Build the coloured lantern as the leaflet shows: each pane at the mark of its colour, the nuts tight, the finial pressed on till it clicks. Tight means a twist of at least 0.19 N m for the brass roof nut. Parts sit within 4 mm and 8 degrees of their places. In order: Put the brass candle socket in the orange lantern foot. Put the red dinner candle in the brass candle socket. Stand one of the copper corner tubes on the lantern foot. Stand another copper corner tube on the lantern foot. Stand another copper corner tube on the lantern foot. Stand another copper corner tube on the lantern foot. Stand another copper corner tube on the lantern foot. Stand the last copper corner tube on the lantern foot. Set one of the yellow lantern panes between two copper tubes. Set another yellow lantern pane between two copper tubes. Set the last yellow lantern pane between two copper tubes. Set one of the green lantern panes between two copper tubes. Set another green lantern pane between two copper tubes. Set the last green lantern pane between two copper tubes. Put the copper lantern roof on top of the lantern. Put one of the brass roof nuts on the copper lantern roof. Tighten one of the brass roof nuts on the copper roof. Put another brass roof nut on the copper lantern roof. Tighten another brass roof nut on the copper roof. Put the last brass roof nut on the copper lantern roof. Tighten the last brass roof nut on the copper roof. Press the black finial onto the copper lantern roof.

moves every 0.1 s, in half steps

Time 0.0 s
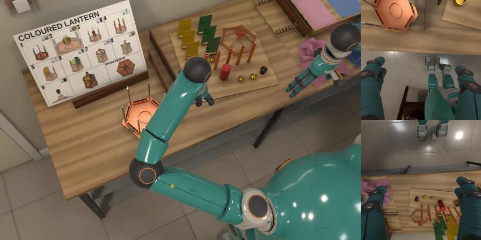C565 R616733400500600500410500457126t500425646i512574647m488574647e678711422 L520747379500600500590500543126t500575645i512426647m488426647e488723321

hold
R500494500 L500494500
R501480498e503480495 L501478498e503480497
R501462496502500501500e505460490 L501460498502500501500e504462493
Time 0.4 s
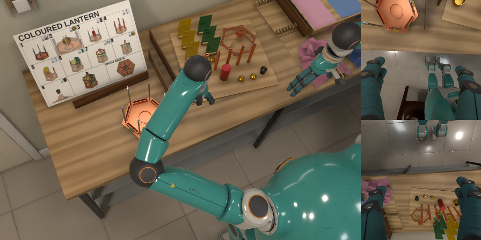C565 R616730400500600500410500457126t500425646i512574647m488574647e678709422 L520743379500600500590500543126t500575645i512426647m488426647e488722321

R503450495e506448486 L501448498e507450490
R503444495502500501500e502450485 L501442496502500501500e509450495
R501446498e500454485 L501444498e511452495
R499454498e502458487 L502454499e509458495
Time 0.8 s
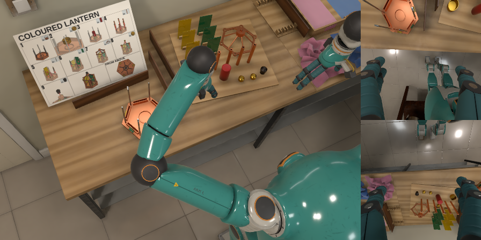C565 R617718399499600502409500457126t500425646i512574647m488574647e678698419 L521731378499600502590500543126t500575645i512426647m488426647e490711320

R502464499e506460486 L501464498e508462493
R501460498e508458483 L499460498e512458490
R499460498e508458479 L500460500e514458490
R500464500e506462477 L500466500e516464491
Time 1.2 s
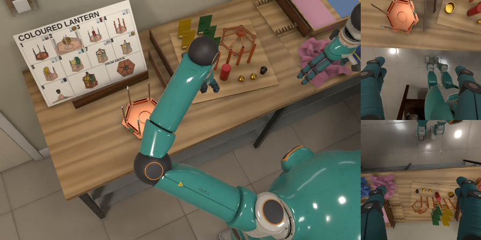C565 R617709398499600502409500457126t500425646i512574647m488574647e680689415 L521722378499600502590500543126t500575645i512426647m488426647e493701318

R499472504e507466475 L499474502e518468491
R496480507498500499500e512466469 L498482507498500499500e523466487
R495500510e507486481 L496502509e517482495
R496510509498500499500 L496514507498500499500
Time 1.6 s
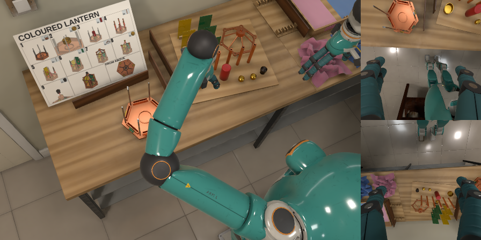C565 R616706399500600500410500457126t500425646i512574647m488574647e682683409 L520720379500600500590500543126t500575645i512426647m488426647e497695316

R498510507
hold
hold
R510506497502504499500t500501500i500499500m500499500e517492495 L503494495
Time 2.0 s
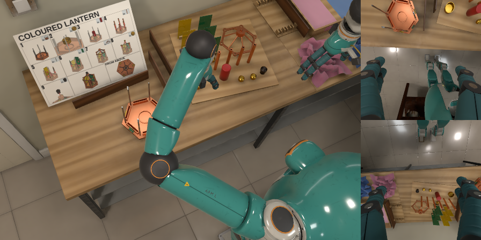C565 R616707400500600500409500458126t500425646i512574647m488574647e681684410 L520721379500600500590500543126t500575645i512426647m488426647e497696317

R517520501502506499500t500510500i500490500m500490500e533488490
R518528503500506500500t500512500i500488500m500488500e538490489
R515526500501506502500t500511500i500489500m500489500e535492490
R510518499t500508499i500490499m500490499e521496494
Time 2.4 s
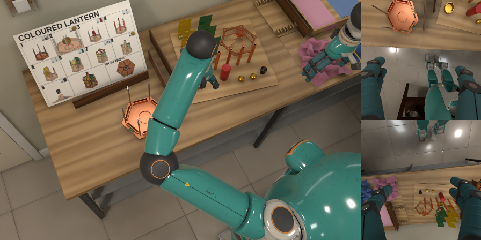C565 R620713400500600501408500462107t500437646i512561647m488561647e688682408 L520721379500600500590500543126t500575645i512426647m488426647e497696316

R504506499500502500500t500507500i500489500m500489500
Rt500506500i500489500m500489500
Rt500506500i500488500m500488500
Rt500507500i500489500m500489500
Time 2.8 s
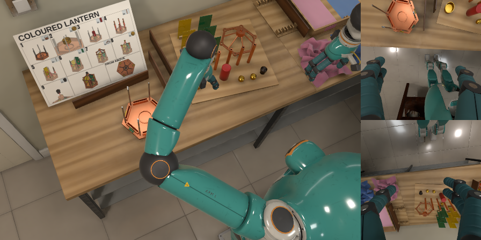C565 R620714400500600500407500462087t500445646i512548647m488548647e689682408 L520721379500600500590500543126t500575645i512426647m488426647e497696316

Rt500507500i500489500m500489500 B502501503
Rt500508500i500495500m500495500 B508506512
Rt500509500i500495500m500495500 B517513525
Rt500509500 B527520539
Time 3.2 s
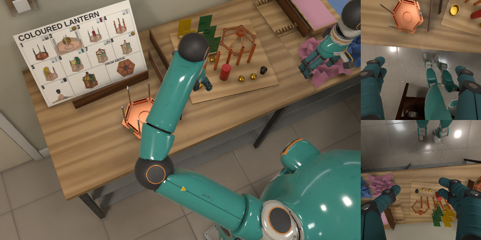C565 R611713402499600501409500458069t500454646i512540647m488540647e682682412 L512720376500600501588500547126t500575645i512426647m488426647e493696314

Rt500499500i500498500m500498500 B535526551
Rt500505499i500492499m500492499 B542531561
Rt500500499i500499500m500499500 B546535567
Rt500510499i500494499m500494499 B547537571
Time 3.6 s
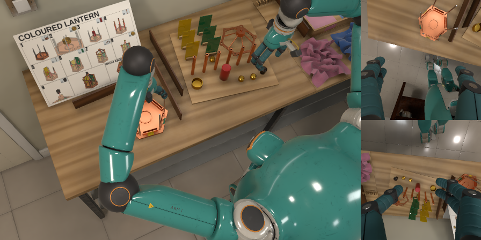C565 R571713409500600500419500441061t500458645i512536646m488536646e643682430 L479721365500600500578500563126t500575645i512426647m488426647e474696300

Rt500503500i500503500m500503500 B547537571
B545535569
B541532563
B536528554
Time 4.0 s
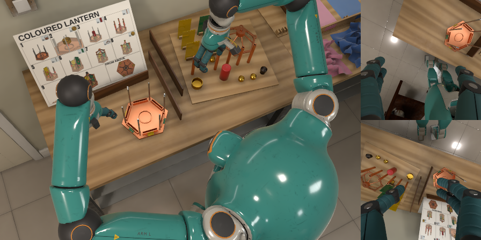C565 R529714406500600500432500426060t500461645i512538646m488538646e594682441 L448721344500600500563500577126t500575645i512426647m488426647e456696279

B529522542
B520515530
B511507516
hold
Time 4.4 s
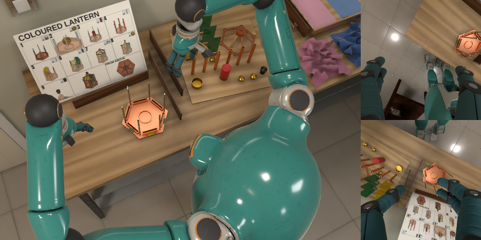C565 R513713402500600501438500421060t500461645i512538646m488538646e570682443 L437721334500600501557499582126t500575645i512426647m488426647e449696269

hold
hold
hold
hold
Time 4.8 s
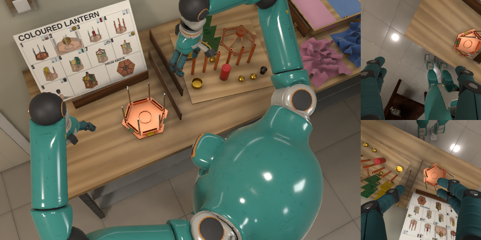C565 R514713402500600500438500421060t500461645i512538646m488538646e571682443 L438721335500600500557500582126t500575645i512426647m488426647e450696269

hold
hold
hold
hold
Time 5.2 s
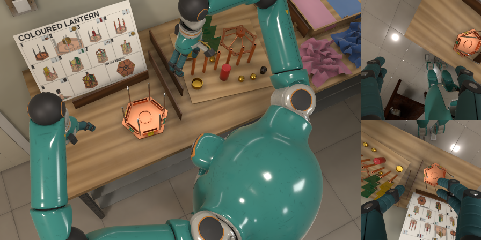C565 R514713403500600500438500421060t500461645i512538646m488538646e571682443 L438720335500600500557500582126t500575645i512426647m488426647e449696269

hold
R503516510e516498504
R508536521500502500500e530502510
R516560535e539518520
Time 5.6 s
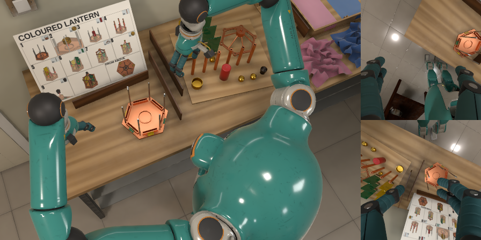C565 R515719405500600501437500422060t500461645i512538646m488538646e574682444 L438721335500600500557500582126t500575645i512426647m488426647e449696269

R520580546500504500500e546536528
R524590553e553544530
R529590556500504500500e555542525
R530594554500506500500
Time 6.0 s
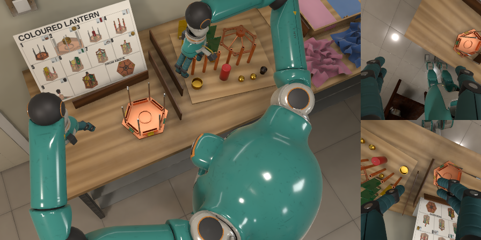C565 R521738417500600500435500424061t500461645i512538646m488538646e585690450 L438721335500600500557500582126t500575645i512426647m488426647e449696269

R529594550500506500500
R525594549500504500500
R523596552500504500500
R526596553500504500500
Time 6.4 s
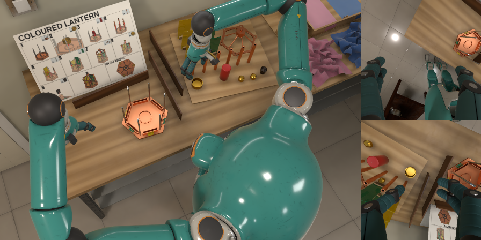C565 R526759428500600500432500426061t500461645i512538646m488538646e595699454 L438721335500600500557500582126t500575645i512426647m488426647e449696269

R530594552500504500500
R527592544500504500500
R520588534
R511570522
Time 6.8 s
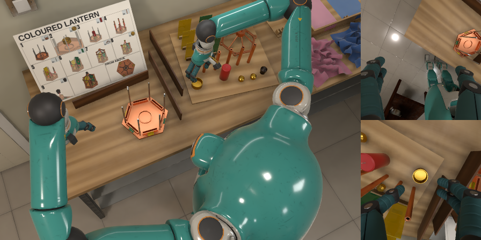C565 R531777436500600500431500428061t500461645i512538646m488538646e603707455 L438720335500600500557500582126t500575645i512426647m488426647e449696269

R506550513
R502526506
hold
hold
R499500498500502500500
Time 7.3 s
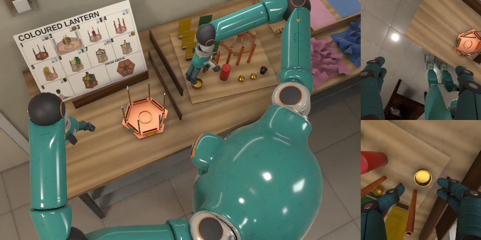C565 R532784438500600500431500428061t500461645i512538646m488538646e603709455 L438720335500600500557500582126t500575645i512426647m488426647e449696269

hold
hold
R500516500
R498534499
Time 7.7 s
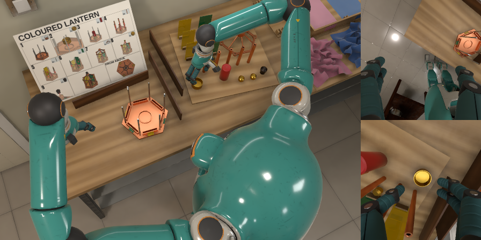C565 R532784438500600500430500428061t500461645i512538646m488538646e603710456 L438721335500600500557500582126t500575645i512426647m488426647e449696269

R498550501
R500556500
R500550500
R500536500
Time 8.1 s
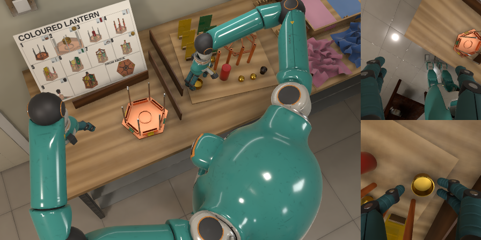C565 R532796438500600500430500428061t500461645i512538646m488538646e600715456 L438721335500600500557500582126t500575645i512426647m488426647e449696269

R500518500
R500506500
hold
hold
R500498500t500504500i500496500m500496500
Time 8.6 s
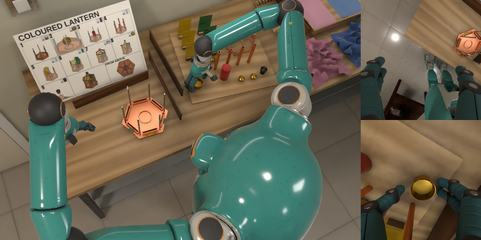C565 R532799438500600500430500428060t500461645i512538646m488538646e600716457 L438721335500600500557500582126t500575645i512426647m488426647e449696269

R500496500t500505500i500495500m500495500
R500496500501498502500
Rt500505500i500495500m500495500
R500500500500500500500t500505500i500495500m500495500
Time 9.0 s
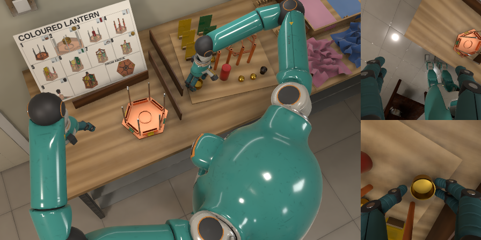C565 R532798438499600500431500428050t500466645i512533646m488533646e600716456 L438721335500600500557500582126t500575645i512426647m488426647e449696269

Rt500505500i500495500m500495500
Rt500505500i500495500m500495500
Rt500505500i500495500m500495500
Rt500505500i500495500m500495500
R500498500t500501500i500499500m500499500
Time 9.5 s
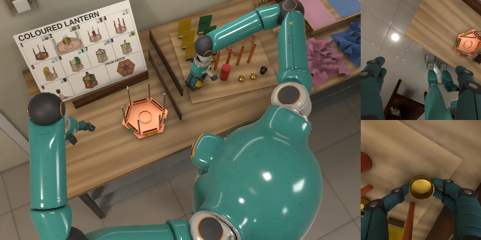C565 R532798438500600500431500428040t500471646i512528647m488528647e600716456 L438721335500600500557500582126t500575645i512426647m488426647e449696269

R501482502t500505499i500497499m500496499
R501462502t500509497i500494498m500494498
R493440496500502500500t500510497i500493498m500493498
R482426487t500511497i500492498m500492498e489466497
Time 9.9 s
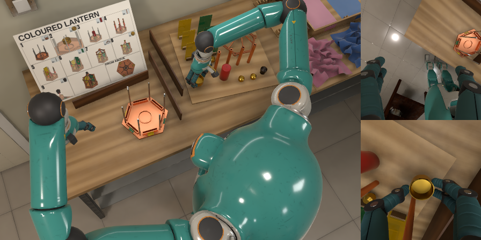C565 R531790438500600500430500428039t500472645i512528646m488528646e601713456 L438720335500600500557500582126t500575645i512426647m488426647e449696269

R463424473500504500500
R446432459500506500500
R434442453500508500500
R428452452500508500500
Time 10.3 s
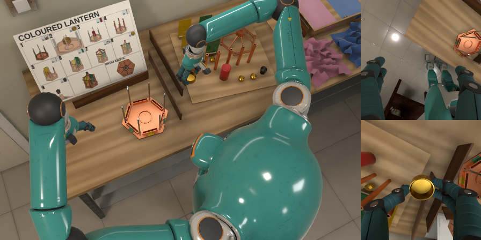C565 R521775430499600500427500431039t500472645i512527646m488528646e591708456 L438721335500600500557500582126t500575645i512426647m488426647e449696269

R426456453499508498500
R426456453500508500500
R423456452500508500500e414482477
R422456448500508500500e414480469
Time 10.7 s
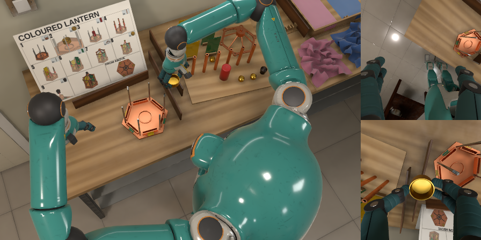C565 R504766420500600500423500436039t500472645i512527646m488528646e571706452 L438720335500600500557500582126t500575645i512426647m488426647e449696269

R423462443500508500500e415484465
R424470439501508502500e415488460
R431482441500508500500e421492458
R438484443499508502500
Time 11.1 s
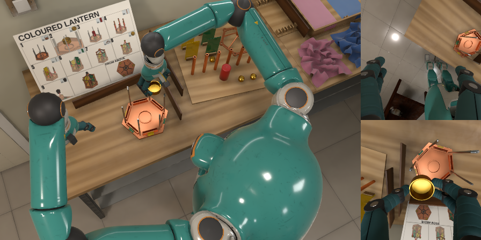C565 R488759407500600500419500441039t500472645i512527646m488528646e553703444 L438721335500600500557500582126t500575645i512426647m488426647e449696269

R454494455501506502500
R472500467501504502500
R486500481
hold
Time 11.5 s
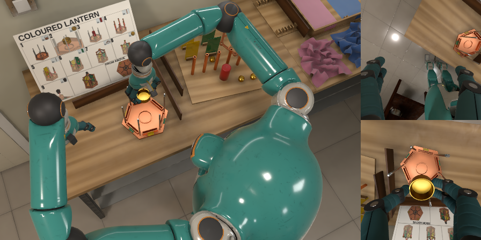C565 R481758399500600500417500444039t500472645i512527646m488528646e545703438 L438721335500600500557500582126t500575645i512426647m488426647e449696269

hold
hold
hold
hold
R501502502
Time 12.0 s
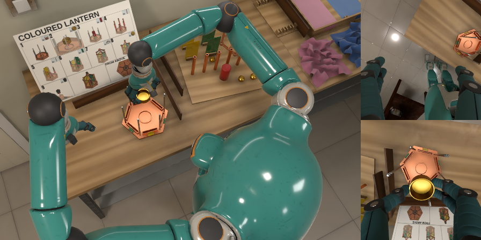C565 R481758399499600500418499443039t500472645i512527646m488528646e545703438 L438721335500600500557500582126t500575645i512426647m488426647e449696269

hold
hold
hold
R498518501
R498538501
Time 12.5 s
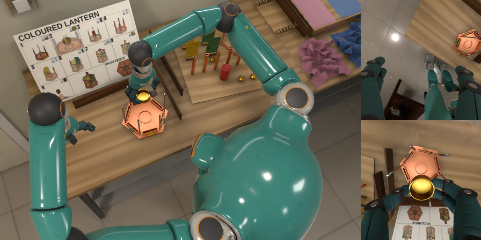C565 R481760399499600500418499443039t500472645i512527646m488528646e545704438 L438720335500600500557500582126t500575645i512426647m488426647e449696269

R498562501
R500578500
R498590499t500508498i500494499m500493499e494542502
R496592499t500507498i500495499m500494499e491542498
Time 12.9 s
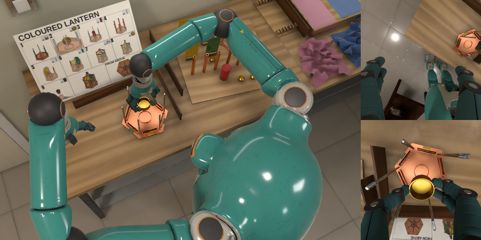C565 R480774399499600500417500444039t500472645i512527646m488528646e544712439 L438721335500600500557500582126t500575645i512426647m488426647e449696269

R496586501e493542498
R498580501t500508498i500494499m500493498
R501560502t500507498
R504542501i500495499m500494499
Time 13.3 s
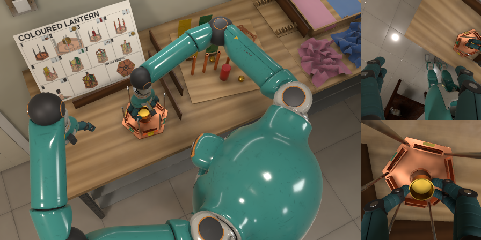C565 R480792399500600500417500443039t500472645i512527646m488528646e542721439 L438721335500600500557500582126t500575645i512426647m488426647e449696269

R504520501
R502506499
Rt500508498i500494499m500493499
Rt500507499i500495499m500494499
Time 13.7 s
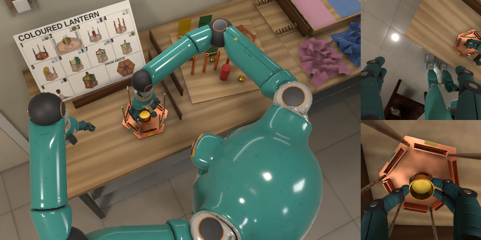C565 R480796400499600500418499443039t500472645i512527646m488528647e543722439 L438720335500600500557500582126t500575645i512426647m488426647e449696269

hold
R501504498
R503510495
R501512496
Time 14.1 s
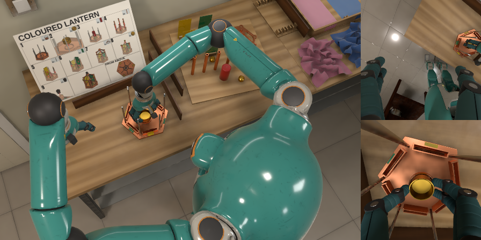C565 R481797399499600500418500443039t500472646i512527646m488528647e542723439 L438721335500600500557500582126t500575645i512426647m488426647e449696269

R499510498
hold
R500502500
Rt500508498i500494499m500493498
Rt500507498i500495499m500494498
Rt500506498i500496499m500495499
R500500500t500502500i500499500m500499500
Rt500499500i500501500m500501500
R500498500t500498500i500502500m500502500
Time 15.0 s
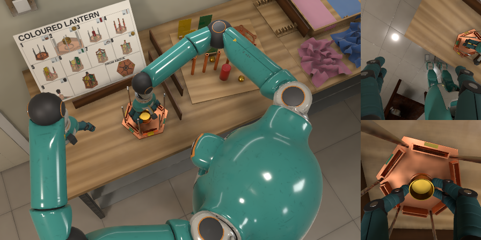C565 R480798399499600500418500443041t500471646i512528646m488529647e542724438 L438721335500600500557500582126t500575645i512426647m488426647e449696269

R498494501t500497500i500504500m500504500
R498478501t500496500i500505500m500504500
R498458501t500493500i500506500m500506500
R501434504i500505500
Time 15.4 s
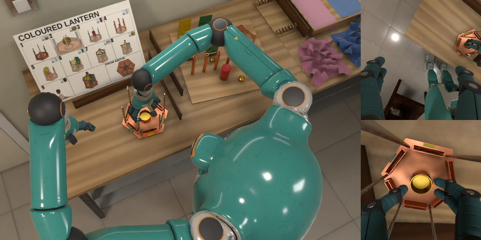C565 R480793399499600500418499443049t500467646i512532646m488533646e542721439 L438720335500600500557500582126t500575645i512426647m488426647e449696269

R510416512t500496500
R527412530e533444522
R547424547499502498500
R564444563
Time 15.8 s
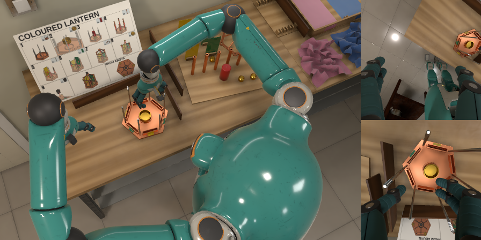C565 R486776405499600500417499444056t500463645i512535646m488536646e550711444 L438721335500600500557500582126t500575645i512426647m488426647e449696269

R575466570499502498500
R584482573
R590490572499502498500
R588492566e603484526
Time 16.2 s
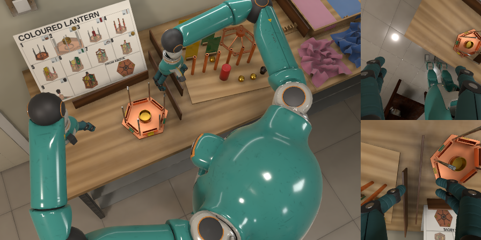C565 R506770422499600500416499445056t500463646i512535646m488536646e571708453 L438721335500600500557500582126t500575645i512426647m488426647e449696269

R588494560499502498500e603482516
R590496553
R596500549500502500500
R597506547501504498500
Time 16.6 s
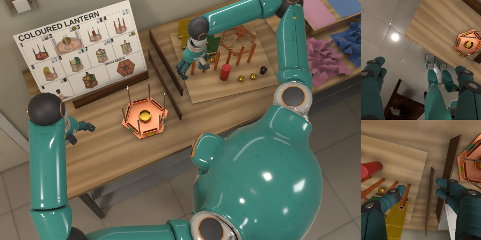C565 R526770434499600500416499447056t500463645i512535646m488536646e595705455 L438721335500600500557500582126t500575645i512426647m488426647e450696269

R595508545
R596510543
R597512540500502500500
R595512541
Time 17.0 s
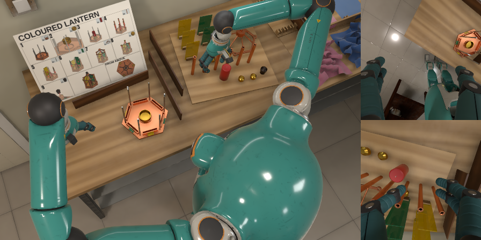C565 R547772443500600500415500448056t500463646i512535646m488536646e618702450 L438721335500600500557500582126t500575645i512426647m488426647e449696269

R586512539
R563512530499502498500
R537512518
R515508510
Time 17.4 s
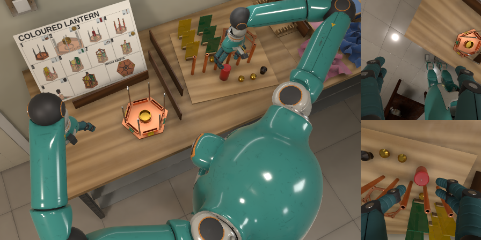C565 R559775449500600500414500449056t500463646i512535646m488536646e631699444 L438721335500600500557500582126t500575645i512426647m488426647e450696269

hold
R500500500
hold
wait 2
R503516497t500502500i500499500m500499500
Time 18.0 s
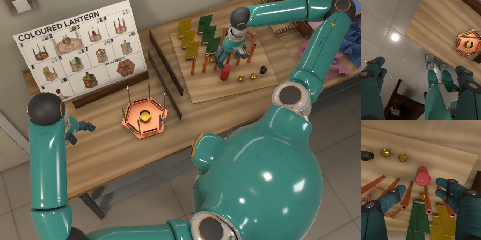C565 R559775449500600500414500449056t500463646i512535646m488536646e632698443 L438721335500600500557500582126t500575645i512426647m488426647e449696269

R507532494501500502500t500506500i500496500m500496500
R506548492t500502500i500499500m500499500
R503556495t500506499i500495500m500495500
R501550498t500499500i500501500m500501500
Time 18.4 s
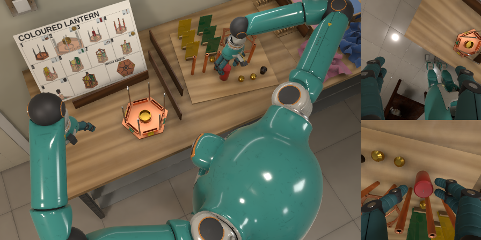C565 R561786448500600500414500449048t500468645i512533646m488533647e631700445 L438721335500600500557500582126t500575645i512426647m488426647e449696269

R500536500m500501500
R498520501i500502500m500501500
Rt500498500
hold
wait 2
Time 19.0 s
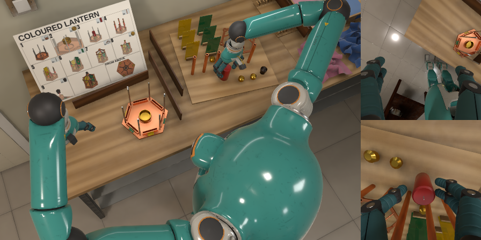C565 R560789448500600500414500449052t500465645i512534646m488534647e629702446 L438721335500600500557500582126t500575645i512426647m488426647e449696269

R499498502t500504500i500496500m500496500
R499498502498500501500t500505500i500495500m500495500
R499498502m500495500
Rt500505500i500495500m500495500
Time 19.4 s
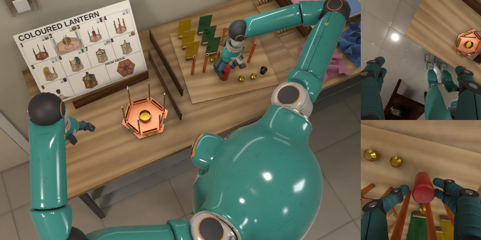C565 R560789448500600499414499449043t500469645i512530647m488529647e629702446 L438721335500600500557500582126t500575645i512426647m488426647e449696269

Rt500505500i500495500m500495500
Rt500505500i500495500m500495500
Rt500505500i500495500m500495500
Rt500505500i500495500m500495500
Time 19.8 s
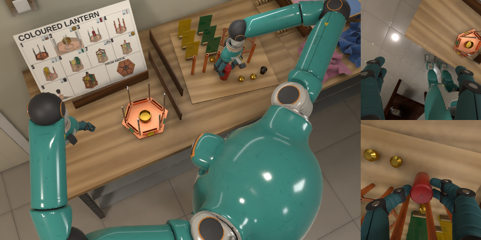C565 R560789448499600499414499449033t500475646i512525647m488524647e629702446 L438721335500600500557500582126t500575645i512426647m488426647e449696269

Rt500505500i500495500m500495500
R500498500t500503499i500498499m500498499
R502482499t500507497i500495498m500494498
R500462500t500512496i500491497m500491497
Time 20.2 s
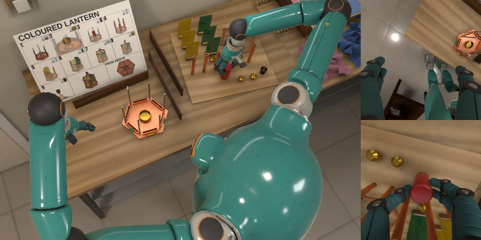C565 R560786448499600499414499449031t500476645i512524646m488523647e630701445 L438721335500600500557500582126t500575645i512426647m488426647e449696269

R493438496t500513495m500490497
R480420487t500513496i500490497m500490497
R462414478
R447420468499498498500m500489497
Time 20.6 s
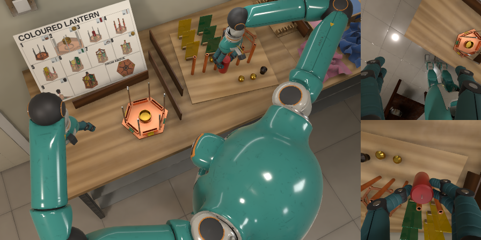C565 R556771445499600500414499449029t500477645i512523646m488523646e630699445 L438720335500600500557500582126t500575645i512426647m488426647e450696269

R429436458e430500533
R415454452500498500500
R408466448
R407470446500498500500
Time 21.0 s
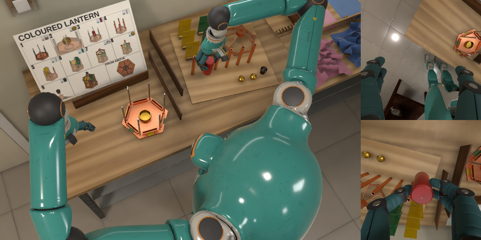C565 R536759434500600500415500447029t500477645i512523646m488523646e612700452 L438720335500600500557500582126t500575645i512426647m488426647e449696269

R408476443
R411480445e392498507
R410480449500498500500e393494498
R411480451e397494490
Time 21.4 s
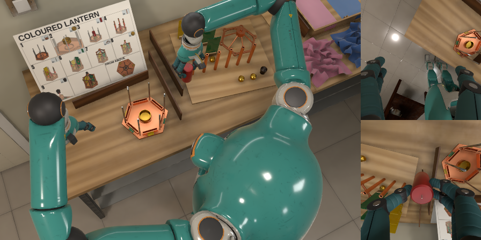C565 R516754422500600500416500446029t500477645i512523646m488523646e587699454 L438721335500600500557500582126t500575645i512426647m488426647e449696269

R412482449e397496482
R413480444501498502500e401492475
R409484439e400494465
R407488438e400496458
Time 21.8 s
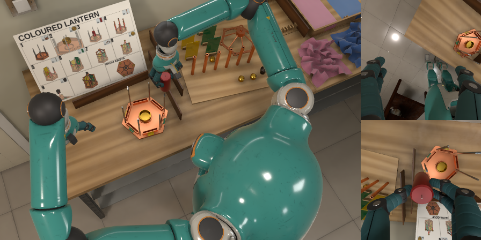C565 R497751410500600500416500445029t500477645i512523646m488523646e564698448 L438720335500600500557500582126t500575645i512426647m488426647e449696269

R412488442501498502500e409496454
R427500450e425502457
R448502465499498502500e449502467
R466506477e469502478
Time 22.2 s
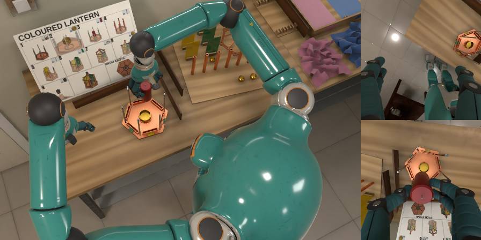C565 R483750401500600500417500444029t500477645i512523646m488523646e547698439 L438720335500600500557500582126t500575645i512426647m488426647e449696269

R485506490
hold
hold
R500500500
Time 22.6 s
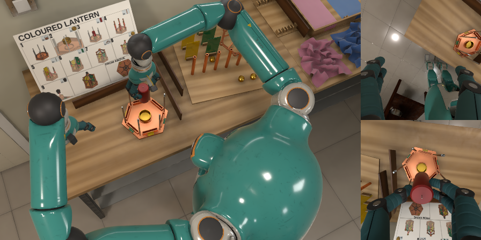C565 R481751399500600499417499444029t500477645i512523646m488523646e546698437 L438721335500600500557500582126t500575645i512426647m488426647e449696269

R498504501
R495518504
R493538506
R495566504
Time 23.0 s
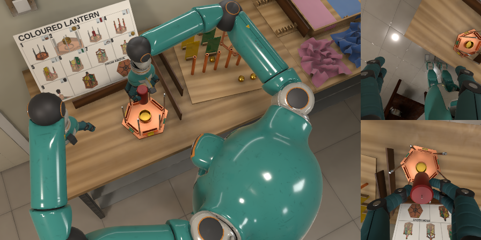C565 R480757400500600499417499444029t500477645i512523646m488523646e545701438 L438721335500600500557500582126t500575645i512426647m488426647e449696269

R498586501
R499592498
R501588496
R503570497e496530501
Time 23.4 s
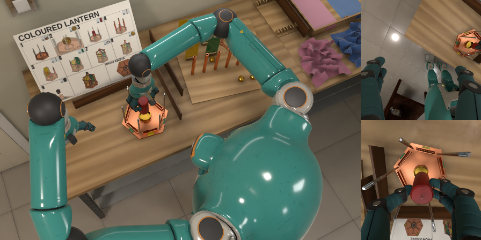C565 R480774400500600499417499444029t500477645i512523646m488523646e544711439 L438721335500600500557500582126t500575645i512426647m488426647e449696269

R502548499
R501522502
hold
hold
hold
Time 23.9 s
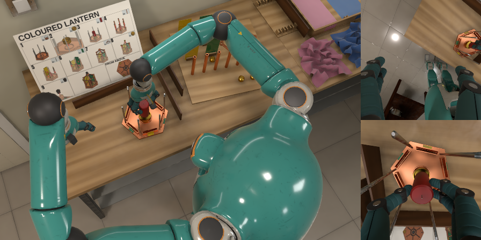C565 R480781400500600499417499444029t500477645i512523646m488523646e544714439 L438721335500600500557500582126t500575645i512426647m488426647e449696269

R499510498
R501520498
R502524501
R501522504
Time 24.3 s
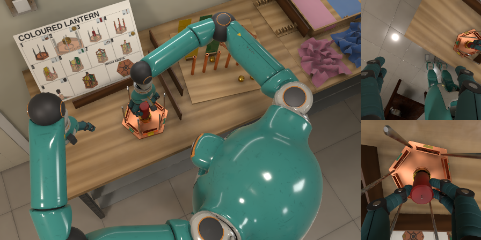C565 R480784400500600499417499444029t500477645i512523646m488523646e543716439 L438721335500600500557500582126t500575645i512426647m488426647e449696269

R501524502
R500522500
R498512501
hold
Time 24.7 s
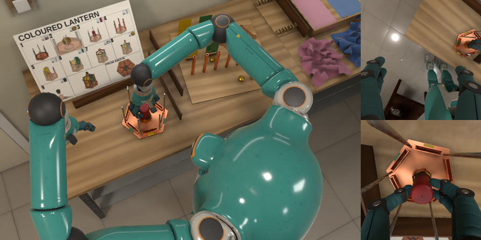C565 R480788400499600499417499444029t500477645i512523646m488523646e543718439 L438720335500600500557500582126t500575645i512426647m488426647e449696269

hold
hold
Rt500511497i500491498
Rt500505499i500496499m500495499
R502502499t500499500i500501500m500501500
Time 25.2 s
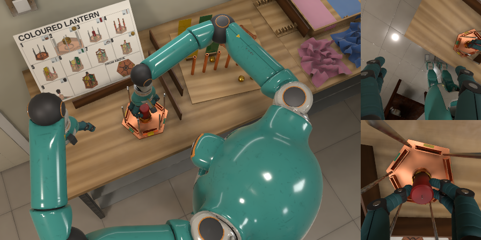C565 R480788400500600499417499444030t500477645i512523646m488523646e543718439 L438721335500600500557500582126t500575645i512426647m488426647e449696269

R502500501t500498500i500502500m500502500
R501496502t500497500i500503500m500503500
R500482500t500496500i500504500m500503500
R500464500t500493500i500507500m500507500
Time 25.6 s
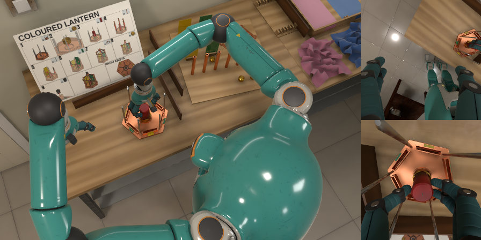C565 R481787400500600499417499444036t500474645i512526646m488526647e543717439 L438721335500600500557500582126t500575645i512426647m488426647e449696269

R504448505500498500500t500493500
R512442513500496500500
R536452537500490500500e543466527
R560470562499484498500
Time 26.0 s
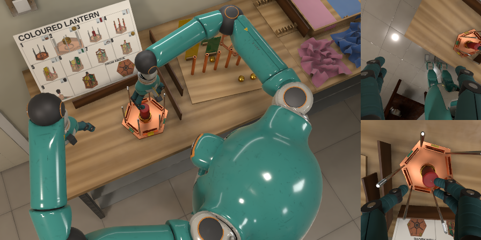C565 R486775405499600500420499440048t500467645i512532646m488532647e548711442 L438721335500600500557500582126t500575645i512426647m488426647e449696269

R572478575499480498500
R572480575502480499500
R569482573502482499500
R567484572499482498500
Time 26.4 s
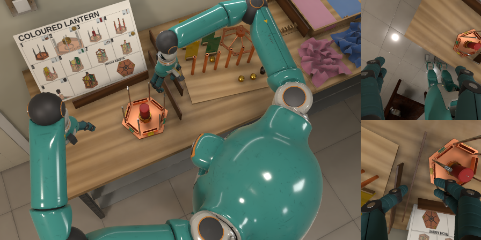C565 R499771420499600500429500430048t500467645i512532646m488532647e567708451 L438720335500600500557500582126t500575645i512426647m488426647e449696269

R566486577499480498500e587486520
R569488578499480498500
R568486576502480499500
R565488573502482499500
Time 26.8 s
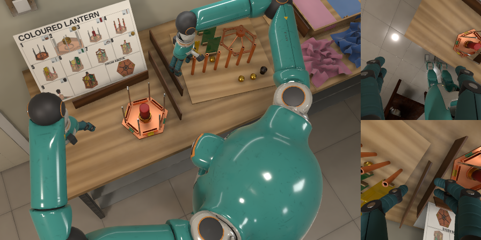C565 R514768436500600500440500420048t500467645i512532646m488532647e587706455 L438721335500600500557500582126t500575645i512426647m488426647e449696269

R558490571499482498500
R555492565499484498500
R540494551500488500500
R527496534500492500500
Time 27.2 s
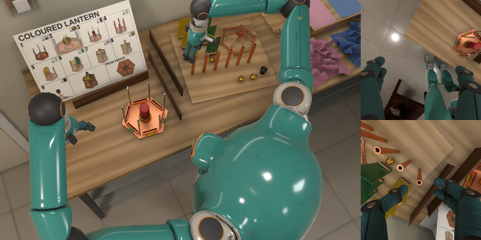C565 R526766451500600500450500413048t500467645i512532646m488532647e600705455 L438720335500600500557500582126t500575645i512426647m488426647e449696269

R511498518
hold
R500500500
hold
R500504500t500504500i500496500m500496500
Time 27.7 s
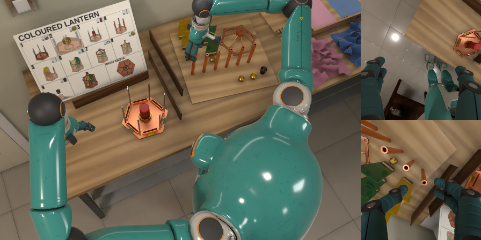C565 R527766452500600500451500413048t500467645i512532646m488532647e602704455 L438721335500600500557500582126t500575645i512426647m488426647e449696269

R499518498t500511500i500488500m500488500
R499538498502498499500t500511500m500488500
R500558500i500493500m500492500e495512504
R499568502t500504499m500497499
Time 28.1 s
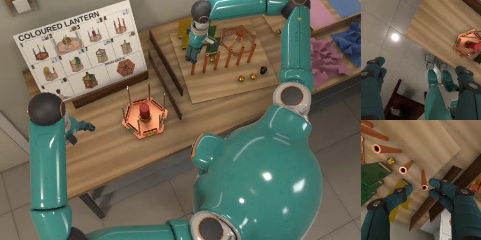C565 R527772452500600500452501412029t500476645i512523646m488523647e601707455 L438721335500600500557500582126t500575645i512426647m488426647e449696269

R499558502t500502500i500498500m500497500
R501542502t500502500m500497500
R501522502t500507498i500494498m500494498
Rt500500501i500499500m500499500
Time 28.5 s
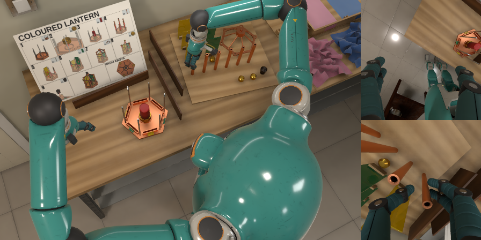C565 R527783453500600501452501412022t500480645i512520646m488519646e600710456 L438720335500600500557500582126t500575645i512426647m488426647e449696269

R500500500t500505499i500496499m500496499
Rt500498501i500500501m500501501
Rt500503499i500498500m500498500
R501498498t500502501i500498501m500498501
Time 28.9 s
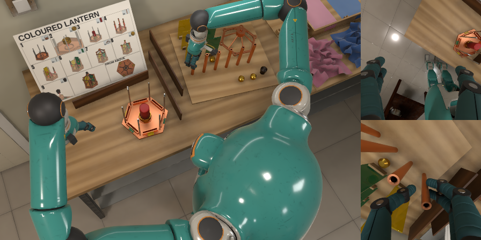C565 R527783453500600501452501412018t500482645i512518646m488517646e600710456 L438721335500600500557500582126t500575645i512426647m488426647e449696269

R501498496498502501500t500503501i500496501m500496501
R499498496t500503501
R499500498t500504500i500495500m500495500
Rt500505500i500494500m500494500
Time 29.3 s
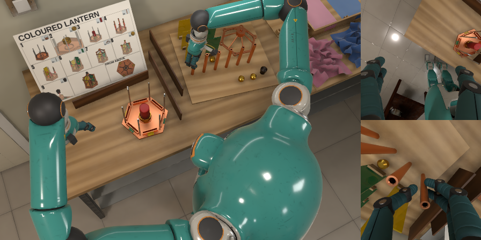C565 R527783452500600500451500413012t500485645i512514647m488514647e600710456 L438721335500600500557500582126t500575645i512426647m488426647e449696269

Rt500505500i500494500m500494500
Rt500504500i500495500m500494500
Rt500499500i500494500m500494500
Rt500502499i500497499m500497499
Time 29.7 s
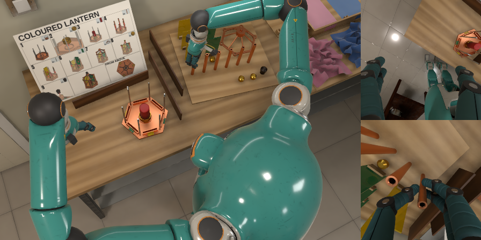C565 R527783452500600500451500413003t500489646i512509647m488508648e600710456 L438721335500600500557500582126t500575645i512426647m488426647e449696269

Rt500506497i500496497m500496497
R500490500t500508497i500495497m500495497
R500470500
R497444497
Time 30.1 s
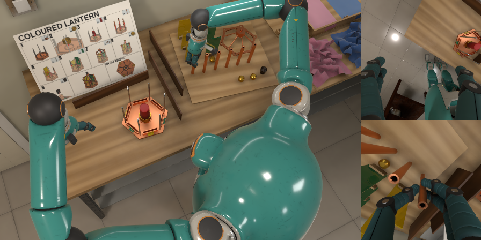C565 R527780452500600500451500413000t500490645i512508646m488507647e601709456 L438721335500600500557500582126t500575645i512426647m488426647e449696269

R496424493
R485414486
R470418475500498500500
R451430460e447476497
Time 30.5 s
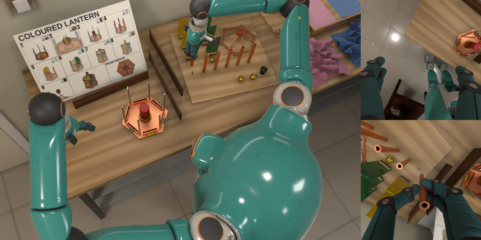C565 R524763449500600500452500412000t500490645i512508646m488507647e598704455 L438720335500600500557500582126t500575645i512426647m488426647e449696269

R434446446e426478495
R423460437500498500500
R422472433
R422476431500498500500
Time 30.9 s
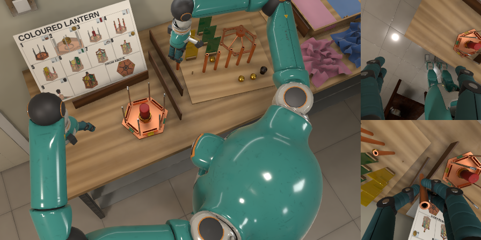C565 R508753436500600500453500412000t500490645i512508646m488507647e581701453 L438721335500600500557500582126t500575645i512426647m488426647e449696269

R423478431
R421482429498498501500e410488470
R422484431
R422488431499498502500
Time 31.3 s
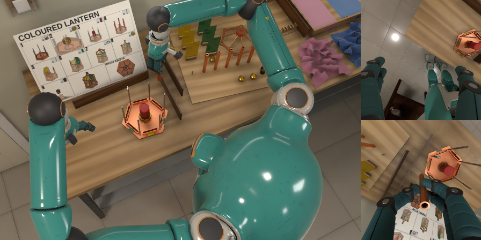C565 R491749420500600499454499411000t500490645i512508646m488507647e561699447 L438721335500600500557500582126t500575645i512426647m488426647e449696269

R424490433497498503500
R428492431497498503500
R431492427497498503500e428494446
R431494427497498503500e433494442
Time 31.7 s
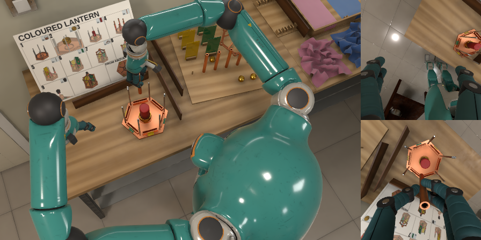C565 R475747405499600497455497411000t500490645i512508646m488507647e544698436 L438720335500600500557500582126t500575645i512426647m488426647e449696269

R433496436497498503500e439498441
R446502451
R464506469499498502500
R483508484
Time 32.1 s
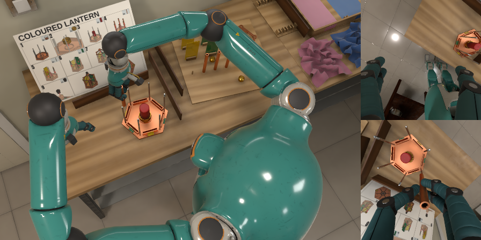C565 R464747394498600495456495410000t500490645i512508646m488507647e533699425 L438721335500600500557500582126t500575645i512426647m488426647e449696269

R494504495
hold
R500500500
hold
R498502501
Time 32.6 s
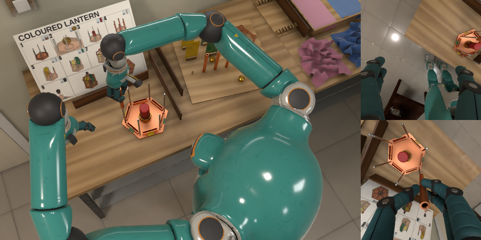C565 R463748393497600495457494410000t500490645i512508646m488507647e533699425 L438721335500600500557500582126t500575645i512426647m488426647e449696269

R495506504504500499500
R495506506
hold
R500500500502500499500
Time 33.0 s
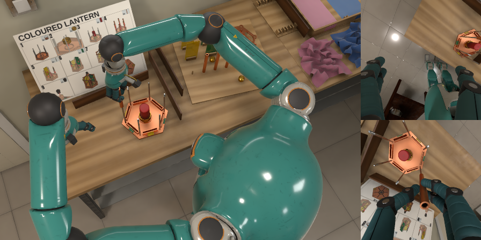C565 R462749394498600497457496410000t500490645i512508646m488507647e532699424 L438721335500600500557500582126t500575645i512426647m488426647e449696269

hold
hold
R500500500
R502504499
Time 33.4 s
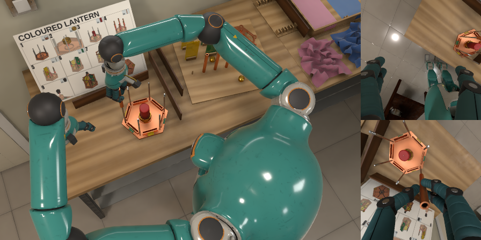C565 R462749394498600498457497410000t500490645i512508646m488507647e532699423 L438721335500600500557500582126t500575645i512426647m488426647e449696269

R502508501
R501510502
R500510500
R500510500
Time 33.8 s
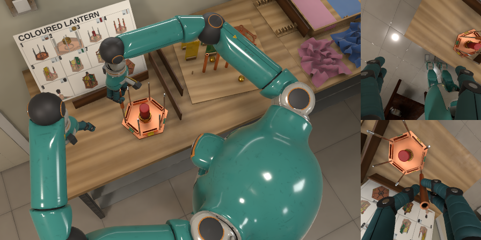C565 R462751394498600497457497410000t500490645i512508646m488507647e532700424 L438721335500600500557500582126t500575645i512426647m488426647e449696269

R500508500
R500504500
hold
hold
R499516498
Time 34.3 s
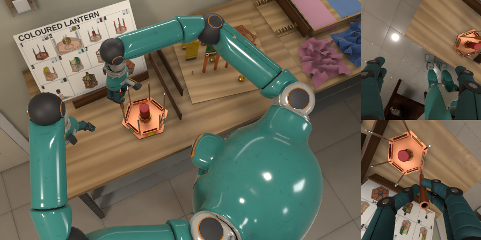C565 R462752394498600498457497410000t500490645i512508646m488507647e532701424 L438721335500600500557500582126t500575645i512426647m488426647e449696269

R499534498
R503556497
R505572496e502532514
R504584501e500538513
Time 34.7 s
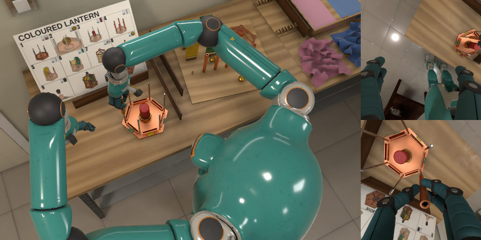C565 R463763393498600498457497410000t500491645i512508646m488507647e531706426 L438721335500600500557500582126t500575645i512426647m488426647e449696269

R502588501e498542509
R502576499
R501560498
R501542498
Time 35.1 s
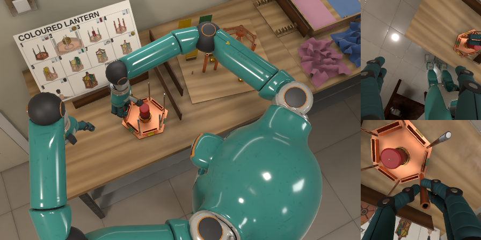C565 R462779394498600498457497410000t500491645i512508646m488507647e531715427 L438721335500600500557500582126t500575645i512426647m488426647e449696269

R503530497
R503516497
hold
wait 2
R501498498t500502499i500500499m500499499
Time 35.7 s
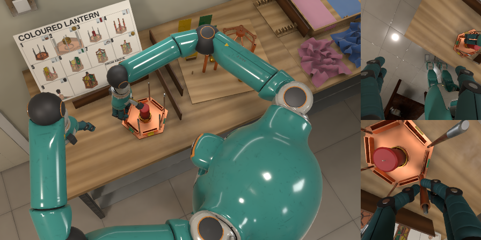C565 R462783394498600498457497410000t500491645i512507646m488507647e531717427 L438721335500600500557500582126t500575645i512426647m488426647e449696269

Rt500494500i500507500m500506500
R501492498t500490501i500511501m500511500
R503478497t500489501i500512501m500512500
R502460499m500510500
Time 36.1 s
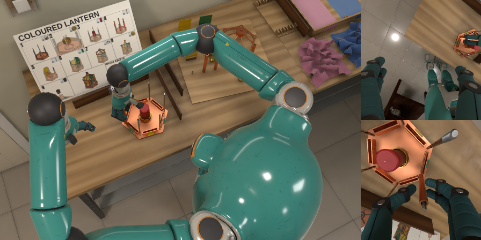C565 R463780393498600498457497410019t500481646i512518647m488517647e531716427 L438721335500600500557500582126t500575645i512426647m488426647e449696269

R499438502t500497500i500503500m500504500
R502426506
R520436519m500499500e521460515
R541458534501502498500e537468533
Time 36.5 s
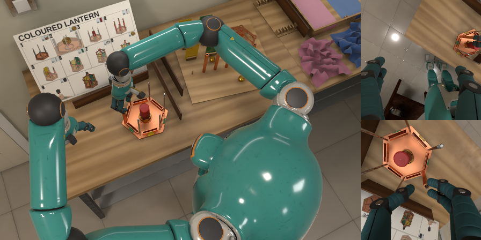C565 R465766396498600498457497410023t500480646i512519647m488520647e533709428 L438720335500600500557500582126t500575645i512426647m488426647e449696269

R563486550e553484551
R578508559501502498500
R583510563503502497500
R583506561
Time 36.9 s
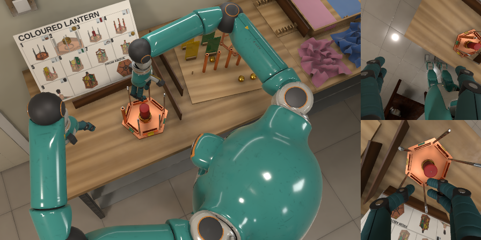C565 R482767409499600500455500411023t500480646i512519647m488519647e547707441 L438720335500600500557500582126t500575645i512426647m488426647e449696269

R579502562
R577498563499502498500e585492542
R577498563e587488535
R579498562499502498500
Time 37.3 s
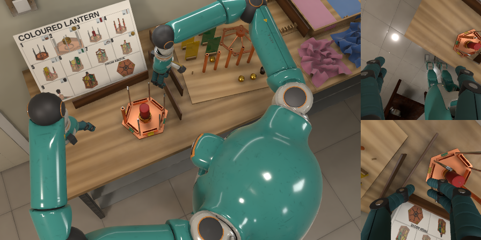C565 R497767421500600500454500411023t500480646i512519647m488519647e566705450 L438720335500600500557500582126t500575645i512426647m488426647e449696269

R581496562
R581494562500502500500
R579496562500502500500
R579500564499502498500
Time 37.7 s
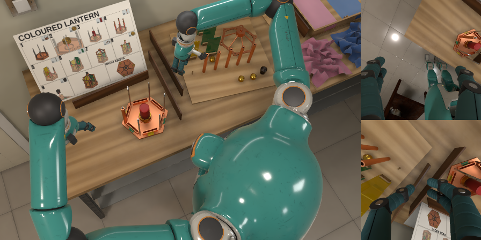C565 R514766434499600500453499412023t500480646i512519647m488519647e587704455 L438721335500600500557500582126t500575645i512426647m488426647e449696269

R579498564
R579496562500502500500
R574496560e580484487
R566498554
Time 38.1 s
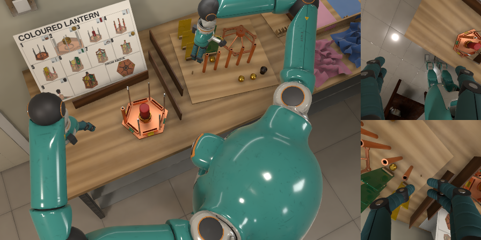C565 R532765448500600499452499412023t500480646i512519647m488519647e606702454 L438721335500600500557500582126t500575645i512426647m488426647e449696269

R550500542501502498500
R531502528
R515502514
R504500505500500500500
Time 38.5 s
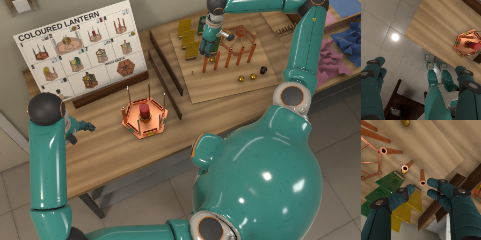C565 R539765455500600500451500413023t500480646i512519647m488519647e613701452 L438721335500600500557500582126t500575645i512426647m488426647e449696269

hold
hold
R500520500t500501500i500499500m500499500
R501542502
R501560502
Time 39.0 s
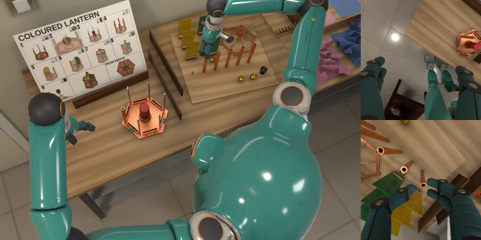C565 R539770455500600500451500413021t500480646i512519647m488519647e613703452 L438721335500600500557500582126t500575645i512426647m488426647e449696269

R501568502
R500562500
R500544500501500502500
R500522500
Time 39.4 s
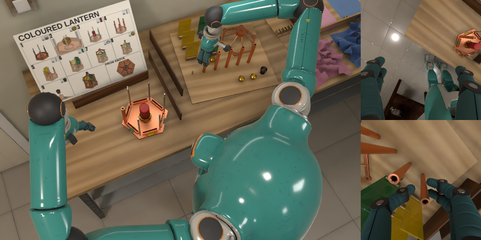C565 R539782455500600499451500413021t500481646i512518647m488518647e612706453 L438721335500600500557500582126t500575645i512426647m488426647e449696269

hold
R500500500
hold
Rt500505500i500495500m500496500
Ri500494500m500495500
R500498500t500505500m500495500
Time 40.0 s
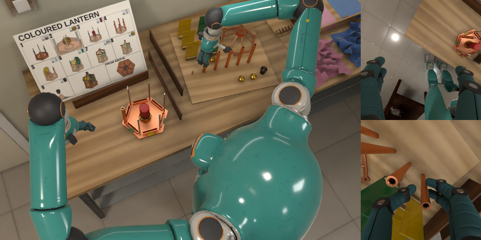C565 R539783455500600500451500413017t500483646i512517647m488517647e612707453 L438721335500600500557500582126t500575645i512426647m488426647e449696269

Rt500505500i500494500m500495500
Rt500505500i500494500m500495500
Rt500505500i500494500m500495500
Rt500505500i500494500m500495500
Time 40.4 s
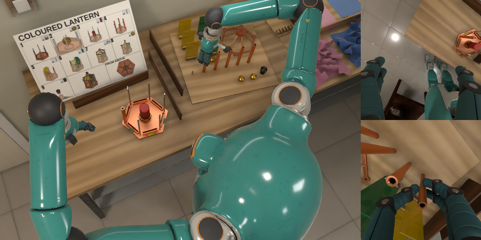C565 R539783455500600500451500413004t500489646i512510647m488511647e612707453 L438721335500600500557500582126t500575645i512426647m488426647e449696269

Rt500500499i500494500m500494500
Rt500500499i500495499m500494499
Rt500505498i500496498m500497498
R500498500t500509497i500495497m500496497
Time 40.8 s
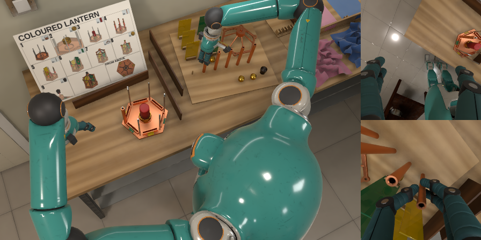C565 R539783455500600500451499413002t500488646i512506648m488508647e612707453 L438721335500600500557500582126t500575645i512426647m488426647e449696269

R502482501i500495497m500496497
R499462498t500508497
R486444487502500499500
R471436471
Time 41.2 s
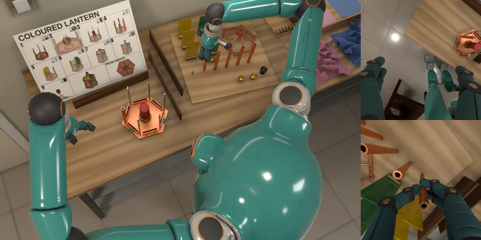C565 R539777455500600500451500413000t500491645i512506647m488509647e612705453 L438720335500600500557500582126t500575645i512426647m488426647e449696269

R449450453500498500500e454490507
R432470439e430494510
R423478431499498498500e415498510
R423478429e410500505
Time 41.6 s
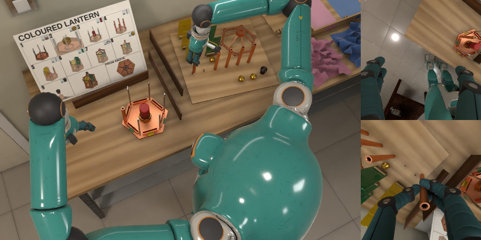C565 R525767442500600500452500412000t500491645i512506646m488509647e598703455 L438721335500600500557500582126t500575645i512426647m488426647e449696269

R425476428e412498499
R427476428499498502500e412496492
R429480429e411496488
R429480429498498501500e410494483
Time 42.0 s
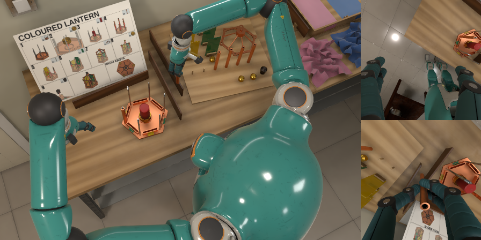C565 R509762426500600500453500412000t500491645i512505646m488509647e579703453 L438721335500600500557500582126t500575645i512426647m488426647e449696269

R432476424e411490474
R437468419
R440468415499498502500
R439470414
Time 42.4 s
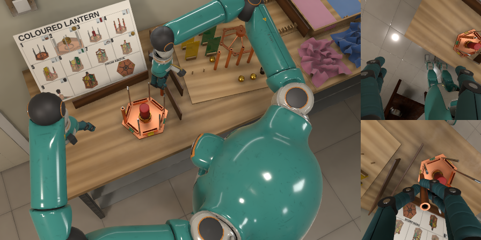C565 R496757411500600500454499411000t500491645i512505646m488510647e560700446 L438720335500600500557500582126t500575645i512426647m488426647e449696269

R439468414498498501500
R442468415498498501500e425478445
R447470420499498502500e435478442
R451470427499498502500e442482444
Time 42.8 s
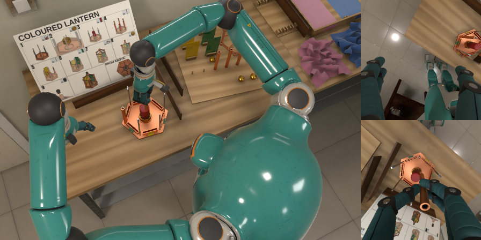C565 R482749390499600498456498410000t500491645i512505646m488510647e543696435 L438721335500600500557500582126t500575645i512426647m488426647e449696269

R463474444
R474484462498500501500
R486488481
hold
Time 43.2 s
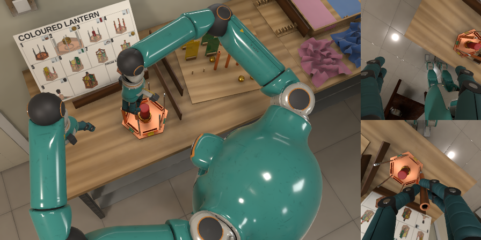C565 R476745381499600497456497410000t500491645i512505646m488510647e536694427 L438721335500600500557500582126t500575645i512426647m488426647e449696269

hold
hold
hold
R502504501501500502500
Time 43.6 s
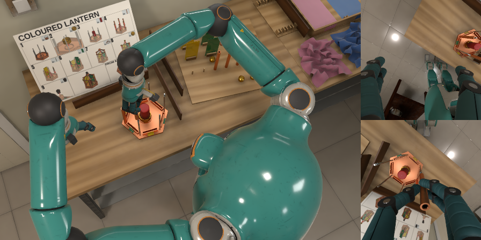C565 R476745381498600497456497410000t500491645i512505646m488510647e536694427 L438721335500600500557500582126t500575645i512426647m488426647e449696269

R504506501503500503500
R506508500
R504510501
R501512502
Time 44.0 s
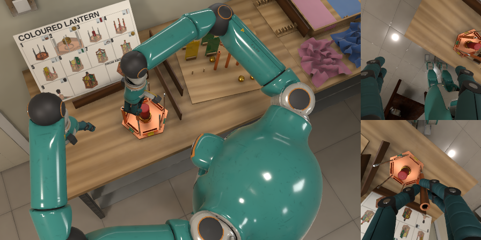C565 R477747381497600499456498410000t500491645i512505646m488510647e537695428 L438720335500600500557500582126t500575645i512426647m488426647e449696269

R500512500
R500510500
R500506500
hold
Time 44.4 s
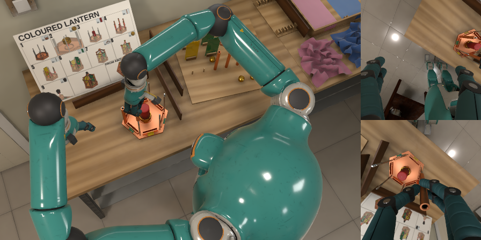C565 R477749381497600499456498410000t500491645i512505646m488510647e537696428 L438721335500600500557500582126t500575645i512426647m488426647e449696269

hold
R502518499
R504538499
R504560499
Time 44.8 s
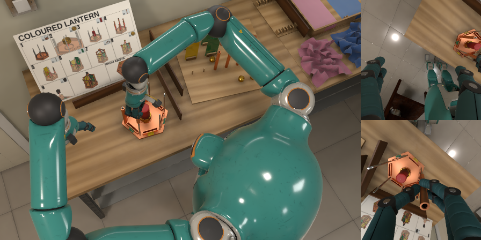C565 R477754381497600499456498410000t500491645i512505646m488510647e537698429 L438721335500600500557500582126t500575645i512426647m488426647e449696269

R502574499e496532507
R502586499e496538507
R502590501e493544506
R502584501
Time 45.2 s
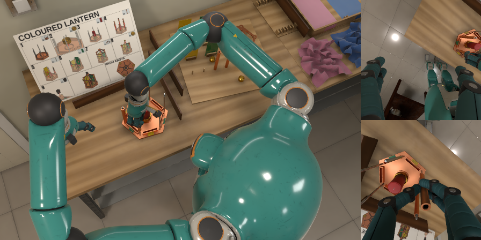C565 R477773381497600499456498410000t500492645i512505646m488510647e535706431 L438721335500600500557500582126t500575645i512426647m488426647e449696269

R502570501
R501550502
R501536502
R501518502
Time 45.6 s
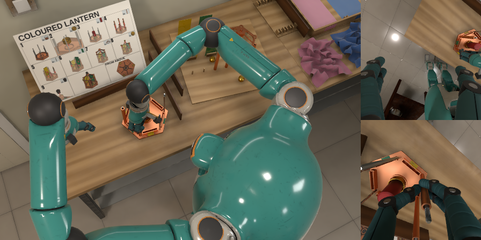C565 R477782381497600499456498410000t500493645i512505646m488511647e534713431 L438720335500600500557500582126t500575645i512426647m488426647e449696269

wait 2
Rt500504498i500498499m500494498
R500498500t500501500i500499500m500498500
R500496500t500499500i500501500m500501500
R500492500t500498500i500502500m500502500
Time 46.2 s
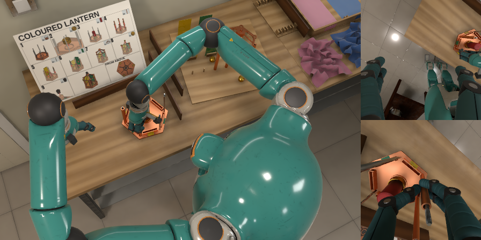C565 R477783381497600499456498410000t500492645i512505646m488511647e534713431 L438721335500600500557500582126t500575645i512426647m488426647e449696269

R500476500t500496500i500504500m500503500
R499454498t500495500i500505500m500504499
R499428498t500490500i500514500m500509499
R502412501i500516500m500509499e510448497
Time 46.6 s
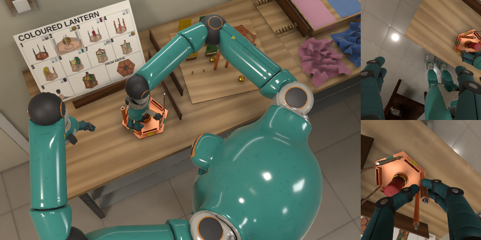C565 R477773381497600499456498410010t500487645i512510646m488516647e535709431 L438721335500600500557500582126t500575645i512426647m488426647e449696269

R518418518500498500500t500493500i500510500m500505499
R536434537500496500500i500504500m500499500
R557466560499496498500
R571494573501494498500
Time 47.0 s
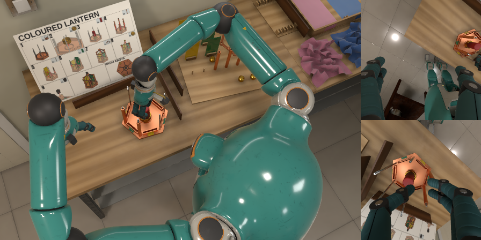C565 R485759389497600499458498409023t500480645i512520646m488520646e544701437 L438721335500600500557500582126t500575645i512426647m488426647e449696269

R577508579501494498500e588500558
R577506584501494498500i500499501e595498554
R577504584501494498500e599500546
R577506584501494498500e601504539
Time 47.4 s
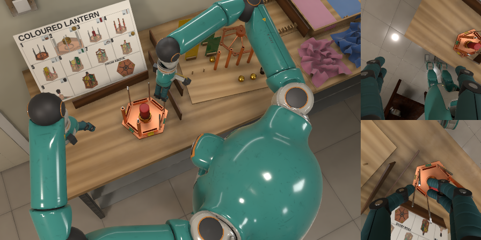C565 R501761407498600499462499407023t500480645i512520647m488519647e564701449 L438721335500600500557500582126t500575645i512426647m488426647e449696269

R576504582499494498500e603500530
R577506578499494498500
R577502579501494498500
R577500584501494498500
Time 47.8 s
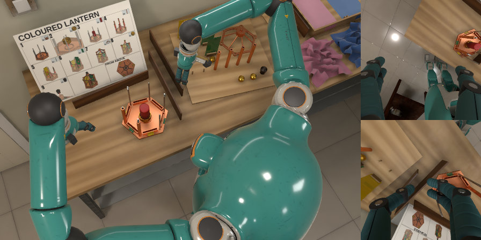C565 R518761424499600500467499406023t500480645i512519647m488519647e588701454 L438721335500600500557500582126t500575645i512426647m488426647e449696269

R579506583501494498500
R577512579501494498500
R577510579500494500500
R575508578500494500500
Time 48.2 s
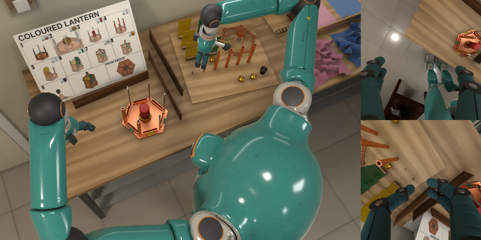C565 R535763442499600500471499404023t500480645i512519647m488519647e610701453 L438721335500600500557500582126t500575645i512426647m488426647e449696269

R572508577502494499500
R563508571502494499500
R548506557
R532506539499498498500
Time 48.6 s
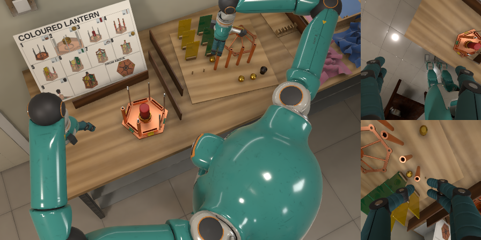C565 R549765457499600500475500403023t500480645i512519647m488519647e623700448 L438720335500600500557500582126t500575645i512426647m488426647e449696269

R516504518
hold
hold
hold
hold
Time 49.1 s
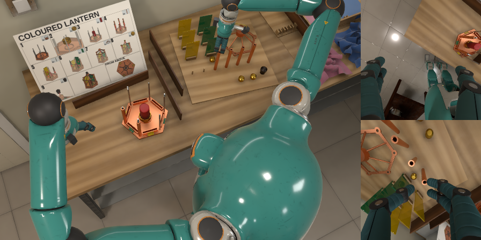C565 R551765460500600500475500403023t500480645i512519647m488519647e624700448 L438721335500600500557500582126t500575645i512426647m488426647e449696269

R501520498i500499500
R500542494t500503499i500496499m500497499
R500562494500498500500t500499500i500499500m500499500
R501570496t500503499i500497499m500497499
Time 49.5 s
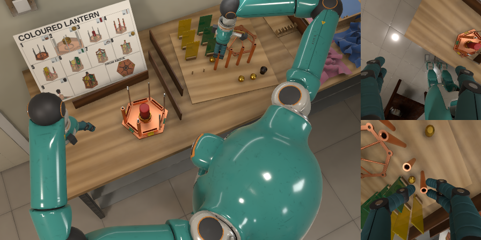C565 R551776459500600500476500403020t500481645i512517647m488518646e624702448 L438721335500600500557500582126t500575645i512426647m488426647e449696269

R501560496t500500501i500501500m500501501
R501542498
R500520500e494496502
R500506500e498494499
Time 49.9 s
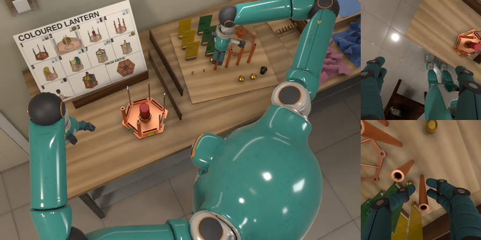C565 R551783458500600500476500403020t500481646i512518646m488518647e622703449 L438720335500600500557500582126t500575645i512426647m488426647e449696269

hold
hold
R499498502t500505500i500496500m500495500
R497496505502502499500t500506500i500495500m500494500
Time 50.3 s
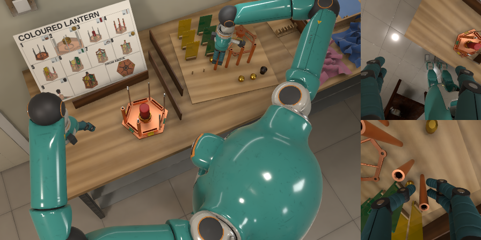C565 R551783459500600500476500403017t500483646i512517647m488517647e622703449 L438721335500600500557500582126t500575645i512426647m488426647e449696269

Rm500494500
R499498502500500500500t500506500i500495500m500494500
Rt500506500i500495500m500494500
Rt500506500i500495500m500494499
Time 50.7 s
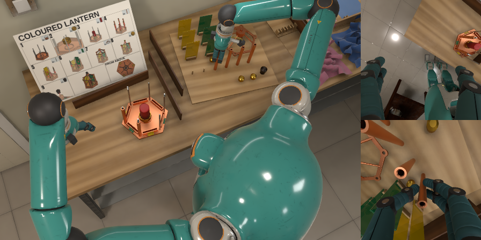C565 R551783459500600500475500403004t500489646i512511647m488510647e622703449 L438721335500600500557500582126t500575645i512426647m488426647e449696269

Rt500506500i500495500m500493499
Rt500503499i500498499m500497499
Rt500505496i500495497m500497498
R502498499t500506496i500494497m500497498
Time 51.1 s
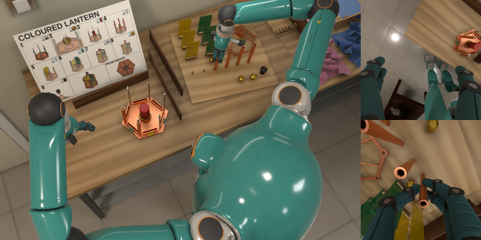C565 R551783459500600500475500403001t500491645i512510647m488507646e622703449 L438721335500600500557500582126t500575645i512426647m488426647e449696269

R502482499t500508496i500493497m500496498
R496464499
R474458489i500493498
R450460477t500506498
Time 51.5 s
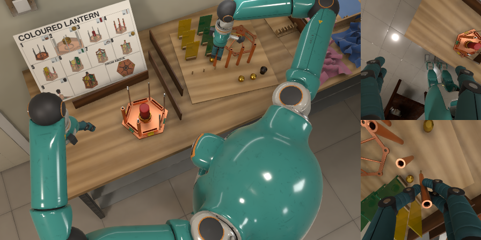C565 R547775457500600500475500403000t500492645i512511647m488506646e621702449 L438720335500600500557500582126t500575645i512426647m488426647e449696269

R428466467500498500500
R415470458
R409474454500498500500
R412472455e410502514
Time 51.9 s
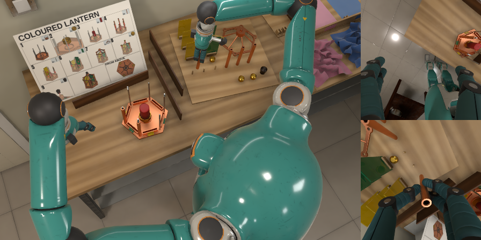C565 R529769448500600500477500403000t500492645i512511647m488506646e606704454 L438721335500600500557500582126t500575645i512426647m488426647e449696269

R412470457498498501500i500492497m500498500e410496507
R412468455
R407470454
R406468457501498502500
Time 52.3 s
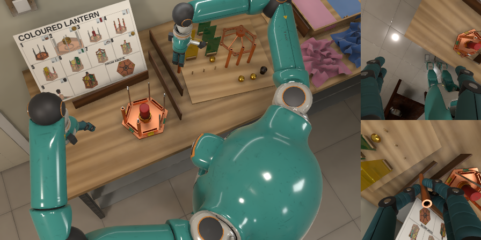C565 R509762438500600500478500402000t500492645i512510647m488506647e585704455 L438720335500600500557500582126t500575645i512426647m488426647e449696269

R410470457
R412468455499498502500
R413464452e411484468
R415462452501498502500
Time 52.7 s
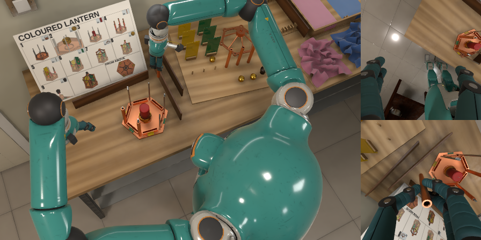C565 R490754429499600499479499402000t500492645i512510647m488506647e565702449 L438720335500600500557500582126t500575645i512426647m488426647e449696269

R418464449501498502500
R420472448498498501500
R421470452
R427470457499498502500
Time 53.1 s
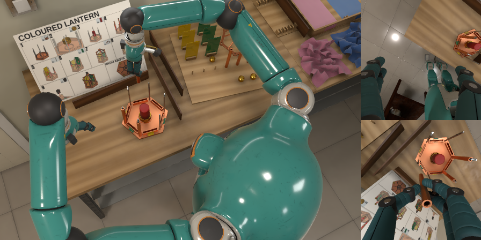C565 R475749419499600498480498402000t500492645i512510647m488506647e547700439 L438721335500600500557500582126t500575645i512426647m488426647e449696269

R444476466i500491496
R464484477
R482492489e484488482
R495498497
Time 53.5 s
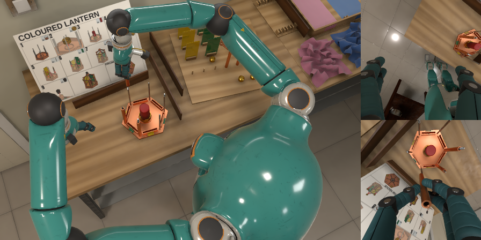C565 R466745413498600498481498402000t500492645i512510647m488506647e539698431 L438721335500600500557500582126t500575645i512426647m488426647e449696269

hold
hold
hold
R496504501498500499500
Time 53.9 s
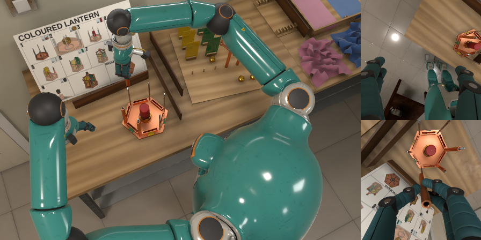C565 R466745413498600498481497402000t500492645i512510647m488506647e539698431 L438721335500600500557500582126t500575645i512426647m488426647e449696269

R494508502494500500500
R496510501496500499500
R500510500
R499512498
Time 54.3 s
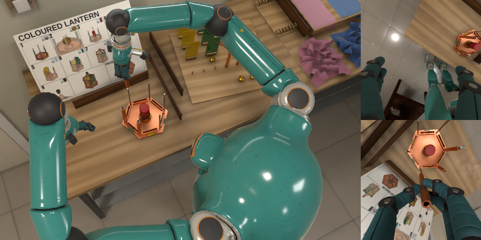C565 R465747413499600495481495402000t500492645i512510647m488506647e538699431 L438721335500600500557500582126t500575645i512426647m488426647e449696269

R500512500
R500508500
hold
hold
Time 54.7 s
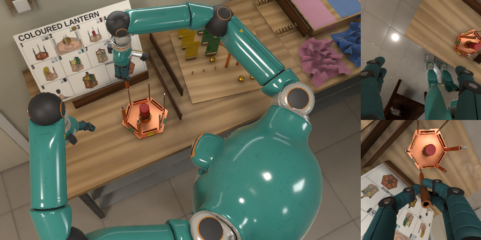C565 R465748413499600495481495402000t500492645i512510647m488506647e538700432 L438721335500600500557500582126t500575645i512426647m488426647e449696269

R500516500
R502536499
R500560500
R499576496
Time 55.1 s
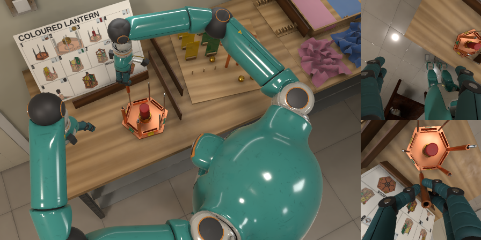C565 R465758413499600495481495402000t500492645i512510647m488506647e538704433 L438721335500600500557500582126t500575645i512426647m488426647e449696269

R501590496m500499500
R501592498e500540508
R501582498
R503564497
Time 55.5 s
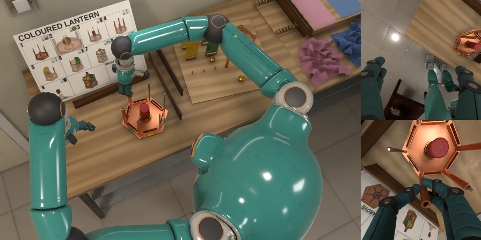C565 R465776413499600495481495402000t500492645i512510646m488506647e538713435 L438721335500600500557500582126t500575645i512426647m488426647e449696269

R501548498
R501534496
R501518496
hold
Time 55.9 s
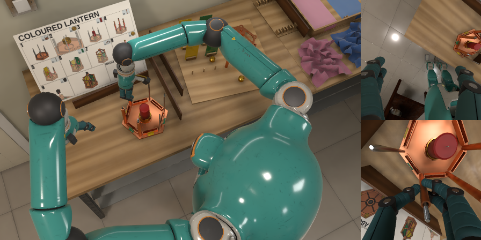C565 R465783413499600495481495402000t500492646i512509646m488506647e538717435 L438721335500600500557500582126t500575645i512426647m488426647e449696269

R501500498
hold
Rt500505498i500494498
R499498498t500502499i500498499
Rt500499500i500501500m500501500
R500496500t500498500i500502500m500503500
R500494500t500497500i500503500m500504500
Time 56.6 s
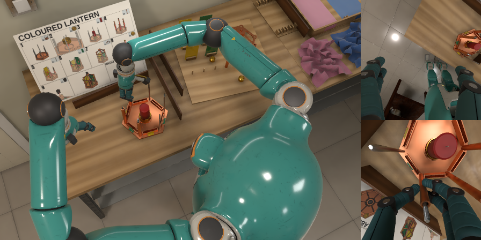C565 R465783413499600495481495402002t500490646i512510647m488506647e538717435 L438721335500600500557500582126t500575645i512426647m488426647e449696269

R500480500t500496500i500504500m500506500
R502462499t500489500i500511500m500514500
R500436500
R501420502t500494499i500505500m500508500
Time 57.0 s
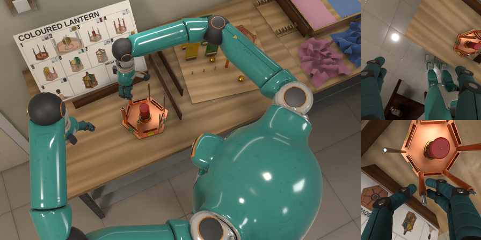C565 R465775413499600495481495402020t500481646i512519647m488517647e538714435 L438720335500600500557500582126t500575645i512426647m488426647e449696269

R515422508e514454506
R536442517502500499500
R563476530504502499500m500499500
R585508540505502496500
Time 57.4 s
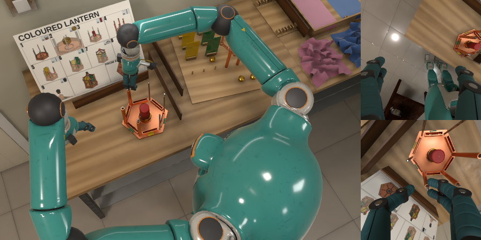C565 R473762416499600497480497402023t500480645i512520646m488520647e545706439 L438721335500600500557500582126t500575645i512426647m488426647e449696269

R596520543505500496500
R598516544e591494548
R597510547502502499500
R591504548
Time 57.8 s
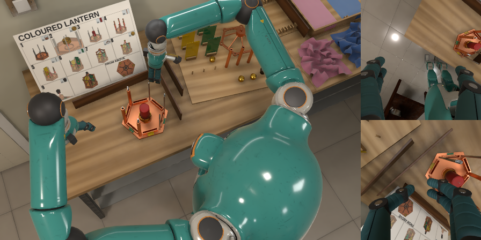C565 R494766426499600500480500402023t500480645i512520646m488519647e565705450 L438721335500600500557500582126t500575645i512426647m488426647e449696269

R588498551499502498500
R585494550
R589494549
R594496550499502498500
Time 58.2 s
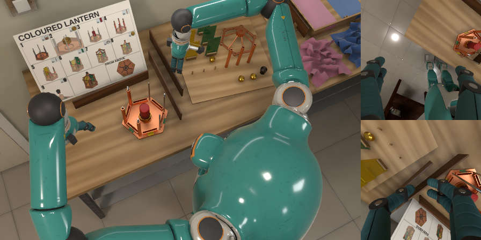C565 R513765437500600500479500402023t500480645i512520646m488519647e586704455 L438721335500600500557500582126t500575645i512426647m488426647e449696269

R596498551e603484497
R597502553
R596502551500502500500
R596502551
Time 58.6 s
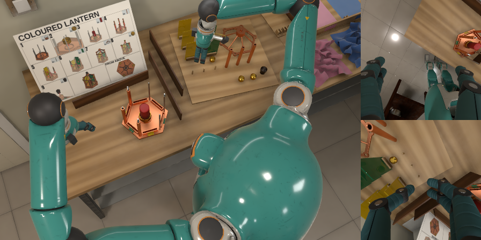C565 R535765448500600500477500403023t500480645i512520646m488519647e609702453 L438721335500600500557500582126t500575645i512426647m488426647e449696269

R594498552
R596498549499502498500
R590496545
R578496540
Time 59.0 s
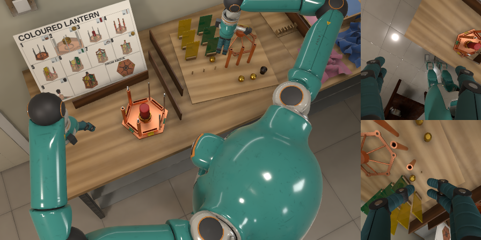C565 R555764459500600499476499403023t500480645i512520646m488519647e628699445 L438721335500600500557500582126t500575645i512426647m488426647e449696269

R554506528
R532514516
R512510507
hold
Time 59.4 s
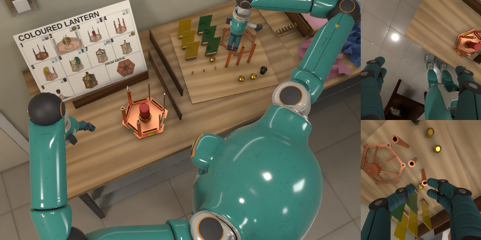C565 R563766463500600499476499403023t500480645i512520646m488519647e634697442 L438721335500600500557500582126t500575645i512426647m488426647e449696269

hold
hold
hold
R498518499500502500500t500501500i500499500m500499500
R495540497t500504499i500496499m500496499
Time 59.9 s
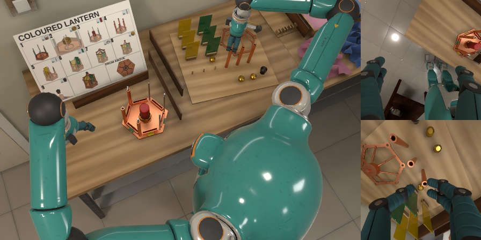C565 R563769463500600499475499403022t500480645i512519646m488519647e633698442 L438720335500600500557500582126t500575645i512426647m488426647e449696269

R496558495t500501500i500499500m500499500
R498568494t500504499i500497499m500497499
R499560496502500501500t500499501i500501501m500501501
R499540498
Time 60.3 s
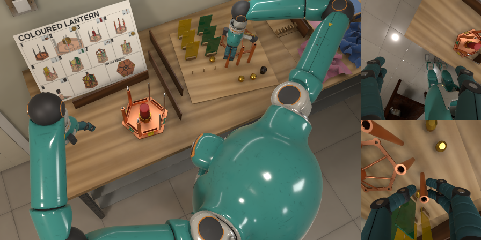C565 R562782462500600500475500403018t500482645i512517646m488517646e631700444 L438721335500600500557500582126t500575645i512426647m488426647e449696269

R502520499
Rm500501500
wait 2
Rt500505500i500494500m500494500
R502498501m500495500
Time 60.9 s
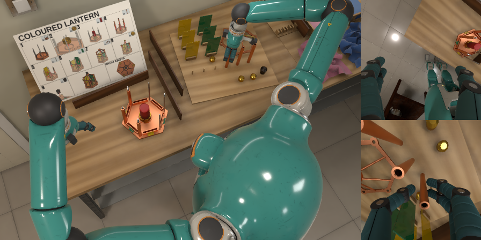C565 R563783462500600500475500403019t500482646i512518647m488518647e631700444 L438721335500600500557500582126t500575645i512426647m488426647e449696269

Rt500505500i500494500m500495500
Rt500505500i500494500m500494500
Rt500505500i500494500m500494500
Rt500505500i500494500m500494500
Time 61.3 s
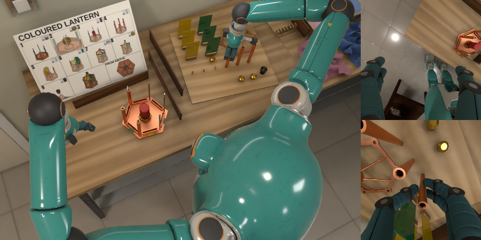C565 R563783462500600500475500403007t500487646i512511647m488512647e631700444 L438721335500600500557500582126t500575645i512426647m488426647e449696269

Rt500505500i500493500m500494500
Rt500502499i500497499m500498499
Rt500505497i500495497m500496498
R500498500t500507496i500495496m500496497
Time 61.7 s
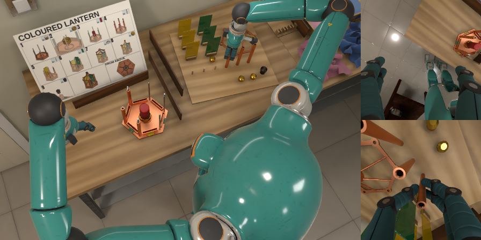C565 R563783462500600500475500403002t500489646i512508648m488508647e631700444 L438721335500600500557500582126t500575645i512426647m488426647e449696269

R500480500t500509497i500493497m500495498
R494462495t500507497
R477454480
R458458462498498499500i500492497
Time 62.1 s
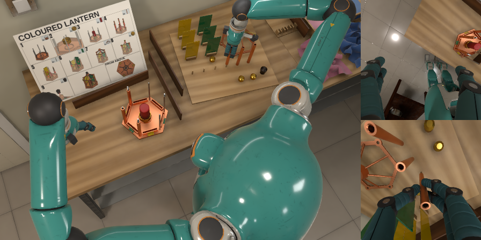C565 R562777461500600500475500403000t500491645i512509647m488507646e631699444 L438720335500600500557500582126t500575645i512426647m488426647e449696269

R439474443
R427488428500498500500e442508531
R426484424e436506529
R428474423498498501500e431504527
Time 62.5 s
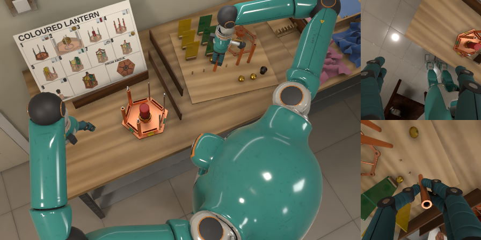C565 R548772448500600500477500403000t500491645i512509647m488506646e620701449 L438720335500600500557500582126t500575645i512426647m488426647e449696269

R430472425e419504524
R429468427
R430468425498498501500
R429466421
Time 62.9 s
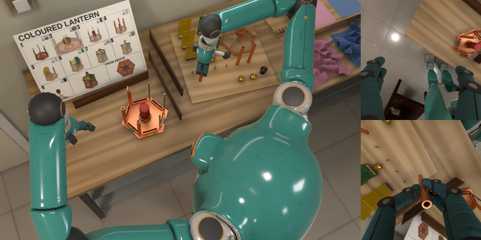C565 R531765430500600499478499402000t500491645i512509647m488506646e602701454 L438721335500600500557500582126t500575645i512426647m488426647e449696269

R428464423498498501500
R429464427498498501500e400486492
R429464427e404480484
R433466428498498501500
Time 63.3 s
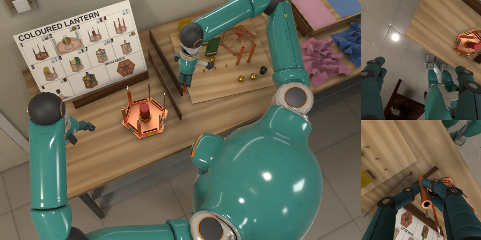C565 R517758415500600498479498402000t500491645i512509647m488506646e580699452 L438720335500600500557500582126t500575645i512426647m488426647e449696269

R434470425t500506498i500491496m500498499
R436472425498498501500
R437470427
R439470433499498502500e425480457
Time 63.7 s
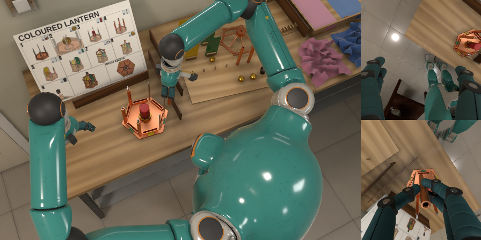C565 R503751399500600497480498402000t500491645i512508647m488506646e559696445 L438721335500600500557500582126t500575645i512426647m488426647e449696269

R454482451
R474494468
R490498486
R497500497
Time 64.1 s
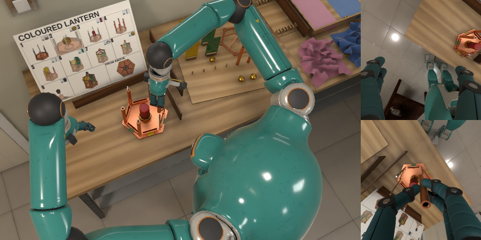C565 R495748389500600497481497402000t500491645i512508647m488507646e551694440 L438721335500600500557500582126t500575645i512426647m488426647e449696269

hold
hold
R502504493498500499500
R505506488495500497500
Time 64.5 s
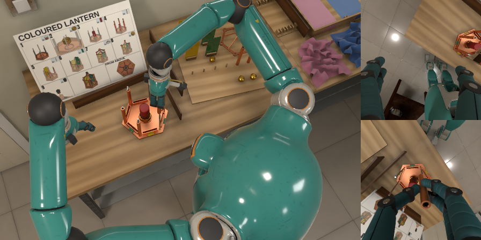C565 R495748388500600496481496402000t500491645i512508647m488507646e551694440 L438721335500600500557500582126t500575645i512426647m488426647e449696269

R504504491495500497500
hold
hold
R500500500
R501504502
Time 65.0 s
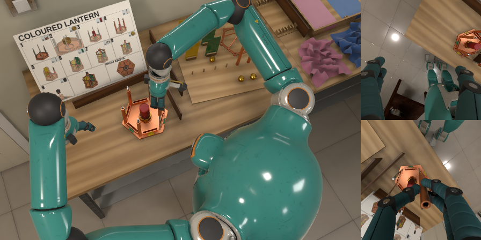C565 R495749387501600494481494402000t500491645i512508647m488507646e551695440 L438721335500600500557500582126t500575645i512426647m488426647e449696269

R499508502
R499510502
R501510502
R500512500
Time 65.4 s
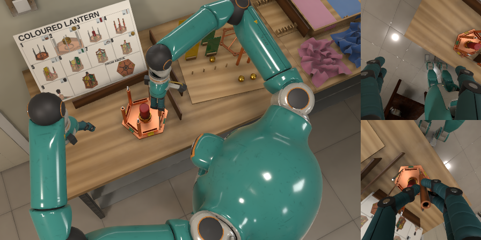C565 R495751387501600494481494402000t500491645i512508647m488507646e551696440 L438721335500600500557500582126t500575645i512426647m488426647e449696269

R500512500
R500508500
hold
hold
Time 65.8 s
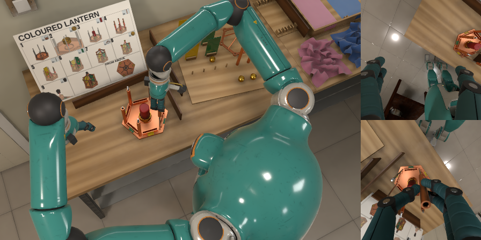C565 R495752388501600494481494402000t500491645i512508647m488507646e550697440 L438721335500600500557500582126t500575645i512426647m488426647e449696269

R499516498
R499534498
R500552500
R501566502e497528505
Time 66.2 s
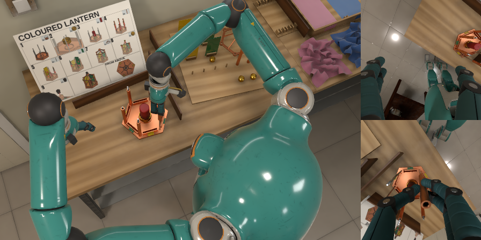C565 R495759387501600494481494402000t500491645i512508647m488507646e550701441 L438721335500600500557500582126t500575645i512426647m488426647e449696269

R501578502e495534506
R502582501e493540506
R502576499m500499500e493540504
R499560498i500493497m500496498
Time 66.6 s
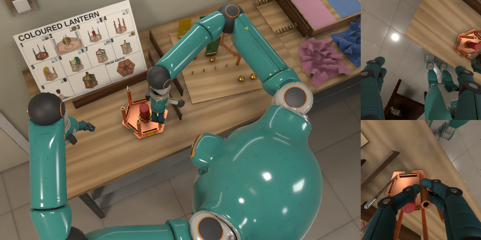C565 R495778388501600494481495402000t500491645i512508647m488507646e548709442 L438721335500600500557500582126t500575645i512426647m488426647e449696269

R499542498
R502532499
R502516501
hold
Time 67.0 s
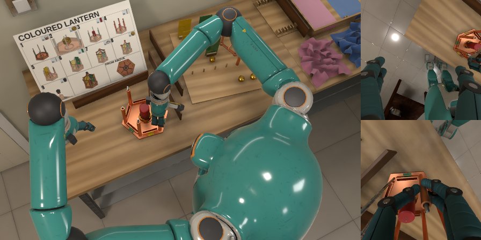C565 R495783387501600494481494402000t500491645i512508647m488506646e548713442 L438721335500600500557500582126t500575645i512426647m488426647e449696269

hold
Rt500505498i500495498m500497499
R500498500t500502500i500498500m500499500
R500496500t500499500i500501500m500501500
R500494500t500498500i500502500m500502500
R499480498t500497499i500503499m500503499
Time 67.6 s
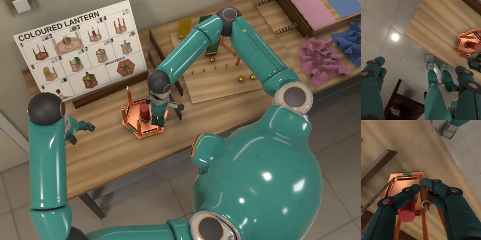C565 R495783387501600494481494402002t500490646i512510648m488507646e548712442 L438721335500600500557500582126t500575645i512426647m488426647e449696269

R499464496t500496500i500504500m500505500
R501440496t500489500i500511499m500512500
R504424499t500491500i500509499m500513500
R520436517502500499500t500494500i500506500m500508501
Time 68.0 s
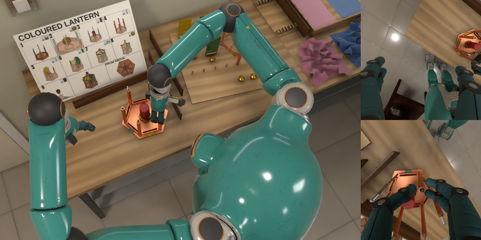C565 R495771387500600494481494402019t500481646i512518647m488516646e549706442 L438720335500600500557500582126t500575645i512426647m488426647e449696269

R540460538504500501500i500502500m500503501e548468521
R561486557506502500500
R572506569506502500500i500499500m500499500
R576514574
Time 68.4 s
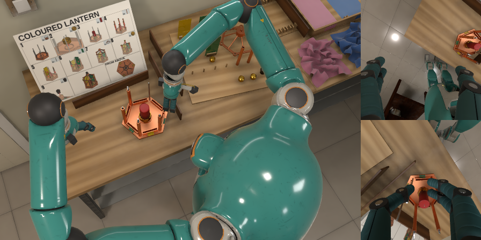C565 R507766398500600498480498402023t500479646i512520647m488520647e563702449 L438721335500600500557500582126t500575645i512426647m488426647e449696269

R574510574504502499500
R573504572
R575500570e608488514
R573498570
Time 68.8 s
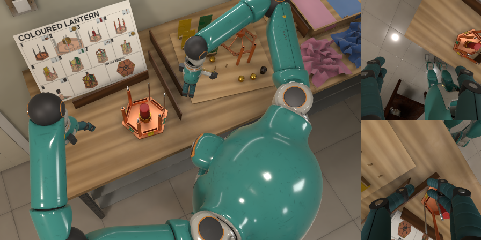C565 R523767414500600500479500402023t500479646i512519647m488519647e586702454 L438721335500600500557500582126t500575645i512426647m488426647e449696269

R569496572500502500500
R569498572
R569498572
R573494572
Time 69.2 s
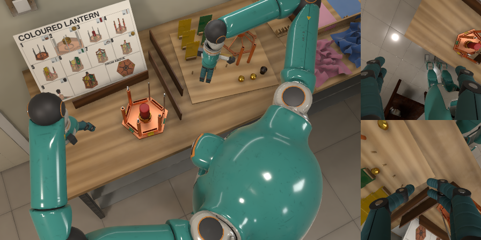C565 R539767430499600499478499402023t500479646i512519647m488519647e610700452 L438721335500600500557500582126t500575645i512426647m488426647e449696269

R578490573502502499500
R578492573
R575492572499502498500
R578494573499502498500
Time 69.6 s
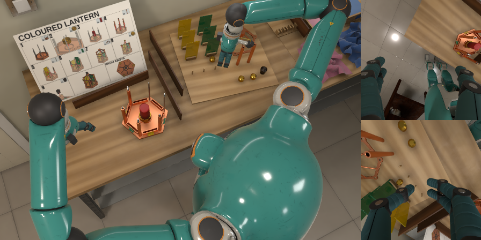C565 R553765444499600500477500403023t500479646i512519647m488519647e630698444 L438720335500600500557500582126t500575645i512426647m488426647e449696269

R578496573
R572498569
R562498563502502499500
R545504547
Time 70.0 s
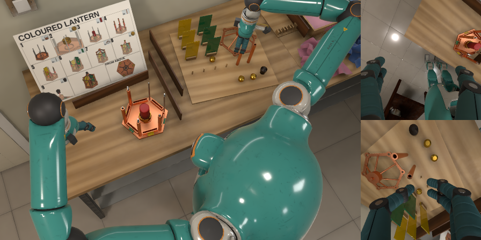C565 R571764461500600500476500403023t500479646i512519647m488519647e641695436 L438721335500600500557500582126t500575645i512426647m488426647e449696269

R527506530
R512506513
R503502503
hold
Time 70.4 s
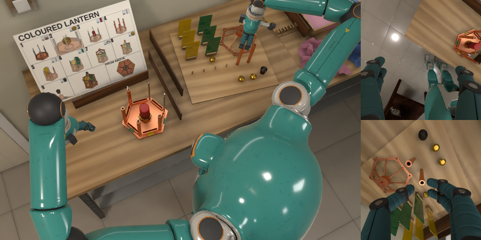C565 R575765465500600500476500403023t500479646i512519647m488519647e642695435 L438721335500600500557500582126t500575645i512426647m488426647e449696269

hold
hold
R499520504t500501500i500499500
R500544506t500504499i500497499m500497499
R499562504498500501500t500501500i500499500m500499500
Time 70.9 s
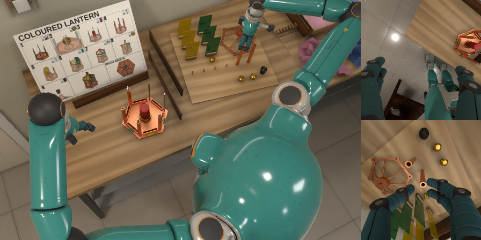C565 R575770466500600500476500403021t500480645i512518647m488519647e641695436 L438721335500600500557500582126t500575645i512426647m488426647e449696269

R501570502
R501560502
R501542502
R499520502
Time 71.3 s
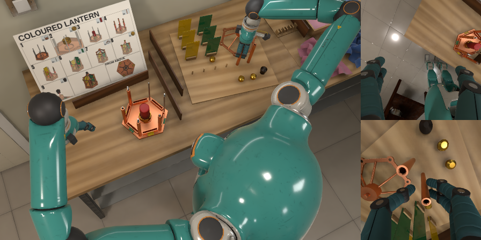C565 R575782466500600499476499403020t500481645i512518647m488519647e638697438 L438721335500600500557500582126t500575645i512426647m488426647e449696269

R500506500
hold
hold
R501500498t500504500i500496500m500496500
R501498496t500505500i500495500m500495500
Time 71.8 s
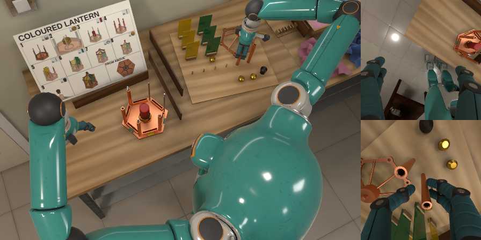C565 R575783466500600500476499403020t500481645i512517647m488518647e638697439 L438721335500600500557500582126t500575645i512426647m488426647e449696269

R501498498502500499500t500505500i500495500m500495500
Rt500505500i500495500m500495500
Rt500505500i500495500m500495500
Rt500505500i500495500m500495500
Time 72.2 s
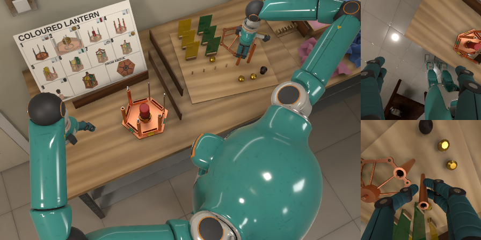C565 R575783466500600500476500403007t500488645i512512647m488512647e639697438 L438721335500600500557500582126t500575645i512426647m488426647e449696269

Rt500505500i500495500m500495500
Rt500500499i500497500m500497500
Rt500503499i500497499m500498499
R500498500t500506496i500495497m500496497
R501480502t500507497
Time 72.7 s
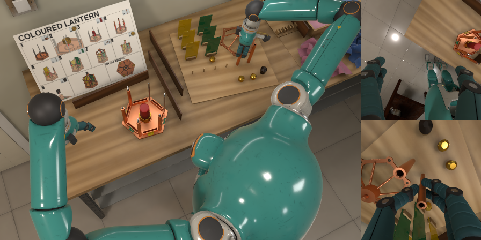C565 R575783466500600500476500403003t500489645i512509647m488509647e639697438 L438721335500600500557500582126t500575645i512426647m488426647e449696269

R496462499t500508497i500495498m500496498
R474456489t500506498
R447460476
R420468463i500493497
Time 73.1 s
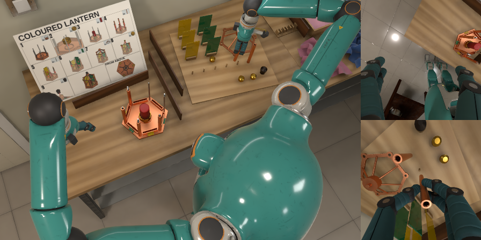C565 R571775464500600501476500403000t500491645i512509647m488508646e637697439 L438720335500600500557500582126t500575645i512426647m488426647e449696269

R404476455498498499500
R399478454e426514545
R404474457498498501500
R407470459
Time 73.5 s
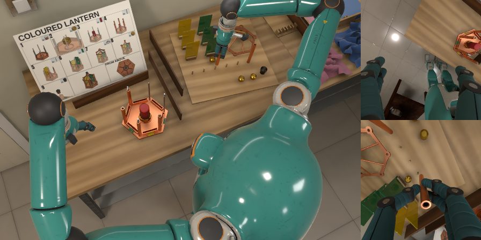C565 R548769454500600499477500403000t500491645i512509647m488508646e622700448 L438720335500600500557500582126t500575645i512426647m488426647e449696269

R410472455498498501500
R407470452
R404468449499498502500e404496515
R406468448
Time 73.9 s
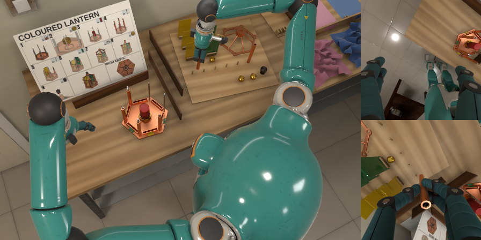C565 R531763445500600499478499402000t500491645i512509647m488508646e602700454 L438721335500600500557500582126t500575645i512426647m488426647e449696269

R408468450498498501500
R404468451
R404466455498498501500
R405464455e402486479
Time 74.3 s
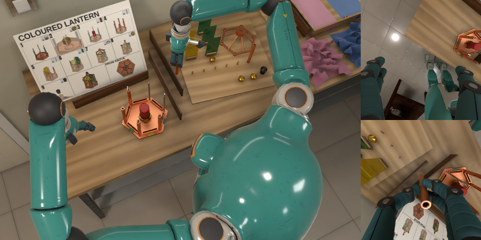C565 R507755433500600497480497402000t500491645i512509647m488508646e580700453 L438721335500600500557500582126t500575645i512426647m488426647e449696269

R409466454499498502500e407484473
R414472454e411490468
R421478457e419494465
R440486467m500498500e442494471
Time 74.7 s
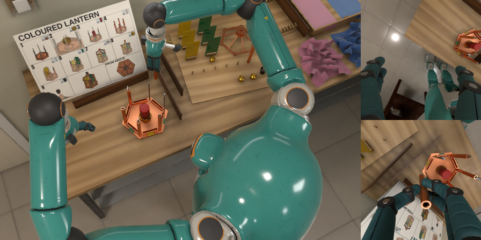C565 R488748423499600497480496402000t500491645i512509647m488508646e560697446 L438720335500600500557500582126t500575645i512426647m488426647e449695269

R463502480498498501500
R483504492
R496500499501500502500
hold
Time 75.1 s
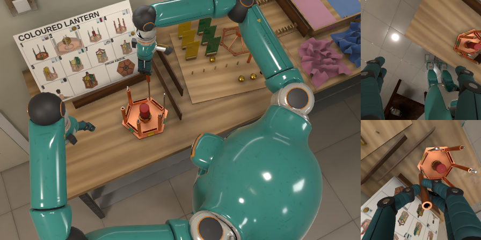C565 R483749420499600496481496402000t500491645i512509647m488508646e555697443 L438720335500600500557500582126t500575645i512426647m488426647e449696269

hold
R501500498496500501500
R503500497494500502500
hold
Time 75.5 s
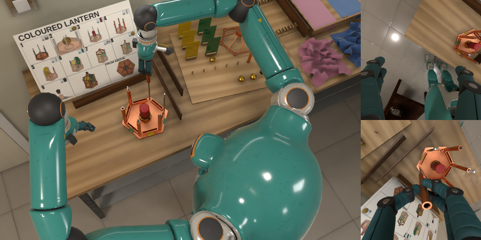C565 R484749420498600494481494402000t500491645i512509647m488508646e556698444 L438721335500600500557500582126t500575645i512426647m488426647e449696269

R502500499498500501500
hold
hold
hold
R498502499
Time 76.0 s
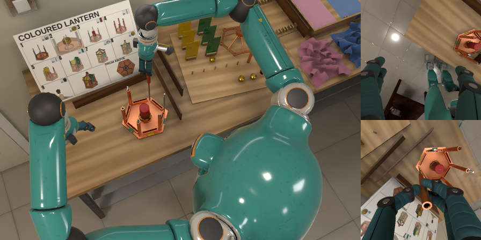C565 R484749420498600493481493402000t500491645i512509647m488508646e557698444 L438721335500600500557500582126t500575645i512426647m488426647e449696269

R497506497
R498510499
R500512500
R500512500
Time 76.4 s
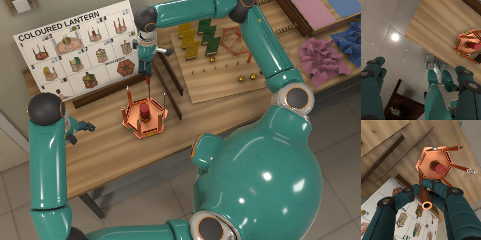C565 R484751419498600493481493402000t500491645i512509647m488508646e556699444 L438721335500600500557500582126t500575645i512426647m488426647e449696269

R500512500
hold
hold
hold
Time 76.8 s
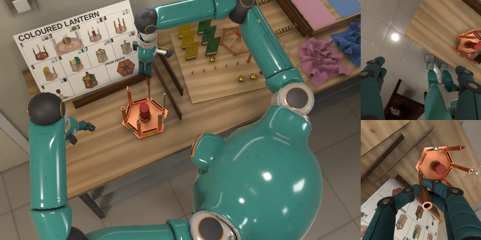C565 R484752419498600493481493402000t500491645i512509647m488508646e556699444 L438721335500600500557500582126t500575645i512426647m488426647e449696269

R500514500
R500530500
R504552499
R504570501
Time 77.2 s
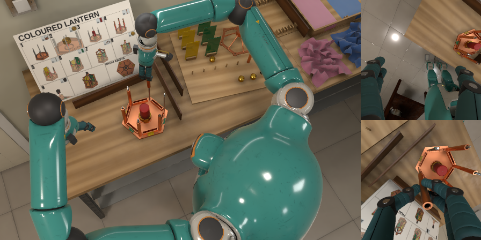C565 R484757419498600493481493402000t500491645i512509647m488508646e556703445 L438721335500600500557500582126t500575645i512426647m488426647e449696269

R504582499e500532508
R501584498e497532505
R501574496
R503562497
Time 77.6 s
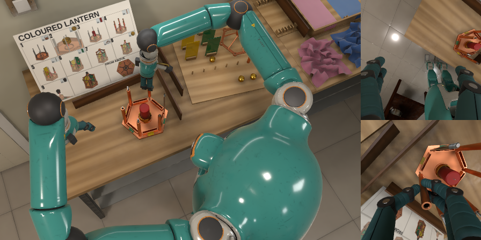C565 R484776419498600493481493402000t500491645i512508646m488508646e556710447 L438721335500600500557500582126t500575645i512426647m488426647e449696269

R501546498
R501532496
R501518496i500496499m500496499
hold
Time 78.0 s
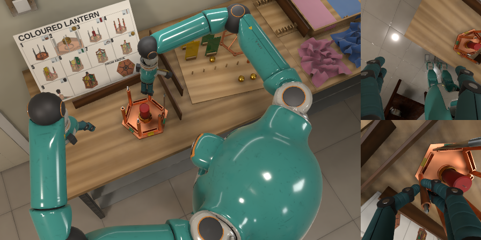C565 R484783419498600493481493402000t500491645i512508646m488508646e555714447 L438721335500600500557500582126t500575645i512426647m488426647e449696269

R501500498
hold
Rt500505498m500498499
Rt500502500i500499500m500499500
R501498498t500499500i500501500m500501500
R500496500t500498500i500502500m500502500
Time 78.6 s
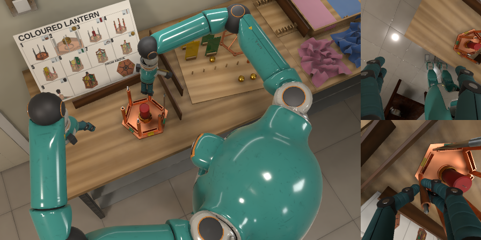C565 R484783419498600493481493402001t500490646i512508647m488507646e555714447 L438721335500600500557500582126t500575645i512426647m488426647e449696269

R500492500t500497500i500504500m500504500
R500478500t500496500i500505500m500505500
R501458502t500490500i500511500m500512500
R500434506t500492500i500509500m500510500
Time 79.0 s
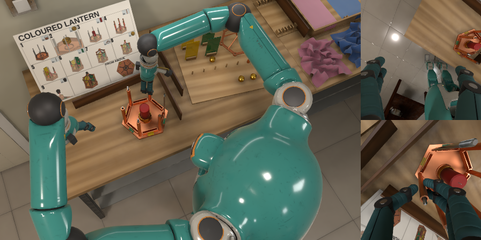C565 R484780419498600493481493402009t500486646i512512647m488511646e555712447 L438721335500600500557500582126t500575645i512426647m488426647e449696269

R505420509t500495500i500506500m500507500e510456497
R527432515502500499500
R555462524506502498500
R577494534507502496500
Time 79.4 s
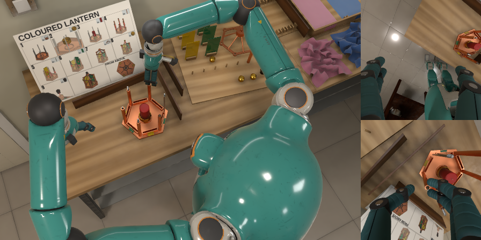C565 R490765422498600495480495402023t500480646i512520647m488519646e562704448 L438721335500600500557500582126t500575645i512426647m488426647e449696269

R589512541505500496500
R594518543505502496500
R596510543504502499500
R596504543e601486512
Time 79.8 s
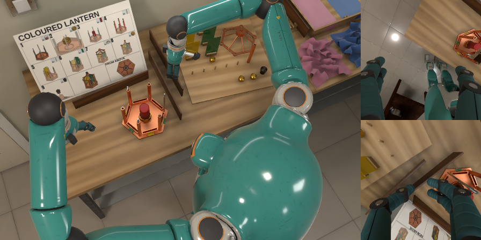C565 R510767432500600499479499402023t500480646i512520647m488519646e582704454 L438721335500600500557500582126t500575645i512426647m488426647e449696269

R596500545
R595496547499502498500
R591490548
R593494548
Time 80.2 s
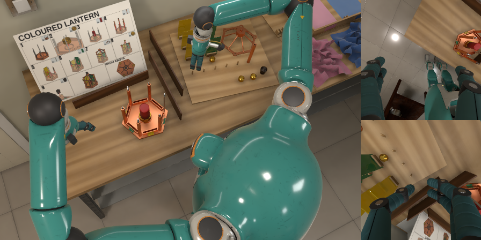C565 R531767442500600499478499402023t500480646i512520647m488519646e604701454 L438720335500600500557500582126t500575645i512426647m488426647e449696269

R595496547
R597498547502502499500
R597498547
R595494547499502498500
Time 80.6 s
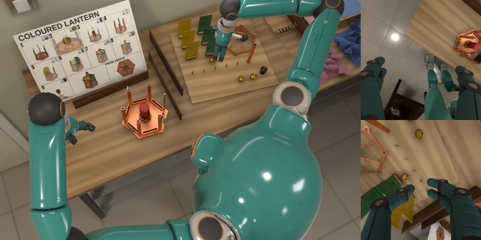C565 R549766451499600500478500403023t500480646i512520647m488519646e626699446 L438721335500600500557500582126t500575645i512426647m488426647e449696269

R593492548
R593494548
R595496547500502500500
R590496545
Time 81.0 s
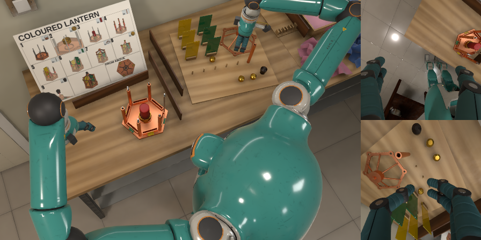C565 R572765463500600499477499403023t500480646i512520647m488519646e641695436 L438721335500600500557500582126t500575645i512426647m488426647e449696269

R578496540e541498463
R558502527
R538506516
R519506507501502498500
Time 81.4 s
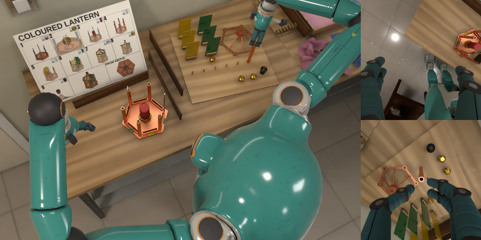C565 R586765469500600499476499403023t500480646i512520647m488519646e648695429 L438720335500600500557500582126t500575645i512426647m488426647e449696269

R505502503
hold
R500500500500500500500
R500502500t500501500i500499500
R502520501m500499500
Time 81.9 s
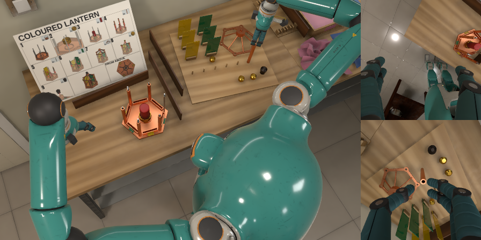C565 R586765469500600500476500403023t500480646i512519647m488519646e648695429 L438721335500600500557500582126t500575645i512426647m488426647e449696269

R505542503
R503562503i500499500
R501572502
R499562498
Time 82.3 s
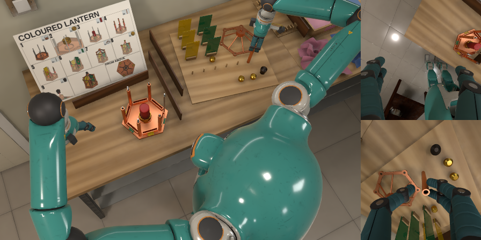C565 R587778470500600500476500403021t500481646i512518647m488519646e646695431 L438721335500600500557500582126t500575645i512426647m488426647e449696269

R499542496
R498520499
hold
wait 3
Rt500505500i500496500m500496500
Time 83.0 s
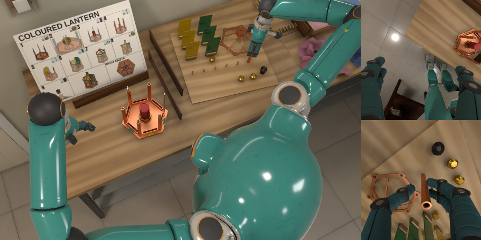C565 R587783470500600500476500403021t500481646i512518647m488519646e645696433 L438721335500600500557500582126t500575645i512426647m488426647e449696269

R501498498i500495500
Rt500505500i500495500m500495500
Rt500505500i500495500m500495500
Rt500505500i500495500m500495500
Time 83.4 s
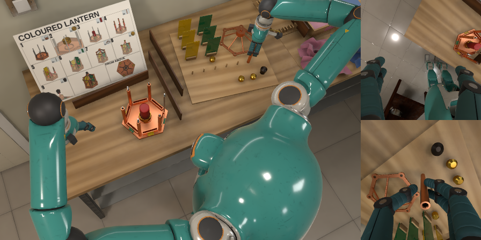C565 R587783469500600500476500403012t500485646i512514647m488515646e645696432 L438721335500600500557500582126t500575645i512426647m488426647e449696269

Rt500505500i500495500m500495500
Rt500505500i500494500m500495500
Rt500501500i500494500m500495500
Rt500503498i500497498m500498499
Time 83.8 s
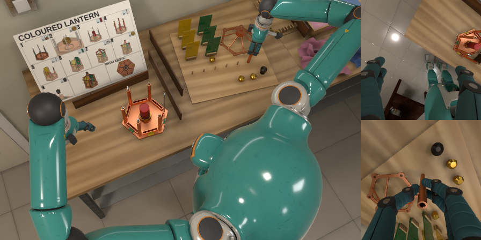C565 R587783469500600500476500403003t500490646i512509648m488510647e645696432 L438721335500600500557500582126t500575645i512426647m488426647e449696269

R500498500t500507496i500496497m500497498
R501480502t500508496
R498462499t500508497i500495498m500496498
R482456487t500506498i500494498
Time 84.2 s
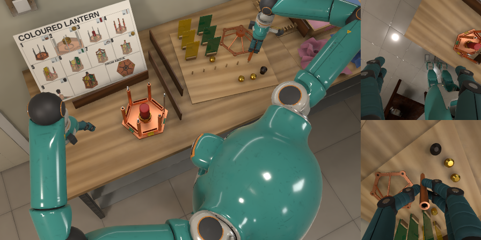C565 R586778469500600500475500403000t500492645i512509647m488509646e646695431 L438720335500600500557500582126t500575645i512426647m488426647e449696269

R460460470500502500500
R436472458500504500500
R419482451500506500500
R412482449498506501500
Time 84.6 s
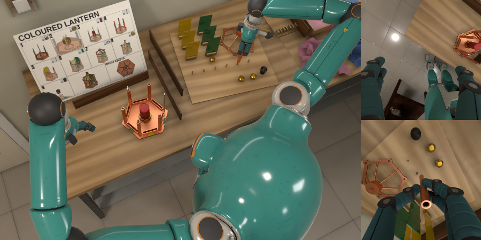C565 R574772461500600500473500404000t500492645i512509647m488509646e642696435 L438721335500600500557500582126t500575645i512426647m488426647e449696269

R413478446498506501500
R418472441498506501500
R421466436498506501500
R419464436499506502500
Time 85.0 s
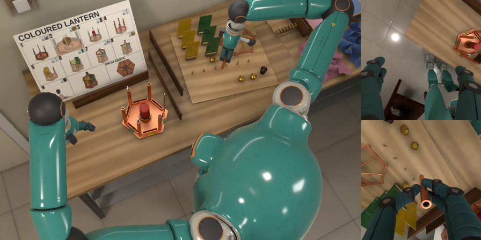C565 R556766448500600499469499405000t500492645i512509647m488509646e630698444 L438720335500600500557500582126t500575645i512426647m488426647e449696269

R416466439499506502500e421498538
R415466444496506501500e413494532
R413466444496504501500e406496527
R416472441498504501500e402498522
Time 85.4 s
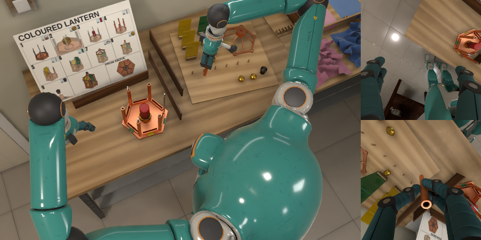C565 R537759435499600498465498406000t500492645i512509647m488509646e611698451 L438721335500600500557500582126t500575645i512426647m488426647e449696269

R417470439498506501500e404492513
R420468440499506502500e406488505
R422470439498506501500e406488498
R422468439496506501500e404486491
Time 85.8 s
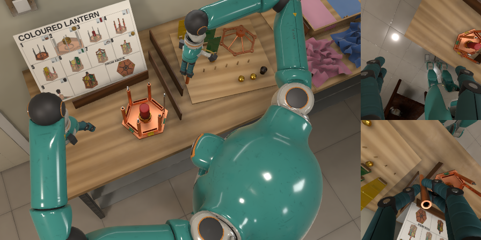C565 R518751420499600497460496408000t500492645i512509647m488509646e589696453 L438721335500600500557500582126t500575645i512426647m488426647e449696269

R421464442
R425470443498504501500
R432474447499506502500
R450484463
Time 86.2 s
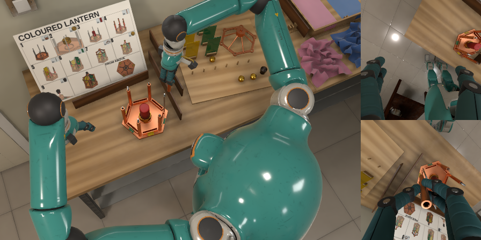C565 R502745408498600495457495410000t500492645i512509647m488509646e570692448 L438720335500600500557500582126t500575645i512426647m488426647e449696269

R469494478
R485498492i500493497
hold
R500500500
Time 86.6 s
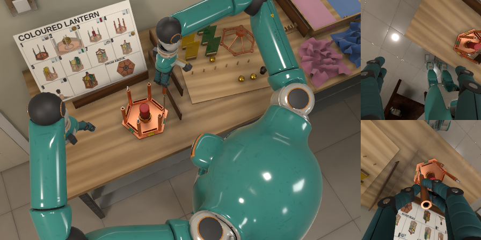C565 R499744406497600495457495410000t500492645i512509647m488509646e565692446 L438721335500600500557500582126t500575645i512426647m488426647e449696269

hold
R500500500500502500500
R499504502499502496500
R497508503498500492500
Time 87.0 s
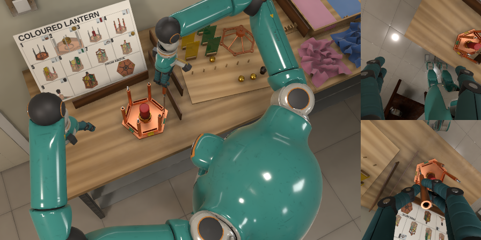C565 R499745406498600495456495410000t500492645i512509647m488509646e565692446 L438720335500600500557500582126t500575645i512426647m488426647e449696269

R499510502
R501510502
R502512499
R502512499
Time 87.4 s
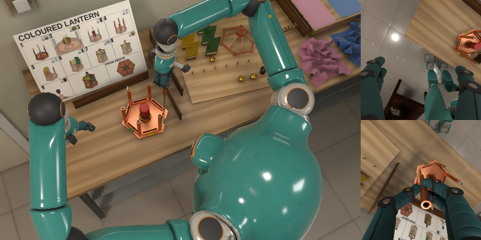C565 R499747407501600494456495410000t500492645i512509647m488509646e564694446 L438721335500600500557500582126t500575645i512426647m488426647e449696269

R502512499
R501510502e501498498
R501506502
hold
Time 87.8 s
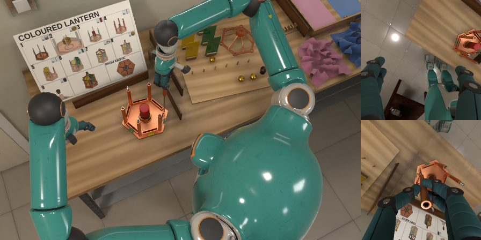C565 R499749407500600495456495410000t500492645i512509647m488509646e564694446 L438720335500600501557500582126t500575645i512426647m488426647e450695269

R502502499499500498500
hold
hold
hold
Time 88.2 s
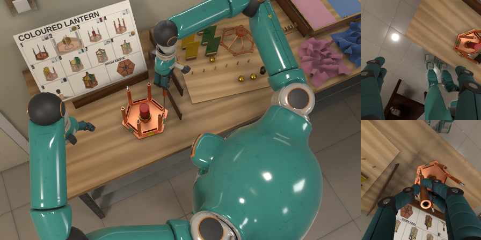C565 R499749407501600494456495410000t500492645i512509647m488509646e564694446 L438721335500600500557500582126t500575645i512426647m488426647e449696269

R499518498
R499538498
R500560500
R498574501
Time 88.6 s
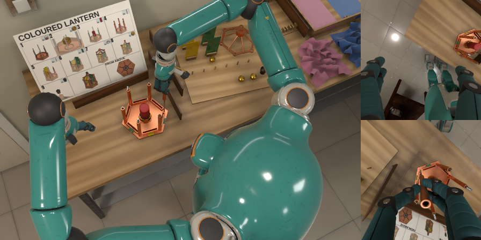C565 R499757407501600494456495410000t500492645i512509647m488509646e563697447 L438721335500600500557500582126t500575645i512426647m488426647e449696269

R500586500
R502590499e492536507
R502584499i500495498
R502570499
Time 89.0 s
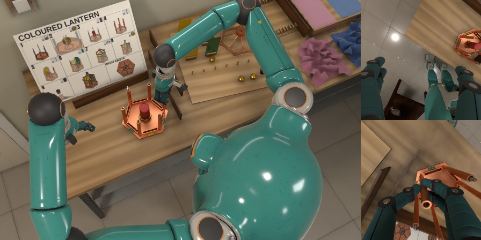C565 R499777407501600494456495410000t500492645i512509646m488509646e561706449 L438721335500600500557500582126t500575645i512426647m488426647e449696269

R500550500
R502534499
R502518499
hold
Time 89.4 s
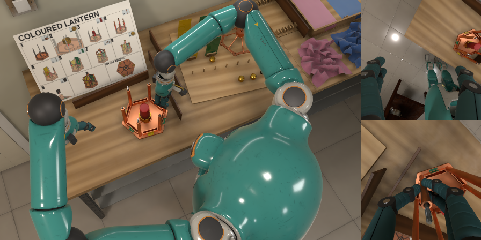C565 R499783407501600494456495410000t500492645i512509646m488509646e561710449 L438721335500600500557500582126t500575645i512426647m488426647e449696269

hold
Rt500504498i500496498m500498499
R501500502t500498499i500502499m500503500
R500498500t500490500i500508500m500509501
R502494499t500488501i500510500m500510501
R501478498t500489501i500510501m500510501
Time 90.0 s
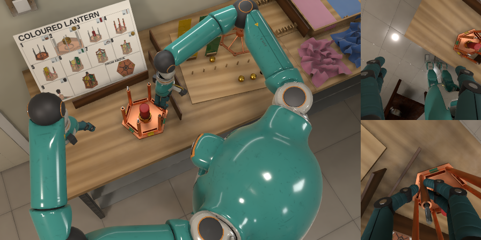C565 R499783407501600494456495410013t500485645i512514646m488515646e561710449 L438721335500600500557500582126t500575645i512426647m488426647e449696269

R499456498t500495501i500506501
R500428500500498500500i500502500m500502500
R504412507e515452496
R507420525502492501500
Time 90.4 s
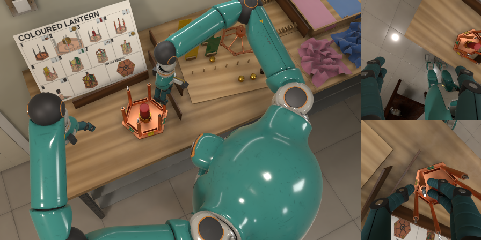C565 R500769407501600494457495410023t500480646i512520647m488520647e563703449 L438720335500600500557500582126t500575645i512426647m488426647e449696269

R513444546506484500500
R525478572506476500500
R535500590507472502500
R542508602505468503500
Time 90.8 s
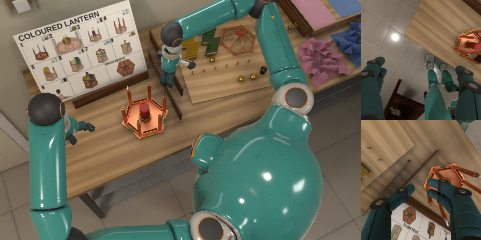C565 R505762421500600499472499404023t500480646i512519646m488520647e573701451 L438721335500600500557500582126t500575645i512426647m488426647e449696269

R545506605502466501500e573504516
R543502606502466499500e567500509
R543502606502466499500e560504507
R542504602502466499500e554506505
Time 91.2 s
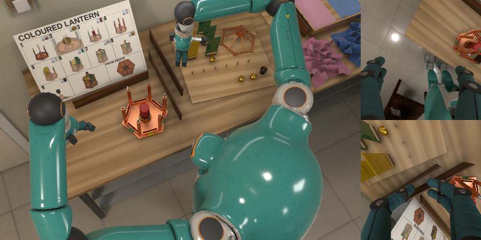C565 R514763444499600500497500400023t500480646i512519646m488520647e588701454 L438720335500600501557500582126t500575645i512426647m488426647e449696269

R542510602499466498500e545508504
R539502597500468500500
R536500587502470499500
R527506565502478499500
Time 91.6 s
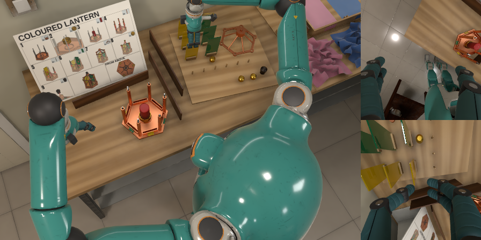C565 R523764466500600500521500402023t500480646i512519646m488520647e597703455 L438720335500600500557500582126t500575645i512426647m488426647e449696269

R515512537502486499500
R507510517
hold
hold
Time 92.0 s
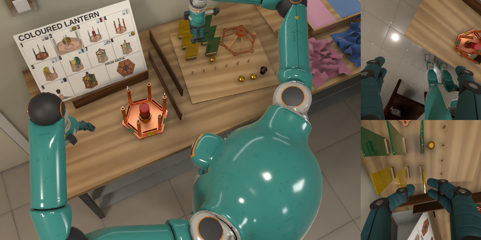C565 R525766471500600500528500404023t500480646i512519646m488520647e598704455 L438721335500600500557500582126t500575645i512426647m488426647e449696269

hold
hold
R498514494498500501500t500502500i500497500m500497500
R497528490t500504499i500498500
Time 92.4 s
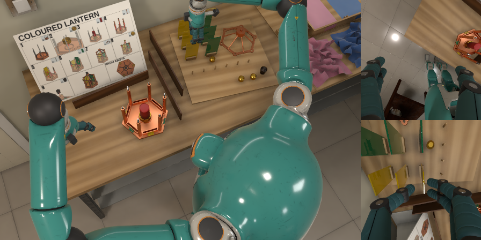C565 R525768470500600500527500404021t500481646i512518646m488519647e598705455 L438720335500600500557500582126t500575645i512426647m488426647e449696269

R500544494t500502500i500498500
R502550499t500504499i500499500m500498499
R502546499t500500501m500499500
R499534498501498502500t500499500
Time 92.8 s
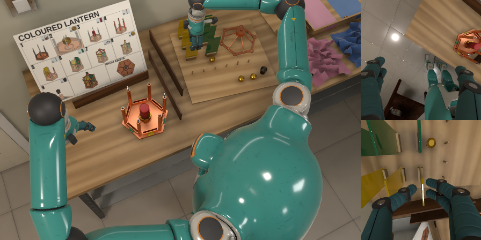C565 R525777469500600500528500404017t500483646i512517646m488516646e598708456 L438721335500600500557500582126t500575645i512426647m488426647e449696269

R499518498t500499500
R500506500500500500500
hold
hold
R498498501t500504500i500497500m500496500
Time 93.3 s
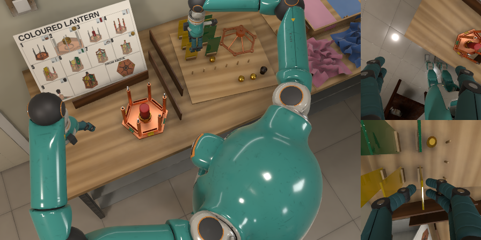C565 R525779469500600500528500404017t500483645i512517646m488516647e598709456 L438721335500600500557500582126t500575645i512426647m488426647e449696269

Rt500505500i500496500m500495500
R498498501i500496500m500495500
Rt500505500i500496500m500495500
Rt500505500i500496500m500495500
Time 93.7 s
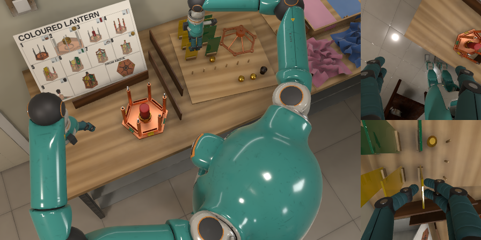C565 R525779470500600500528500404008t500488645i512513646m488512647e597709456 L438721335500600500557500582126t500575645i512426647m488426647e449696269

Ri500496500m500495500
Rt500505500i500496500m500495500
R501498502t500499500i500495500m500499500
R501482502t500499500
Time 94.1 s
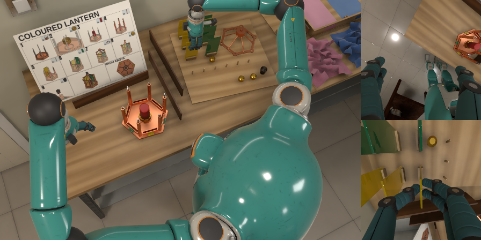C565 R525778470500600500528500404001t500491646i512510647m488508647e597709456 L438721335500600500557500582126t500575645i512426647m488426647e449696269

R500460500t500503499i500499500m500497499
R495434497500498500500t500510496i500497498m500493497e498472494
R491414490500494500500t500514494i500494497m500490496e494466493
R478408475500486500500t500514493i500491495m500489495e484468494
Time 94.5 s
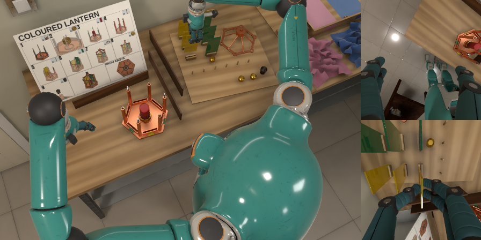C565 R524765469499600500530500405000t500492645i512509647m488507647e597704455 L438720335500600500557500582126t500575645i512426647m488426647e449696269

R465420458499478498500t500513494e469476494
R448436442500472500500t500512494m500489495e453480495
R437454429500468500500
R435472421499464498500
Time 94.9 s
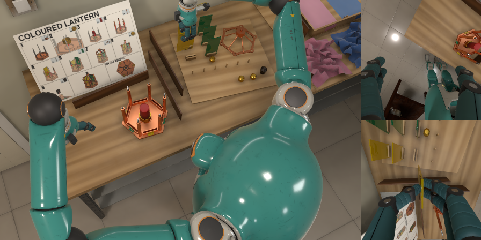C565 R515752459499600500545500411000t500493645i512508646m488507647e588699454 L438720335500600500557500582126t500575645i512426647m488426647e449696269

R433472420500464500500
R431480422500464500500
R428484423500464500500e423490479
R429484423500464500500e424488474
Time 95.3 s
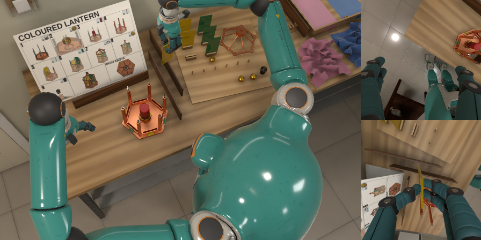C565 R498746440500600500570500429000t500493645i512508646m488507647e572698450 L438720335500600500557500582126t500575645i512426647m488426647e449696269

R433486422498464501500e427492471
R439490420498464501500e428496469
R441492419501464502500e431496464
R440500424501464502500e432500461
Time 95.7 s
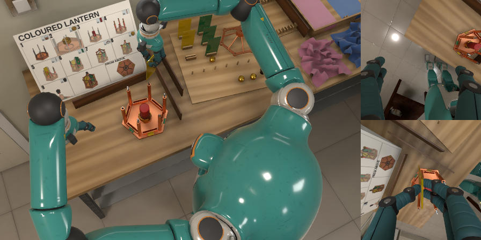C565 R486744425500600500585499448000t500493645i512508646m488507647e556697443 L438720335500600500557500582126t500575645i512426647m488426647e449696269

R438502424501464502500
R441504428500466500500
R449502432500470500500
R462508449501476502500
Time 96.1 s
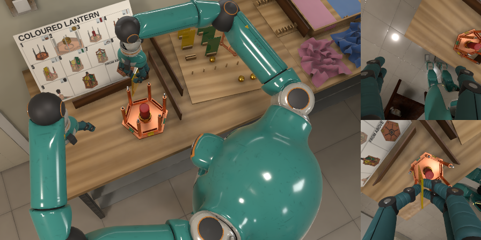C565 R472744406501600500597499474000t500493645i512508646m488507647e541697433 L438721335500600500557500582126t500575645i512426647m488426647e449696269

R478512467499484502500
R489508484
R497502497
hold
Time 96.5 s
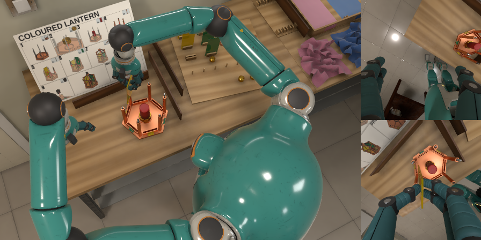C565 R469746402500600499598500481000t500493645i512508646m488507647e538699430 L438721335500600500557500582126t500575645i512426647m488426647e449696269

hold
R494516502501498498500
R486534502500496494500
R476556503497496490500e473526479
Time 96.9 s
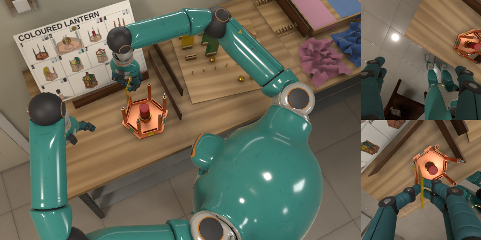C565 R468749402502600500598498483000t500493645i512508646m488507647e536701429 L438721335500600500557500582126t500575645i512426647m488426647e449696269

R472572504497494490500e468534476
R480582504500494492500e474542483
R488586501e483546492
R494566500e494534500
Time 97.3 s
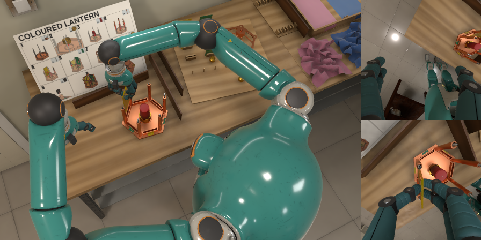C565 R464765403508600498599492486000t500493645i512508646m488507647e530709425 L438721335500600500557500582126t500575645i512426647m488426647e449696269

R498546501
R500522500
R500506500
hold
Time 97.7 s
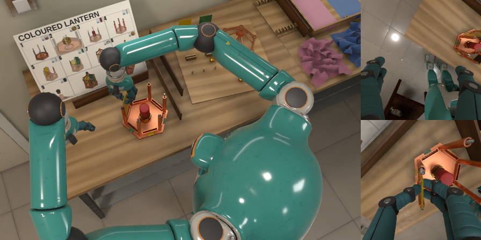C565 R463773403507600499599492486000t500493645i512508646m488507647e530713426 L438720335500600500557500582126t500575645i512426647m488426647e449696269

hold
R503502495
R504504493
R503504495
hold
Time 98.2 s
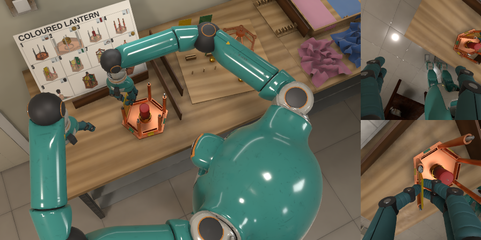C565 R464773402507600499599492486000t500493645i512508646m488507647e530713426 L438721335500600500557500582126t500575645i512426647m488426647e449696269

hold
hold
R498500501
R498502501
R498506501
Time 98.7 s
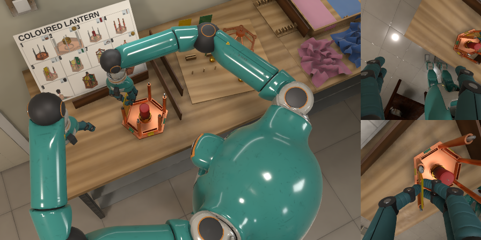C565 R463774402507600499599492486000t500493645i512508646m488507647e530713426 L438721335500600500557500582126t500575645i512426647m488426647e449696269

R498510501
R500512500
R502512499
R500510500
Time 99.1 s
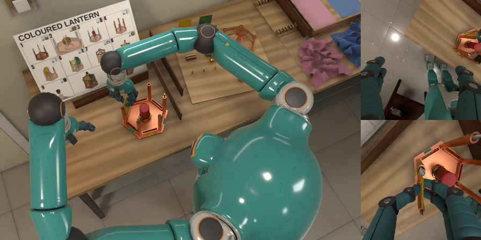C565 R463776402508600499599492486000t500493645i512508646m488507647e530715426 L438721335500600500557500582126t500575645i512426647m488426647e449696269

R500510500
R499512498
R499512498
hold
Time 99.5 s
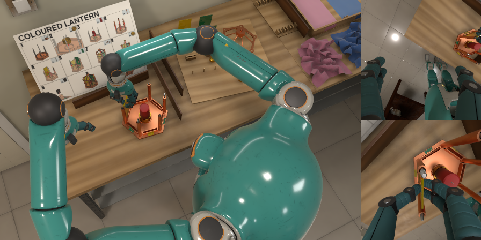C565 R463779402507600499599492486000t500493645i512508646m488507647e530716426 L438721335500600500557500582126t500575645i512426647m488426647e449696269

R500500500
R500498500
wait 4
Rt500511495
R500498500t500505498i500496498m500495498
Rt500499500i500501500m500501500
R502496499t500498500i500502500m500502500
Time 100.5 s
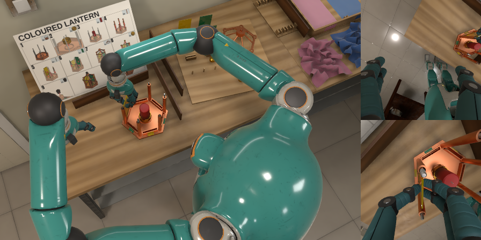C565 R463778402507600499599492486000t500492645i512509646m488508647e530716426 L438721335500600500557500582126t500575645i512426647m488426647e449696269

R502492499t500497500i500503500m500503500
R500476500t500497500i500504500m500504500
R500456500500502500500t500493500i500507500m500508500
R502430508500506500500t500493500i500505500
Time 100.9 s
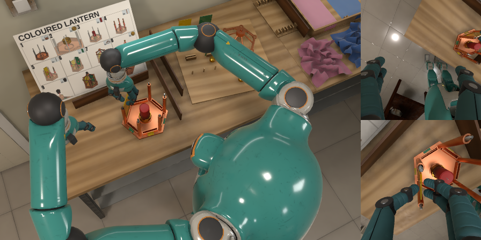C565 R463771402507600499599493485011t500487645i512514646m488513647e530713426 L438721335500600500557500582126t500575645i512426647m488426647e449696269

R511418522500512500500m500505500
R533444549501520502500
R554484570501530504500e564482561
R565502585503534503500e577490569
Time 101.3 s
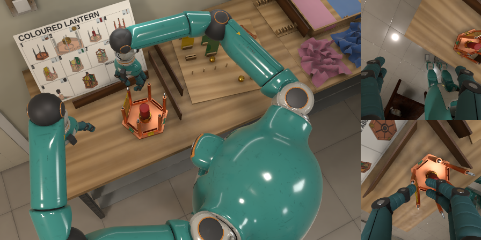C565 R472761414505600499594495467017t500483645i512516646m488517647e538707434 L438721335500600500557500582126t500575645i512426647m488426647e449696269

R565502587503534503500e579496562
R564506590501534502500e579500556
R564498592501536504500
R564502592502536501500
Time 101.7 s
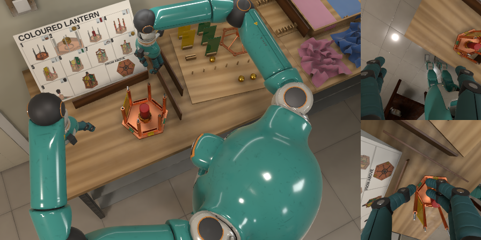C565 R484762431502600499584498447017t500483645i512516646m488517647e556706446 L438721335500600500557500582126t500575645i512426647m488426647e449696269

R564502592502534501500
R567502593501534502500
R566500591501536502500e575494522
R564502590502536499500e565492514
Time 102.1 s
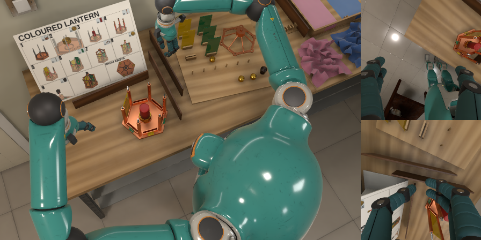C565 R500762453500600500565500424017t500483645i512516646m488517647e573706453 L438720335500600500557500582126t500575645i512426647m488426647e449696269

R562502590502536499500e558496512
R561506588500536500500e553500510
R561504588500536500500
R559502587500534500500
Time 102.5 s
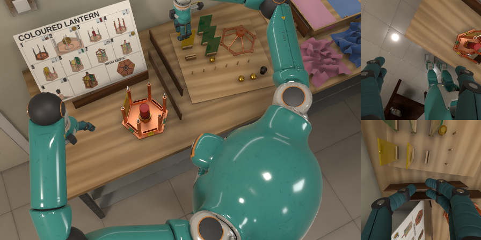C565 R513763473500600500542500409017t500483645i512516646m488517647e585706455 L438720335500600501557500582126t500575645i512426647m488426647e449696269

R554510578499530498500
R540514557502522499500
R523516535502514499500
R508510514
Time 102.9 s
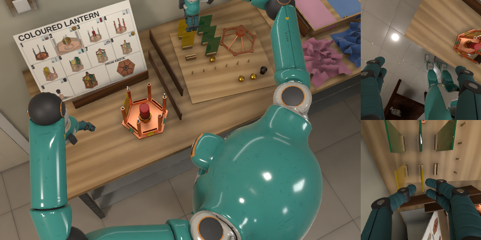C565 R521766484500600500528500404017t500483645i512516646m488517647e590707456 L438721335500600500557500582126t500575645i512426647m488426647e449696269

R503504503
hold
hold
R499514498
R499530498
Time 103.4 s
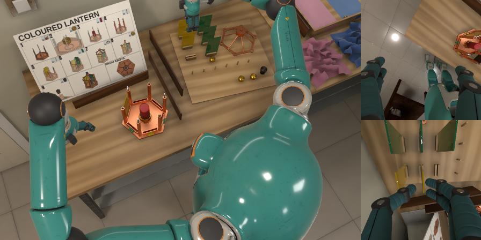C565 R521766484500600500528500404017t500483645i512516646m488517647e590708456 L438720335500600500557500582126t500575645i512426647m488426647e449696269

R499542496
R501544498
R502538499e502508501
R500530500e500504500
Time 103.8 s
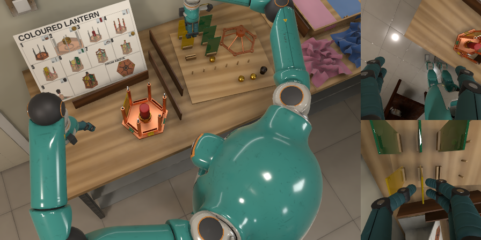C565 R521776483501600500528500404017t500483645i512516646m488517647e590711456 L438721335500600500557500582126t500575645i512426647m488426647e449696269

R500516500
hold
hold
hold
R498502501t500505500i500496500m500494499
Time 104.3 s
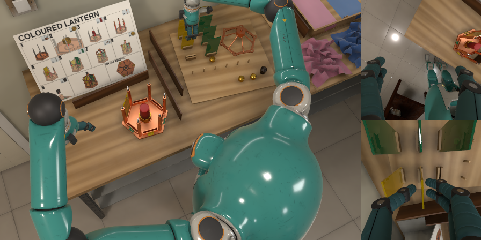C565 R521778483500600500528500404017t500483645i512516646m488517647e590711456 L438721335500600500557500582126t500575645i512426647m488426647e449696269

R498502501501502502500
Rt500505500
R500500500t500505500i500496500m500495500
Rt500505500i500496500m500496500
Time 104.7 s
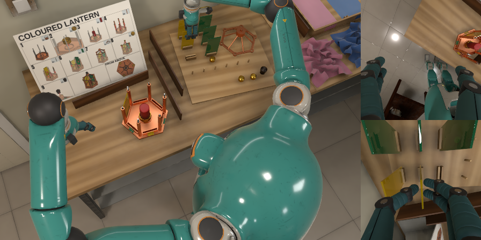C565 R521779483500600500527500404007t500488645i512512646m488511646e590711456 L438721335500600500557500582126t500575645i512426647m488426647e449696269

Rt500505500i500496500m500496500
Rt500505500i500496500m500495500
R500496500t500499500i500496500m500501500
R500480500t500501500i500499500m500499500
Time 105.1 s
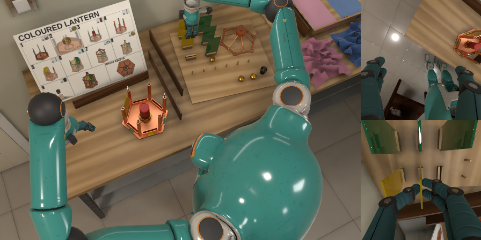C565 R521779483500600500527500404000t500492646i512509647m488509647e590711456 L438721335500600500557500582126t500575645i512426647m488426647e449696269

R499462496t500506497i500497498m500496498
R492446479t500512494i500494497m500492496
R481440458t500514493i500492496m500490496
R466446433500498500500i500491496m500490496
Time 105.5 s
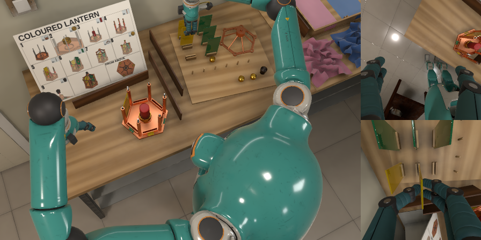C565 R519768479499600500527501404000t500493645i512509646m488508646e590708456 L438720335500600500557500582126t500575645i512426647m488426647e449696269

R456458415
R455462411499498498500e469478492
R457458410e464476492
R456460407500498500500e462480490
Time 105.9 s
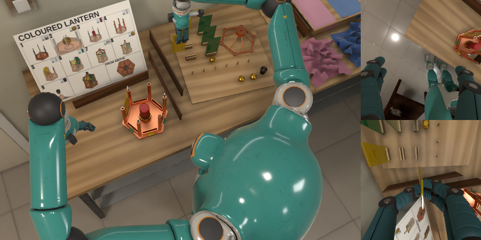C565 R509758460500600501529501404000t500493645i512508646m488508646e584703454 L438720335500600500557500582126t500575645i512426647m488426647e449696269

R459470402e457484490
R461468401498498501500e457482488
R463470400e452484485
R463474400e447484482
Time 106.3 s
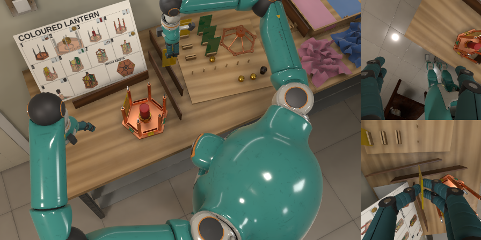C565 R501752438500600500530500405000t500493645i512508646m488508646e574699451 L438721335500600500557500582126t500575645i512426647m488426647e449696269

R463478400500498500500e442484479
R462486399e436488475
R463488396498498501500e437488470
R463488394498498501500e436486465
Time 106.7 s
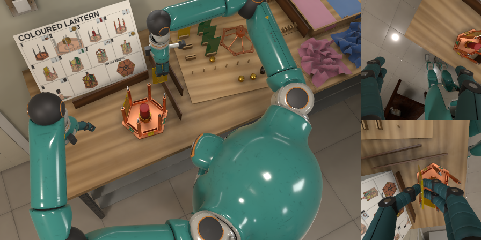C565 R493748416500600501531501405000t500493645i512508646m488508646e561696446 L438720335500600500557500582126t500575645i512426647m488426647e449696269

R465494396500498500500e432490461
R466494404500498500500e436492458
R467496414e442492457
R474498433498498501500e456494465
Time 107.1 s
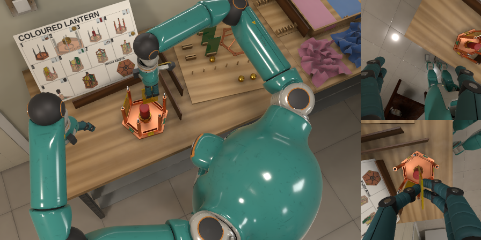C565 R485747395500600501532501405000t500493645i512508646m488508646e547694437 L438720335500600500557500582126t500575645i512426647m488426647e449696269

R484500453
R493498475
hold
hold
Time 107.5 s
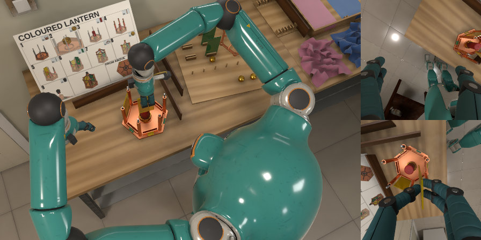C565 R483747388500600500533500406000t500493645i512508646m488508646e543693433 L438721335500600500557500582126t500575645i512426647m488426647e449696269

hold
R503516497498500501500
R505534490496498499500
R506558484491498498500
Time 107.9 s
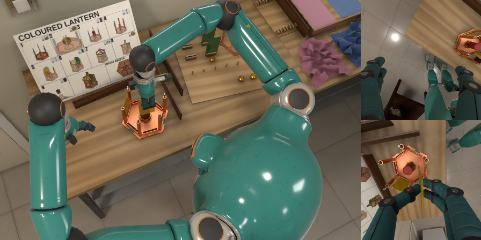C565 R484750387500600498533499406000t500493645i512508646m488508646e543696434 L438721335500600500557500582126t500575645i512426647m488426647e449696269

R506576479491498498500
R506586484494500500500e495544510
R505584490496500501500e496540507
R503566497e497534505
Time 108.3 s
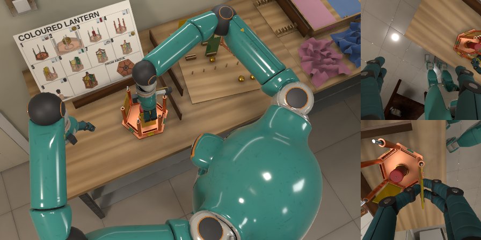C565 R485768384500600494534494406000t500493645i512508646m488508646e541705436 L438721335500600500557500582126t500575645i512426647m488426647e449696269

R500542500e499522502
R498520501
hold
hold
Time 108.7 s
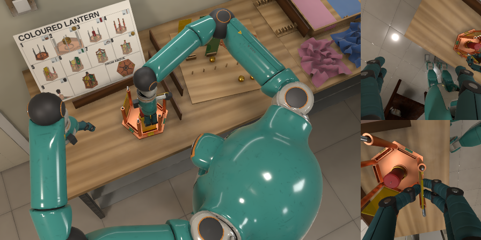C565 R485774384500600493534494406000t500493645i512508646m488508646e541708436 L438721335500600500557500582126t500575645i512426647m488426647e449696269

hold
R504498499
R506496498
hold
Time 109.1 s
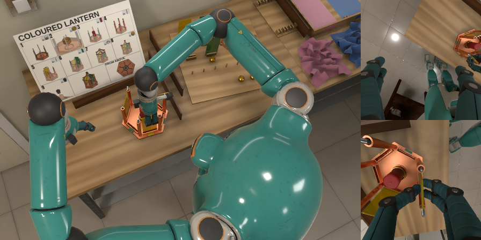C565 R486773384500600493534494406000t500493645i512508646m488508646e541708436 L438721335500600500557500582126t500575645i512426647m488426647e449696269

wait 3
R500502500
R500504500
R500508500t500511495i500490496
R502510499
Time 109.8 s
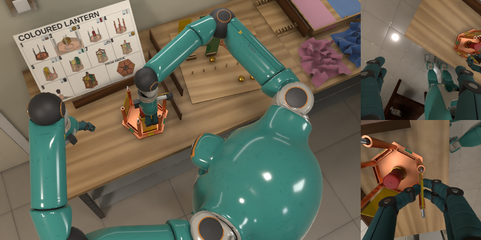C565 R486774384500600493534494406000t500493645i512508646m488508646e541709437 L438721335500600500557500582126t500575645i512426647m488426647e449696269

R502512499
R500512500
R500512500
R500498500
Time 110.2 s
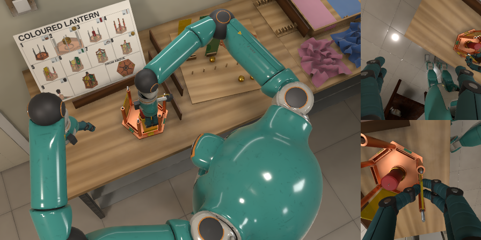C565 R485776383500600493534494406000t500493645i512508646m488508646e541710437 L438720335500600500557500582126t500575645i512426647m488426647e449696269

R502496501
hold
hold
hold
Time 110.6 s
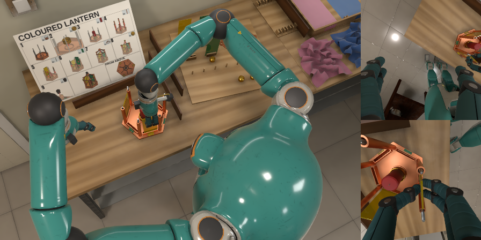C565 R486775383500600493534494406000t500493645i512508646m488508646e541709437 L438721335500600500557500582126t500575645i512426647m488426647e449696269

hold
R498498501
R496498499501500498500
R493498498
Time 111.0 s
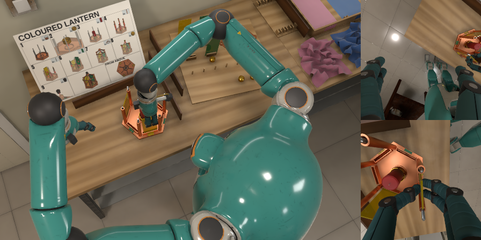C565 R485775383501600494534494406000t500493645i512508646m488508646e541709436 L438720335500600500557500582126t500575645i512426647m488426647e449696269

R491498496501500498500
R493500498
R498504499
R502508499
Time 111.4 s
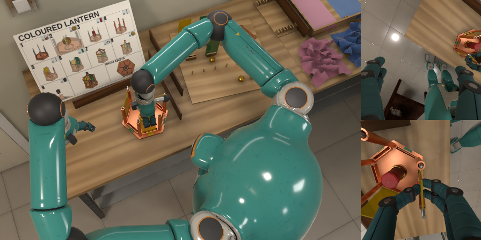C565 R484775383502600494534494406000t500493645i512508646m488508646e539709435 L438720335500600500557500582126t500575645i512426647m488426647e449696269

R504510499499500502500
R498498501500500500500
hold
hold
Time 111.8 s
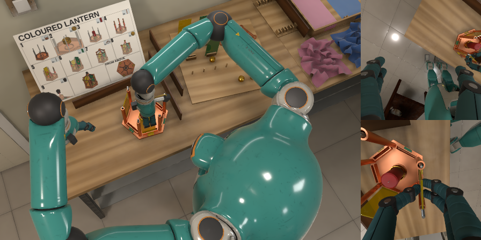C565 R484775383502600494534494406000t500493645i512508646m488508646e539710435 L438721335500600500557500582126t500575645i512426647m488426647e449696269

hold
hold
hold
hold
R502500501497500505500
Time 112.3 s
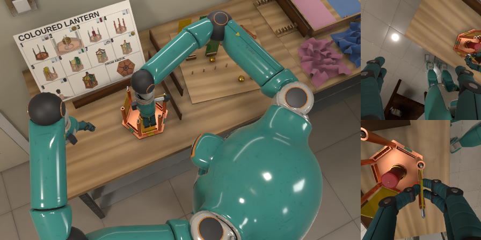C565 R484775383502600494534494406000t500493645i512508646m488508646e539709435 L438720335500600500557500582126t500575645i512426647m488426647e449696269

R507502504495500510500
R512502505495500510500
R514500504
R509500504
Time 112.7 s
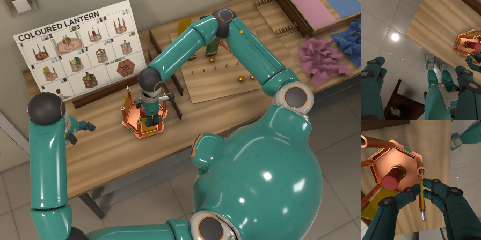C565 R486775384496600491534493406000t500493645i512508646m488508646e543710439 L438720335500600500557500582126t500575645i512426647m488426647e449696269

R504504501
R500506500
R498510499501500498500
R496510499503500495500
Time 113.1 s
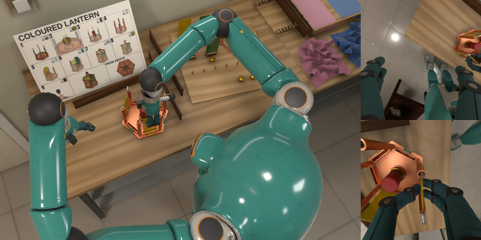C565 R486777384497600492534493406000t500493645i512508646m488508646e543711439 L438720335500600500557500582126t500575645i512426647m488426647e449696269

R496510499502500493500
R495510497
R497508497501500498500
hold
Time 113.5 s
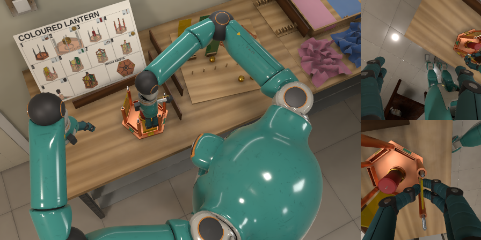C565 R486779383500600493534493406000t500493645i512508646m488508646e541712437 L438721335500600500557500582126t500575645i512426647m488426647e449696269

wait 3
R498502501
hold
hold
R500500500t500509496i500492496m500493497
R499498498t500503499i500497499m500497499
Rt500499500i500501500m500501500
R499494498t500498500i500502500m500502500
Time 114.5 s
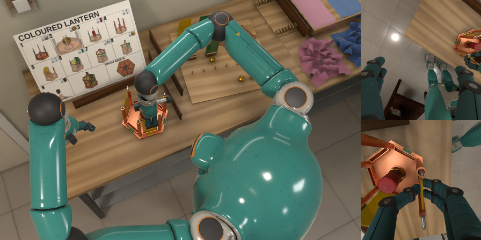C565 R485779383500600493534493406000t500492645i512509646m488508647e541712437 L438721335500600500557500582126t500575645i512426647m488426647e449696269

R500480500t500497500i500503500m500503500
R499460502t500496500i500504500m500504500
R500434508t500492500i500507500m500507500
R504422520i500505500e518454505
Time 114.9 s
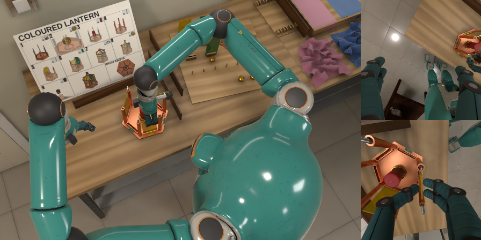C565 R485770384500600493534493406009t500487646i512513646m488513647e542708437 L438721335500600500557500582126t500575645i512426647m488426647e449696269

R515444550502502499500m500504500
R525474580504502499500
R532494595504502499500i500501500
R532498603504500501500
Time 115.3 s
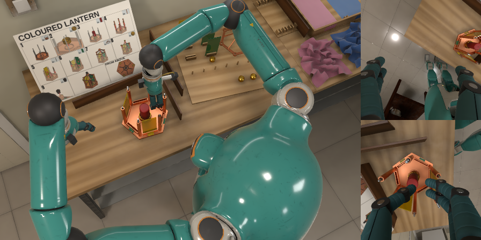C565 R490762399500600495533495406017t500482645i512516646m488516647e552703443 L438721335500600500557500582126t500575645i512426647m488426647e449696269

R532498603504500501500e566496535
R532498601506502498500e564494527
R532500603e561500524
R532502601504502499500e561502522
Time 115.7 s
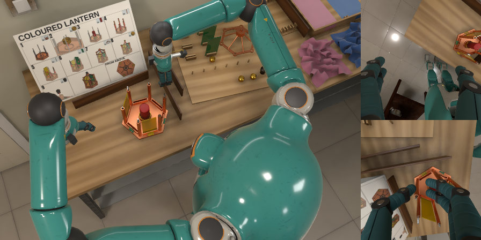C565 R496762419500600498532498405017t500482645i512517646m488516647e566703450 L438720335500600500557500582126t500575645i512426647m488426647e450695269

R530504602e553504518
R527502598502502501500e548504515
R527504600502502501500e545504512
R530510602502502499500
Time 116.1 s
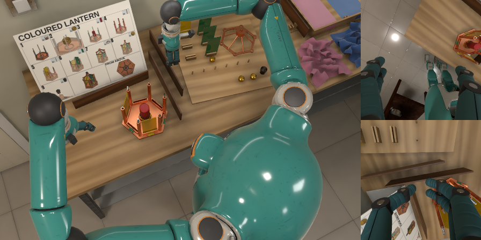C565 R503763444500600499531499405017t500482645i512517646m488516647e577704453 L438721335500600500557500582126t500575645i512426647m488426647e449696269

R526510603
R523512602500502500500
R523510602
R525506601502502499500
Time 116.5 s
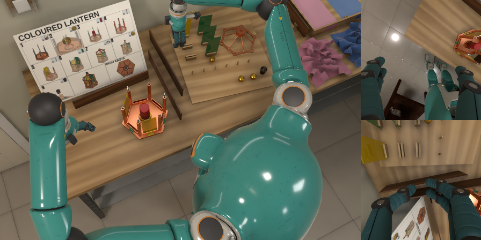C565 R509765466500600499530499405017t500482645i512517646m488516647e582707455 L438721335500600500557500582126t500575645i512426647m488426647e449696269

R523504600e500504500
R521502600502502499500e489502497
R522500596
R521500586502502501500
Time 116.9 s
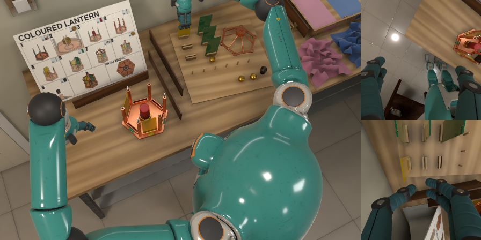C565 R514765488500600499529499404017t500482645i512517646m488516647e580708455 L438720335500600500557500582126t500575645i512426647m488426647e449696269

R515508560
R511510536
R505506517
R502502506
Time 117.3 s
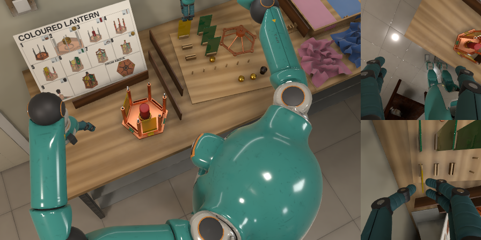C565 R516767497500600500528500404017t500482646i512517646m488516647e578710454 L438721335500600500557500582126t500575645i512426647m488426647e449696269

R500500500
hold
R500502500
R500514500
R502528501
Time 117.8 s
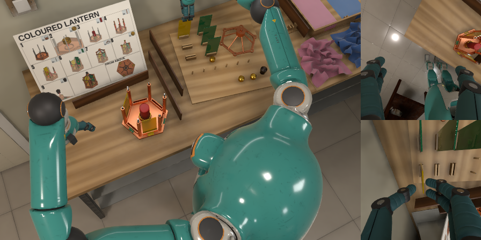C565 R517768498500600500528500404017t500482645i512517646m488516647e578711455 L438720335500600500557500582126t500575645i512426647m488426647e449696269

R501540502
R501546502
R498540501
R498530499
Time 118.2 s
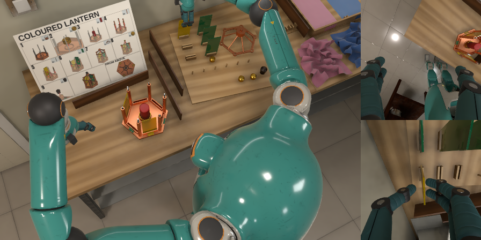C565 R517777498500600500528500404017t500482645i512517646m488516647e578715455 L438721335500600500557500582126t500575645i512426647m488426647e449696269

hold
hold
R500500500
hold
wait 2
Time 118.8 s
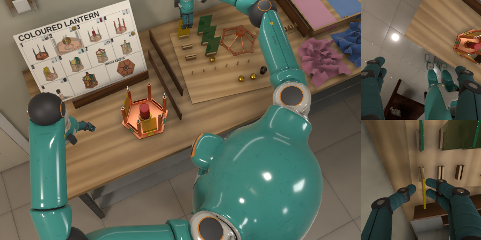C565 R516779498500600500528500404017t500482646i512517646m488516647e578716455 L438721335500600500557500582126t500575645i512426647m488426647e449696269

R502498499498500499500t500505500i500496500m500495500
R503498497
Rt500505500i500496500m500495500
Rt500505500i500496500m500494500
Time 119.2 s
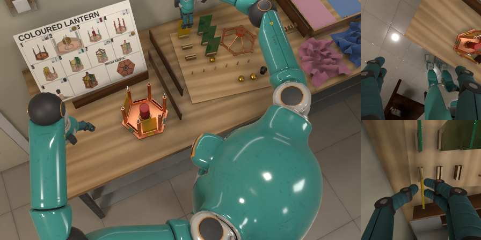C565 R517779497500600499528499404008t500487645i512513646m488512647e578716455 L438721335500600500557500582126t500575645i512426647m488426647e449696269

Rt500505500i500496500m500495500
Rt500505500i500496500m500494500
Rt500505500i500495500m500495500
R500496500t500500499i500495500m500499499
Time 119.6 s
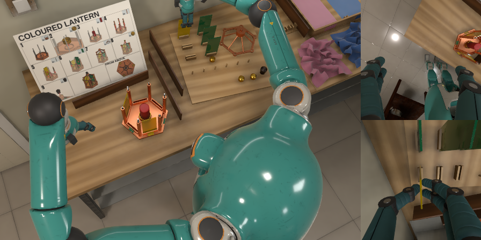C565 R517779497500600499528499404001t500491646i512509647m488508648e578716455 L438721335500600500557500582126t500575645i512426647m488426647e449696269

R500482500t500500499i500495500
R497464497t500506497i500497498m500494497
R491456478500506500500t500512495i500496497m500491497e508470498
R487458454500516500500t500516493i500493496m500488496
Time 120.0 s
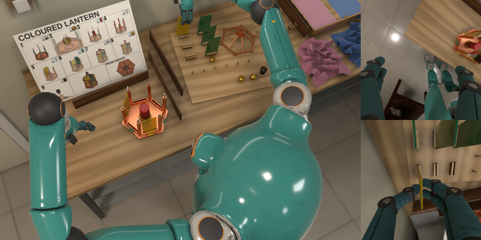C565 R516771494500600499525499403000t500492645i512508646m488507647e578712455 L438721335500600500557500582126t500575645i512426647m488426647e449696269

R481470426500526500500i500491496
R475480407500532500500t500513494
R473480400500534500500m500489495
R473470402500536500500
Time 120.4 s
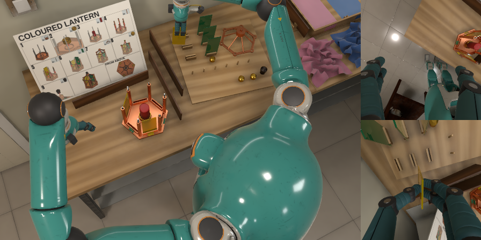C565 R510766474500600500501500400000t500492645i512508646m488507647e582708455 L438721335500600500557500582126t500575645i512426647m488426647e449696269

R476466403498536499500e494474493
R476464405498534499500
R473464408498534501500
R469464409498534501500
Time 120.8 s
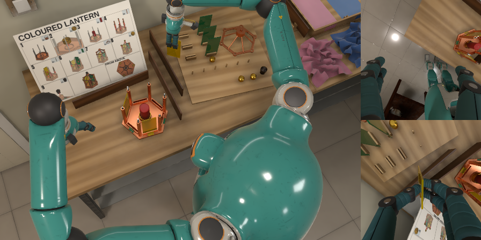C565 R505758454500600500475500403000t500492645i512508646m488507647e580703454 L438721335500600500557500582126t500575645i512426647m488426647e449696269

R469462409500534500500
R469464409499534498500e462474484
R471464406498534499500e459468481
R473460402500534500500e458470479
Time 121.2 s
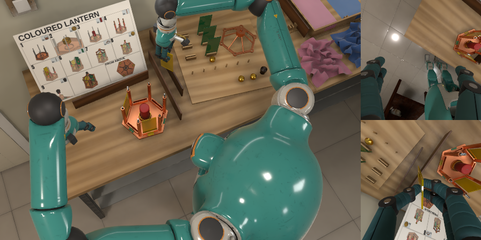C565 R498750433501600500452500412000t500492645i512508646m488507647e572697450 L438721335500600500557500582126t500575645i512426647m488426647e449696269

R477462407500534500500
R481466420498530501500
R486484444498522501500
R490498465500514500500
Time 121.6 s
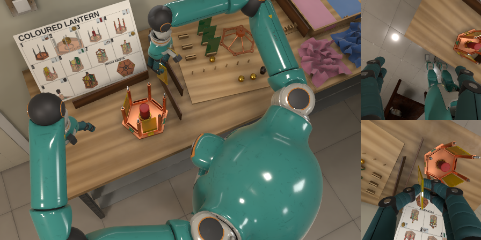C565 R495745418500600500436500423000t500492645i512508646m488507647e564693446 L438721335500600500557500582126t500575645i512426647m488426647e449696269

R496502485
hold
hold
R498518494496498501500
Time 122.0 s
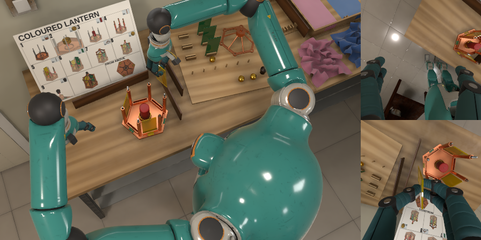C565 R494745417500600500435500424000t500492645i512508646m488507647e563693445 L438721335500600500557500582126t500575645i512426647m488426647e449696269

R495538489495496504500
R489564484493494506500
R484580482492492509500e497538511
R489590484492494507500e495540510
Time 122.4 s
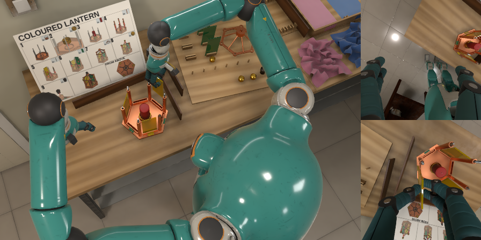C565 R492760413496600494438493421000t500492645i512508646m488507647e562699447 L438721335500600500557500582126t500575645i512426647m488426647e449696269

R495588489e496540509
R499568496499500502500i500490495
R500544500
R501522502
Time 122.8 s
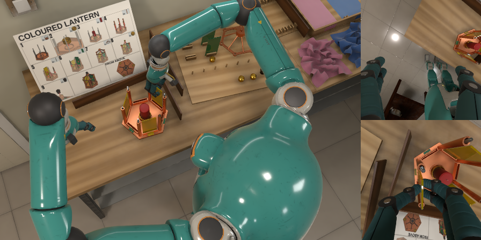C565 R491773412495600493439491421000t500492645i512508646m488507647e561707449 L438720335500600500557500582126t500575645i512426647m488426647e449696269

hold
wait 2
R499500498 L500500500
R501500496
R501504496
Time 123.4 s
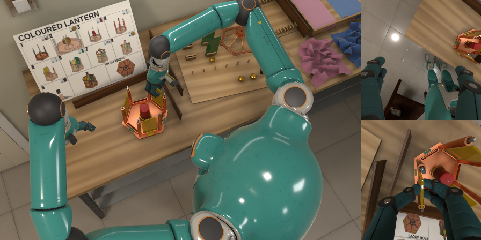C565 R491774412495600493439491421000t500492645i512508646m488507647e561707449 L438721335500600500557500582126t500575645i512426647m488426647e449696269

R499508498
R500512500
R500512500
R502512499
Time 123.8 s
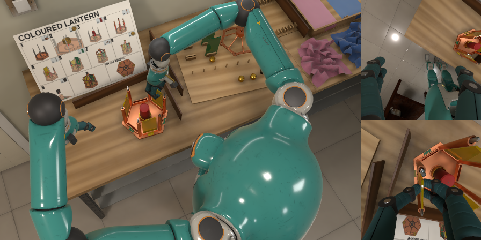C565 R491776412495600493439491421000t500492645i512508646m488507647e561708449 L438720335500600500557500582126t500575645i512426647m488426647e449696269

R500500500
R502496499
R500498500
hold
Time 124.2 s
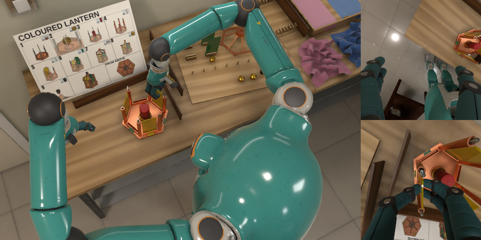C565 R491775412495600493439491421000t500492645i512508646m488507647e561708449 L438721335500600500557500582126t500575645i512426647m488426647e449696269

hold
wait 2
R498500501499500498500
R497500503
R495500504498500499500
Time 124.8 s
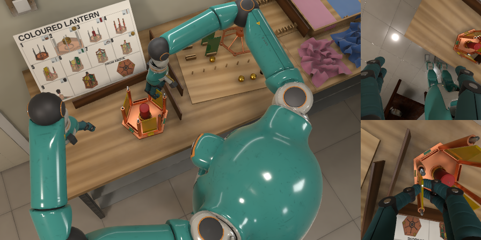C565 R491775412495600493439491421000t500492645i512508646m488507647e560708449 L438720335500600500557500582126t500575645i512426647m488426647e449696269

R495500504
R497502503
R498506501
R501510498
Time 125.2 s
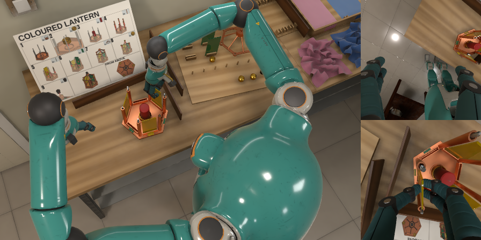C565 R490776413496600492439491422000t500492645i512508646m488507647e560709449 L438720335500600500557500582126t500575645i512426647m488426647e449696269

R505510496502500501500
R505510496
R505508496501500502500
R503506497
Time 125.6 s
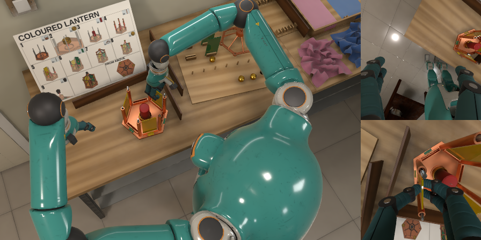C565 R491778412495600493439491421000t500492645i512508646m488507647e561710449 L438720335500600500557500582126t500575645i512426647m488426647e449696269

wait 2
Rt500511495
Rt500505498i500495498m500495498
R501498502t500499500i500501500m500501500
Rt500498500i500502500m500502500
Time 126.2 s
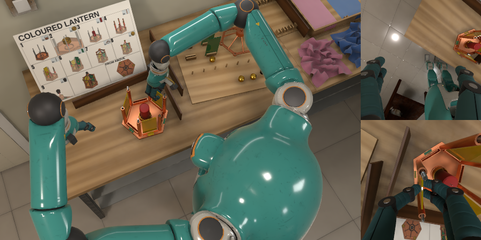C565 R491778412495600492439491421000t500491646i512509646m488508647e561710449 L438720335500600500557500582126t500575645i512426647m488426647e449696269

R501494502t500497500i500503500m500503500
R501478502t500497500i500504500m500504500
R501462504t500493500i500508500m500508500
R508452514502494499500i500505501
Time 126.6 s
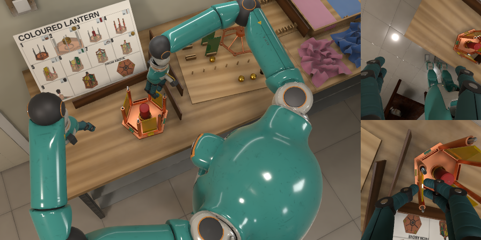C565 R492774412495600492439491422008t500488646i512513646m488511647e562708449 L438720335500600500557500582126t500575645i512426647m488426647e449696269

R520454527505488496500t500495500
R543476546509480495500
R562500563511472495500e559488518
R569508573509468495500e570492519
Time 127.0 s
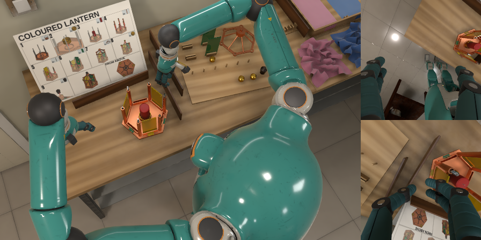C565 R502769424499600499453498412017t500483646i512516647m488517647e570704452 L438721335500600500557500582126t500575645i512426647m488426647e449696269

R568502576505466496500e576496517
R566498575501466498500e579498512
R563496571499468498500
R564492575500466500500
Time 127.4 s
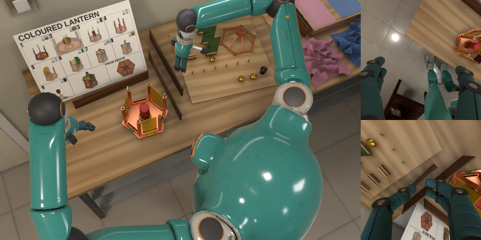C565 R516768440500600499477499403017t500483646i512516647m488517647e588703455 L438720335500600501557500582126t500575645i512426647m488426647e449695269

R565494579502466499500
R565492581502468499500
R565490581500468500500
R565490579500466500500
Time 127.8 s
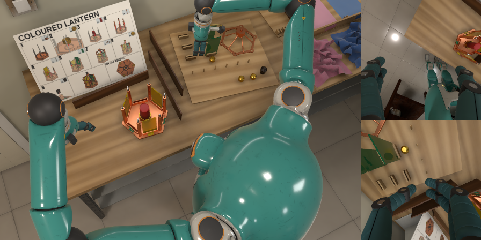C565 R531766458499600500502500400017t500483646i512516647m488517647e604703454 L438720335500600500557500582126t500575645i512426647m488426647e449696269

R564490577502466499500
R562492578502468499500
R556496571500472500500e536492489
R540504553499480498500e521494492
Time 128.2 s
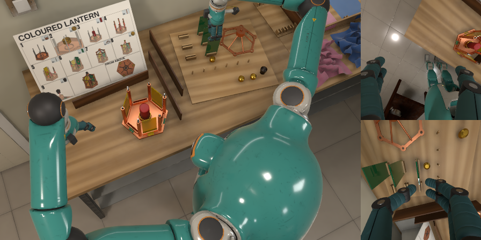C565 R542765473499600500522500402017t500483646i512516647m488517647e614702452 L438720335500600500557500582126t500575645i512426647m488426647e449696269

R524512531502488499500i500501500
R510508514502494499500
hold
hold
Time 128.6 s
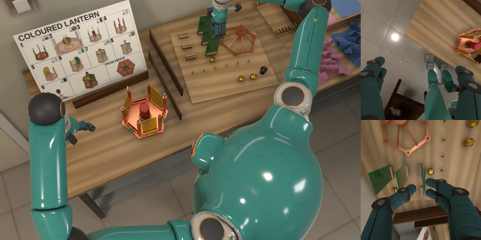C565 R546767477500600500528500404017t500483646i512517647m488517647e615702451 L438721335500600500557500582126t500575645i512426647m488426647e450695269

hold
hold
hold
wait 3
R503512497
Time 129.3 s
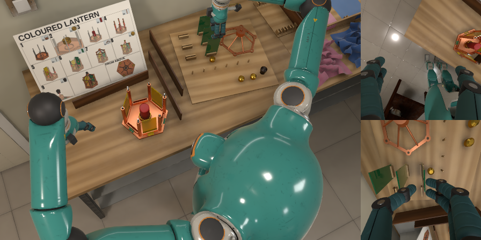C565 R546767477500600500528500404017t500483646i512517647m488517647e616702451 L438720335500600500557500582126t500575645i512426647m488426647e450695269

R507528496500498500500
R507544496
R503550497
R499544498
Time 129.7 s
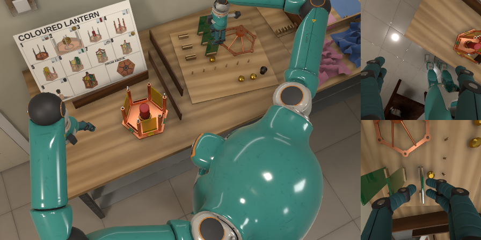C565 R547776476500600500528500404017t500483646i512517647m488517647e616704452 L438720335500600500557500582126t500575645i512426647m488426647e450695269

R500532500
R500516500
hold
hold
Rt500505500i500495500m500494500
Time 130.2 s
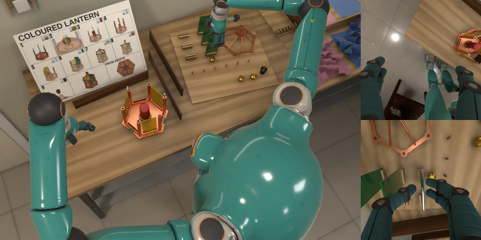C565 R547779476500600500528500404017t500483646i512517647m488517647e616705452 L438720335500600500557500582126t500575645i512426647m488426647e450695269

R498498501500502500500i500494500
Rt500505500i500494500m500493500
Rt500505500i500494499m500493499
Rt500505500i500494499m500493499
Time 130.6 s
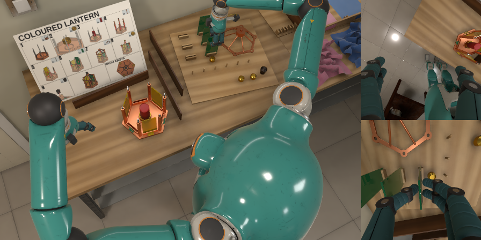C565 R546779476500600500528500404004t500489646i512510647m488509647e615705452 L438720335500600500557500582126t500575645i512426647m488426647e450695269

Rt500505500i500494500
Rt500501500i500495500m500499500
R500496500t500505497i500498498m500496498
R500480500t500510495i500495497m500493497
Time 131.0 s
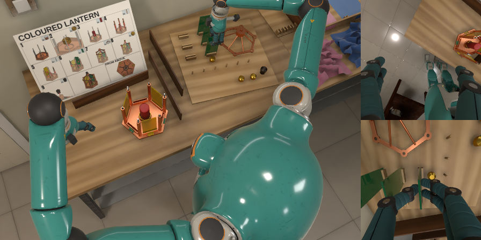C565 R546779476500600500528500404000t500490646i512507647m488507647e615705452 L438720335500600500557500582126t500575645i512426647m488426647e450695269

R500458500501502502500t500514493i500492495m500490495
R494430493500504500500
R484414482500508500500i500491496m500490495
R464424461500514500500
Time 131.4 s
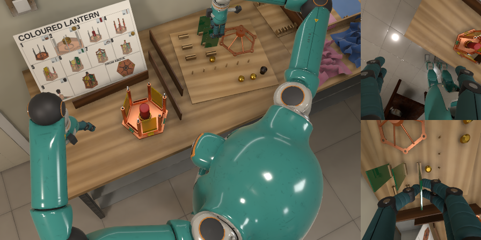C565 R544763473499600500523501403000t500492645i512507646m488506646e616702451 L438720335500600500557500582126t500575645i512426647m488426647e450695269

R447444439500520500500e464484506
R436462425498524499500e455488509
R433472420498528499500e445492510
R430472416500528500500
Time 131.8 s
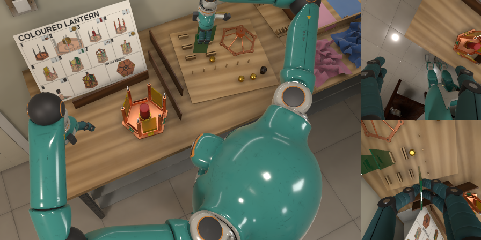C565 R530754457500600500504500400000t500492645i512507646m488506646e607699453 L438720335500600500557500582126t500575645i512426647m488426647e449696269

R427478413500526500500
R426478411500526500500
R426474411498528501500
R427476415498528501500e416482489
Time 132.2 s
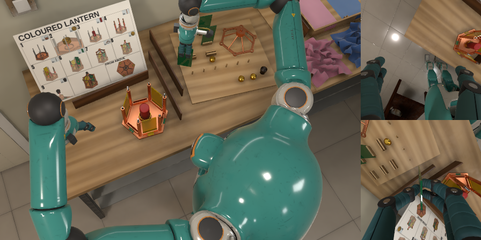C565 R514749437500600500484500401000t500492645i512507646m488506646e589698453 L438721335500600500557500582126t500575645i512426647m488426647e449696269

R426480419500528500500e411480482
R426482417500528500500e410484478
R426488417498528501500e409488473
R424490418499528502500e411488466
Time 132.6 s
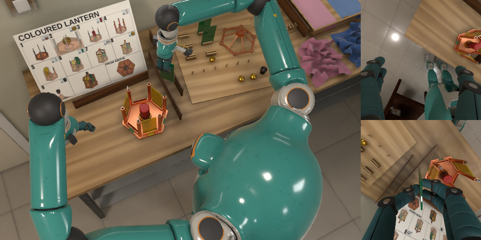C565 R498746419500600500464500407000t500492645i512507646m488506646e569694448 L438721335500600500557500582126t500575645i512426647m488426647e449696269

R426492419501528502500e413488459
R428496419500528500500e413490452
R430496418500528500500e416492447
R433498420501526502500e424492445
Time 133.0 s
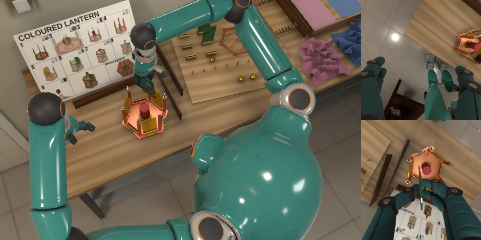C565 R482745401500600500445500417000t500492645i512507646m488506646e550692438 L438720335500600500557500582126t500575645i512426647m488426647e449696269

R439504426499524502500e432496445
R455504445498520501500
R468500463500514500500
R485502484
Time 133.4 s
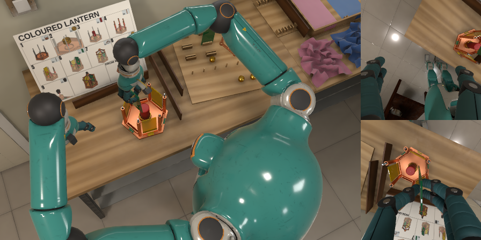C565 R473746390501600500434500424000t500492645i512507646m488506646e538691428 L438720335500600500557500582126t500575645i512426647m488426647e449696269

hold
hold
hold
R494516495499500502500
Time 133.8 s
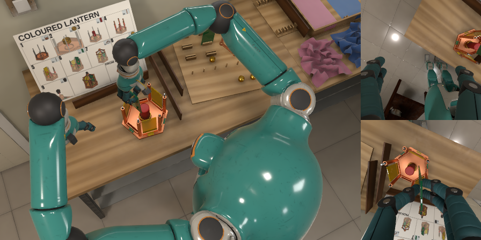C565 R473746390500600500435500424000t500492645i512507646m488506646e538691427 L438720335500600500557500582126t500575645i512426647m488426647e449696269

R489538491497498505500
R485560486495498506500
R482576482493498506500
R486586487495498504500e487542504
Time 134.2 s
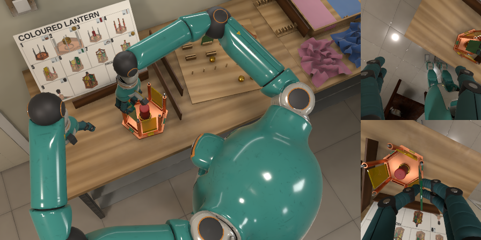C565 R469760387496600496436495424000t500492645i512507646m488506646e536698428 L438721335500600500557500582126t500575645i512426647m488426647e449696269

R492586494e488540503
R495568497e492534502
R498546499e497524503
R500522500e501510502
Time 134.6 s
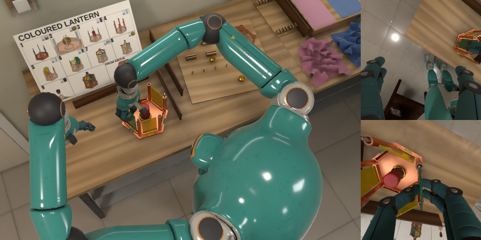C565 R468773387496600496436494424000t500492645i512507646m488506646e534706429 L438720335500600500557500582126t500575645i512426647m488426647e449696269

hold
hold
hold
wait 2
R502500499
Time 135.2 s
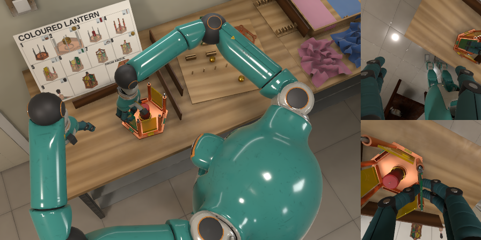C565 R469774387496600496436494424000t500492645i512507646m488506646e534706429 L438721335500600500557500582126t500575645i512426647m488426647e449696269

R502504499
R502510499
R500512500
R500512500
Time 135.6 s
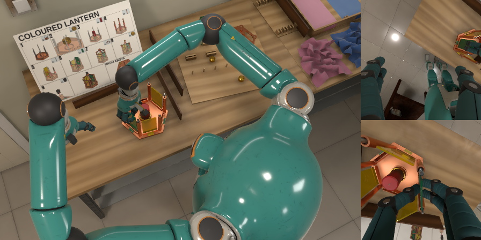C565 R469775386496600496436494423000t500492645i512507646m488506646e534707429 L438720335500600500557500582126t500575645i512426647m488426647e449696269

R500512500
R500514500
R501498502
hold
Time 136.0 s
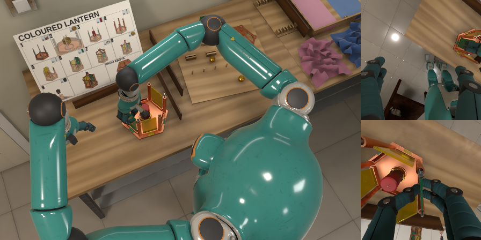C565 R469776386496600496436494423000t500492645i512507646m488506646e534707429 L438720335500600500557500582126t500575645i512426647m488426647e449696269

hold
hold
hold
hold
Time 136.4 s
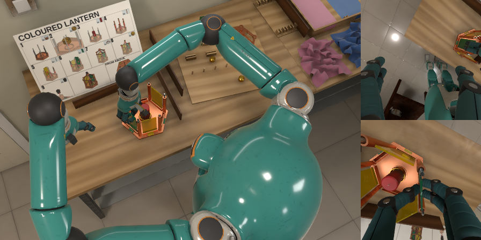C565 R469776387496600496436494423000t500492645i512507646m488507646e534707429 L438720335500600500557500582126t500575645i512426647m488426647e449696269

R502500499501500502500
R503500497503500503500
R505500496504500505500
R507500494
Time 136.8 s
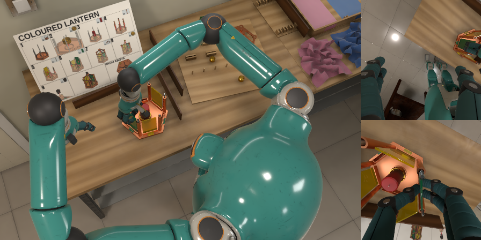C565 R469776386494600497436494423000t500492645i512507646m488507646e534707430 L438720335500600500557500582126t500575645i512426647m488426647e449696269

hold
R501504498
R498506501499500498500
R497510503
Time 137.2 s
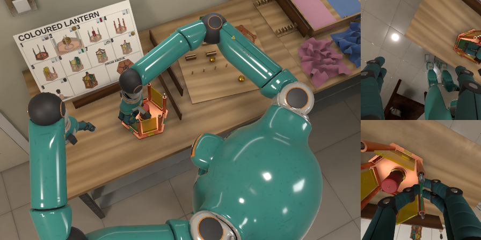C565 R470776385493600497436494423000t500492645i512507646m488507646e534707430 L438720335500600500557500582126t500575645i512426647m488426647e449696269

R495510504497500497500t500511495i500490495m500490496
R495512504
R497508503
R499504502499500498500
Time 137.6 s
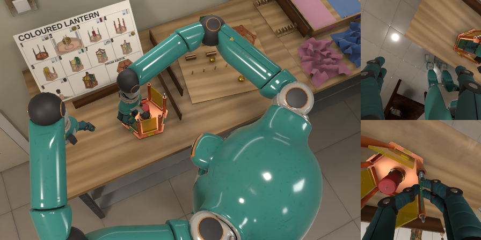C565 R469779386495600496436494423000t500492645i512507646m488507646e534709429 L438721335500600500557500582126t500575645i512426647m488426647e449696269

hold
R500500500500500500500
hold
Rt500507497i500494497m500494497
R500498500t500501500i500499500m500499500
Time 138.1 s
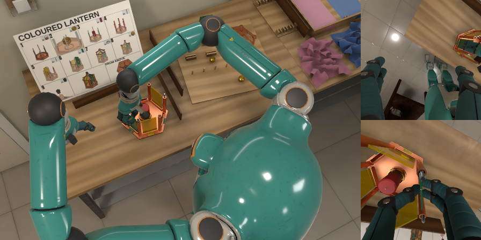C565 R469779386496600496436494423000t500492645i512507646m488507646e534709429 L438720335500600500557500582126t500575645i512426647m488426647e449696269

Rt500499500i500501500m500501500
R500496500t500497500i500502500m500503500
R500488500t500497500i500504500m500504500
R502470499500498500500t500494500i500506500m500507500
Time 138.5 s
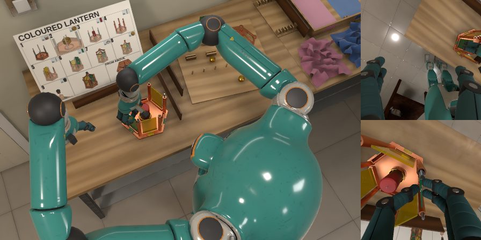C565 R469778386496600496436494423004t500489645i512509646m488509647e534709429 L438720335500600500557500582126t500575645i512426647m488426647e449696269

R506454505500496500500t500494500i500507500m500507500
R515442516500492500500t500495500
R531448535501488498500e531466522
R549474561505484496500
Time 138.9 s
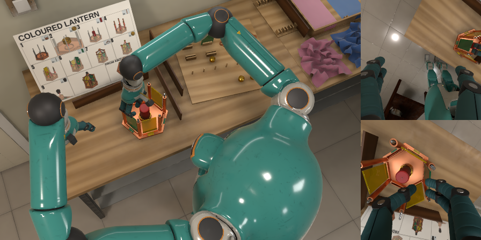C565 R474766392496600497442495419016t500483646i512516646m488516647e538703432 L438720335500600500557500582126t500575645i512426647m488426647e449696269

R563502581505480496500
R571512587505478494500
R569508588503476497500e577500550
R563504588501476498500e579498543
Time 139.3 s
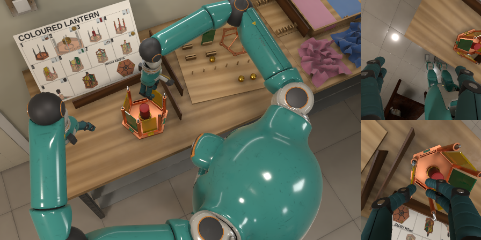C565 R489768411499600499456499410017t500483646i512516646m488516647e554702444 L438720335500600500557500582126t500575645i512426647m488426647e449696269

R561502588501476498500e578500540
R560500591501476498500e578502533
R559498593502476499500e579502529
R557492594500476500500e581498520
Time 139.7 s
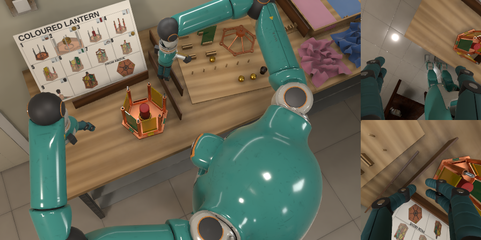C565 R502767431499600500474500404017t500483646i512516646m488516647e572702452 L438720335500600500557500582126t500575645i512426647m488426647e449696269

R562498592499476498500e578502517
R562496592500476500500e579498512
R565500594502476499500
R561496595502476499500
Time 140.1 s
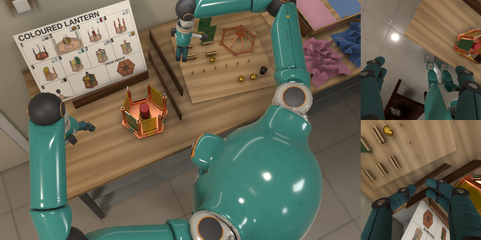C565 R516767452499600500491500400017t500483646i512516646m488516647e589703455 L438721335500600500557500582126t500575645i512426647m488426647e449696269

R558496591500476500500
R562502592500476500500
R566502591502476499500
R566498591502476499500
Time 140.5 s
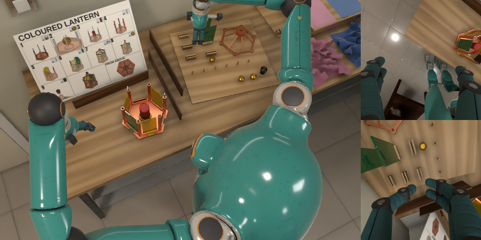C565 R527767469499600499507499400017t500483646i512516646m488516647e601704455 L438720335500600500557500582126t500575645i512426647m488426647e449696269

R566496589502476499500e538494493
R563498581500476500500
R551500568500480500500
R536504552502486499500
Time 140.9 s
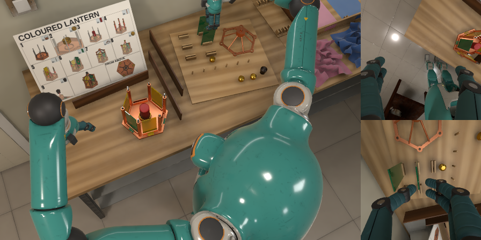C565 R542766488499600499525499403017t500483646i512516646m488516647e608704454 L438721335500600500557500582126t500575645i512426647m488426647e449696269

R518500534502490499500
R506500515
hold
R500500500
hold
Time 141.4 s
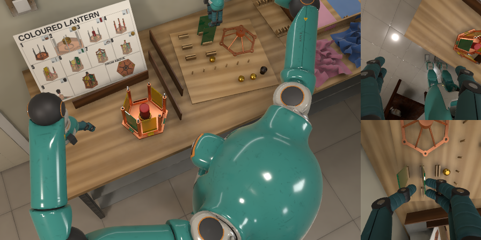C565 R543766491500600500528500404017t500483646i512516646m488516647e608704454 L438720335500600500557500582126t500575645i512426647m488426647e449696269

R499506498
R495518491
R495530489
R494544495
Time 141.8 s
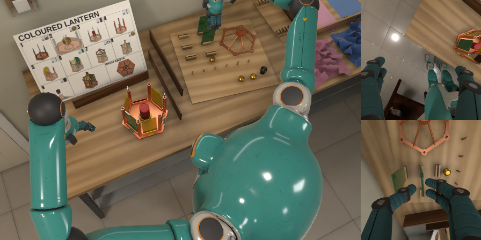C565 R543770490500600500528500404017t500483646i512516646m488516647e608705454 L438720335500600500557500582126t500575645i512426647m488426647e449696269

R498550499
R498542501
R498526501
R500510500
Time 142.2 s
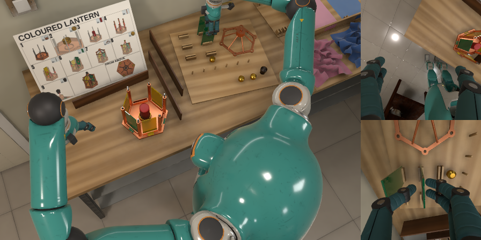C565 R542779490500600500528500404017t500483646i512516646m488516647e607708455 L438720335500600500557500582126t500575645i512426647m488426647e449696269

hold
R500500500
hold
Rt500505500i500496500m500495500
R500498500
Rt500505500m500495500
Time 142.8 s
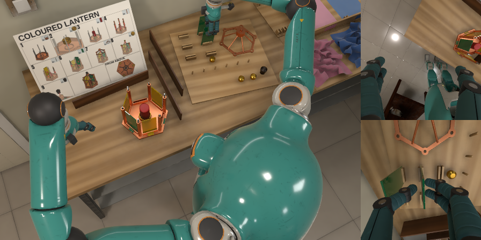C565 R542779490500600500528500404013t500485646i512515646m488515647e607708455 L438720335500600500557500582126t500575645i512426647m488426647e449696269

Rt500505500i500496500m500495500
Rt500505500i500496500m500495500
Rt500505500i500496500m500495500
Rt500505500i500496500m500495500
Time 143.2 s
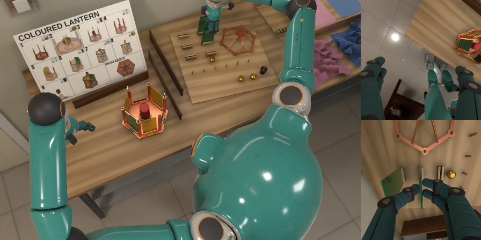C565 R542779490500600500528500404002t500491646i512510646m488509647e607708455 L438720335500600500557500582126t500575645i512426647m488426647e449696269

Rt500500499i500496501m500499500
R501494502t500502499i500501500m500498499
R502478501t500506497i500497498m500495497
R494462493t500512495i500494497m500491496
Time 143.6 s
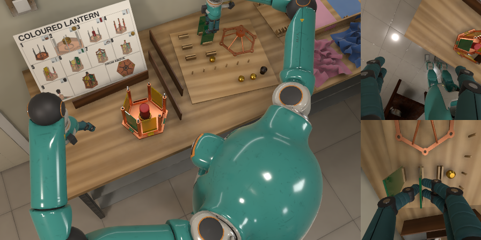C565 R542777490500600500528500404000t500491646i512509647m488508647e607707454 L438721335500600500557500582126t500575645i512426647m488426647e449696269

R478454475t500515493i500490495m500489495
R460460455499498498500i500491496e481482499
R440476436t500512494e467484501
R428488425500498500500
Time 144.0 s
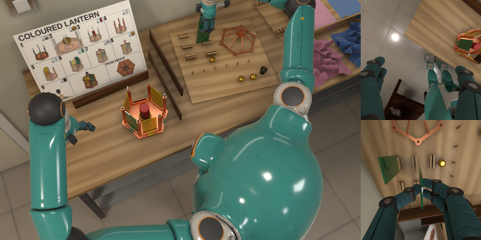C565 R534769481500600500529500404000t500493645i512509646m488508647e603704454 L438721335500600500557500582126t500575645i512426647m488426647e449696269

R427486421
R429478423
R428472423500498500500
R428470425
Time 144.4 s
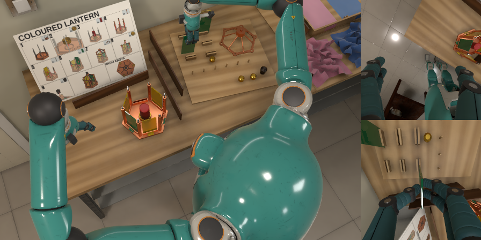C565 R520765466500600500529500404000t500493645i512509646m488508647e592704455 L438720335500600500557500582126t500575645i512426647m488426647e449696269

R427470428e433488492
R428470431e430484489
R428468431498498501500e427486486
R428468433e424488481
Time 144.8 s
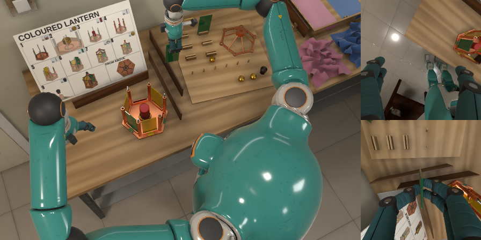C565 R503758449500600500530500405000t500493645i512509646m488508647e577701453 L438721335500600500557500582126t500575645i512426647m488426647e449696269

R428462433
R427464430
R430472425500498500500
R428472425
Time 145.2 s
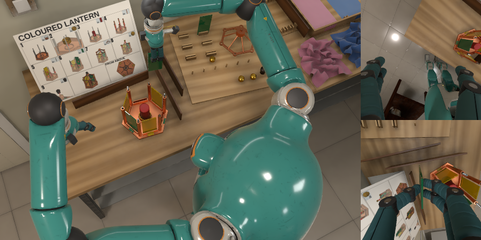C565 R487751433500600500531499405000t500493645i512509646m488508647e560698446 L438721335500600500557500582126t500575645i512426647m488426647e449696269

R435472434e429482456
R444476443
R460486462501498502500
R473496479
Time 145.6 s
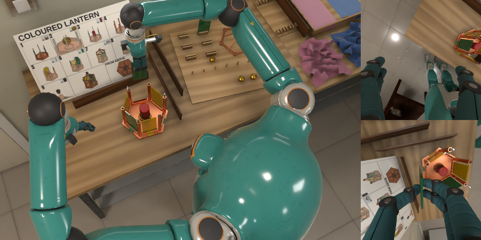C565 R475746421500600500532500405000t500493645i512509646m488508647e547696438 L438720335500600500557500582126t500575645i512426647m488426647e449696269

R487500491
hold
hold
R503518497499500498500
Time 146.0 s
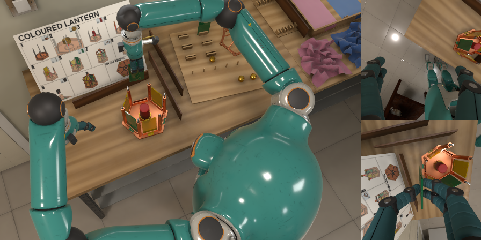C565 R473746420500600500532500405000t500493645i512509646m488508647e546696436 L438720335500600500557500582126t500575645i512426647m488426647e449696269

R506538492497498497500
R506562484495496497500
R504576478495494497500i500490496
R501584481495496497500e493536504
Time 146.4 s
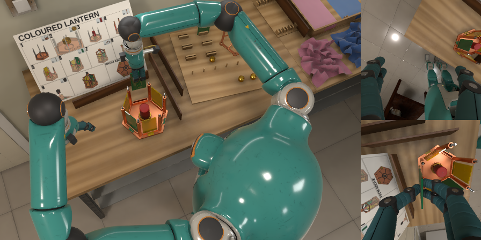C565 R474758416502600497535497406000t500493645i512509646m488508647e545703438 L438721335500600500557500582126t500575645i512426647m488426647e449696269

R499578490
R501562498
R501544502
R499522502
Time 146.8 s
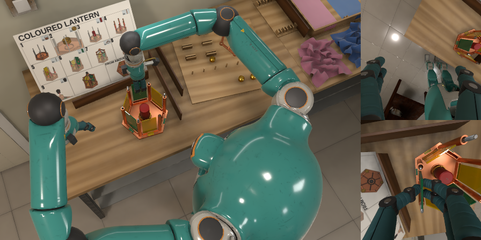C565 R474772415503600496535495407000t500493645i512508646m488508647e544709439 L438720335500600500557500582126t500575645i512426647m488426647e449696269

R500508500
hold
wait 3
R500498500
hold
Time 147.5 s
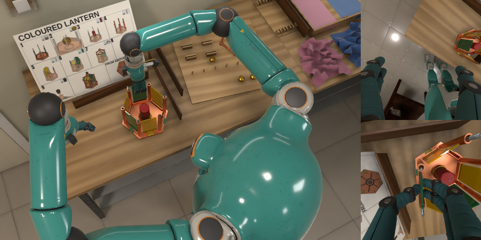C565 R474773415503600496535495407000t500493645i512508646m488508647e544709439 L438720335500600500557500582126t500575645i512426647m488426647e449696269

R501498502
hold
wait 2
R499500498
R497500497
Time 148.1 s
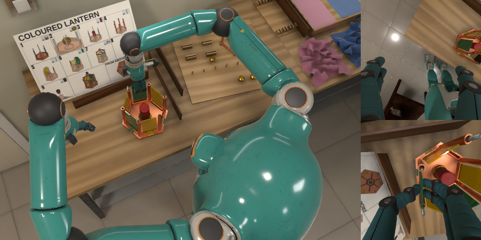C565 R474773415503600496535495407000t500493645i512508646m488508647e544709439 L438720335500600500557500582126t500575645i512426647m488426647e449696269

R497502497
R500506500
R500510500
R500512500
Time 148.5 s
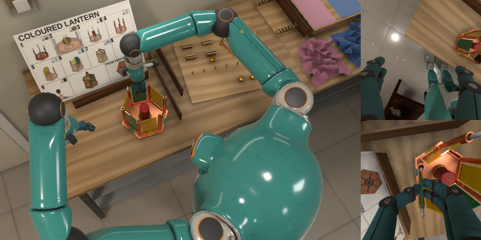C565 R474774415503600496535495407000t500493645i512508646m488508647e544710439 L438720335500600500557500582126t500575645i512426647m488426647e449696269

R500512500
R500512500
R500512500
R501512502
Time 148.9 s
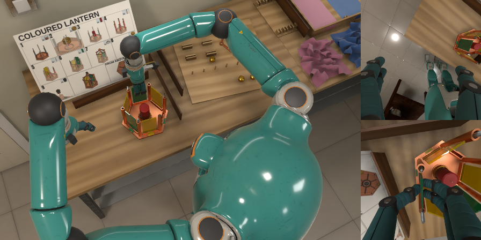C565 R474777415503600496535495407000t500493645i512508646m488508647e544712439 L438720335500600500557500582126t500575645i512426647m488426647e449696269

R501512502t500511495i500489495
R500508500
hold
hold
Rt500508496i500493496m500493497
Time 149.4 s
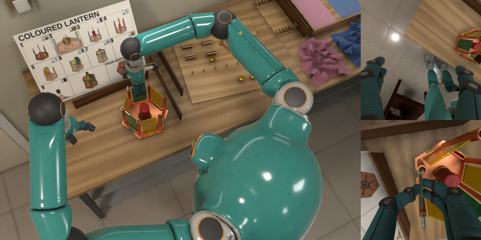C565 R474779415503600496535495407000t500493645i512508646m488508647e544713439 L438720335500600500557500582126t500575645i512426647m488426647e449696269

Rt500502499i500498499m500498499
Rt500499500i500501500m500501500
R500496500t500498500i500502500m500502500
R500480500t500497500i500503500m500503500
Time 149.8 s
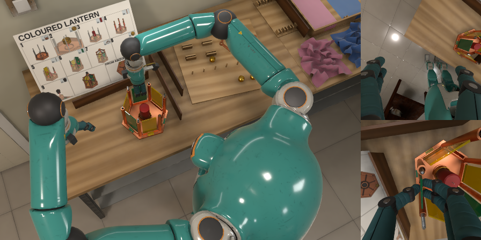C565 R474778415503600496535495407002t500491646i512510646m488509647e544712439 L438720335500600500557500582126t500575645i512426647m488426647e449696269

R501462502t500495500i500505500m500505500
R507444510t500492500i500507501m500507500e509466502
R517436524502500499500i500505501
R537456550504502501500
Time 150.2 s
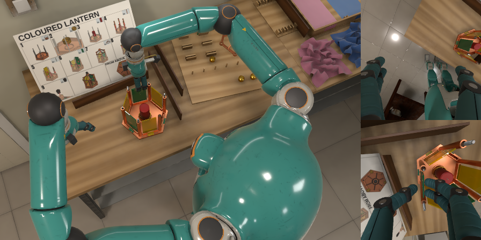C565 R476767418502600496535496406014t500484646i512515647m488515647e546706440 L438720335500600500557500582126t500575645i512426647m488426647e449696269

R557488573505502503500i500501500
R566502585503502503500
R566498585502502501500e578492538
R565496585e573490529
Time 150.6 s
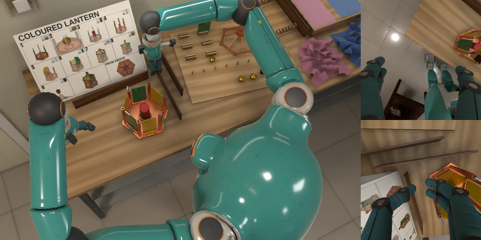C565 R489765435500600499533499406017t500482646i512516647m488517647e562705449 L438720335500600500557500582126t500575645i512426647m488426647e449696269

R560494583502502499500e567494522
R558496583e564498519
R560502583500502500500e561502516
R562502584e560502514
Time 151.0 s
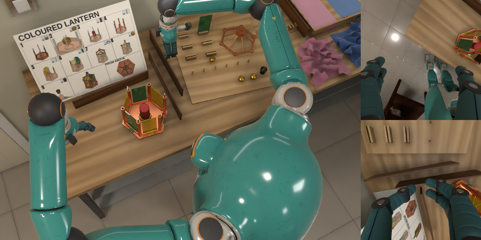C565 R502765453500600500532500405017t500482646i512516647m488517647e576704453 L438721335500600500557500582126t500575645i512426647m488426647e449696269

R561496588500502500500e557498508
R559506589
R558504591500502500500
R562504590502504499500
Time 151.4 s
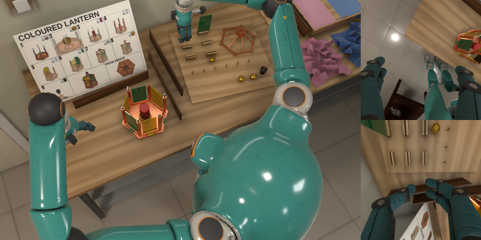C565 R515765473500600499531499405017t500482646i512516647m488517647e587705455 L438720335500600500557500582126t500575645i512426647m488426647e449696269

R563498588
R562496584500502500500
R561498582500502500500e521498500
R558502577
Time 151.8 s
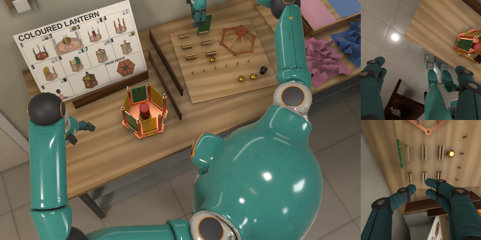C565 R527765489500600499529499404017t500482646i512516647m488517647e594706455 L438720335500600500557500582126t500575645i512426647m488426647e449696269

R552502570502502499500
R539504553
R525506536
R513504517
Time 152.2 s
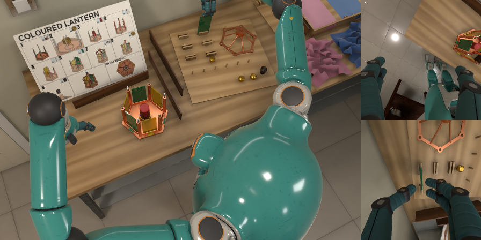C565 R537766503500600499528499404017t500482646i512516647m488517647e595707456 L438720335500600500557500582126t500575645i512426647m488426647e449696269

hold
hold
hold
R500514500500502500500
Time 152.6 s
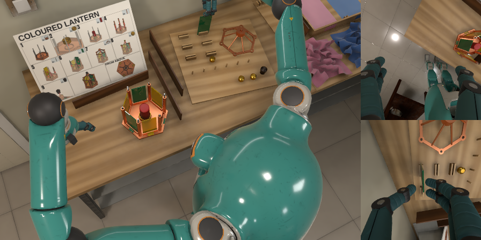C565 R538766504500600500528500404017t500482646i512516647m488517647e595707456 L438720335500600500557500582126t500575645i512426647m488426647e449696269

R502530499
R501544498
R501550498
R499546498
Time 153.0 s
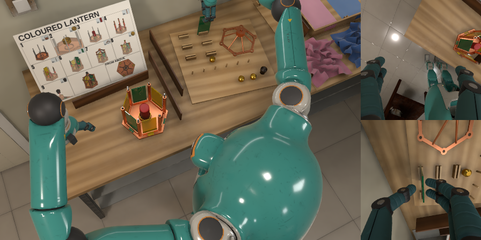C565 R538775504500600500528500404017t500482646i512516647m488517647e595711456 L438720335500600500557500582126t500575645i512426647m488426647e449696269

R501534502
R501518502
hold
hold
R499498498t500505500i500496500m500495500
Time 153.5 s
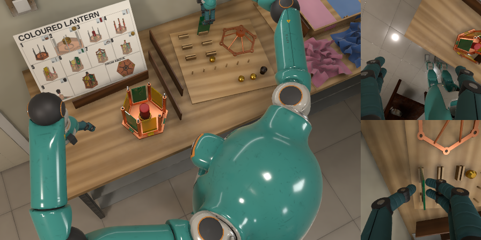C565 R538779504500600500528500404017t500482646i512516647m488517647e595712456 L438720335500600500557500582126t500575645i512426647m488426647e449696269

Ri500495500m500494500
R500498500t500505500i500495500
R500498500t500505500i500495500m500494500
Rt500505500i500495500m500494500
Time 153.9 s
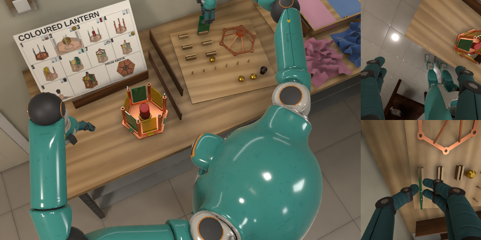C565 R538779504500600500528500404005t500489646i512511647m488510647e595712456 L438720335500600500557500582126t500575645i512426647m488426647e449696269

Rt500505500i500495500m500494500
Rt500505500i500495500m500495500
R500496500t500503498i500498499m500497498
R498480501t500508496i500495497m500493496
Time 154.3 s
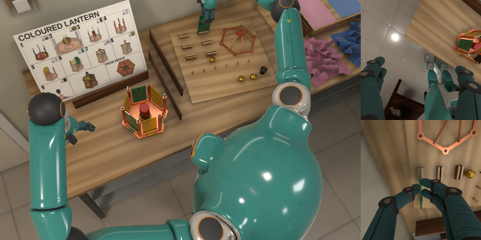C565 R538778504500600500528500404000t500491646i512508647m488507647e595712456 L438721335500600500557500582126t500575645i512426647m488426647e449696269

R497464497500498500500t500512493i500492495m500490494e501478496
R491456476500492500500t500513493i500491495m500490495
R483458449500486500500i500491496
R475472420500478500500m500490496
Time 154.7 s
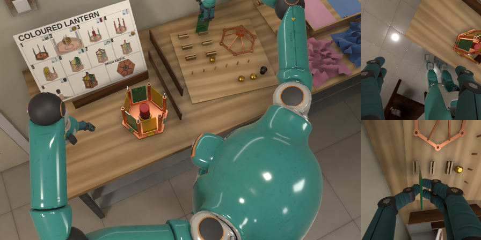C565 R535769496500600500535500406000t500492645i512508646m488507646e597707455 L438720335500600500557500582126t500575645i512426647m488426647e449696269

R472484404500472500500t500512495
R468488399500470500500
R466484397498470501500
R465476400498470501500e495484497
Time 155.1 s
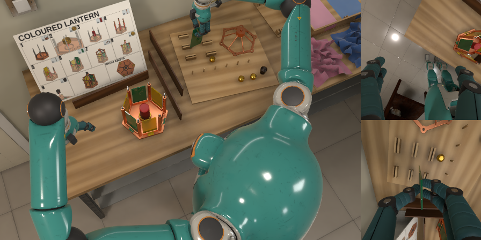C565 R529766474500600501555501417000t500492645i512508646m488507647e601705455 L438720335500600500557500582126t500575645i512426647m488426647e449696269

R465470402498470501500e489482497
R467470401498472499500e479484498
R467470401499472498500
R466472399500470500500
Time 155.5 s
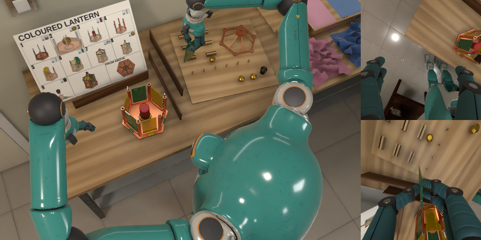C565 R521759452500600501572501431000t500492645i512508646m488507647e597701454 L438720335500600500557500582126t500575645i512426647m488426647e449696269

R465472400498470501500
R465470400498472499500
R466470399498472501500e446482493
R466474399500470500500e443480490
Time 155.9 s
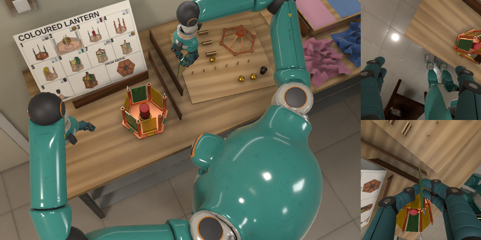C565 R514753430500600500586500448000t500492645i512508646m488507647e587698453 L438721335500600500557500582126t500575645i512426647m488426647e449696269

R466476399500470500500e433484486
R465474400498472501500e430486481
R465476402498472499500e424486476
R466474406500472500500e427482471
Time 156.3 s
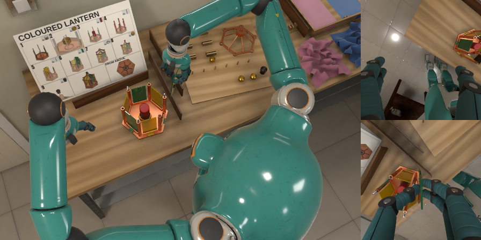C565 R506748408500600500595500469000t500492645i512508646m488507647e571695449 L438720335500600500557500582126t500575645i512426647m488426647e449696269

R469476415500474500500e433484472
R478484438498482501500
R486498460498488501500
R495500483
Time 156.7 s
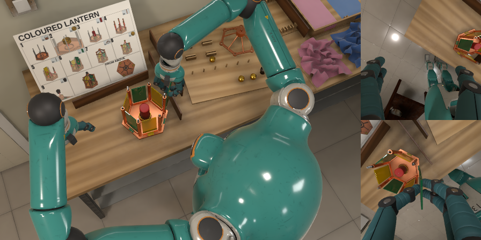C565 R502745396500600500598500481000t500492645i512508646m488507647e560693444 L438720335500600500557500582126t500575645i512426647m488426647e449696269

hold
R502500499
hold
R498504501
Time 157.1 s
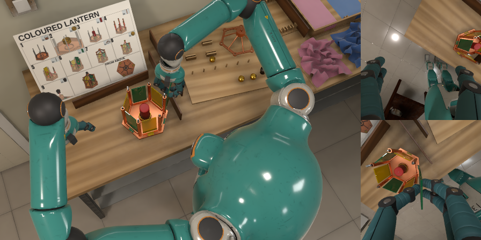C565 R502745396500600500598500481000t500492645i512508646m488507647e559693444 L438720335500600500557500582126t500575645i512426647m488426647e449696269

R492520500499498498500
R485540500499498496500
R479564498498496494500
R474584497498496492500e467542495
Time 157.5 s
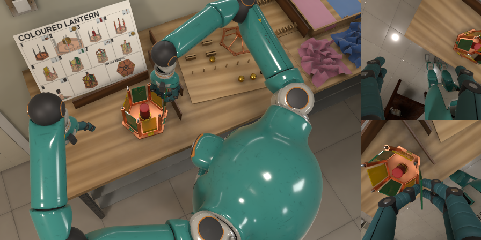C565 R499756396504600499598496483000t500492645i512508646m488507647e555698444 L438721335500600500557500582126t500575645i512426647m488426647e449696269

R480590497498496494500e474544497
R491584498e486542502
R498566499e493534504
R499546498e494524502
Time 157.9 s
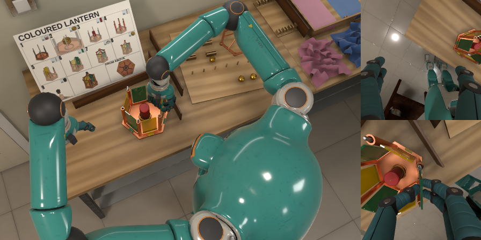C565 R497773395506600498599494484000t500492645i512508646m488507647e551707443 L438721335500600500557500582126t500575645i512426647m488426647e449696269

R498522501
hold
R500500500
hold
R500500500
hold
R501502502
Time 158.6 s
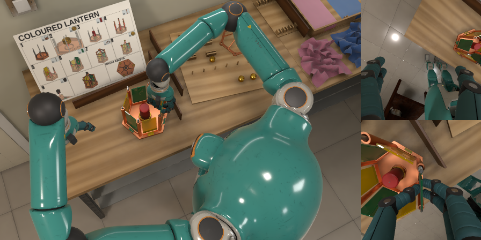C565 R497774395505600499599495484000t500492645i512508646m488507647e551708443 L438720335500600500557500582126t500575645i512426647m488426647e449696269

R501506502
R500510500
R500512500
R500500500
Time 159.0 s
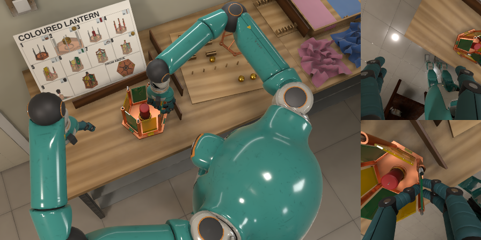C565 R496776396505600499599495484000t500492645i512508646m488507647e551709444 L438720335500600500557500582126t500575645i512426647m488426647e449696269

hold
hold
hold
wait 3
R501498502498500501500
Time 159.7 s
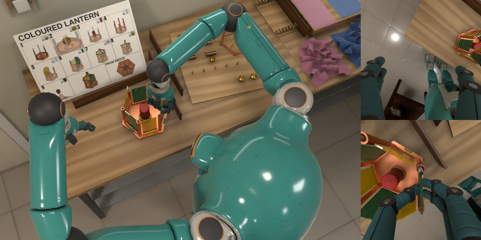C565 R497776395505600498599495484000t500492645i512508646m488507647e551709444 L438720335500600500557500582126t500575645i512426647m488426647e449696269

R500500506496500501500
R501500510496502501500
R501500510
R501502504
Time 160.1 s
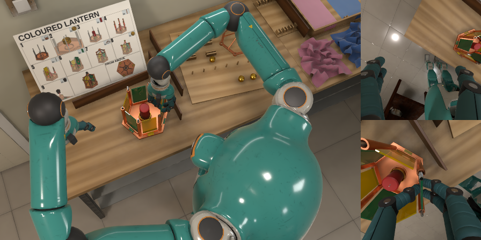C565 R497776397505600496599495484000t500492645i512508646m488507647e553709445 L438720335500600500557500582126t500575645i512426647m488426647e449696269

R500506500
R499508498
R499510496502498499500
R498510494
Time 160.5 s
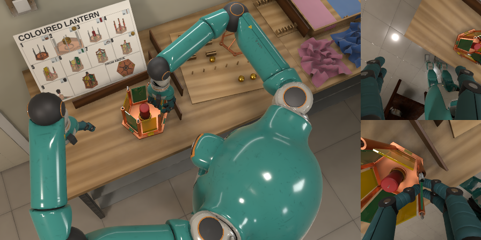C565 R497777397505600497599495484000t500492645i512508646m488507647e552710445 L438720335500600500557500582126t500575645i512426647m488426647e449696269

R498510494504500499500
R499508496
R499504496
hold
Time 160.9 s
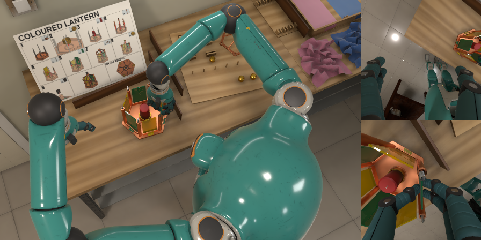C565 R496779396505600498599495484000t500492645i512508646m488507647e551711444 L438720335500600500557500582126t500575645i512426647m488426647e449696269

R500500500
hold
Rt500507497i500495498m500494497
Rt500501500i500499500m500499500
R500498500t500499500i500501500m500501500
R500496500t500497500i500503500m500503500
R500488500t500496500i500504500m500504500
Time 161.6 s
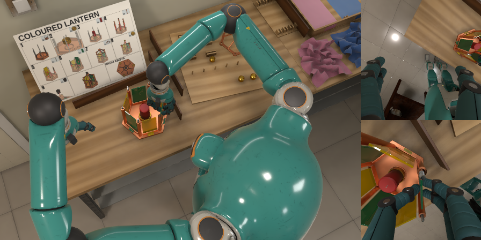C565 R496779396505600498599495484001t500491646i512509647m488508647e551711444 L438720335500600500557500582126t500575645i512426647m488426647e449696269

R500472500t500493500i500507500m500508500
R501448502500502500500t500493500m500507500
R505424503500504500500
R518424518500510500500e529454506
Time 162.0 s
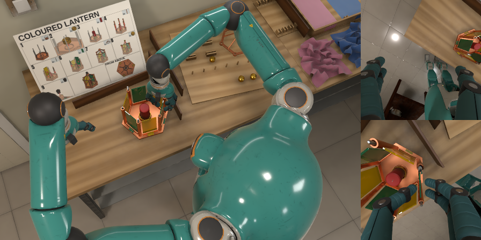C565 R497768396505600498598495483016t500483646i512516647m488516647e552706444 L438720335500600500557500582126t500575645i512426647m488426647e449696269

R540452543500518500500
R558484564501524502500
R568510576502524501500
R568522582502524501500
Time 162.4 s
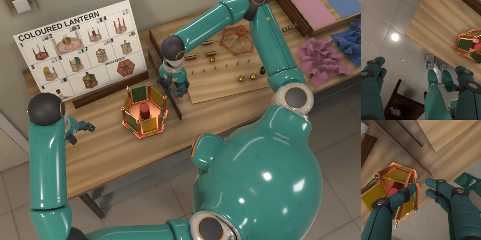C565 R508763409503600499594497467017t500482646i512516647m488517647e568702450 L438721335500600500557500582126t500575645i512426647m488426647e449696269

R564522583502526501500e601502525
R564518583501526502500e601498516
R565512585501524502500e600498508
R568512584502524499500e597500503
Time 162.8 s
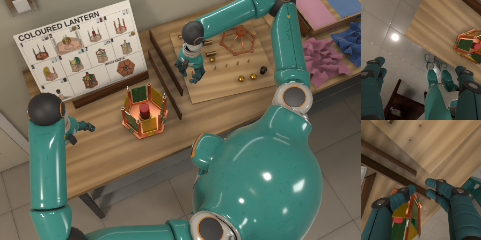C565 R522767427501600499587498450017t500482646i512516647m488517647e591702455 L438721335500600500557500582126t500575645i512426647m488426647e449696269

R568508584502526501500e598494494
R570512584500526500500
R565510581502526501500
R563514581502526499500
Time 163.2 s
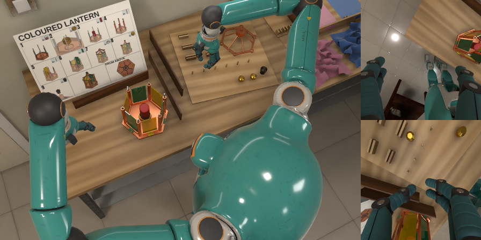C565 R537769445500600500575500434017t500482646i512516647m488517647e611702452 L438720335500600500557500582126t500575645i512426647m488426647e449696269

R564514583500526500500
R566512585500528500500
R566510585502526499500
R567506587502526499500
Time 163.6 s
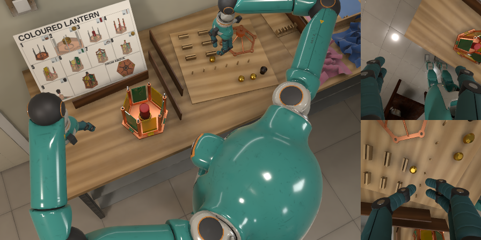C565 R549771461500600499562499422017t500482646i512516647m488517647e623701448 L438720335500600500557500582126t500575645i512426647m488426647e449696269

R565504585500526500500
R567504587500528500500
R567508587502528499500
R566508585502526499500
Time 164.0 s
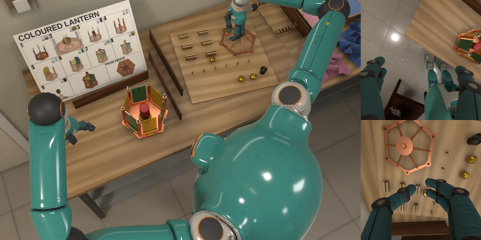C565 R566773483500600499543499410017t500482646i512516647m488517647e629700446 L438720335500600500557500582126t500575645i512426647m488426647e449696269

R563506580502524499500
R553506566502520499500
R536512544502514499500
R519514522500508500500
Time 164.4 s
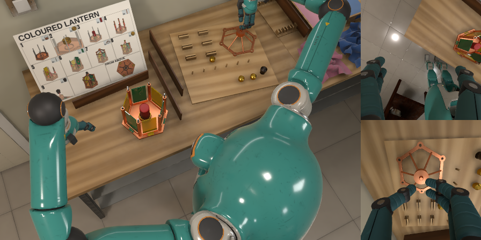C565 R577775497500600500529500404017t500482646i512516647m488517647e629701446 L438720335500600500557500582126t500575645i512426647m488426647e449696269

R507508508
hold
hold
hold
R497512497t500493500i500507500m500507500
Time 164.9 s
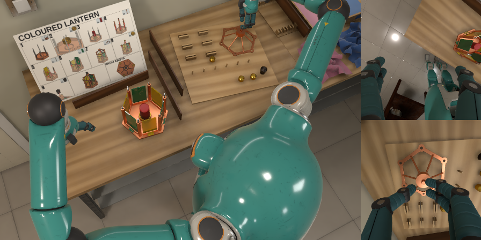C565 R578776498500600500528500404017t500482646i512516647m488517647e629702446 L438720335500600500557500582126t500575645i512426647m488426647e449696269

R494528495502500499500t500484500i500516500m500515500
R493540498t500484500i500516500m500516500
R494544500
R498540501
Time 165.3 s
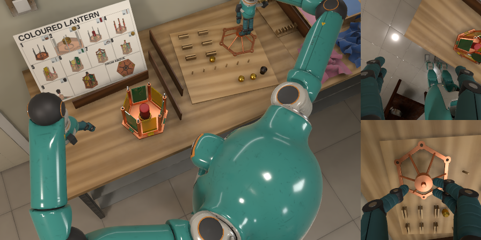C565 R576783497500600500528500404047t500467646i512531647m488531647e628703447 L438720335500600500557500582126t500575645i512426647m488426647e449696269

R501530498
R501516498
hold
hold
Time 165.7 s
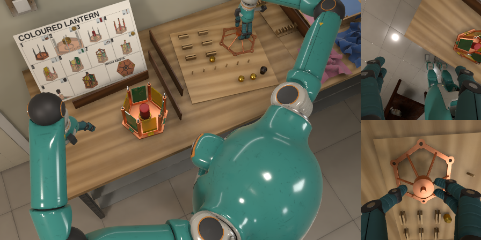C565 R576788497500600500528500404051t500466646i512533647m488533647e627704448 L438720335500600500557500582126t500575645i512426647m488426647e449696269

R500500500
Rt500504500i500496500m500495500
R502500501t500505500i500495500m500494500
R504498501t500505500i500495500
R504498501498500501500t500505500i500495500m500494500
Rt500505500i500495500m500494500
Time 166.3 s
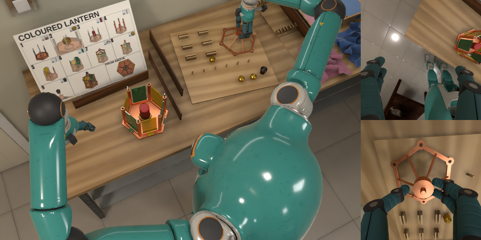C565 R577787497500600500528500404041t500471646i512528647m488528647e627704447 L438720335500600500557500582126t500575645i512426647m488426647e449696269

Rt500506500i500495500m500499500
Rt500505500i500495500m500500499
Rt500505500i500499500
Rt500504499i500497499m500495499
Rt500512496i500490497m500488497
Rt500520492i500483494m500482495
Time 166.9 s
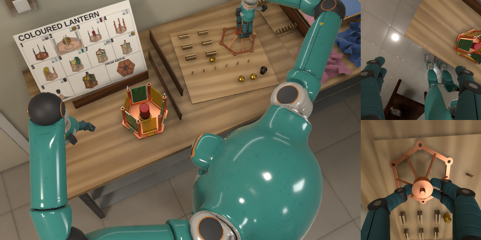C565 R577787497500600500528500404031t500477646i512524647m488525646e627704447 L438720335500600500557500582126t500575645i512426647m488426647e449696269

Ri500483495
R500496500t500515494i500487496m500488496
R499480498m500488497
R498460499
R494436493t500517493i500486496m500486496
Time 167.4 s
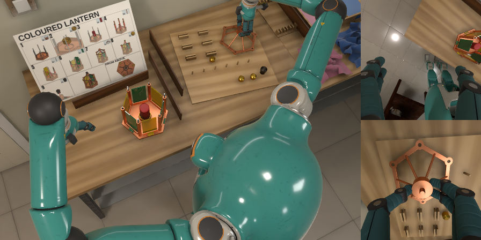C565 R577785497500600500528500404030t500477645i512524646m488524646e628703447 L438720335500600500557500582126t500575645i512426647m488426647e449696269

R487418485t500519492i500484495m500484495
R470414469t500521491i500483494m500482494
R451424454500498500500
R439444441
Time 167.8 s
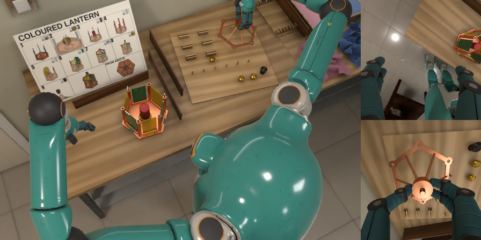C565 R572768492500600500528500404029t500478645i512524646m488524646e630700445 L438720335500600500557500582126t500575645i512426647m488426647e449696269

R430464433
R425476428e472494510
R422482427500498500500
R425482428
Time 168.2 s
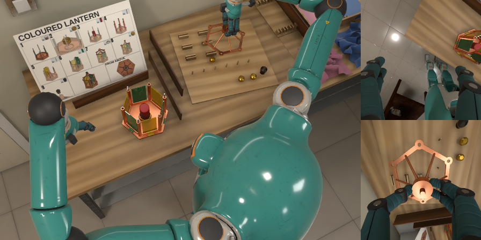C565 R555760475500600501529501404029t500478645i512524646m488524646e624699447 L438721335500600500557500582126t500575645i512426647m488426647e449696269

R427484428
R425480430498498501500
R425476430
R423478429
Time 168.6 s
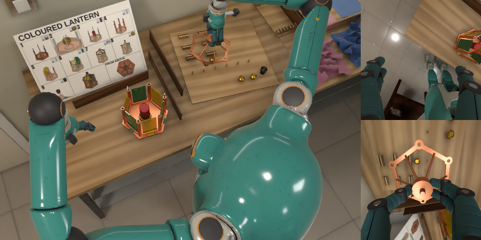C565 R541757462500600500530500405029t500478645i512524646m488524646e613699451 L438720335500600500557500582126t500575645i512426647m488426647e449696269

R425482428e427494513
R424482426e423490508
R425478422500498500500
R423478421
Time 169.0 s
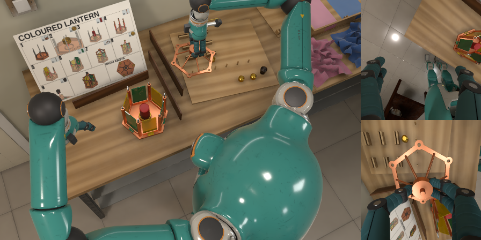C565 R522752444500600501530501405029t500478645i512523646m488524646e596698453 L438720335500600500557500582126t500575645i512426647m488426647e450695269

R419482422498498501500
R422480425e409490489
R428480423e411486482
R433486426e414490477
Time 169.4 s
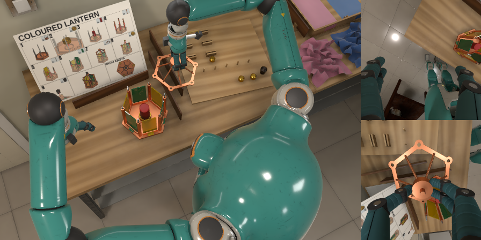C565 R506748427500600500531500405029t500478645i512523646m488524646e576696451 L438721335500600500557500582126t500575645i512426647m488426647e449696269

R429490427e414492471
R427498428500498500500e413494465
R424504426e411498459
R429502429e420500455
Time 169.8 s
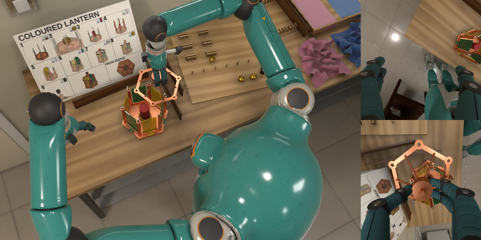C565 R492748413501600500532500405029t500478645i512523646m488524646e556695443 L438721335500600500557500582126t500575645i512426647m488426647e449696269

R437496435e433498455
R455500453e453500466
R473512470e469506480
R486504487501498502500
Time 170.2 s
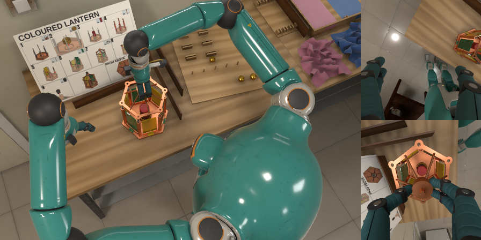C565 R479749400501600500532500405029t500478645i512523646m488524646e544696435 L438721335500600500557500582126t500575645i512426647m488426647e449696269

hold
hold
hold
R504500499496502501500
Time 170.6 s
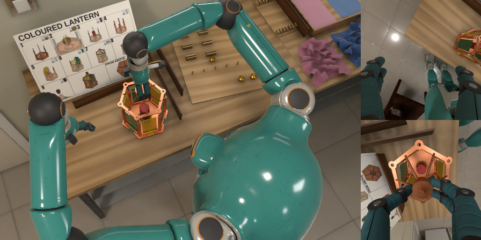C565 R479749399500600500533500406029t500478645i512523646m488524646e544696435 L438720335500600500557500582126t500575645i512426647m488426647e449696269

R506500500494504502500
R509500502496506501500
R511500501496504501500
R506500500498502501500
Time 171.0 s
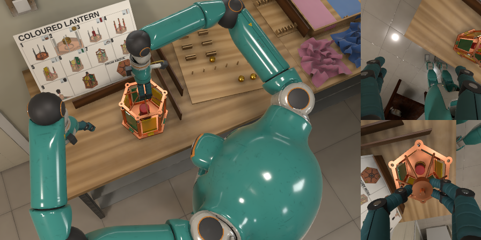C565 R480749399499600497530498405029t500478645i512523646m488524646e546696437 L438720335500600500557500582126t500575645i512426647m488426647e449696269

R502498499
hold
hold
R499500502500498500500
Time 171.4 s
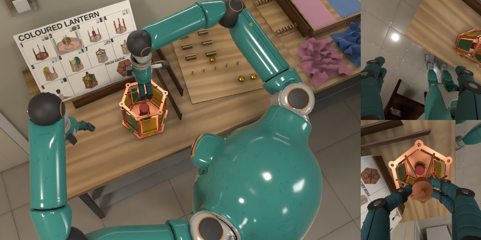C565 R480749399499600497529497404029t500478645i512523646m488524646e546696437 L438721335500600500557500582126t500575645i512426647m488426647e449696269

R499500502500496500500
R499500502
hold
hold
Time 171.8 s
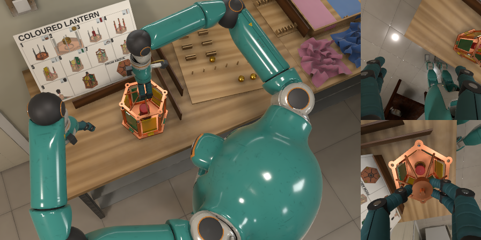C565 R480750400499600497531497405029t500478645i512523646m488524646e546697437 L438720335500600500557500582126t500575645i512426647m488426647e449696269

hold
R500500500
hold
R498504499
R499508498
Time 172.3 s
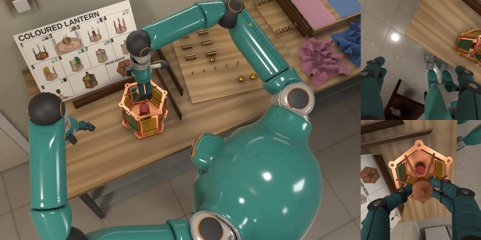C565 R480750400499600497531497405029t500478645i512523646m488524646e546697437 L438720335500600500557500582126t500575645i512426647m488426647e449696269

R500510500
R501508502t500520492i500483495m500481493
R500508500
R500510500
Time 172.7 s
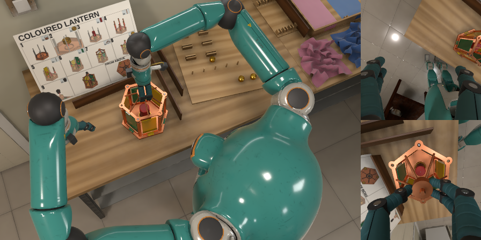C565 R480753400499600497531497405029t500478645i512523646m488524646e546698438 L438720335500600500557500582126t500575645i512426647m488426647e449696269

R500510500
R500510500
R500508500
R502508499
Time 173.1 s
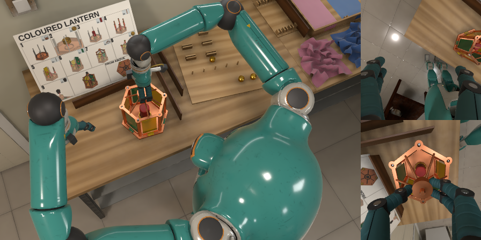C565 R480755400499600497531497405029t500478645i512523646m488524646e546700438 L438720335500600500557500582126t500575645i512426647m488426647e449696269

R502510499
R500508500
hold
hold
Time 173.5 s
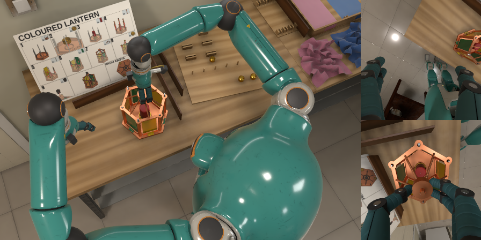C565 R480757400499600497531497405029t500478645i512523646m488524646e546700438 L438720335500600500557500582126t500575645i512426647m488426647e449696269

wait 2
R500500500t500515494i500487496m500486495
Rt500505499i500496499m500495499
R500498500t500499500i500501500m500501500
R500494500t500498500i500502500m500502500
R502478501t500497500i500503500m500503500
R506464505500502500500t500497500i500504500m500504500
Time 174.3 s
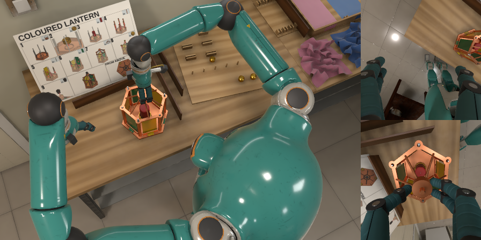C565 R480755400499600497531497405034t500475645i512526647m488526647e546700438 L438721335500600500557500582126t500575645i512426647m488426647e449696269

R520470517500510500500t500492500i500507500m500507500
R538488529502520499500m500505500e540484522
R555508544502528499500i500504500e558490533
R565522552502534499500
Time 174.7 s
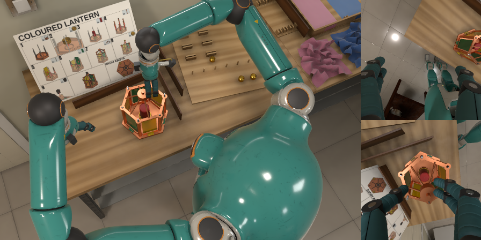C565 R487752406498600498518498402047t500468645i512532647m488532647e554697442 L438721335500600500557500582126t500575645i512426647m488426647e449696269

R571528556501536498500
R569526557501536498500
R568528561501536498500
R567532566501536498500e580506525
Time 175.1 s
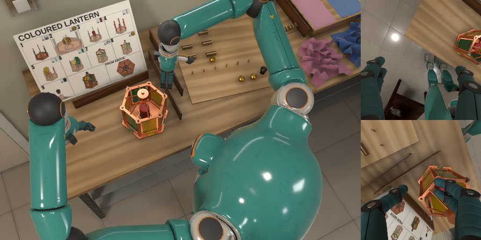C565 R501757417499600499494499400048t500467645i512532647m488532647e571699450 L438721335500600500557500582126t500575645i512426647m488426647e449696269

R564532569499536498500e581504520
R561532567500536500500
R562534563500536500500
R562534563500536500500
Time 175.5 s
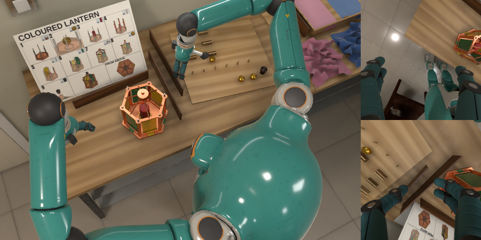C565 R515764432499600500467499406048t500467645i512532647m488532647e588700454 L438721335500600500557500582126t500575645i512426647m488426647e449696269

R563536565500536500500
R560538564499536498500
R558536564499536498500
R559534568502536499500
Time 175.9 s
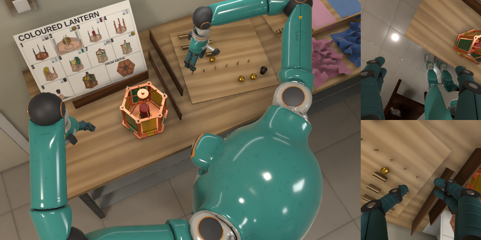C565 R530773447500600499440499420048t500467645i512532647m488532647e603703454 L438720335500600500557500582126t500575645i512426647m488426647e449696269

R558534569502536499500
R555536567500536500500
R556536563500534500500e543500490
R554534555500530500500e535498490
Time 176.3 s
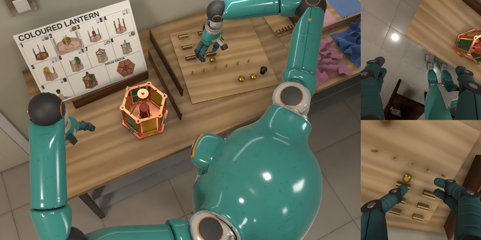C565 R542781462500600499421499439048t500467645i512532647m488532647e614704452 L438720335500600500557500582126t500575645i512426647m488426647e449696269

R539530541502522499500e523500493
R522524525502512499500
R510512512500506500500
hold
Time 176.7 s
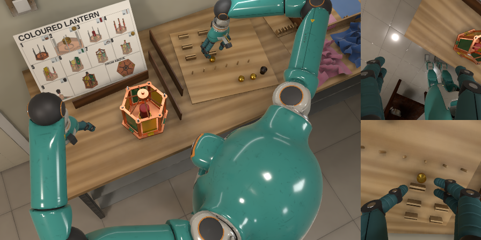C565 R548786468500600500414500448048t500467645i512532647m488532647e617704451 L438720335500600500557500582126t500575645i512426647m488426647e449696269

hold
hold
R500514500t500502500i500498500m500498500
R502530499t500509499i500493499m500493499
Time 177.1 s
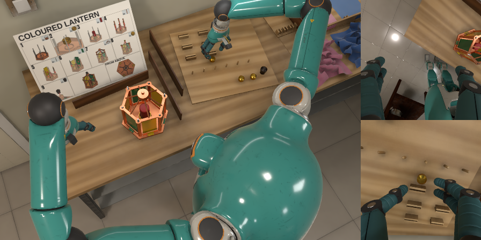C565 R548788468500600500414500449047t500467645i512532647m488532647e617704451 L438720335500600500557500582126t500575645i512426647m488426647e449696269

R502542501t500502500i500498500m500498500
R501548504502500499500t500511498i500492499m500491499
R501544502t500499500i500500501m500500501
R500534500
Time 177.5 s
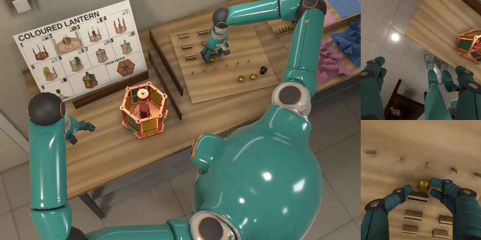C565 R548798469500600500414500449035t500474644i512526646m488526646e615708453 L438721335500600500557500582126t500575645i512426647m488426647e449696269

R500516500t500495501m500503500
Ri500501500
R499500498
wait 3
R501502502t500504500i500495500m500496500
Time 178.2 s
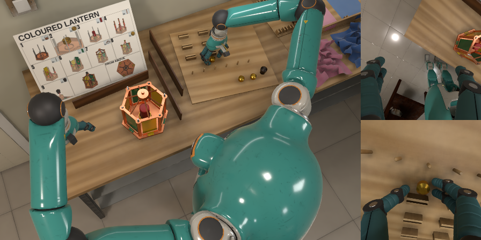C565 R548799469500600500414500449041t500470645i512528647m488528646e614709453 L438720335500600500557500582126t500575645i512426647m488426647e449696269

hold
Rt500504500i500495500m500496500
Rt500504500i500495500m500496500
Rt500504500i500495500m500496500
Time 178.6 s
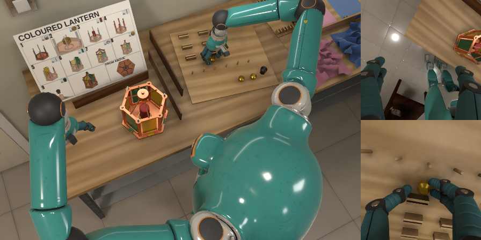C565 R548799469500600500414500449032t500475645i512523647m488524646e614709453 L438720335500600500557500582126t500575645i512426647m488426647e449696269

Rt500504500i500495500m500496500
Rt500504501i500494500m500496501
R501496502498498501500t500504501i500494500m500496501
R501480502t500504500i500494500m500496500
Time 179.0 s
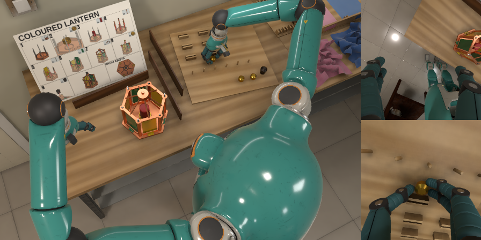C565 R548799469500600500415500448022t500479646i512517647m488520647e614709453 L438720335500600500557500582126t500575645i512426647m488426647e449696269

R498458501500496500500t500506500i500494500m500494500
R495432491502488499500t500504500i500494500m500494500
R491416482500478500500t500500499i500494500m500494500
R479426471500470500500t500498500i500494500m500494500
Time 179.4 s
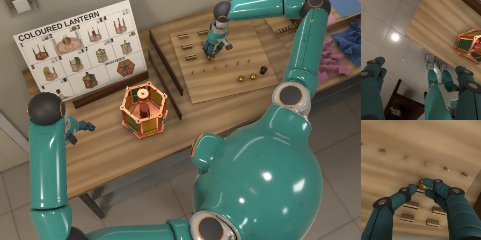C565 R548788468500600500418500443012t500484646i512511647m488515647e617704451 L438720335500600500557500582126t500575645i512426647m488426647e449696269

R470448463500466500500i500494500m500494500
R463462452500462500500m500494499e478490504
R460468449500462500500i500497499m500494499e468488505
R458470450500462500500t500503499i500497499m500498499
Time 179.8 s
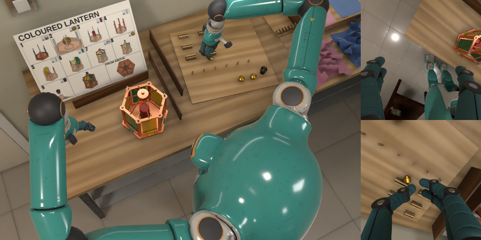C565 R540776457500600500439500421007t500482646i512505647m488507647e613702452 L438721335500600500557500582126t500575645i512426647m488426647e449696269

R459468454500462500500t500507497i500495497m500496498
R462474455498462499500t500505500i500499500m500498500
R460472457498462501500t500504501
R460470457500462500500i500502501
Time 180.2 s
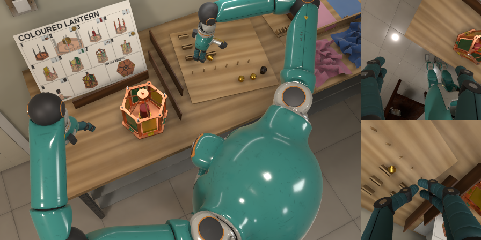C565 R531769447499600500464500407000t500487645i512503646m488504646e605701453 L438721335500600500557500582126t500575645i512426647m488426647e449696269

R462472457500462500500t500504501
R460472455500462500500t500505500
R460472455500462500500t500506499
R461472453500464500500t500503499i500499500m500499500
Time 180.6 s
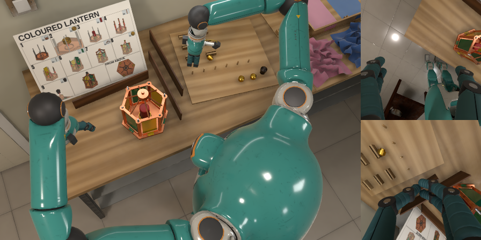C565 R523763438500600500492500400000t500492646i512504646m488504646e596700454 L438720335500600500557500582126t500575645i512426647m488426647e449696269

R461474451500464500500t500505497i500496498m500495498e449488496
R461476451500462500500t500508496i500493497m500493497e448486494
R462478455500462500500t500508496i500493497m500493497
R464480454500462500500
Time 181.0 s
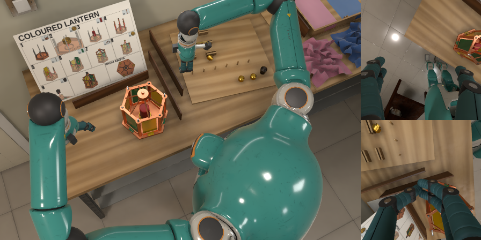C565 R514758427500600500521500402000t500494644i512502646m488502645e585698453 L438721335500600500557500582126t500575645i512426647m488426647e449696269

R464480454500462500500
R464482454500462500500
R464484454498462501500
R464486454498464501500
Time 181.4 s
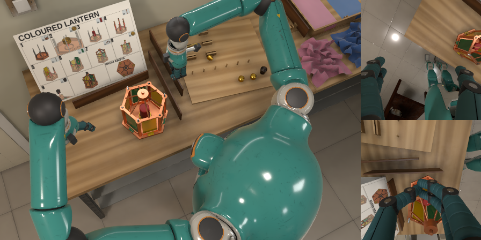C565 R506754417500600500548500412000t500494644i512502646m488502645e573697451 L438720335500600500557500582126t500575645i512426647m488426647e449696269

R464488454500464500500
R464490456500462500500e451492481
R463494459500462500500
R460498457501462502500
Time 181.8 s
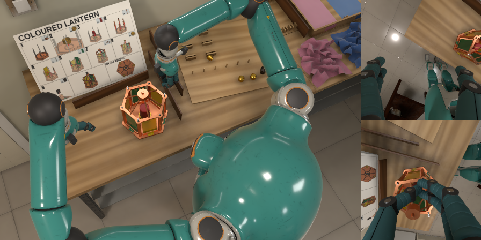C565 R498752408500600500571500429000t500494644i512502646m488502645e562697447 L438721335500600500557500582126t500575645i512426647m488426647e449696269

R459500454501462502500
R459498454500462500500
R458496456500462500500
R459498454500462500500
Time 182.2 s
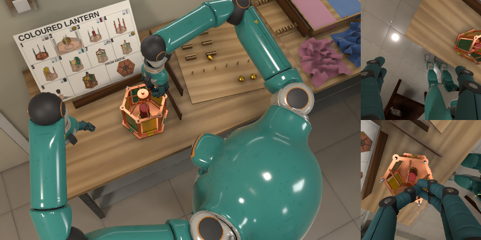C565 R489751398500600500588500452000t500494644i512502646m488502645e550698441 L438720335500600500557500582126t500575645i512426647m488426647e449696269

R461502453501464502500e454500465
R464504454501464502500e459500466
R466504454500462500500e459504466
R466508456500464500500e459510466
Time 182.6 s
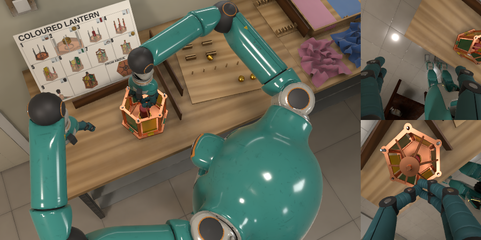C565 R482752389500600500597500475000t500494644i512502646m488502645e540698433 L438720335500600500557500582126t500575645i512426647m488426647e449696269

R467508460500468500500e464508469
R475508472498476501500e474506476
R485510484498484501500
R494504493501492502500
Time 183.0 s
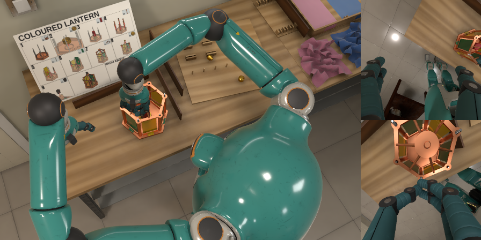C565 R476754381500600500600500497000t500494644i512502646m488502645e534700427 L438721335500600500557500582126t500575645i512426647m488426647e449696269

R499502498
hold
hold
R501486504500506500500t500504497i500498498m500497498
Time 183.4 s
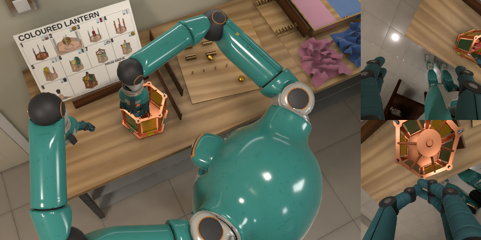C565 R476754381500600500600500498000t500494644i512502646m488502645e534700427 L438720335500600500557500582126t500575645i512426647m488426647e449696269

R505474509500514500500t500494500i500509501m500508501
R514476521500524500500t500484501i500518501m500516501
R526486532500532500500t500484501i500523501m500520501
R533492540500536500500t500483502i500519501m500520501
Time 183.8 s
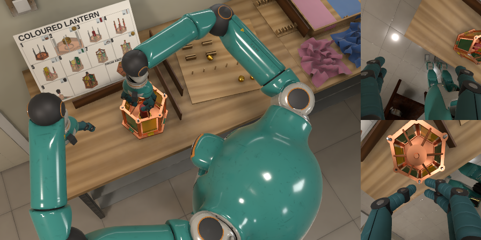C565 R480749386499600500598501479020t500480645i512519646m488517646e538698430 L438720335500600500557500582126t500575645i512426647m488426647e449696269

R534494544500538500500
R534494546500538500500t500493500
R534494546499536498500t500497500i500502500e547490532
R537496548499538498500e548488530
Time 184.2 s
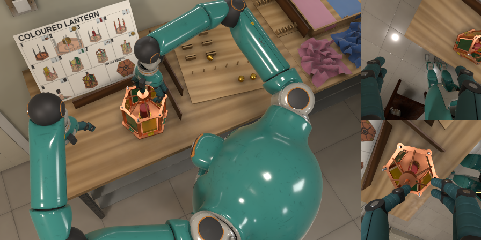C565 R487748396500600500588500452037t500472646i512526647m488527647e547696438 L438720335500600500557500582126t500575645i512426647m488426647e449696269

R535496548500538500500
R534496546500536500500
R534496544500538500500
R534498544499538498500
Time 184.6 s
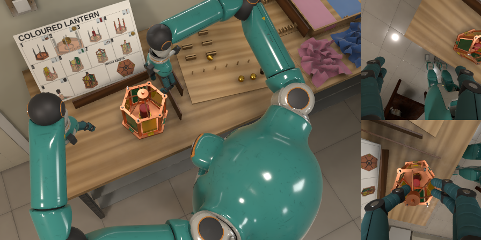C565 R495747406499600500570501429038t500472646i512527647m488527647e558695444 L438721335500600500557500582126t500575645i512426647m488426647e449696269

R536500546499538498500
R537502548500538500500
R537504548500536500500e551494516
R536508546500536500500
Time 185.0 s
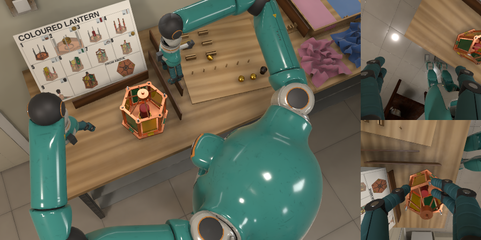C565 R502748415499600500551500414038t500472646i512527647m488527647e569695448 L438720335500600500557500582126t500575645i512426647m488426647e449696269

R534508544500538500500
R532512545499538498500
R532514545499538498500
R534512544500536500500
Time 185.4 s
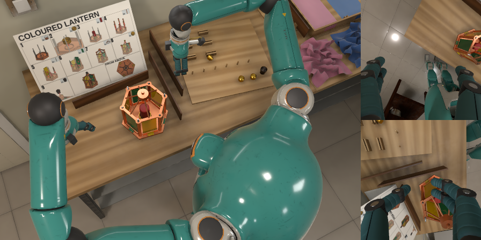C565 R510750426500600499521500402038t500472646i512527647m488527647e579696451 L438721335500600500557500582126t500575645i512426647m488426647e449696269

R536512544500536500500
R536514544500538500500
R536514544500538500500
R536518544500538500500e546498501
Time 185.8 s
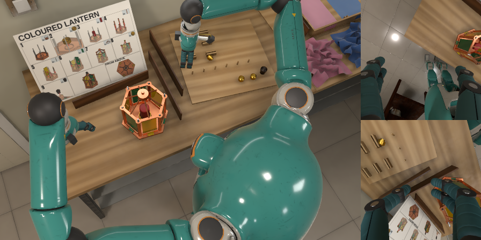C565 R518754436499600499492499400038t500472646i512527647m488527647e590697453 L438720335500600500557500582126t500575645i512426647m488426647e449696269

R537520541501536498500
R536520539500536500500
R536522539500538500500
R535522542500538500500
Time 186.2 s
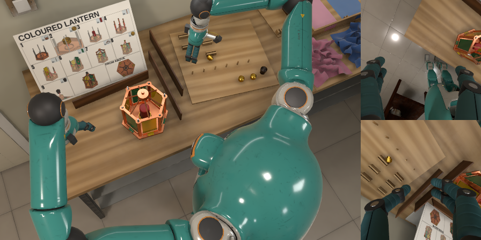C565 R526758445500600500464500407038t500472646i512527647m488527647e599698453 L438720335500600500557500582126t500575645i512426647m488426647e449696269

R535522542500538500500
R536520544500538500500
R536518544500538500500
R534516544500536500500
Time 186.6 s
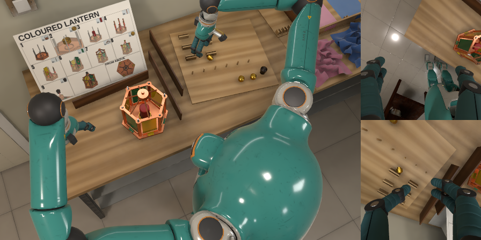C565 R534762454499600500439499421038t500472646i512527647m488527647e608699452 L438720335500600500557500582126t500575645i512426647m488426647e449696269

R534520546500536500500
R534522546502538499500
R536524544501538498500
R533534542500536500500
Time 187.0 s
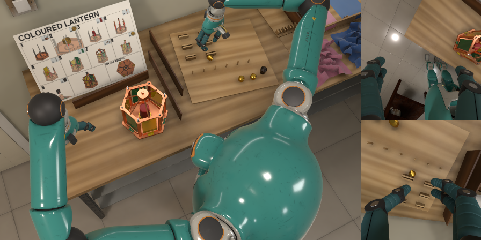C565 R540767463500600500422500438038t500472646i512527647m488527647e614700451 L438720335500600500557500582126t500575645i512426647m488426647e449696269

R533550540500536500500
R526570532500528500500
R521584521500520500500
R511570509e495508504
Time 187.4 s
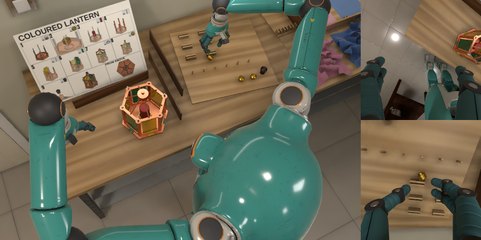C565 R547783470500600499410500457038t500472646i512527647m488527647e616704452 L438721335500600500557500582126t500575645i512426647m488426647e449696269

R505546503e492502502
R500522500e494502502
R502508499500502500500e502506501
Re502506501
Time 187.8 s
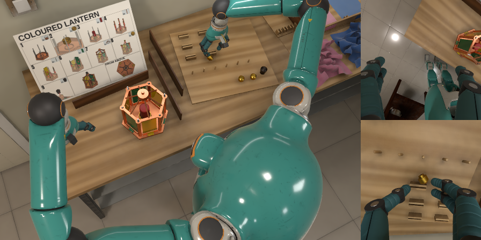C565 R547788470500600500409500458038t500472646i512527647m488527647e615704452 L438721335500600500557500582126t500575645i512426647m488426647e449696269

hold
hold
R500500500
hold
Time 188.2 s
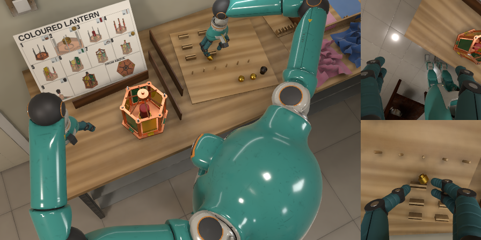C565 R547787470500600500409500458038t500472646i512527647m488527647e615705452 L438720335500600500557500582126t500575645i512426647m488426647e449696269

R500502500
R500504500
hold
hold
hold
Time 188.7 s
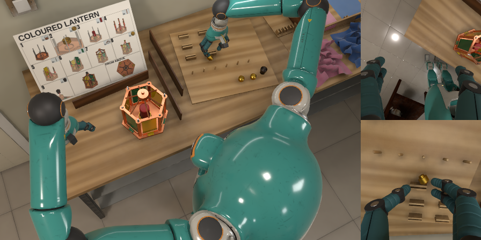C565 R547788470500600500409500458038t500472646i512527647m488527647e615705452 L438720335500600500557500582126t500575645i512426647m488426647e449696269

R498502501495500497500
R496504501488502495500
R497508503481504491500
R497510505474504489500
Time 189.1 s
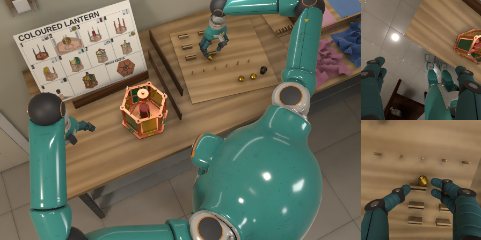C565 R546788471502600494409500459038t500472646i512527647m488527647e612706453 L438720335500600500557500582126t500575645i512426647m488426647e449696269

R495512504469504488500
R495512504469504486500
R497512505469504486500
R499512504469506486500
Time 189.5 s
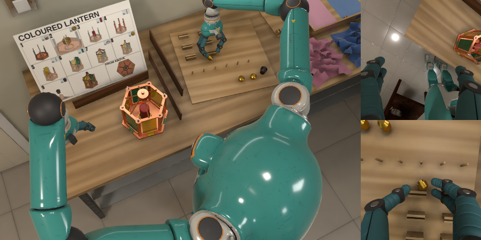C565 R546791471512594468407500462038t500472646i512527647m488527647e601712456 L438720335500600500557500582126t500575645i512426647m488426647e449696269

R499512502469506488500
R498516501474504489500e444530502
R498524501483502492500
R496528501
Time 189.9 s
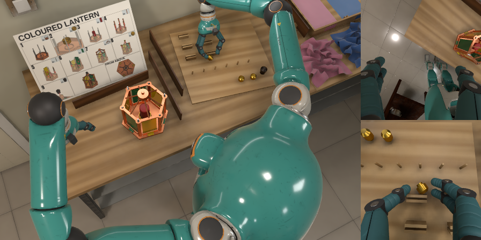C565 R546794471518586452406500465038t500472646i512527647m488527647e590719457 L438720335500600500557500582126t500575645i512426647m488426647e450695269

R500524500
hold
hold
hold
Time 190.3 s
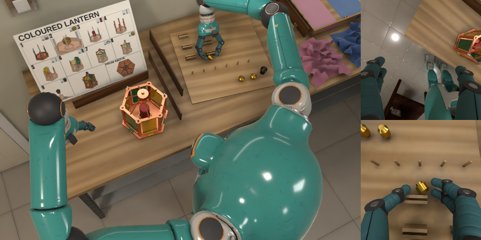C565 R545797471518585450406500465038t500472646i512527647m488527647e589720457 L438720335500600500557500582126t500575645i512426647m488426647e449696269

hold
hold
hold
R500498500
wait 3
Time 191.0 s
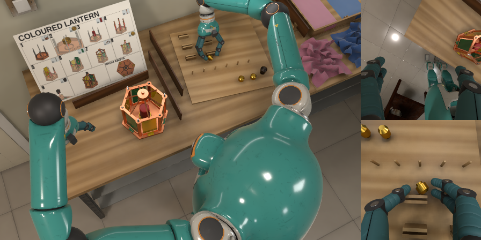C565 R545797471518585451406500465038t500472646i512527647m488527647e589720457 L438720335500600500557500582126t500575645i512426647m488426647e449696269

R502506501t500505500i500495500m500495500
R506510500
Rt500506500i500495500m500495500
Rt500506500i500494500m500494500
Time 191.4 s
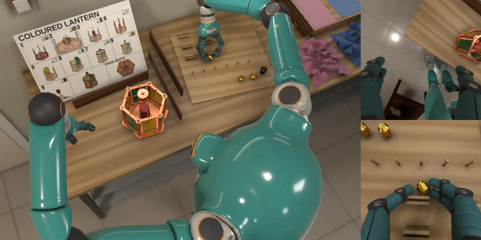C565 R546798471518585451406500465028t500477646i512522647m488523647e590721457 L438720335500600500557500582126t500575645i512426647m488426647e449696269

R500500500t500505500i500495500m500494500
Rt500505500i500495500m500494500
Rt500505500i500494500m500499500
Rt500501500i500494500
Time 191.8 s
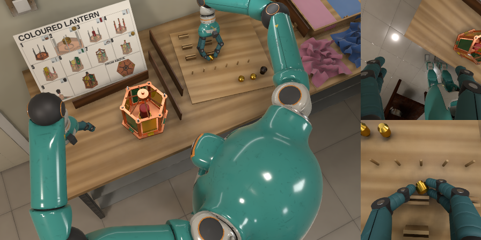C565 R546798471518585451406500465019t500482646i512516647m488520647e590721457 L438720335500600500557500582126t500575645i512426647m488426647e449696269

Rm500500499
Rt500503499i500498499m500496499
Rt500507497i500497498m500494498
R500494500
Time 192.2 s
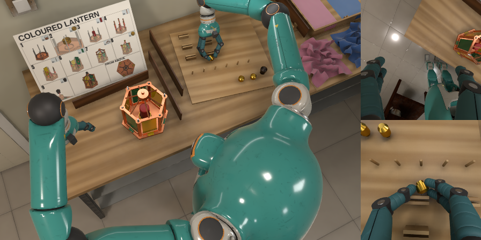C565 R546798471518585451406500465017t500483645i512515647m488519647e590721457 L438721335500600500557500582126t500575645i512426647m488426647e449696269

R500488500t500506498
R500480500
R501476498t500504499
R501472498
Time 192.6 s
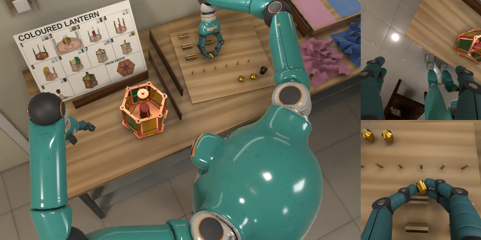C565 R546794471518585451406500465016t500484645i512515646m488519647e591719457 L438720335500600500557500582126t500575645i512426647m488426647e449696269

R501472498498500501500t500505499i500497499m500494499
R499482498t500506498i500496499
Rt500505498i500497499m500495499
R500498500
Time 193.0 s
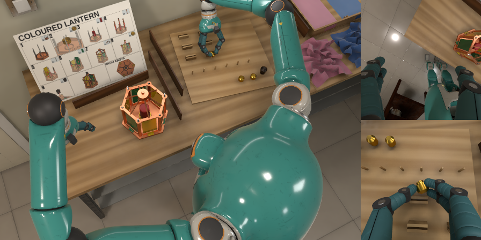C565 R546791470518585450406500465015t500484645i512514646m488518647e592717457 L438720335500600500557500582126t500575645i512426647m488426647e449696269

hold
hold
R502500501507500502500
R503498503514502504500
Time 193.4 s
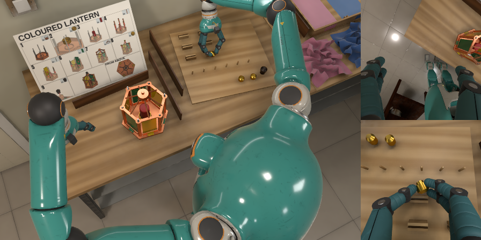C565 R547791471518586452406500465016t500484645i512514646m488518647e593717457 L438721335500600500557500582126t500575645i512426647m488426647e449696269

R505496503521502506500
R509498502528500511500
R511498503532500511500
R510498505535500513500
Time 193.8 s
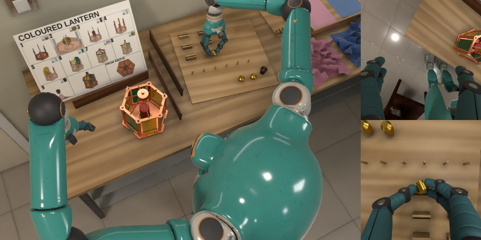C565 R548790472510596473406500466015t500484645i512514646m488518647e604711455 L438720335500600500557500582126t500575645i512426647m488426647e449696269

R510500507535500513500
R513500509536502515500
R515500510534504515500
R517500510532504518500
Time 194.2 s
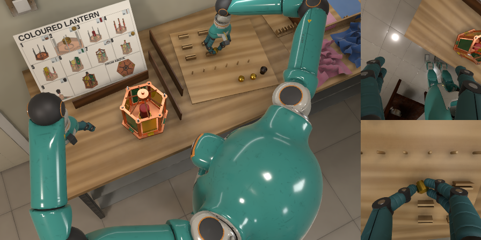C565 R551791475499600499405499468015t500484645i512514646m488518647e616706452 L438720335500600500557500582126t500575645i512426647m488426647e449696269

R518502511531504520500
R518502513531504520500
R521500515531506520500
R522498517529506521500
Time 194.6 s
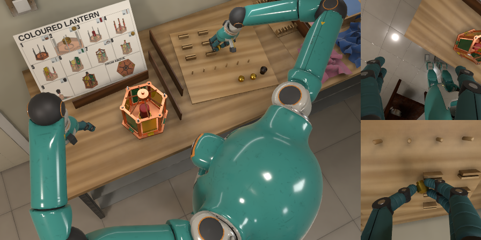C565 R554791478486597520405492470015t500484645i512514646m488518647e627702447 L438720335500600500557500582126t500575645i512426647m488426647e449696269

R522500519528506523500
R521502521530506523500
R521504521530506523500
R520504517530506523500
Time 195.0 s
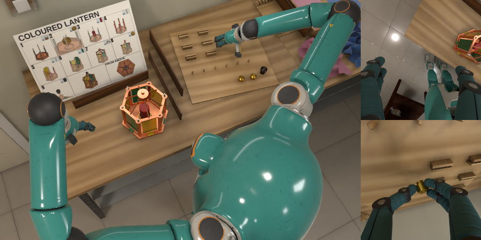C565 R558791483472587541406483471015t500484645i512514646m488518647e636700442 L438720335500600500557500582126t500575645i512426647m488426647e449696269

R520504517530508523500
R520502517530506523500
R518504518527506521500
R515508516525506520500
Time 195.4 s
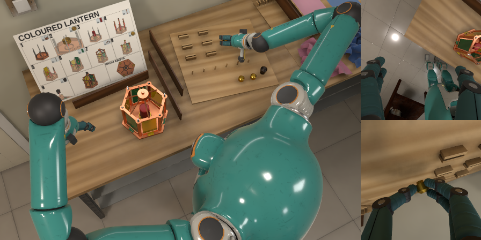C565 R563792487460569561408472471015t500484645i512514646m488518647e639699439 L438720335500600500557500582126t500575645i512426647m488426647e449696269

R510518512519504515500
R507528508511502509500
R502520506
R501508502
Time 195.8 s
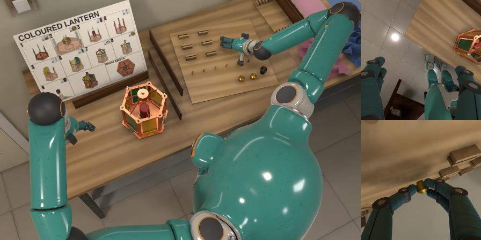C565 R564796489457562566410469470015t500484645i512514646m488518647e636702442 L438721335500600500557500582126t500575645i512426647m488426647e449696269

hold
hold
hold
R500504500t500503499m500495498
R498510501
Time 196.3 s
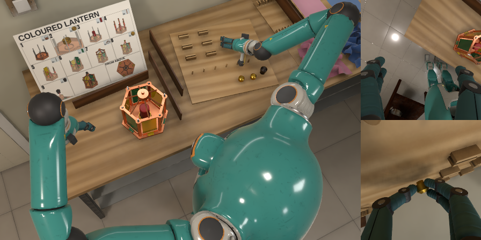C565 R564796489457562566410469471015t500484645i512514646m488518647e636703442 L438720335500600500557500582126t500575645i512426647m488426647e449696269

R498512501
R500510500
R500508500
R500508500
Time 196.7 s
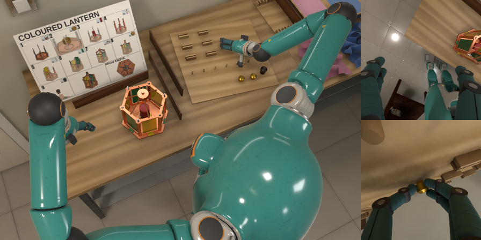C565 R564799489457562566410469471015t500484645i512514646m488518647e635704443 L438720335500600500557500582126t500575645i512426647m488426647e449696269

R500506500
R500500500
R500496500
hold
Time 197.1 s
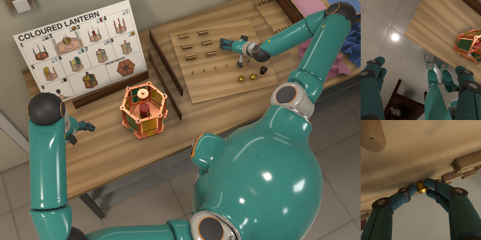C565 R564799489457562566410469471015t500484645i512514646m488518647e635704443 L438721335500600500557500582126t500575645i512426647m488426647e449696269

Rt500505499
hold
hold
hold
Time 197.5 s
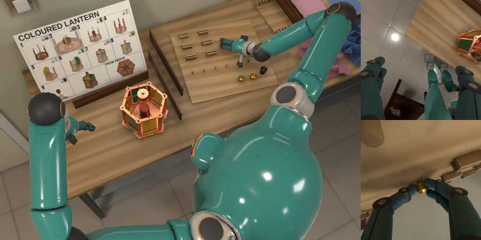C565 R564799489457562566410469471015t500484646i512514646m488518647e635704443 L438720335500600500557500582126t500575645i512426647m488426647e449696269

R498498501t500502499i500499500m500498499
R498496501t500499500i500501500m500501500
Rt500498500i500502500m500502500
R500498500t500497500i500503500m500503500
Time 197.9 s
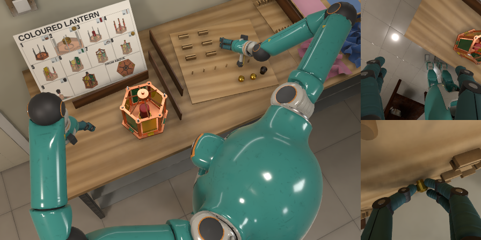C565 R564798489457562566410469471016t500483646i512515646m488518646e635704443 L438720335500600500557500582126t500575645i512426647m488426647e449696269

Rt500496500i500504500m500505500
Rt500490500i500510500m500509500
Rm500506500
hold
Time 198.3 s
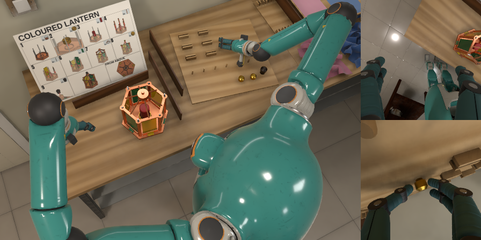C565 R564798489457562566410469471032t500475646i512522646m488525647e635704443 L438720335500600500557500582126t500575645i512426647m488426647e449696269

Ri500504500
hold
R500498500
R501496498
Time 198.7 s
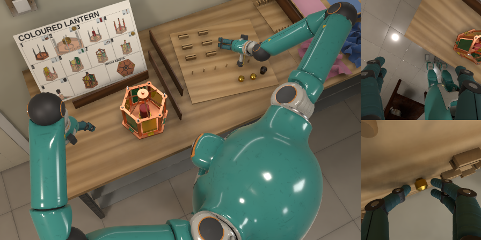C565 R564798489457562566410469471037t500472646i512526646m488526647e635704443 L438720335500600500557500582126t500575645i512426647m488426647e449696269

R501482498501498502500
R500464500
R501458502496496493500
R503464503487492485500
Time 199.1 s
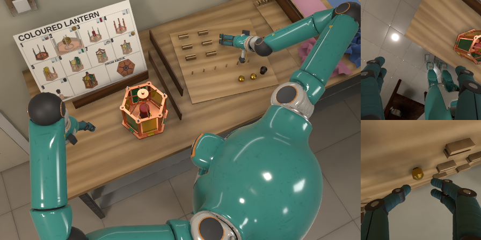C565 R564791489458565563409471469037t500472646i512526646m488526647e639700440 L438720335500600500557500582126t500575645i512426647m488426647e449696269

R501476504480488481500
R497488505477488480500
R497496505479488479500
R497498505479486477500
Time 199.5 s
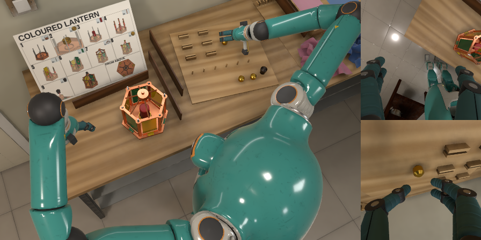C565 R564789490463578551409479465037t500472646i512526646m488526647e640697437 L438720335500600500557500582126t500575645i512426647m488426647e449696269

R497498503477486478500
R499500502474486476500
R498500501474486476500
R496498501474486474500
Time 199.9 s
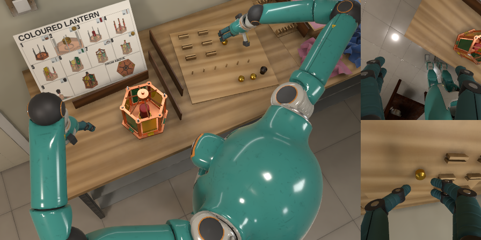C565 R564788490473591532410488459037t500472646i512526646m488526647e637698440 L438720335500600500557500582126t500575645i512426647m488426647e449696269

R495498504474484474500
R495500504476484476500
R497500503476484476500
R495498504479478477500
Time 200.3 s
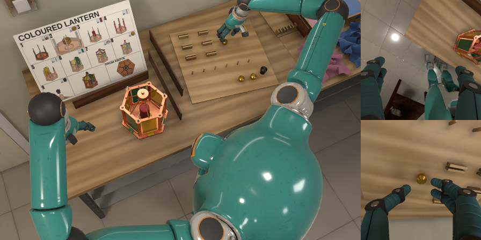C565 R563788490490599510415497448037t500472646i512526646m488526647e629703446 L438720335500600500557500582126t500575645i512426647m488426647e449696269

R495496506482474480500
R495496506487472485500
R495496506493472492500
R497498505499476496500
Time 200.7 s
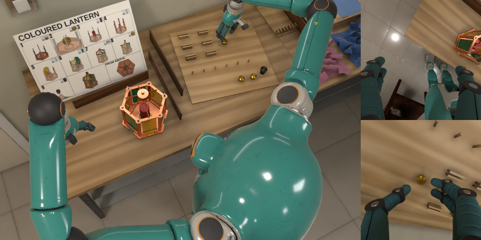C565 R562787491499600500427499432037t500472646i512526646m488526647e622707450 L438720335500600500557500582126t500575645i512426647m488426647e449696269

R499500504499484498500
hold
hold
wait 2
R502502499
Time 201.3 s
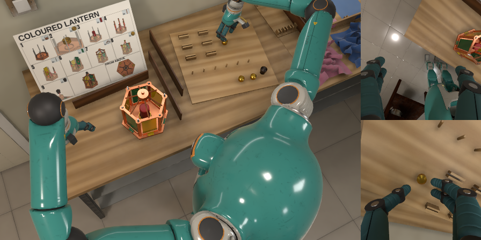C565 R562787492499600500430499428037t500472646i512526646m488526647e621707451 L438720335500600500557500582126t500575645i512426647m488426647e449696269

R502504499
R502504499
hold
hold
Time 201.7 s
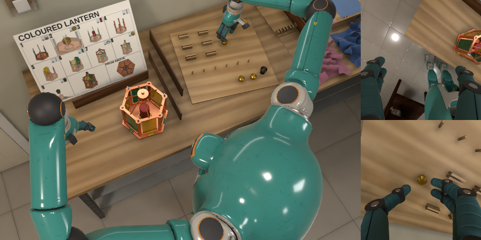C565 R563788491499600500430500428037t500472646i512526646m488526647e622708451 L438720335500600500557500582126t500575645i512426647m488426647e449696269

R500490500500494500500t500498500i500502500m500502500
R501482502500488500500
R499486502501482498500
R498494501501476498500
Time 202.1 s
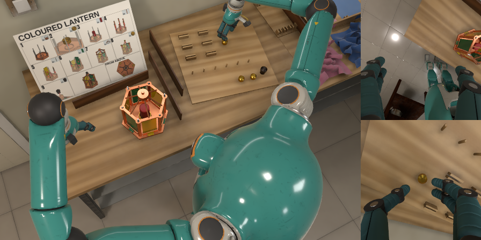C565 R563786492500600501436500423040t500471646i512528646m488528647e622707450 L438720335500600500557500582126t500575645i512426647m488426647e449696269

R496498501499472498500
R498500501500470500500
R498500499500468500500
R498498501500468500500
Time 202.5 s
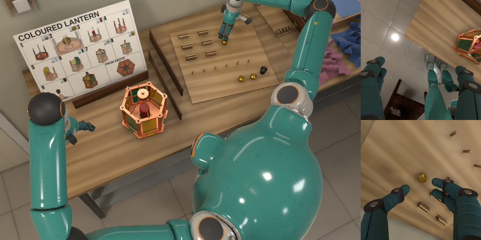C565 R562785492500600501455501411041t500470646i512528646m488528647e621707451 L438720335500600500557500582126t500575645i512426647m488426647e449696269

R498500501500470500500
R500500500500474500500e499492498
R500498500500482500500
R498498501500488500500
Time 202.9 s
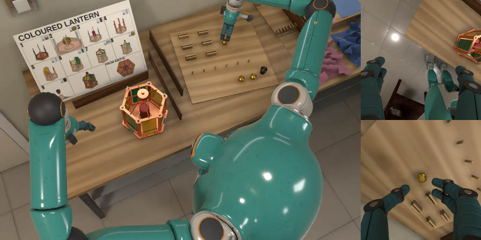C565 R562785492500600501472501404041t500470646i512528646m488528647e621706450 L438720335500600500557500582126t500575645i512426647m488426647e450695269

R500502500
R500500500500498500500
hold
hold
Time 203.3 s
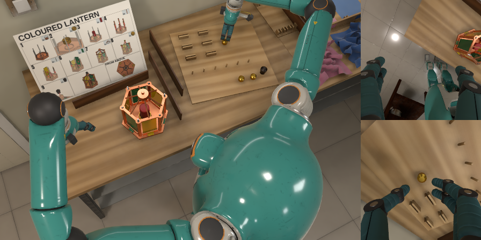C565 R562785492500600501476501403041t500470646i512528646m488528647e621707451 L438720335500600500557500582126t500575645i512426647m488426647e450695269

R500516500
R501534502
R501548502
R498554501
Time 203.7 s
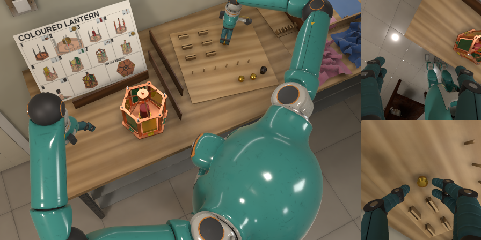C565 R562793492500600500476500403041t500470646i512528646m488528647e620709451 L438720335500600500557500582126t500575645i512426647m488426647e450695269

R498546501
R500532500
R502516499
R500506500
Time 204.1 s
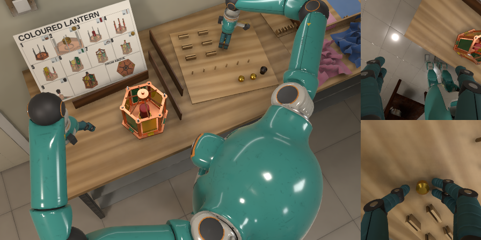C565 R562799492500600500476500403041t500470646i512528646m488528647e618712452 L438720335500600500557500582126t500575645i512426647m488426647e450695269

R500500500
hold
Rt500505500i500496500m500496500
R502500499498500501500t500506500m500495500
R504502499i500496500m500495500
Rt500506500i500496500m500495500
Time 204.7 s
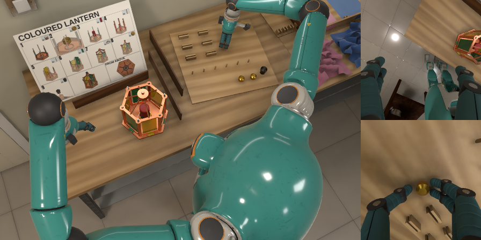C565 R562799492500600500476500403031t500476646i512524646m488524647e618712452 L438720335500600500557500582126t500575645i512426647m488426647e450695269

Rt500506500i500496500m500495500
Rt500506500i500496500m500495500
Rt500506500i500496500m500495500
Rt500506500i500496500m500495500
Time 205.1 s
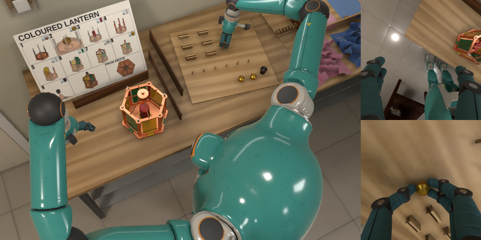C565 R562799492500600500476500403021t500482646i512520646m488519647e618712452 L438720335500600500557500582126t500575645i512426647m488426647e450695269

Rt500506500i500496500m500495500
Rt500500499i500496500m500500499
R500500500t500503499i500499500m500498499
R500496500t500507497i500497499m500495498
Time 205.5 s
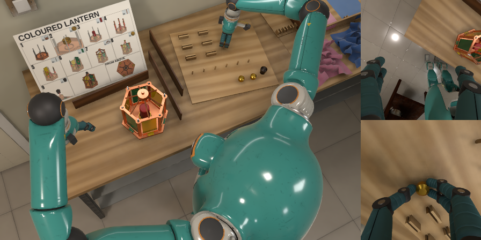C565 R562799492500600500476500403018t500483646i512518647m488519647e619712452 L438721335500600500557500582126t500575645i512426647m488426647e450695269

R500486500t500511496i500495498m500492498
R500480500t500509497i500495498m500493498
R500484500
Rm500493498
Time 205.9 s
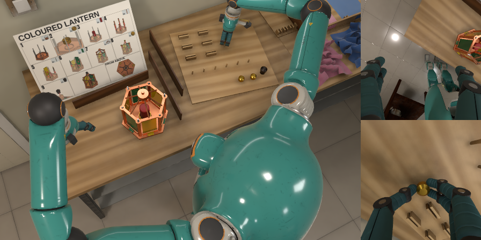C565 R562796492500600500476500403017t500485646i512518646m488518647e619710452 L438720335500600500557500582126t500575645i512426647m488426647e450695269

hold
hold
R498482501
R495458497500496500500
R490432488500490500500
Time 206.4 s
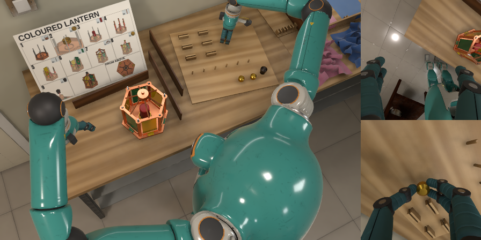C565 R562792492500600500477500403017t500485646i512518646m488518647e620709451 L438720335500600500557500582126t500575645i512426647m488426647e450695269

R484416475500484500500
R470416455500476500500
R457426440500470500500
R446440428499468498500
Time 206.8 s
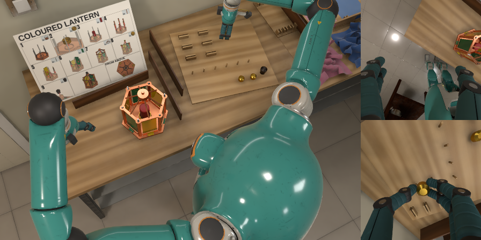C565 R556774483500600500494500400017t500485646i512518646m488518647e622704450 L438720335500600500557500582126t500575645i512426647m488426647e450695269

R440450422499464498500i500494498m500492498
R441462419498464501500t500509497m500491498e473494508
R443466419498464501500e467492508
R437464414498462501500m500491497e455492511
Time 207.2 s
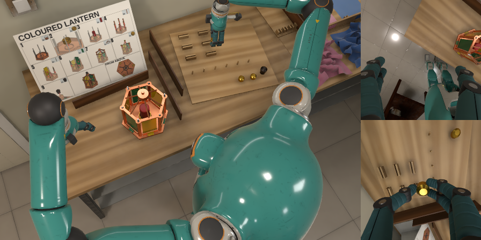C565 R543765465500600500521500402016t500485646i512518646m488518647e616703451 L438721335500600500557500582126t500575645i512426647m488426647e450696269

R434462411500462500500e448498513
R437468412500464500500e439502514
R438466416498464501500e436498510
R435468415498462501500e425496507
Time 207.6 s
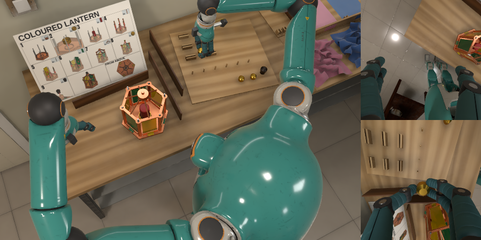C565 R529757446500600500547500412016t500485646i512518646m488518647e603702454 L438720335500600500557500582126t500575645i512426647m488426647e450695269

R435472415500462500500
R436476417500462500500
R440484422498464501500
R439484420498464501500t500510496i500493498m500491497
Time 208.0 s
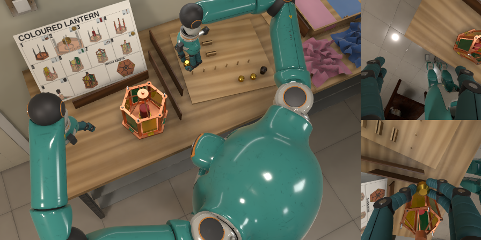C565 R515752428500600500570500429016t500485646i512518646m488518647e585702454 L438721335500600500557500582126t500575645i512426647m488426647e450695269

R439486420500462500500e410492483
R435490421500462500500
R434494423498462501500
R433496426499464502500
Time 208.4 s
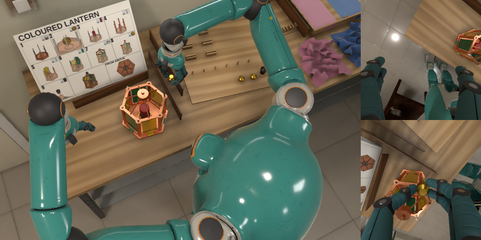C565 R501750411500600500588499452016t500485646i512518646m488518647e565701449 L438720335500600500557500582126t500575645i512426647m488426647e449696269

R433502426501464502500
R432506424500462500500e413500452
R431510422500462500500e417500445
R434514425501466502500
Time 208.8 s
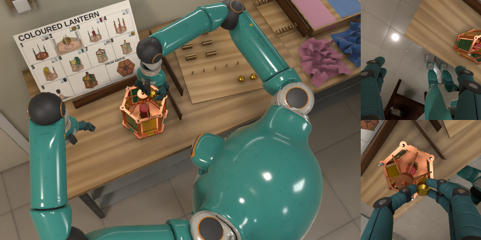C565 R486751394501600500598499478016t500485646i512518646m488518647e545702438 L438721335500600500557500582126t500575645i512426647m488426647e449696269

R441516434501468502500
R456516450498474501500
R472508469499484502500
R485502486501492502500
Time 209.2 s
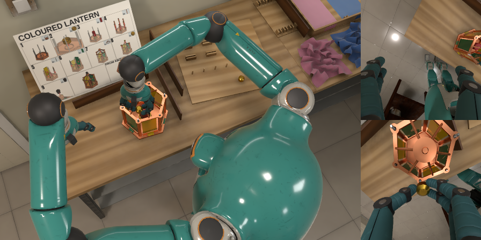C565 R476754383500600500600500497016t500485646i512518646m488518647e535704429 L438721335500600500557500582126t500575645i512426647m488426647e449696269

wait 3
R500500500
hold
R498500501
hold
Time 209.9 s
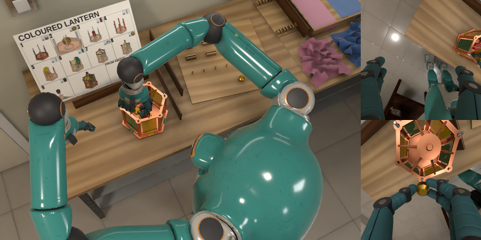C565 R476754382500600500600500498016t500485646i512518646m488518647e534704428 L438720335500600500557500582126t500575645i512426647m488426647e449696269

hold
hold
R501518496
R500534492
R499540488
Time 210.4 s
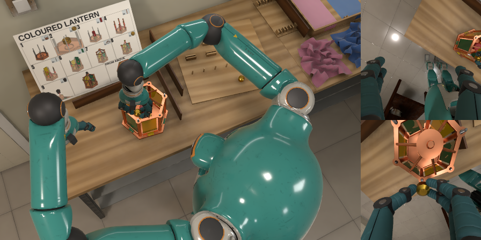C565 R476758381500600500600500498016t500485646i512518646m488518647e533707428 L438720335500600500557500582126t500575645i512426647m488426647e449696269

R499534488
R500520492
hold
hold
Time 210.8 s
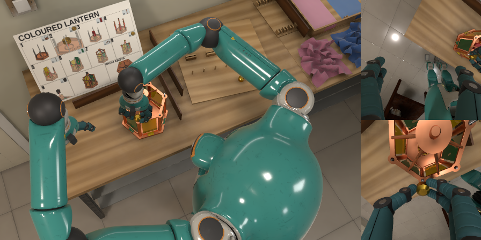C565 R475762380500600500600500498016t500485646i512518646m488518647e532709428 L438720335500600500557500582126t500575645i512426647m488426647e449696269

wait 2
R501500502
R499500504
R499504502
R500508500
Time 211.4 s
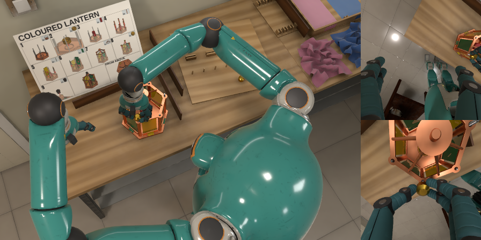C565 R475763380500600500600500498016t500485646i512518646m488518647e533709428 L438720335500600500557500582126t500575645i512426647m488426647e449696269

R502510499e501498502
R500510500
R500510500
R500512500
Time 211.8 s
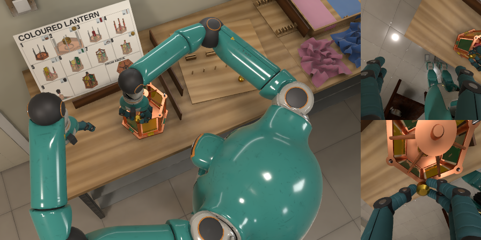C565 R475765380500600500600500498016t500485646i512518646m488518647e533710428 L438720335500600500557500582126t500575645i512426647m488426647e449696269

R502512499
R502508499
hold
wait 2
R500502500
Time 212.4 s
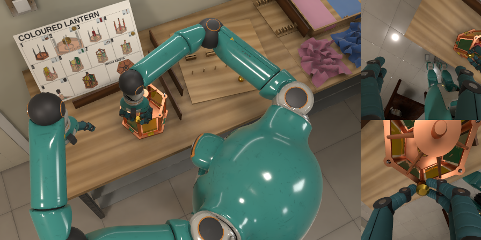C565 R475767380500600500600500498016t500484646i512517646m488517647e533711428 L438720335500600500557500582126t500575645i512426647m488426647e449696269

R500504500500504500500
R502504501500530500500
R502502501500560500500
R501502502500578500500
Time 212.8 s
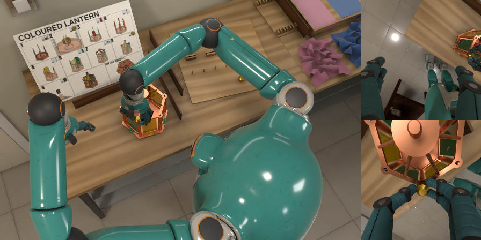C565 R476767380500600500595500469016t500484646i512517646m488517647e533711429 L438721335500600500557500582126t500575645i512426647m488426647e449696269

R501502502500588500500
R502502501500590500500
R502500501500590500500
R500500500500590500500
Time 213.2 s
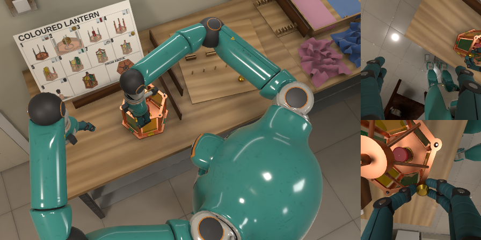C565 R476767381500600500563500422016t500484646i512517646m488518647e533710429 L438721335500600500557500582126t500575645i512426647m488426647e449696269

R500502500500590500500t500509497i500496498m500492497
R502500499500590500500t500508498i500496499
R500500500500588500500t500509497i500495498
R500502500500588500500t500508497i500496499m500493498
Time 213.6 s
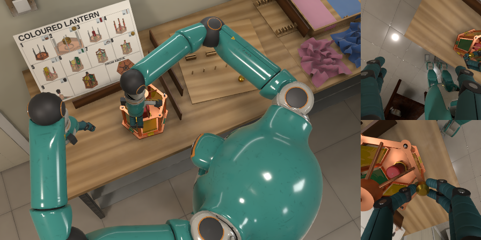C565 R476767381500600500501500400016t500484646i512517646m488518647e533710429 L438720335500600500557500582126t500575645i512426647m488426647e449696269

R500500500500590500500
R500500500500590500500t500509497m500492498
R500502500500588500500t500510496i500494498m500491497
R500502500500590500500
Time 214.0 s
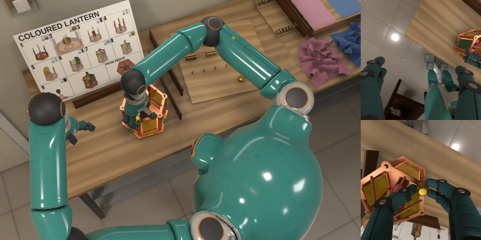C565 R477767380500600500432500426016t500484646i512517646m488518647e534709429 L438720335500600500557500582126t500575645i512426647m488426647e449696269

R500500500500588500500
R498500501500588500500
R498502501500590500500
R498502501501590502500
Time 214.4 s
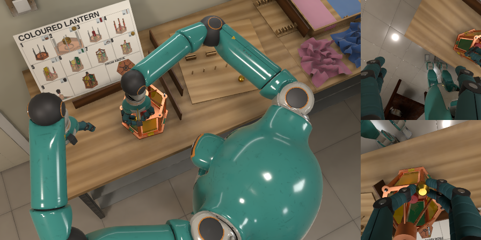C565 R477767380500600500401500484016t500484646i512517646m488517647e534709429 L438720335500600500557500582126t500575645i512426647m488426647e449696269

R498502501500588500500
R498502501500588500500
R498502501500590500500
R498502501500590500500
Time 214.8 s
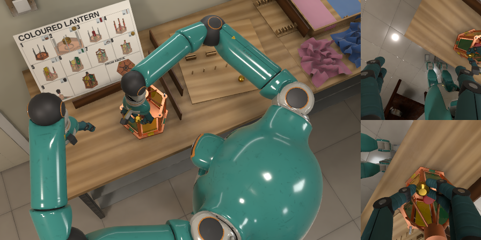C565 R477767379500600500413500549016t500484646i512517646m488517647e533708429 L438720335500600500557500582126t500575645i512426647m488426647e449696269

R498502501500588500500
R499502502500588500500
R499500502500590500500
R499502502500590500500
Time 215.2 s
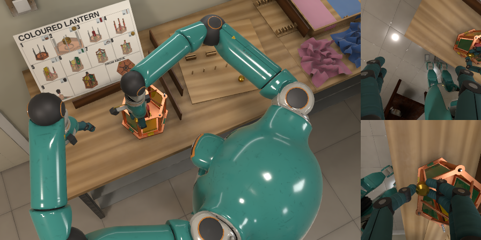C565 R477767379500600500454500589016t500484646i512517646m488517647e533707428 L438721335500600500557500582126t500575645i512426647m488426647e449696269

R499502502500588500500
R499502502500588500500
R499502502499582498500
R499502502499570498500
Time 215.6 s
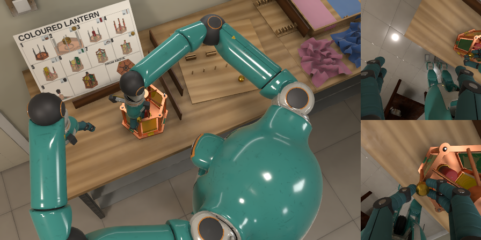C565 R476767379500600499523501597016t500484646i512517646m488517647e533706428 L438720335500600500557500582126t500575645i512426647m488426647e449696269

R501502502500548500500
hold
R501502502500504500500
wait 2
R501500502t500505498i500497499m500496499
Rt500501500i500499500m500499500
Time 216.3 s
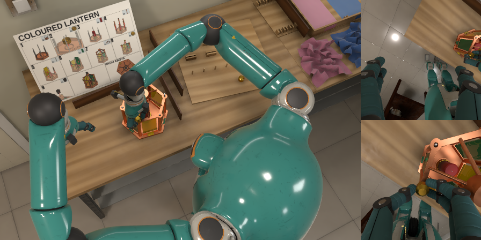C565 R476767379500600499537501593017t500483646i512517646m488517647e533706428 L438720335500600500557500582126t500575645i512426647m488426647e449696269

R501494504t500499500i500502500m500502500
R503488503500496500500t500498500i500503500m500503500
R502490501500470500500t500497499i500505500m500505500
R501496502500438500500t500495499
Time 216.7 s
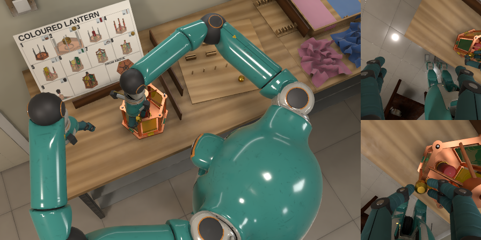C565 R476765380500600500522501597024t500479646i512520646m488521647e534705428 L438720335500600500557500582126t500575645i512426647m488426647e449696269

R500500500500412500500i500502501m500502500e499504498
R500500500500398500500t500497499
R498500501500392500500t500499500
R498502501500390500500t500501500
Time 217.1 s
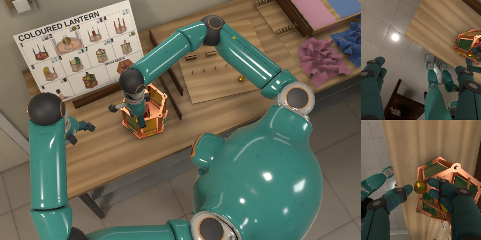C565 R476765380500600500449501586029t500476646i512521647m488522647e533707428 L438721335500600500557500582126t500575645i512426647m488426647e450695269

R498498501501388502500i500501500e498506501
R499500498501388502500
R502500499500388500500
R502500499500388500500
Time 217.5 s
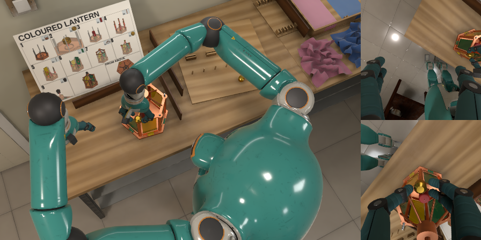C565 R476765380500600500402500520028t500477646i512522647m488522647e533709429 L438720335500600500557500582126t500575645i512426647m488426647e450696269

R500500500500388500500e498504501
R500500500500388500500
R500500500500390500500
R500500500500388500500
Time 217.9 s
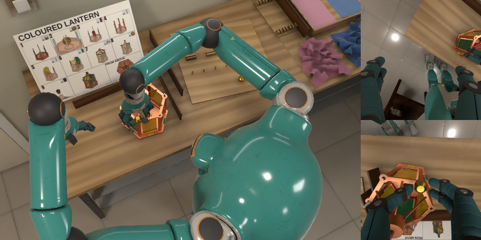C565 R476765380500600499420500440028t500477646i512522647m488522647e533711429 L438720335500600500557500582126t500575645i512426647m488426647e449696269

R500500500500388500500
R500500500501390502500e500502500
R500500500501390502500
R500500500502388499500
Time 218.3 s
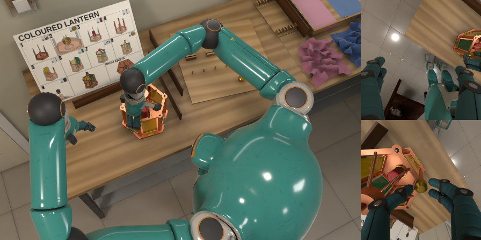C565 R476765380500600500490500400028t500477646i512522647m488522647e533712429 L438720335500600500557500582126t500575645i512426647m488426647e449696269

R500500500502388499500
R500500500500390500500
R502502501500390500500e502502501
R502502499500388500500
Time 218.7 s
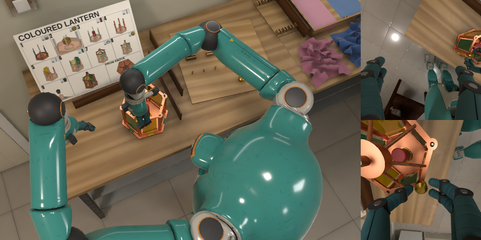C565 R476765380500600500567500426028t500477646i512522647m488522647e533714429 L438720335500600500557500582126t500575645i512426647m488426647e449696269

R500498500500388500500
R498502501500390500500
R498500501500390500500
R500500500500392500500e500498500
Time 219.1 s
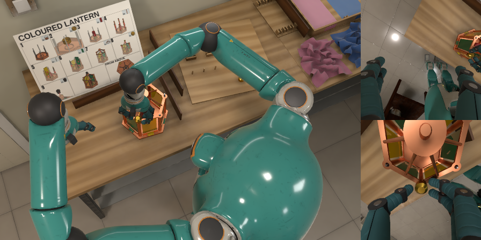C565 R476765380500600500600500500028t500477646i512522647m488522647e533716429 L438721335500600500557500582126t500575645i512426647m488426647e450696269

R500500500500408500500
R500500500500432500500
R500502500500462500500
hold
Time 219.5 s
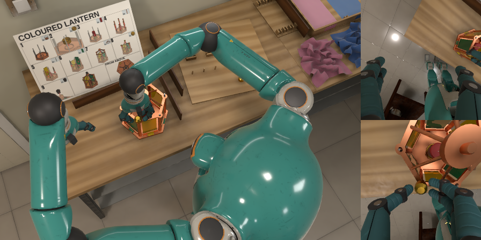C565 R476765380500600500592500540028t500477646i512522647m488522647e532716429 L438720335500600500557500582126t500575645i512426647m488426647e450696269

hold
hold
R501504498t500505500i500495500m500495500
R501508498
Rt500505500i500495500m500495500
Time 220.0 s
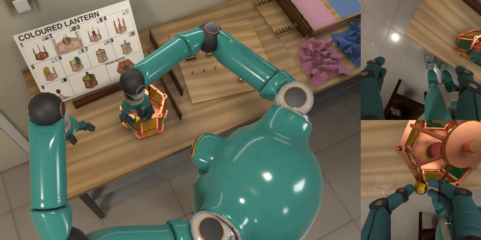C565 R476766380500600500592500540023t500480646i512520647m488519647e532716429 L438720335500600500557500582126t500575645i512426647m488426647e450696269

Rt500500499i500494500m500495500
Ri500495500m500495500
Rt500499500i500495500m500495500
Rt500501500i500499500m500499500
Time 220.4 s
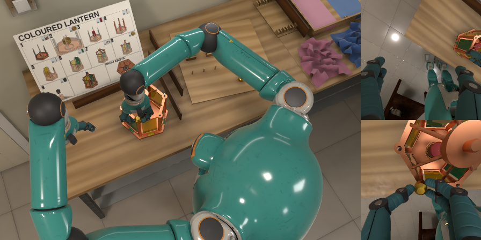C565 R476766380500600500592500540019t500479645i512515647m488515647e532716429 L438720335500600500557500582126t500575645i512426647m488426647e450696269

R500502500500506500500t500506499i500497499m500498499
R498502501500530500500t500510497i500495498m500496498
R498502501500560500500t500511496i500493497m500493497
R500500500500586500500
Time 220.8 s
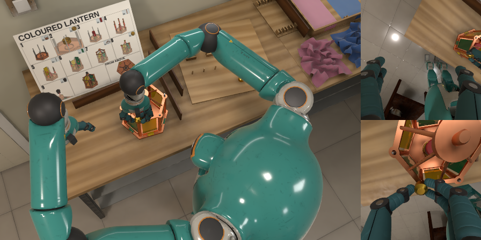C565 R476767380500600500598500518017t500481645i512514647m488515647e532716429 L438720335500600500557500582126t500575645i512426647m488426647e450696269

R500500500500604500500t500510497i500492497m500491497e500492500
R499500498500610500500
R499500498500612500500
R499500498500610500500
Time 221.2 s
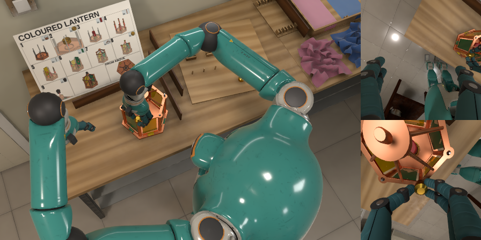C565 R476767380500600500582500442016t500481645i512514647m488514647e532715429 L438720335500600500557500582126t500575645i512426647m488426647e449696269

R500500500500612500500e500492500
R500498500500612500500
R500498500500612500500
R498498501500612500500
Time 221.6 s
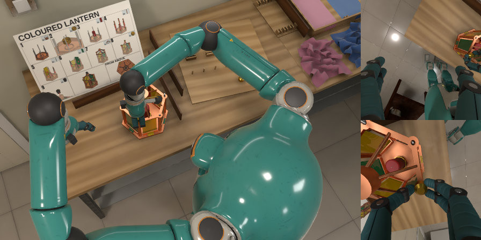C565 R476767380500600500522500402016t500481646i512514647m488514647e533714429 L438721335500600500557500582126t500575645i512426647m488426647e449696269

R498500501500610500500e500490500
R498500501500610500500
R498498501500612500500
R500498500500612500500
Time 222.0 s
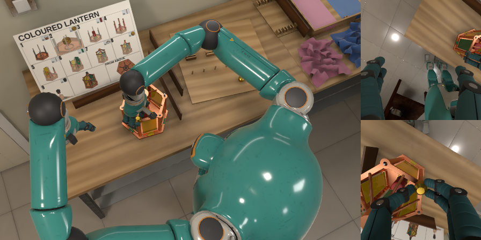C565 R476767380500600500435500424016t500481646i512514646m488514647e533713429 L438720335500600500557500582126t500575645i512426647m488426647e449696269

R500498500500612500500
R500498500500612500500e504488501
R500498500500610500500
R500498500500612500500
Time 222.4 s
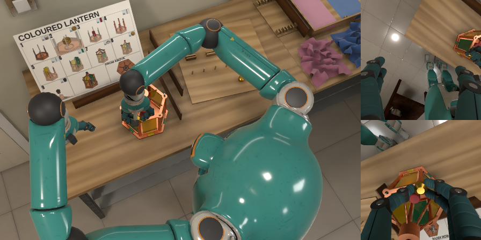C565 R476767380500600500400500498016t500481646i512514647m488514647e533711428 L438720335500600500557500582126t500575645i512426647m488426647e449695269

R500500500498612501500
R500498500500610500500e502488499
R498498501500610500500
R498498499500612500500
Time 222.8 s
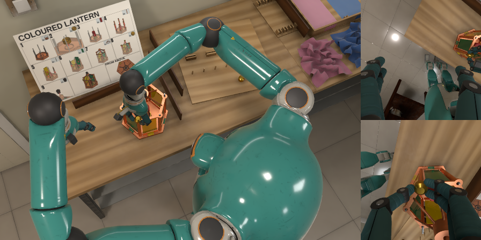C565 R476767380500600500431500572016t500481646i512513646m488514647e533710428 L438720335500600500557500582126t500575645i512426647m488426647e450696269

R498500499500612500500
R498500499500612500500t500511496i500494498e499486498
R499500498500608500500
R499500498500590500500
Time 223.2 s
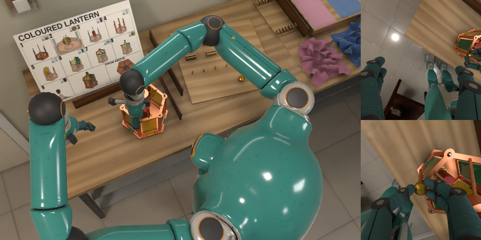C565 R476767380500600500497500600015t500481646i512513646m488514647e533708428 L438721335500600500557500582126t500575645i512426647m488426647e449696269

R499500498500566500500
R500500500500536500500
R500500500500512500500
hold
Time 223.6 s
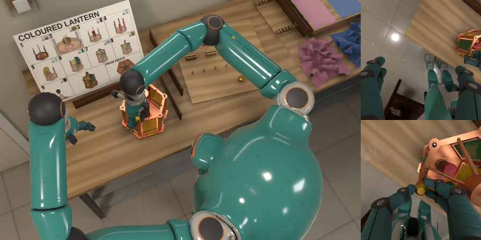C565 R476767380500600500537500593015t500482645i512513647m488515647e533707428 L438720335500600500557500582126t500575645i512426647m488426647e449696269

hold
R499498498t500505498i500497499m500495498
R499496496t500501500i500499500m500499500
R501490498t500498500i500501500m500501500
R503486497500496500500t500497500i500502500m500502500
R502488499500470500500t500496499i500503499m500503499
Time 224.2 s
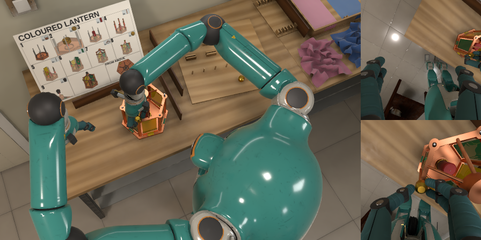C565 R476765380500600500536500593020t500480646i512517648m488517647e533706428 L438720335500600500557500582126t500575645i512426647m488426647e449696269

R502496499500438500500t500495500i500506499m500506499
R500502500500412500500t500498500i500506499
R500502500500398500500i500504500e501506502
R501500502500390500500m500501500
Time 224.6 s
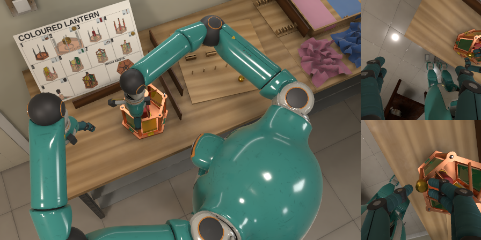C565 R476765379500600500477500597029t500477645i512522647m488522646e533708428 L438721335500600500557500582126t500575645i512426647m488426647e449696269

R500498500500388500500
R500500500500388500500
R500500500500390500500e501506502
R500502500500388500500
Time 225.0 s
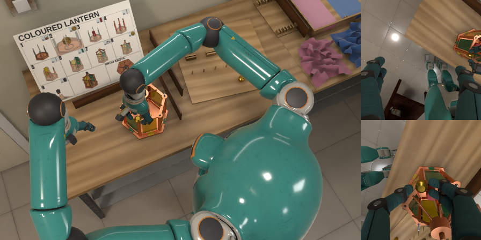C565 R477765380500600500412500548028t500477645i512522647m488522646e533710429 L438721335500600500557500582126t500575645i512426647m488426647e449696269

R500500500500388500500
R502500499500390500500
R502500499500390500500e500504500
R500500500500390500500
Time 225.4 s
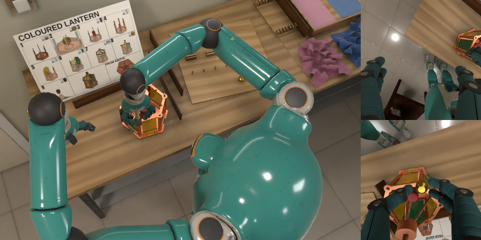C565 R477765379500600500405500467028t500477645i512522647m488522646e533711429 L438720335500600500557500582126t500575645i512426647m488426647e449696269

R498498501500390500500
R499502498500390500500
R499502498501388502500e500504500
R500500500500388500500
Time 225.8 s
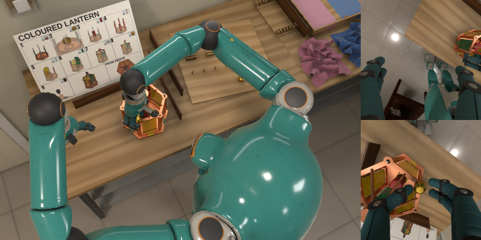C565 R477765379500600500461500408028t500477645i512522647m488522646e533713429 L438721335500600500557500582126t500575645i512426647m488426647e449696269

R499500502500390500500
R500502500500390500500
R500500500500388500500
R500498500500388500500e500498500
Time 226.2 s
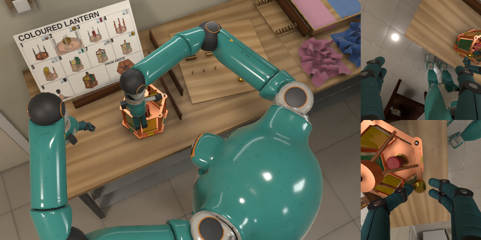C565 R476765379500600500542500409028t500477645i512522647m488522646e532715429 L438721335500600500557500582126t500575645i512426647m488426647e449696269

R500500500500390500500
R500500500501388502500
R500500500501388502500
R500498500500388500500
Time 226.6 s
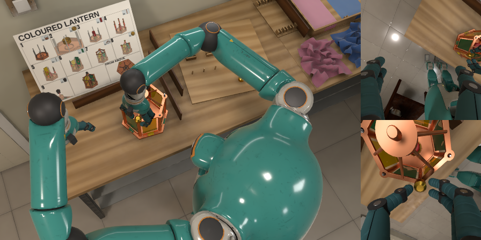C565 R476765380500600500592500460028t500477645i512522647m488522646e532716429 L438720335500600500557500582126t500575645i512426647m488426647e449696269

R500500500500394500500e500498500
R500500500500410500500
R500500500500434500500
R500500500500464500500
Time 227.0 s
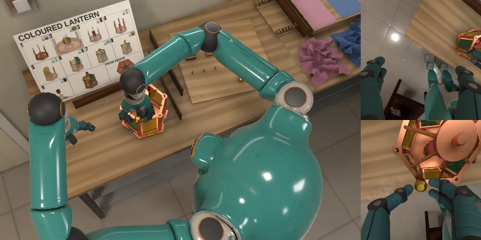C565 R476765380500600500594500535028t500477645i512522647m488522646e532716429 L438720335500600500557500582126t500575645i512426647m488426647e449696269

R500500500500488500500
hold
hold
R499508502t500505500i500495500m500496500
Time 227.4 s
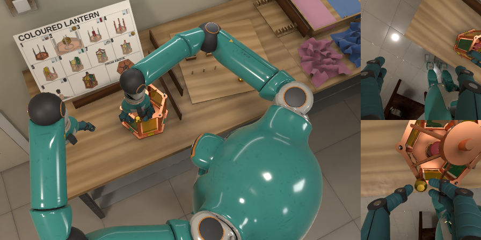C565 R476765380500600500592500540028t500477645i512522647m488522646e532716429 L438720335500600500557500582126t500575645i512426647m488426647e449696269

R497514505
Rt500505500i500495500m500496500
Rt500499500i500495500m500495500
Rt500499500i500495500
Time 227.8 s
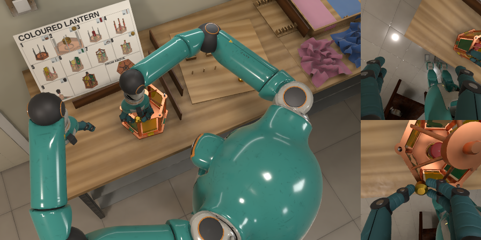C565 R476766380500600499592500540020t500481646i512517647m488518646e532717429 L438721335500600500557500582126t500575645i512426647m488426647e449696269

Ri500495500m500495500
Ri500495500m500501500
R501502502500504500500i500497500m500501500
R501502502500530500500t500505499i500497499m500497499
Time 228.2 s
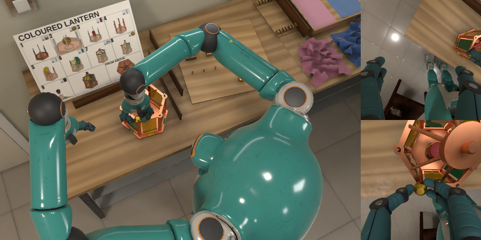C565 R476767380500600500593500536019t500479646i512513647m488517647e533717429 L438720335500600500557500582126t500575645i512426647m488426647e449696269

R498500501500562500500t500508497i500495497m500493498
R500500500500588500500t500507498i500497498m500495498
R500500500500602500500t500504499i500498499m500496499
R500498500500608500500t500505498m500495498e500490500
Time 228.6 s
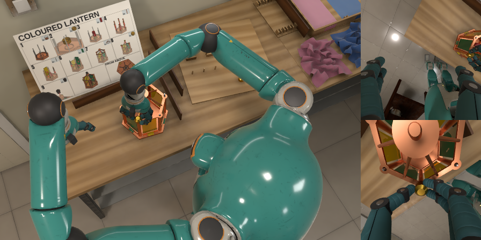C565 R476767380500600500595500470016t500482645i512512646m488516647e533717429 L438720335500600500557500582126t500575645i512426647m488426647e449696269

R499498498500612500500t500506498i500496499m500494498
R500500500500612500500i500495498m500493498
R500500500500612500500t500507498i500494498
R500500500500610500500t500508497m500492497
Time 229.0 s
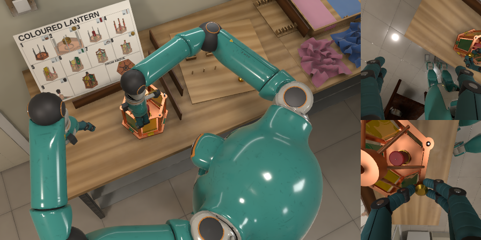C565 R477767380500600500541500409015t500482645i512512646m488516647e533716429 L438720335500600500557500582126t500575645i512426647m488426647e449696269

R498500501500612500500e502492499
R498500501500612500500
R498498501500612500500
R498500501500612500500
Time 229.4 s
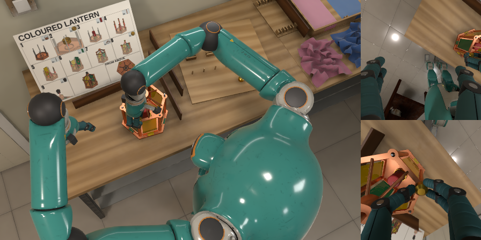C565 R477767380500600500461500408014t500482645i512512646m488515646e533715429 L438720335500600500557500582126t500575645i512426647m488426647e450696269

R497500503500612500500e500490500
R497500503500612500500
R497500505500612500500
R497500505500612500500
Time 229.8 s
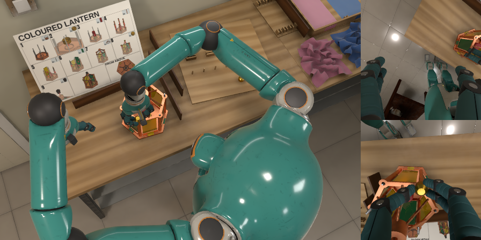C565 R477767380500600500406500467014t500482645i512512646m488515646e533714429 L438720335500600500557500582126t500575645i512426647m488426647e449696269

R497500505500612500500
R499498504500612500500e502488501
R500498506500612500500
R500500506500612500500
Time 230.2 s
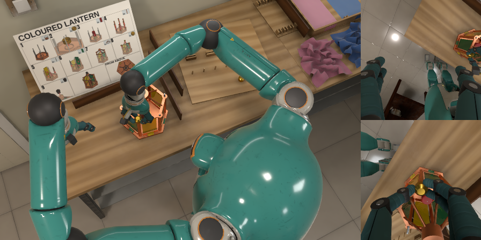C565 R476767380500600499412500548014t500482645i512512646m488515646e533713429 L438720335500600500557500582126t500575645i512426647m488426647e449696269

R500500506500610500500
R502500506499612498500e502488499
R502500506499612498500
R502500506502612499500
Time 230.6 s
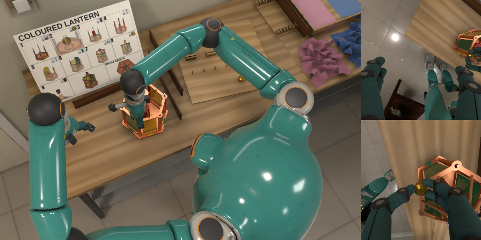C565 R476767380500600499476501597014t500481645i512511646m488514646e533711429 L438720335500600500557500582126t500575645i512426647m488426647e450695269

R503498503502608499500
R503498503499590498500
R502498501499564498500
R502498501500534500500t500509497m500495499
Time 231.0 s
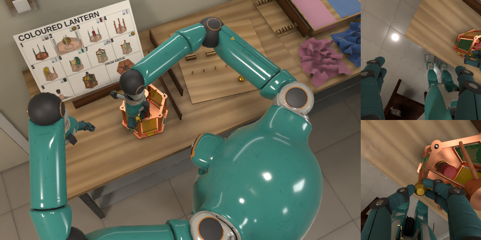C565 R476767380500600500534500594014t500481645i512511646m488514646e533710429 L438721335500600500557500582126t500575645i512426647m488426647e449696269

R502498501500512500500
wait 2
Rt500507497i500496498m500496498
R502496501t500502499i500499499m500499499
R502490499t500499500i500501500m500501500
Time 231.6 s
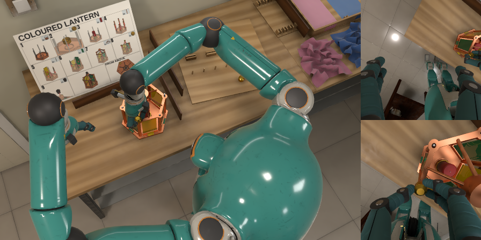C565 R476767380500600500537500593015t500481645i512511646m488514646e533710429 L438720335500600500557500582126t500575645i512426647m488426647e449696269

R502484499500492500500t500498500i500502500m500502500
R501486498500468500500t500497500i500503500m500504500e499488498
R501494498500438500500t500497500i500503500m500504500
R502502499500412500500i500508500m500505500
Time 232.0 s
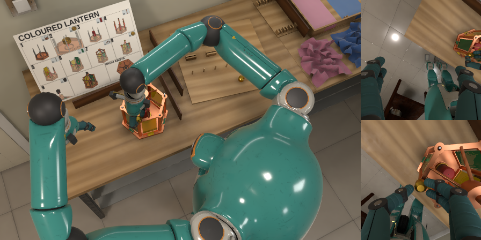C565 R476764380500600500521500598021t500478645i512514646m488517646e533709429 L438720335500600500557500582126t500575645i512426647m488426647e449696269

R500502500500396500500t500499500
R500502500500390500500m500503500
R500500500500390500500t500501500i500503500e500504500
R500500500500390500500
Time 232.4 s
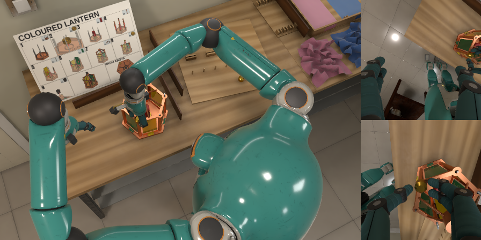C565 R476765380500600499439500579028t500476646i512521646m488522646e533711429 L438720335500600500557500582126t500575645i512426647m488426647e449696269

R500500500501388502500
R500502500500388500500
R501500502500390500500
R500498500500388500500e500500500
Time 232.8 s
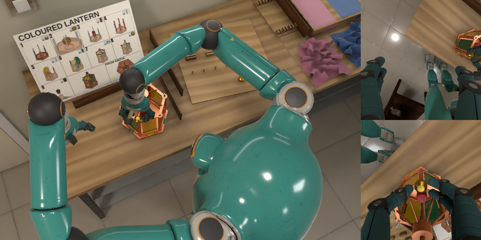C565 R476765380500600499400500507028t500477646i512522647m488522646e533713429 L438721335500600500557500582126t500575645i512426647m488426647e449696269

R500500500501390502500
R500500500501388502500
R501500502500390500500
R500500500502390499500
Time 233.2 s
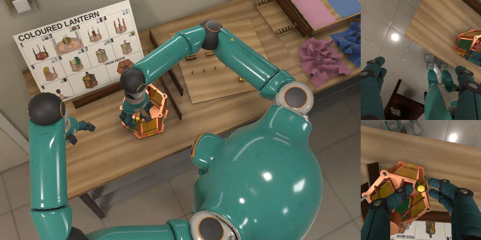C565 R476765380500600499428499431028t500477646i512522647m488522646e533714429 L438720335500600500557500582126t500575645i512426647m488426647e449696269

R499500498502390499500e498500499
R499500498500388500500
R500498500500388500500
R500498500500390500500
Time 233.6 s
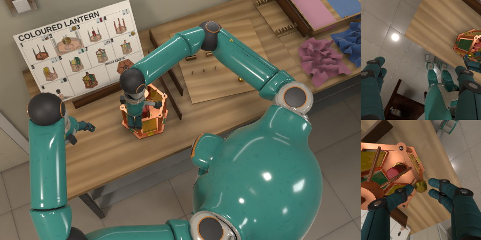C565 R476765380500600500503500400028t500477646i512522647m488522646e532715429 L438720335500600500557500582126t500575645i512426647m488426647e449696269

R500500500500390500500
R500500500500390500500e502500499
R500500500500388500500
R498500501501388502500
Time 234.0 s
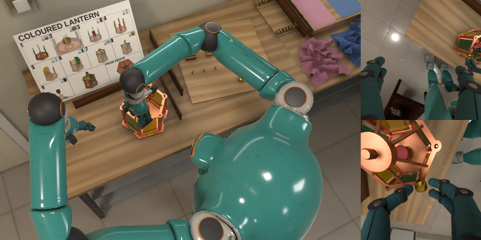C565 R476764380500600500575500434028t500477646i512522647m488522646e532715429 L438720335500600500557500582126t500575645i512426647m488426647e450695269

R500502500500388500500
R500500500500390500500
R500500500500392500500e500498500
R500500500500410500500
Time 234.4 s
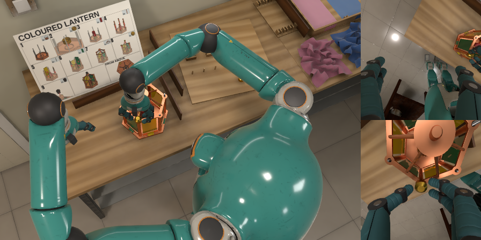C565 R476765380500600499600500501028t500477646i512522647m488522646e532717429 L438721335500600500557500582126t500575645i512426647m488426647e449696269

R500500500501434502500
R500502500500464500500
R500500500500488500500
hold
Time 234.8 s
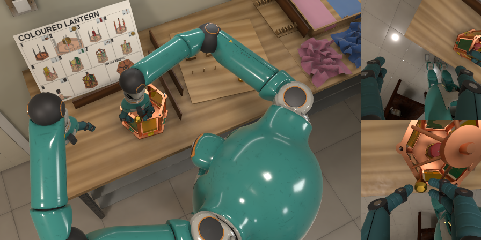C565 R476765380500600500591500542028t500477646i512522647m488522646e532717429 L438720335500600500557500582126t500575645i512426647m488426647e449696269

hold
R500508500t500504500i500496500m500496500
R498514501t500505500i500495500
R498512501t500505500m500496500
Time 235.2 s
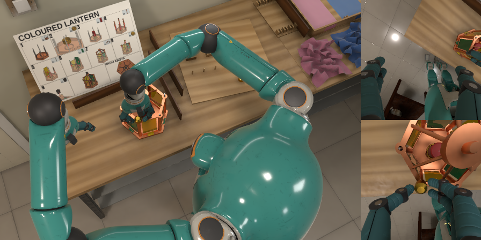C565 R476766380500600500591500541023t500480646i512520647m488520646e532718429 L438720335500600500557500582126t500575645i512426647m488426647e449696269

Rt500505500i500495500m500496500
R501500502t500500499i500495500m500496500
Rt500499500i500495500m500496500
Ri500495500m500501500
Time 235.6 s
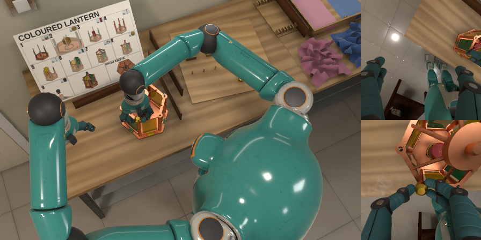C565 R476767380500600500591500541018t500481646i512515647m488517647e532718429 L438720335500600500557500582126t500575645i512426647m488426647e449696269

R500500500500506500500i500495500m500501500
R500500500500532500500t500504499i500498499m500497499
R500500500500560500500t500510497i500495498m500492498
R499500498500586500500i500495497
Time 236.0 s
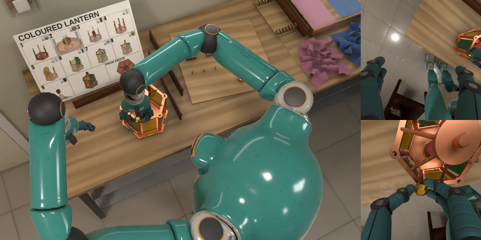C565 R476767380500600500598500519016t500481646i512512647m488516646e532718429 L438720335500600500557500582126t500575645i512426647m488426647e449696269

R499500498500604500500t500510496i500494497e500494500
R501500498500610500500t500510496i500493497m500492497
R501500498500610500500t500511496i500491497m500491497
R499500498500610500500t500512495i500490496m500490496
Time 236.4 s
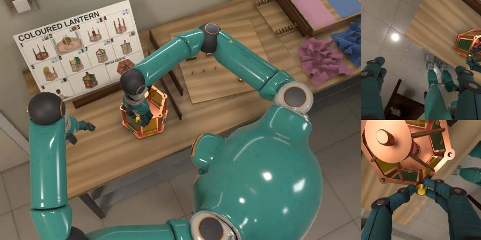C565 R476767380500600500588500452015t500483645i512512646m488516646e532717429 L438720335500600500557500582126t500575645i512426647m488426647e449696269

R499498498500612500500t500514494m500489496e500494500
R499498498500612500500i500490496
R498498499500610500500
R498498499500610500500
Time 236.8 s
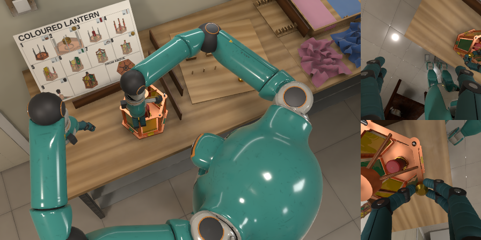C565 R477767380500600500523500403014t500483645i512512646m488515646e532717429 L438720335500600500557500582126t500575645i512426647m488426647e449696269

R498498499500612500500e502492499
R496498499501612502500
R496498499501612502500
R496498501498612501500
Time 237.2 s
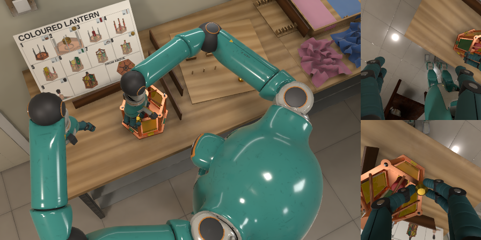C565 R477767380500600500435500424014t500483645i512512646m488515646e533716429 L438720335500600500557500582126t500575645i512426647m488426647e450696269

R496498501498612501500e500492500
R496498501500610500500
R497498503500610500500
R497498505500612500500
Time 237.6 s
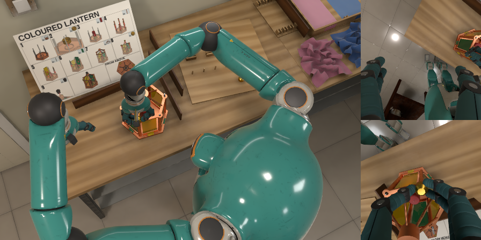C565 R477767380500600499400500496014t500483645i512512646m488515646e533715429 L438720335500600500557500582126t500575645i512426647m488426647e449696269

R497498505500610500500
R497498505502592499500e502488499
R499498504502572499500
R499498504500562500500
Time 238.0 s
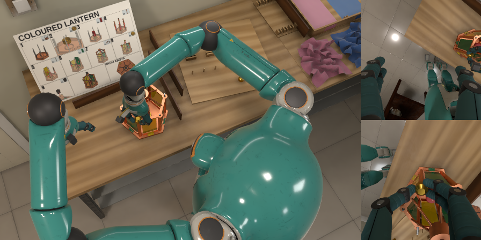C565 R476767379500600500420500560014t500483645i512512646m488515646e533714428 L438720335500600500557500582126t500575645i512426647m488426647e450695269

R499498504500562500500
R499498504500562500500
R499498504500560500500
R501498504500560500500
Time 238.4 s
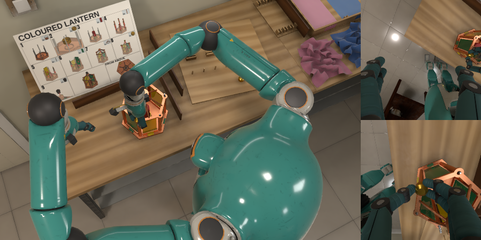C565 R476767379500600499454501589014t500482645i512511646m488515646e533714429 L438721335500600500557500582126t500575645i512426647m488426647e450696269

R501498504502560499500
R501498504502546499500
R504498505500530500500t500514494m500487495
R506496505500522500500i500494497m500486495
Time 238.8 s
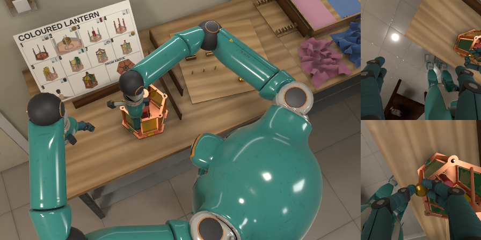C565 R475767380500600500484500599013t500483645i512509645m488516646e533713428 L438721335500600500557500582126t500575645i512426647m488426647e449696269

R505496503500520500500e502490501
R505498503500520500500i500496498
R505498503500520500500
R505496503499520498500
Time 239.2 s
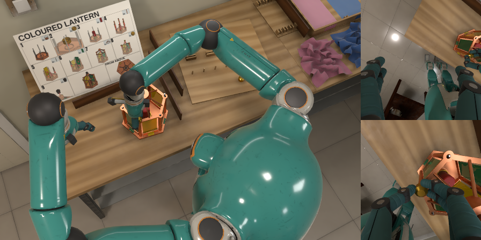C565 R475767380499600500501500600012t500483645i512507645m488516647e533712429 L438720335500600500557500582126t500575645i512426647m488426647e450695269

R505496503499522498500
R505498503500522500500
R505498503500520500500i500498499
R505498503500520500500
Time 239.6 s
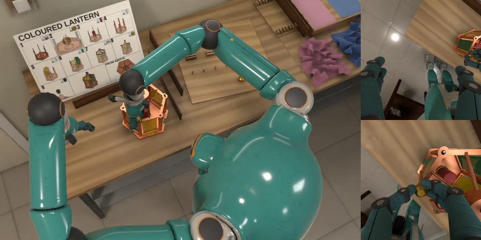C565 R475767380499600500515501599012t500483645i512507645m488517647e533712429 L438721335500600500557500582126t500575645i512426647m488426647e450696269

R504498501500520500500
R504498501500518500500
R504496501499514498500m500484494
R504496501499512498500t500514494i500499500
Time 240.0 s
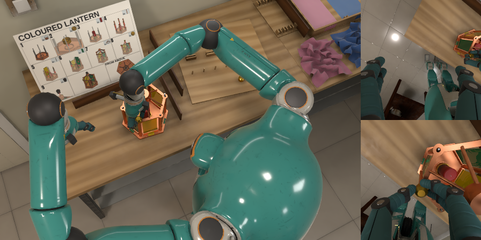C565 R475767380500600499528501596012t500483645i512506645m488517647e533712429 L438721335500600500557500582126t500575645i512426647m488426647e450696269

R504498501502512499500
R504496501500510500500i500501500m500483493
R504496501500510500500
hold
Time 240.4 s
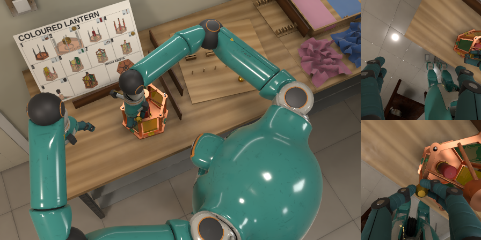C565 R475767380500600500536500593012t500483645i512506645m488518647e533712429 L438721335500600500557500582126t500575645i512426647m488426647e450696269

hold
hold
Rt500507497m500491497
Rt500499500m500499500
R508490500t500498500i500501500m500501500
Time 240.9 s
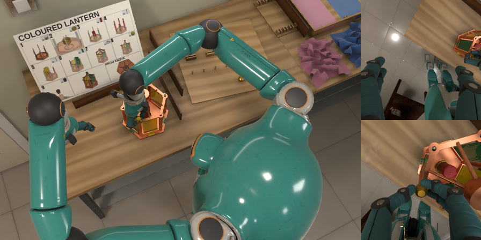C565 R476767380500600500537500593013t500483645i512507645m488518647e533712429 L438721335500600500557500582126t500575645i512426647m488426647e450696269

R512486499500496500500t500498500i500503500m500503500
R510488497500468500500t500498500i500503500m500504500
R505494496500438500500t500496500i500509500m500504500
R499500498500412500500i500512501
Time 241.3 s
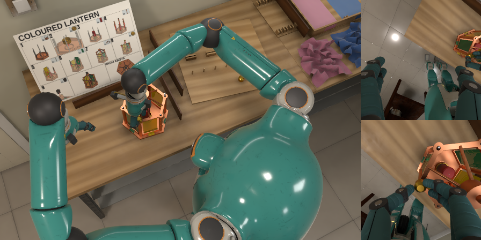C565 R477765380499600500515500599022t500479645i512513646m488522647e534712429 L438720335500600500557500582126t500575645i512426647m488426647e450696269

R498502499500396500500t500499500i500513501m500501500e497502497
R498500499500390500500i500507501
R498498501500388500500t500501500i500502500
R500500500500388500500i500499500
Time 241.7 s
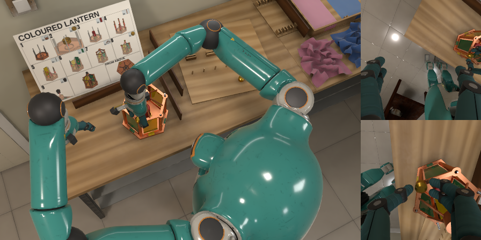C565 R477765380500600500439500579029t500477645i512523646m488523647e533713429 L438721335500600500557500582126t500575645i512426647m488426647e450695269

R500500500500390500500
R501500502500390500500
R499500502501392502500e501500502
R498498501501400502500
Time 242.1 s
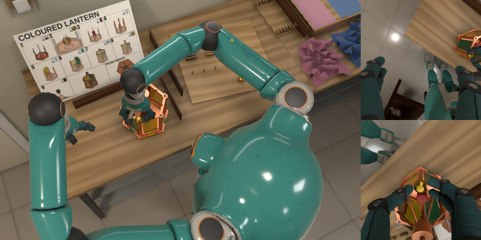C565 R477765380500600499402500519028t500477645i512522646m488523647e533714429 L438721335500600500557500582126t500575645i512426647m488426647e450696269

R501498502502416499500
R501498502500450500500
R500500500500482500500
hold
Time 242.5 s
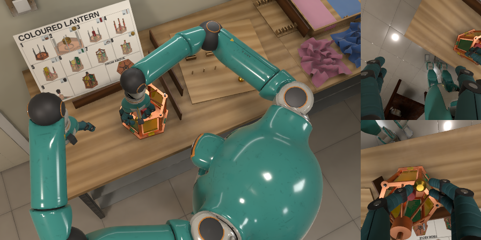C565 R477765380500600500405500469028t500477645i512522646m488523647e533715429 L438720335500600500557500582126t500575645i512426647m488426647e450696269

hold
R501508498t500504500i500496500m500495499
R503516497t500505500m500494499
R503514497t500505500i500496500
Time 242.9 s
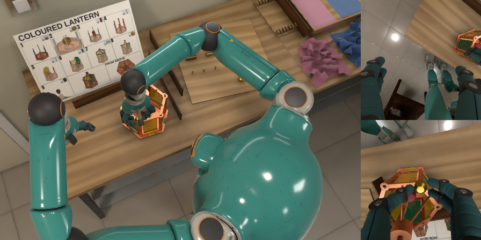C565 R477766380500600500405500469024t500479646i512520646m488520647e533715429 L438720335500600500557500582126t500575645i512426647m488426647e450696269

Rt500499500i500496500m500495500
Ri500496500m500496500
Ri500496500m500496500
Ri500496500m500500501
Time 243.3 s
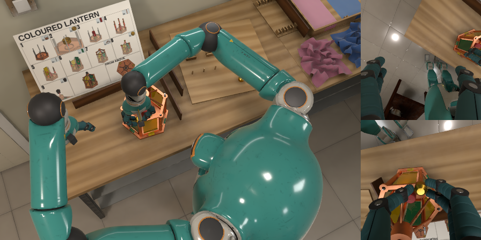C565 R477767379500600500405500469020t500478646i512515646m488515647e533716429 L438721335500600500557500582126t500575645i512426647m488426647e450696269

R502500499500504500500i500496500m500501500
R502500499500530500500i500496500
R502500499500558500500i500495500
R502500501500566500500t500504499i500498499m500495499
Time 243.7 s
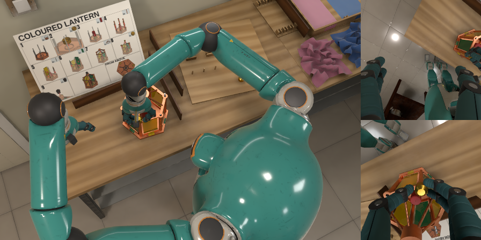C565 R477767379500600500400500497020t500478646i512512647m488517647e533716429 L438720335500600500557500582126t500575645i512426647m488426647e450696269

R501500504500562500500t500510497i500494497m500490497
R502500506500562500500t500515494i500491495m500486495e503492503
R504500505500562500500t500513495i500490496m500485495
R503500503500560500500
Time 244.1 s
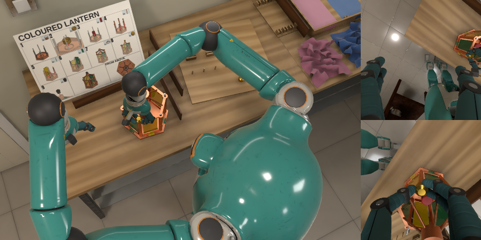C565 R477767379499600500409500541013t500483644i512510645m488516647e533715429 L438721335500600500557500582126t500575645i512426647m488426647e449696269

R502500501499562498500m500485495
R503500503499562498500
R504500505502558499500t500512496i500494498m500483494
R506498505502544499500i500496498m500482493
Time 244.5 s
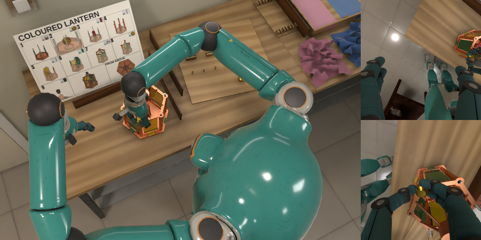C565 R477767379499600500434500575010t500484644i512505644m488517647e533715429 L438721335500600500557500582126t500575645i512426647m488426647e449696269

R506498505500530500500
R506498505499522498500t500512495i500499499m500481492
R506498505499520498500
R506498505500522500500
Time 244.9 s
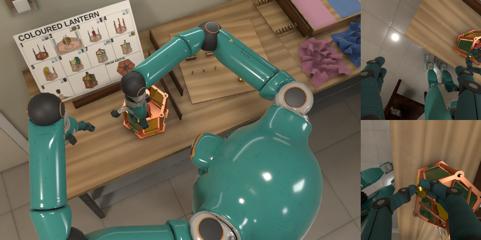C565 R477767379500600500445500584010t500484644i512505644m488518648e533715429 L438721335500600500557500582126t500575645i512426647m488426647e449696269

R506500505500522500500e503490503
R506500505500522500500
R506498505500522500500i500500501m500479492
R502500499500496500500
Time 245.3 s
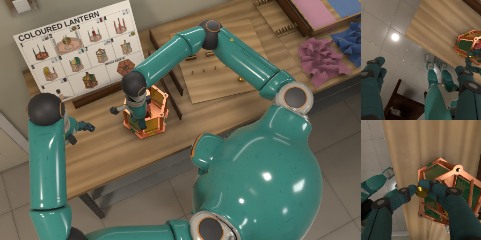C565 R477767379499600500459500591010t500484644i512504644m488519648e533714429 L438721335500600500557500582126t500575645i512426647m488426647e449696269

Ri500502501
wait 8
Rt500509496m500483494
R502496501t500503499i500501500m500494498
R502494501500500500500t500499500m500501500
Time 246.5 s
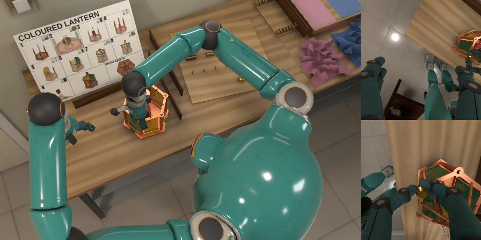C565 R477767379499600500454500589011t500484644i512505644m488519648e533714429 L438721335500600500557500582126t500575645i512426647m488426647e449696269

Rt500498500i500502500m500502500
Rt500497500i500504500m500503500
Rt500496500i500505500m500503500
Rt500492501i500516501m500506499
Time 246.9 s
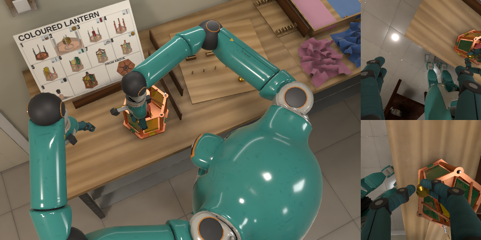C565 R477767379499600499454500589017t500481644i512507645m488522648e533714429 L438720335500600500557500582126t500575645i512426647m488426647e449696269

Rt500494501i500520502m500504499
Ri500523502m500502499
Rt500498500i500511501
Ri500502500
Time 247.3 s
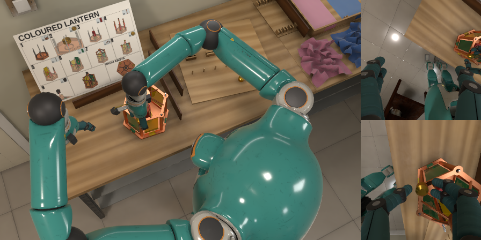C565 R477767379499600500454500589035t500475645i512529646m488526647e533713429 L438720335500600500557500582126t500575645i512426647m488426647e449696269

Rt500499500i500497500m500499500
R500494500i500496500
R499478498500498500500
R502458499500494500500
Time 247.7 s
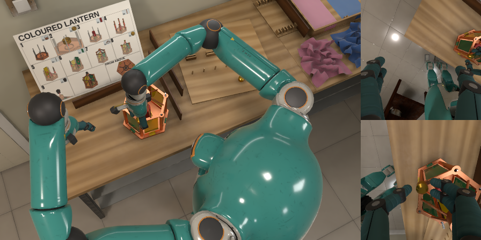C565 R477765379499600500454500589034t500475645i512525646m488525647e533712429 L438721335500600500557500582126t500575645i512426647m488426647e449696269

R519446509500484500500
R538442522500476500500
R554454536500468500500
R563468544502464499500
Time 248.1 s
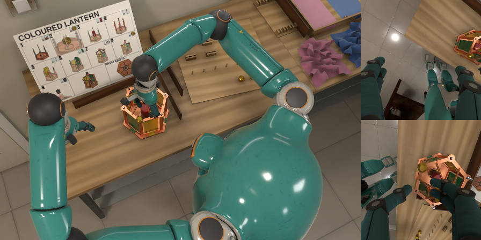C565 R486752385499600500436499577033t500475645i512525646m488525647e539707434 L438720335500600500557500582126t500575645i512426647m488426647e449696269

R567480545501462498500
R566486541501462498500
R564496542499462498500
R565504544499462498500
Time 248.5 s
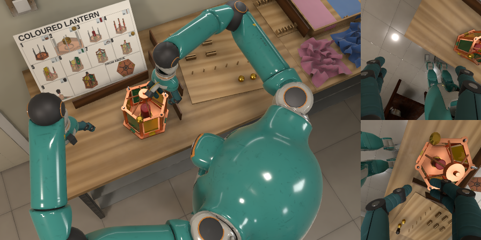C565 R500750394499600500417499556033t500475645i512525646m488525647e552707444 L438720335500600500557500582126t500575645i512426647m488426647e449696269

R563512544501462498500e567506537
R562518542502462499500
R561524538499462498500
R561528536499464498500
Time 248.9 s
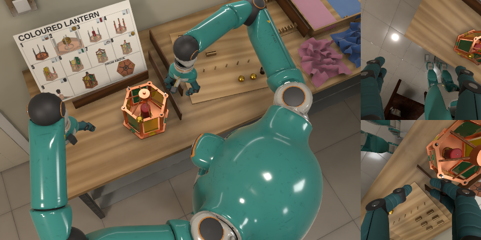C565 R514755403500600500405500530033t500475645i512525646m488525647e567710451 L438721335500600500557500582126t500575645i512426647m488426647e449696269

R561528538500464500500
R562526540500462500500
R560526541499462498500
R557528539501462498500
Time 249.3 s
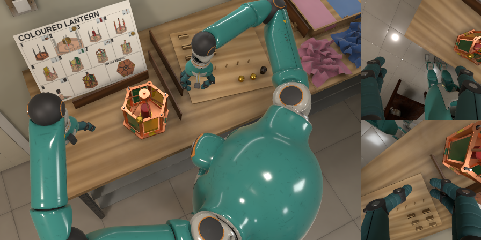C565 R527761412500600500400500502033t500475645i512525646m488525647e585713456 L438720335500600500557500582126t500575645i512426647m488426647e449696269

R557528539502462499500
R559528539500462500500
R561526538500462500500
R564524540499462498500
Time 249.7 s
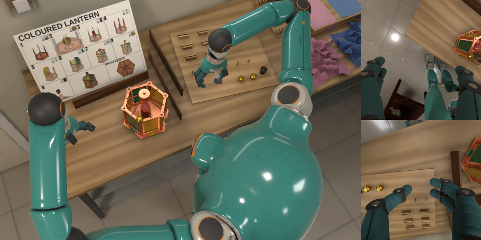C565 R541767420499600500404500473033t500475645i512525646m488525647e604712456 L438720335500600500557500582126t500575645i512426647m488426647e449696269

R562524540499462498500
R558524541500462500500
R556522542500462500500
R558520541500462500500
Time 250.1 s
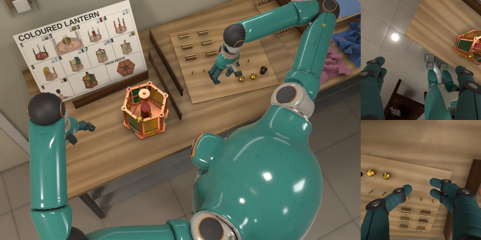C565 R553772429500600500415500447033t500475645i512525646m488525647e623705449 L438720335500600500557500582126t500575645i512426647m488426647e449696269

R560522541502462499500
R560524541502462499500
R562526540500462500500
R561526538500462500500
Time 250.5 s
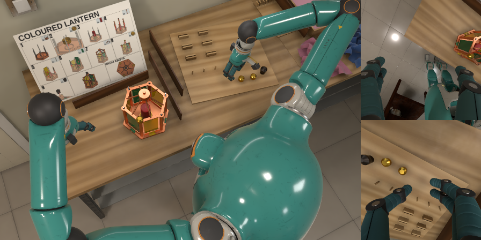C565 R567777438500600500433500426033t500475645i512525646m488525647e636694439 L438720335500600500557500582126t500575645i512426647m488426647e449696269

R559526537500464500500
R552526535500468500500
R537528527500476500500
R522528517502486499500
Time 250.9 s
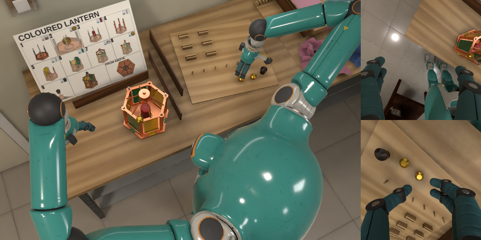C565 R576783445499600500450500413033t500475645i512525646m488525647e641688432 L438720335500600500557500582126t500575645i512426647m488426647e449696269

R509518508502494499500
hold
hold
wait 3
R500498500
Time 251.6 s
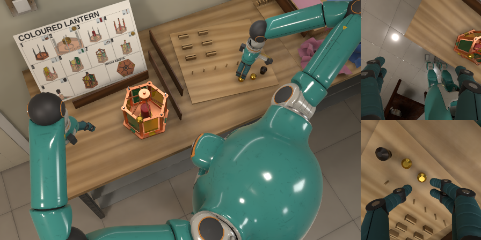C565 R577785445500600501451500413033t500475645i512525646m488525647e640688432 L438720335500600500557500582126t500575645i512426647m488426647e449696269

hold
R500498500
hold
hold
R501516502t500496500i500504500m500504500
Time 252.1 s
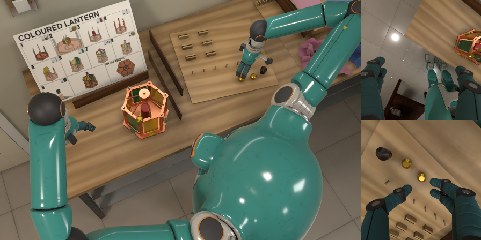C565 R577784445500600501451500413033t500474645i512525646m488525647e640688432 L438720335500600500557500582126t500575645i512426647m488426647e449696269

R501534504
R501552502498498499500m500503500
R500560500
R500552500
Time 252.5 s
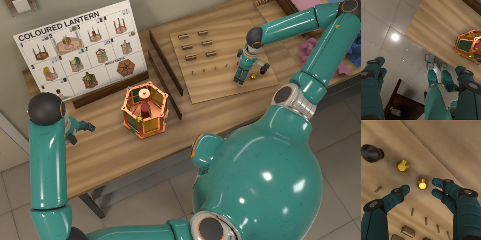C565 R577796446500600499452499412041t500471645i512528646m488528647e638693437 L438721335500600500557500582126t500575645i512426647m488426647e449696269

R502536499
R502518499
hold
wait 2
R498498501t500505500i500495500m500494500
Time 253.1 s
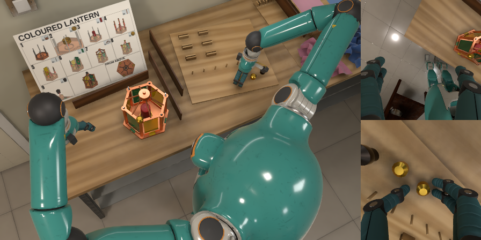C565 R577799446500600500452500412041t500471645i512528646m488528647e637696439 L438720335500600500557500582126t500575645i512426647m488426647e449696269

R496496499501502502500
hold
Rt500505500i500495500m500494500
Rt500505500i500495500m500494500
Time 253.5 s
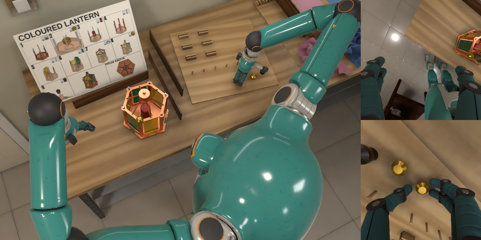C565 R577799445499600500451500413031t500475645i512524646m488523647e637696439 L438720335500600500557500582126t500575645i512426647m488426647e449696269

Rm500494500
Rt500505500i500495500m500494499
Rt500504500i500495500m500494499
Rt500504500i500495500m500494500
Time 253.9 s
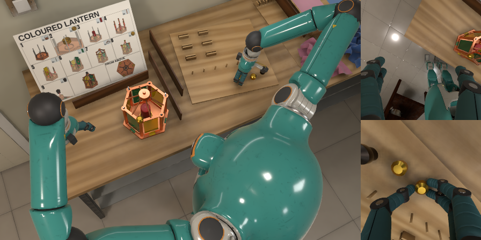C565 R577799445499600500451500413019t500481645i512518647m488515647e637696439 L438720335500600500557500582126t500575645i512426647m488426647e449696269

Rt500499500i500499500
Rt500503499i500498499m500499499
R500498500t500507497i500496498m500497498
R496486499500498500500t500510497i500494498m500496498
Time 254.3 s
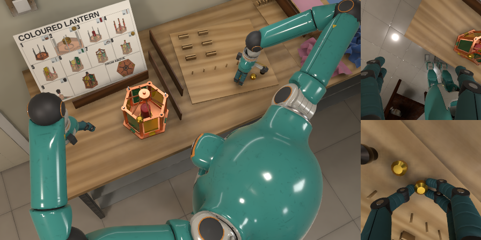C565 R577799445500600500451500413017t500482645i512517646m488514647e637696439 L438720335500600500557500582126t500575645i512426647m488426647e449696269

R485472498500494500500t500507498i500496499m500496499
R460472491500484500500i500495498m500495498
R435478484500472500500i500494498
R421478479499466498500t500506498
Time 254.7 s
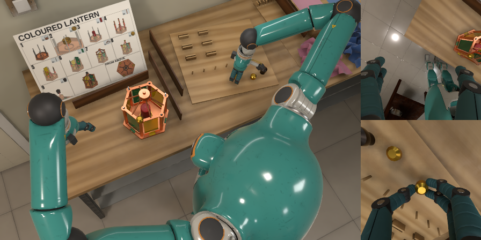C565 R571794444499600500459500409016t500483645i512517646m488514646e635699442 L438720335500600500557500582126t500575645i512426647m488426647e449696269

R419472478500464500500
R416468477500462500500t500507497e441548540 Le500500500
R415468479500462500500
R412466478500464500500i500494498
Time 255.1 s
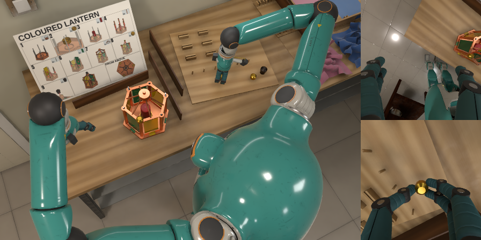C565 R550787439500600500490500401015t500483645i512517646m488514646e622710451 L438720335500600500557500582126t500575645i512426647m488426647e450696269

R416466475500464500500m500495498
R413466473500464500500t500507498i500493498
R414466475500464500500m500494498
R414464477501464502500t500508497
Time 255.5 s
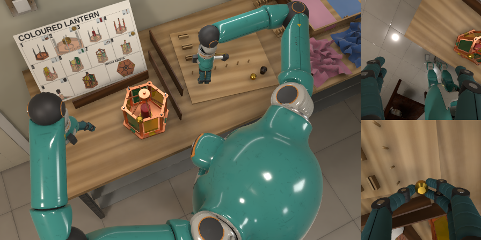C565 R531779433500600499517499401015t500483645i512517646m488514646e602719456 L438720335500600500557500582126t500575645i512426647m488426647e449696269

R416462477501462502500
R418464476500462500500
R420468475500464500500
R419472474501464502500e413494488
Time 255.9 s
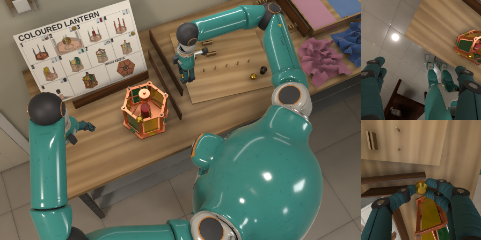C565 R513771428500600499544499410015t500483645i512517646m488513646e582721456 L438720335500600500557500582126t500575645i512426647m488426647e449696269

R417470474501464502500
R416468475500464500500
R414466475500464500500
R416466475501462502500
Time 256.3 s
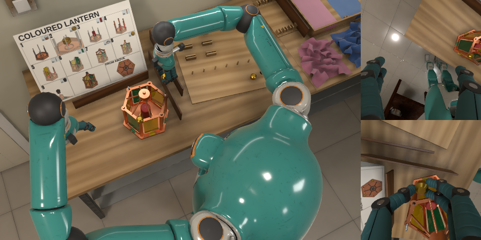C565 R495765422501600499567499426015t500483645i512517646m488514646e563719451 L438720335500600500557500582126t500575645i512426647m488426647e449696269

R420466475501464502500
R419466478501464502500
R417464480501464502500
R422468481502464501500
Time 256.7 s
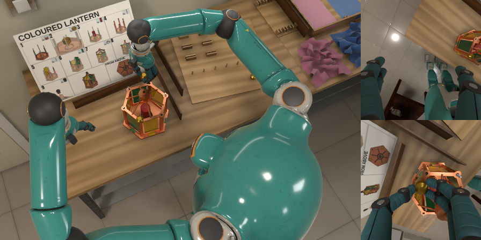C565 R477757417500600499585499447015t500483645i512517646m488513646e546715441 L438720335500600500557500582126t500575645i512426647m488426647e449696269

R428474481502468501500
R446486485501476502500
R466496489501486502500
R486500494500494500500
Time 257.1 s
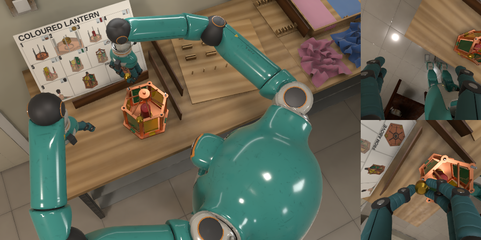C565 R465754414500600500593500463015t500483645i512517646m488513646e535712432 L438721335500600500557500582126t500575645i512426647m488426647e449696269

R496500499
R500500500501500502500
hold
hold
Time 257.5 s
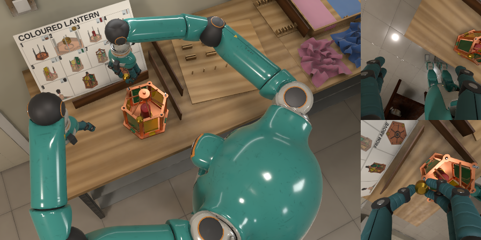C565 R464754414500600500593500464015t500483645i512517646m488513646e535712431 L438720335500600500557500582126t500575645i512426647m488426647e449696269

hold
hold
R500502500
hold
R500502500
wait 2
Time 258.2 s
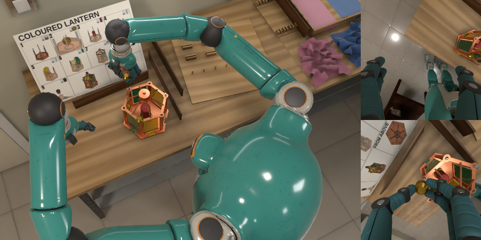C565 R464754414500600500593500464015t500483645i512517646m488513646e535713432 L438720335500600500557500582126t500575645i512426647m488426647e449696269

hold
R503514495
R505530488
R506536486
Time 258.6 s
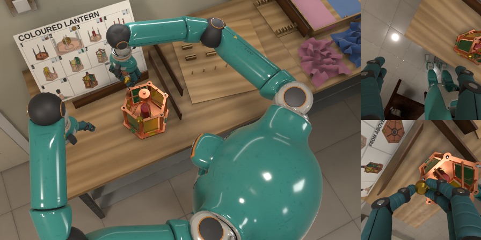C565 R465758412500600500593500464015t500483645i512517646m488513646e536715432 L438721335500600500557500582126t500575645i512426647m488426647e449696269

R506532486
R504518491
hold
R502500499
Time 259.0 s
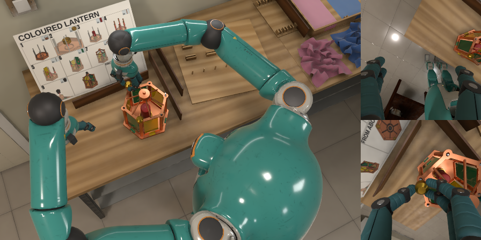C565 R466761411500600500593500464015t500483645i512517646m488513646e536717433 L438720335500600500557500582126t500575645i512426647m488426647e449696269

hold
hold
R496500501
R495502504
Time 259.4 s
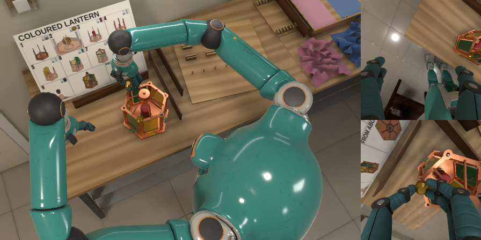C565 R466762411500600500593500464015t500483645i512517646m488513646e536717433 L438720335500600500557500582126t500575645i512426647m488426647e449696269

hold
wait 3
R502502499
R502504499
R500508500
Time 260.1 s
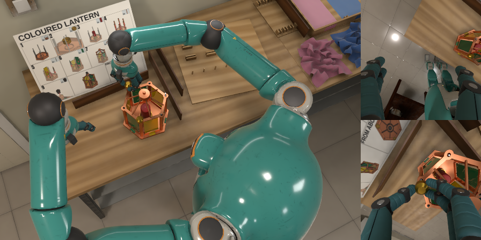C565 R466762411500600500593500464015t500483645i512517646m488513646e536718433 L438720335500600500557500582126t500575645i512426647m488426647e449696269

R498510501e502498499
R500512500
R500510500
R499512498
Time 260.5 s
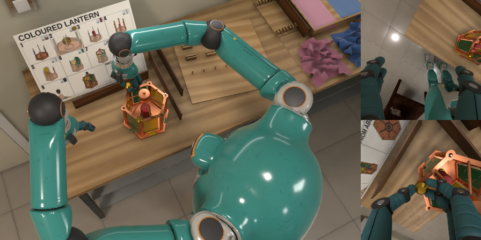C565 R466765411500600500593500464015t500483645i512517646m488513646e536718433 L438720335500600500557500582126t500575645i512426647m488426647e449696269

R498510499
R499510498
R499510498
R500498500
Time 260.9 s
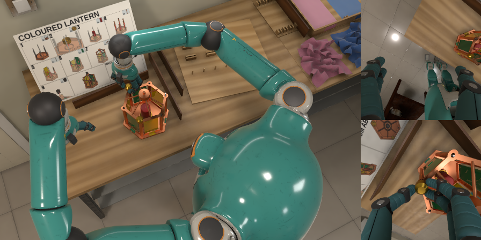C565 R465767411500600500593500464015t500483645i512517646m488513646e536719433 L438720335500600500557500582126t500575645i512426647m488426647e449696269

R500494500
R499496498
hold
hold
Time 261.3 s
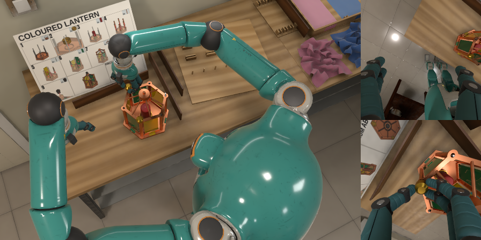C565 R465766411500600500593500464015t500483645i512517646m488513646e536719433 L438721335500600500557500582126t500575645i512426647m488426647e449696269

hold
hold
hold
R500502500
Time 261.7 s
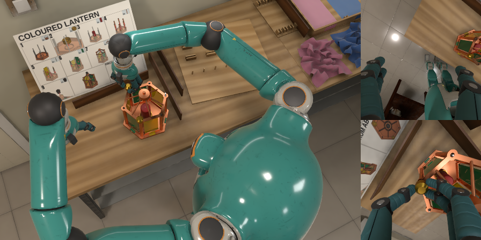C565 R465766411500600500593500464015t500483645i512517646m488513646e536719433 L438720335500600500557500582126t500575645i512426647m488426647e449696269

R500504500500522500500
R500504500500552500500
R498504501500572500500
R498504501500584500500
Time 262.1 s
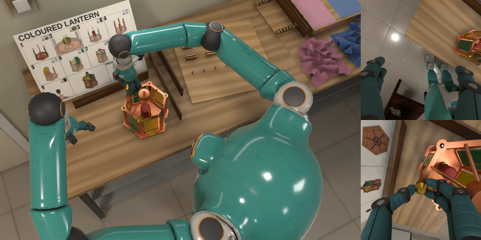C565 R465767411500600500571500430015t500483645i512517646m488513646e536720433 L438720335500600500557500582126t500575645i512426647m488426647e449696269

R498504501498588501500
R498502501498588501500
R498502501500588500500
R500502500500590500500
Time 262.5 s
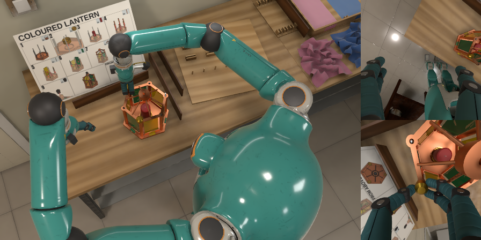C565 R465767412500600500521500402015t500483645i512517646m488513646e536721433 L438721335500600500557500582126t500575645i512426647m488426647e449696269

R501502502500590500500
R501502502500588500500
R501500502500590500500
R501502502500590500500
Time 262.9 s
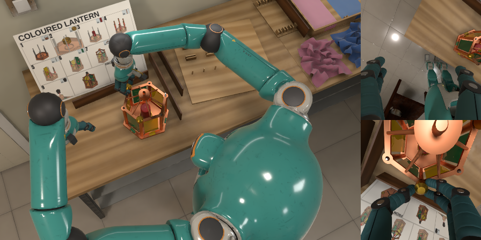C565 R465767412500600500448500414015t500483645i512517646m488513646e536722433 L438721335500600500557500582126t500575645i512426647m488426647e449696269

R501502502500588500500
R500502500500588500500
R500502500500588500500
R502500499500590500500
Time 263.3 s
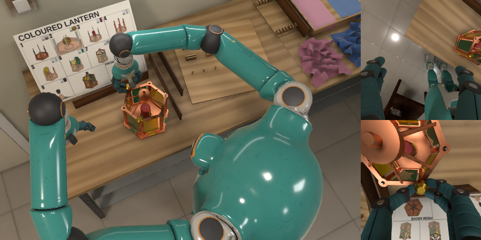C565 R466767412500600500407500464015t500483645i512517646m488513646e536723433 L438720335500600500557500582126t500575645i512426647m488426647e449696269

R502502499500590500500
R502502499500590500500
R502500499500588500500
R502502499500588500500
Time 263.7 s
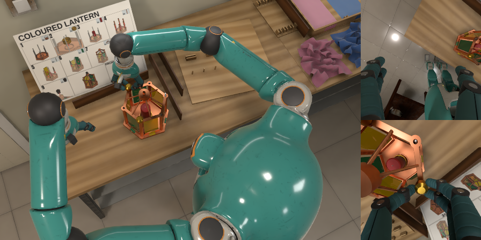C565 R466767412500600500405500530015t500483645i512517646m488513646e536725433 L438720335500600500557500582126t500575645i512426647m488426647e449696269

R502502499498588501500
R502502499498588501500
R501502498500590500500
R501500498499590498500
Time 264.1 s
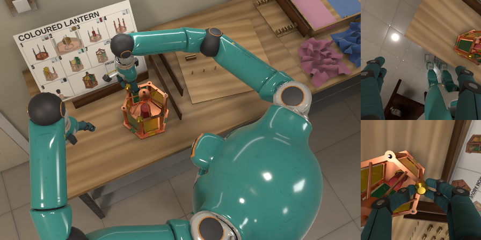C565 R466767412499600500437500578015t500483645i512517646m488513646e536727432 L438720335500600500557500582126t500575645i512426647m488426647e449696269

R499500498499588498500
R499502498500590500500
R499502498500588500500
R499502498500588500500
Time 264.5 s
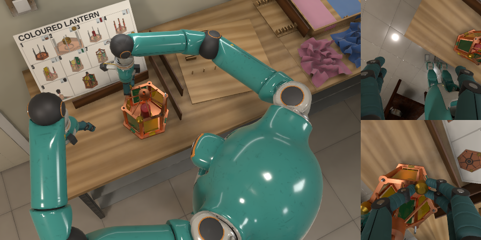C565 R466767411500600500507500600015t500483645i512517646m488513646e535729431 L438720335500600500557500582126t500575645i512426647m488426647e449696269

R499500498500590500500
R499502498500586500500
R499502498500580500500
R499500498500564500500
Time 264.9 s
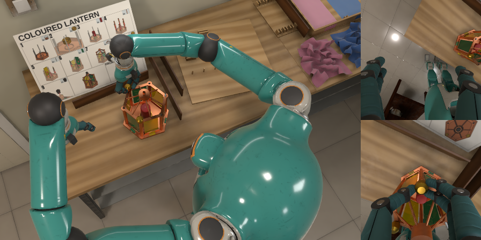C565 R466767411500600500559500581015t500483645i512517646m488513646e535732430 L438720335500600500557500582126t500575645i512426647m488426647e449696269

R499502498500534500500
hold
hold
R500500500500500500500t500507498e501492504
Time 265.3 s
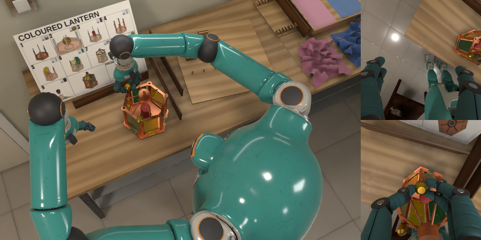C565 R466767411500600500570500571015t500483645i512517646m488513646e534732430 L438720335500600500557500582126t500575645i512426647m488426647e449696269

R501496498t500503499i500497499m500498499e502486506
R500490500t500499500i500501500m500501500e501482504
R499486502498494501500t500498500i500502500m500502500e501476504
R499486502500468500500t500497500i500503500m500503500e505462509
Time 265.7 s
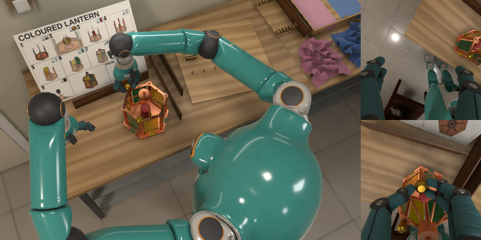C565 R466765411500600500569500572019t500481645i512518647m488515646e535729431 L438720335500600500557500582126t500575645i512426647m488426647e449696269

R499494502500438500500t500497500i500504500m500504500e507456510
R499502502500414500500i500503500
R499500502500398500500t500499500e503486503
R500502500500392500500m500504500
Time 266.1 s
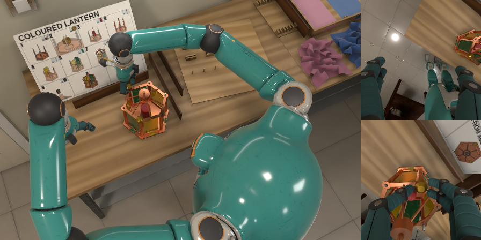C565 R466765411500600500516500599025t500478645i512522647m488518646e536722432 L438720335500600500557500582126t500575645i512426647m488426647e449696269

R500500500500390500500t500499500
R500502500500388500500
R500500500500390500500
R500500500500390500500m500501500e502492501
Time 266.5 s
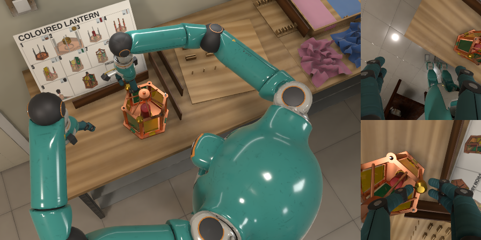C565 R466765411500600500431500572027t500477645i512522647m488521646e536722433 L438720335500600500557500582126t500575645i512426647m488426647e449696269

R500502500500388500500
R500500500500388500500
R501500502500390500500
R499500502500390500500
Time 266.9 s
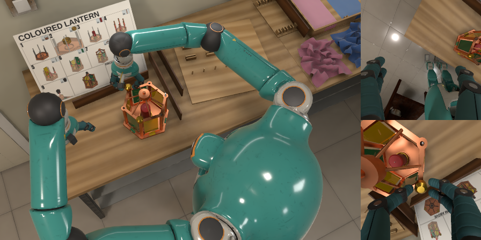C565 R466765411500600500400500496028t500477645i512522647m488522646e536721433 L438721335500600500557500582126t500575645i512426647m488426647e449696269

R499500502500390500500
R500500500500390500500e500492500
R502500499500388500500
R500500500500388500500
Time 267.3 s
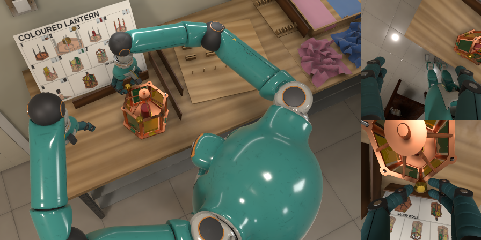C565 R466765412500600500436500423028t500477645i512522647m488522646e536720433 L438720335500600500557500582126t500575645i512426647m488426647e449696269

R499502498500390500500
R499502498500390500500
R499500498500388500500e501492502
R500498500501390502500
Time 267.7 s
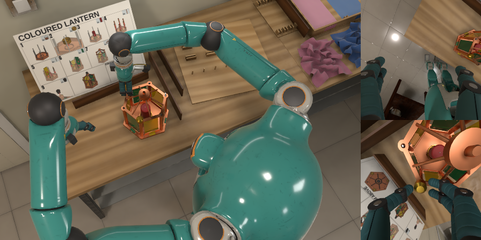C565 R466765411500600499513500401028t500477645i512522647m488522646e536720433 L438721335500600500557500582126t500575645i512426647m488426647e449696269

R501498502501388502500
R500500500500388500500
R500500500502390499500
R500500500502390499500
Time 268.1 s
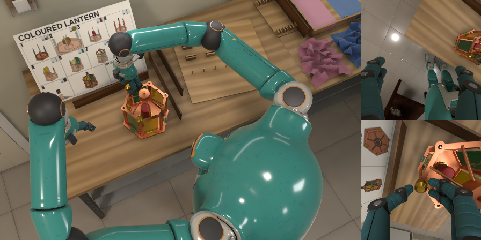C565 R466765411500600500576500435028t500477645i512522647m488522646e536719433 L438720335500600500557500582126t500575645i512426647m488426647e449696269

R501500502500394500500e502494501
R501500502500412500500
R500500500500438500500
R499500498500468500500
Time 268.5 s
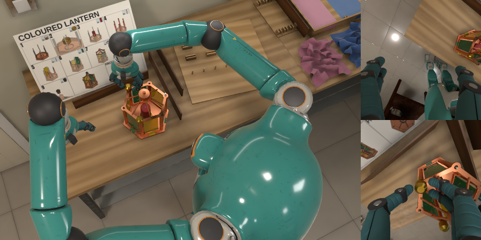C565 R466765412500600500600500497028t500477645i512522647m488522646e536719433 L438720335500600500557500582126t500575645i512426647m488426647e449696269

hold
R500500500500498500500
hold
hold
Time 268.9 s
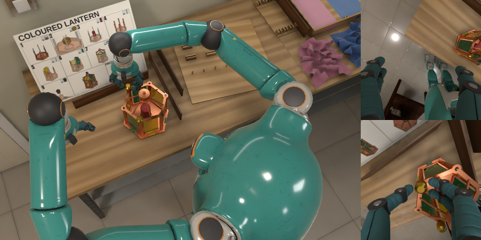C565 R466765412500600500600500499028t500477645i512522647m488522646e536719433 L438720335500600500557500582126t500575645i512426647m488426647e449696269

R500506500t500504500i500496500m500496500
R500512500t500505500i500495500m500495500
Ri500495500
Rt500501500i500495500m500495500
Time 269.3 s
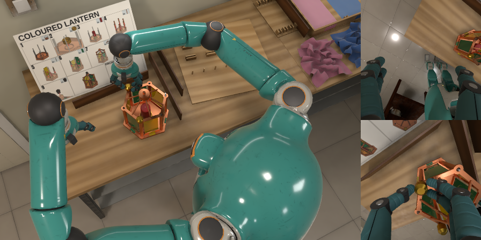C565 R466767412500600500600500499020t500481646i512517647m488518646e536720433 L438721335500600500557500582126t500575645i512426647m488426647e449696269

Rt500499500i500495500m500495500
Ri500495500m500495500
Ri500499500m500495500
R500502500500506500500t500504499i500498499m500499499
R498502501500532500500t500508497i500496498m500497498
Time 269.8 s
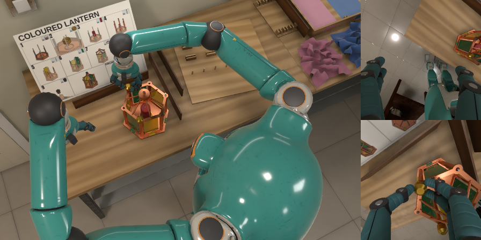C565 R466767412500600500600500497018t500479646i512515647m488514647e536720433 L438720335500600500557500582126t500575645i512426647m488426647e449696269

R498500501500560500500t500510497i500494498m500496498
R498500501500586500500t500507497i500495498
R500500500500604500500t500506498e502498499
R500500500500610500500m500495498
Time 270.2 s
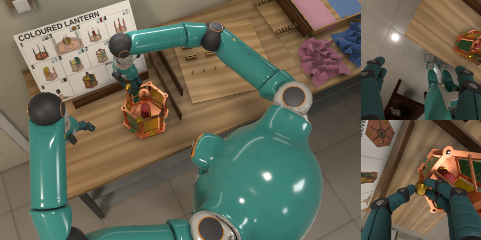C565 R466767412500600500581500442016t500482645i512514646m488515646e536720433 L438720335500600500557500582126t500575645i512426647m488426647e449696269

R498500501500612500500t500507498i500494498m500494498
R498500501500610500500t500508498
R498500501500612500500t500509497i500493497m500493497
R498500501500612500500e501498502
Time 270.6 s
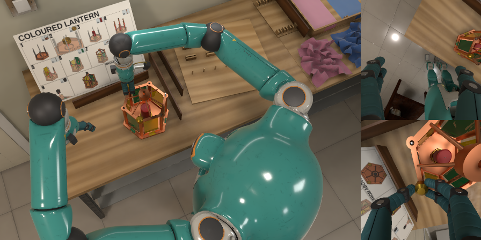C565 R466767412500600500511500401015t500482645i512515646m488514646e536721433 L438720335500600500557500582126t500575645i512426647m488426647e449696269

R498500501500612500500i500492497
R500500500500610500500m500493498
R499498498500610500500
R498498499500612500500
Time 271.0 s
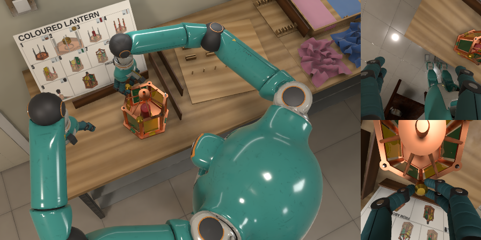C565 R466767412500600500434500425015t500482645i512514646m488514646e536721433 L438720335500600500557500582126t500575645i512426647m488426647e449696269

R498500499500612500500e499498498
R500500500500610500500
R500498500500612500500
R498500501500612500500
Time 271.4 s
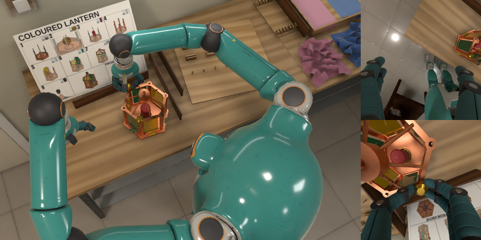C565 R466767411500600500400500498015t500482645i512514646m488514646e536722433 L438720335500600500557500582126t500575645i512426647m488426647e449696269

R498500501500612500500i500494498
R498498501500610500500e500500500
R498498501500610500500
R498498501500612500500
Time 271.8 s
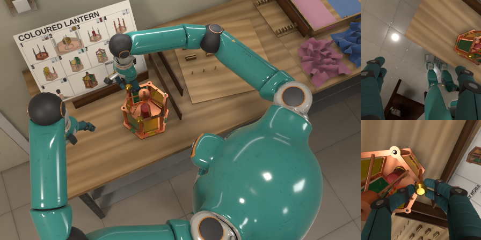C565 R466767411500600500432500573015t500481645i512513646m488513646e536723433 L438721335500600500557500582126t500575645i512426647m488426647e449696269

R498498501500612500500
R498498501500610500500e499500498
R498498501500610500500
R498498501500612500500
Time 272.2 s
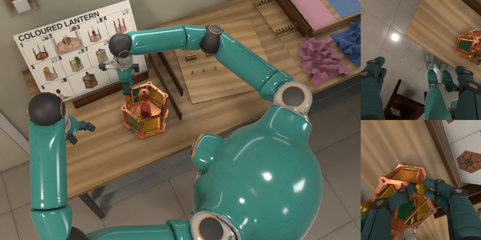C565 R466767412500600500498500600015t500481645i512513646m488514646e536724432 L438720335500600500557500582126t500575645i512426647m488426647e449696269

R498498501500608500500
R500498500500588500500
R500498500500564500500
R500498500500536500500
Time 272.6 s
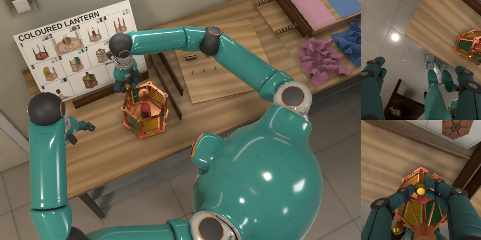C565 R466767412500600499568500574015t500482645i512514646m488514646e536725432 L438720335500600500557500582126t500575645i512426647m488426647e449696269

Rt500506498i500497499m500496498
hold
hold
Rm500495498
hold
R501496502
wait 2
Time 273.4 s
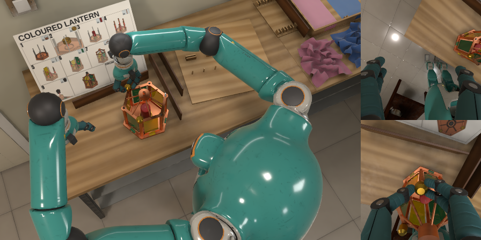C565 R466767412500600499571500570016t500481645i512514646m488514646e536725432 L438720335500600500557500582126t500575645i512426647m488426647e449696269

Rt500505498i500497499m500496499
R498494501t500502500i500499500m500499500
R498490499t500499500i500501500m500501500e498486499
R498484499500494500500t500498500i500502500m500502500
R499488498500470500500t500497499i500503499m500502499
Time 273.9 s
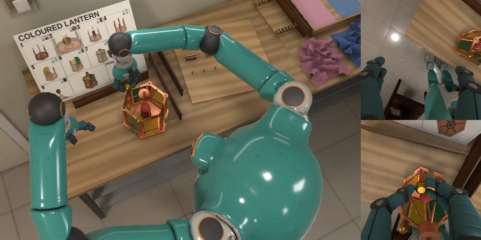C565 R465765412500600500571500570019t500480646i512515647m488517647e535723432 L438720335500600500557500582126t500575645i512426647m488426647e449696269

R502498499500440500500t500496500i500504500m500503499
R502504499500412500500t500498500i500506500m500504500
R502502501500396500500t500499500m500504500
R502500501500390500500
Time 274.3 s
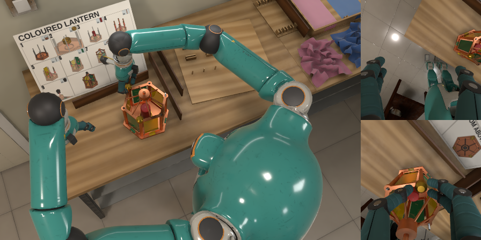C565 R465765411500600500528500596025t500477645i512519646m488520646e536723432 L438721335500600500557500582126t500575645i512426647m488426647e449696269

R500500500500390500500m500502500
R499500498501390502500e502490501
R499500498501388502500
R500498500500388500500
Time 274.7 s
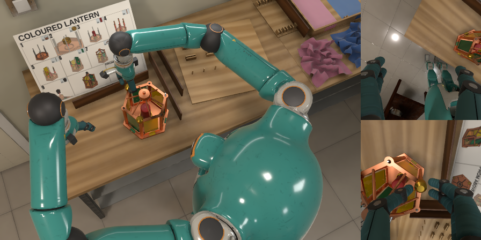C565 R466764411499600500439500579027t500477645i512522646m488522646e536721433 L438720335500600500557500582126t500575645i512426647m488426647e450695269

R500502500499390498500
R500498500500388500500
R499498498501388502500
R500498500500388500500e501490504
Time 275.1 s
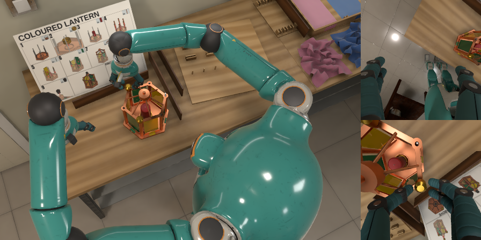C565 R466764411500600500400500508028t500477645i512522646m488522646e536721432 L438721335500600500557500582126t500575645i512426647m488426647e450696269

R501500502500390500500
R501498502500390500500
R500498500500390500500
R500500500500388500500
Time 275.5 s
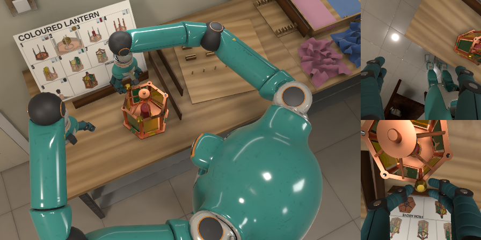C565 R466764412500600500427500432028t500477645i512522646m488522646e536720433 L438720335500600500557500582126t500575645i512426647m488426647e449696269

R500502500500390500500
R500500500500390500500e502492501
R500500500500388500500
R500498500501388502500
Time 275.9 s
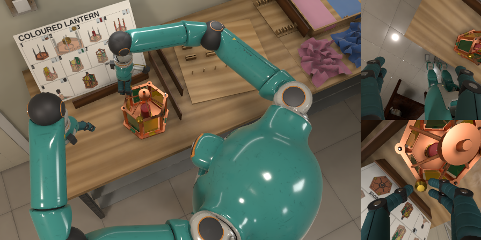C565 R466764412500600500501500400028t500477645i512522646m488522646e536719433 L438720335500600500557500582126t500575645i512426647m488426647e449696269

R500500500501388502500
R500500500500388500500
R500502500500390500500
R500502500500390500500e502494499
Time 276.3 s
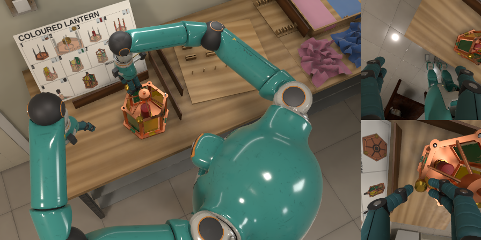C565 R466764411500600499575500434028t500477645i512522646m488522646e536720433 L438720335500600500557500582126t500575645i512426647m488426647e449696269

R500500500500392500500
R500498500500410500500
R502502499500434500500
R500500500501464502500
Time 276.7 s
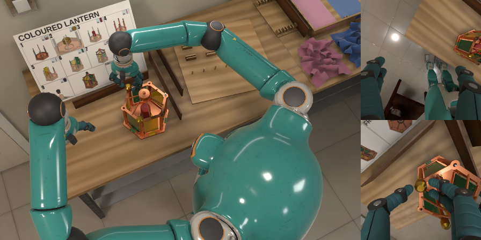C565 R466765411500600499600500495028t500477645i512522646m488522646e536719433 L438721335500600500557500582126t500575645i512426647m488426647e449696269

hold
hold
hold
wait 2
R500502500
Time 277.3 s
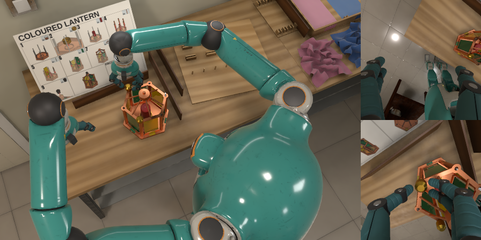C565 R466764411499600500600501500028t500477645i512522646m488522646e537719433 L438720335500600500557500582126t500575645i512426647m488426647e449696269

hold
hold
hold
R499508502t500505500i500496500m500495500
R499516502
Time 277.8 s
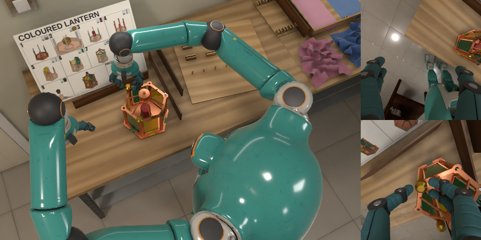C565 R466765412499600500600501500027t500478645i512521646m488521646e537719433 L438720335500600500557500582126t500575645i512426647m488426647e449696269

R499512502i500496500
Rt500499500i500496500m500495500
Rt500499500i500496500m500495500
R500498500i500496500m500501500
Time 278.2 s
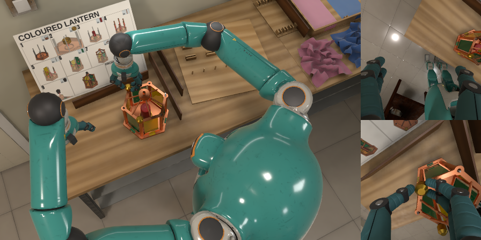C565 R466767412500600500600500500019t500480645i512516646m488516647e537720433 L438720335500600500557500582126t500575645i512426647m488426647e449696269

Ri500495500m500501500
R498498499500506500500i500495500
R498500499500530500500t500501500i500499500m500498500
R500500500500560500500t500504499i500498499m500495499
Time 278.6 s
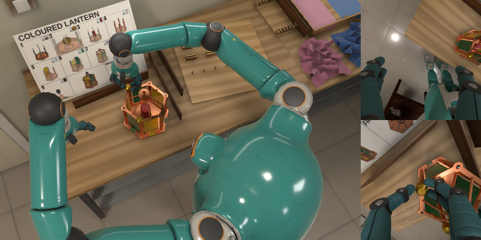C565 R465766412499600500600500490019t500480645i512514647m488518647e536720433 L438720335500600500557500582126t500575645i512426647m488426647e449696269

R500502500500586500500t500507498i500495498m500493498e500496500
R499500498500604500500t500508497i500494497m500492497
R499498498500610500500t500508497i500494497m500491497
R499500496498612501500
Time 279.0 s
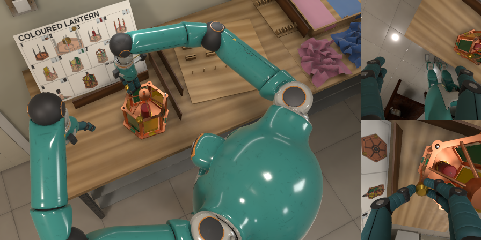C565 R466767412500600500560500420015t500483645i512513646m488517647e537720433 L438720335500600500557500582126t500575645i512426647m488426647e449696269

R497498497498612501500t500508497i500493498m500490497
R497498497500612500500
R495500497500612500500e497496497
R493500498500614500500
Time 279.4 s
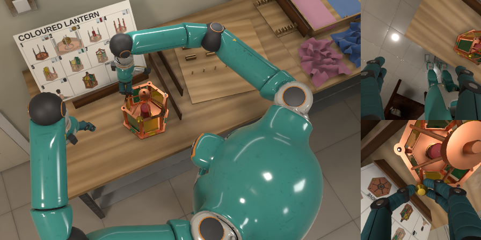C565 R466767412500600500481500402015t500482645i512512646m488516647e536721433 L438720335500600500557500582126t500575645i512426647m488426647e450696269

R494498500500612500500
R494498502501612502500
R494500502501612502500
R495500504501614502500i500495498m500493498
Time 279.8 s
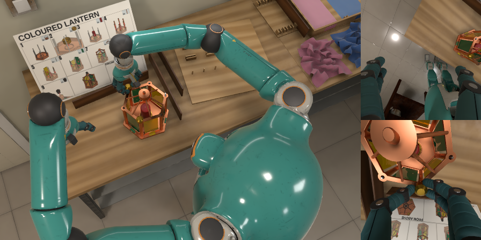C565 R466767411500600500415500447015t500481645i512511646m488515647e536722433 L438720335500600500557500582126t500575645i512426647m488426647e449696269

R495500504500614500500e498498499
R495500506500612500500
R495500506500612500500
R497500505500614500500
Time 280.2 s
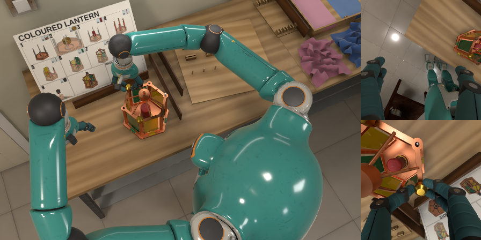C565 R466767411500600500402500518015t500481645i512511646m488515647e536723432 L438720335500600500557500582126t500575645i512426647m488426647e449696269

R497500505501614502500
R500500506500612500500e501500502
R500498506500612500500
R499498504502612499500
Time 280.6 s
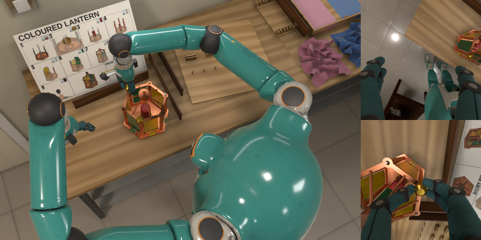C565 R465767411500600500456500590015t500481645i512511646m488515647e536723432 L438721335500600500557500582126t500575645i512426647m488426647e449696269

R499500504502614499500
R501500504500612500500
R501500504500610500500
R501500502500608500500e500500500
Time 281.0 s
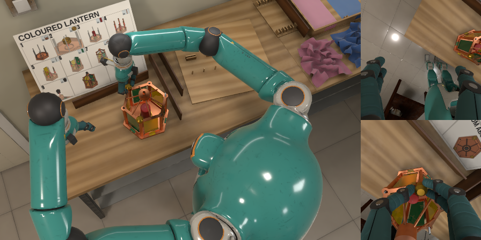C565 R465767412500600500538500593015t500481645i512511646m488515647e535725432 L438720335500600500557500582126t500575645i512426647m488426647e449696269

R502500499500590500500
R502500499500564500500
R502500499500536500500t500507498i500499500m500495498
Rt500508498m500494498
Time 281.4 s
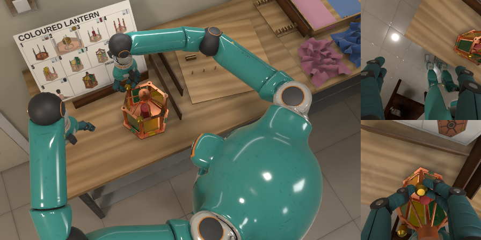C565 R465767412500600500571500570015t500481645i512512646m488516647e535726432 L438721335500600500557500582126t500575645i512426647m488426647e449696269

Rt500507498m500495498
Rt500508497i500497498m500494497
Rt500506498i500497499m500495498
Rt500502499i500499499m500498499
R501498498t500499500i500501500m500501500
R503490495t500498500i500502500m500502500
R504486493500494500500t500497500i500504500m500503500
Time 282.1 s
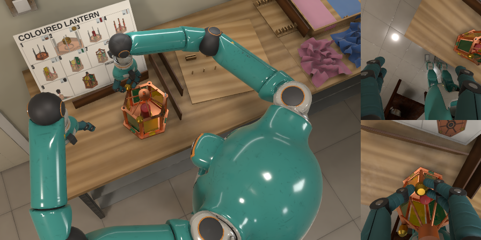C565 R465766412500600500571500570019t500480645i512514647m488517647e535725432 L438721335500600500557500582126t500575645i512426647m488426647e449696269

R504488493500468500500t500496500i500504500m500504500
R501494496500438500500t500496500i500508500m500505500e503476503
R500500500500414500500t500499500i500507499
R499500502500398500500i500506499m500502500
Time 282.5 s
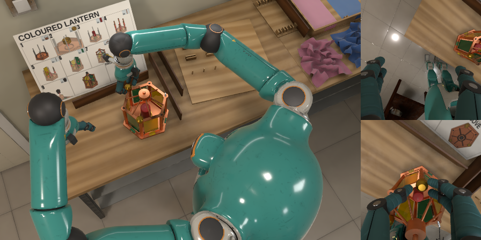C565 R466764411500600500537500593029t500476645i512521647m488522647e536722432 L438720335500600500557500582126t500575645i512426647m488426647e450696269

R500504500500390500500i500501500e501494502
R500500500500388500500
R501498502500388500500
R501500502500388500500
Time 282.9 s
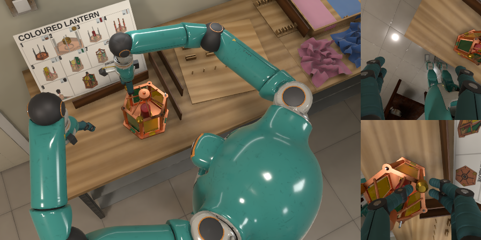C565 R466765411500600500457500590029t500477645i512523647m488522647e536721433 L438720335500600500557500582126t500575645i512426647m488426647e449696269

R501500502500388500500i500499500
R500500500500390500500e501492502
R500500500500390500500
R500500500500388500500
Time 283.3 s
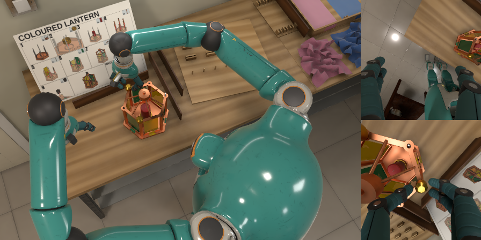C565 R466765411500600500404500528028t500477645i512522647m488522647e536720433 L438721335500600500557500582126t500575645i512426647m488426647e449696269

R500498500500390500500
R500500500500388500500
R500500500500388500500
R500500500500390500500e502492499
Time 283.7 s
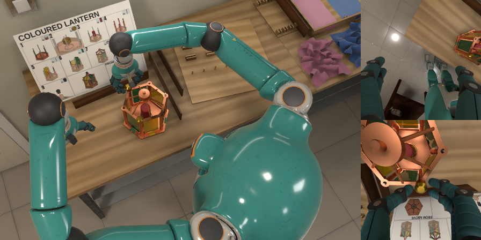C565 R466765411500600500410500457028t500477645i512522647m488522647e536720433 L438720335500600500557500582126t500575645i512426647m488426647e449696269

R500500500500388500500
R499500502500388500500
R500504500500388500500
R500500500500388500500
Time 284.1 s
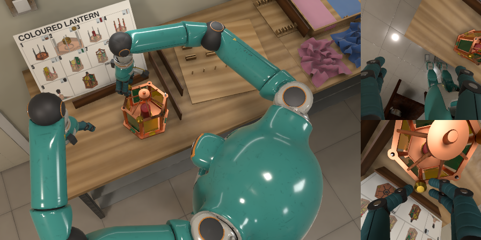C565 R466765411500600499482499402028t500477645i512522647m488522647e536720433 L438721335500600500557500582126t500575645i512426647m488426647e450696269

R500498500500390500500
R499498498501390502500e501492502
R500500500501388502500
R501500502500388500500
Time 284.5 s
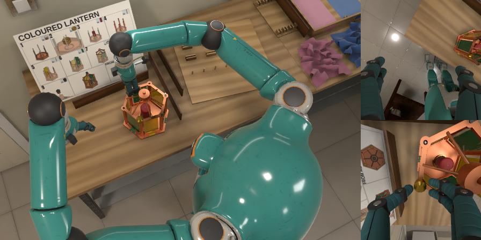C565 R466765411500600500560500420028t500477645i512522647m488522647e537719433 L438721335500600500557500582126t500575645i512426647m488426647e449696269

R500498500500388500500
R499498498500392500500
R499500498500412500500
R500500500500434500500
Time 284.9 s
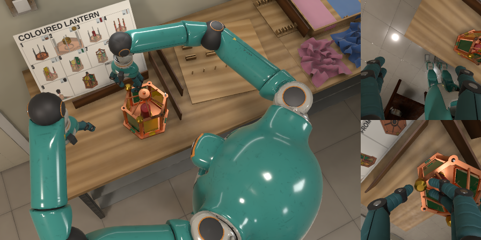C565 R466765411500600499599500484028t500477645i512522647m488522647e536719433 L438720335500600500557500582126t500575645i512426647m488426647e449696269

R500500500500464500500
hold
hold
R499508504t500504500i500496500m500495500e503496503
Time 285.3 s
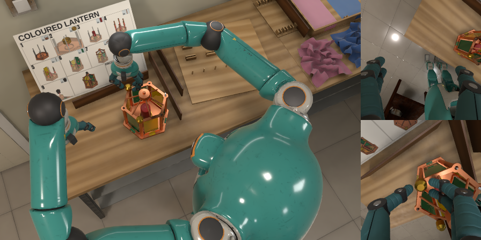C565 R466765411500600499600500500028t500477645i512522647m488522647e536719433 L438720335500600500557500582126t500575645i512426647m488426647e449696269

R500516506t500505500i500495500m500494500
R499512504i500495500
Rt500500501i500495500m500494500
Rt500499500i500495500m500494500
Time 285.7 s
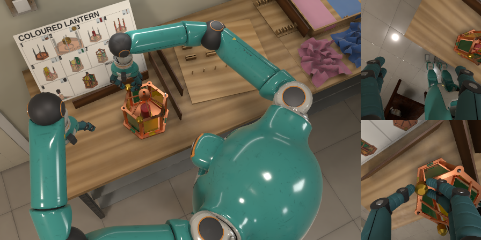C565 R466767412500600499600500500020t500480646i512517647m488517647e536719433 L438720335500600500557500582126t500575645i512426647m488426647e449696269

Ri500495500m500499500
Ri500495500m500500499
R500502500501504502500t500504499i500498499m500496498
R500502500501530502500t500510497i500494497m500491497
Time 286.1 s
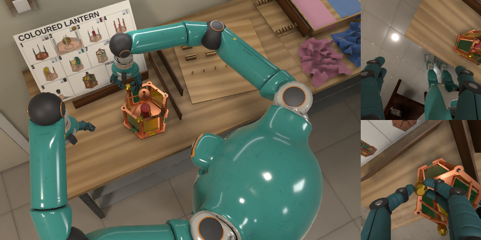C565 R466767412499600500600501496018t500480646i512514647m488516647e537719434 L438720335500600500557500582126t500575645i512426647m488426647e449696269

R498500501500562500500t500510497
R498500501499588498500t500511496i500493497m500490497
R498500499500602500500m500489496
R498500499500610500500t500511496i500492497m500488496
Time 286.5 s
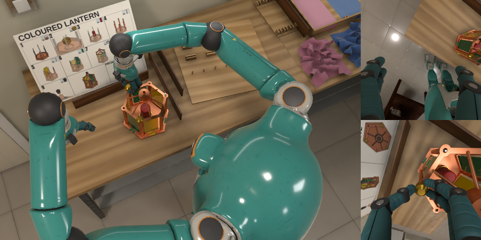C565 R466767412500600500582500442016t500482645i512513646m488516647e537720433 L438720335500600500557500582126t500575645i512426647m488426647e449696269

R498498499500612500500t500512495i500490496m500486495e500496500
R498498501500612500500t500514495i500489496m500485495
R496498501500610500500
R496498501500612500500
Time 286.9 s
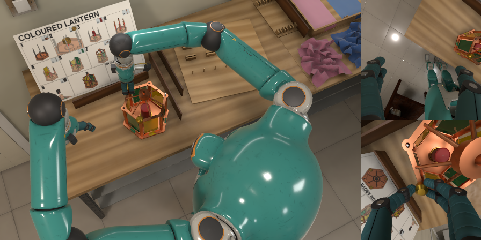C565 R466767412500600500512500401015t500482645i512513646m488515647e536720433 L438720335500600500557500582126t500575645i512426647m488426647e449696269

R496498501501612502500m500485494
R495498504501612502500e499496498
R495498504500612500500
R495500506500612500500
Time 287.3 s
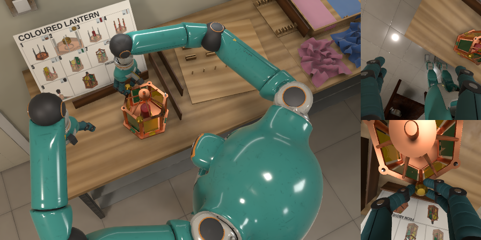C565 R466767411500600499427500431015t500482645i512512646m488515647e537721433 L438720335500600500557500582126t500575645i512426647m488426647e450695269

R495500506500612500500
R496500507502612499500
R496500507502612499500e500498500
R496500509500612500500
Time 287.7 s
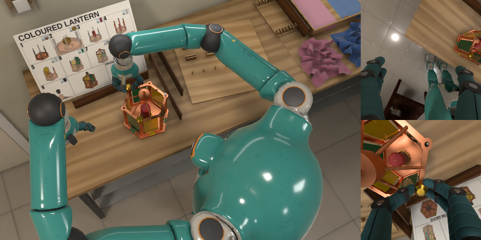C565 R466767411500600500400500507015t500481646i512512646m488514647e536722433 L438721335500600500557500582126t500575645i512426647m488426647e449696269

R498500509501612502500t500515494i500492497
R498498509502612499500
R500498508502608499500
R500500508500592500500e502498501
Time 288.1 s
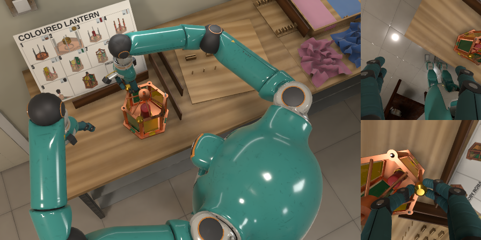C565 R465767411500600500436500577015t500481646i512511646m488514647e536723432 L438720335500600500557500582126t500575645i512426647m488426647e449696269

R502498508500574500500
R502498506500564500500
R502500506500562500500
R501500504502562499500
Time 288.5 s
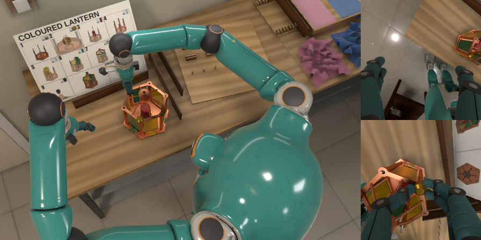C565 R466767412500600499473501596014t500481646i512511646m488513646e536723433 L438720335500600500557500582126t500575645i512426647m488426647e450696269

R501498502502562499500i500493497m500489496
R501498504500562500500
R501498504500558500500
R501498504500544500500
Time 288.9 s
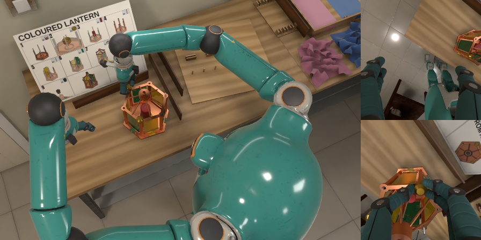C565 R466767412500600500521500598013t500481646i512510646m488513646e536724432 L438721335500600500557500582126t500575645i512426647m488426647e449696269

R501498502500530500500
R501498502500522500500t500516493i500495498m500488495e501494502
R501498502500520500500
R501498502500520500500
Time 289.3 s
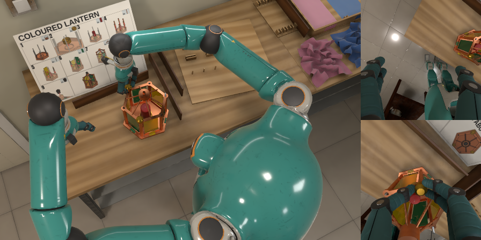C565 R465767412500600499537501593013t500482645i512510646m488514647e536723433 L438721335500600500557500582126t500575645i512426647m488426647e449696269

R501498502502522499500
R501498502500522500500
R501498502500520500500
R501498502500522500500
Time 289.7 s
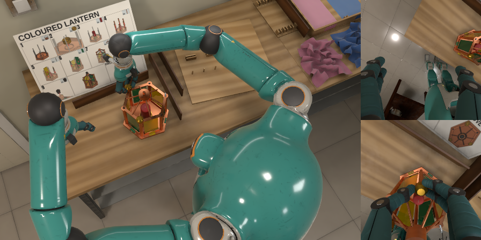C565 R465767412500600500550500586014t500482645i512510646m488515647e536724432 L438720335500600500557500582126t500575645i512426647m488426647e449696269

R502498501500522500500
R502498501500520500500i500497499m500485494
R502498501500520500500
R504498499500524500500
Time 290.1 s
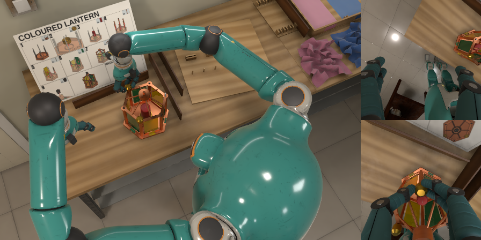C565 R465767412500600500564500577013t500482645i512508645m488515647e536724432 L438721335500600500557500582126t500575645i512426647m488426647e449696269

R504500499500526500500
R504500499500518500500
Ri500501500m500483493
hold
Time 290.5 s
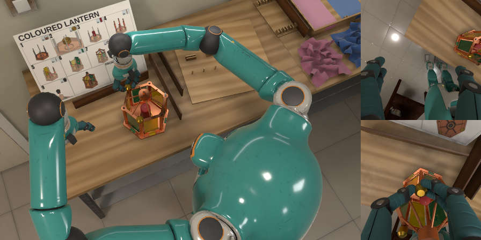C565 R465767412500600500571500570012t500483645i512508645m488515647e536724432 L438721335500600500557500582126t500575645i512426647m488426647e449696269

hold
R504498499t500507497i500501500m500491497
R504496499t500499500i500499500m500499500
R505490496t500499500i500501500m500502500
R507484494500494500500t500498500i500503500m500503500
R506486492500468500500t500498500i500505500m500504500
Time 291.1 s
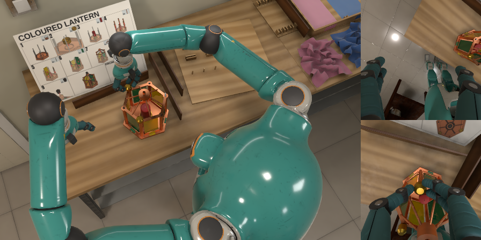C565 R466765412500600500568500573019t500479646i512511646m488517647e536724432 L438721335500600500557500582126t500575645i512426647m488426647e449696269

R505492494500438500500t500496500i500510500m500505500
R501500498500412500500t500496500i500511500e503490503
R500502500500396500500t500498500i500512501
R500500500500392500500t500501500i500506501
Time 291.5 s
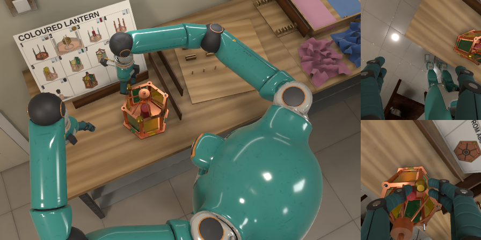C565 R466765412500600500518500598029t500475646i512521646m488521647e536722433 L438721335500600500557500582126t500575645i512426647m488426647e449696269

R500500500500388500500i500501501
R500498500500388500500
R500498500500390500500
R500500500500390500500
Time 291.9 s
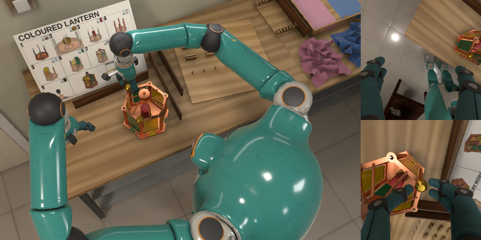C565 R466765411500600500431500572028t500477646i512522647m488522647e536722433 L438720335500600500557500582126t500575645i512426647m488426647e449696269

R500500500500390500500e500490500
R500500500500400500500
R500500500500416500500
R500502500500450500500
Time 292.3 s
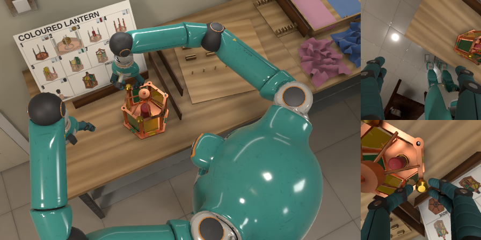C565 R466765411500600500401500513028t500477646i512522647m488522647e536721433 L438721335500600500557500582126t500575645i512426647m488426647e450696269

R500500500500482500500
hold
hold
R498506499t500505500i500494500m500494500
R498514499
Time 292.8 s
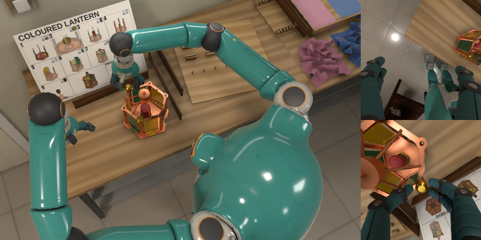C565 R466765411500600500400500509027t500478646i512521647m488521647e536721433 L438720335500600500557500582126t500575645i512426647m488426647e450696269

Rt500505500m500494500
R500504500t500501500i500494500m500494500
Ri500494500m500499500
Ri500494500m500499499
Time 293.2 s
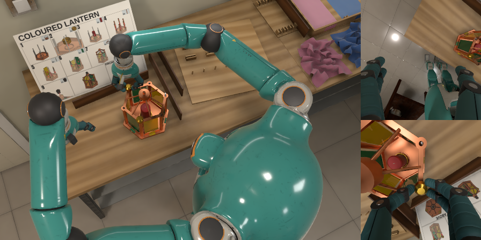C565 R466767411500600500400500510018t500480646i512514647m488516648e536722433 L438720335500600500557500582126t500575645i512426647m488426647e450696269

Rt500502500i500499500m500497499
R500502500500504500500t500507498i500496498m500492498
R500502500500530500500t500512496i500493497m500489497
R502500499500558500500t500512495i500492496
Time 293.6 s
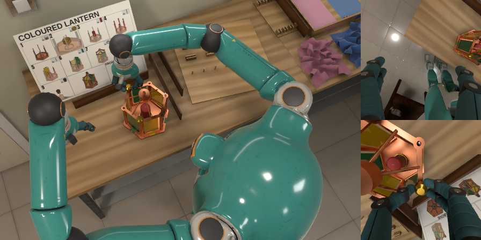C565 R466767411500600500401500514016t500481646i512513647m488516647e536722433 L438720335500600500557500582126t500575645i512426647m488426647e450696269

R502500499500566500500t500512495i500492496m500490496
R501500502500562500500t500512496i500491497m500489496
R501498502500562500500t500513495i500491497m500487495e501496502
R501498504500560500500t500515494m500484494
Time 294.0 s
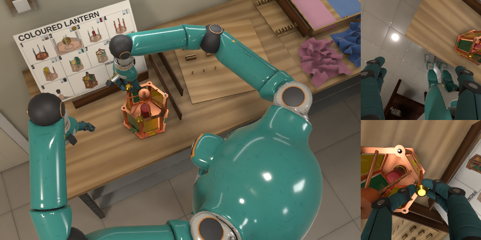C565 R466767411499600500421500562013t500483645i512509646m488517647e536723433 L438721335500600500557500582126t500575645i512426647m488426647e449696269

R504498505500544500500
R506498505499530498500i500495498m500482493
R506498505499522498500t500514494i500496498m500481493
R505498503500520500500
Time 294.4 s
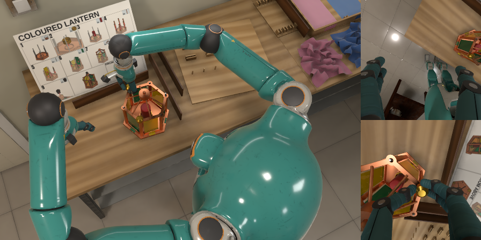C565 R465767411500600500439500580011t500484645i512507645m488518648e536723433 L438720335500600500557500582126t500575645i512426647m488426647e449696269

R505498503500522500500
R505498503500522500500
R502500499500496500500
Ri500499499
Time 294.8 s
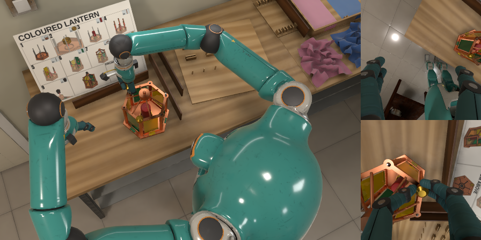C565 R465767411499600500446500584011t500485645i512506645m488518648e536723433 L438720335500600500557500582126t500575645i512426647m488426647e449696269

R502498499500496500500m500478491
hold
hold
R502496499500508500500m500480492
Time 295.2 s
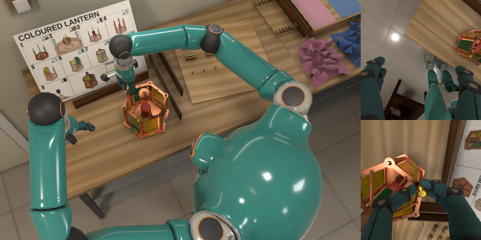C565 R465767411499600500445499584011t500485645i512507645m488518648e536723433 L438721335500600500557500582126t500575645i512426647m488426647e449696269

R500494500500516500500t500515493i500496498m500476490
R500494500500518500500t500516493
R500494500498518501500i500497499
R502494499m500475489
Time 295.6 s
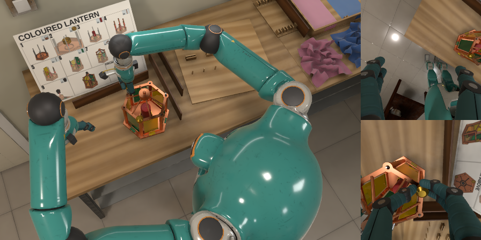C565 R465767411499600500455500589011t500485645i512506644m488519648e536723433 L438721335500600500557500582126t500575645i512426647m488426647e449696269

R502494499500504500500
hold
hold
R504496501500508500500t500519491i500497499m500472487
R504496501500516500500t500520491m500471487
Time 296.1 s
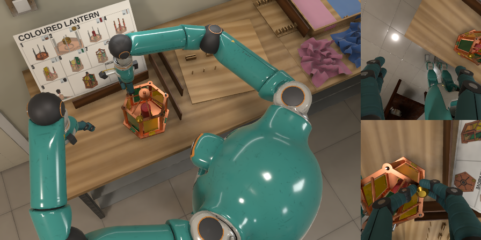C565 R465767411499600500458499591010t500485645i512505645m488519648e536723433 L438720335500600500557500582126t500575645i512426647m488426647e449696269

R502498501500520500500t500520490m500471486
R502498499500520500500
R504498501500520500500i500499499m500470486
R504498501499518498500t500519491
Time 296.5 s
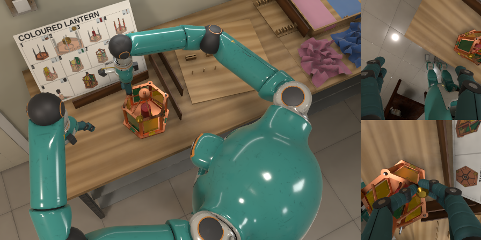C565 R465767411498600500470499595009t500486644i512503644m488519648e536724433 L438721335500600500557500582126t500575645i512426647m488426647e449696269

R504498499499510498500
Ri500501501
hold
hold
R502500499500500500500 L504494499
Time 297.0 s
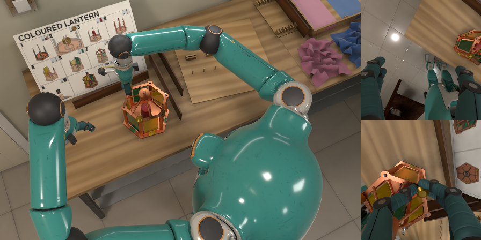C565 R465767411499600501476499597008t500486644i512503644m488519648e536724432 L438721335500600500557500582126t500575645i512426647m488426647e449696269

Rm500469485 L504492499501500502500
L502496499
hold
R502498499t500511495m500480492
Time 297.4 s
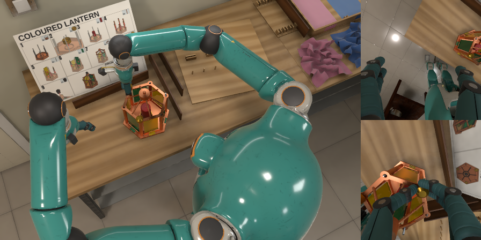C565 R465767411499600501476499597008t500486644i512503644m488519648e536724432 L438720335499600501557500582126t500575645i512426647m488426647e450695269

R502496501t500502499m500496499
R504496501498500501500t500499500m500501500
Rt500498500i500503500m500502500
Rt500497500i500504500m500503500
Rt500494500i500511501m500504499
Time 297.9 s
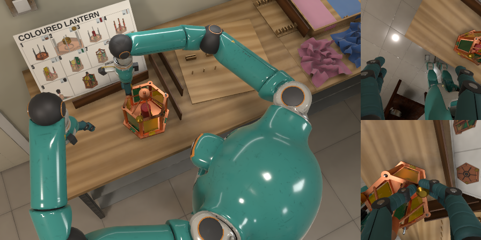C565 R465767411498600500477499597013t500483645i512504644m488522649e536724433 L438720335499600501557500582126t500575645i512426647m488426647e450695269

Rt500491500i500517501m500505498
Rt500494500i500522502m500503498
Ri500521501m500500499
Rt500500501i500509502m500498500 L500500500
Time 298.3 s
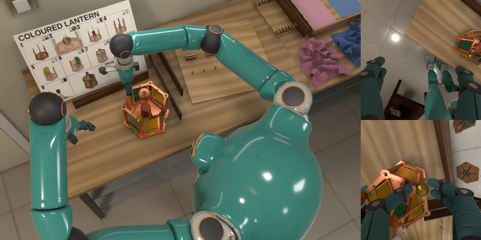C565 R465766411499600500477500597031t500476645i512521645m488526647e536724433 L438720335499600501557500582126t500575645i512426647m488426647e450695269

R500498500t500500501i500500501
R505496503
R507496504i500496500m500499500
R506498505
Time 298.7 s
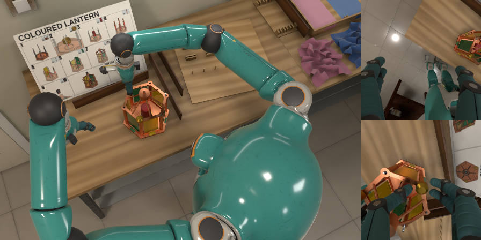C565 R466766412499600500477500597032t500476646i512525647m488524647e537723434 L438720335499600501557500582126t500575645i512426647m488426647e450695269

hold
hold
R498504499t500503500i500497500m500497500
R495506497t500506500i500495500m500495500
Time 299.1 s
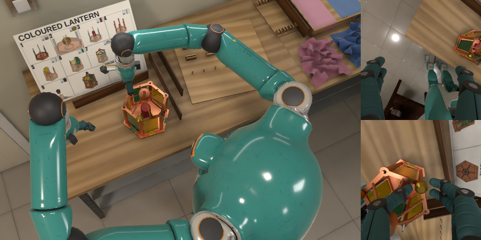C565 R466766412499600500477500597031t500476646i512524647m488524647e537724434 L438720335499600501557500582126t500575645i512426647m488426647e450695269

R498506499i500495500m500495500
Rt500506500i500495500m500494500
Rt500506500i500495500m500494500
R499500502t500500499i500495500m500494500
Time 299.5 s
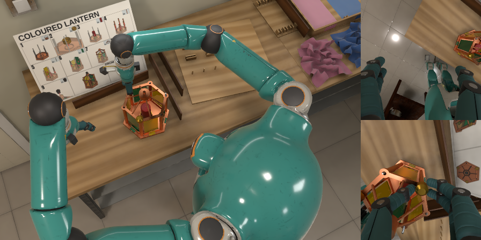C565 R466767412499600500476500597019t500482646i512518647m488518647e537724433 L438720335499600501557500582126t500575645i512426647m488426647e450695269

R499500502t500500499i500495500m500499499
R500500500500502500500i500495500m500500499
R500500500500510500500i500495500
R500500500500518500500t500505499i500497499m500495499
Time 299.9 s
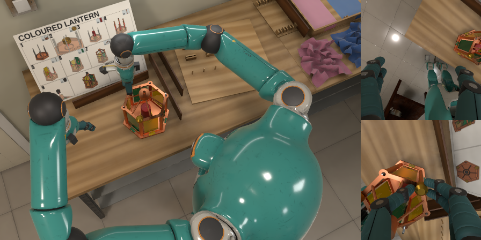C565 R466767412499600500480500598018t500480646i512514647m488517647e537724433 L438720335499600501557500582126t500575645i512426647m488426647e450695269

R499500498500522500500t500513495i500492496m500489497
R499500498500524500500i500492496
R501500498500524500500t500514495i500490496m500488496
R502498499500522500500t500515494i500490496m500486495
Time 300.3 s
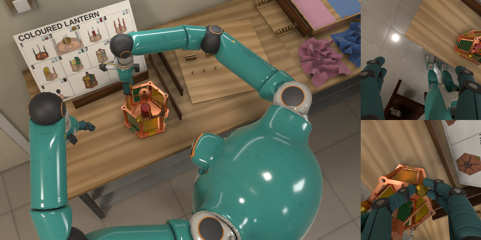C565 R466767412499600500497500600014t500483645i512512646m488516647e536724433 L438720335499600501557500582126t500575645i512426647m488426647e450695269

R504498499498522501500t500516493i500488495m500484494
R504498499498524501500t500518492i500487495m500482493
R503498497499524498500t500519491i500487494m500481492
R503498497499522498500
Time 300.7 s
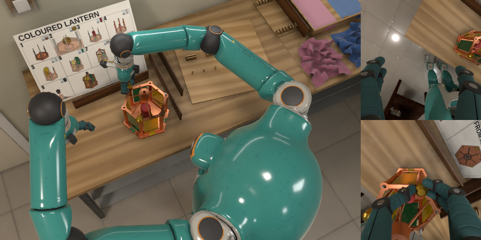C565 R465767412499600500514500599013t500483645i512510646m488516647e536725433 L438720335499600501557500582126t500575645i512426647m488426647e450695269

R503498497500518500500
R503498497500512500500
R503498497500508500500
R503498497498508501500
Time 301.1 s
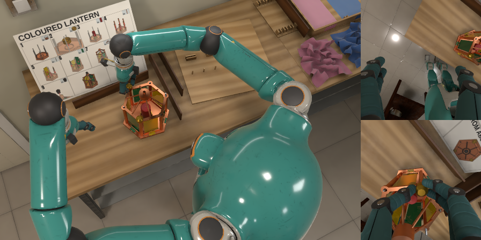C565 R465767412499600501522500597013t500484645i512510646m488517647e536725433 L438720335499600501557500582126t500575645i512426647m488426647e450695269

R503498497498510501500
R503498497500508500500
R503498497500508500500
R503498497500508500500i500489495m500480491
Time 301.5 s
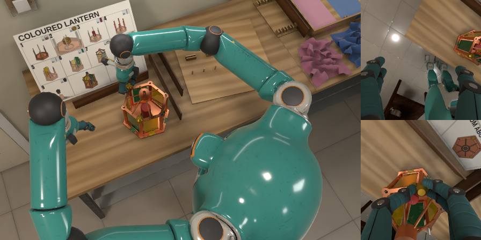C565 R465767412499600501529500596013t500484645i512510646m488517647e536725433 L438720335499600501557500582126t500575645i512426647m488426647e450695269

R503498497498508499500
R503498497498508499500
R503498497500510500500
R503498497500510500500
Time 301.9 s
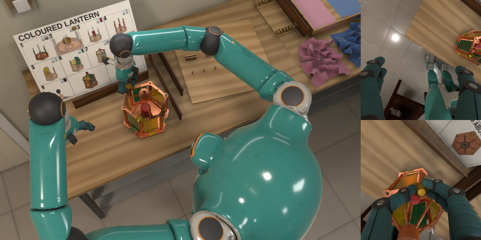C565 R465767412499600500535500594012t500484645i512510646m488516646e536725433 L438720335499600501557500582126t500575645i512426647m488426647e450695269

R503496497500514500500
R503496497500518500500
R503498497498514501500
R502500499500496500500
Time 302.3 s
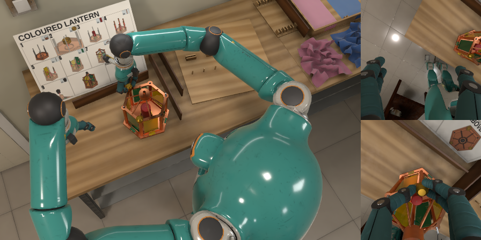C565 R465767412499600500544500590012t500484645i512510645m488516646e536726433 L438720335499600501557500582126t500575645i512426647m488426647e450695269

hold
hold
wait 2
R502498499t500512495i500494497m500487495
R502494499t500503499i500498499m500497499
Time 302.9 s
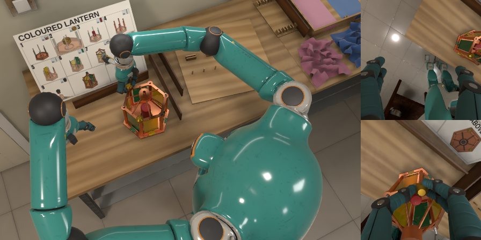C565 R465767412499600501540500592012t500484645i512510645m488516646e536726433 L438720335499600501557500582126t500575645i512426647m488426647e450695269

R502492499t500499500i500501500m500501500e503486503
Rt500498500i500502500m500502500
R501494498501500502500t500497500i500503500m500503500
Rt500495500i500507500m500505500
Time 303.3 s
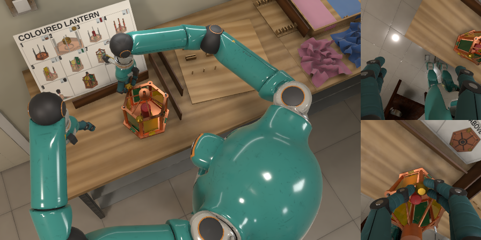C565 R466766412499600501540500592018t500481645i512513646m488518647e536724433 L438720335499600501557500582126t500575645i512426647m488426647e450695269

Rt500493500i500511500m500506500
Rt500496500i500512500
Rt500498500i500508500
Ri500503500m500501500
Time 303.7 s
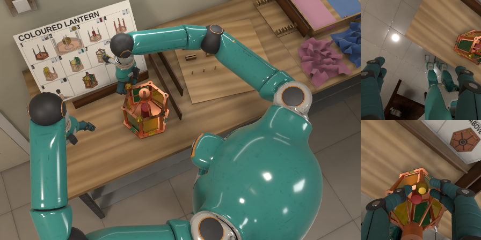C565 R466766412498600501540500592032t500475645i512524646m488524647e536724433 L438720335499600501557500582126t500575645i512426647m488426647e450695269

hold
Ri500499500
R500492500e501484502
R501474502500496500500
R503452503500492500500
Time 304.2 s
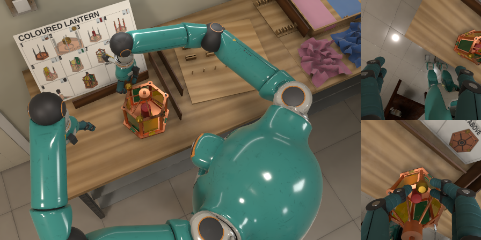C565 R466764412498600501539500592033t500475645i512525646m488524647e536721433 L438720335499600501557500582126t500575645i512426647m488426647e450695269

R510434505500484500500e507446502
R517432508500476500500e517430510
R530460510500468500500e528450519
R539496514499464498500
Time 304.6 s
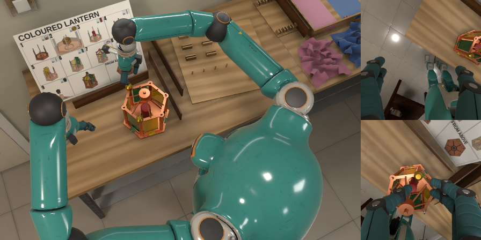C565 R470752413498600501523500597033t500475645i512525646m488524647e540710435 L438720335499600501557500582126t500575645i512426647m488426647e450695269

R542508517499462498500
R542514517499462498500
R542514515500464500500
R544514514500464500500
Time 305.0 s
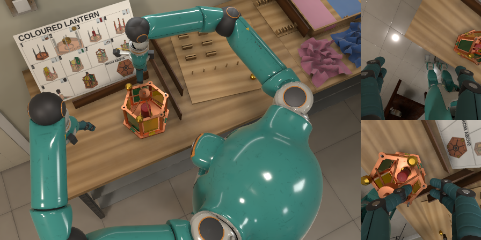C565 R478754417499600500498500600033t500475645i512525646m488524647e548712442 L438720335499600501557500582126t500575645i512426647m488426647e450695269

R544514514499462498500
R542514515499462498500
R542514515500464500500
R540514515500464500500
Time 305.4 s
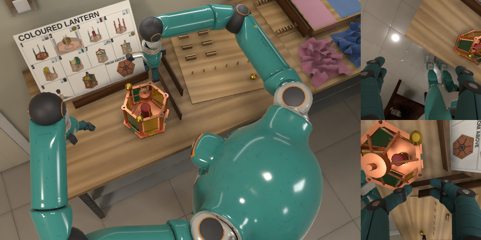C565 R488757420498600500467499594033t500475645i512525646m488524647e557715448 L438720335499600501557500582126t500575645i512426647m488426647e450695269

R539514514502462499500
R539514514501462498500
R539514514499464498500
R540514515499464498500
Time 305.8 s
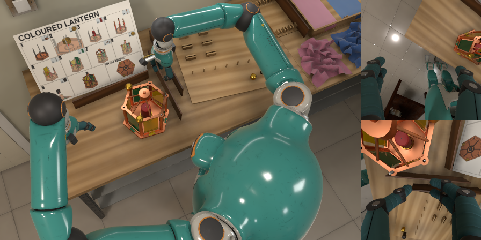C565 R496760423499600500444499583033t500475645i512525646m488524647e565717451 L438720335499600501557500582126t500575645i512426647m488426647e450695269

R542512517500462500500
R542512515500462500500e546498514
R541514513500464500500
R541516513499464498500
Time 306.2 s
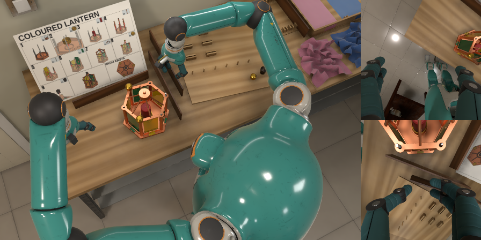C565 R506763427499600500421499562033t500475645i512525646m488524647e575717454 L438720335499600501557500582126t500575645i512426647m488426647e450695269

R541516513499462498500
R543514512500462500500
R544514514500464500500
R544514514501464498500
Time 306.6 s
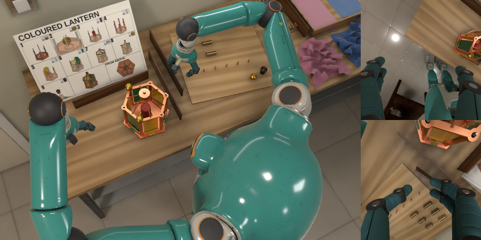C565 R515767430499600500407499537033t500475645i512525646m488524647e585718456 L438720335499600501557500582126t500575645i512426647m488426647e450695269

R542514515501462498500
R540512515500462500500
R540514517500464500500
R540514517500464500500
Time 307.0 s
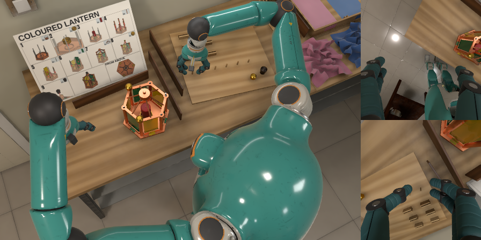C565 R525770433499600501400499509033t500475645i512525646m488524647e595717457 L438720335499600501557500582126t500575645i512426647m488426647e450695269

R540512515500462500500
R541510513499462498500
R539510514499462498500
R540512515500464500500
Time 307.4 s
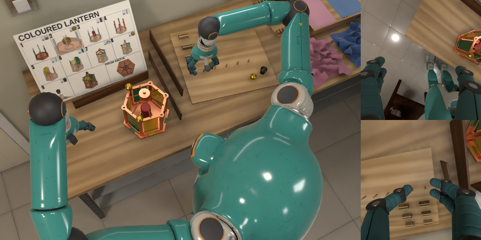C565 R533772436500600500402500481033t500475645i512525646m488524647e605716456 L438720335499600501557500582126t500575645i512426647m488426647e450695269

R540512517500464500500
R542510515500462500500
R539510514500462500500
R539512514500462500500
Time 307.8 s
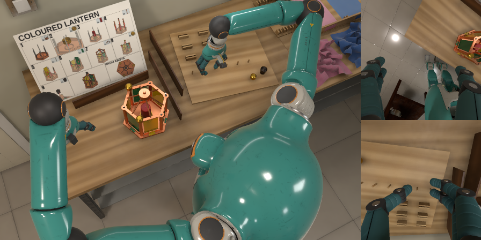C565 R541774439499600500410500457033t500475645i512525646m488524647e616712453 L438720335499600501557500582126t500575645i512426647m488426647e450695269

R539514514500462500500
R541514513500464500500
R539514514500464500500
R537514514500462500500
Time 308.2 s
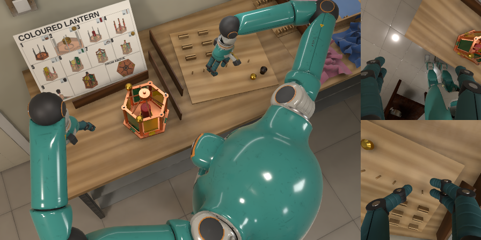C565 R550777442499600500425499434033t500475645i512525646m488524647e625707449 L438720335499600501557500582126t500575645i512426647m488426647e450695269

R540514515502462499500
R540514515502464499500
R539514514499464498500
R537514514499462498500
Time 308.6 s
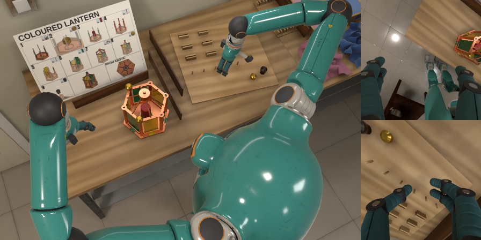C565 R559781446500600500449500414033t500475645i512525646m488524647e631701445 L438720335499600501557500582126t500575645i512426647m488426647e450695269

R540514515500462500500
R541512513500464500500
R537512514500466500500
R533512513500468500500
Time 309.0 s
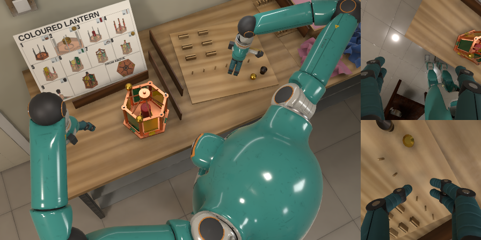C565 R568784449500600500475500403033t500475645i512525646m488524647e636695439 L438720335499600501557500582126t500575645i512426647m488426647e450695269

R526510509500476500500
R518504505500484500500
hold
hold
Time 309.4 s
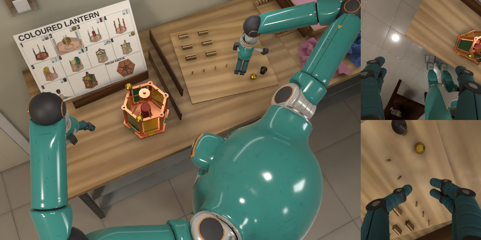C565 R572785450500600500488500401033t500475645i512525646m488524647e638693437 L438720335499600501557500582126t500575645i512426647m488426647e450695269

hold
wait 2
R500498500
hold
R500498500
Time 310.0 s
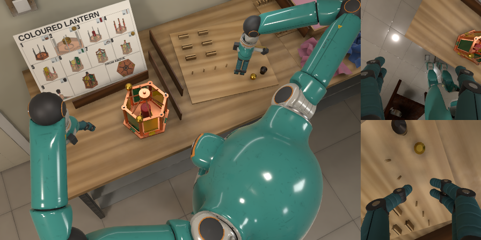C565 R572785450500600500488500401033t500475645i512525646m488524647e638693437 L438720335499600501557500582126t500575645i512426647m488426647e450695269

hold
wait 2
B499500493
B498499478
B497498464
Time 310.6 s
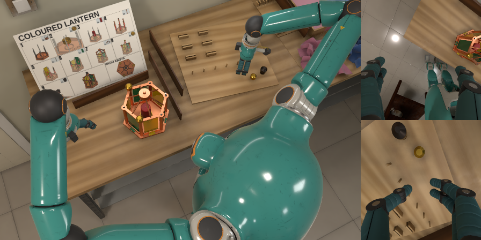C565 R576785450500600500485500401033t500475645i512525646m488524647e641693435 L439720338499600501560500580126t500575645i512426647m488426647e449695272

B496498459
B497498467
B499499484
hold
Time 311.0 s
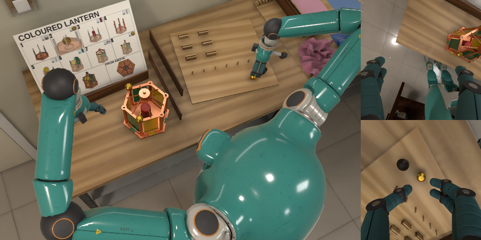C565 R589785448499600500476500403033t500475645i512525646m488524647e653692427 L443720350499600501567500574126t500575645i512426647m488426647e446695283

hold
hold
hold
hold
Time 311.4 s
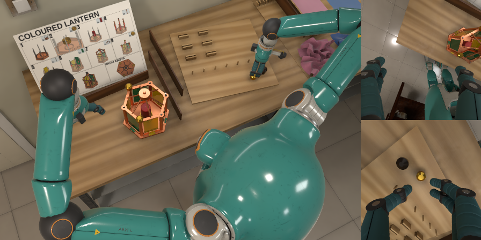C565 R589785448500600500476500403033t500475645i512525646m488524647e652692427 L442720349499600501567500575126t500575645i512426647m488426647e446695282

hold
hold
R501510502t500496500i500504500m500504499
R502528501m500504499
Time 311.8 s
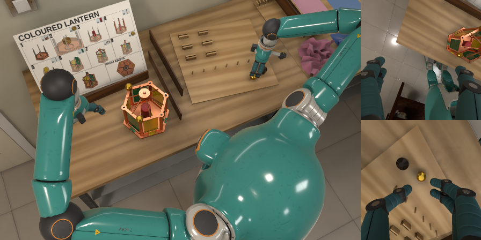C565 R589786448500600500476500403035t500474645i512526646m488526646e652693428 L442720349499600501567500575126t500575645i512426647m488426647e446695282

R503546503t500496500m500503500
R505556503
R504550501
R502536499
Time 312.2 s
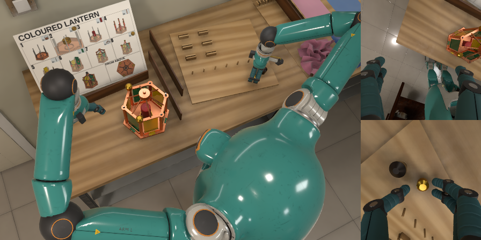C565 R589796449500600500476500403041t500471645i512528646m488528647e651698431 L442720349499600501567500575126t500575645i512426647m488426647e446695282

R502518499
hold
hold
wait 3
R500502500
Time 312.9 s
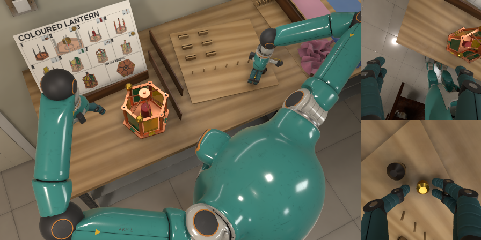C565 R590798449500600500476500403041t500471645i512528646m488528647e650699432 L442720349499600501567500575126t500575645i512426647m488426647e446695282

hold
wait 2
Rt500505500i500496500m500495500
R499502498
Ri500496500m500495500
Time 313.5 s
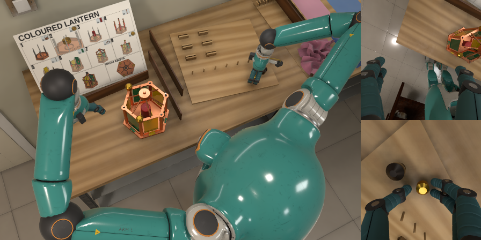C565 R590799449500600500476500403035t500474645i512526646m488525647e650699432 L442720349499600501567500575126t500575645i512426647m488426647e446695282

Rt500504500i500496500m500495500
Rt500504500i500496500m500495500
Rt500504500i500496500m500495500
Rt500504500i500496500m500495500
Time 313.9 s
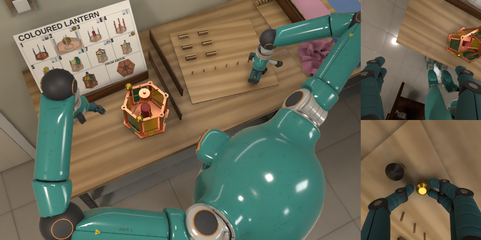C565 R590799448500600500476500403024t500479645i512521646m488519647e650699432 L442720349499600501567500575126t500575645i512426647m488426647e446695282

Rt500504500i500496500m500495500
Rt500504500i500496500m500495500
Rt500504500i500496500m500495500
Rt500499500i500496500m500499500
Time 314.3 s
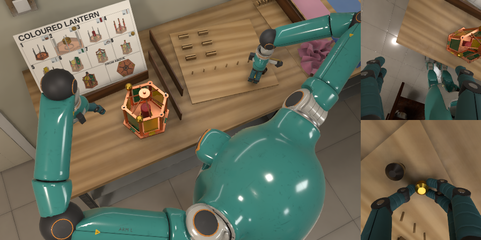C565 R590799448500600500476500403018t500482646i512518646m488515647e650699432 L442720349499600501567500575126t500575645i512426647m488426647e446695282

R500498500t500501500i500499500m500498499
R498486499t500505498i500497499m500496498
R492472494500496500500t500510496i500496498m500493497
R470468484500484500500t500508497m500495498
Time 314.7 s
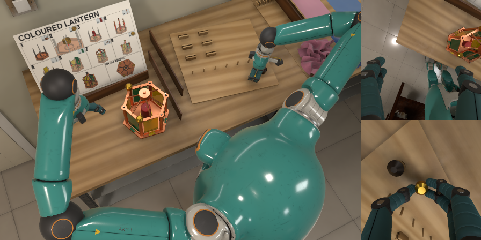C565 R588795448500600500478500402016t500483645i512517646m488514646e651698431 L442720349499600501567500575126t500575645i512426647m488426647e446695282

R447470476500472500500
R434470473500466500500m500495498
R431470472500464500500i500495499m500494498
R431470470500464500500t500507498
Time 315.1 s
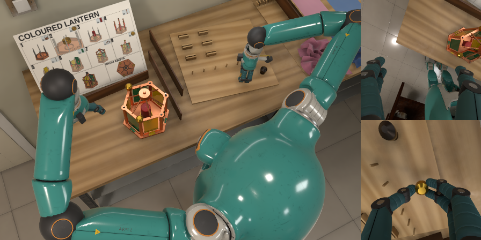C565 R574788441500600500504500400016t500483645i512517646m488514646e646705437 L442720349499600501567500575126t500575645i512426647m488426647e446695282

R430472468500464500500
R430472468500464500500
R429470471500464500500i500495498
R431470470500466500500
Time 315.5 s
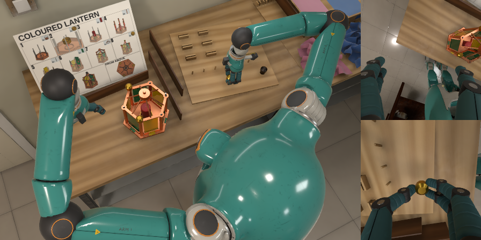C565 R559782435500600500531500405016t500483645i512517646m488514646e635715445 L442720349499600501567500575126t500575645i512426647m488426647e446695282

R433472470500466500500e421528529
R431472470500464500500
R426468469500464500500
R430468468500464500500
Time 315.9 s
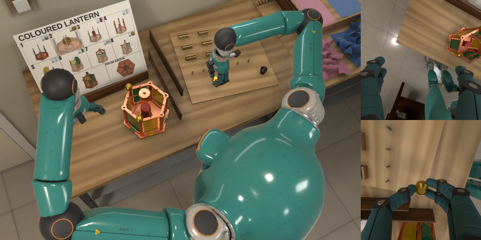C565 R544775428500600500555500416015t500483645i512517646m488514646e617721451 L442720349499600501567500575126t500575645i512426647m488426647e446695282

R432468468500464500500
R432468468500464500500
R432466468500464500500
R431464470500464500500
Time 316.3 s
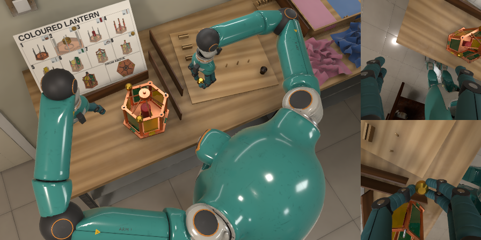C565 R531769422500600500573500432015t500483645i512517646m488514646e598723453 L442720349499600501567500575126t500575645i512426647m488426647e446695282

R433462472501466502500
R435464469501466502500e428468488
R437468469500464500500e430460483
R434466467500464500500e427472480
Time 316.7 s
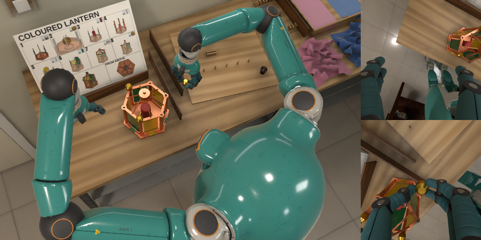C565 R516761415500600500589500454015t500483645i512517646m488514646e581717450 L442720349499600501567500575126t500575645i512426647m488426647e446695282

R432466468500464500500e428470475
R437470469500466500500e438462472
R442472473501470502500e447468474
R458486479501478502500
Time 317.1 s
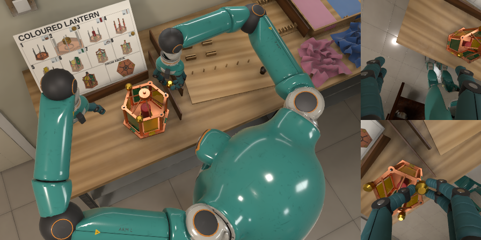C565 R501754408500600500598500480015t500483645i512517646m488514646e567710444 L442720349499600501567500575126t500575645i512426647m488426647e446695282

R473498485500486500500
R486496494
hold
hold
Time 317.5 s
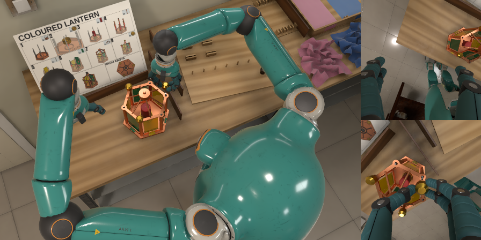C565 R499754406500600501599500484015t500483645i512517646m488514646e562710442 L442720349499600501567500575126t500575645i512426647m488426647e446695283

hold
hold
R498502501
R499504502
hold
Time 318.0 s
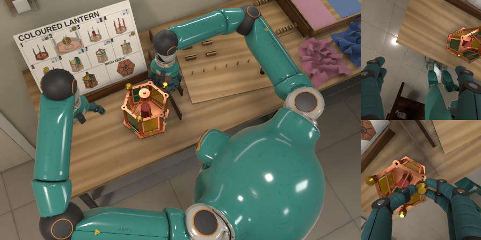C565 R498754407500600501599500484015t500483645i512517646m488514646e563710442 L442720349499600501567500575126t500575645i512426647m488426647e445695282

hold
hold
R504514499
R506528498
R503534497
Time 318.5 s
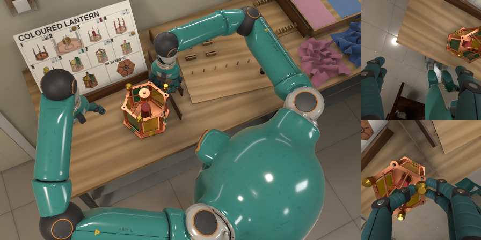C565 R499758407500600501599500484015t500483645i512517646m488514646e563712443 L442720349499600501567500575126t500575645i512426647m488426647e445695282

R501530496
R501520496
hold
hold
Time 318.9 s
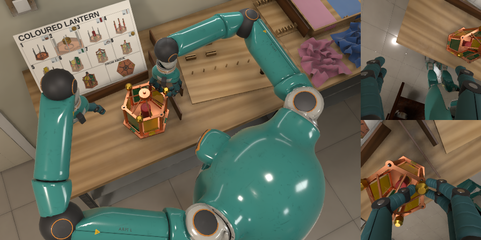C565 R499762406500600501599500484015t500483645i512517646m488514646e563715443 L442720349499600501567500575126t500575645i512426647m488426647e445695283

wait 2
R498502501
R498506501
R498510501
R500510500
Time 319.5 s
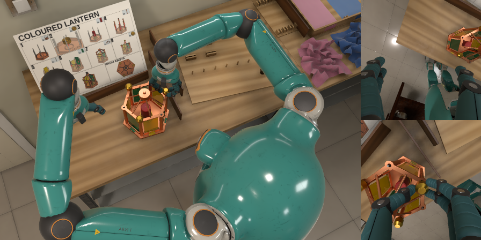C565 R499763406500600501599500484015t500483645i512517646m488514646e563715443 L442720349499600501567500575126t500575645i512426647m488426647e445695282

R500510500
R498510501
R498510501
R500510500
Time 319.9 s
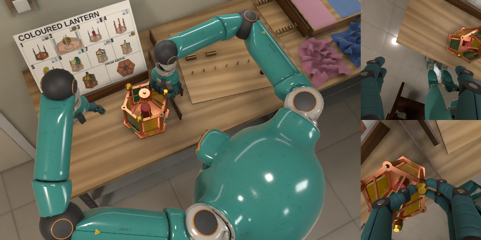C565 R499765406500600501599500484015t500483645i512517646m488514646e563717443 L442720349499600501567500575126t500575645i512426647m488426647e446695283

R500508500
R500506500
hold
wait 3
Rt500508497i500493498
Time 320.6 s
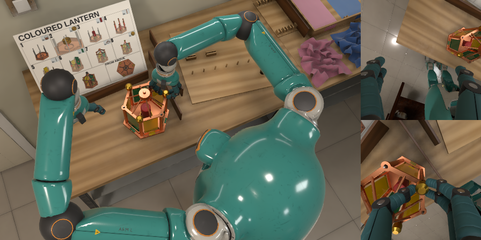C565 R499767406500600501599500484015t500483645i512517646m488514646e563717443 L442720349499600501567500575126t500575645i512426647m488426647e446695283

R501502502500522500500t500509497
R499502502500552500500
R499502502500574500500m500493498
R499502502501584502500
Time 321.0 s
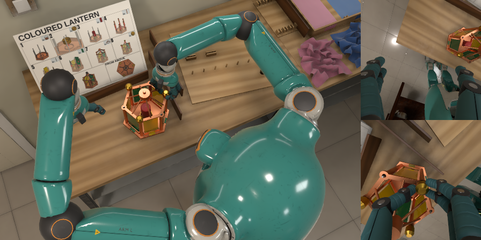C565 R499767406500600500588500453015t500484645i512517646m488515646e563717443 L442720349499600501567500575126t500575645i512426647m488426647e446695283

R499502504501588502500
R499500504500590500500
R499502504500590500500
R499502504500590500500
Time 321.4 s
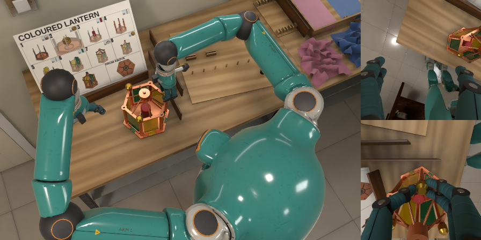C565 R499767407500600501548500412015t500484645i512517646m488515647e563717443 L442720349499600501567500575126t500575645i512426647m488426647e445695283

R499500504501590502500
R499500504501588502500
R499502504500588500500
R499502504500590500500
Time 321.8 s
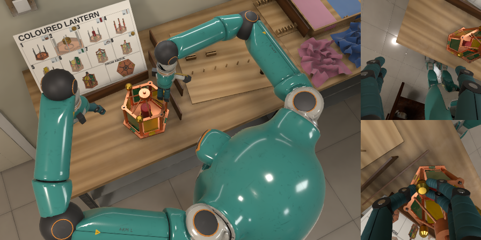C565 R499767407500600500476500403015t500484645i512517646m488515647e564717443 L442720349499600501567500575126t500575645i512426647m488426647e446695283

R499500504501590502500
R501502504501590502500
R501502504500590500500
R499500504500590500500
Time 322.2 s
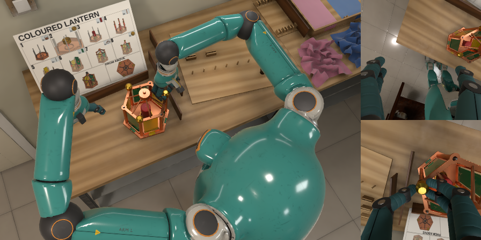C565 R500767407500600500426500433015t500484645i512517646m488515647e564717444 L442720349499600501567500575126t500575645i512426647m488426647e446695282

R501502504500590500500
R501502504500590500500
R501502504500590500500
R501502504500590500500
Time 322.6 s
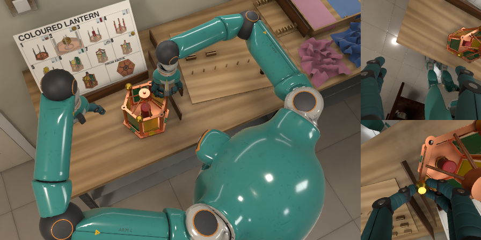C565 R500767407500600500400500501015t500484645i512517646m488514647e564717444 L442720349499600501567500575126t500575645i512426647m488426647e446695282

R501500504500590500500
R501502504500592500500
R501502504502590499500
R501502504502590499500
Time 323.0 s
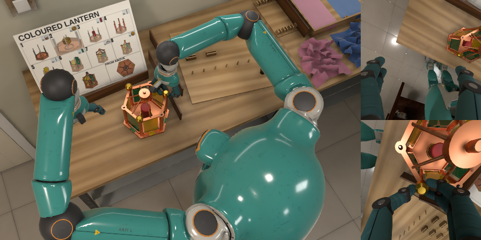C565 R500767406500600500417500556015t500484645i512517646m488514646e564717444 L442720349499600501567500575126t500575645i512426647m488426647e445695282

R501502502500590500500
R501502502500590500500
R502502501500590500500
R501502502500590500500
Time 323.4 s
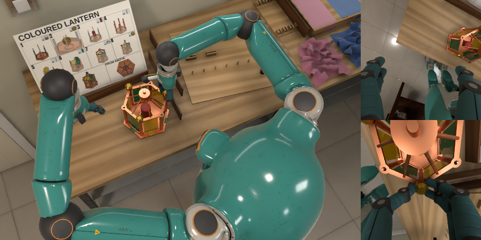C565 R500767406500600500470500595015t500483645i512516646m488514646e564717444 L442720349499600501567500575126t500575645i512426647m488426647e446695283

R501502502500590500500
R501502502500588500500
R501502502500578500500
R501502502500560500500
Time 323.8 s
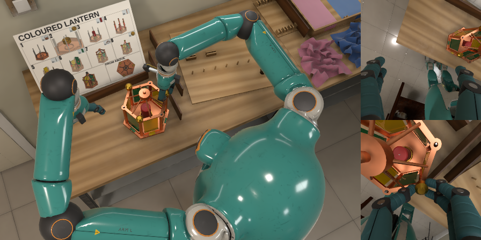C565 R500767406499600500534500594015t500483645i512516646m488514646e564717444 L442720349499600501567500575126t500575645i512426647m488426647e446695283

R501502502500534500500
hold
hold
Rt500509497i500494498m500496499
R501500502t500504498i500497499m500498499
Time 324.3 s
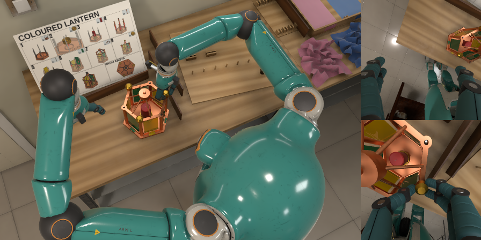C565 R500767406499600500553500585015t500483645i512516646m488514647e564717444 L442720349499600501567500575126t500575645i512426647m488426647e446695283

R501494502t500499500i500501500m500501500
R501490502499494498500t500498500i500502500m500502500
R499490502500468500500t500498500i500503500m500503500
R499494502502438499500t500497500i500504500m500504500
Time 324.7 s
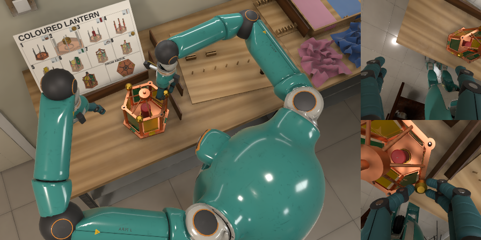C565 R499765406500600500539500592021t500479646i512518646m488516647e564716443 L442720349499600501567500575126t500575645i512426647m488426647e446695283

R501498502502414499500t500497499m500507499
R500500500500396500500t500497499m500506500e500500500
R500500500500390500500i500502500m500504500
R500500500500390500500t500499500
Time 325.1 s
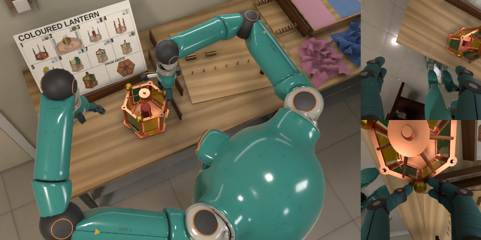C565 R499765406499600501464499593029t500476645i512521646m488522646e564717443 L442720349499600501567500575126t500575645i512426647m488426647e446695283

R499502498499390498500t500501500
R500502500499388498500
R500500500500388500500
R502500499500388500500e502498499
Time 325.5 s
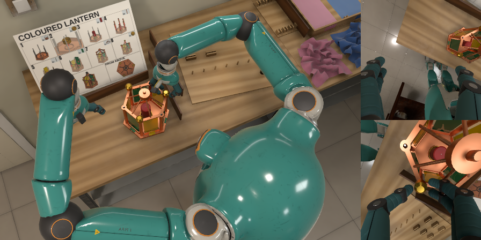C565 R499765406500600500407500536028t500477645i512522646m488522646e563718443 L442720349499600501567500575126t500575645i512426647m488426647e445695282

R502500499500388500500
R501498502500390500500
R501502502502390499500
R500500500502390499500
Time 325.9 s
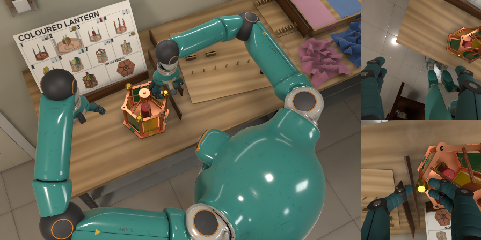C565 R500765406500600501411500455028t500477645i512522646m488522646e564719443 L442720349499600501567500575126t500575645i512426647m488426647e446695282

R500500500500390500500
R500500500500390500500
R500500500500388500500
R499500498501390498500e498496499
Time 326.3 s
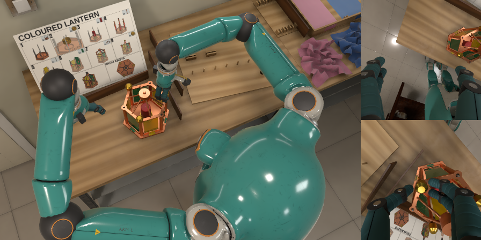C565 R500765406499600500474500404028t500477645i512522646m488522646e564720443 L442720349499600501567500575126t500575645i512426647m488426647e446695282

R500500500501390498500
R500500500500388500500
R500500500500390500500
R500498500500388500500
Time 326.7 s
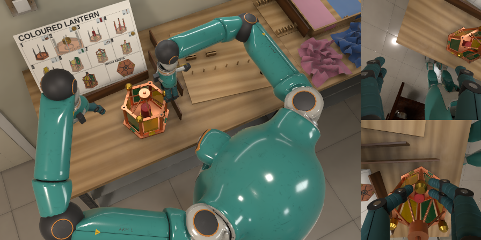C565 R500765406500600500554500416028t500477645i512522646m488522646e563720443 L442720349499600501567500575126t500575645i512426647m488426647e446695282

R500500500500390500500
R501500502500390500500
R500500500502388499500e500496500
R499500498502392499500
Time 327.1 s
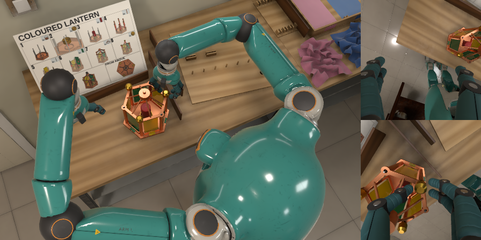C565 R500765407500600500596500473028t500477645i512522646m488522646e563721443 L442720349499600501567500575126t500575645i512426647m488426647e446695282

R501500498500408500500
R500500500500430500500
R501500502500462500500
R500500500
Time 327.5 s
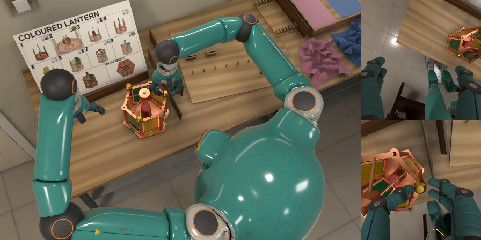C565 R500765406500600500597500525028t500477645i512522646m488522646e563721443 L442720349499600501567500575126t500575645i512426647m488426647e446695282

hold
hold
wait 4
R499508498t500504500i500496500m500496500
R499514498
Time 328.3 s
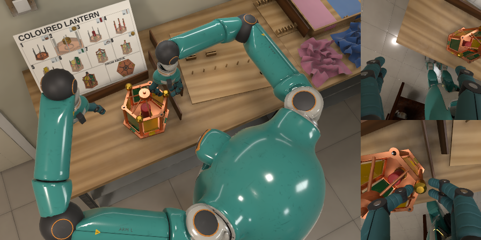C565 R500766406500600500597500525025t500479645i512521646m488521646e563721443 L442720349499600501567500575126t500575645i512426647m488426647e446695282

R499512498t500504500i500496500m500495500
R498504501t500499500i500496500m500495500
Ri500496500m500495500
Ri500496500m500495500
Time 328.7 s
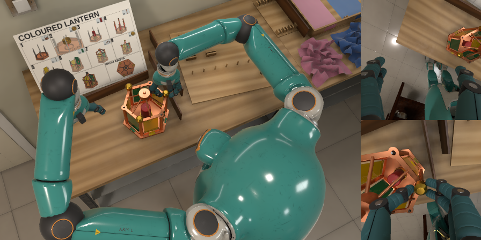C565 R500767406499600500597501525020t500479645i512516646m488515646e563722443 L442720349499600501567500575126t500575645i512426647m488426647e446695282

Ri500496500m500495500
R498502501499504498500t500499500i500496500m500495500
R498502501499530498500i500496500m500495500
R498502501500562500500i500495500m500495500
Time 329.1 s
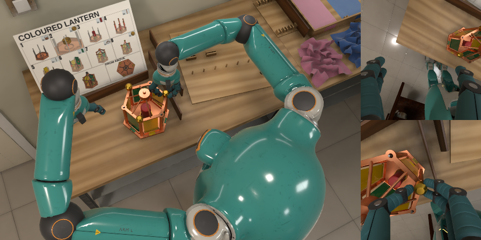C565 R500767406499600500600501509017t500478645i512513646m488511647e563722443 L442720349499600501567500575126t500575645i512426647m488426647e446695282

R498502501500588500500i500495500m500499500
R498500501500602500500t500503499i500499499m500497498
R496500499500610500500t500507498i500497498m500493497e498492499
R496500499500612500500t500510497i500494497m500490496
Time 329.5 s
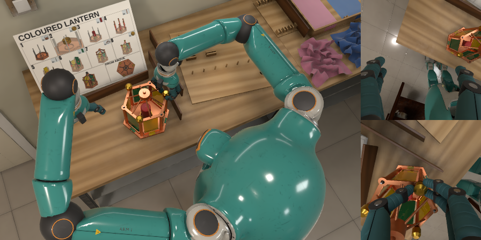C565 R500767406500600500578500438015t500480645i512512646m488512647e563722443 L442720349499600501567500575126t500575645i512426647m488426647e446695282

R496498499500612500500
R496498501500612500500t500507498
R498498501501610502500
R498498501501612502500
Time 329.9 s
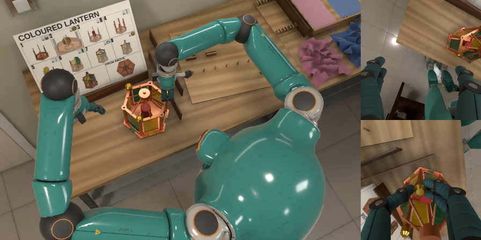C565 R500767406500600501507501400014t500480645i512511646m488512647e563722443 L442720349499600501567500575126t500575645i512426647m488426647e446695282

R498498501501612502500i500493497e502494501
R498498501500612500500
R498498501500612500500
R500498500500610500500
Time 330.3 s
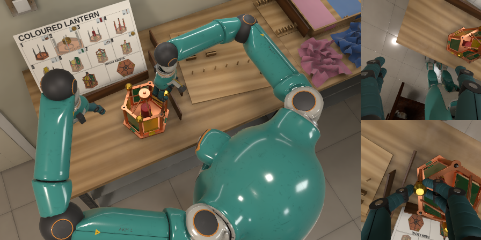C565 R499767406500600501430501428014t500480645i512511646m488512647e563721443 L442720349499600501567500575126t500575645i512426647m488426647e446695282

R500498500501610502500
R500500500499612502500e502494501
R500498500498612501500
R500498500500610500500
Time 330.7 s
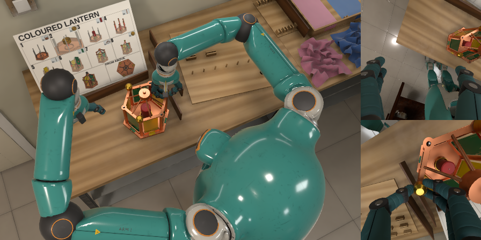C565 R499767406500600500400500504014t500480645i512511646m488512647e563720443 L442720349499600501567500575126t500575645i512426647m488426647e446695282

R500498500500612500500t500506498i500495498m500492497
R502498499500612500500t500508497
R502498499498612501500t500507498
R501498498501612502500i500494498
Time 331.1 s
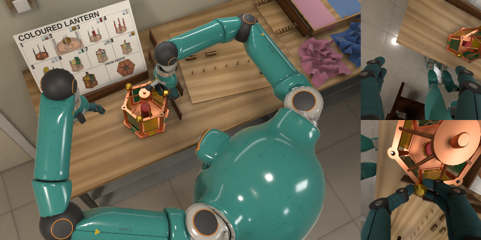C565 R499767406500600500436500577015t500480645i512511646m488512647e563720443 L442720349499600501567500575126t500575645i512426647m488426647e446695282

R499498498501612502500t500508497m500490496e502492499
R499498498500610500500
R499498498498610501500
R499500498498608501500
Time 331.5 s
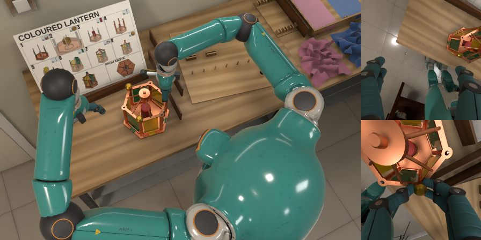C565 R499767406500600501502499600014t500481645i512512646m488512647e563720443 L442720349499600501567500575126t500575645i512426647m488426647e446695282

R499498498501592502500
R499498498500568500500
R498498499500538500500
hold
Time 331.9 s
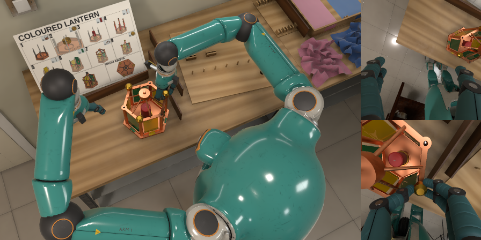C565 R499767406500600500553499585014t500481645i512512646m488512647e563720443 L442720349499600501567500575126t500575645i512426647m488426647e446695282

hold
R497496497t500505498i500495498m500492497
R497494497t500502499i500498499m500497499
R497490497t500499500i500501500m500501500
R497484497501494502500t500498500i500502500m500502500
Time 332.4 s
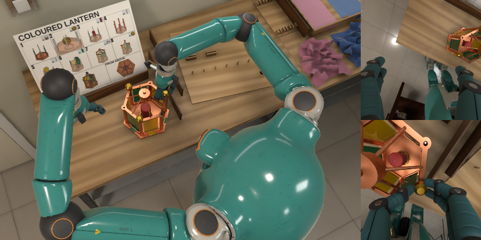C565 R499767406500600501553499585016t500480645i512513647m488514648e563719443 L442720350499600501567500575126t500575645i512426647m488426647e446695282

R497486497500468500500t500496500i500503499m500503499
R498494499500438500500t500495500i500503499m500503499e498492501
R498500499500412500500t500497500i500507499m500507498
R498500501500396500500t500500501i500507500m500507499
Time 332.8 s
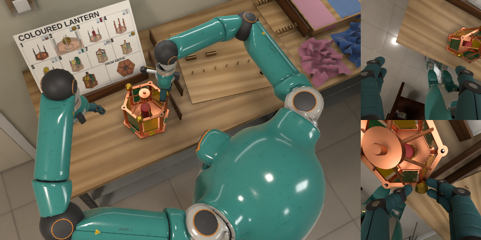C565 R499765406500600501504499600027t500475645i512519646m488520647e563718443 L442720349499600501567500575126t500575645i512426647m488426647e446695283

R500500500500392500500i500505500m500506498
R500500500500390500500m500502500
R502500499500388500500t500501500m500499500
R502500499502388499500
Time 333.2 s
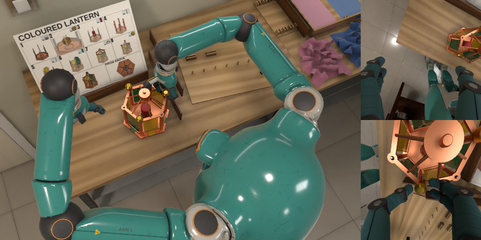C565 R499765406499600500429499571029t500477646i512522646m488523646e563720443 L442720349499600501567500575126t500575645i512426647m488426647e446695282

R500500500501388498500
R500500500499390498500e500496500
R502500501500390500500
R502500501500390500500
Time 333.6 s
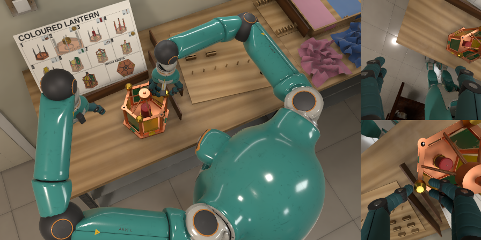C565 R499765406500600501400500495028t500477646i512522646m488522646e563719443 L442720349499600501567500575126t500575645i512426647m488426647e446695282

R500500500500390500500
R500500500500388500500
R500500500502388499500
R499500498502390499500
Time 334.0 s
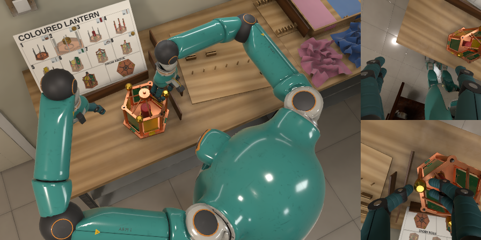C565 R499765406499600501429500429028t500477646i512522646m488522646e563721443 L442720349499600501567500575126t500575645i512426647m488426647e446695282

R499500498499390498500
R500500500499388498500e499496498
R498500501500388500500
R498500501500390500500
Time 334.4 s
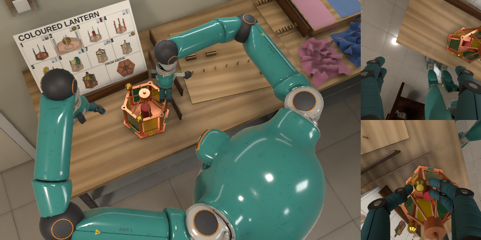C565 R499765406500600500515500401028t500477646i512522646m488522646e562720443 L442720349499600501567500575126t500575645i512426647m488426647e446695282

R499502498500388500500
R500500500500388500500
R500498500500388500500
R500498500500388500500e501490502
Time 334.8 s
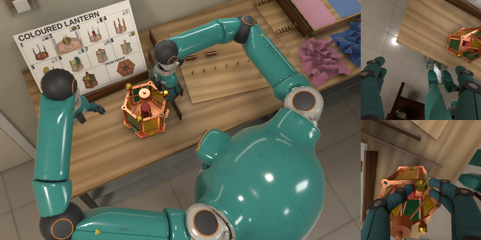C565 R499765406500600500584500445028t500477646i512522646m488522646e562722443 L442720349499600501567500575126t500575645i512426647m488426647e446695282

R500498500502390499500e505472503
R501498502500394500500
R500498500500412500500
R500502500500434500500
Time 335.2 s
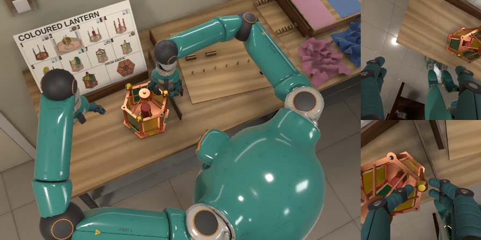C565 R499765406500600500599500513028t500477646i512522646m488522646e563719443 L442720349499600501567500575126t500575645i512426647m488426647e446695282

R500500500500462500500
hold
hold
hold
R501508504t500505500i500496500m500496500
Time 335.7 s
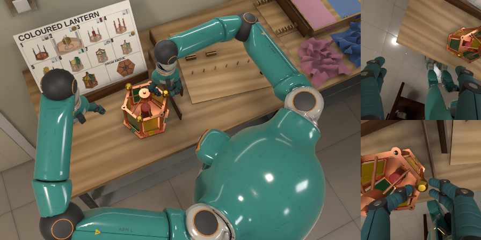C565 R499765406500600500597500524028t500477646i512522646m488522646e563719443 L442720349499600501567500575126t500575645i512426647m488426647e446695282

R502516506
R501514504t500505500i500496500m500495500
Rt500505500i500496500m500495500
R500502500t500500499i500496500m500496500
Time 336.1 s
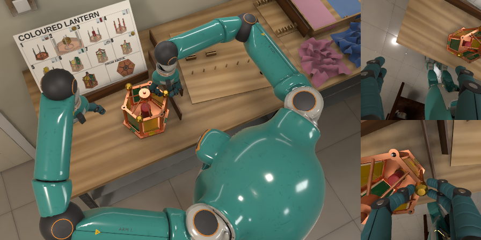C565 R499767407500600500597500524021t500481646i512519646m488518646e563720443 L442720349499600501567500575126t500575645i512426647m488426647e446695282

Ri500496500m500495500e502492501
Rt500499499i500496500m500501500
R501500502501504502500i500496500m500501500
R498498501501530502500i500496500
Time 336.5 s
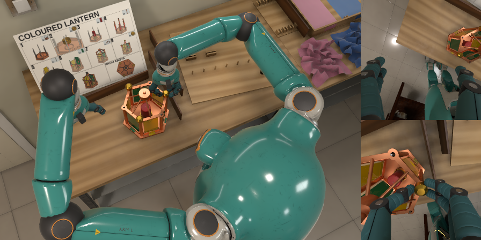C565 R499767407500600500597500522018t500480645i512514646m488517647e564719443 L442720349499600501567500575126t500575645i512426647m488426647e446695282

R500498500500562500500i500496500
R500498500500586500500i500499500m500499500
R501500498500602500500t500504499i500498499m500496499
R501500498500610500500t500508498i500496498m500493498
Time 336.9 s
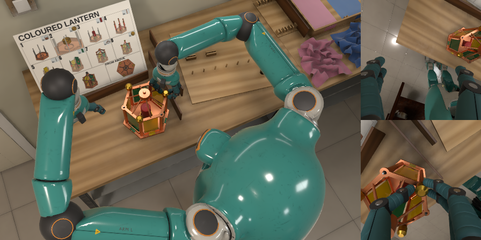C565 R500767407500600500593500464017t500481645i512512647m488518647e564719443 L442720350499600501567500575126t500575645i512426647m488426647e446695283

R499500498500612500500t500509497i500494497m500491497
R499500498500612500500e500492500
R497500497500612500500t500508497i500493497m500491497
R496498499501612502500
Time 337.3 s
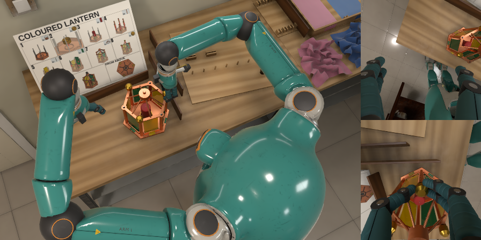C565 R500767407501600501536500407014t500483645i512511646m488517647e564718443 L442720349499600501567500575126t500575645i512426647m488426647e446695282

R496498499501612502500i500494498
R494498502499612502500m500491497
R494498502499612502500e502492499
R495498504501612502500
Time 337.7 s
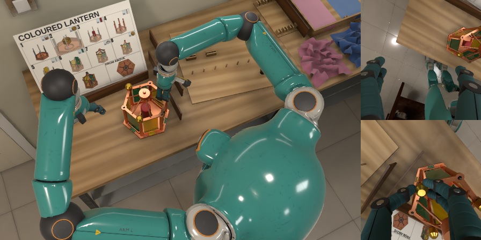C565 R500767406500600500465500406014t500483645i512511646m488517647e564718444 L442720349499600501567500575126t500575645i512426647m488426647e446695282

R495498504501612502500
R493500506500612500500
R493500506500612500500
R495500506501614502500e500490500
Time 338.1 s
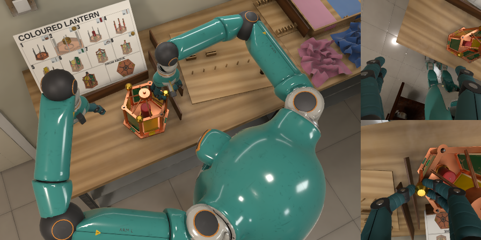C565 R500767406500600500404500473014t500482645i512511646m488516646e564718443 L442720349499600501567500575126t500575645i512426647m488426647e446695282

R496498507502614501500
R498500507500612500500
R498500509500612500500
R500500508500612500500
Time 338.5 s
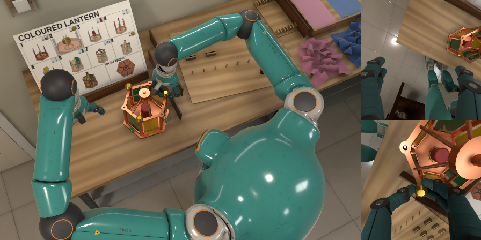C565 R499767406500600500416500554014t500482645i512510646m488516646e564716443 L442720349499600501567500575126t500575645i512426647m488426647e446695282

R502500508502612499500
R502500508502612499500e504488501
R504498505502612499500e504486501
R506498505500612500500
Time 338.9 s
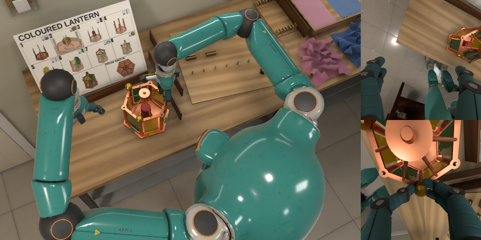C565 R499767406500600500483500599014t500482645i512510646m488516646e564715443 L442720349499600501567500575126t500575645i512426647m488426647e446695282

R506500505500608500500
R505500503500590500500
R504498501500568500500
R504498501500538500500
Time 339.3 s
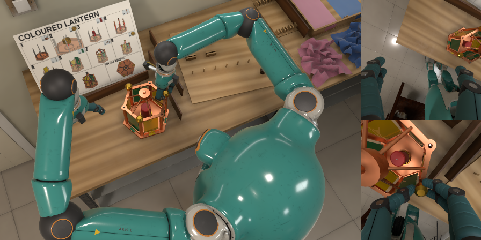C565 R499767407499600500544500590014t500482645i512510646m488516646e564714443 L442720349499600501567500575126t500575645i512426647m488426647e446695282

hold
hold
Rt500507498i500497499m500494499
R504496499t500502499i500499499m500498499
R505490496t500499500i500501500m500501500
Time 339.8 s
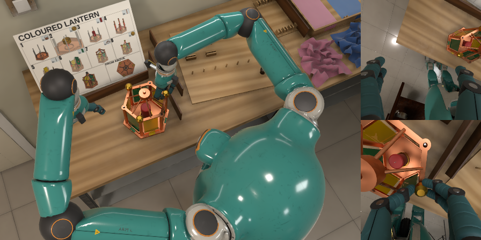C565 R499767407499600500554500584015t500481645i512510646m488516647e564714443 L442720349499600501567500575126t500575645i512426647m488426647e446695282

R507486494500494500500t500498500i500502500m500502500
R505488496500468500500t500497500i500503500m500504500
R505494496499438498500t500496500i500503500m500505500
R501498498501412498500i500501499e498498501
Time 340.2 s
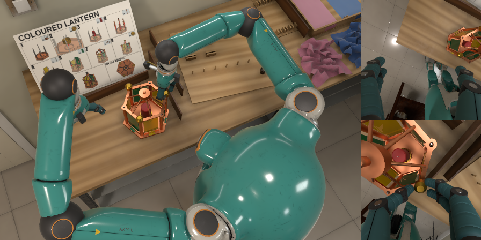C565 R500765406500600500533500594023t500478645i512516647m488519647e564714443 L442720349499600501567500575126t500575645i512426647m488426647e446695282

R500500500502396499500t500499500i500500499
R500500500500390500500t500502500
R502500499500390500500i500499499
R502500499500388500500i500499499
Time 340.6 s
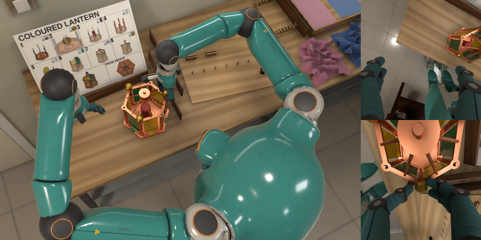C565 R500765406500600501464499593025t500477645i512517646m488522647e564715443 L442720349499600501567500575126t500575645i512426647m488426647e446695282

R499500498499388498500
R498500499499390498500i500498499e498500499
R500500500500390500500i500498499
R500498500500388500500
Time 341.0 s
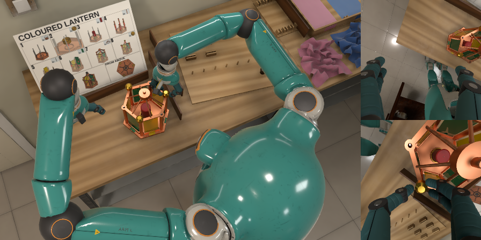C565 R500765406500600500404500527024t500478645i512516645m488522647e564715443 L442720349499600501567500575126t500575645i512426647m488426647e446695282

R502500499500388500500i500500501
R500500500502388499500i500501501
R500500500502390499500t500499500i500505501
R498500501500390500500e500500500
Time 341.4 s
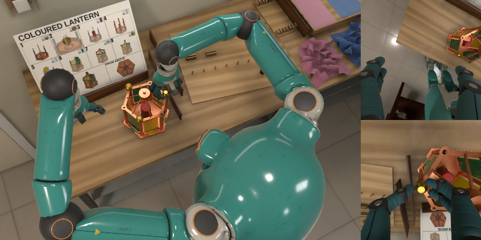C565 R500765406500600501416500446024t500478645i512517646m488522647e563717443 L442720349499600501567500575126t500575645i512426647m488426647e446695282

R500500500500390500500i500504500
R500500500500390500500i500503500
R500500500499388498500
R500500500500390500500
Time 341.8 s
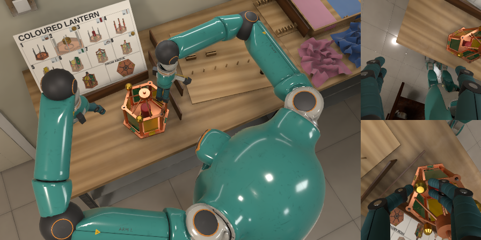C565 R500765406500600500483500401027t500478645i512521646m488522647e563718443 L442720349499600501567500575126t500575645i512426647m488426647e446695283

R500498500500390500500
R500500500502388499500e500496500
R500500500502390499500
R500500500500390500500
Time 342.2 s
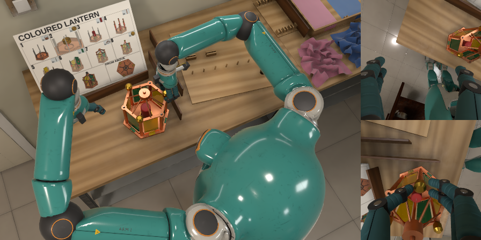C565 R500765406500600501562501421027t500477645i512522646m488522647e563718443 L442720349499600501567500575126t500575645i512426647m488426647e446695282

R500500500500388500500
R501498502500388500500
R501498502500392500500
R500500500500410500500
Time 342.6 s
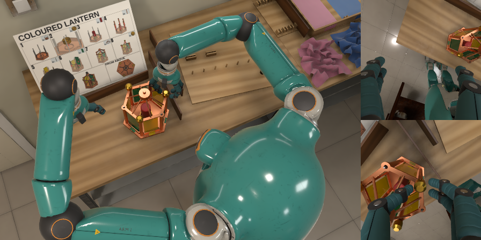C565 R500765406500600500600500492027t500477645i512522646m488522647e563720443 L442720349499600501567500575126t500575645i512426647m488426647e446695282

R500502500502434499500
R500502500502464499500
R500500500500488500500
hold
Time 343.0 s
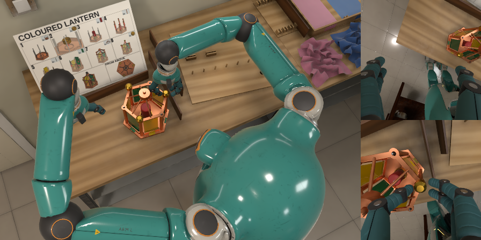C565 R500765406500600501597500523027t500477645i512522646m488522647e563720443 L442720349499600501567500575126t500575645i512426647m488426647e446695282

R500500500
R500502500t500504500i500496500m500495500
R498508501t500505500
R499514502i500496500m500495500
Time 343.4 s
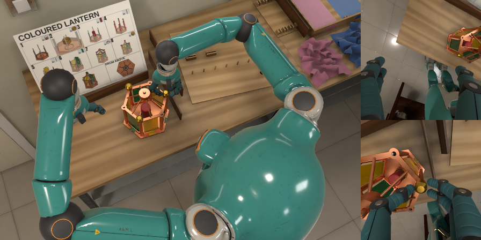C565 R499766406500600500597500523022t500480646i512519646m488518647e563720443 L442720349499600501567500575126t500575645i512426647m488426647e446695282

R499512502t500499500i500495500m500495500
Rm500495500
Ri500496500m500495500
Ri500495500m500494500
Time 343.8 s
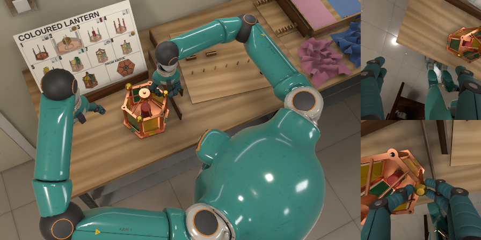C565 R500767407500600500597500523019t500478646i512515646m488514647e563721443 L442720349499600501567500575126t500575645i512426647m488426647e446695283

Rm500499500
R500500500500506500500i500495500
R498500501500530500500i500495500e500492500
R498500501500560500500i500495500
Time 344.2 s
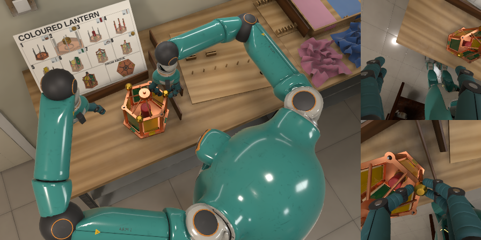C565 R499767407500600500600500507017t500478646i512511647m488514647e563721443 L442720349499600501567500575126t500575645i512426647m488426647e446695282

R498498501500586500500t500507498i500496498m500493498
R498500499500602500500t500513495i500491495m500487495
R497500497501610502500t500519492i500487493m500481492
R495500497499612502500
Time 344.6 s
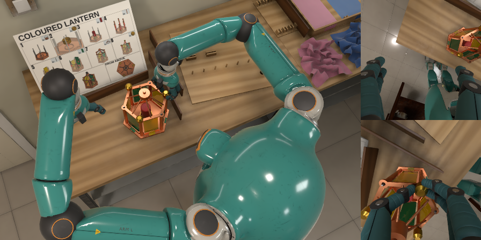C565 R500767407500600501577500437013t500482644i512509646m488515647e563720443 L442720350499600501567500575126t500575645i512426647m488426647e446695283

R495498497499612502500i500487494m500480492e499492498
R495498497501614502500
R493498498501612502500
R494498500499612502500
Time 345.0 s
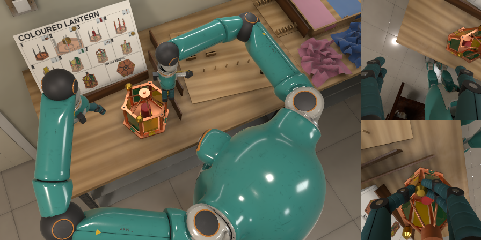C565 R500767406500600501505501400013t500482644i512509646m488515647e564720443 L443720349499600501567500575126t500575645i512426647m488426647e446695282

R494498502499612502500
R492498502500612500500
R493498504500612500500e498490499
R493498506501612502500
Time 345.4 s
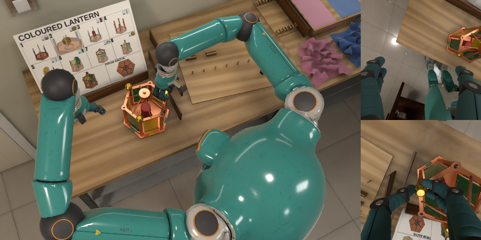C565 R500767406500600500429500429012t500482644i512508646m488514647e564719443 L442720349499600501567500575126t500575645i512426647m488426647e446695282

R493498506501612502500
R495498506500612500500i500489495
R495498506500614500500
R498498507502610499500
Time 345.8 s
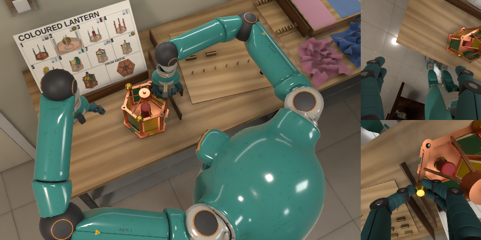C565 R499767406500600500400500495012t500482644i512508645m488514647e563719443 L442720349499600501567500575126t500575645i512426647m488426647e446695282

R500498506502592499500e502490501
R500500506500572500500
R502500508500564500500
R504498507500562500500
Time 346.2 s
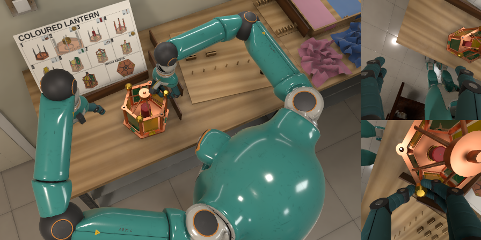C565 R499767406500600500417500556012t500482644i512508645m488514647e563718443 L442720349499600501567500575126t500575645i512426647m488426647e446695282

R504498505502560499500
R504498505502560499500
R504498505500562500500
R506498505500562500500
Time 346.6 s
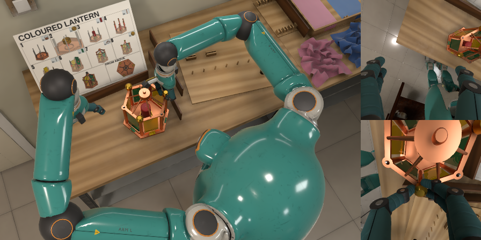C565 R499767406499600500450499587012t500482644i512508645m488514647e563718443 L442720349499600501567500575126t500575645i512426647m488426647e446695282

R506498505500560500500i500490496m500480491
R506498505500560500500
R507500502499562498500e504492501
R507500502499562498500
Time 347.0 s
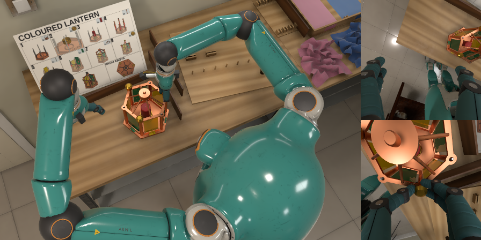C565 R499767407500600500493499600012t500482644i512507646m488514647e564717443 L442720349499600501567500575126t500575645i512426647m488426647e446695282

R506498500500562500500
R506498500500560500500
R506498500499560498500
R506498498499558498500t500517493i500493496
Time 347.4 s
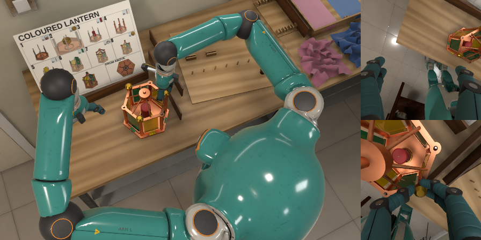C565 R498767407500600501537499593011t500482644i512506645m488515647e564716443 L442720350499600501567500575126t500575645i512426647m488426647e446695282

R508498498500540500500
R508498498498518501500
R505498496498510501500i500495498m500479491
R505498496499508498500
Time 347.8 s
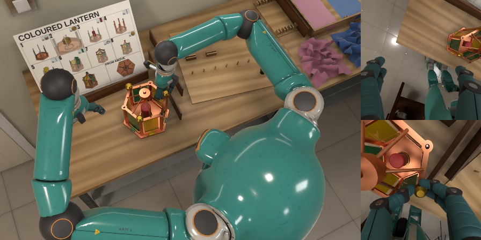C565 R499767407499600500549500587011t500482644i512505645m488515647e564717443 L442720350499600501567500575126t500575645i512426647m488426647e446695282

R505498496499508498500
R502500499500498500500
hold
hold
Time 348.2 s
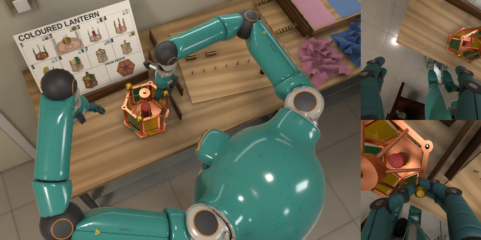C565 R499767407499600501549500587011t500482644i512505645m488515647e564716443 L442720349499600501567500575126t500575645i512426647m488426647e446695282

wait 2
R502496499t500509497i500498499m500489496
R502490499501500502500t500499500i500500501m500499500
R504488499t500499500i500502500m500501500
Rt500498500i500503500m500503500
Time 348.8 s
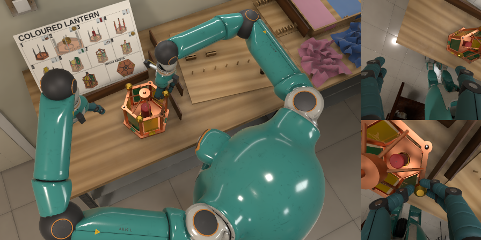C565 R499766407498600501549500587016t500479645i512507646m488517648e564716443 L442720350499600501567500575126t500575645i512426647m488426647e446695282

Rt500497499i500504499m500504499
Rt500492500i500513500m500510499
Rt500489500i500517500
Rt500492501i500521500
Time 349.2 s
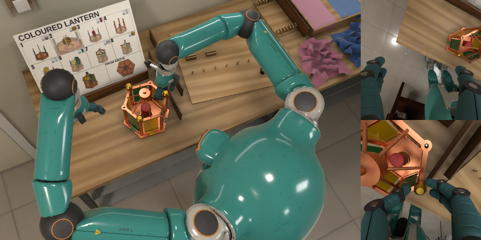C565 R499766407499600501549500587034t500471645i512520646m488525647e564716443 L442720349499600501567500575126t500575645i512426647m488426647e446695282

Rt500498501i500511501
Rt500503501i500504501m500501500
Rt500504500
Ri500498500
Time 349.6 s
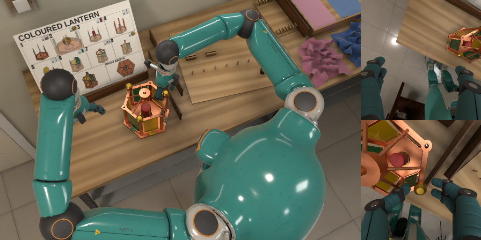C565 R499766407499600501549500587038t500472646i512527647m488527647e564716443 L442720349499600501567500575126t500575645i512426647m488426647e446695282

R501488502
R501468502
R514456506
R539454514
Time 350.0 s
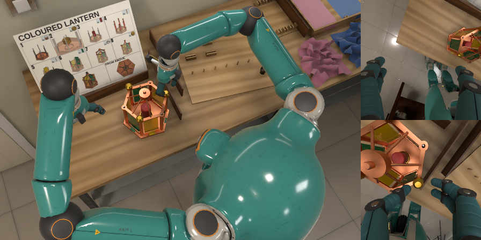C565 R501759408499600501549500587037t500473646i512526647m488527647e565713444 L442720349499600501567500575126t500575645i512426647m488426647e446695282

R564470525
R586500537
R598522542
R598526544
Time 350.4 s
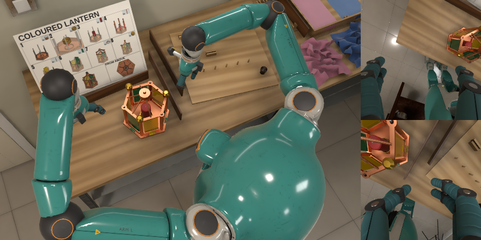C565 R520759416498600501549500587037t500473645i512526647m488527647e583712450 L442720349499600501567500575126t500575645i512426647m488426647e446695282

R598522542
R597522540
R596524543
R592524550498500499500
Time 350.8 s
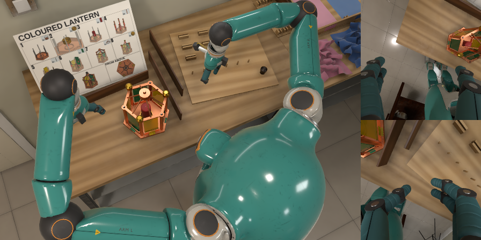C565 R541764426498600501549500587037t500473645i512526647m488527647e609712452 L442720349499600501567500575126t500575645i512426647m488426647e446695282

R590524553
R593526548499498498500
R593526546
R593526548
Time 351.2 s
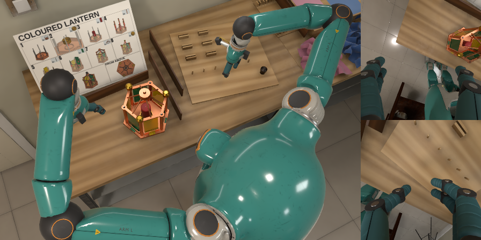C565 R561770437499600500548500587037t500473645i512526647m488527647e634707445 L442720349499600501567500575126t500575645i512426647m488426647e446695282

R595526547
R597526547
R595526545
R590524543
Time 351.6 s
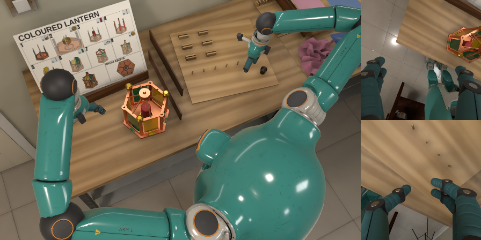C565 R582776447499600500548501587037t500473645i512526647m488527647e651696431 L442720349499600501567500575126t500575645i512426647m488426647e446695282

R586524544
R584524546e526474459
R572524539
R550522527
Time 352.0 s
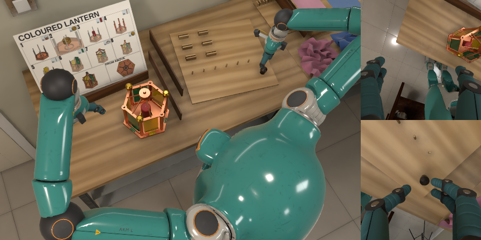C565 R599781455499600500549501587037t500473645i512526647m488527647e656689421 L442720349499600501567500575126t500575645i512426647m488426647e446695282

R527518513
hold
hold
R500500500
hold
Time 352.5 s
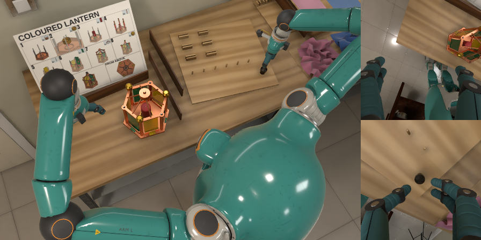C565 R601783456499600500548500587037t500473645i512526647m488527647e657689421 L442720349499600501567500575126t500575645i512426647m488426647e446695282

R499508498t500497500i500503500m500503500
R498524492
R499542488499500498500
R497556488
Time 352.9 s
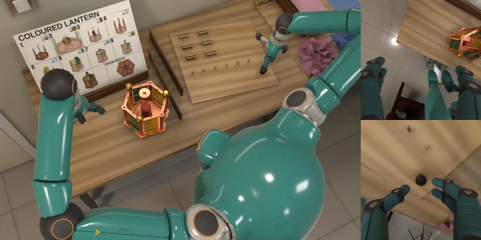C565 R601786455499600500549500587041t500471646i512529647m488529647e656690423 L442720349499600501567500575126t500575645i512426647m488426647e446695282

R497558490
R498544494
R499526498
hold
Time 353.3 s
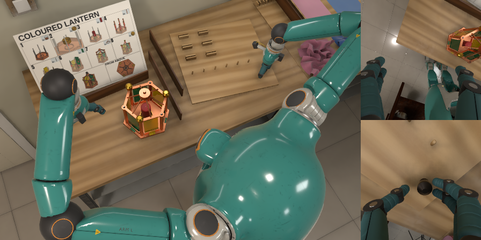C565 R600797454500600500549500587043t500470646i512529647m488529647e654694427 L442720349499600501567500575126t500575645i512426647m488426647e446695282

R500502500
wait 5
R502498499
hold
hold
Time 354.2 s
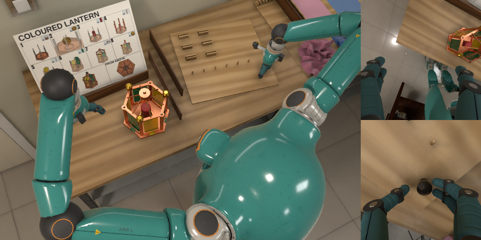C565 R600797454500600500549500587043t500470646i512529647m488529647e654694427 L442720349499600501567500575126t500575645i512426647m488426647e446695282

hold
R501500502t500505500i500495500m500494500
R500498506
Rt500505500i500495500
Rt500505500i500495500m500494500
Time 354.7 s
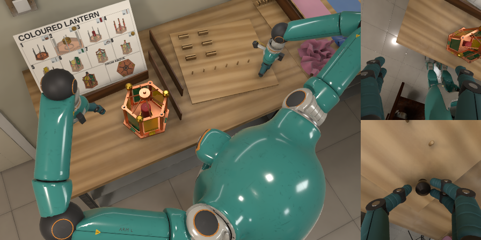C565 R600797455500600500548500587033t500475646i512525647m488524647e654694427 L442720349499600501567500575126t500575645i512426647m488426647e446695282

Rt500505500i500495500m500494500
Rt500505500i500495500m500494500
Rt500505500i500495500m500494500
Rt500505500i500495500m500494500
Rt500501500i500495500m500498499
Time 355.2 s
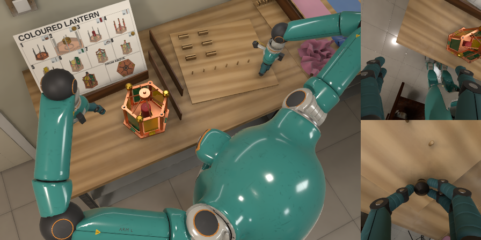C565 R600797455500600500548500587022t500480646i512519647m488518647e654694427 L442720349499600501567500575126t500575645i512426647m488426647e446695282

Rt500503498i500498499m500497498
Rt500506497i500496498m500494497
Rt500509497i500495498
Rt500507498i500496499m500495499
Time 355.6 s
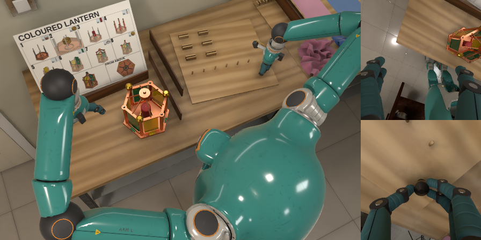C565 R600797454500600500549500587020t500480645i512518646m488517646e654694427 L442720349499600501567500575126t500575645i512426647m488426647e446695282

R500498500i500496499
R497486497
R488470493500498500500i500495498m500494498
R460464483500494500500
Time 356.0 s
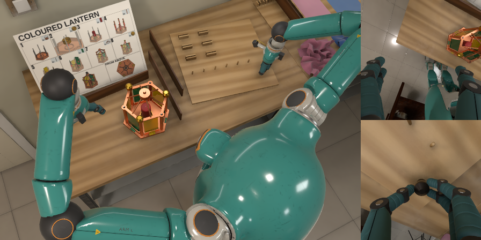C565 R599794454500600500548500588020t500481645i512519647m488518647e654693426 L442720349499600501567500575126t500575645i512426647m488426647e446695282

R431466472500490500500t500507498
R415470466500488500500
R410470462500486500500
R407468459500486500500
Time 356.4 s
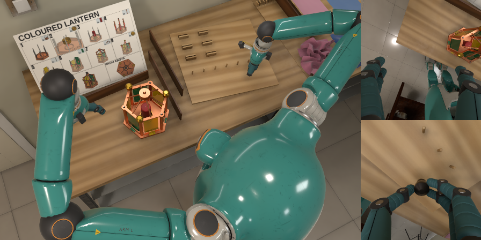C565 R582787447500600500540500592020t500481645i512519646m488517647e650699433 L442720349499600501567500575126t500575645i512426647m488426647e446695282

R409468458500488500500
R410468457500488500500e434542551
R412468457500488500500e425536549
R408464456500488500500e412534547
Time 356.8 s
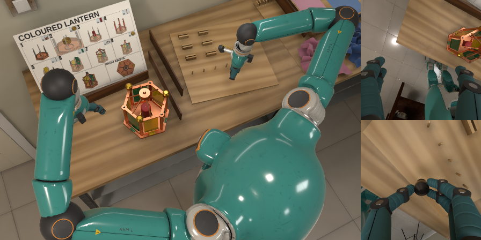C565 R565781438500600501532499595020t500481645i512519646m488517647e636708444 L442720349499600501567500575126t500575645i512426647m488426647e446695282

R405462455498486501500
R405454459500486500500
R410460464499488498500
R410460462500488500500
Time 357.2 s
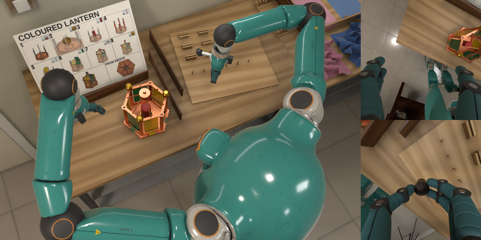C565 R545772429501600500523499597020t500481645i512519646m488517647e613714451 L442720349499600501567500575126t500575645i512426647m488426647e446695282

R410462457501488502500
R414464454500488500500
R416464454498488501500
R412462455498486501500
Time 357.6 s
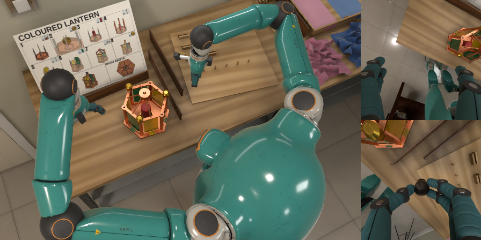C565 R523763419501600500513500599020t500481645i512519646m488517647e590714451 L442720349499600501567500575126t500575645i512426647m488426647e446695282

R409460458501486502500
R409460458501488502500
R410460457500488500500
R409462458500488500500e409472454
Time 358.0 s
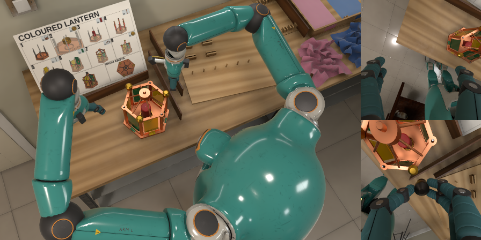C565 R504754409501600500503500600020t500481645i512519646m488517647e567711444 L442720349499600501567500575126t500575645i512426647m488426647e446695282

R409462458501488502500
R415464460501488502500e425462445
R425466464501488502500e438456445
R445478475501492502500e457470458
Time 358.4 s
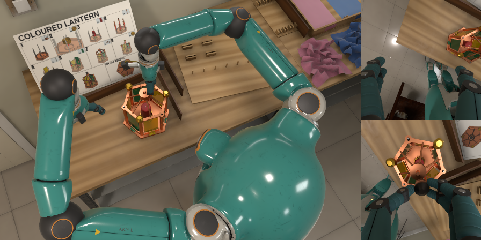C565 R485746401501600500494500600020t500481645i512519646m488517647e551702432 L442720349499600501567500575126t500575645i512426647m488426647e446695282

R464492485501496502500
R484500494501498502500
R496498499
hold
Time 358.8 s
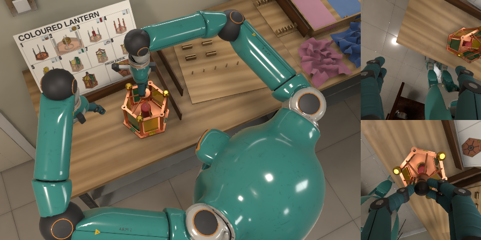C565 R480745398500600500492500600020t500481645i512519646m488517647e547701429 L442720349499600501567500575126t500575645i512426647m488426647e446695282

hold
hold
hold
R501502502
R499504502
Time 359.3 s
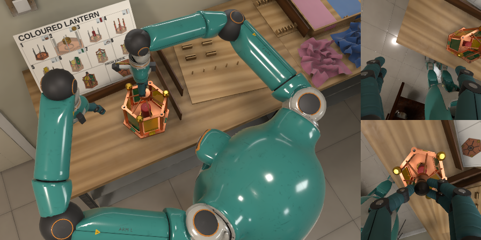C565 R480745399500600500492500600020t500481645i512519646m488517647e547701429 L442720349499600501567500575126t500575645i512426647m488426647e446695282

hold
R498502501
hold
hold
R507502502
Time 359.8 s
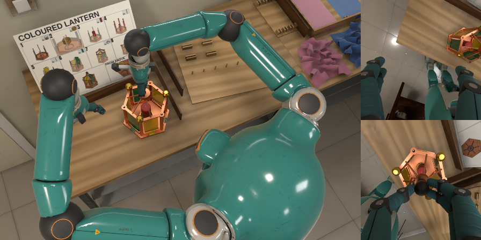C565 R480746399500600500492500600020t500481645i512519646m488517647e547702429 L442720349499600501567500575126t500575645i512426647m488426647e446695282

R514506504
R512504505
hold
R500500500
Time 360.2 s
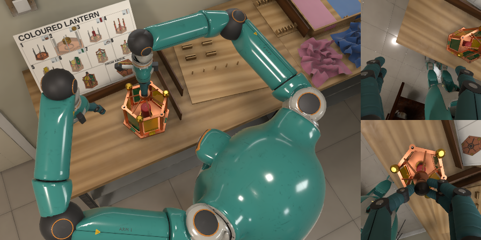C565 R482746400500600500492500600020t500481645i512519646m488517647e549702430 L442720349499600501567500575126t500575645i512426647m488426647e446695282

hold
Rt500508497i500494498m500494498
R500506500t500509497i500493498m500493498
R499510498
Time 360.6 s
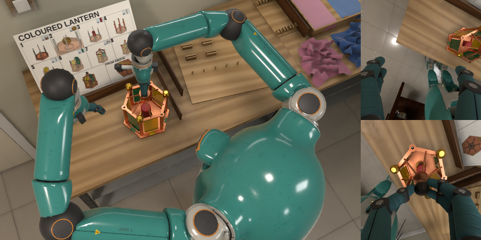C565 R482747400500600500492500600020t500481645i512519646m488517647e548702430 L442720349499600501567500575126t500575645i512426647m488426647e446695282

R499514498
R498516501
R500516500
R500514500
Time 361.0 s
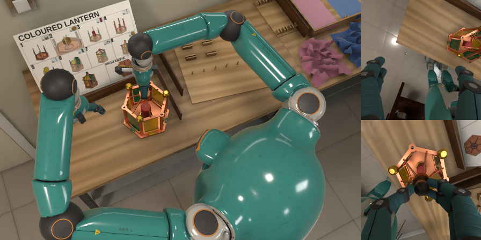C565 R482750399500600500492500600020t500481645i512519646m488517647e548704431 L442720349499600501567500575126t500575645i512426647m488426647e446695282

R500512500
hold
hold
hold
hold
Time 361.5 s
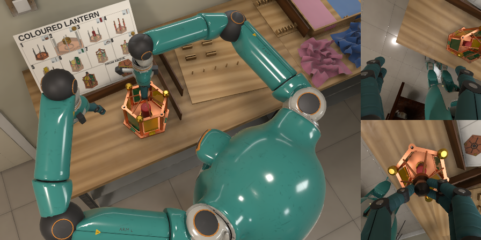C565 R482751399500600500492500600019t500482645i512519646m488517647e548704431 L442720349499600501567500575126t500575645i512426647m488426647e446695282

R500506500
hold
hold
R498500501 L501490498501500502500
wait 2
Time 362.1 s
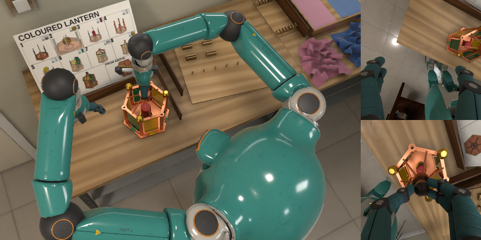C565 R482750399500600500492500600019t500481645i512519646m488517647e548704431 L443718349498600501567500575126t500575645i512426647m488426647e446695282

L500500500
R500500500 L501492498502500501500
hold
L502496499500500500500
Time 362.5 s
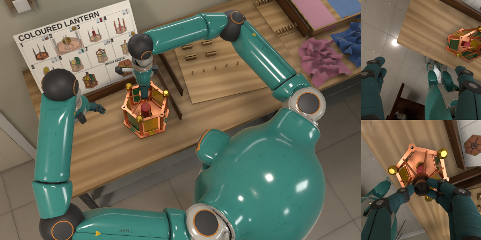C565 R482750399500600500492500600020t500481645i512519646m488517647e548704431 L443717349498600502567500575126t500575645i512426647m488426647e446694282

hold
Rt500506498i500495499m500495499
Rt500502500i500498500m500499500
Rt500499500i500501500m500501500
Rt500498500i500502500m500502500
Rt500497500i500504500m500504500
Rt500495500i500505500m500505500
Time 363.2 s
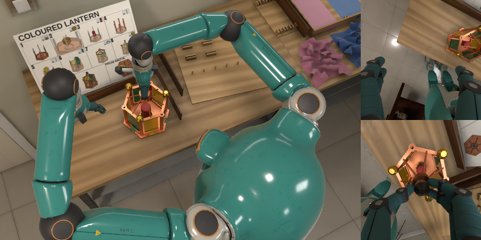C565 R482750399500600500492500600024t500479645i512521647m488520647e548704431 L443717349498600502567500575126t500575645i512426647m488426647e446694282

Rt500489500i500510500m500512500
Rt500491500i500508500m500510500
hold
hold
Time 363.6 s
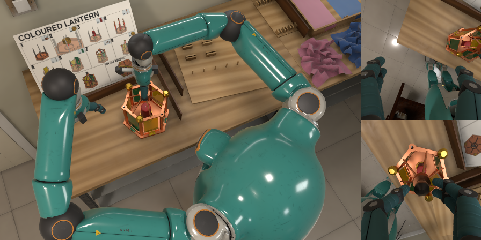C565 R482750399500600500492500600043t500470646i512529647m488530647e548704431 L443717349498600502567500575126t500575645i512426647m488426647e446694282

R500496500
R500482500
R506472500
R532466495
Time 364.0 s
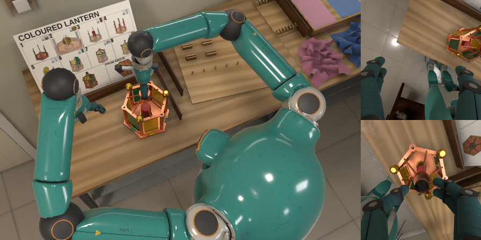C565 R482747399500600500492500600045t500469646i512530647m488531647e549703431 L443717349498600502567500575126t500575645i512426647m488426647e446694282

R561468486
R584480482
R598496478
R597500476
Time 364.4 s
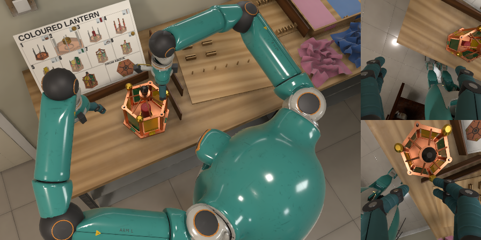C565 R499743396499600501492499600045t500469646i512530647m488531647e559700438 L443717349498600502567500575126t500575645i512426647m488426647e446694282

R589500478
R570498484
R547498490
R524498495
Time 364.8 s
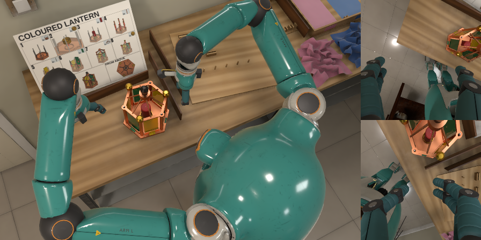C565 R515742392499600501492499600045t500469646i512530647m488531647e568700442 L443717349498600502567500575126t500575645i512426647m488426647e446694282

L498502501
hold
hold
hold
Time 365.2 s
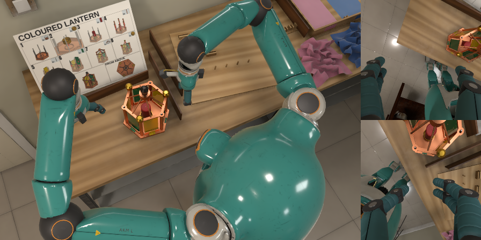C565 R515742392500600500492500600045t500469646i512530647m488531647e568700443 L443718349498600502567500575126t500575645i512426647m488426647e446694282

hold
R500498500
R500496500
R499496498
hold
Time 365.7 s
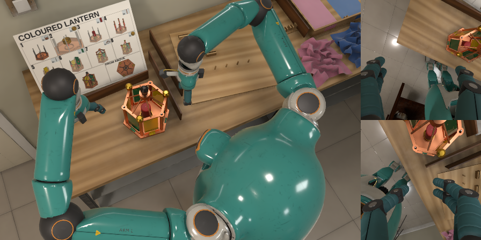C565 R515742392500600500492500600045t500469646i512530647m488531647e568699442 L443718349498600501567500575126t500575645i512426647m488426647e446694282

R500500500
hold
hold
hold
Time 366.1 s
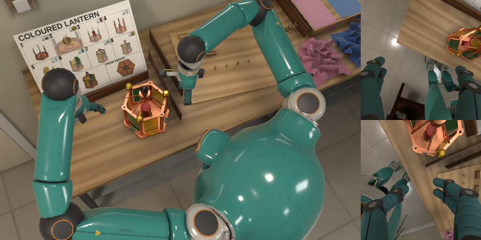C565 R515742392500600500492500600045t500469646i512530647m488531647e568699442 L443718349498600501567500575126t500575645i512426647m488426647e446694282

hold
hold
hold
hold
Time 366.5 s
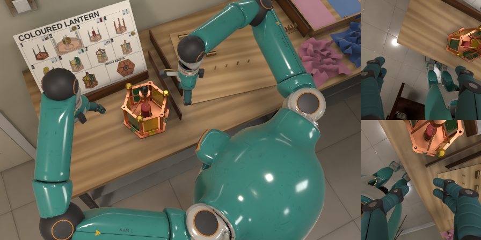C565 R515742392500600500492500600045t500469646i512530647m488531647e568699442 L443718349498600501567500575126t500575645i512426647m488426647e446694282

done
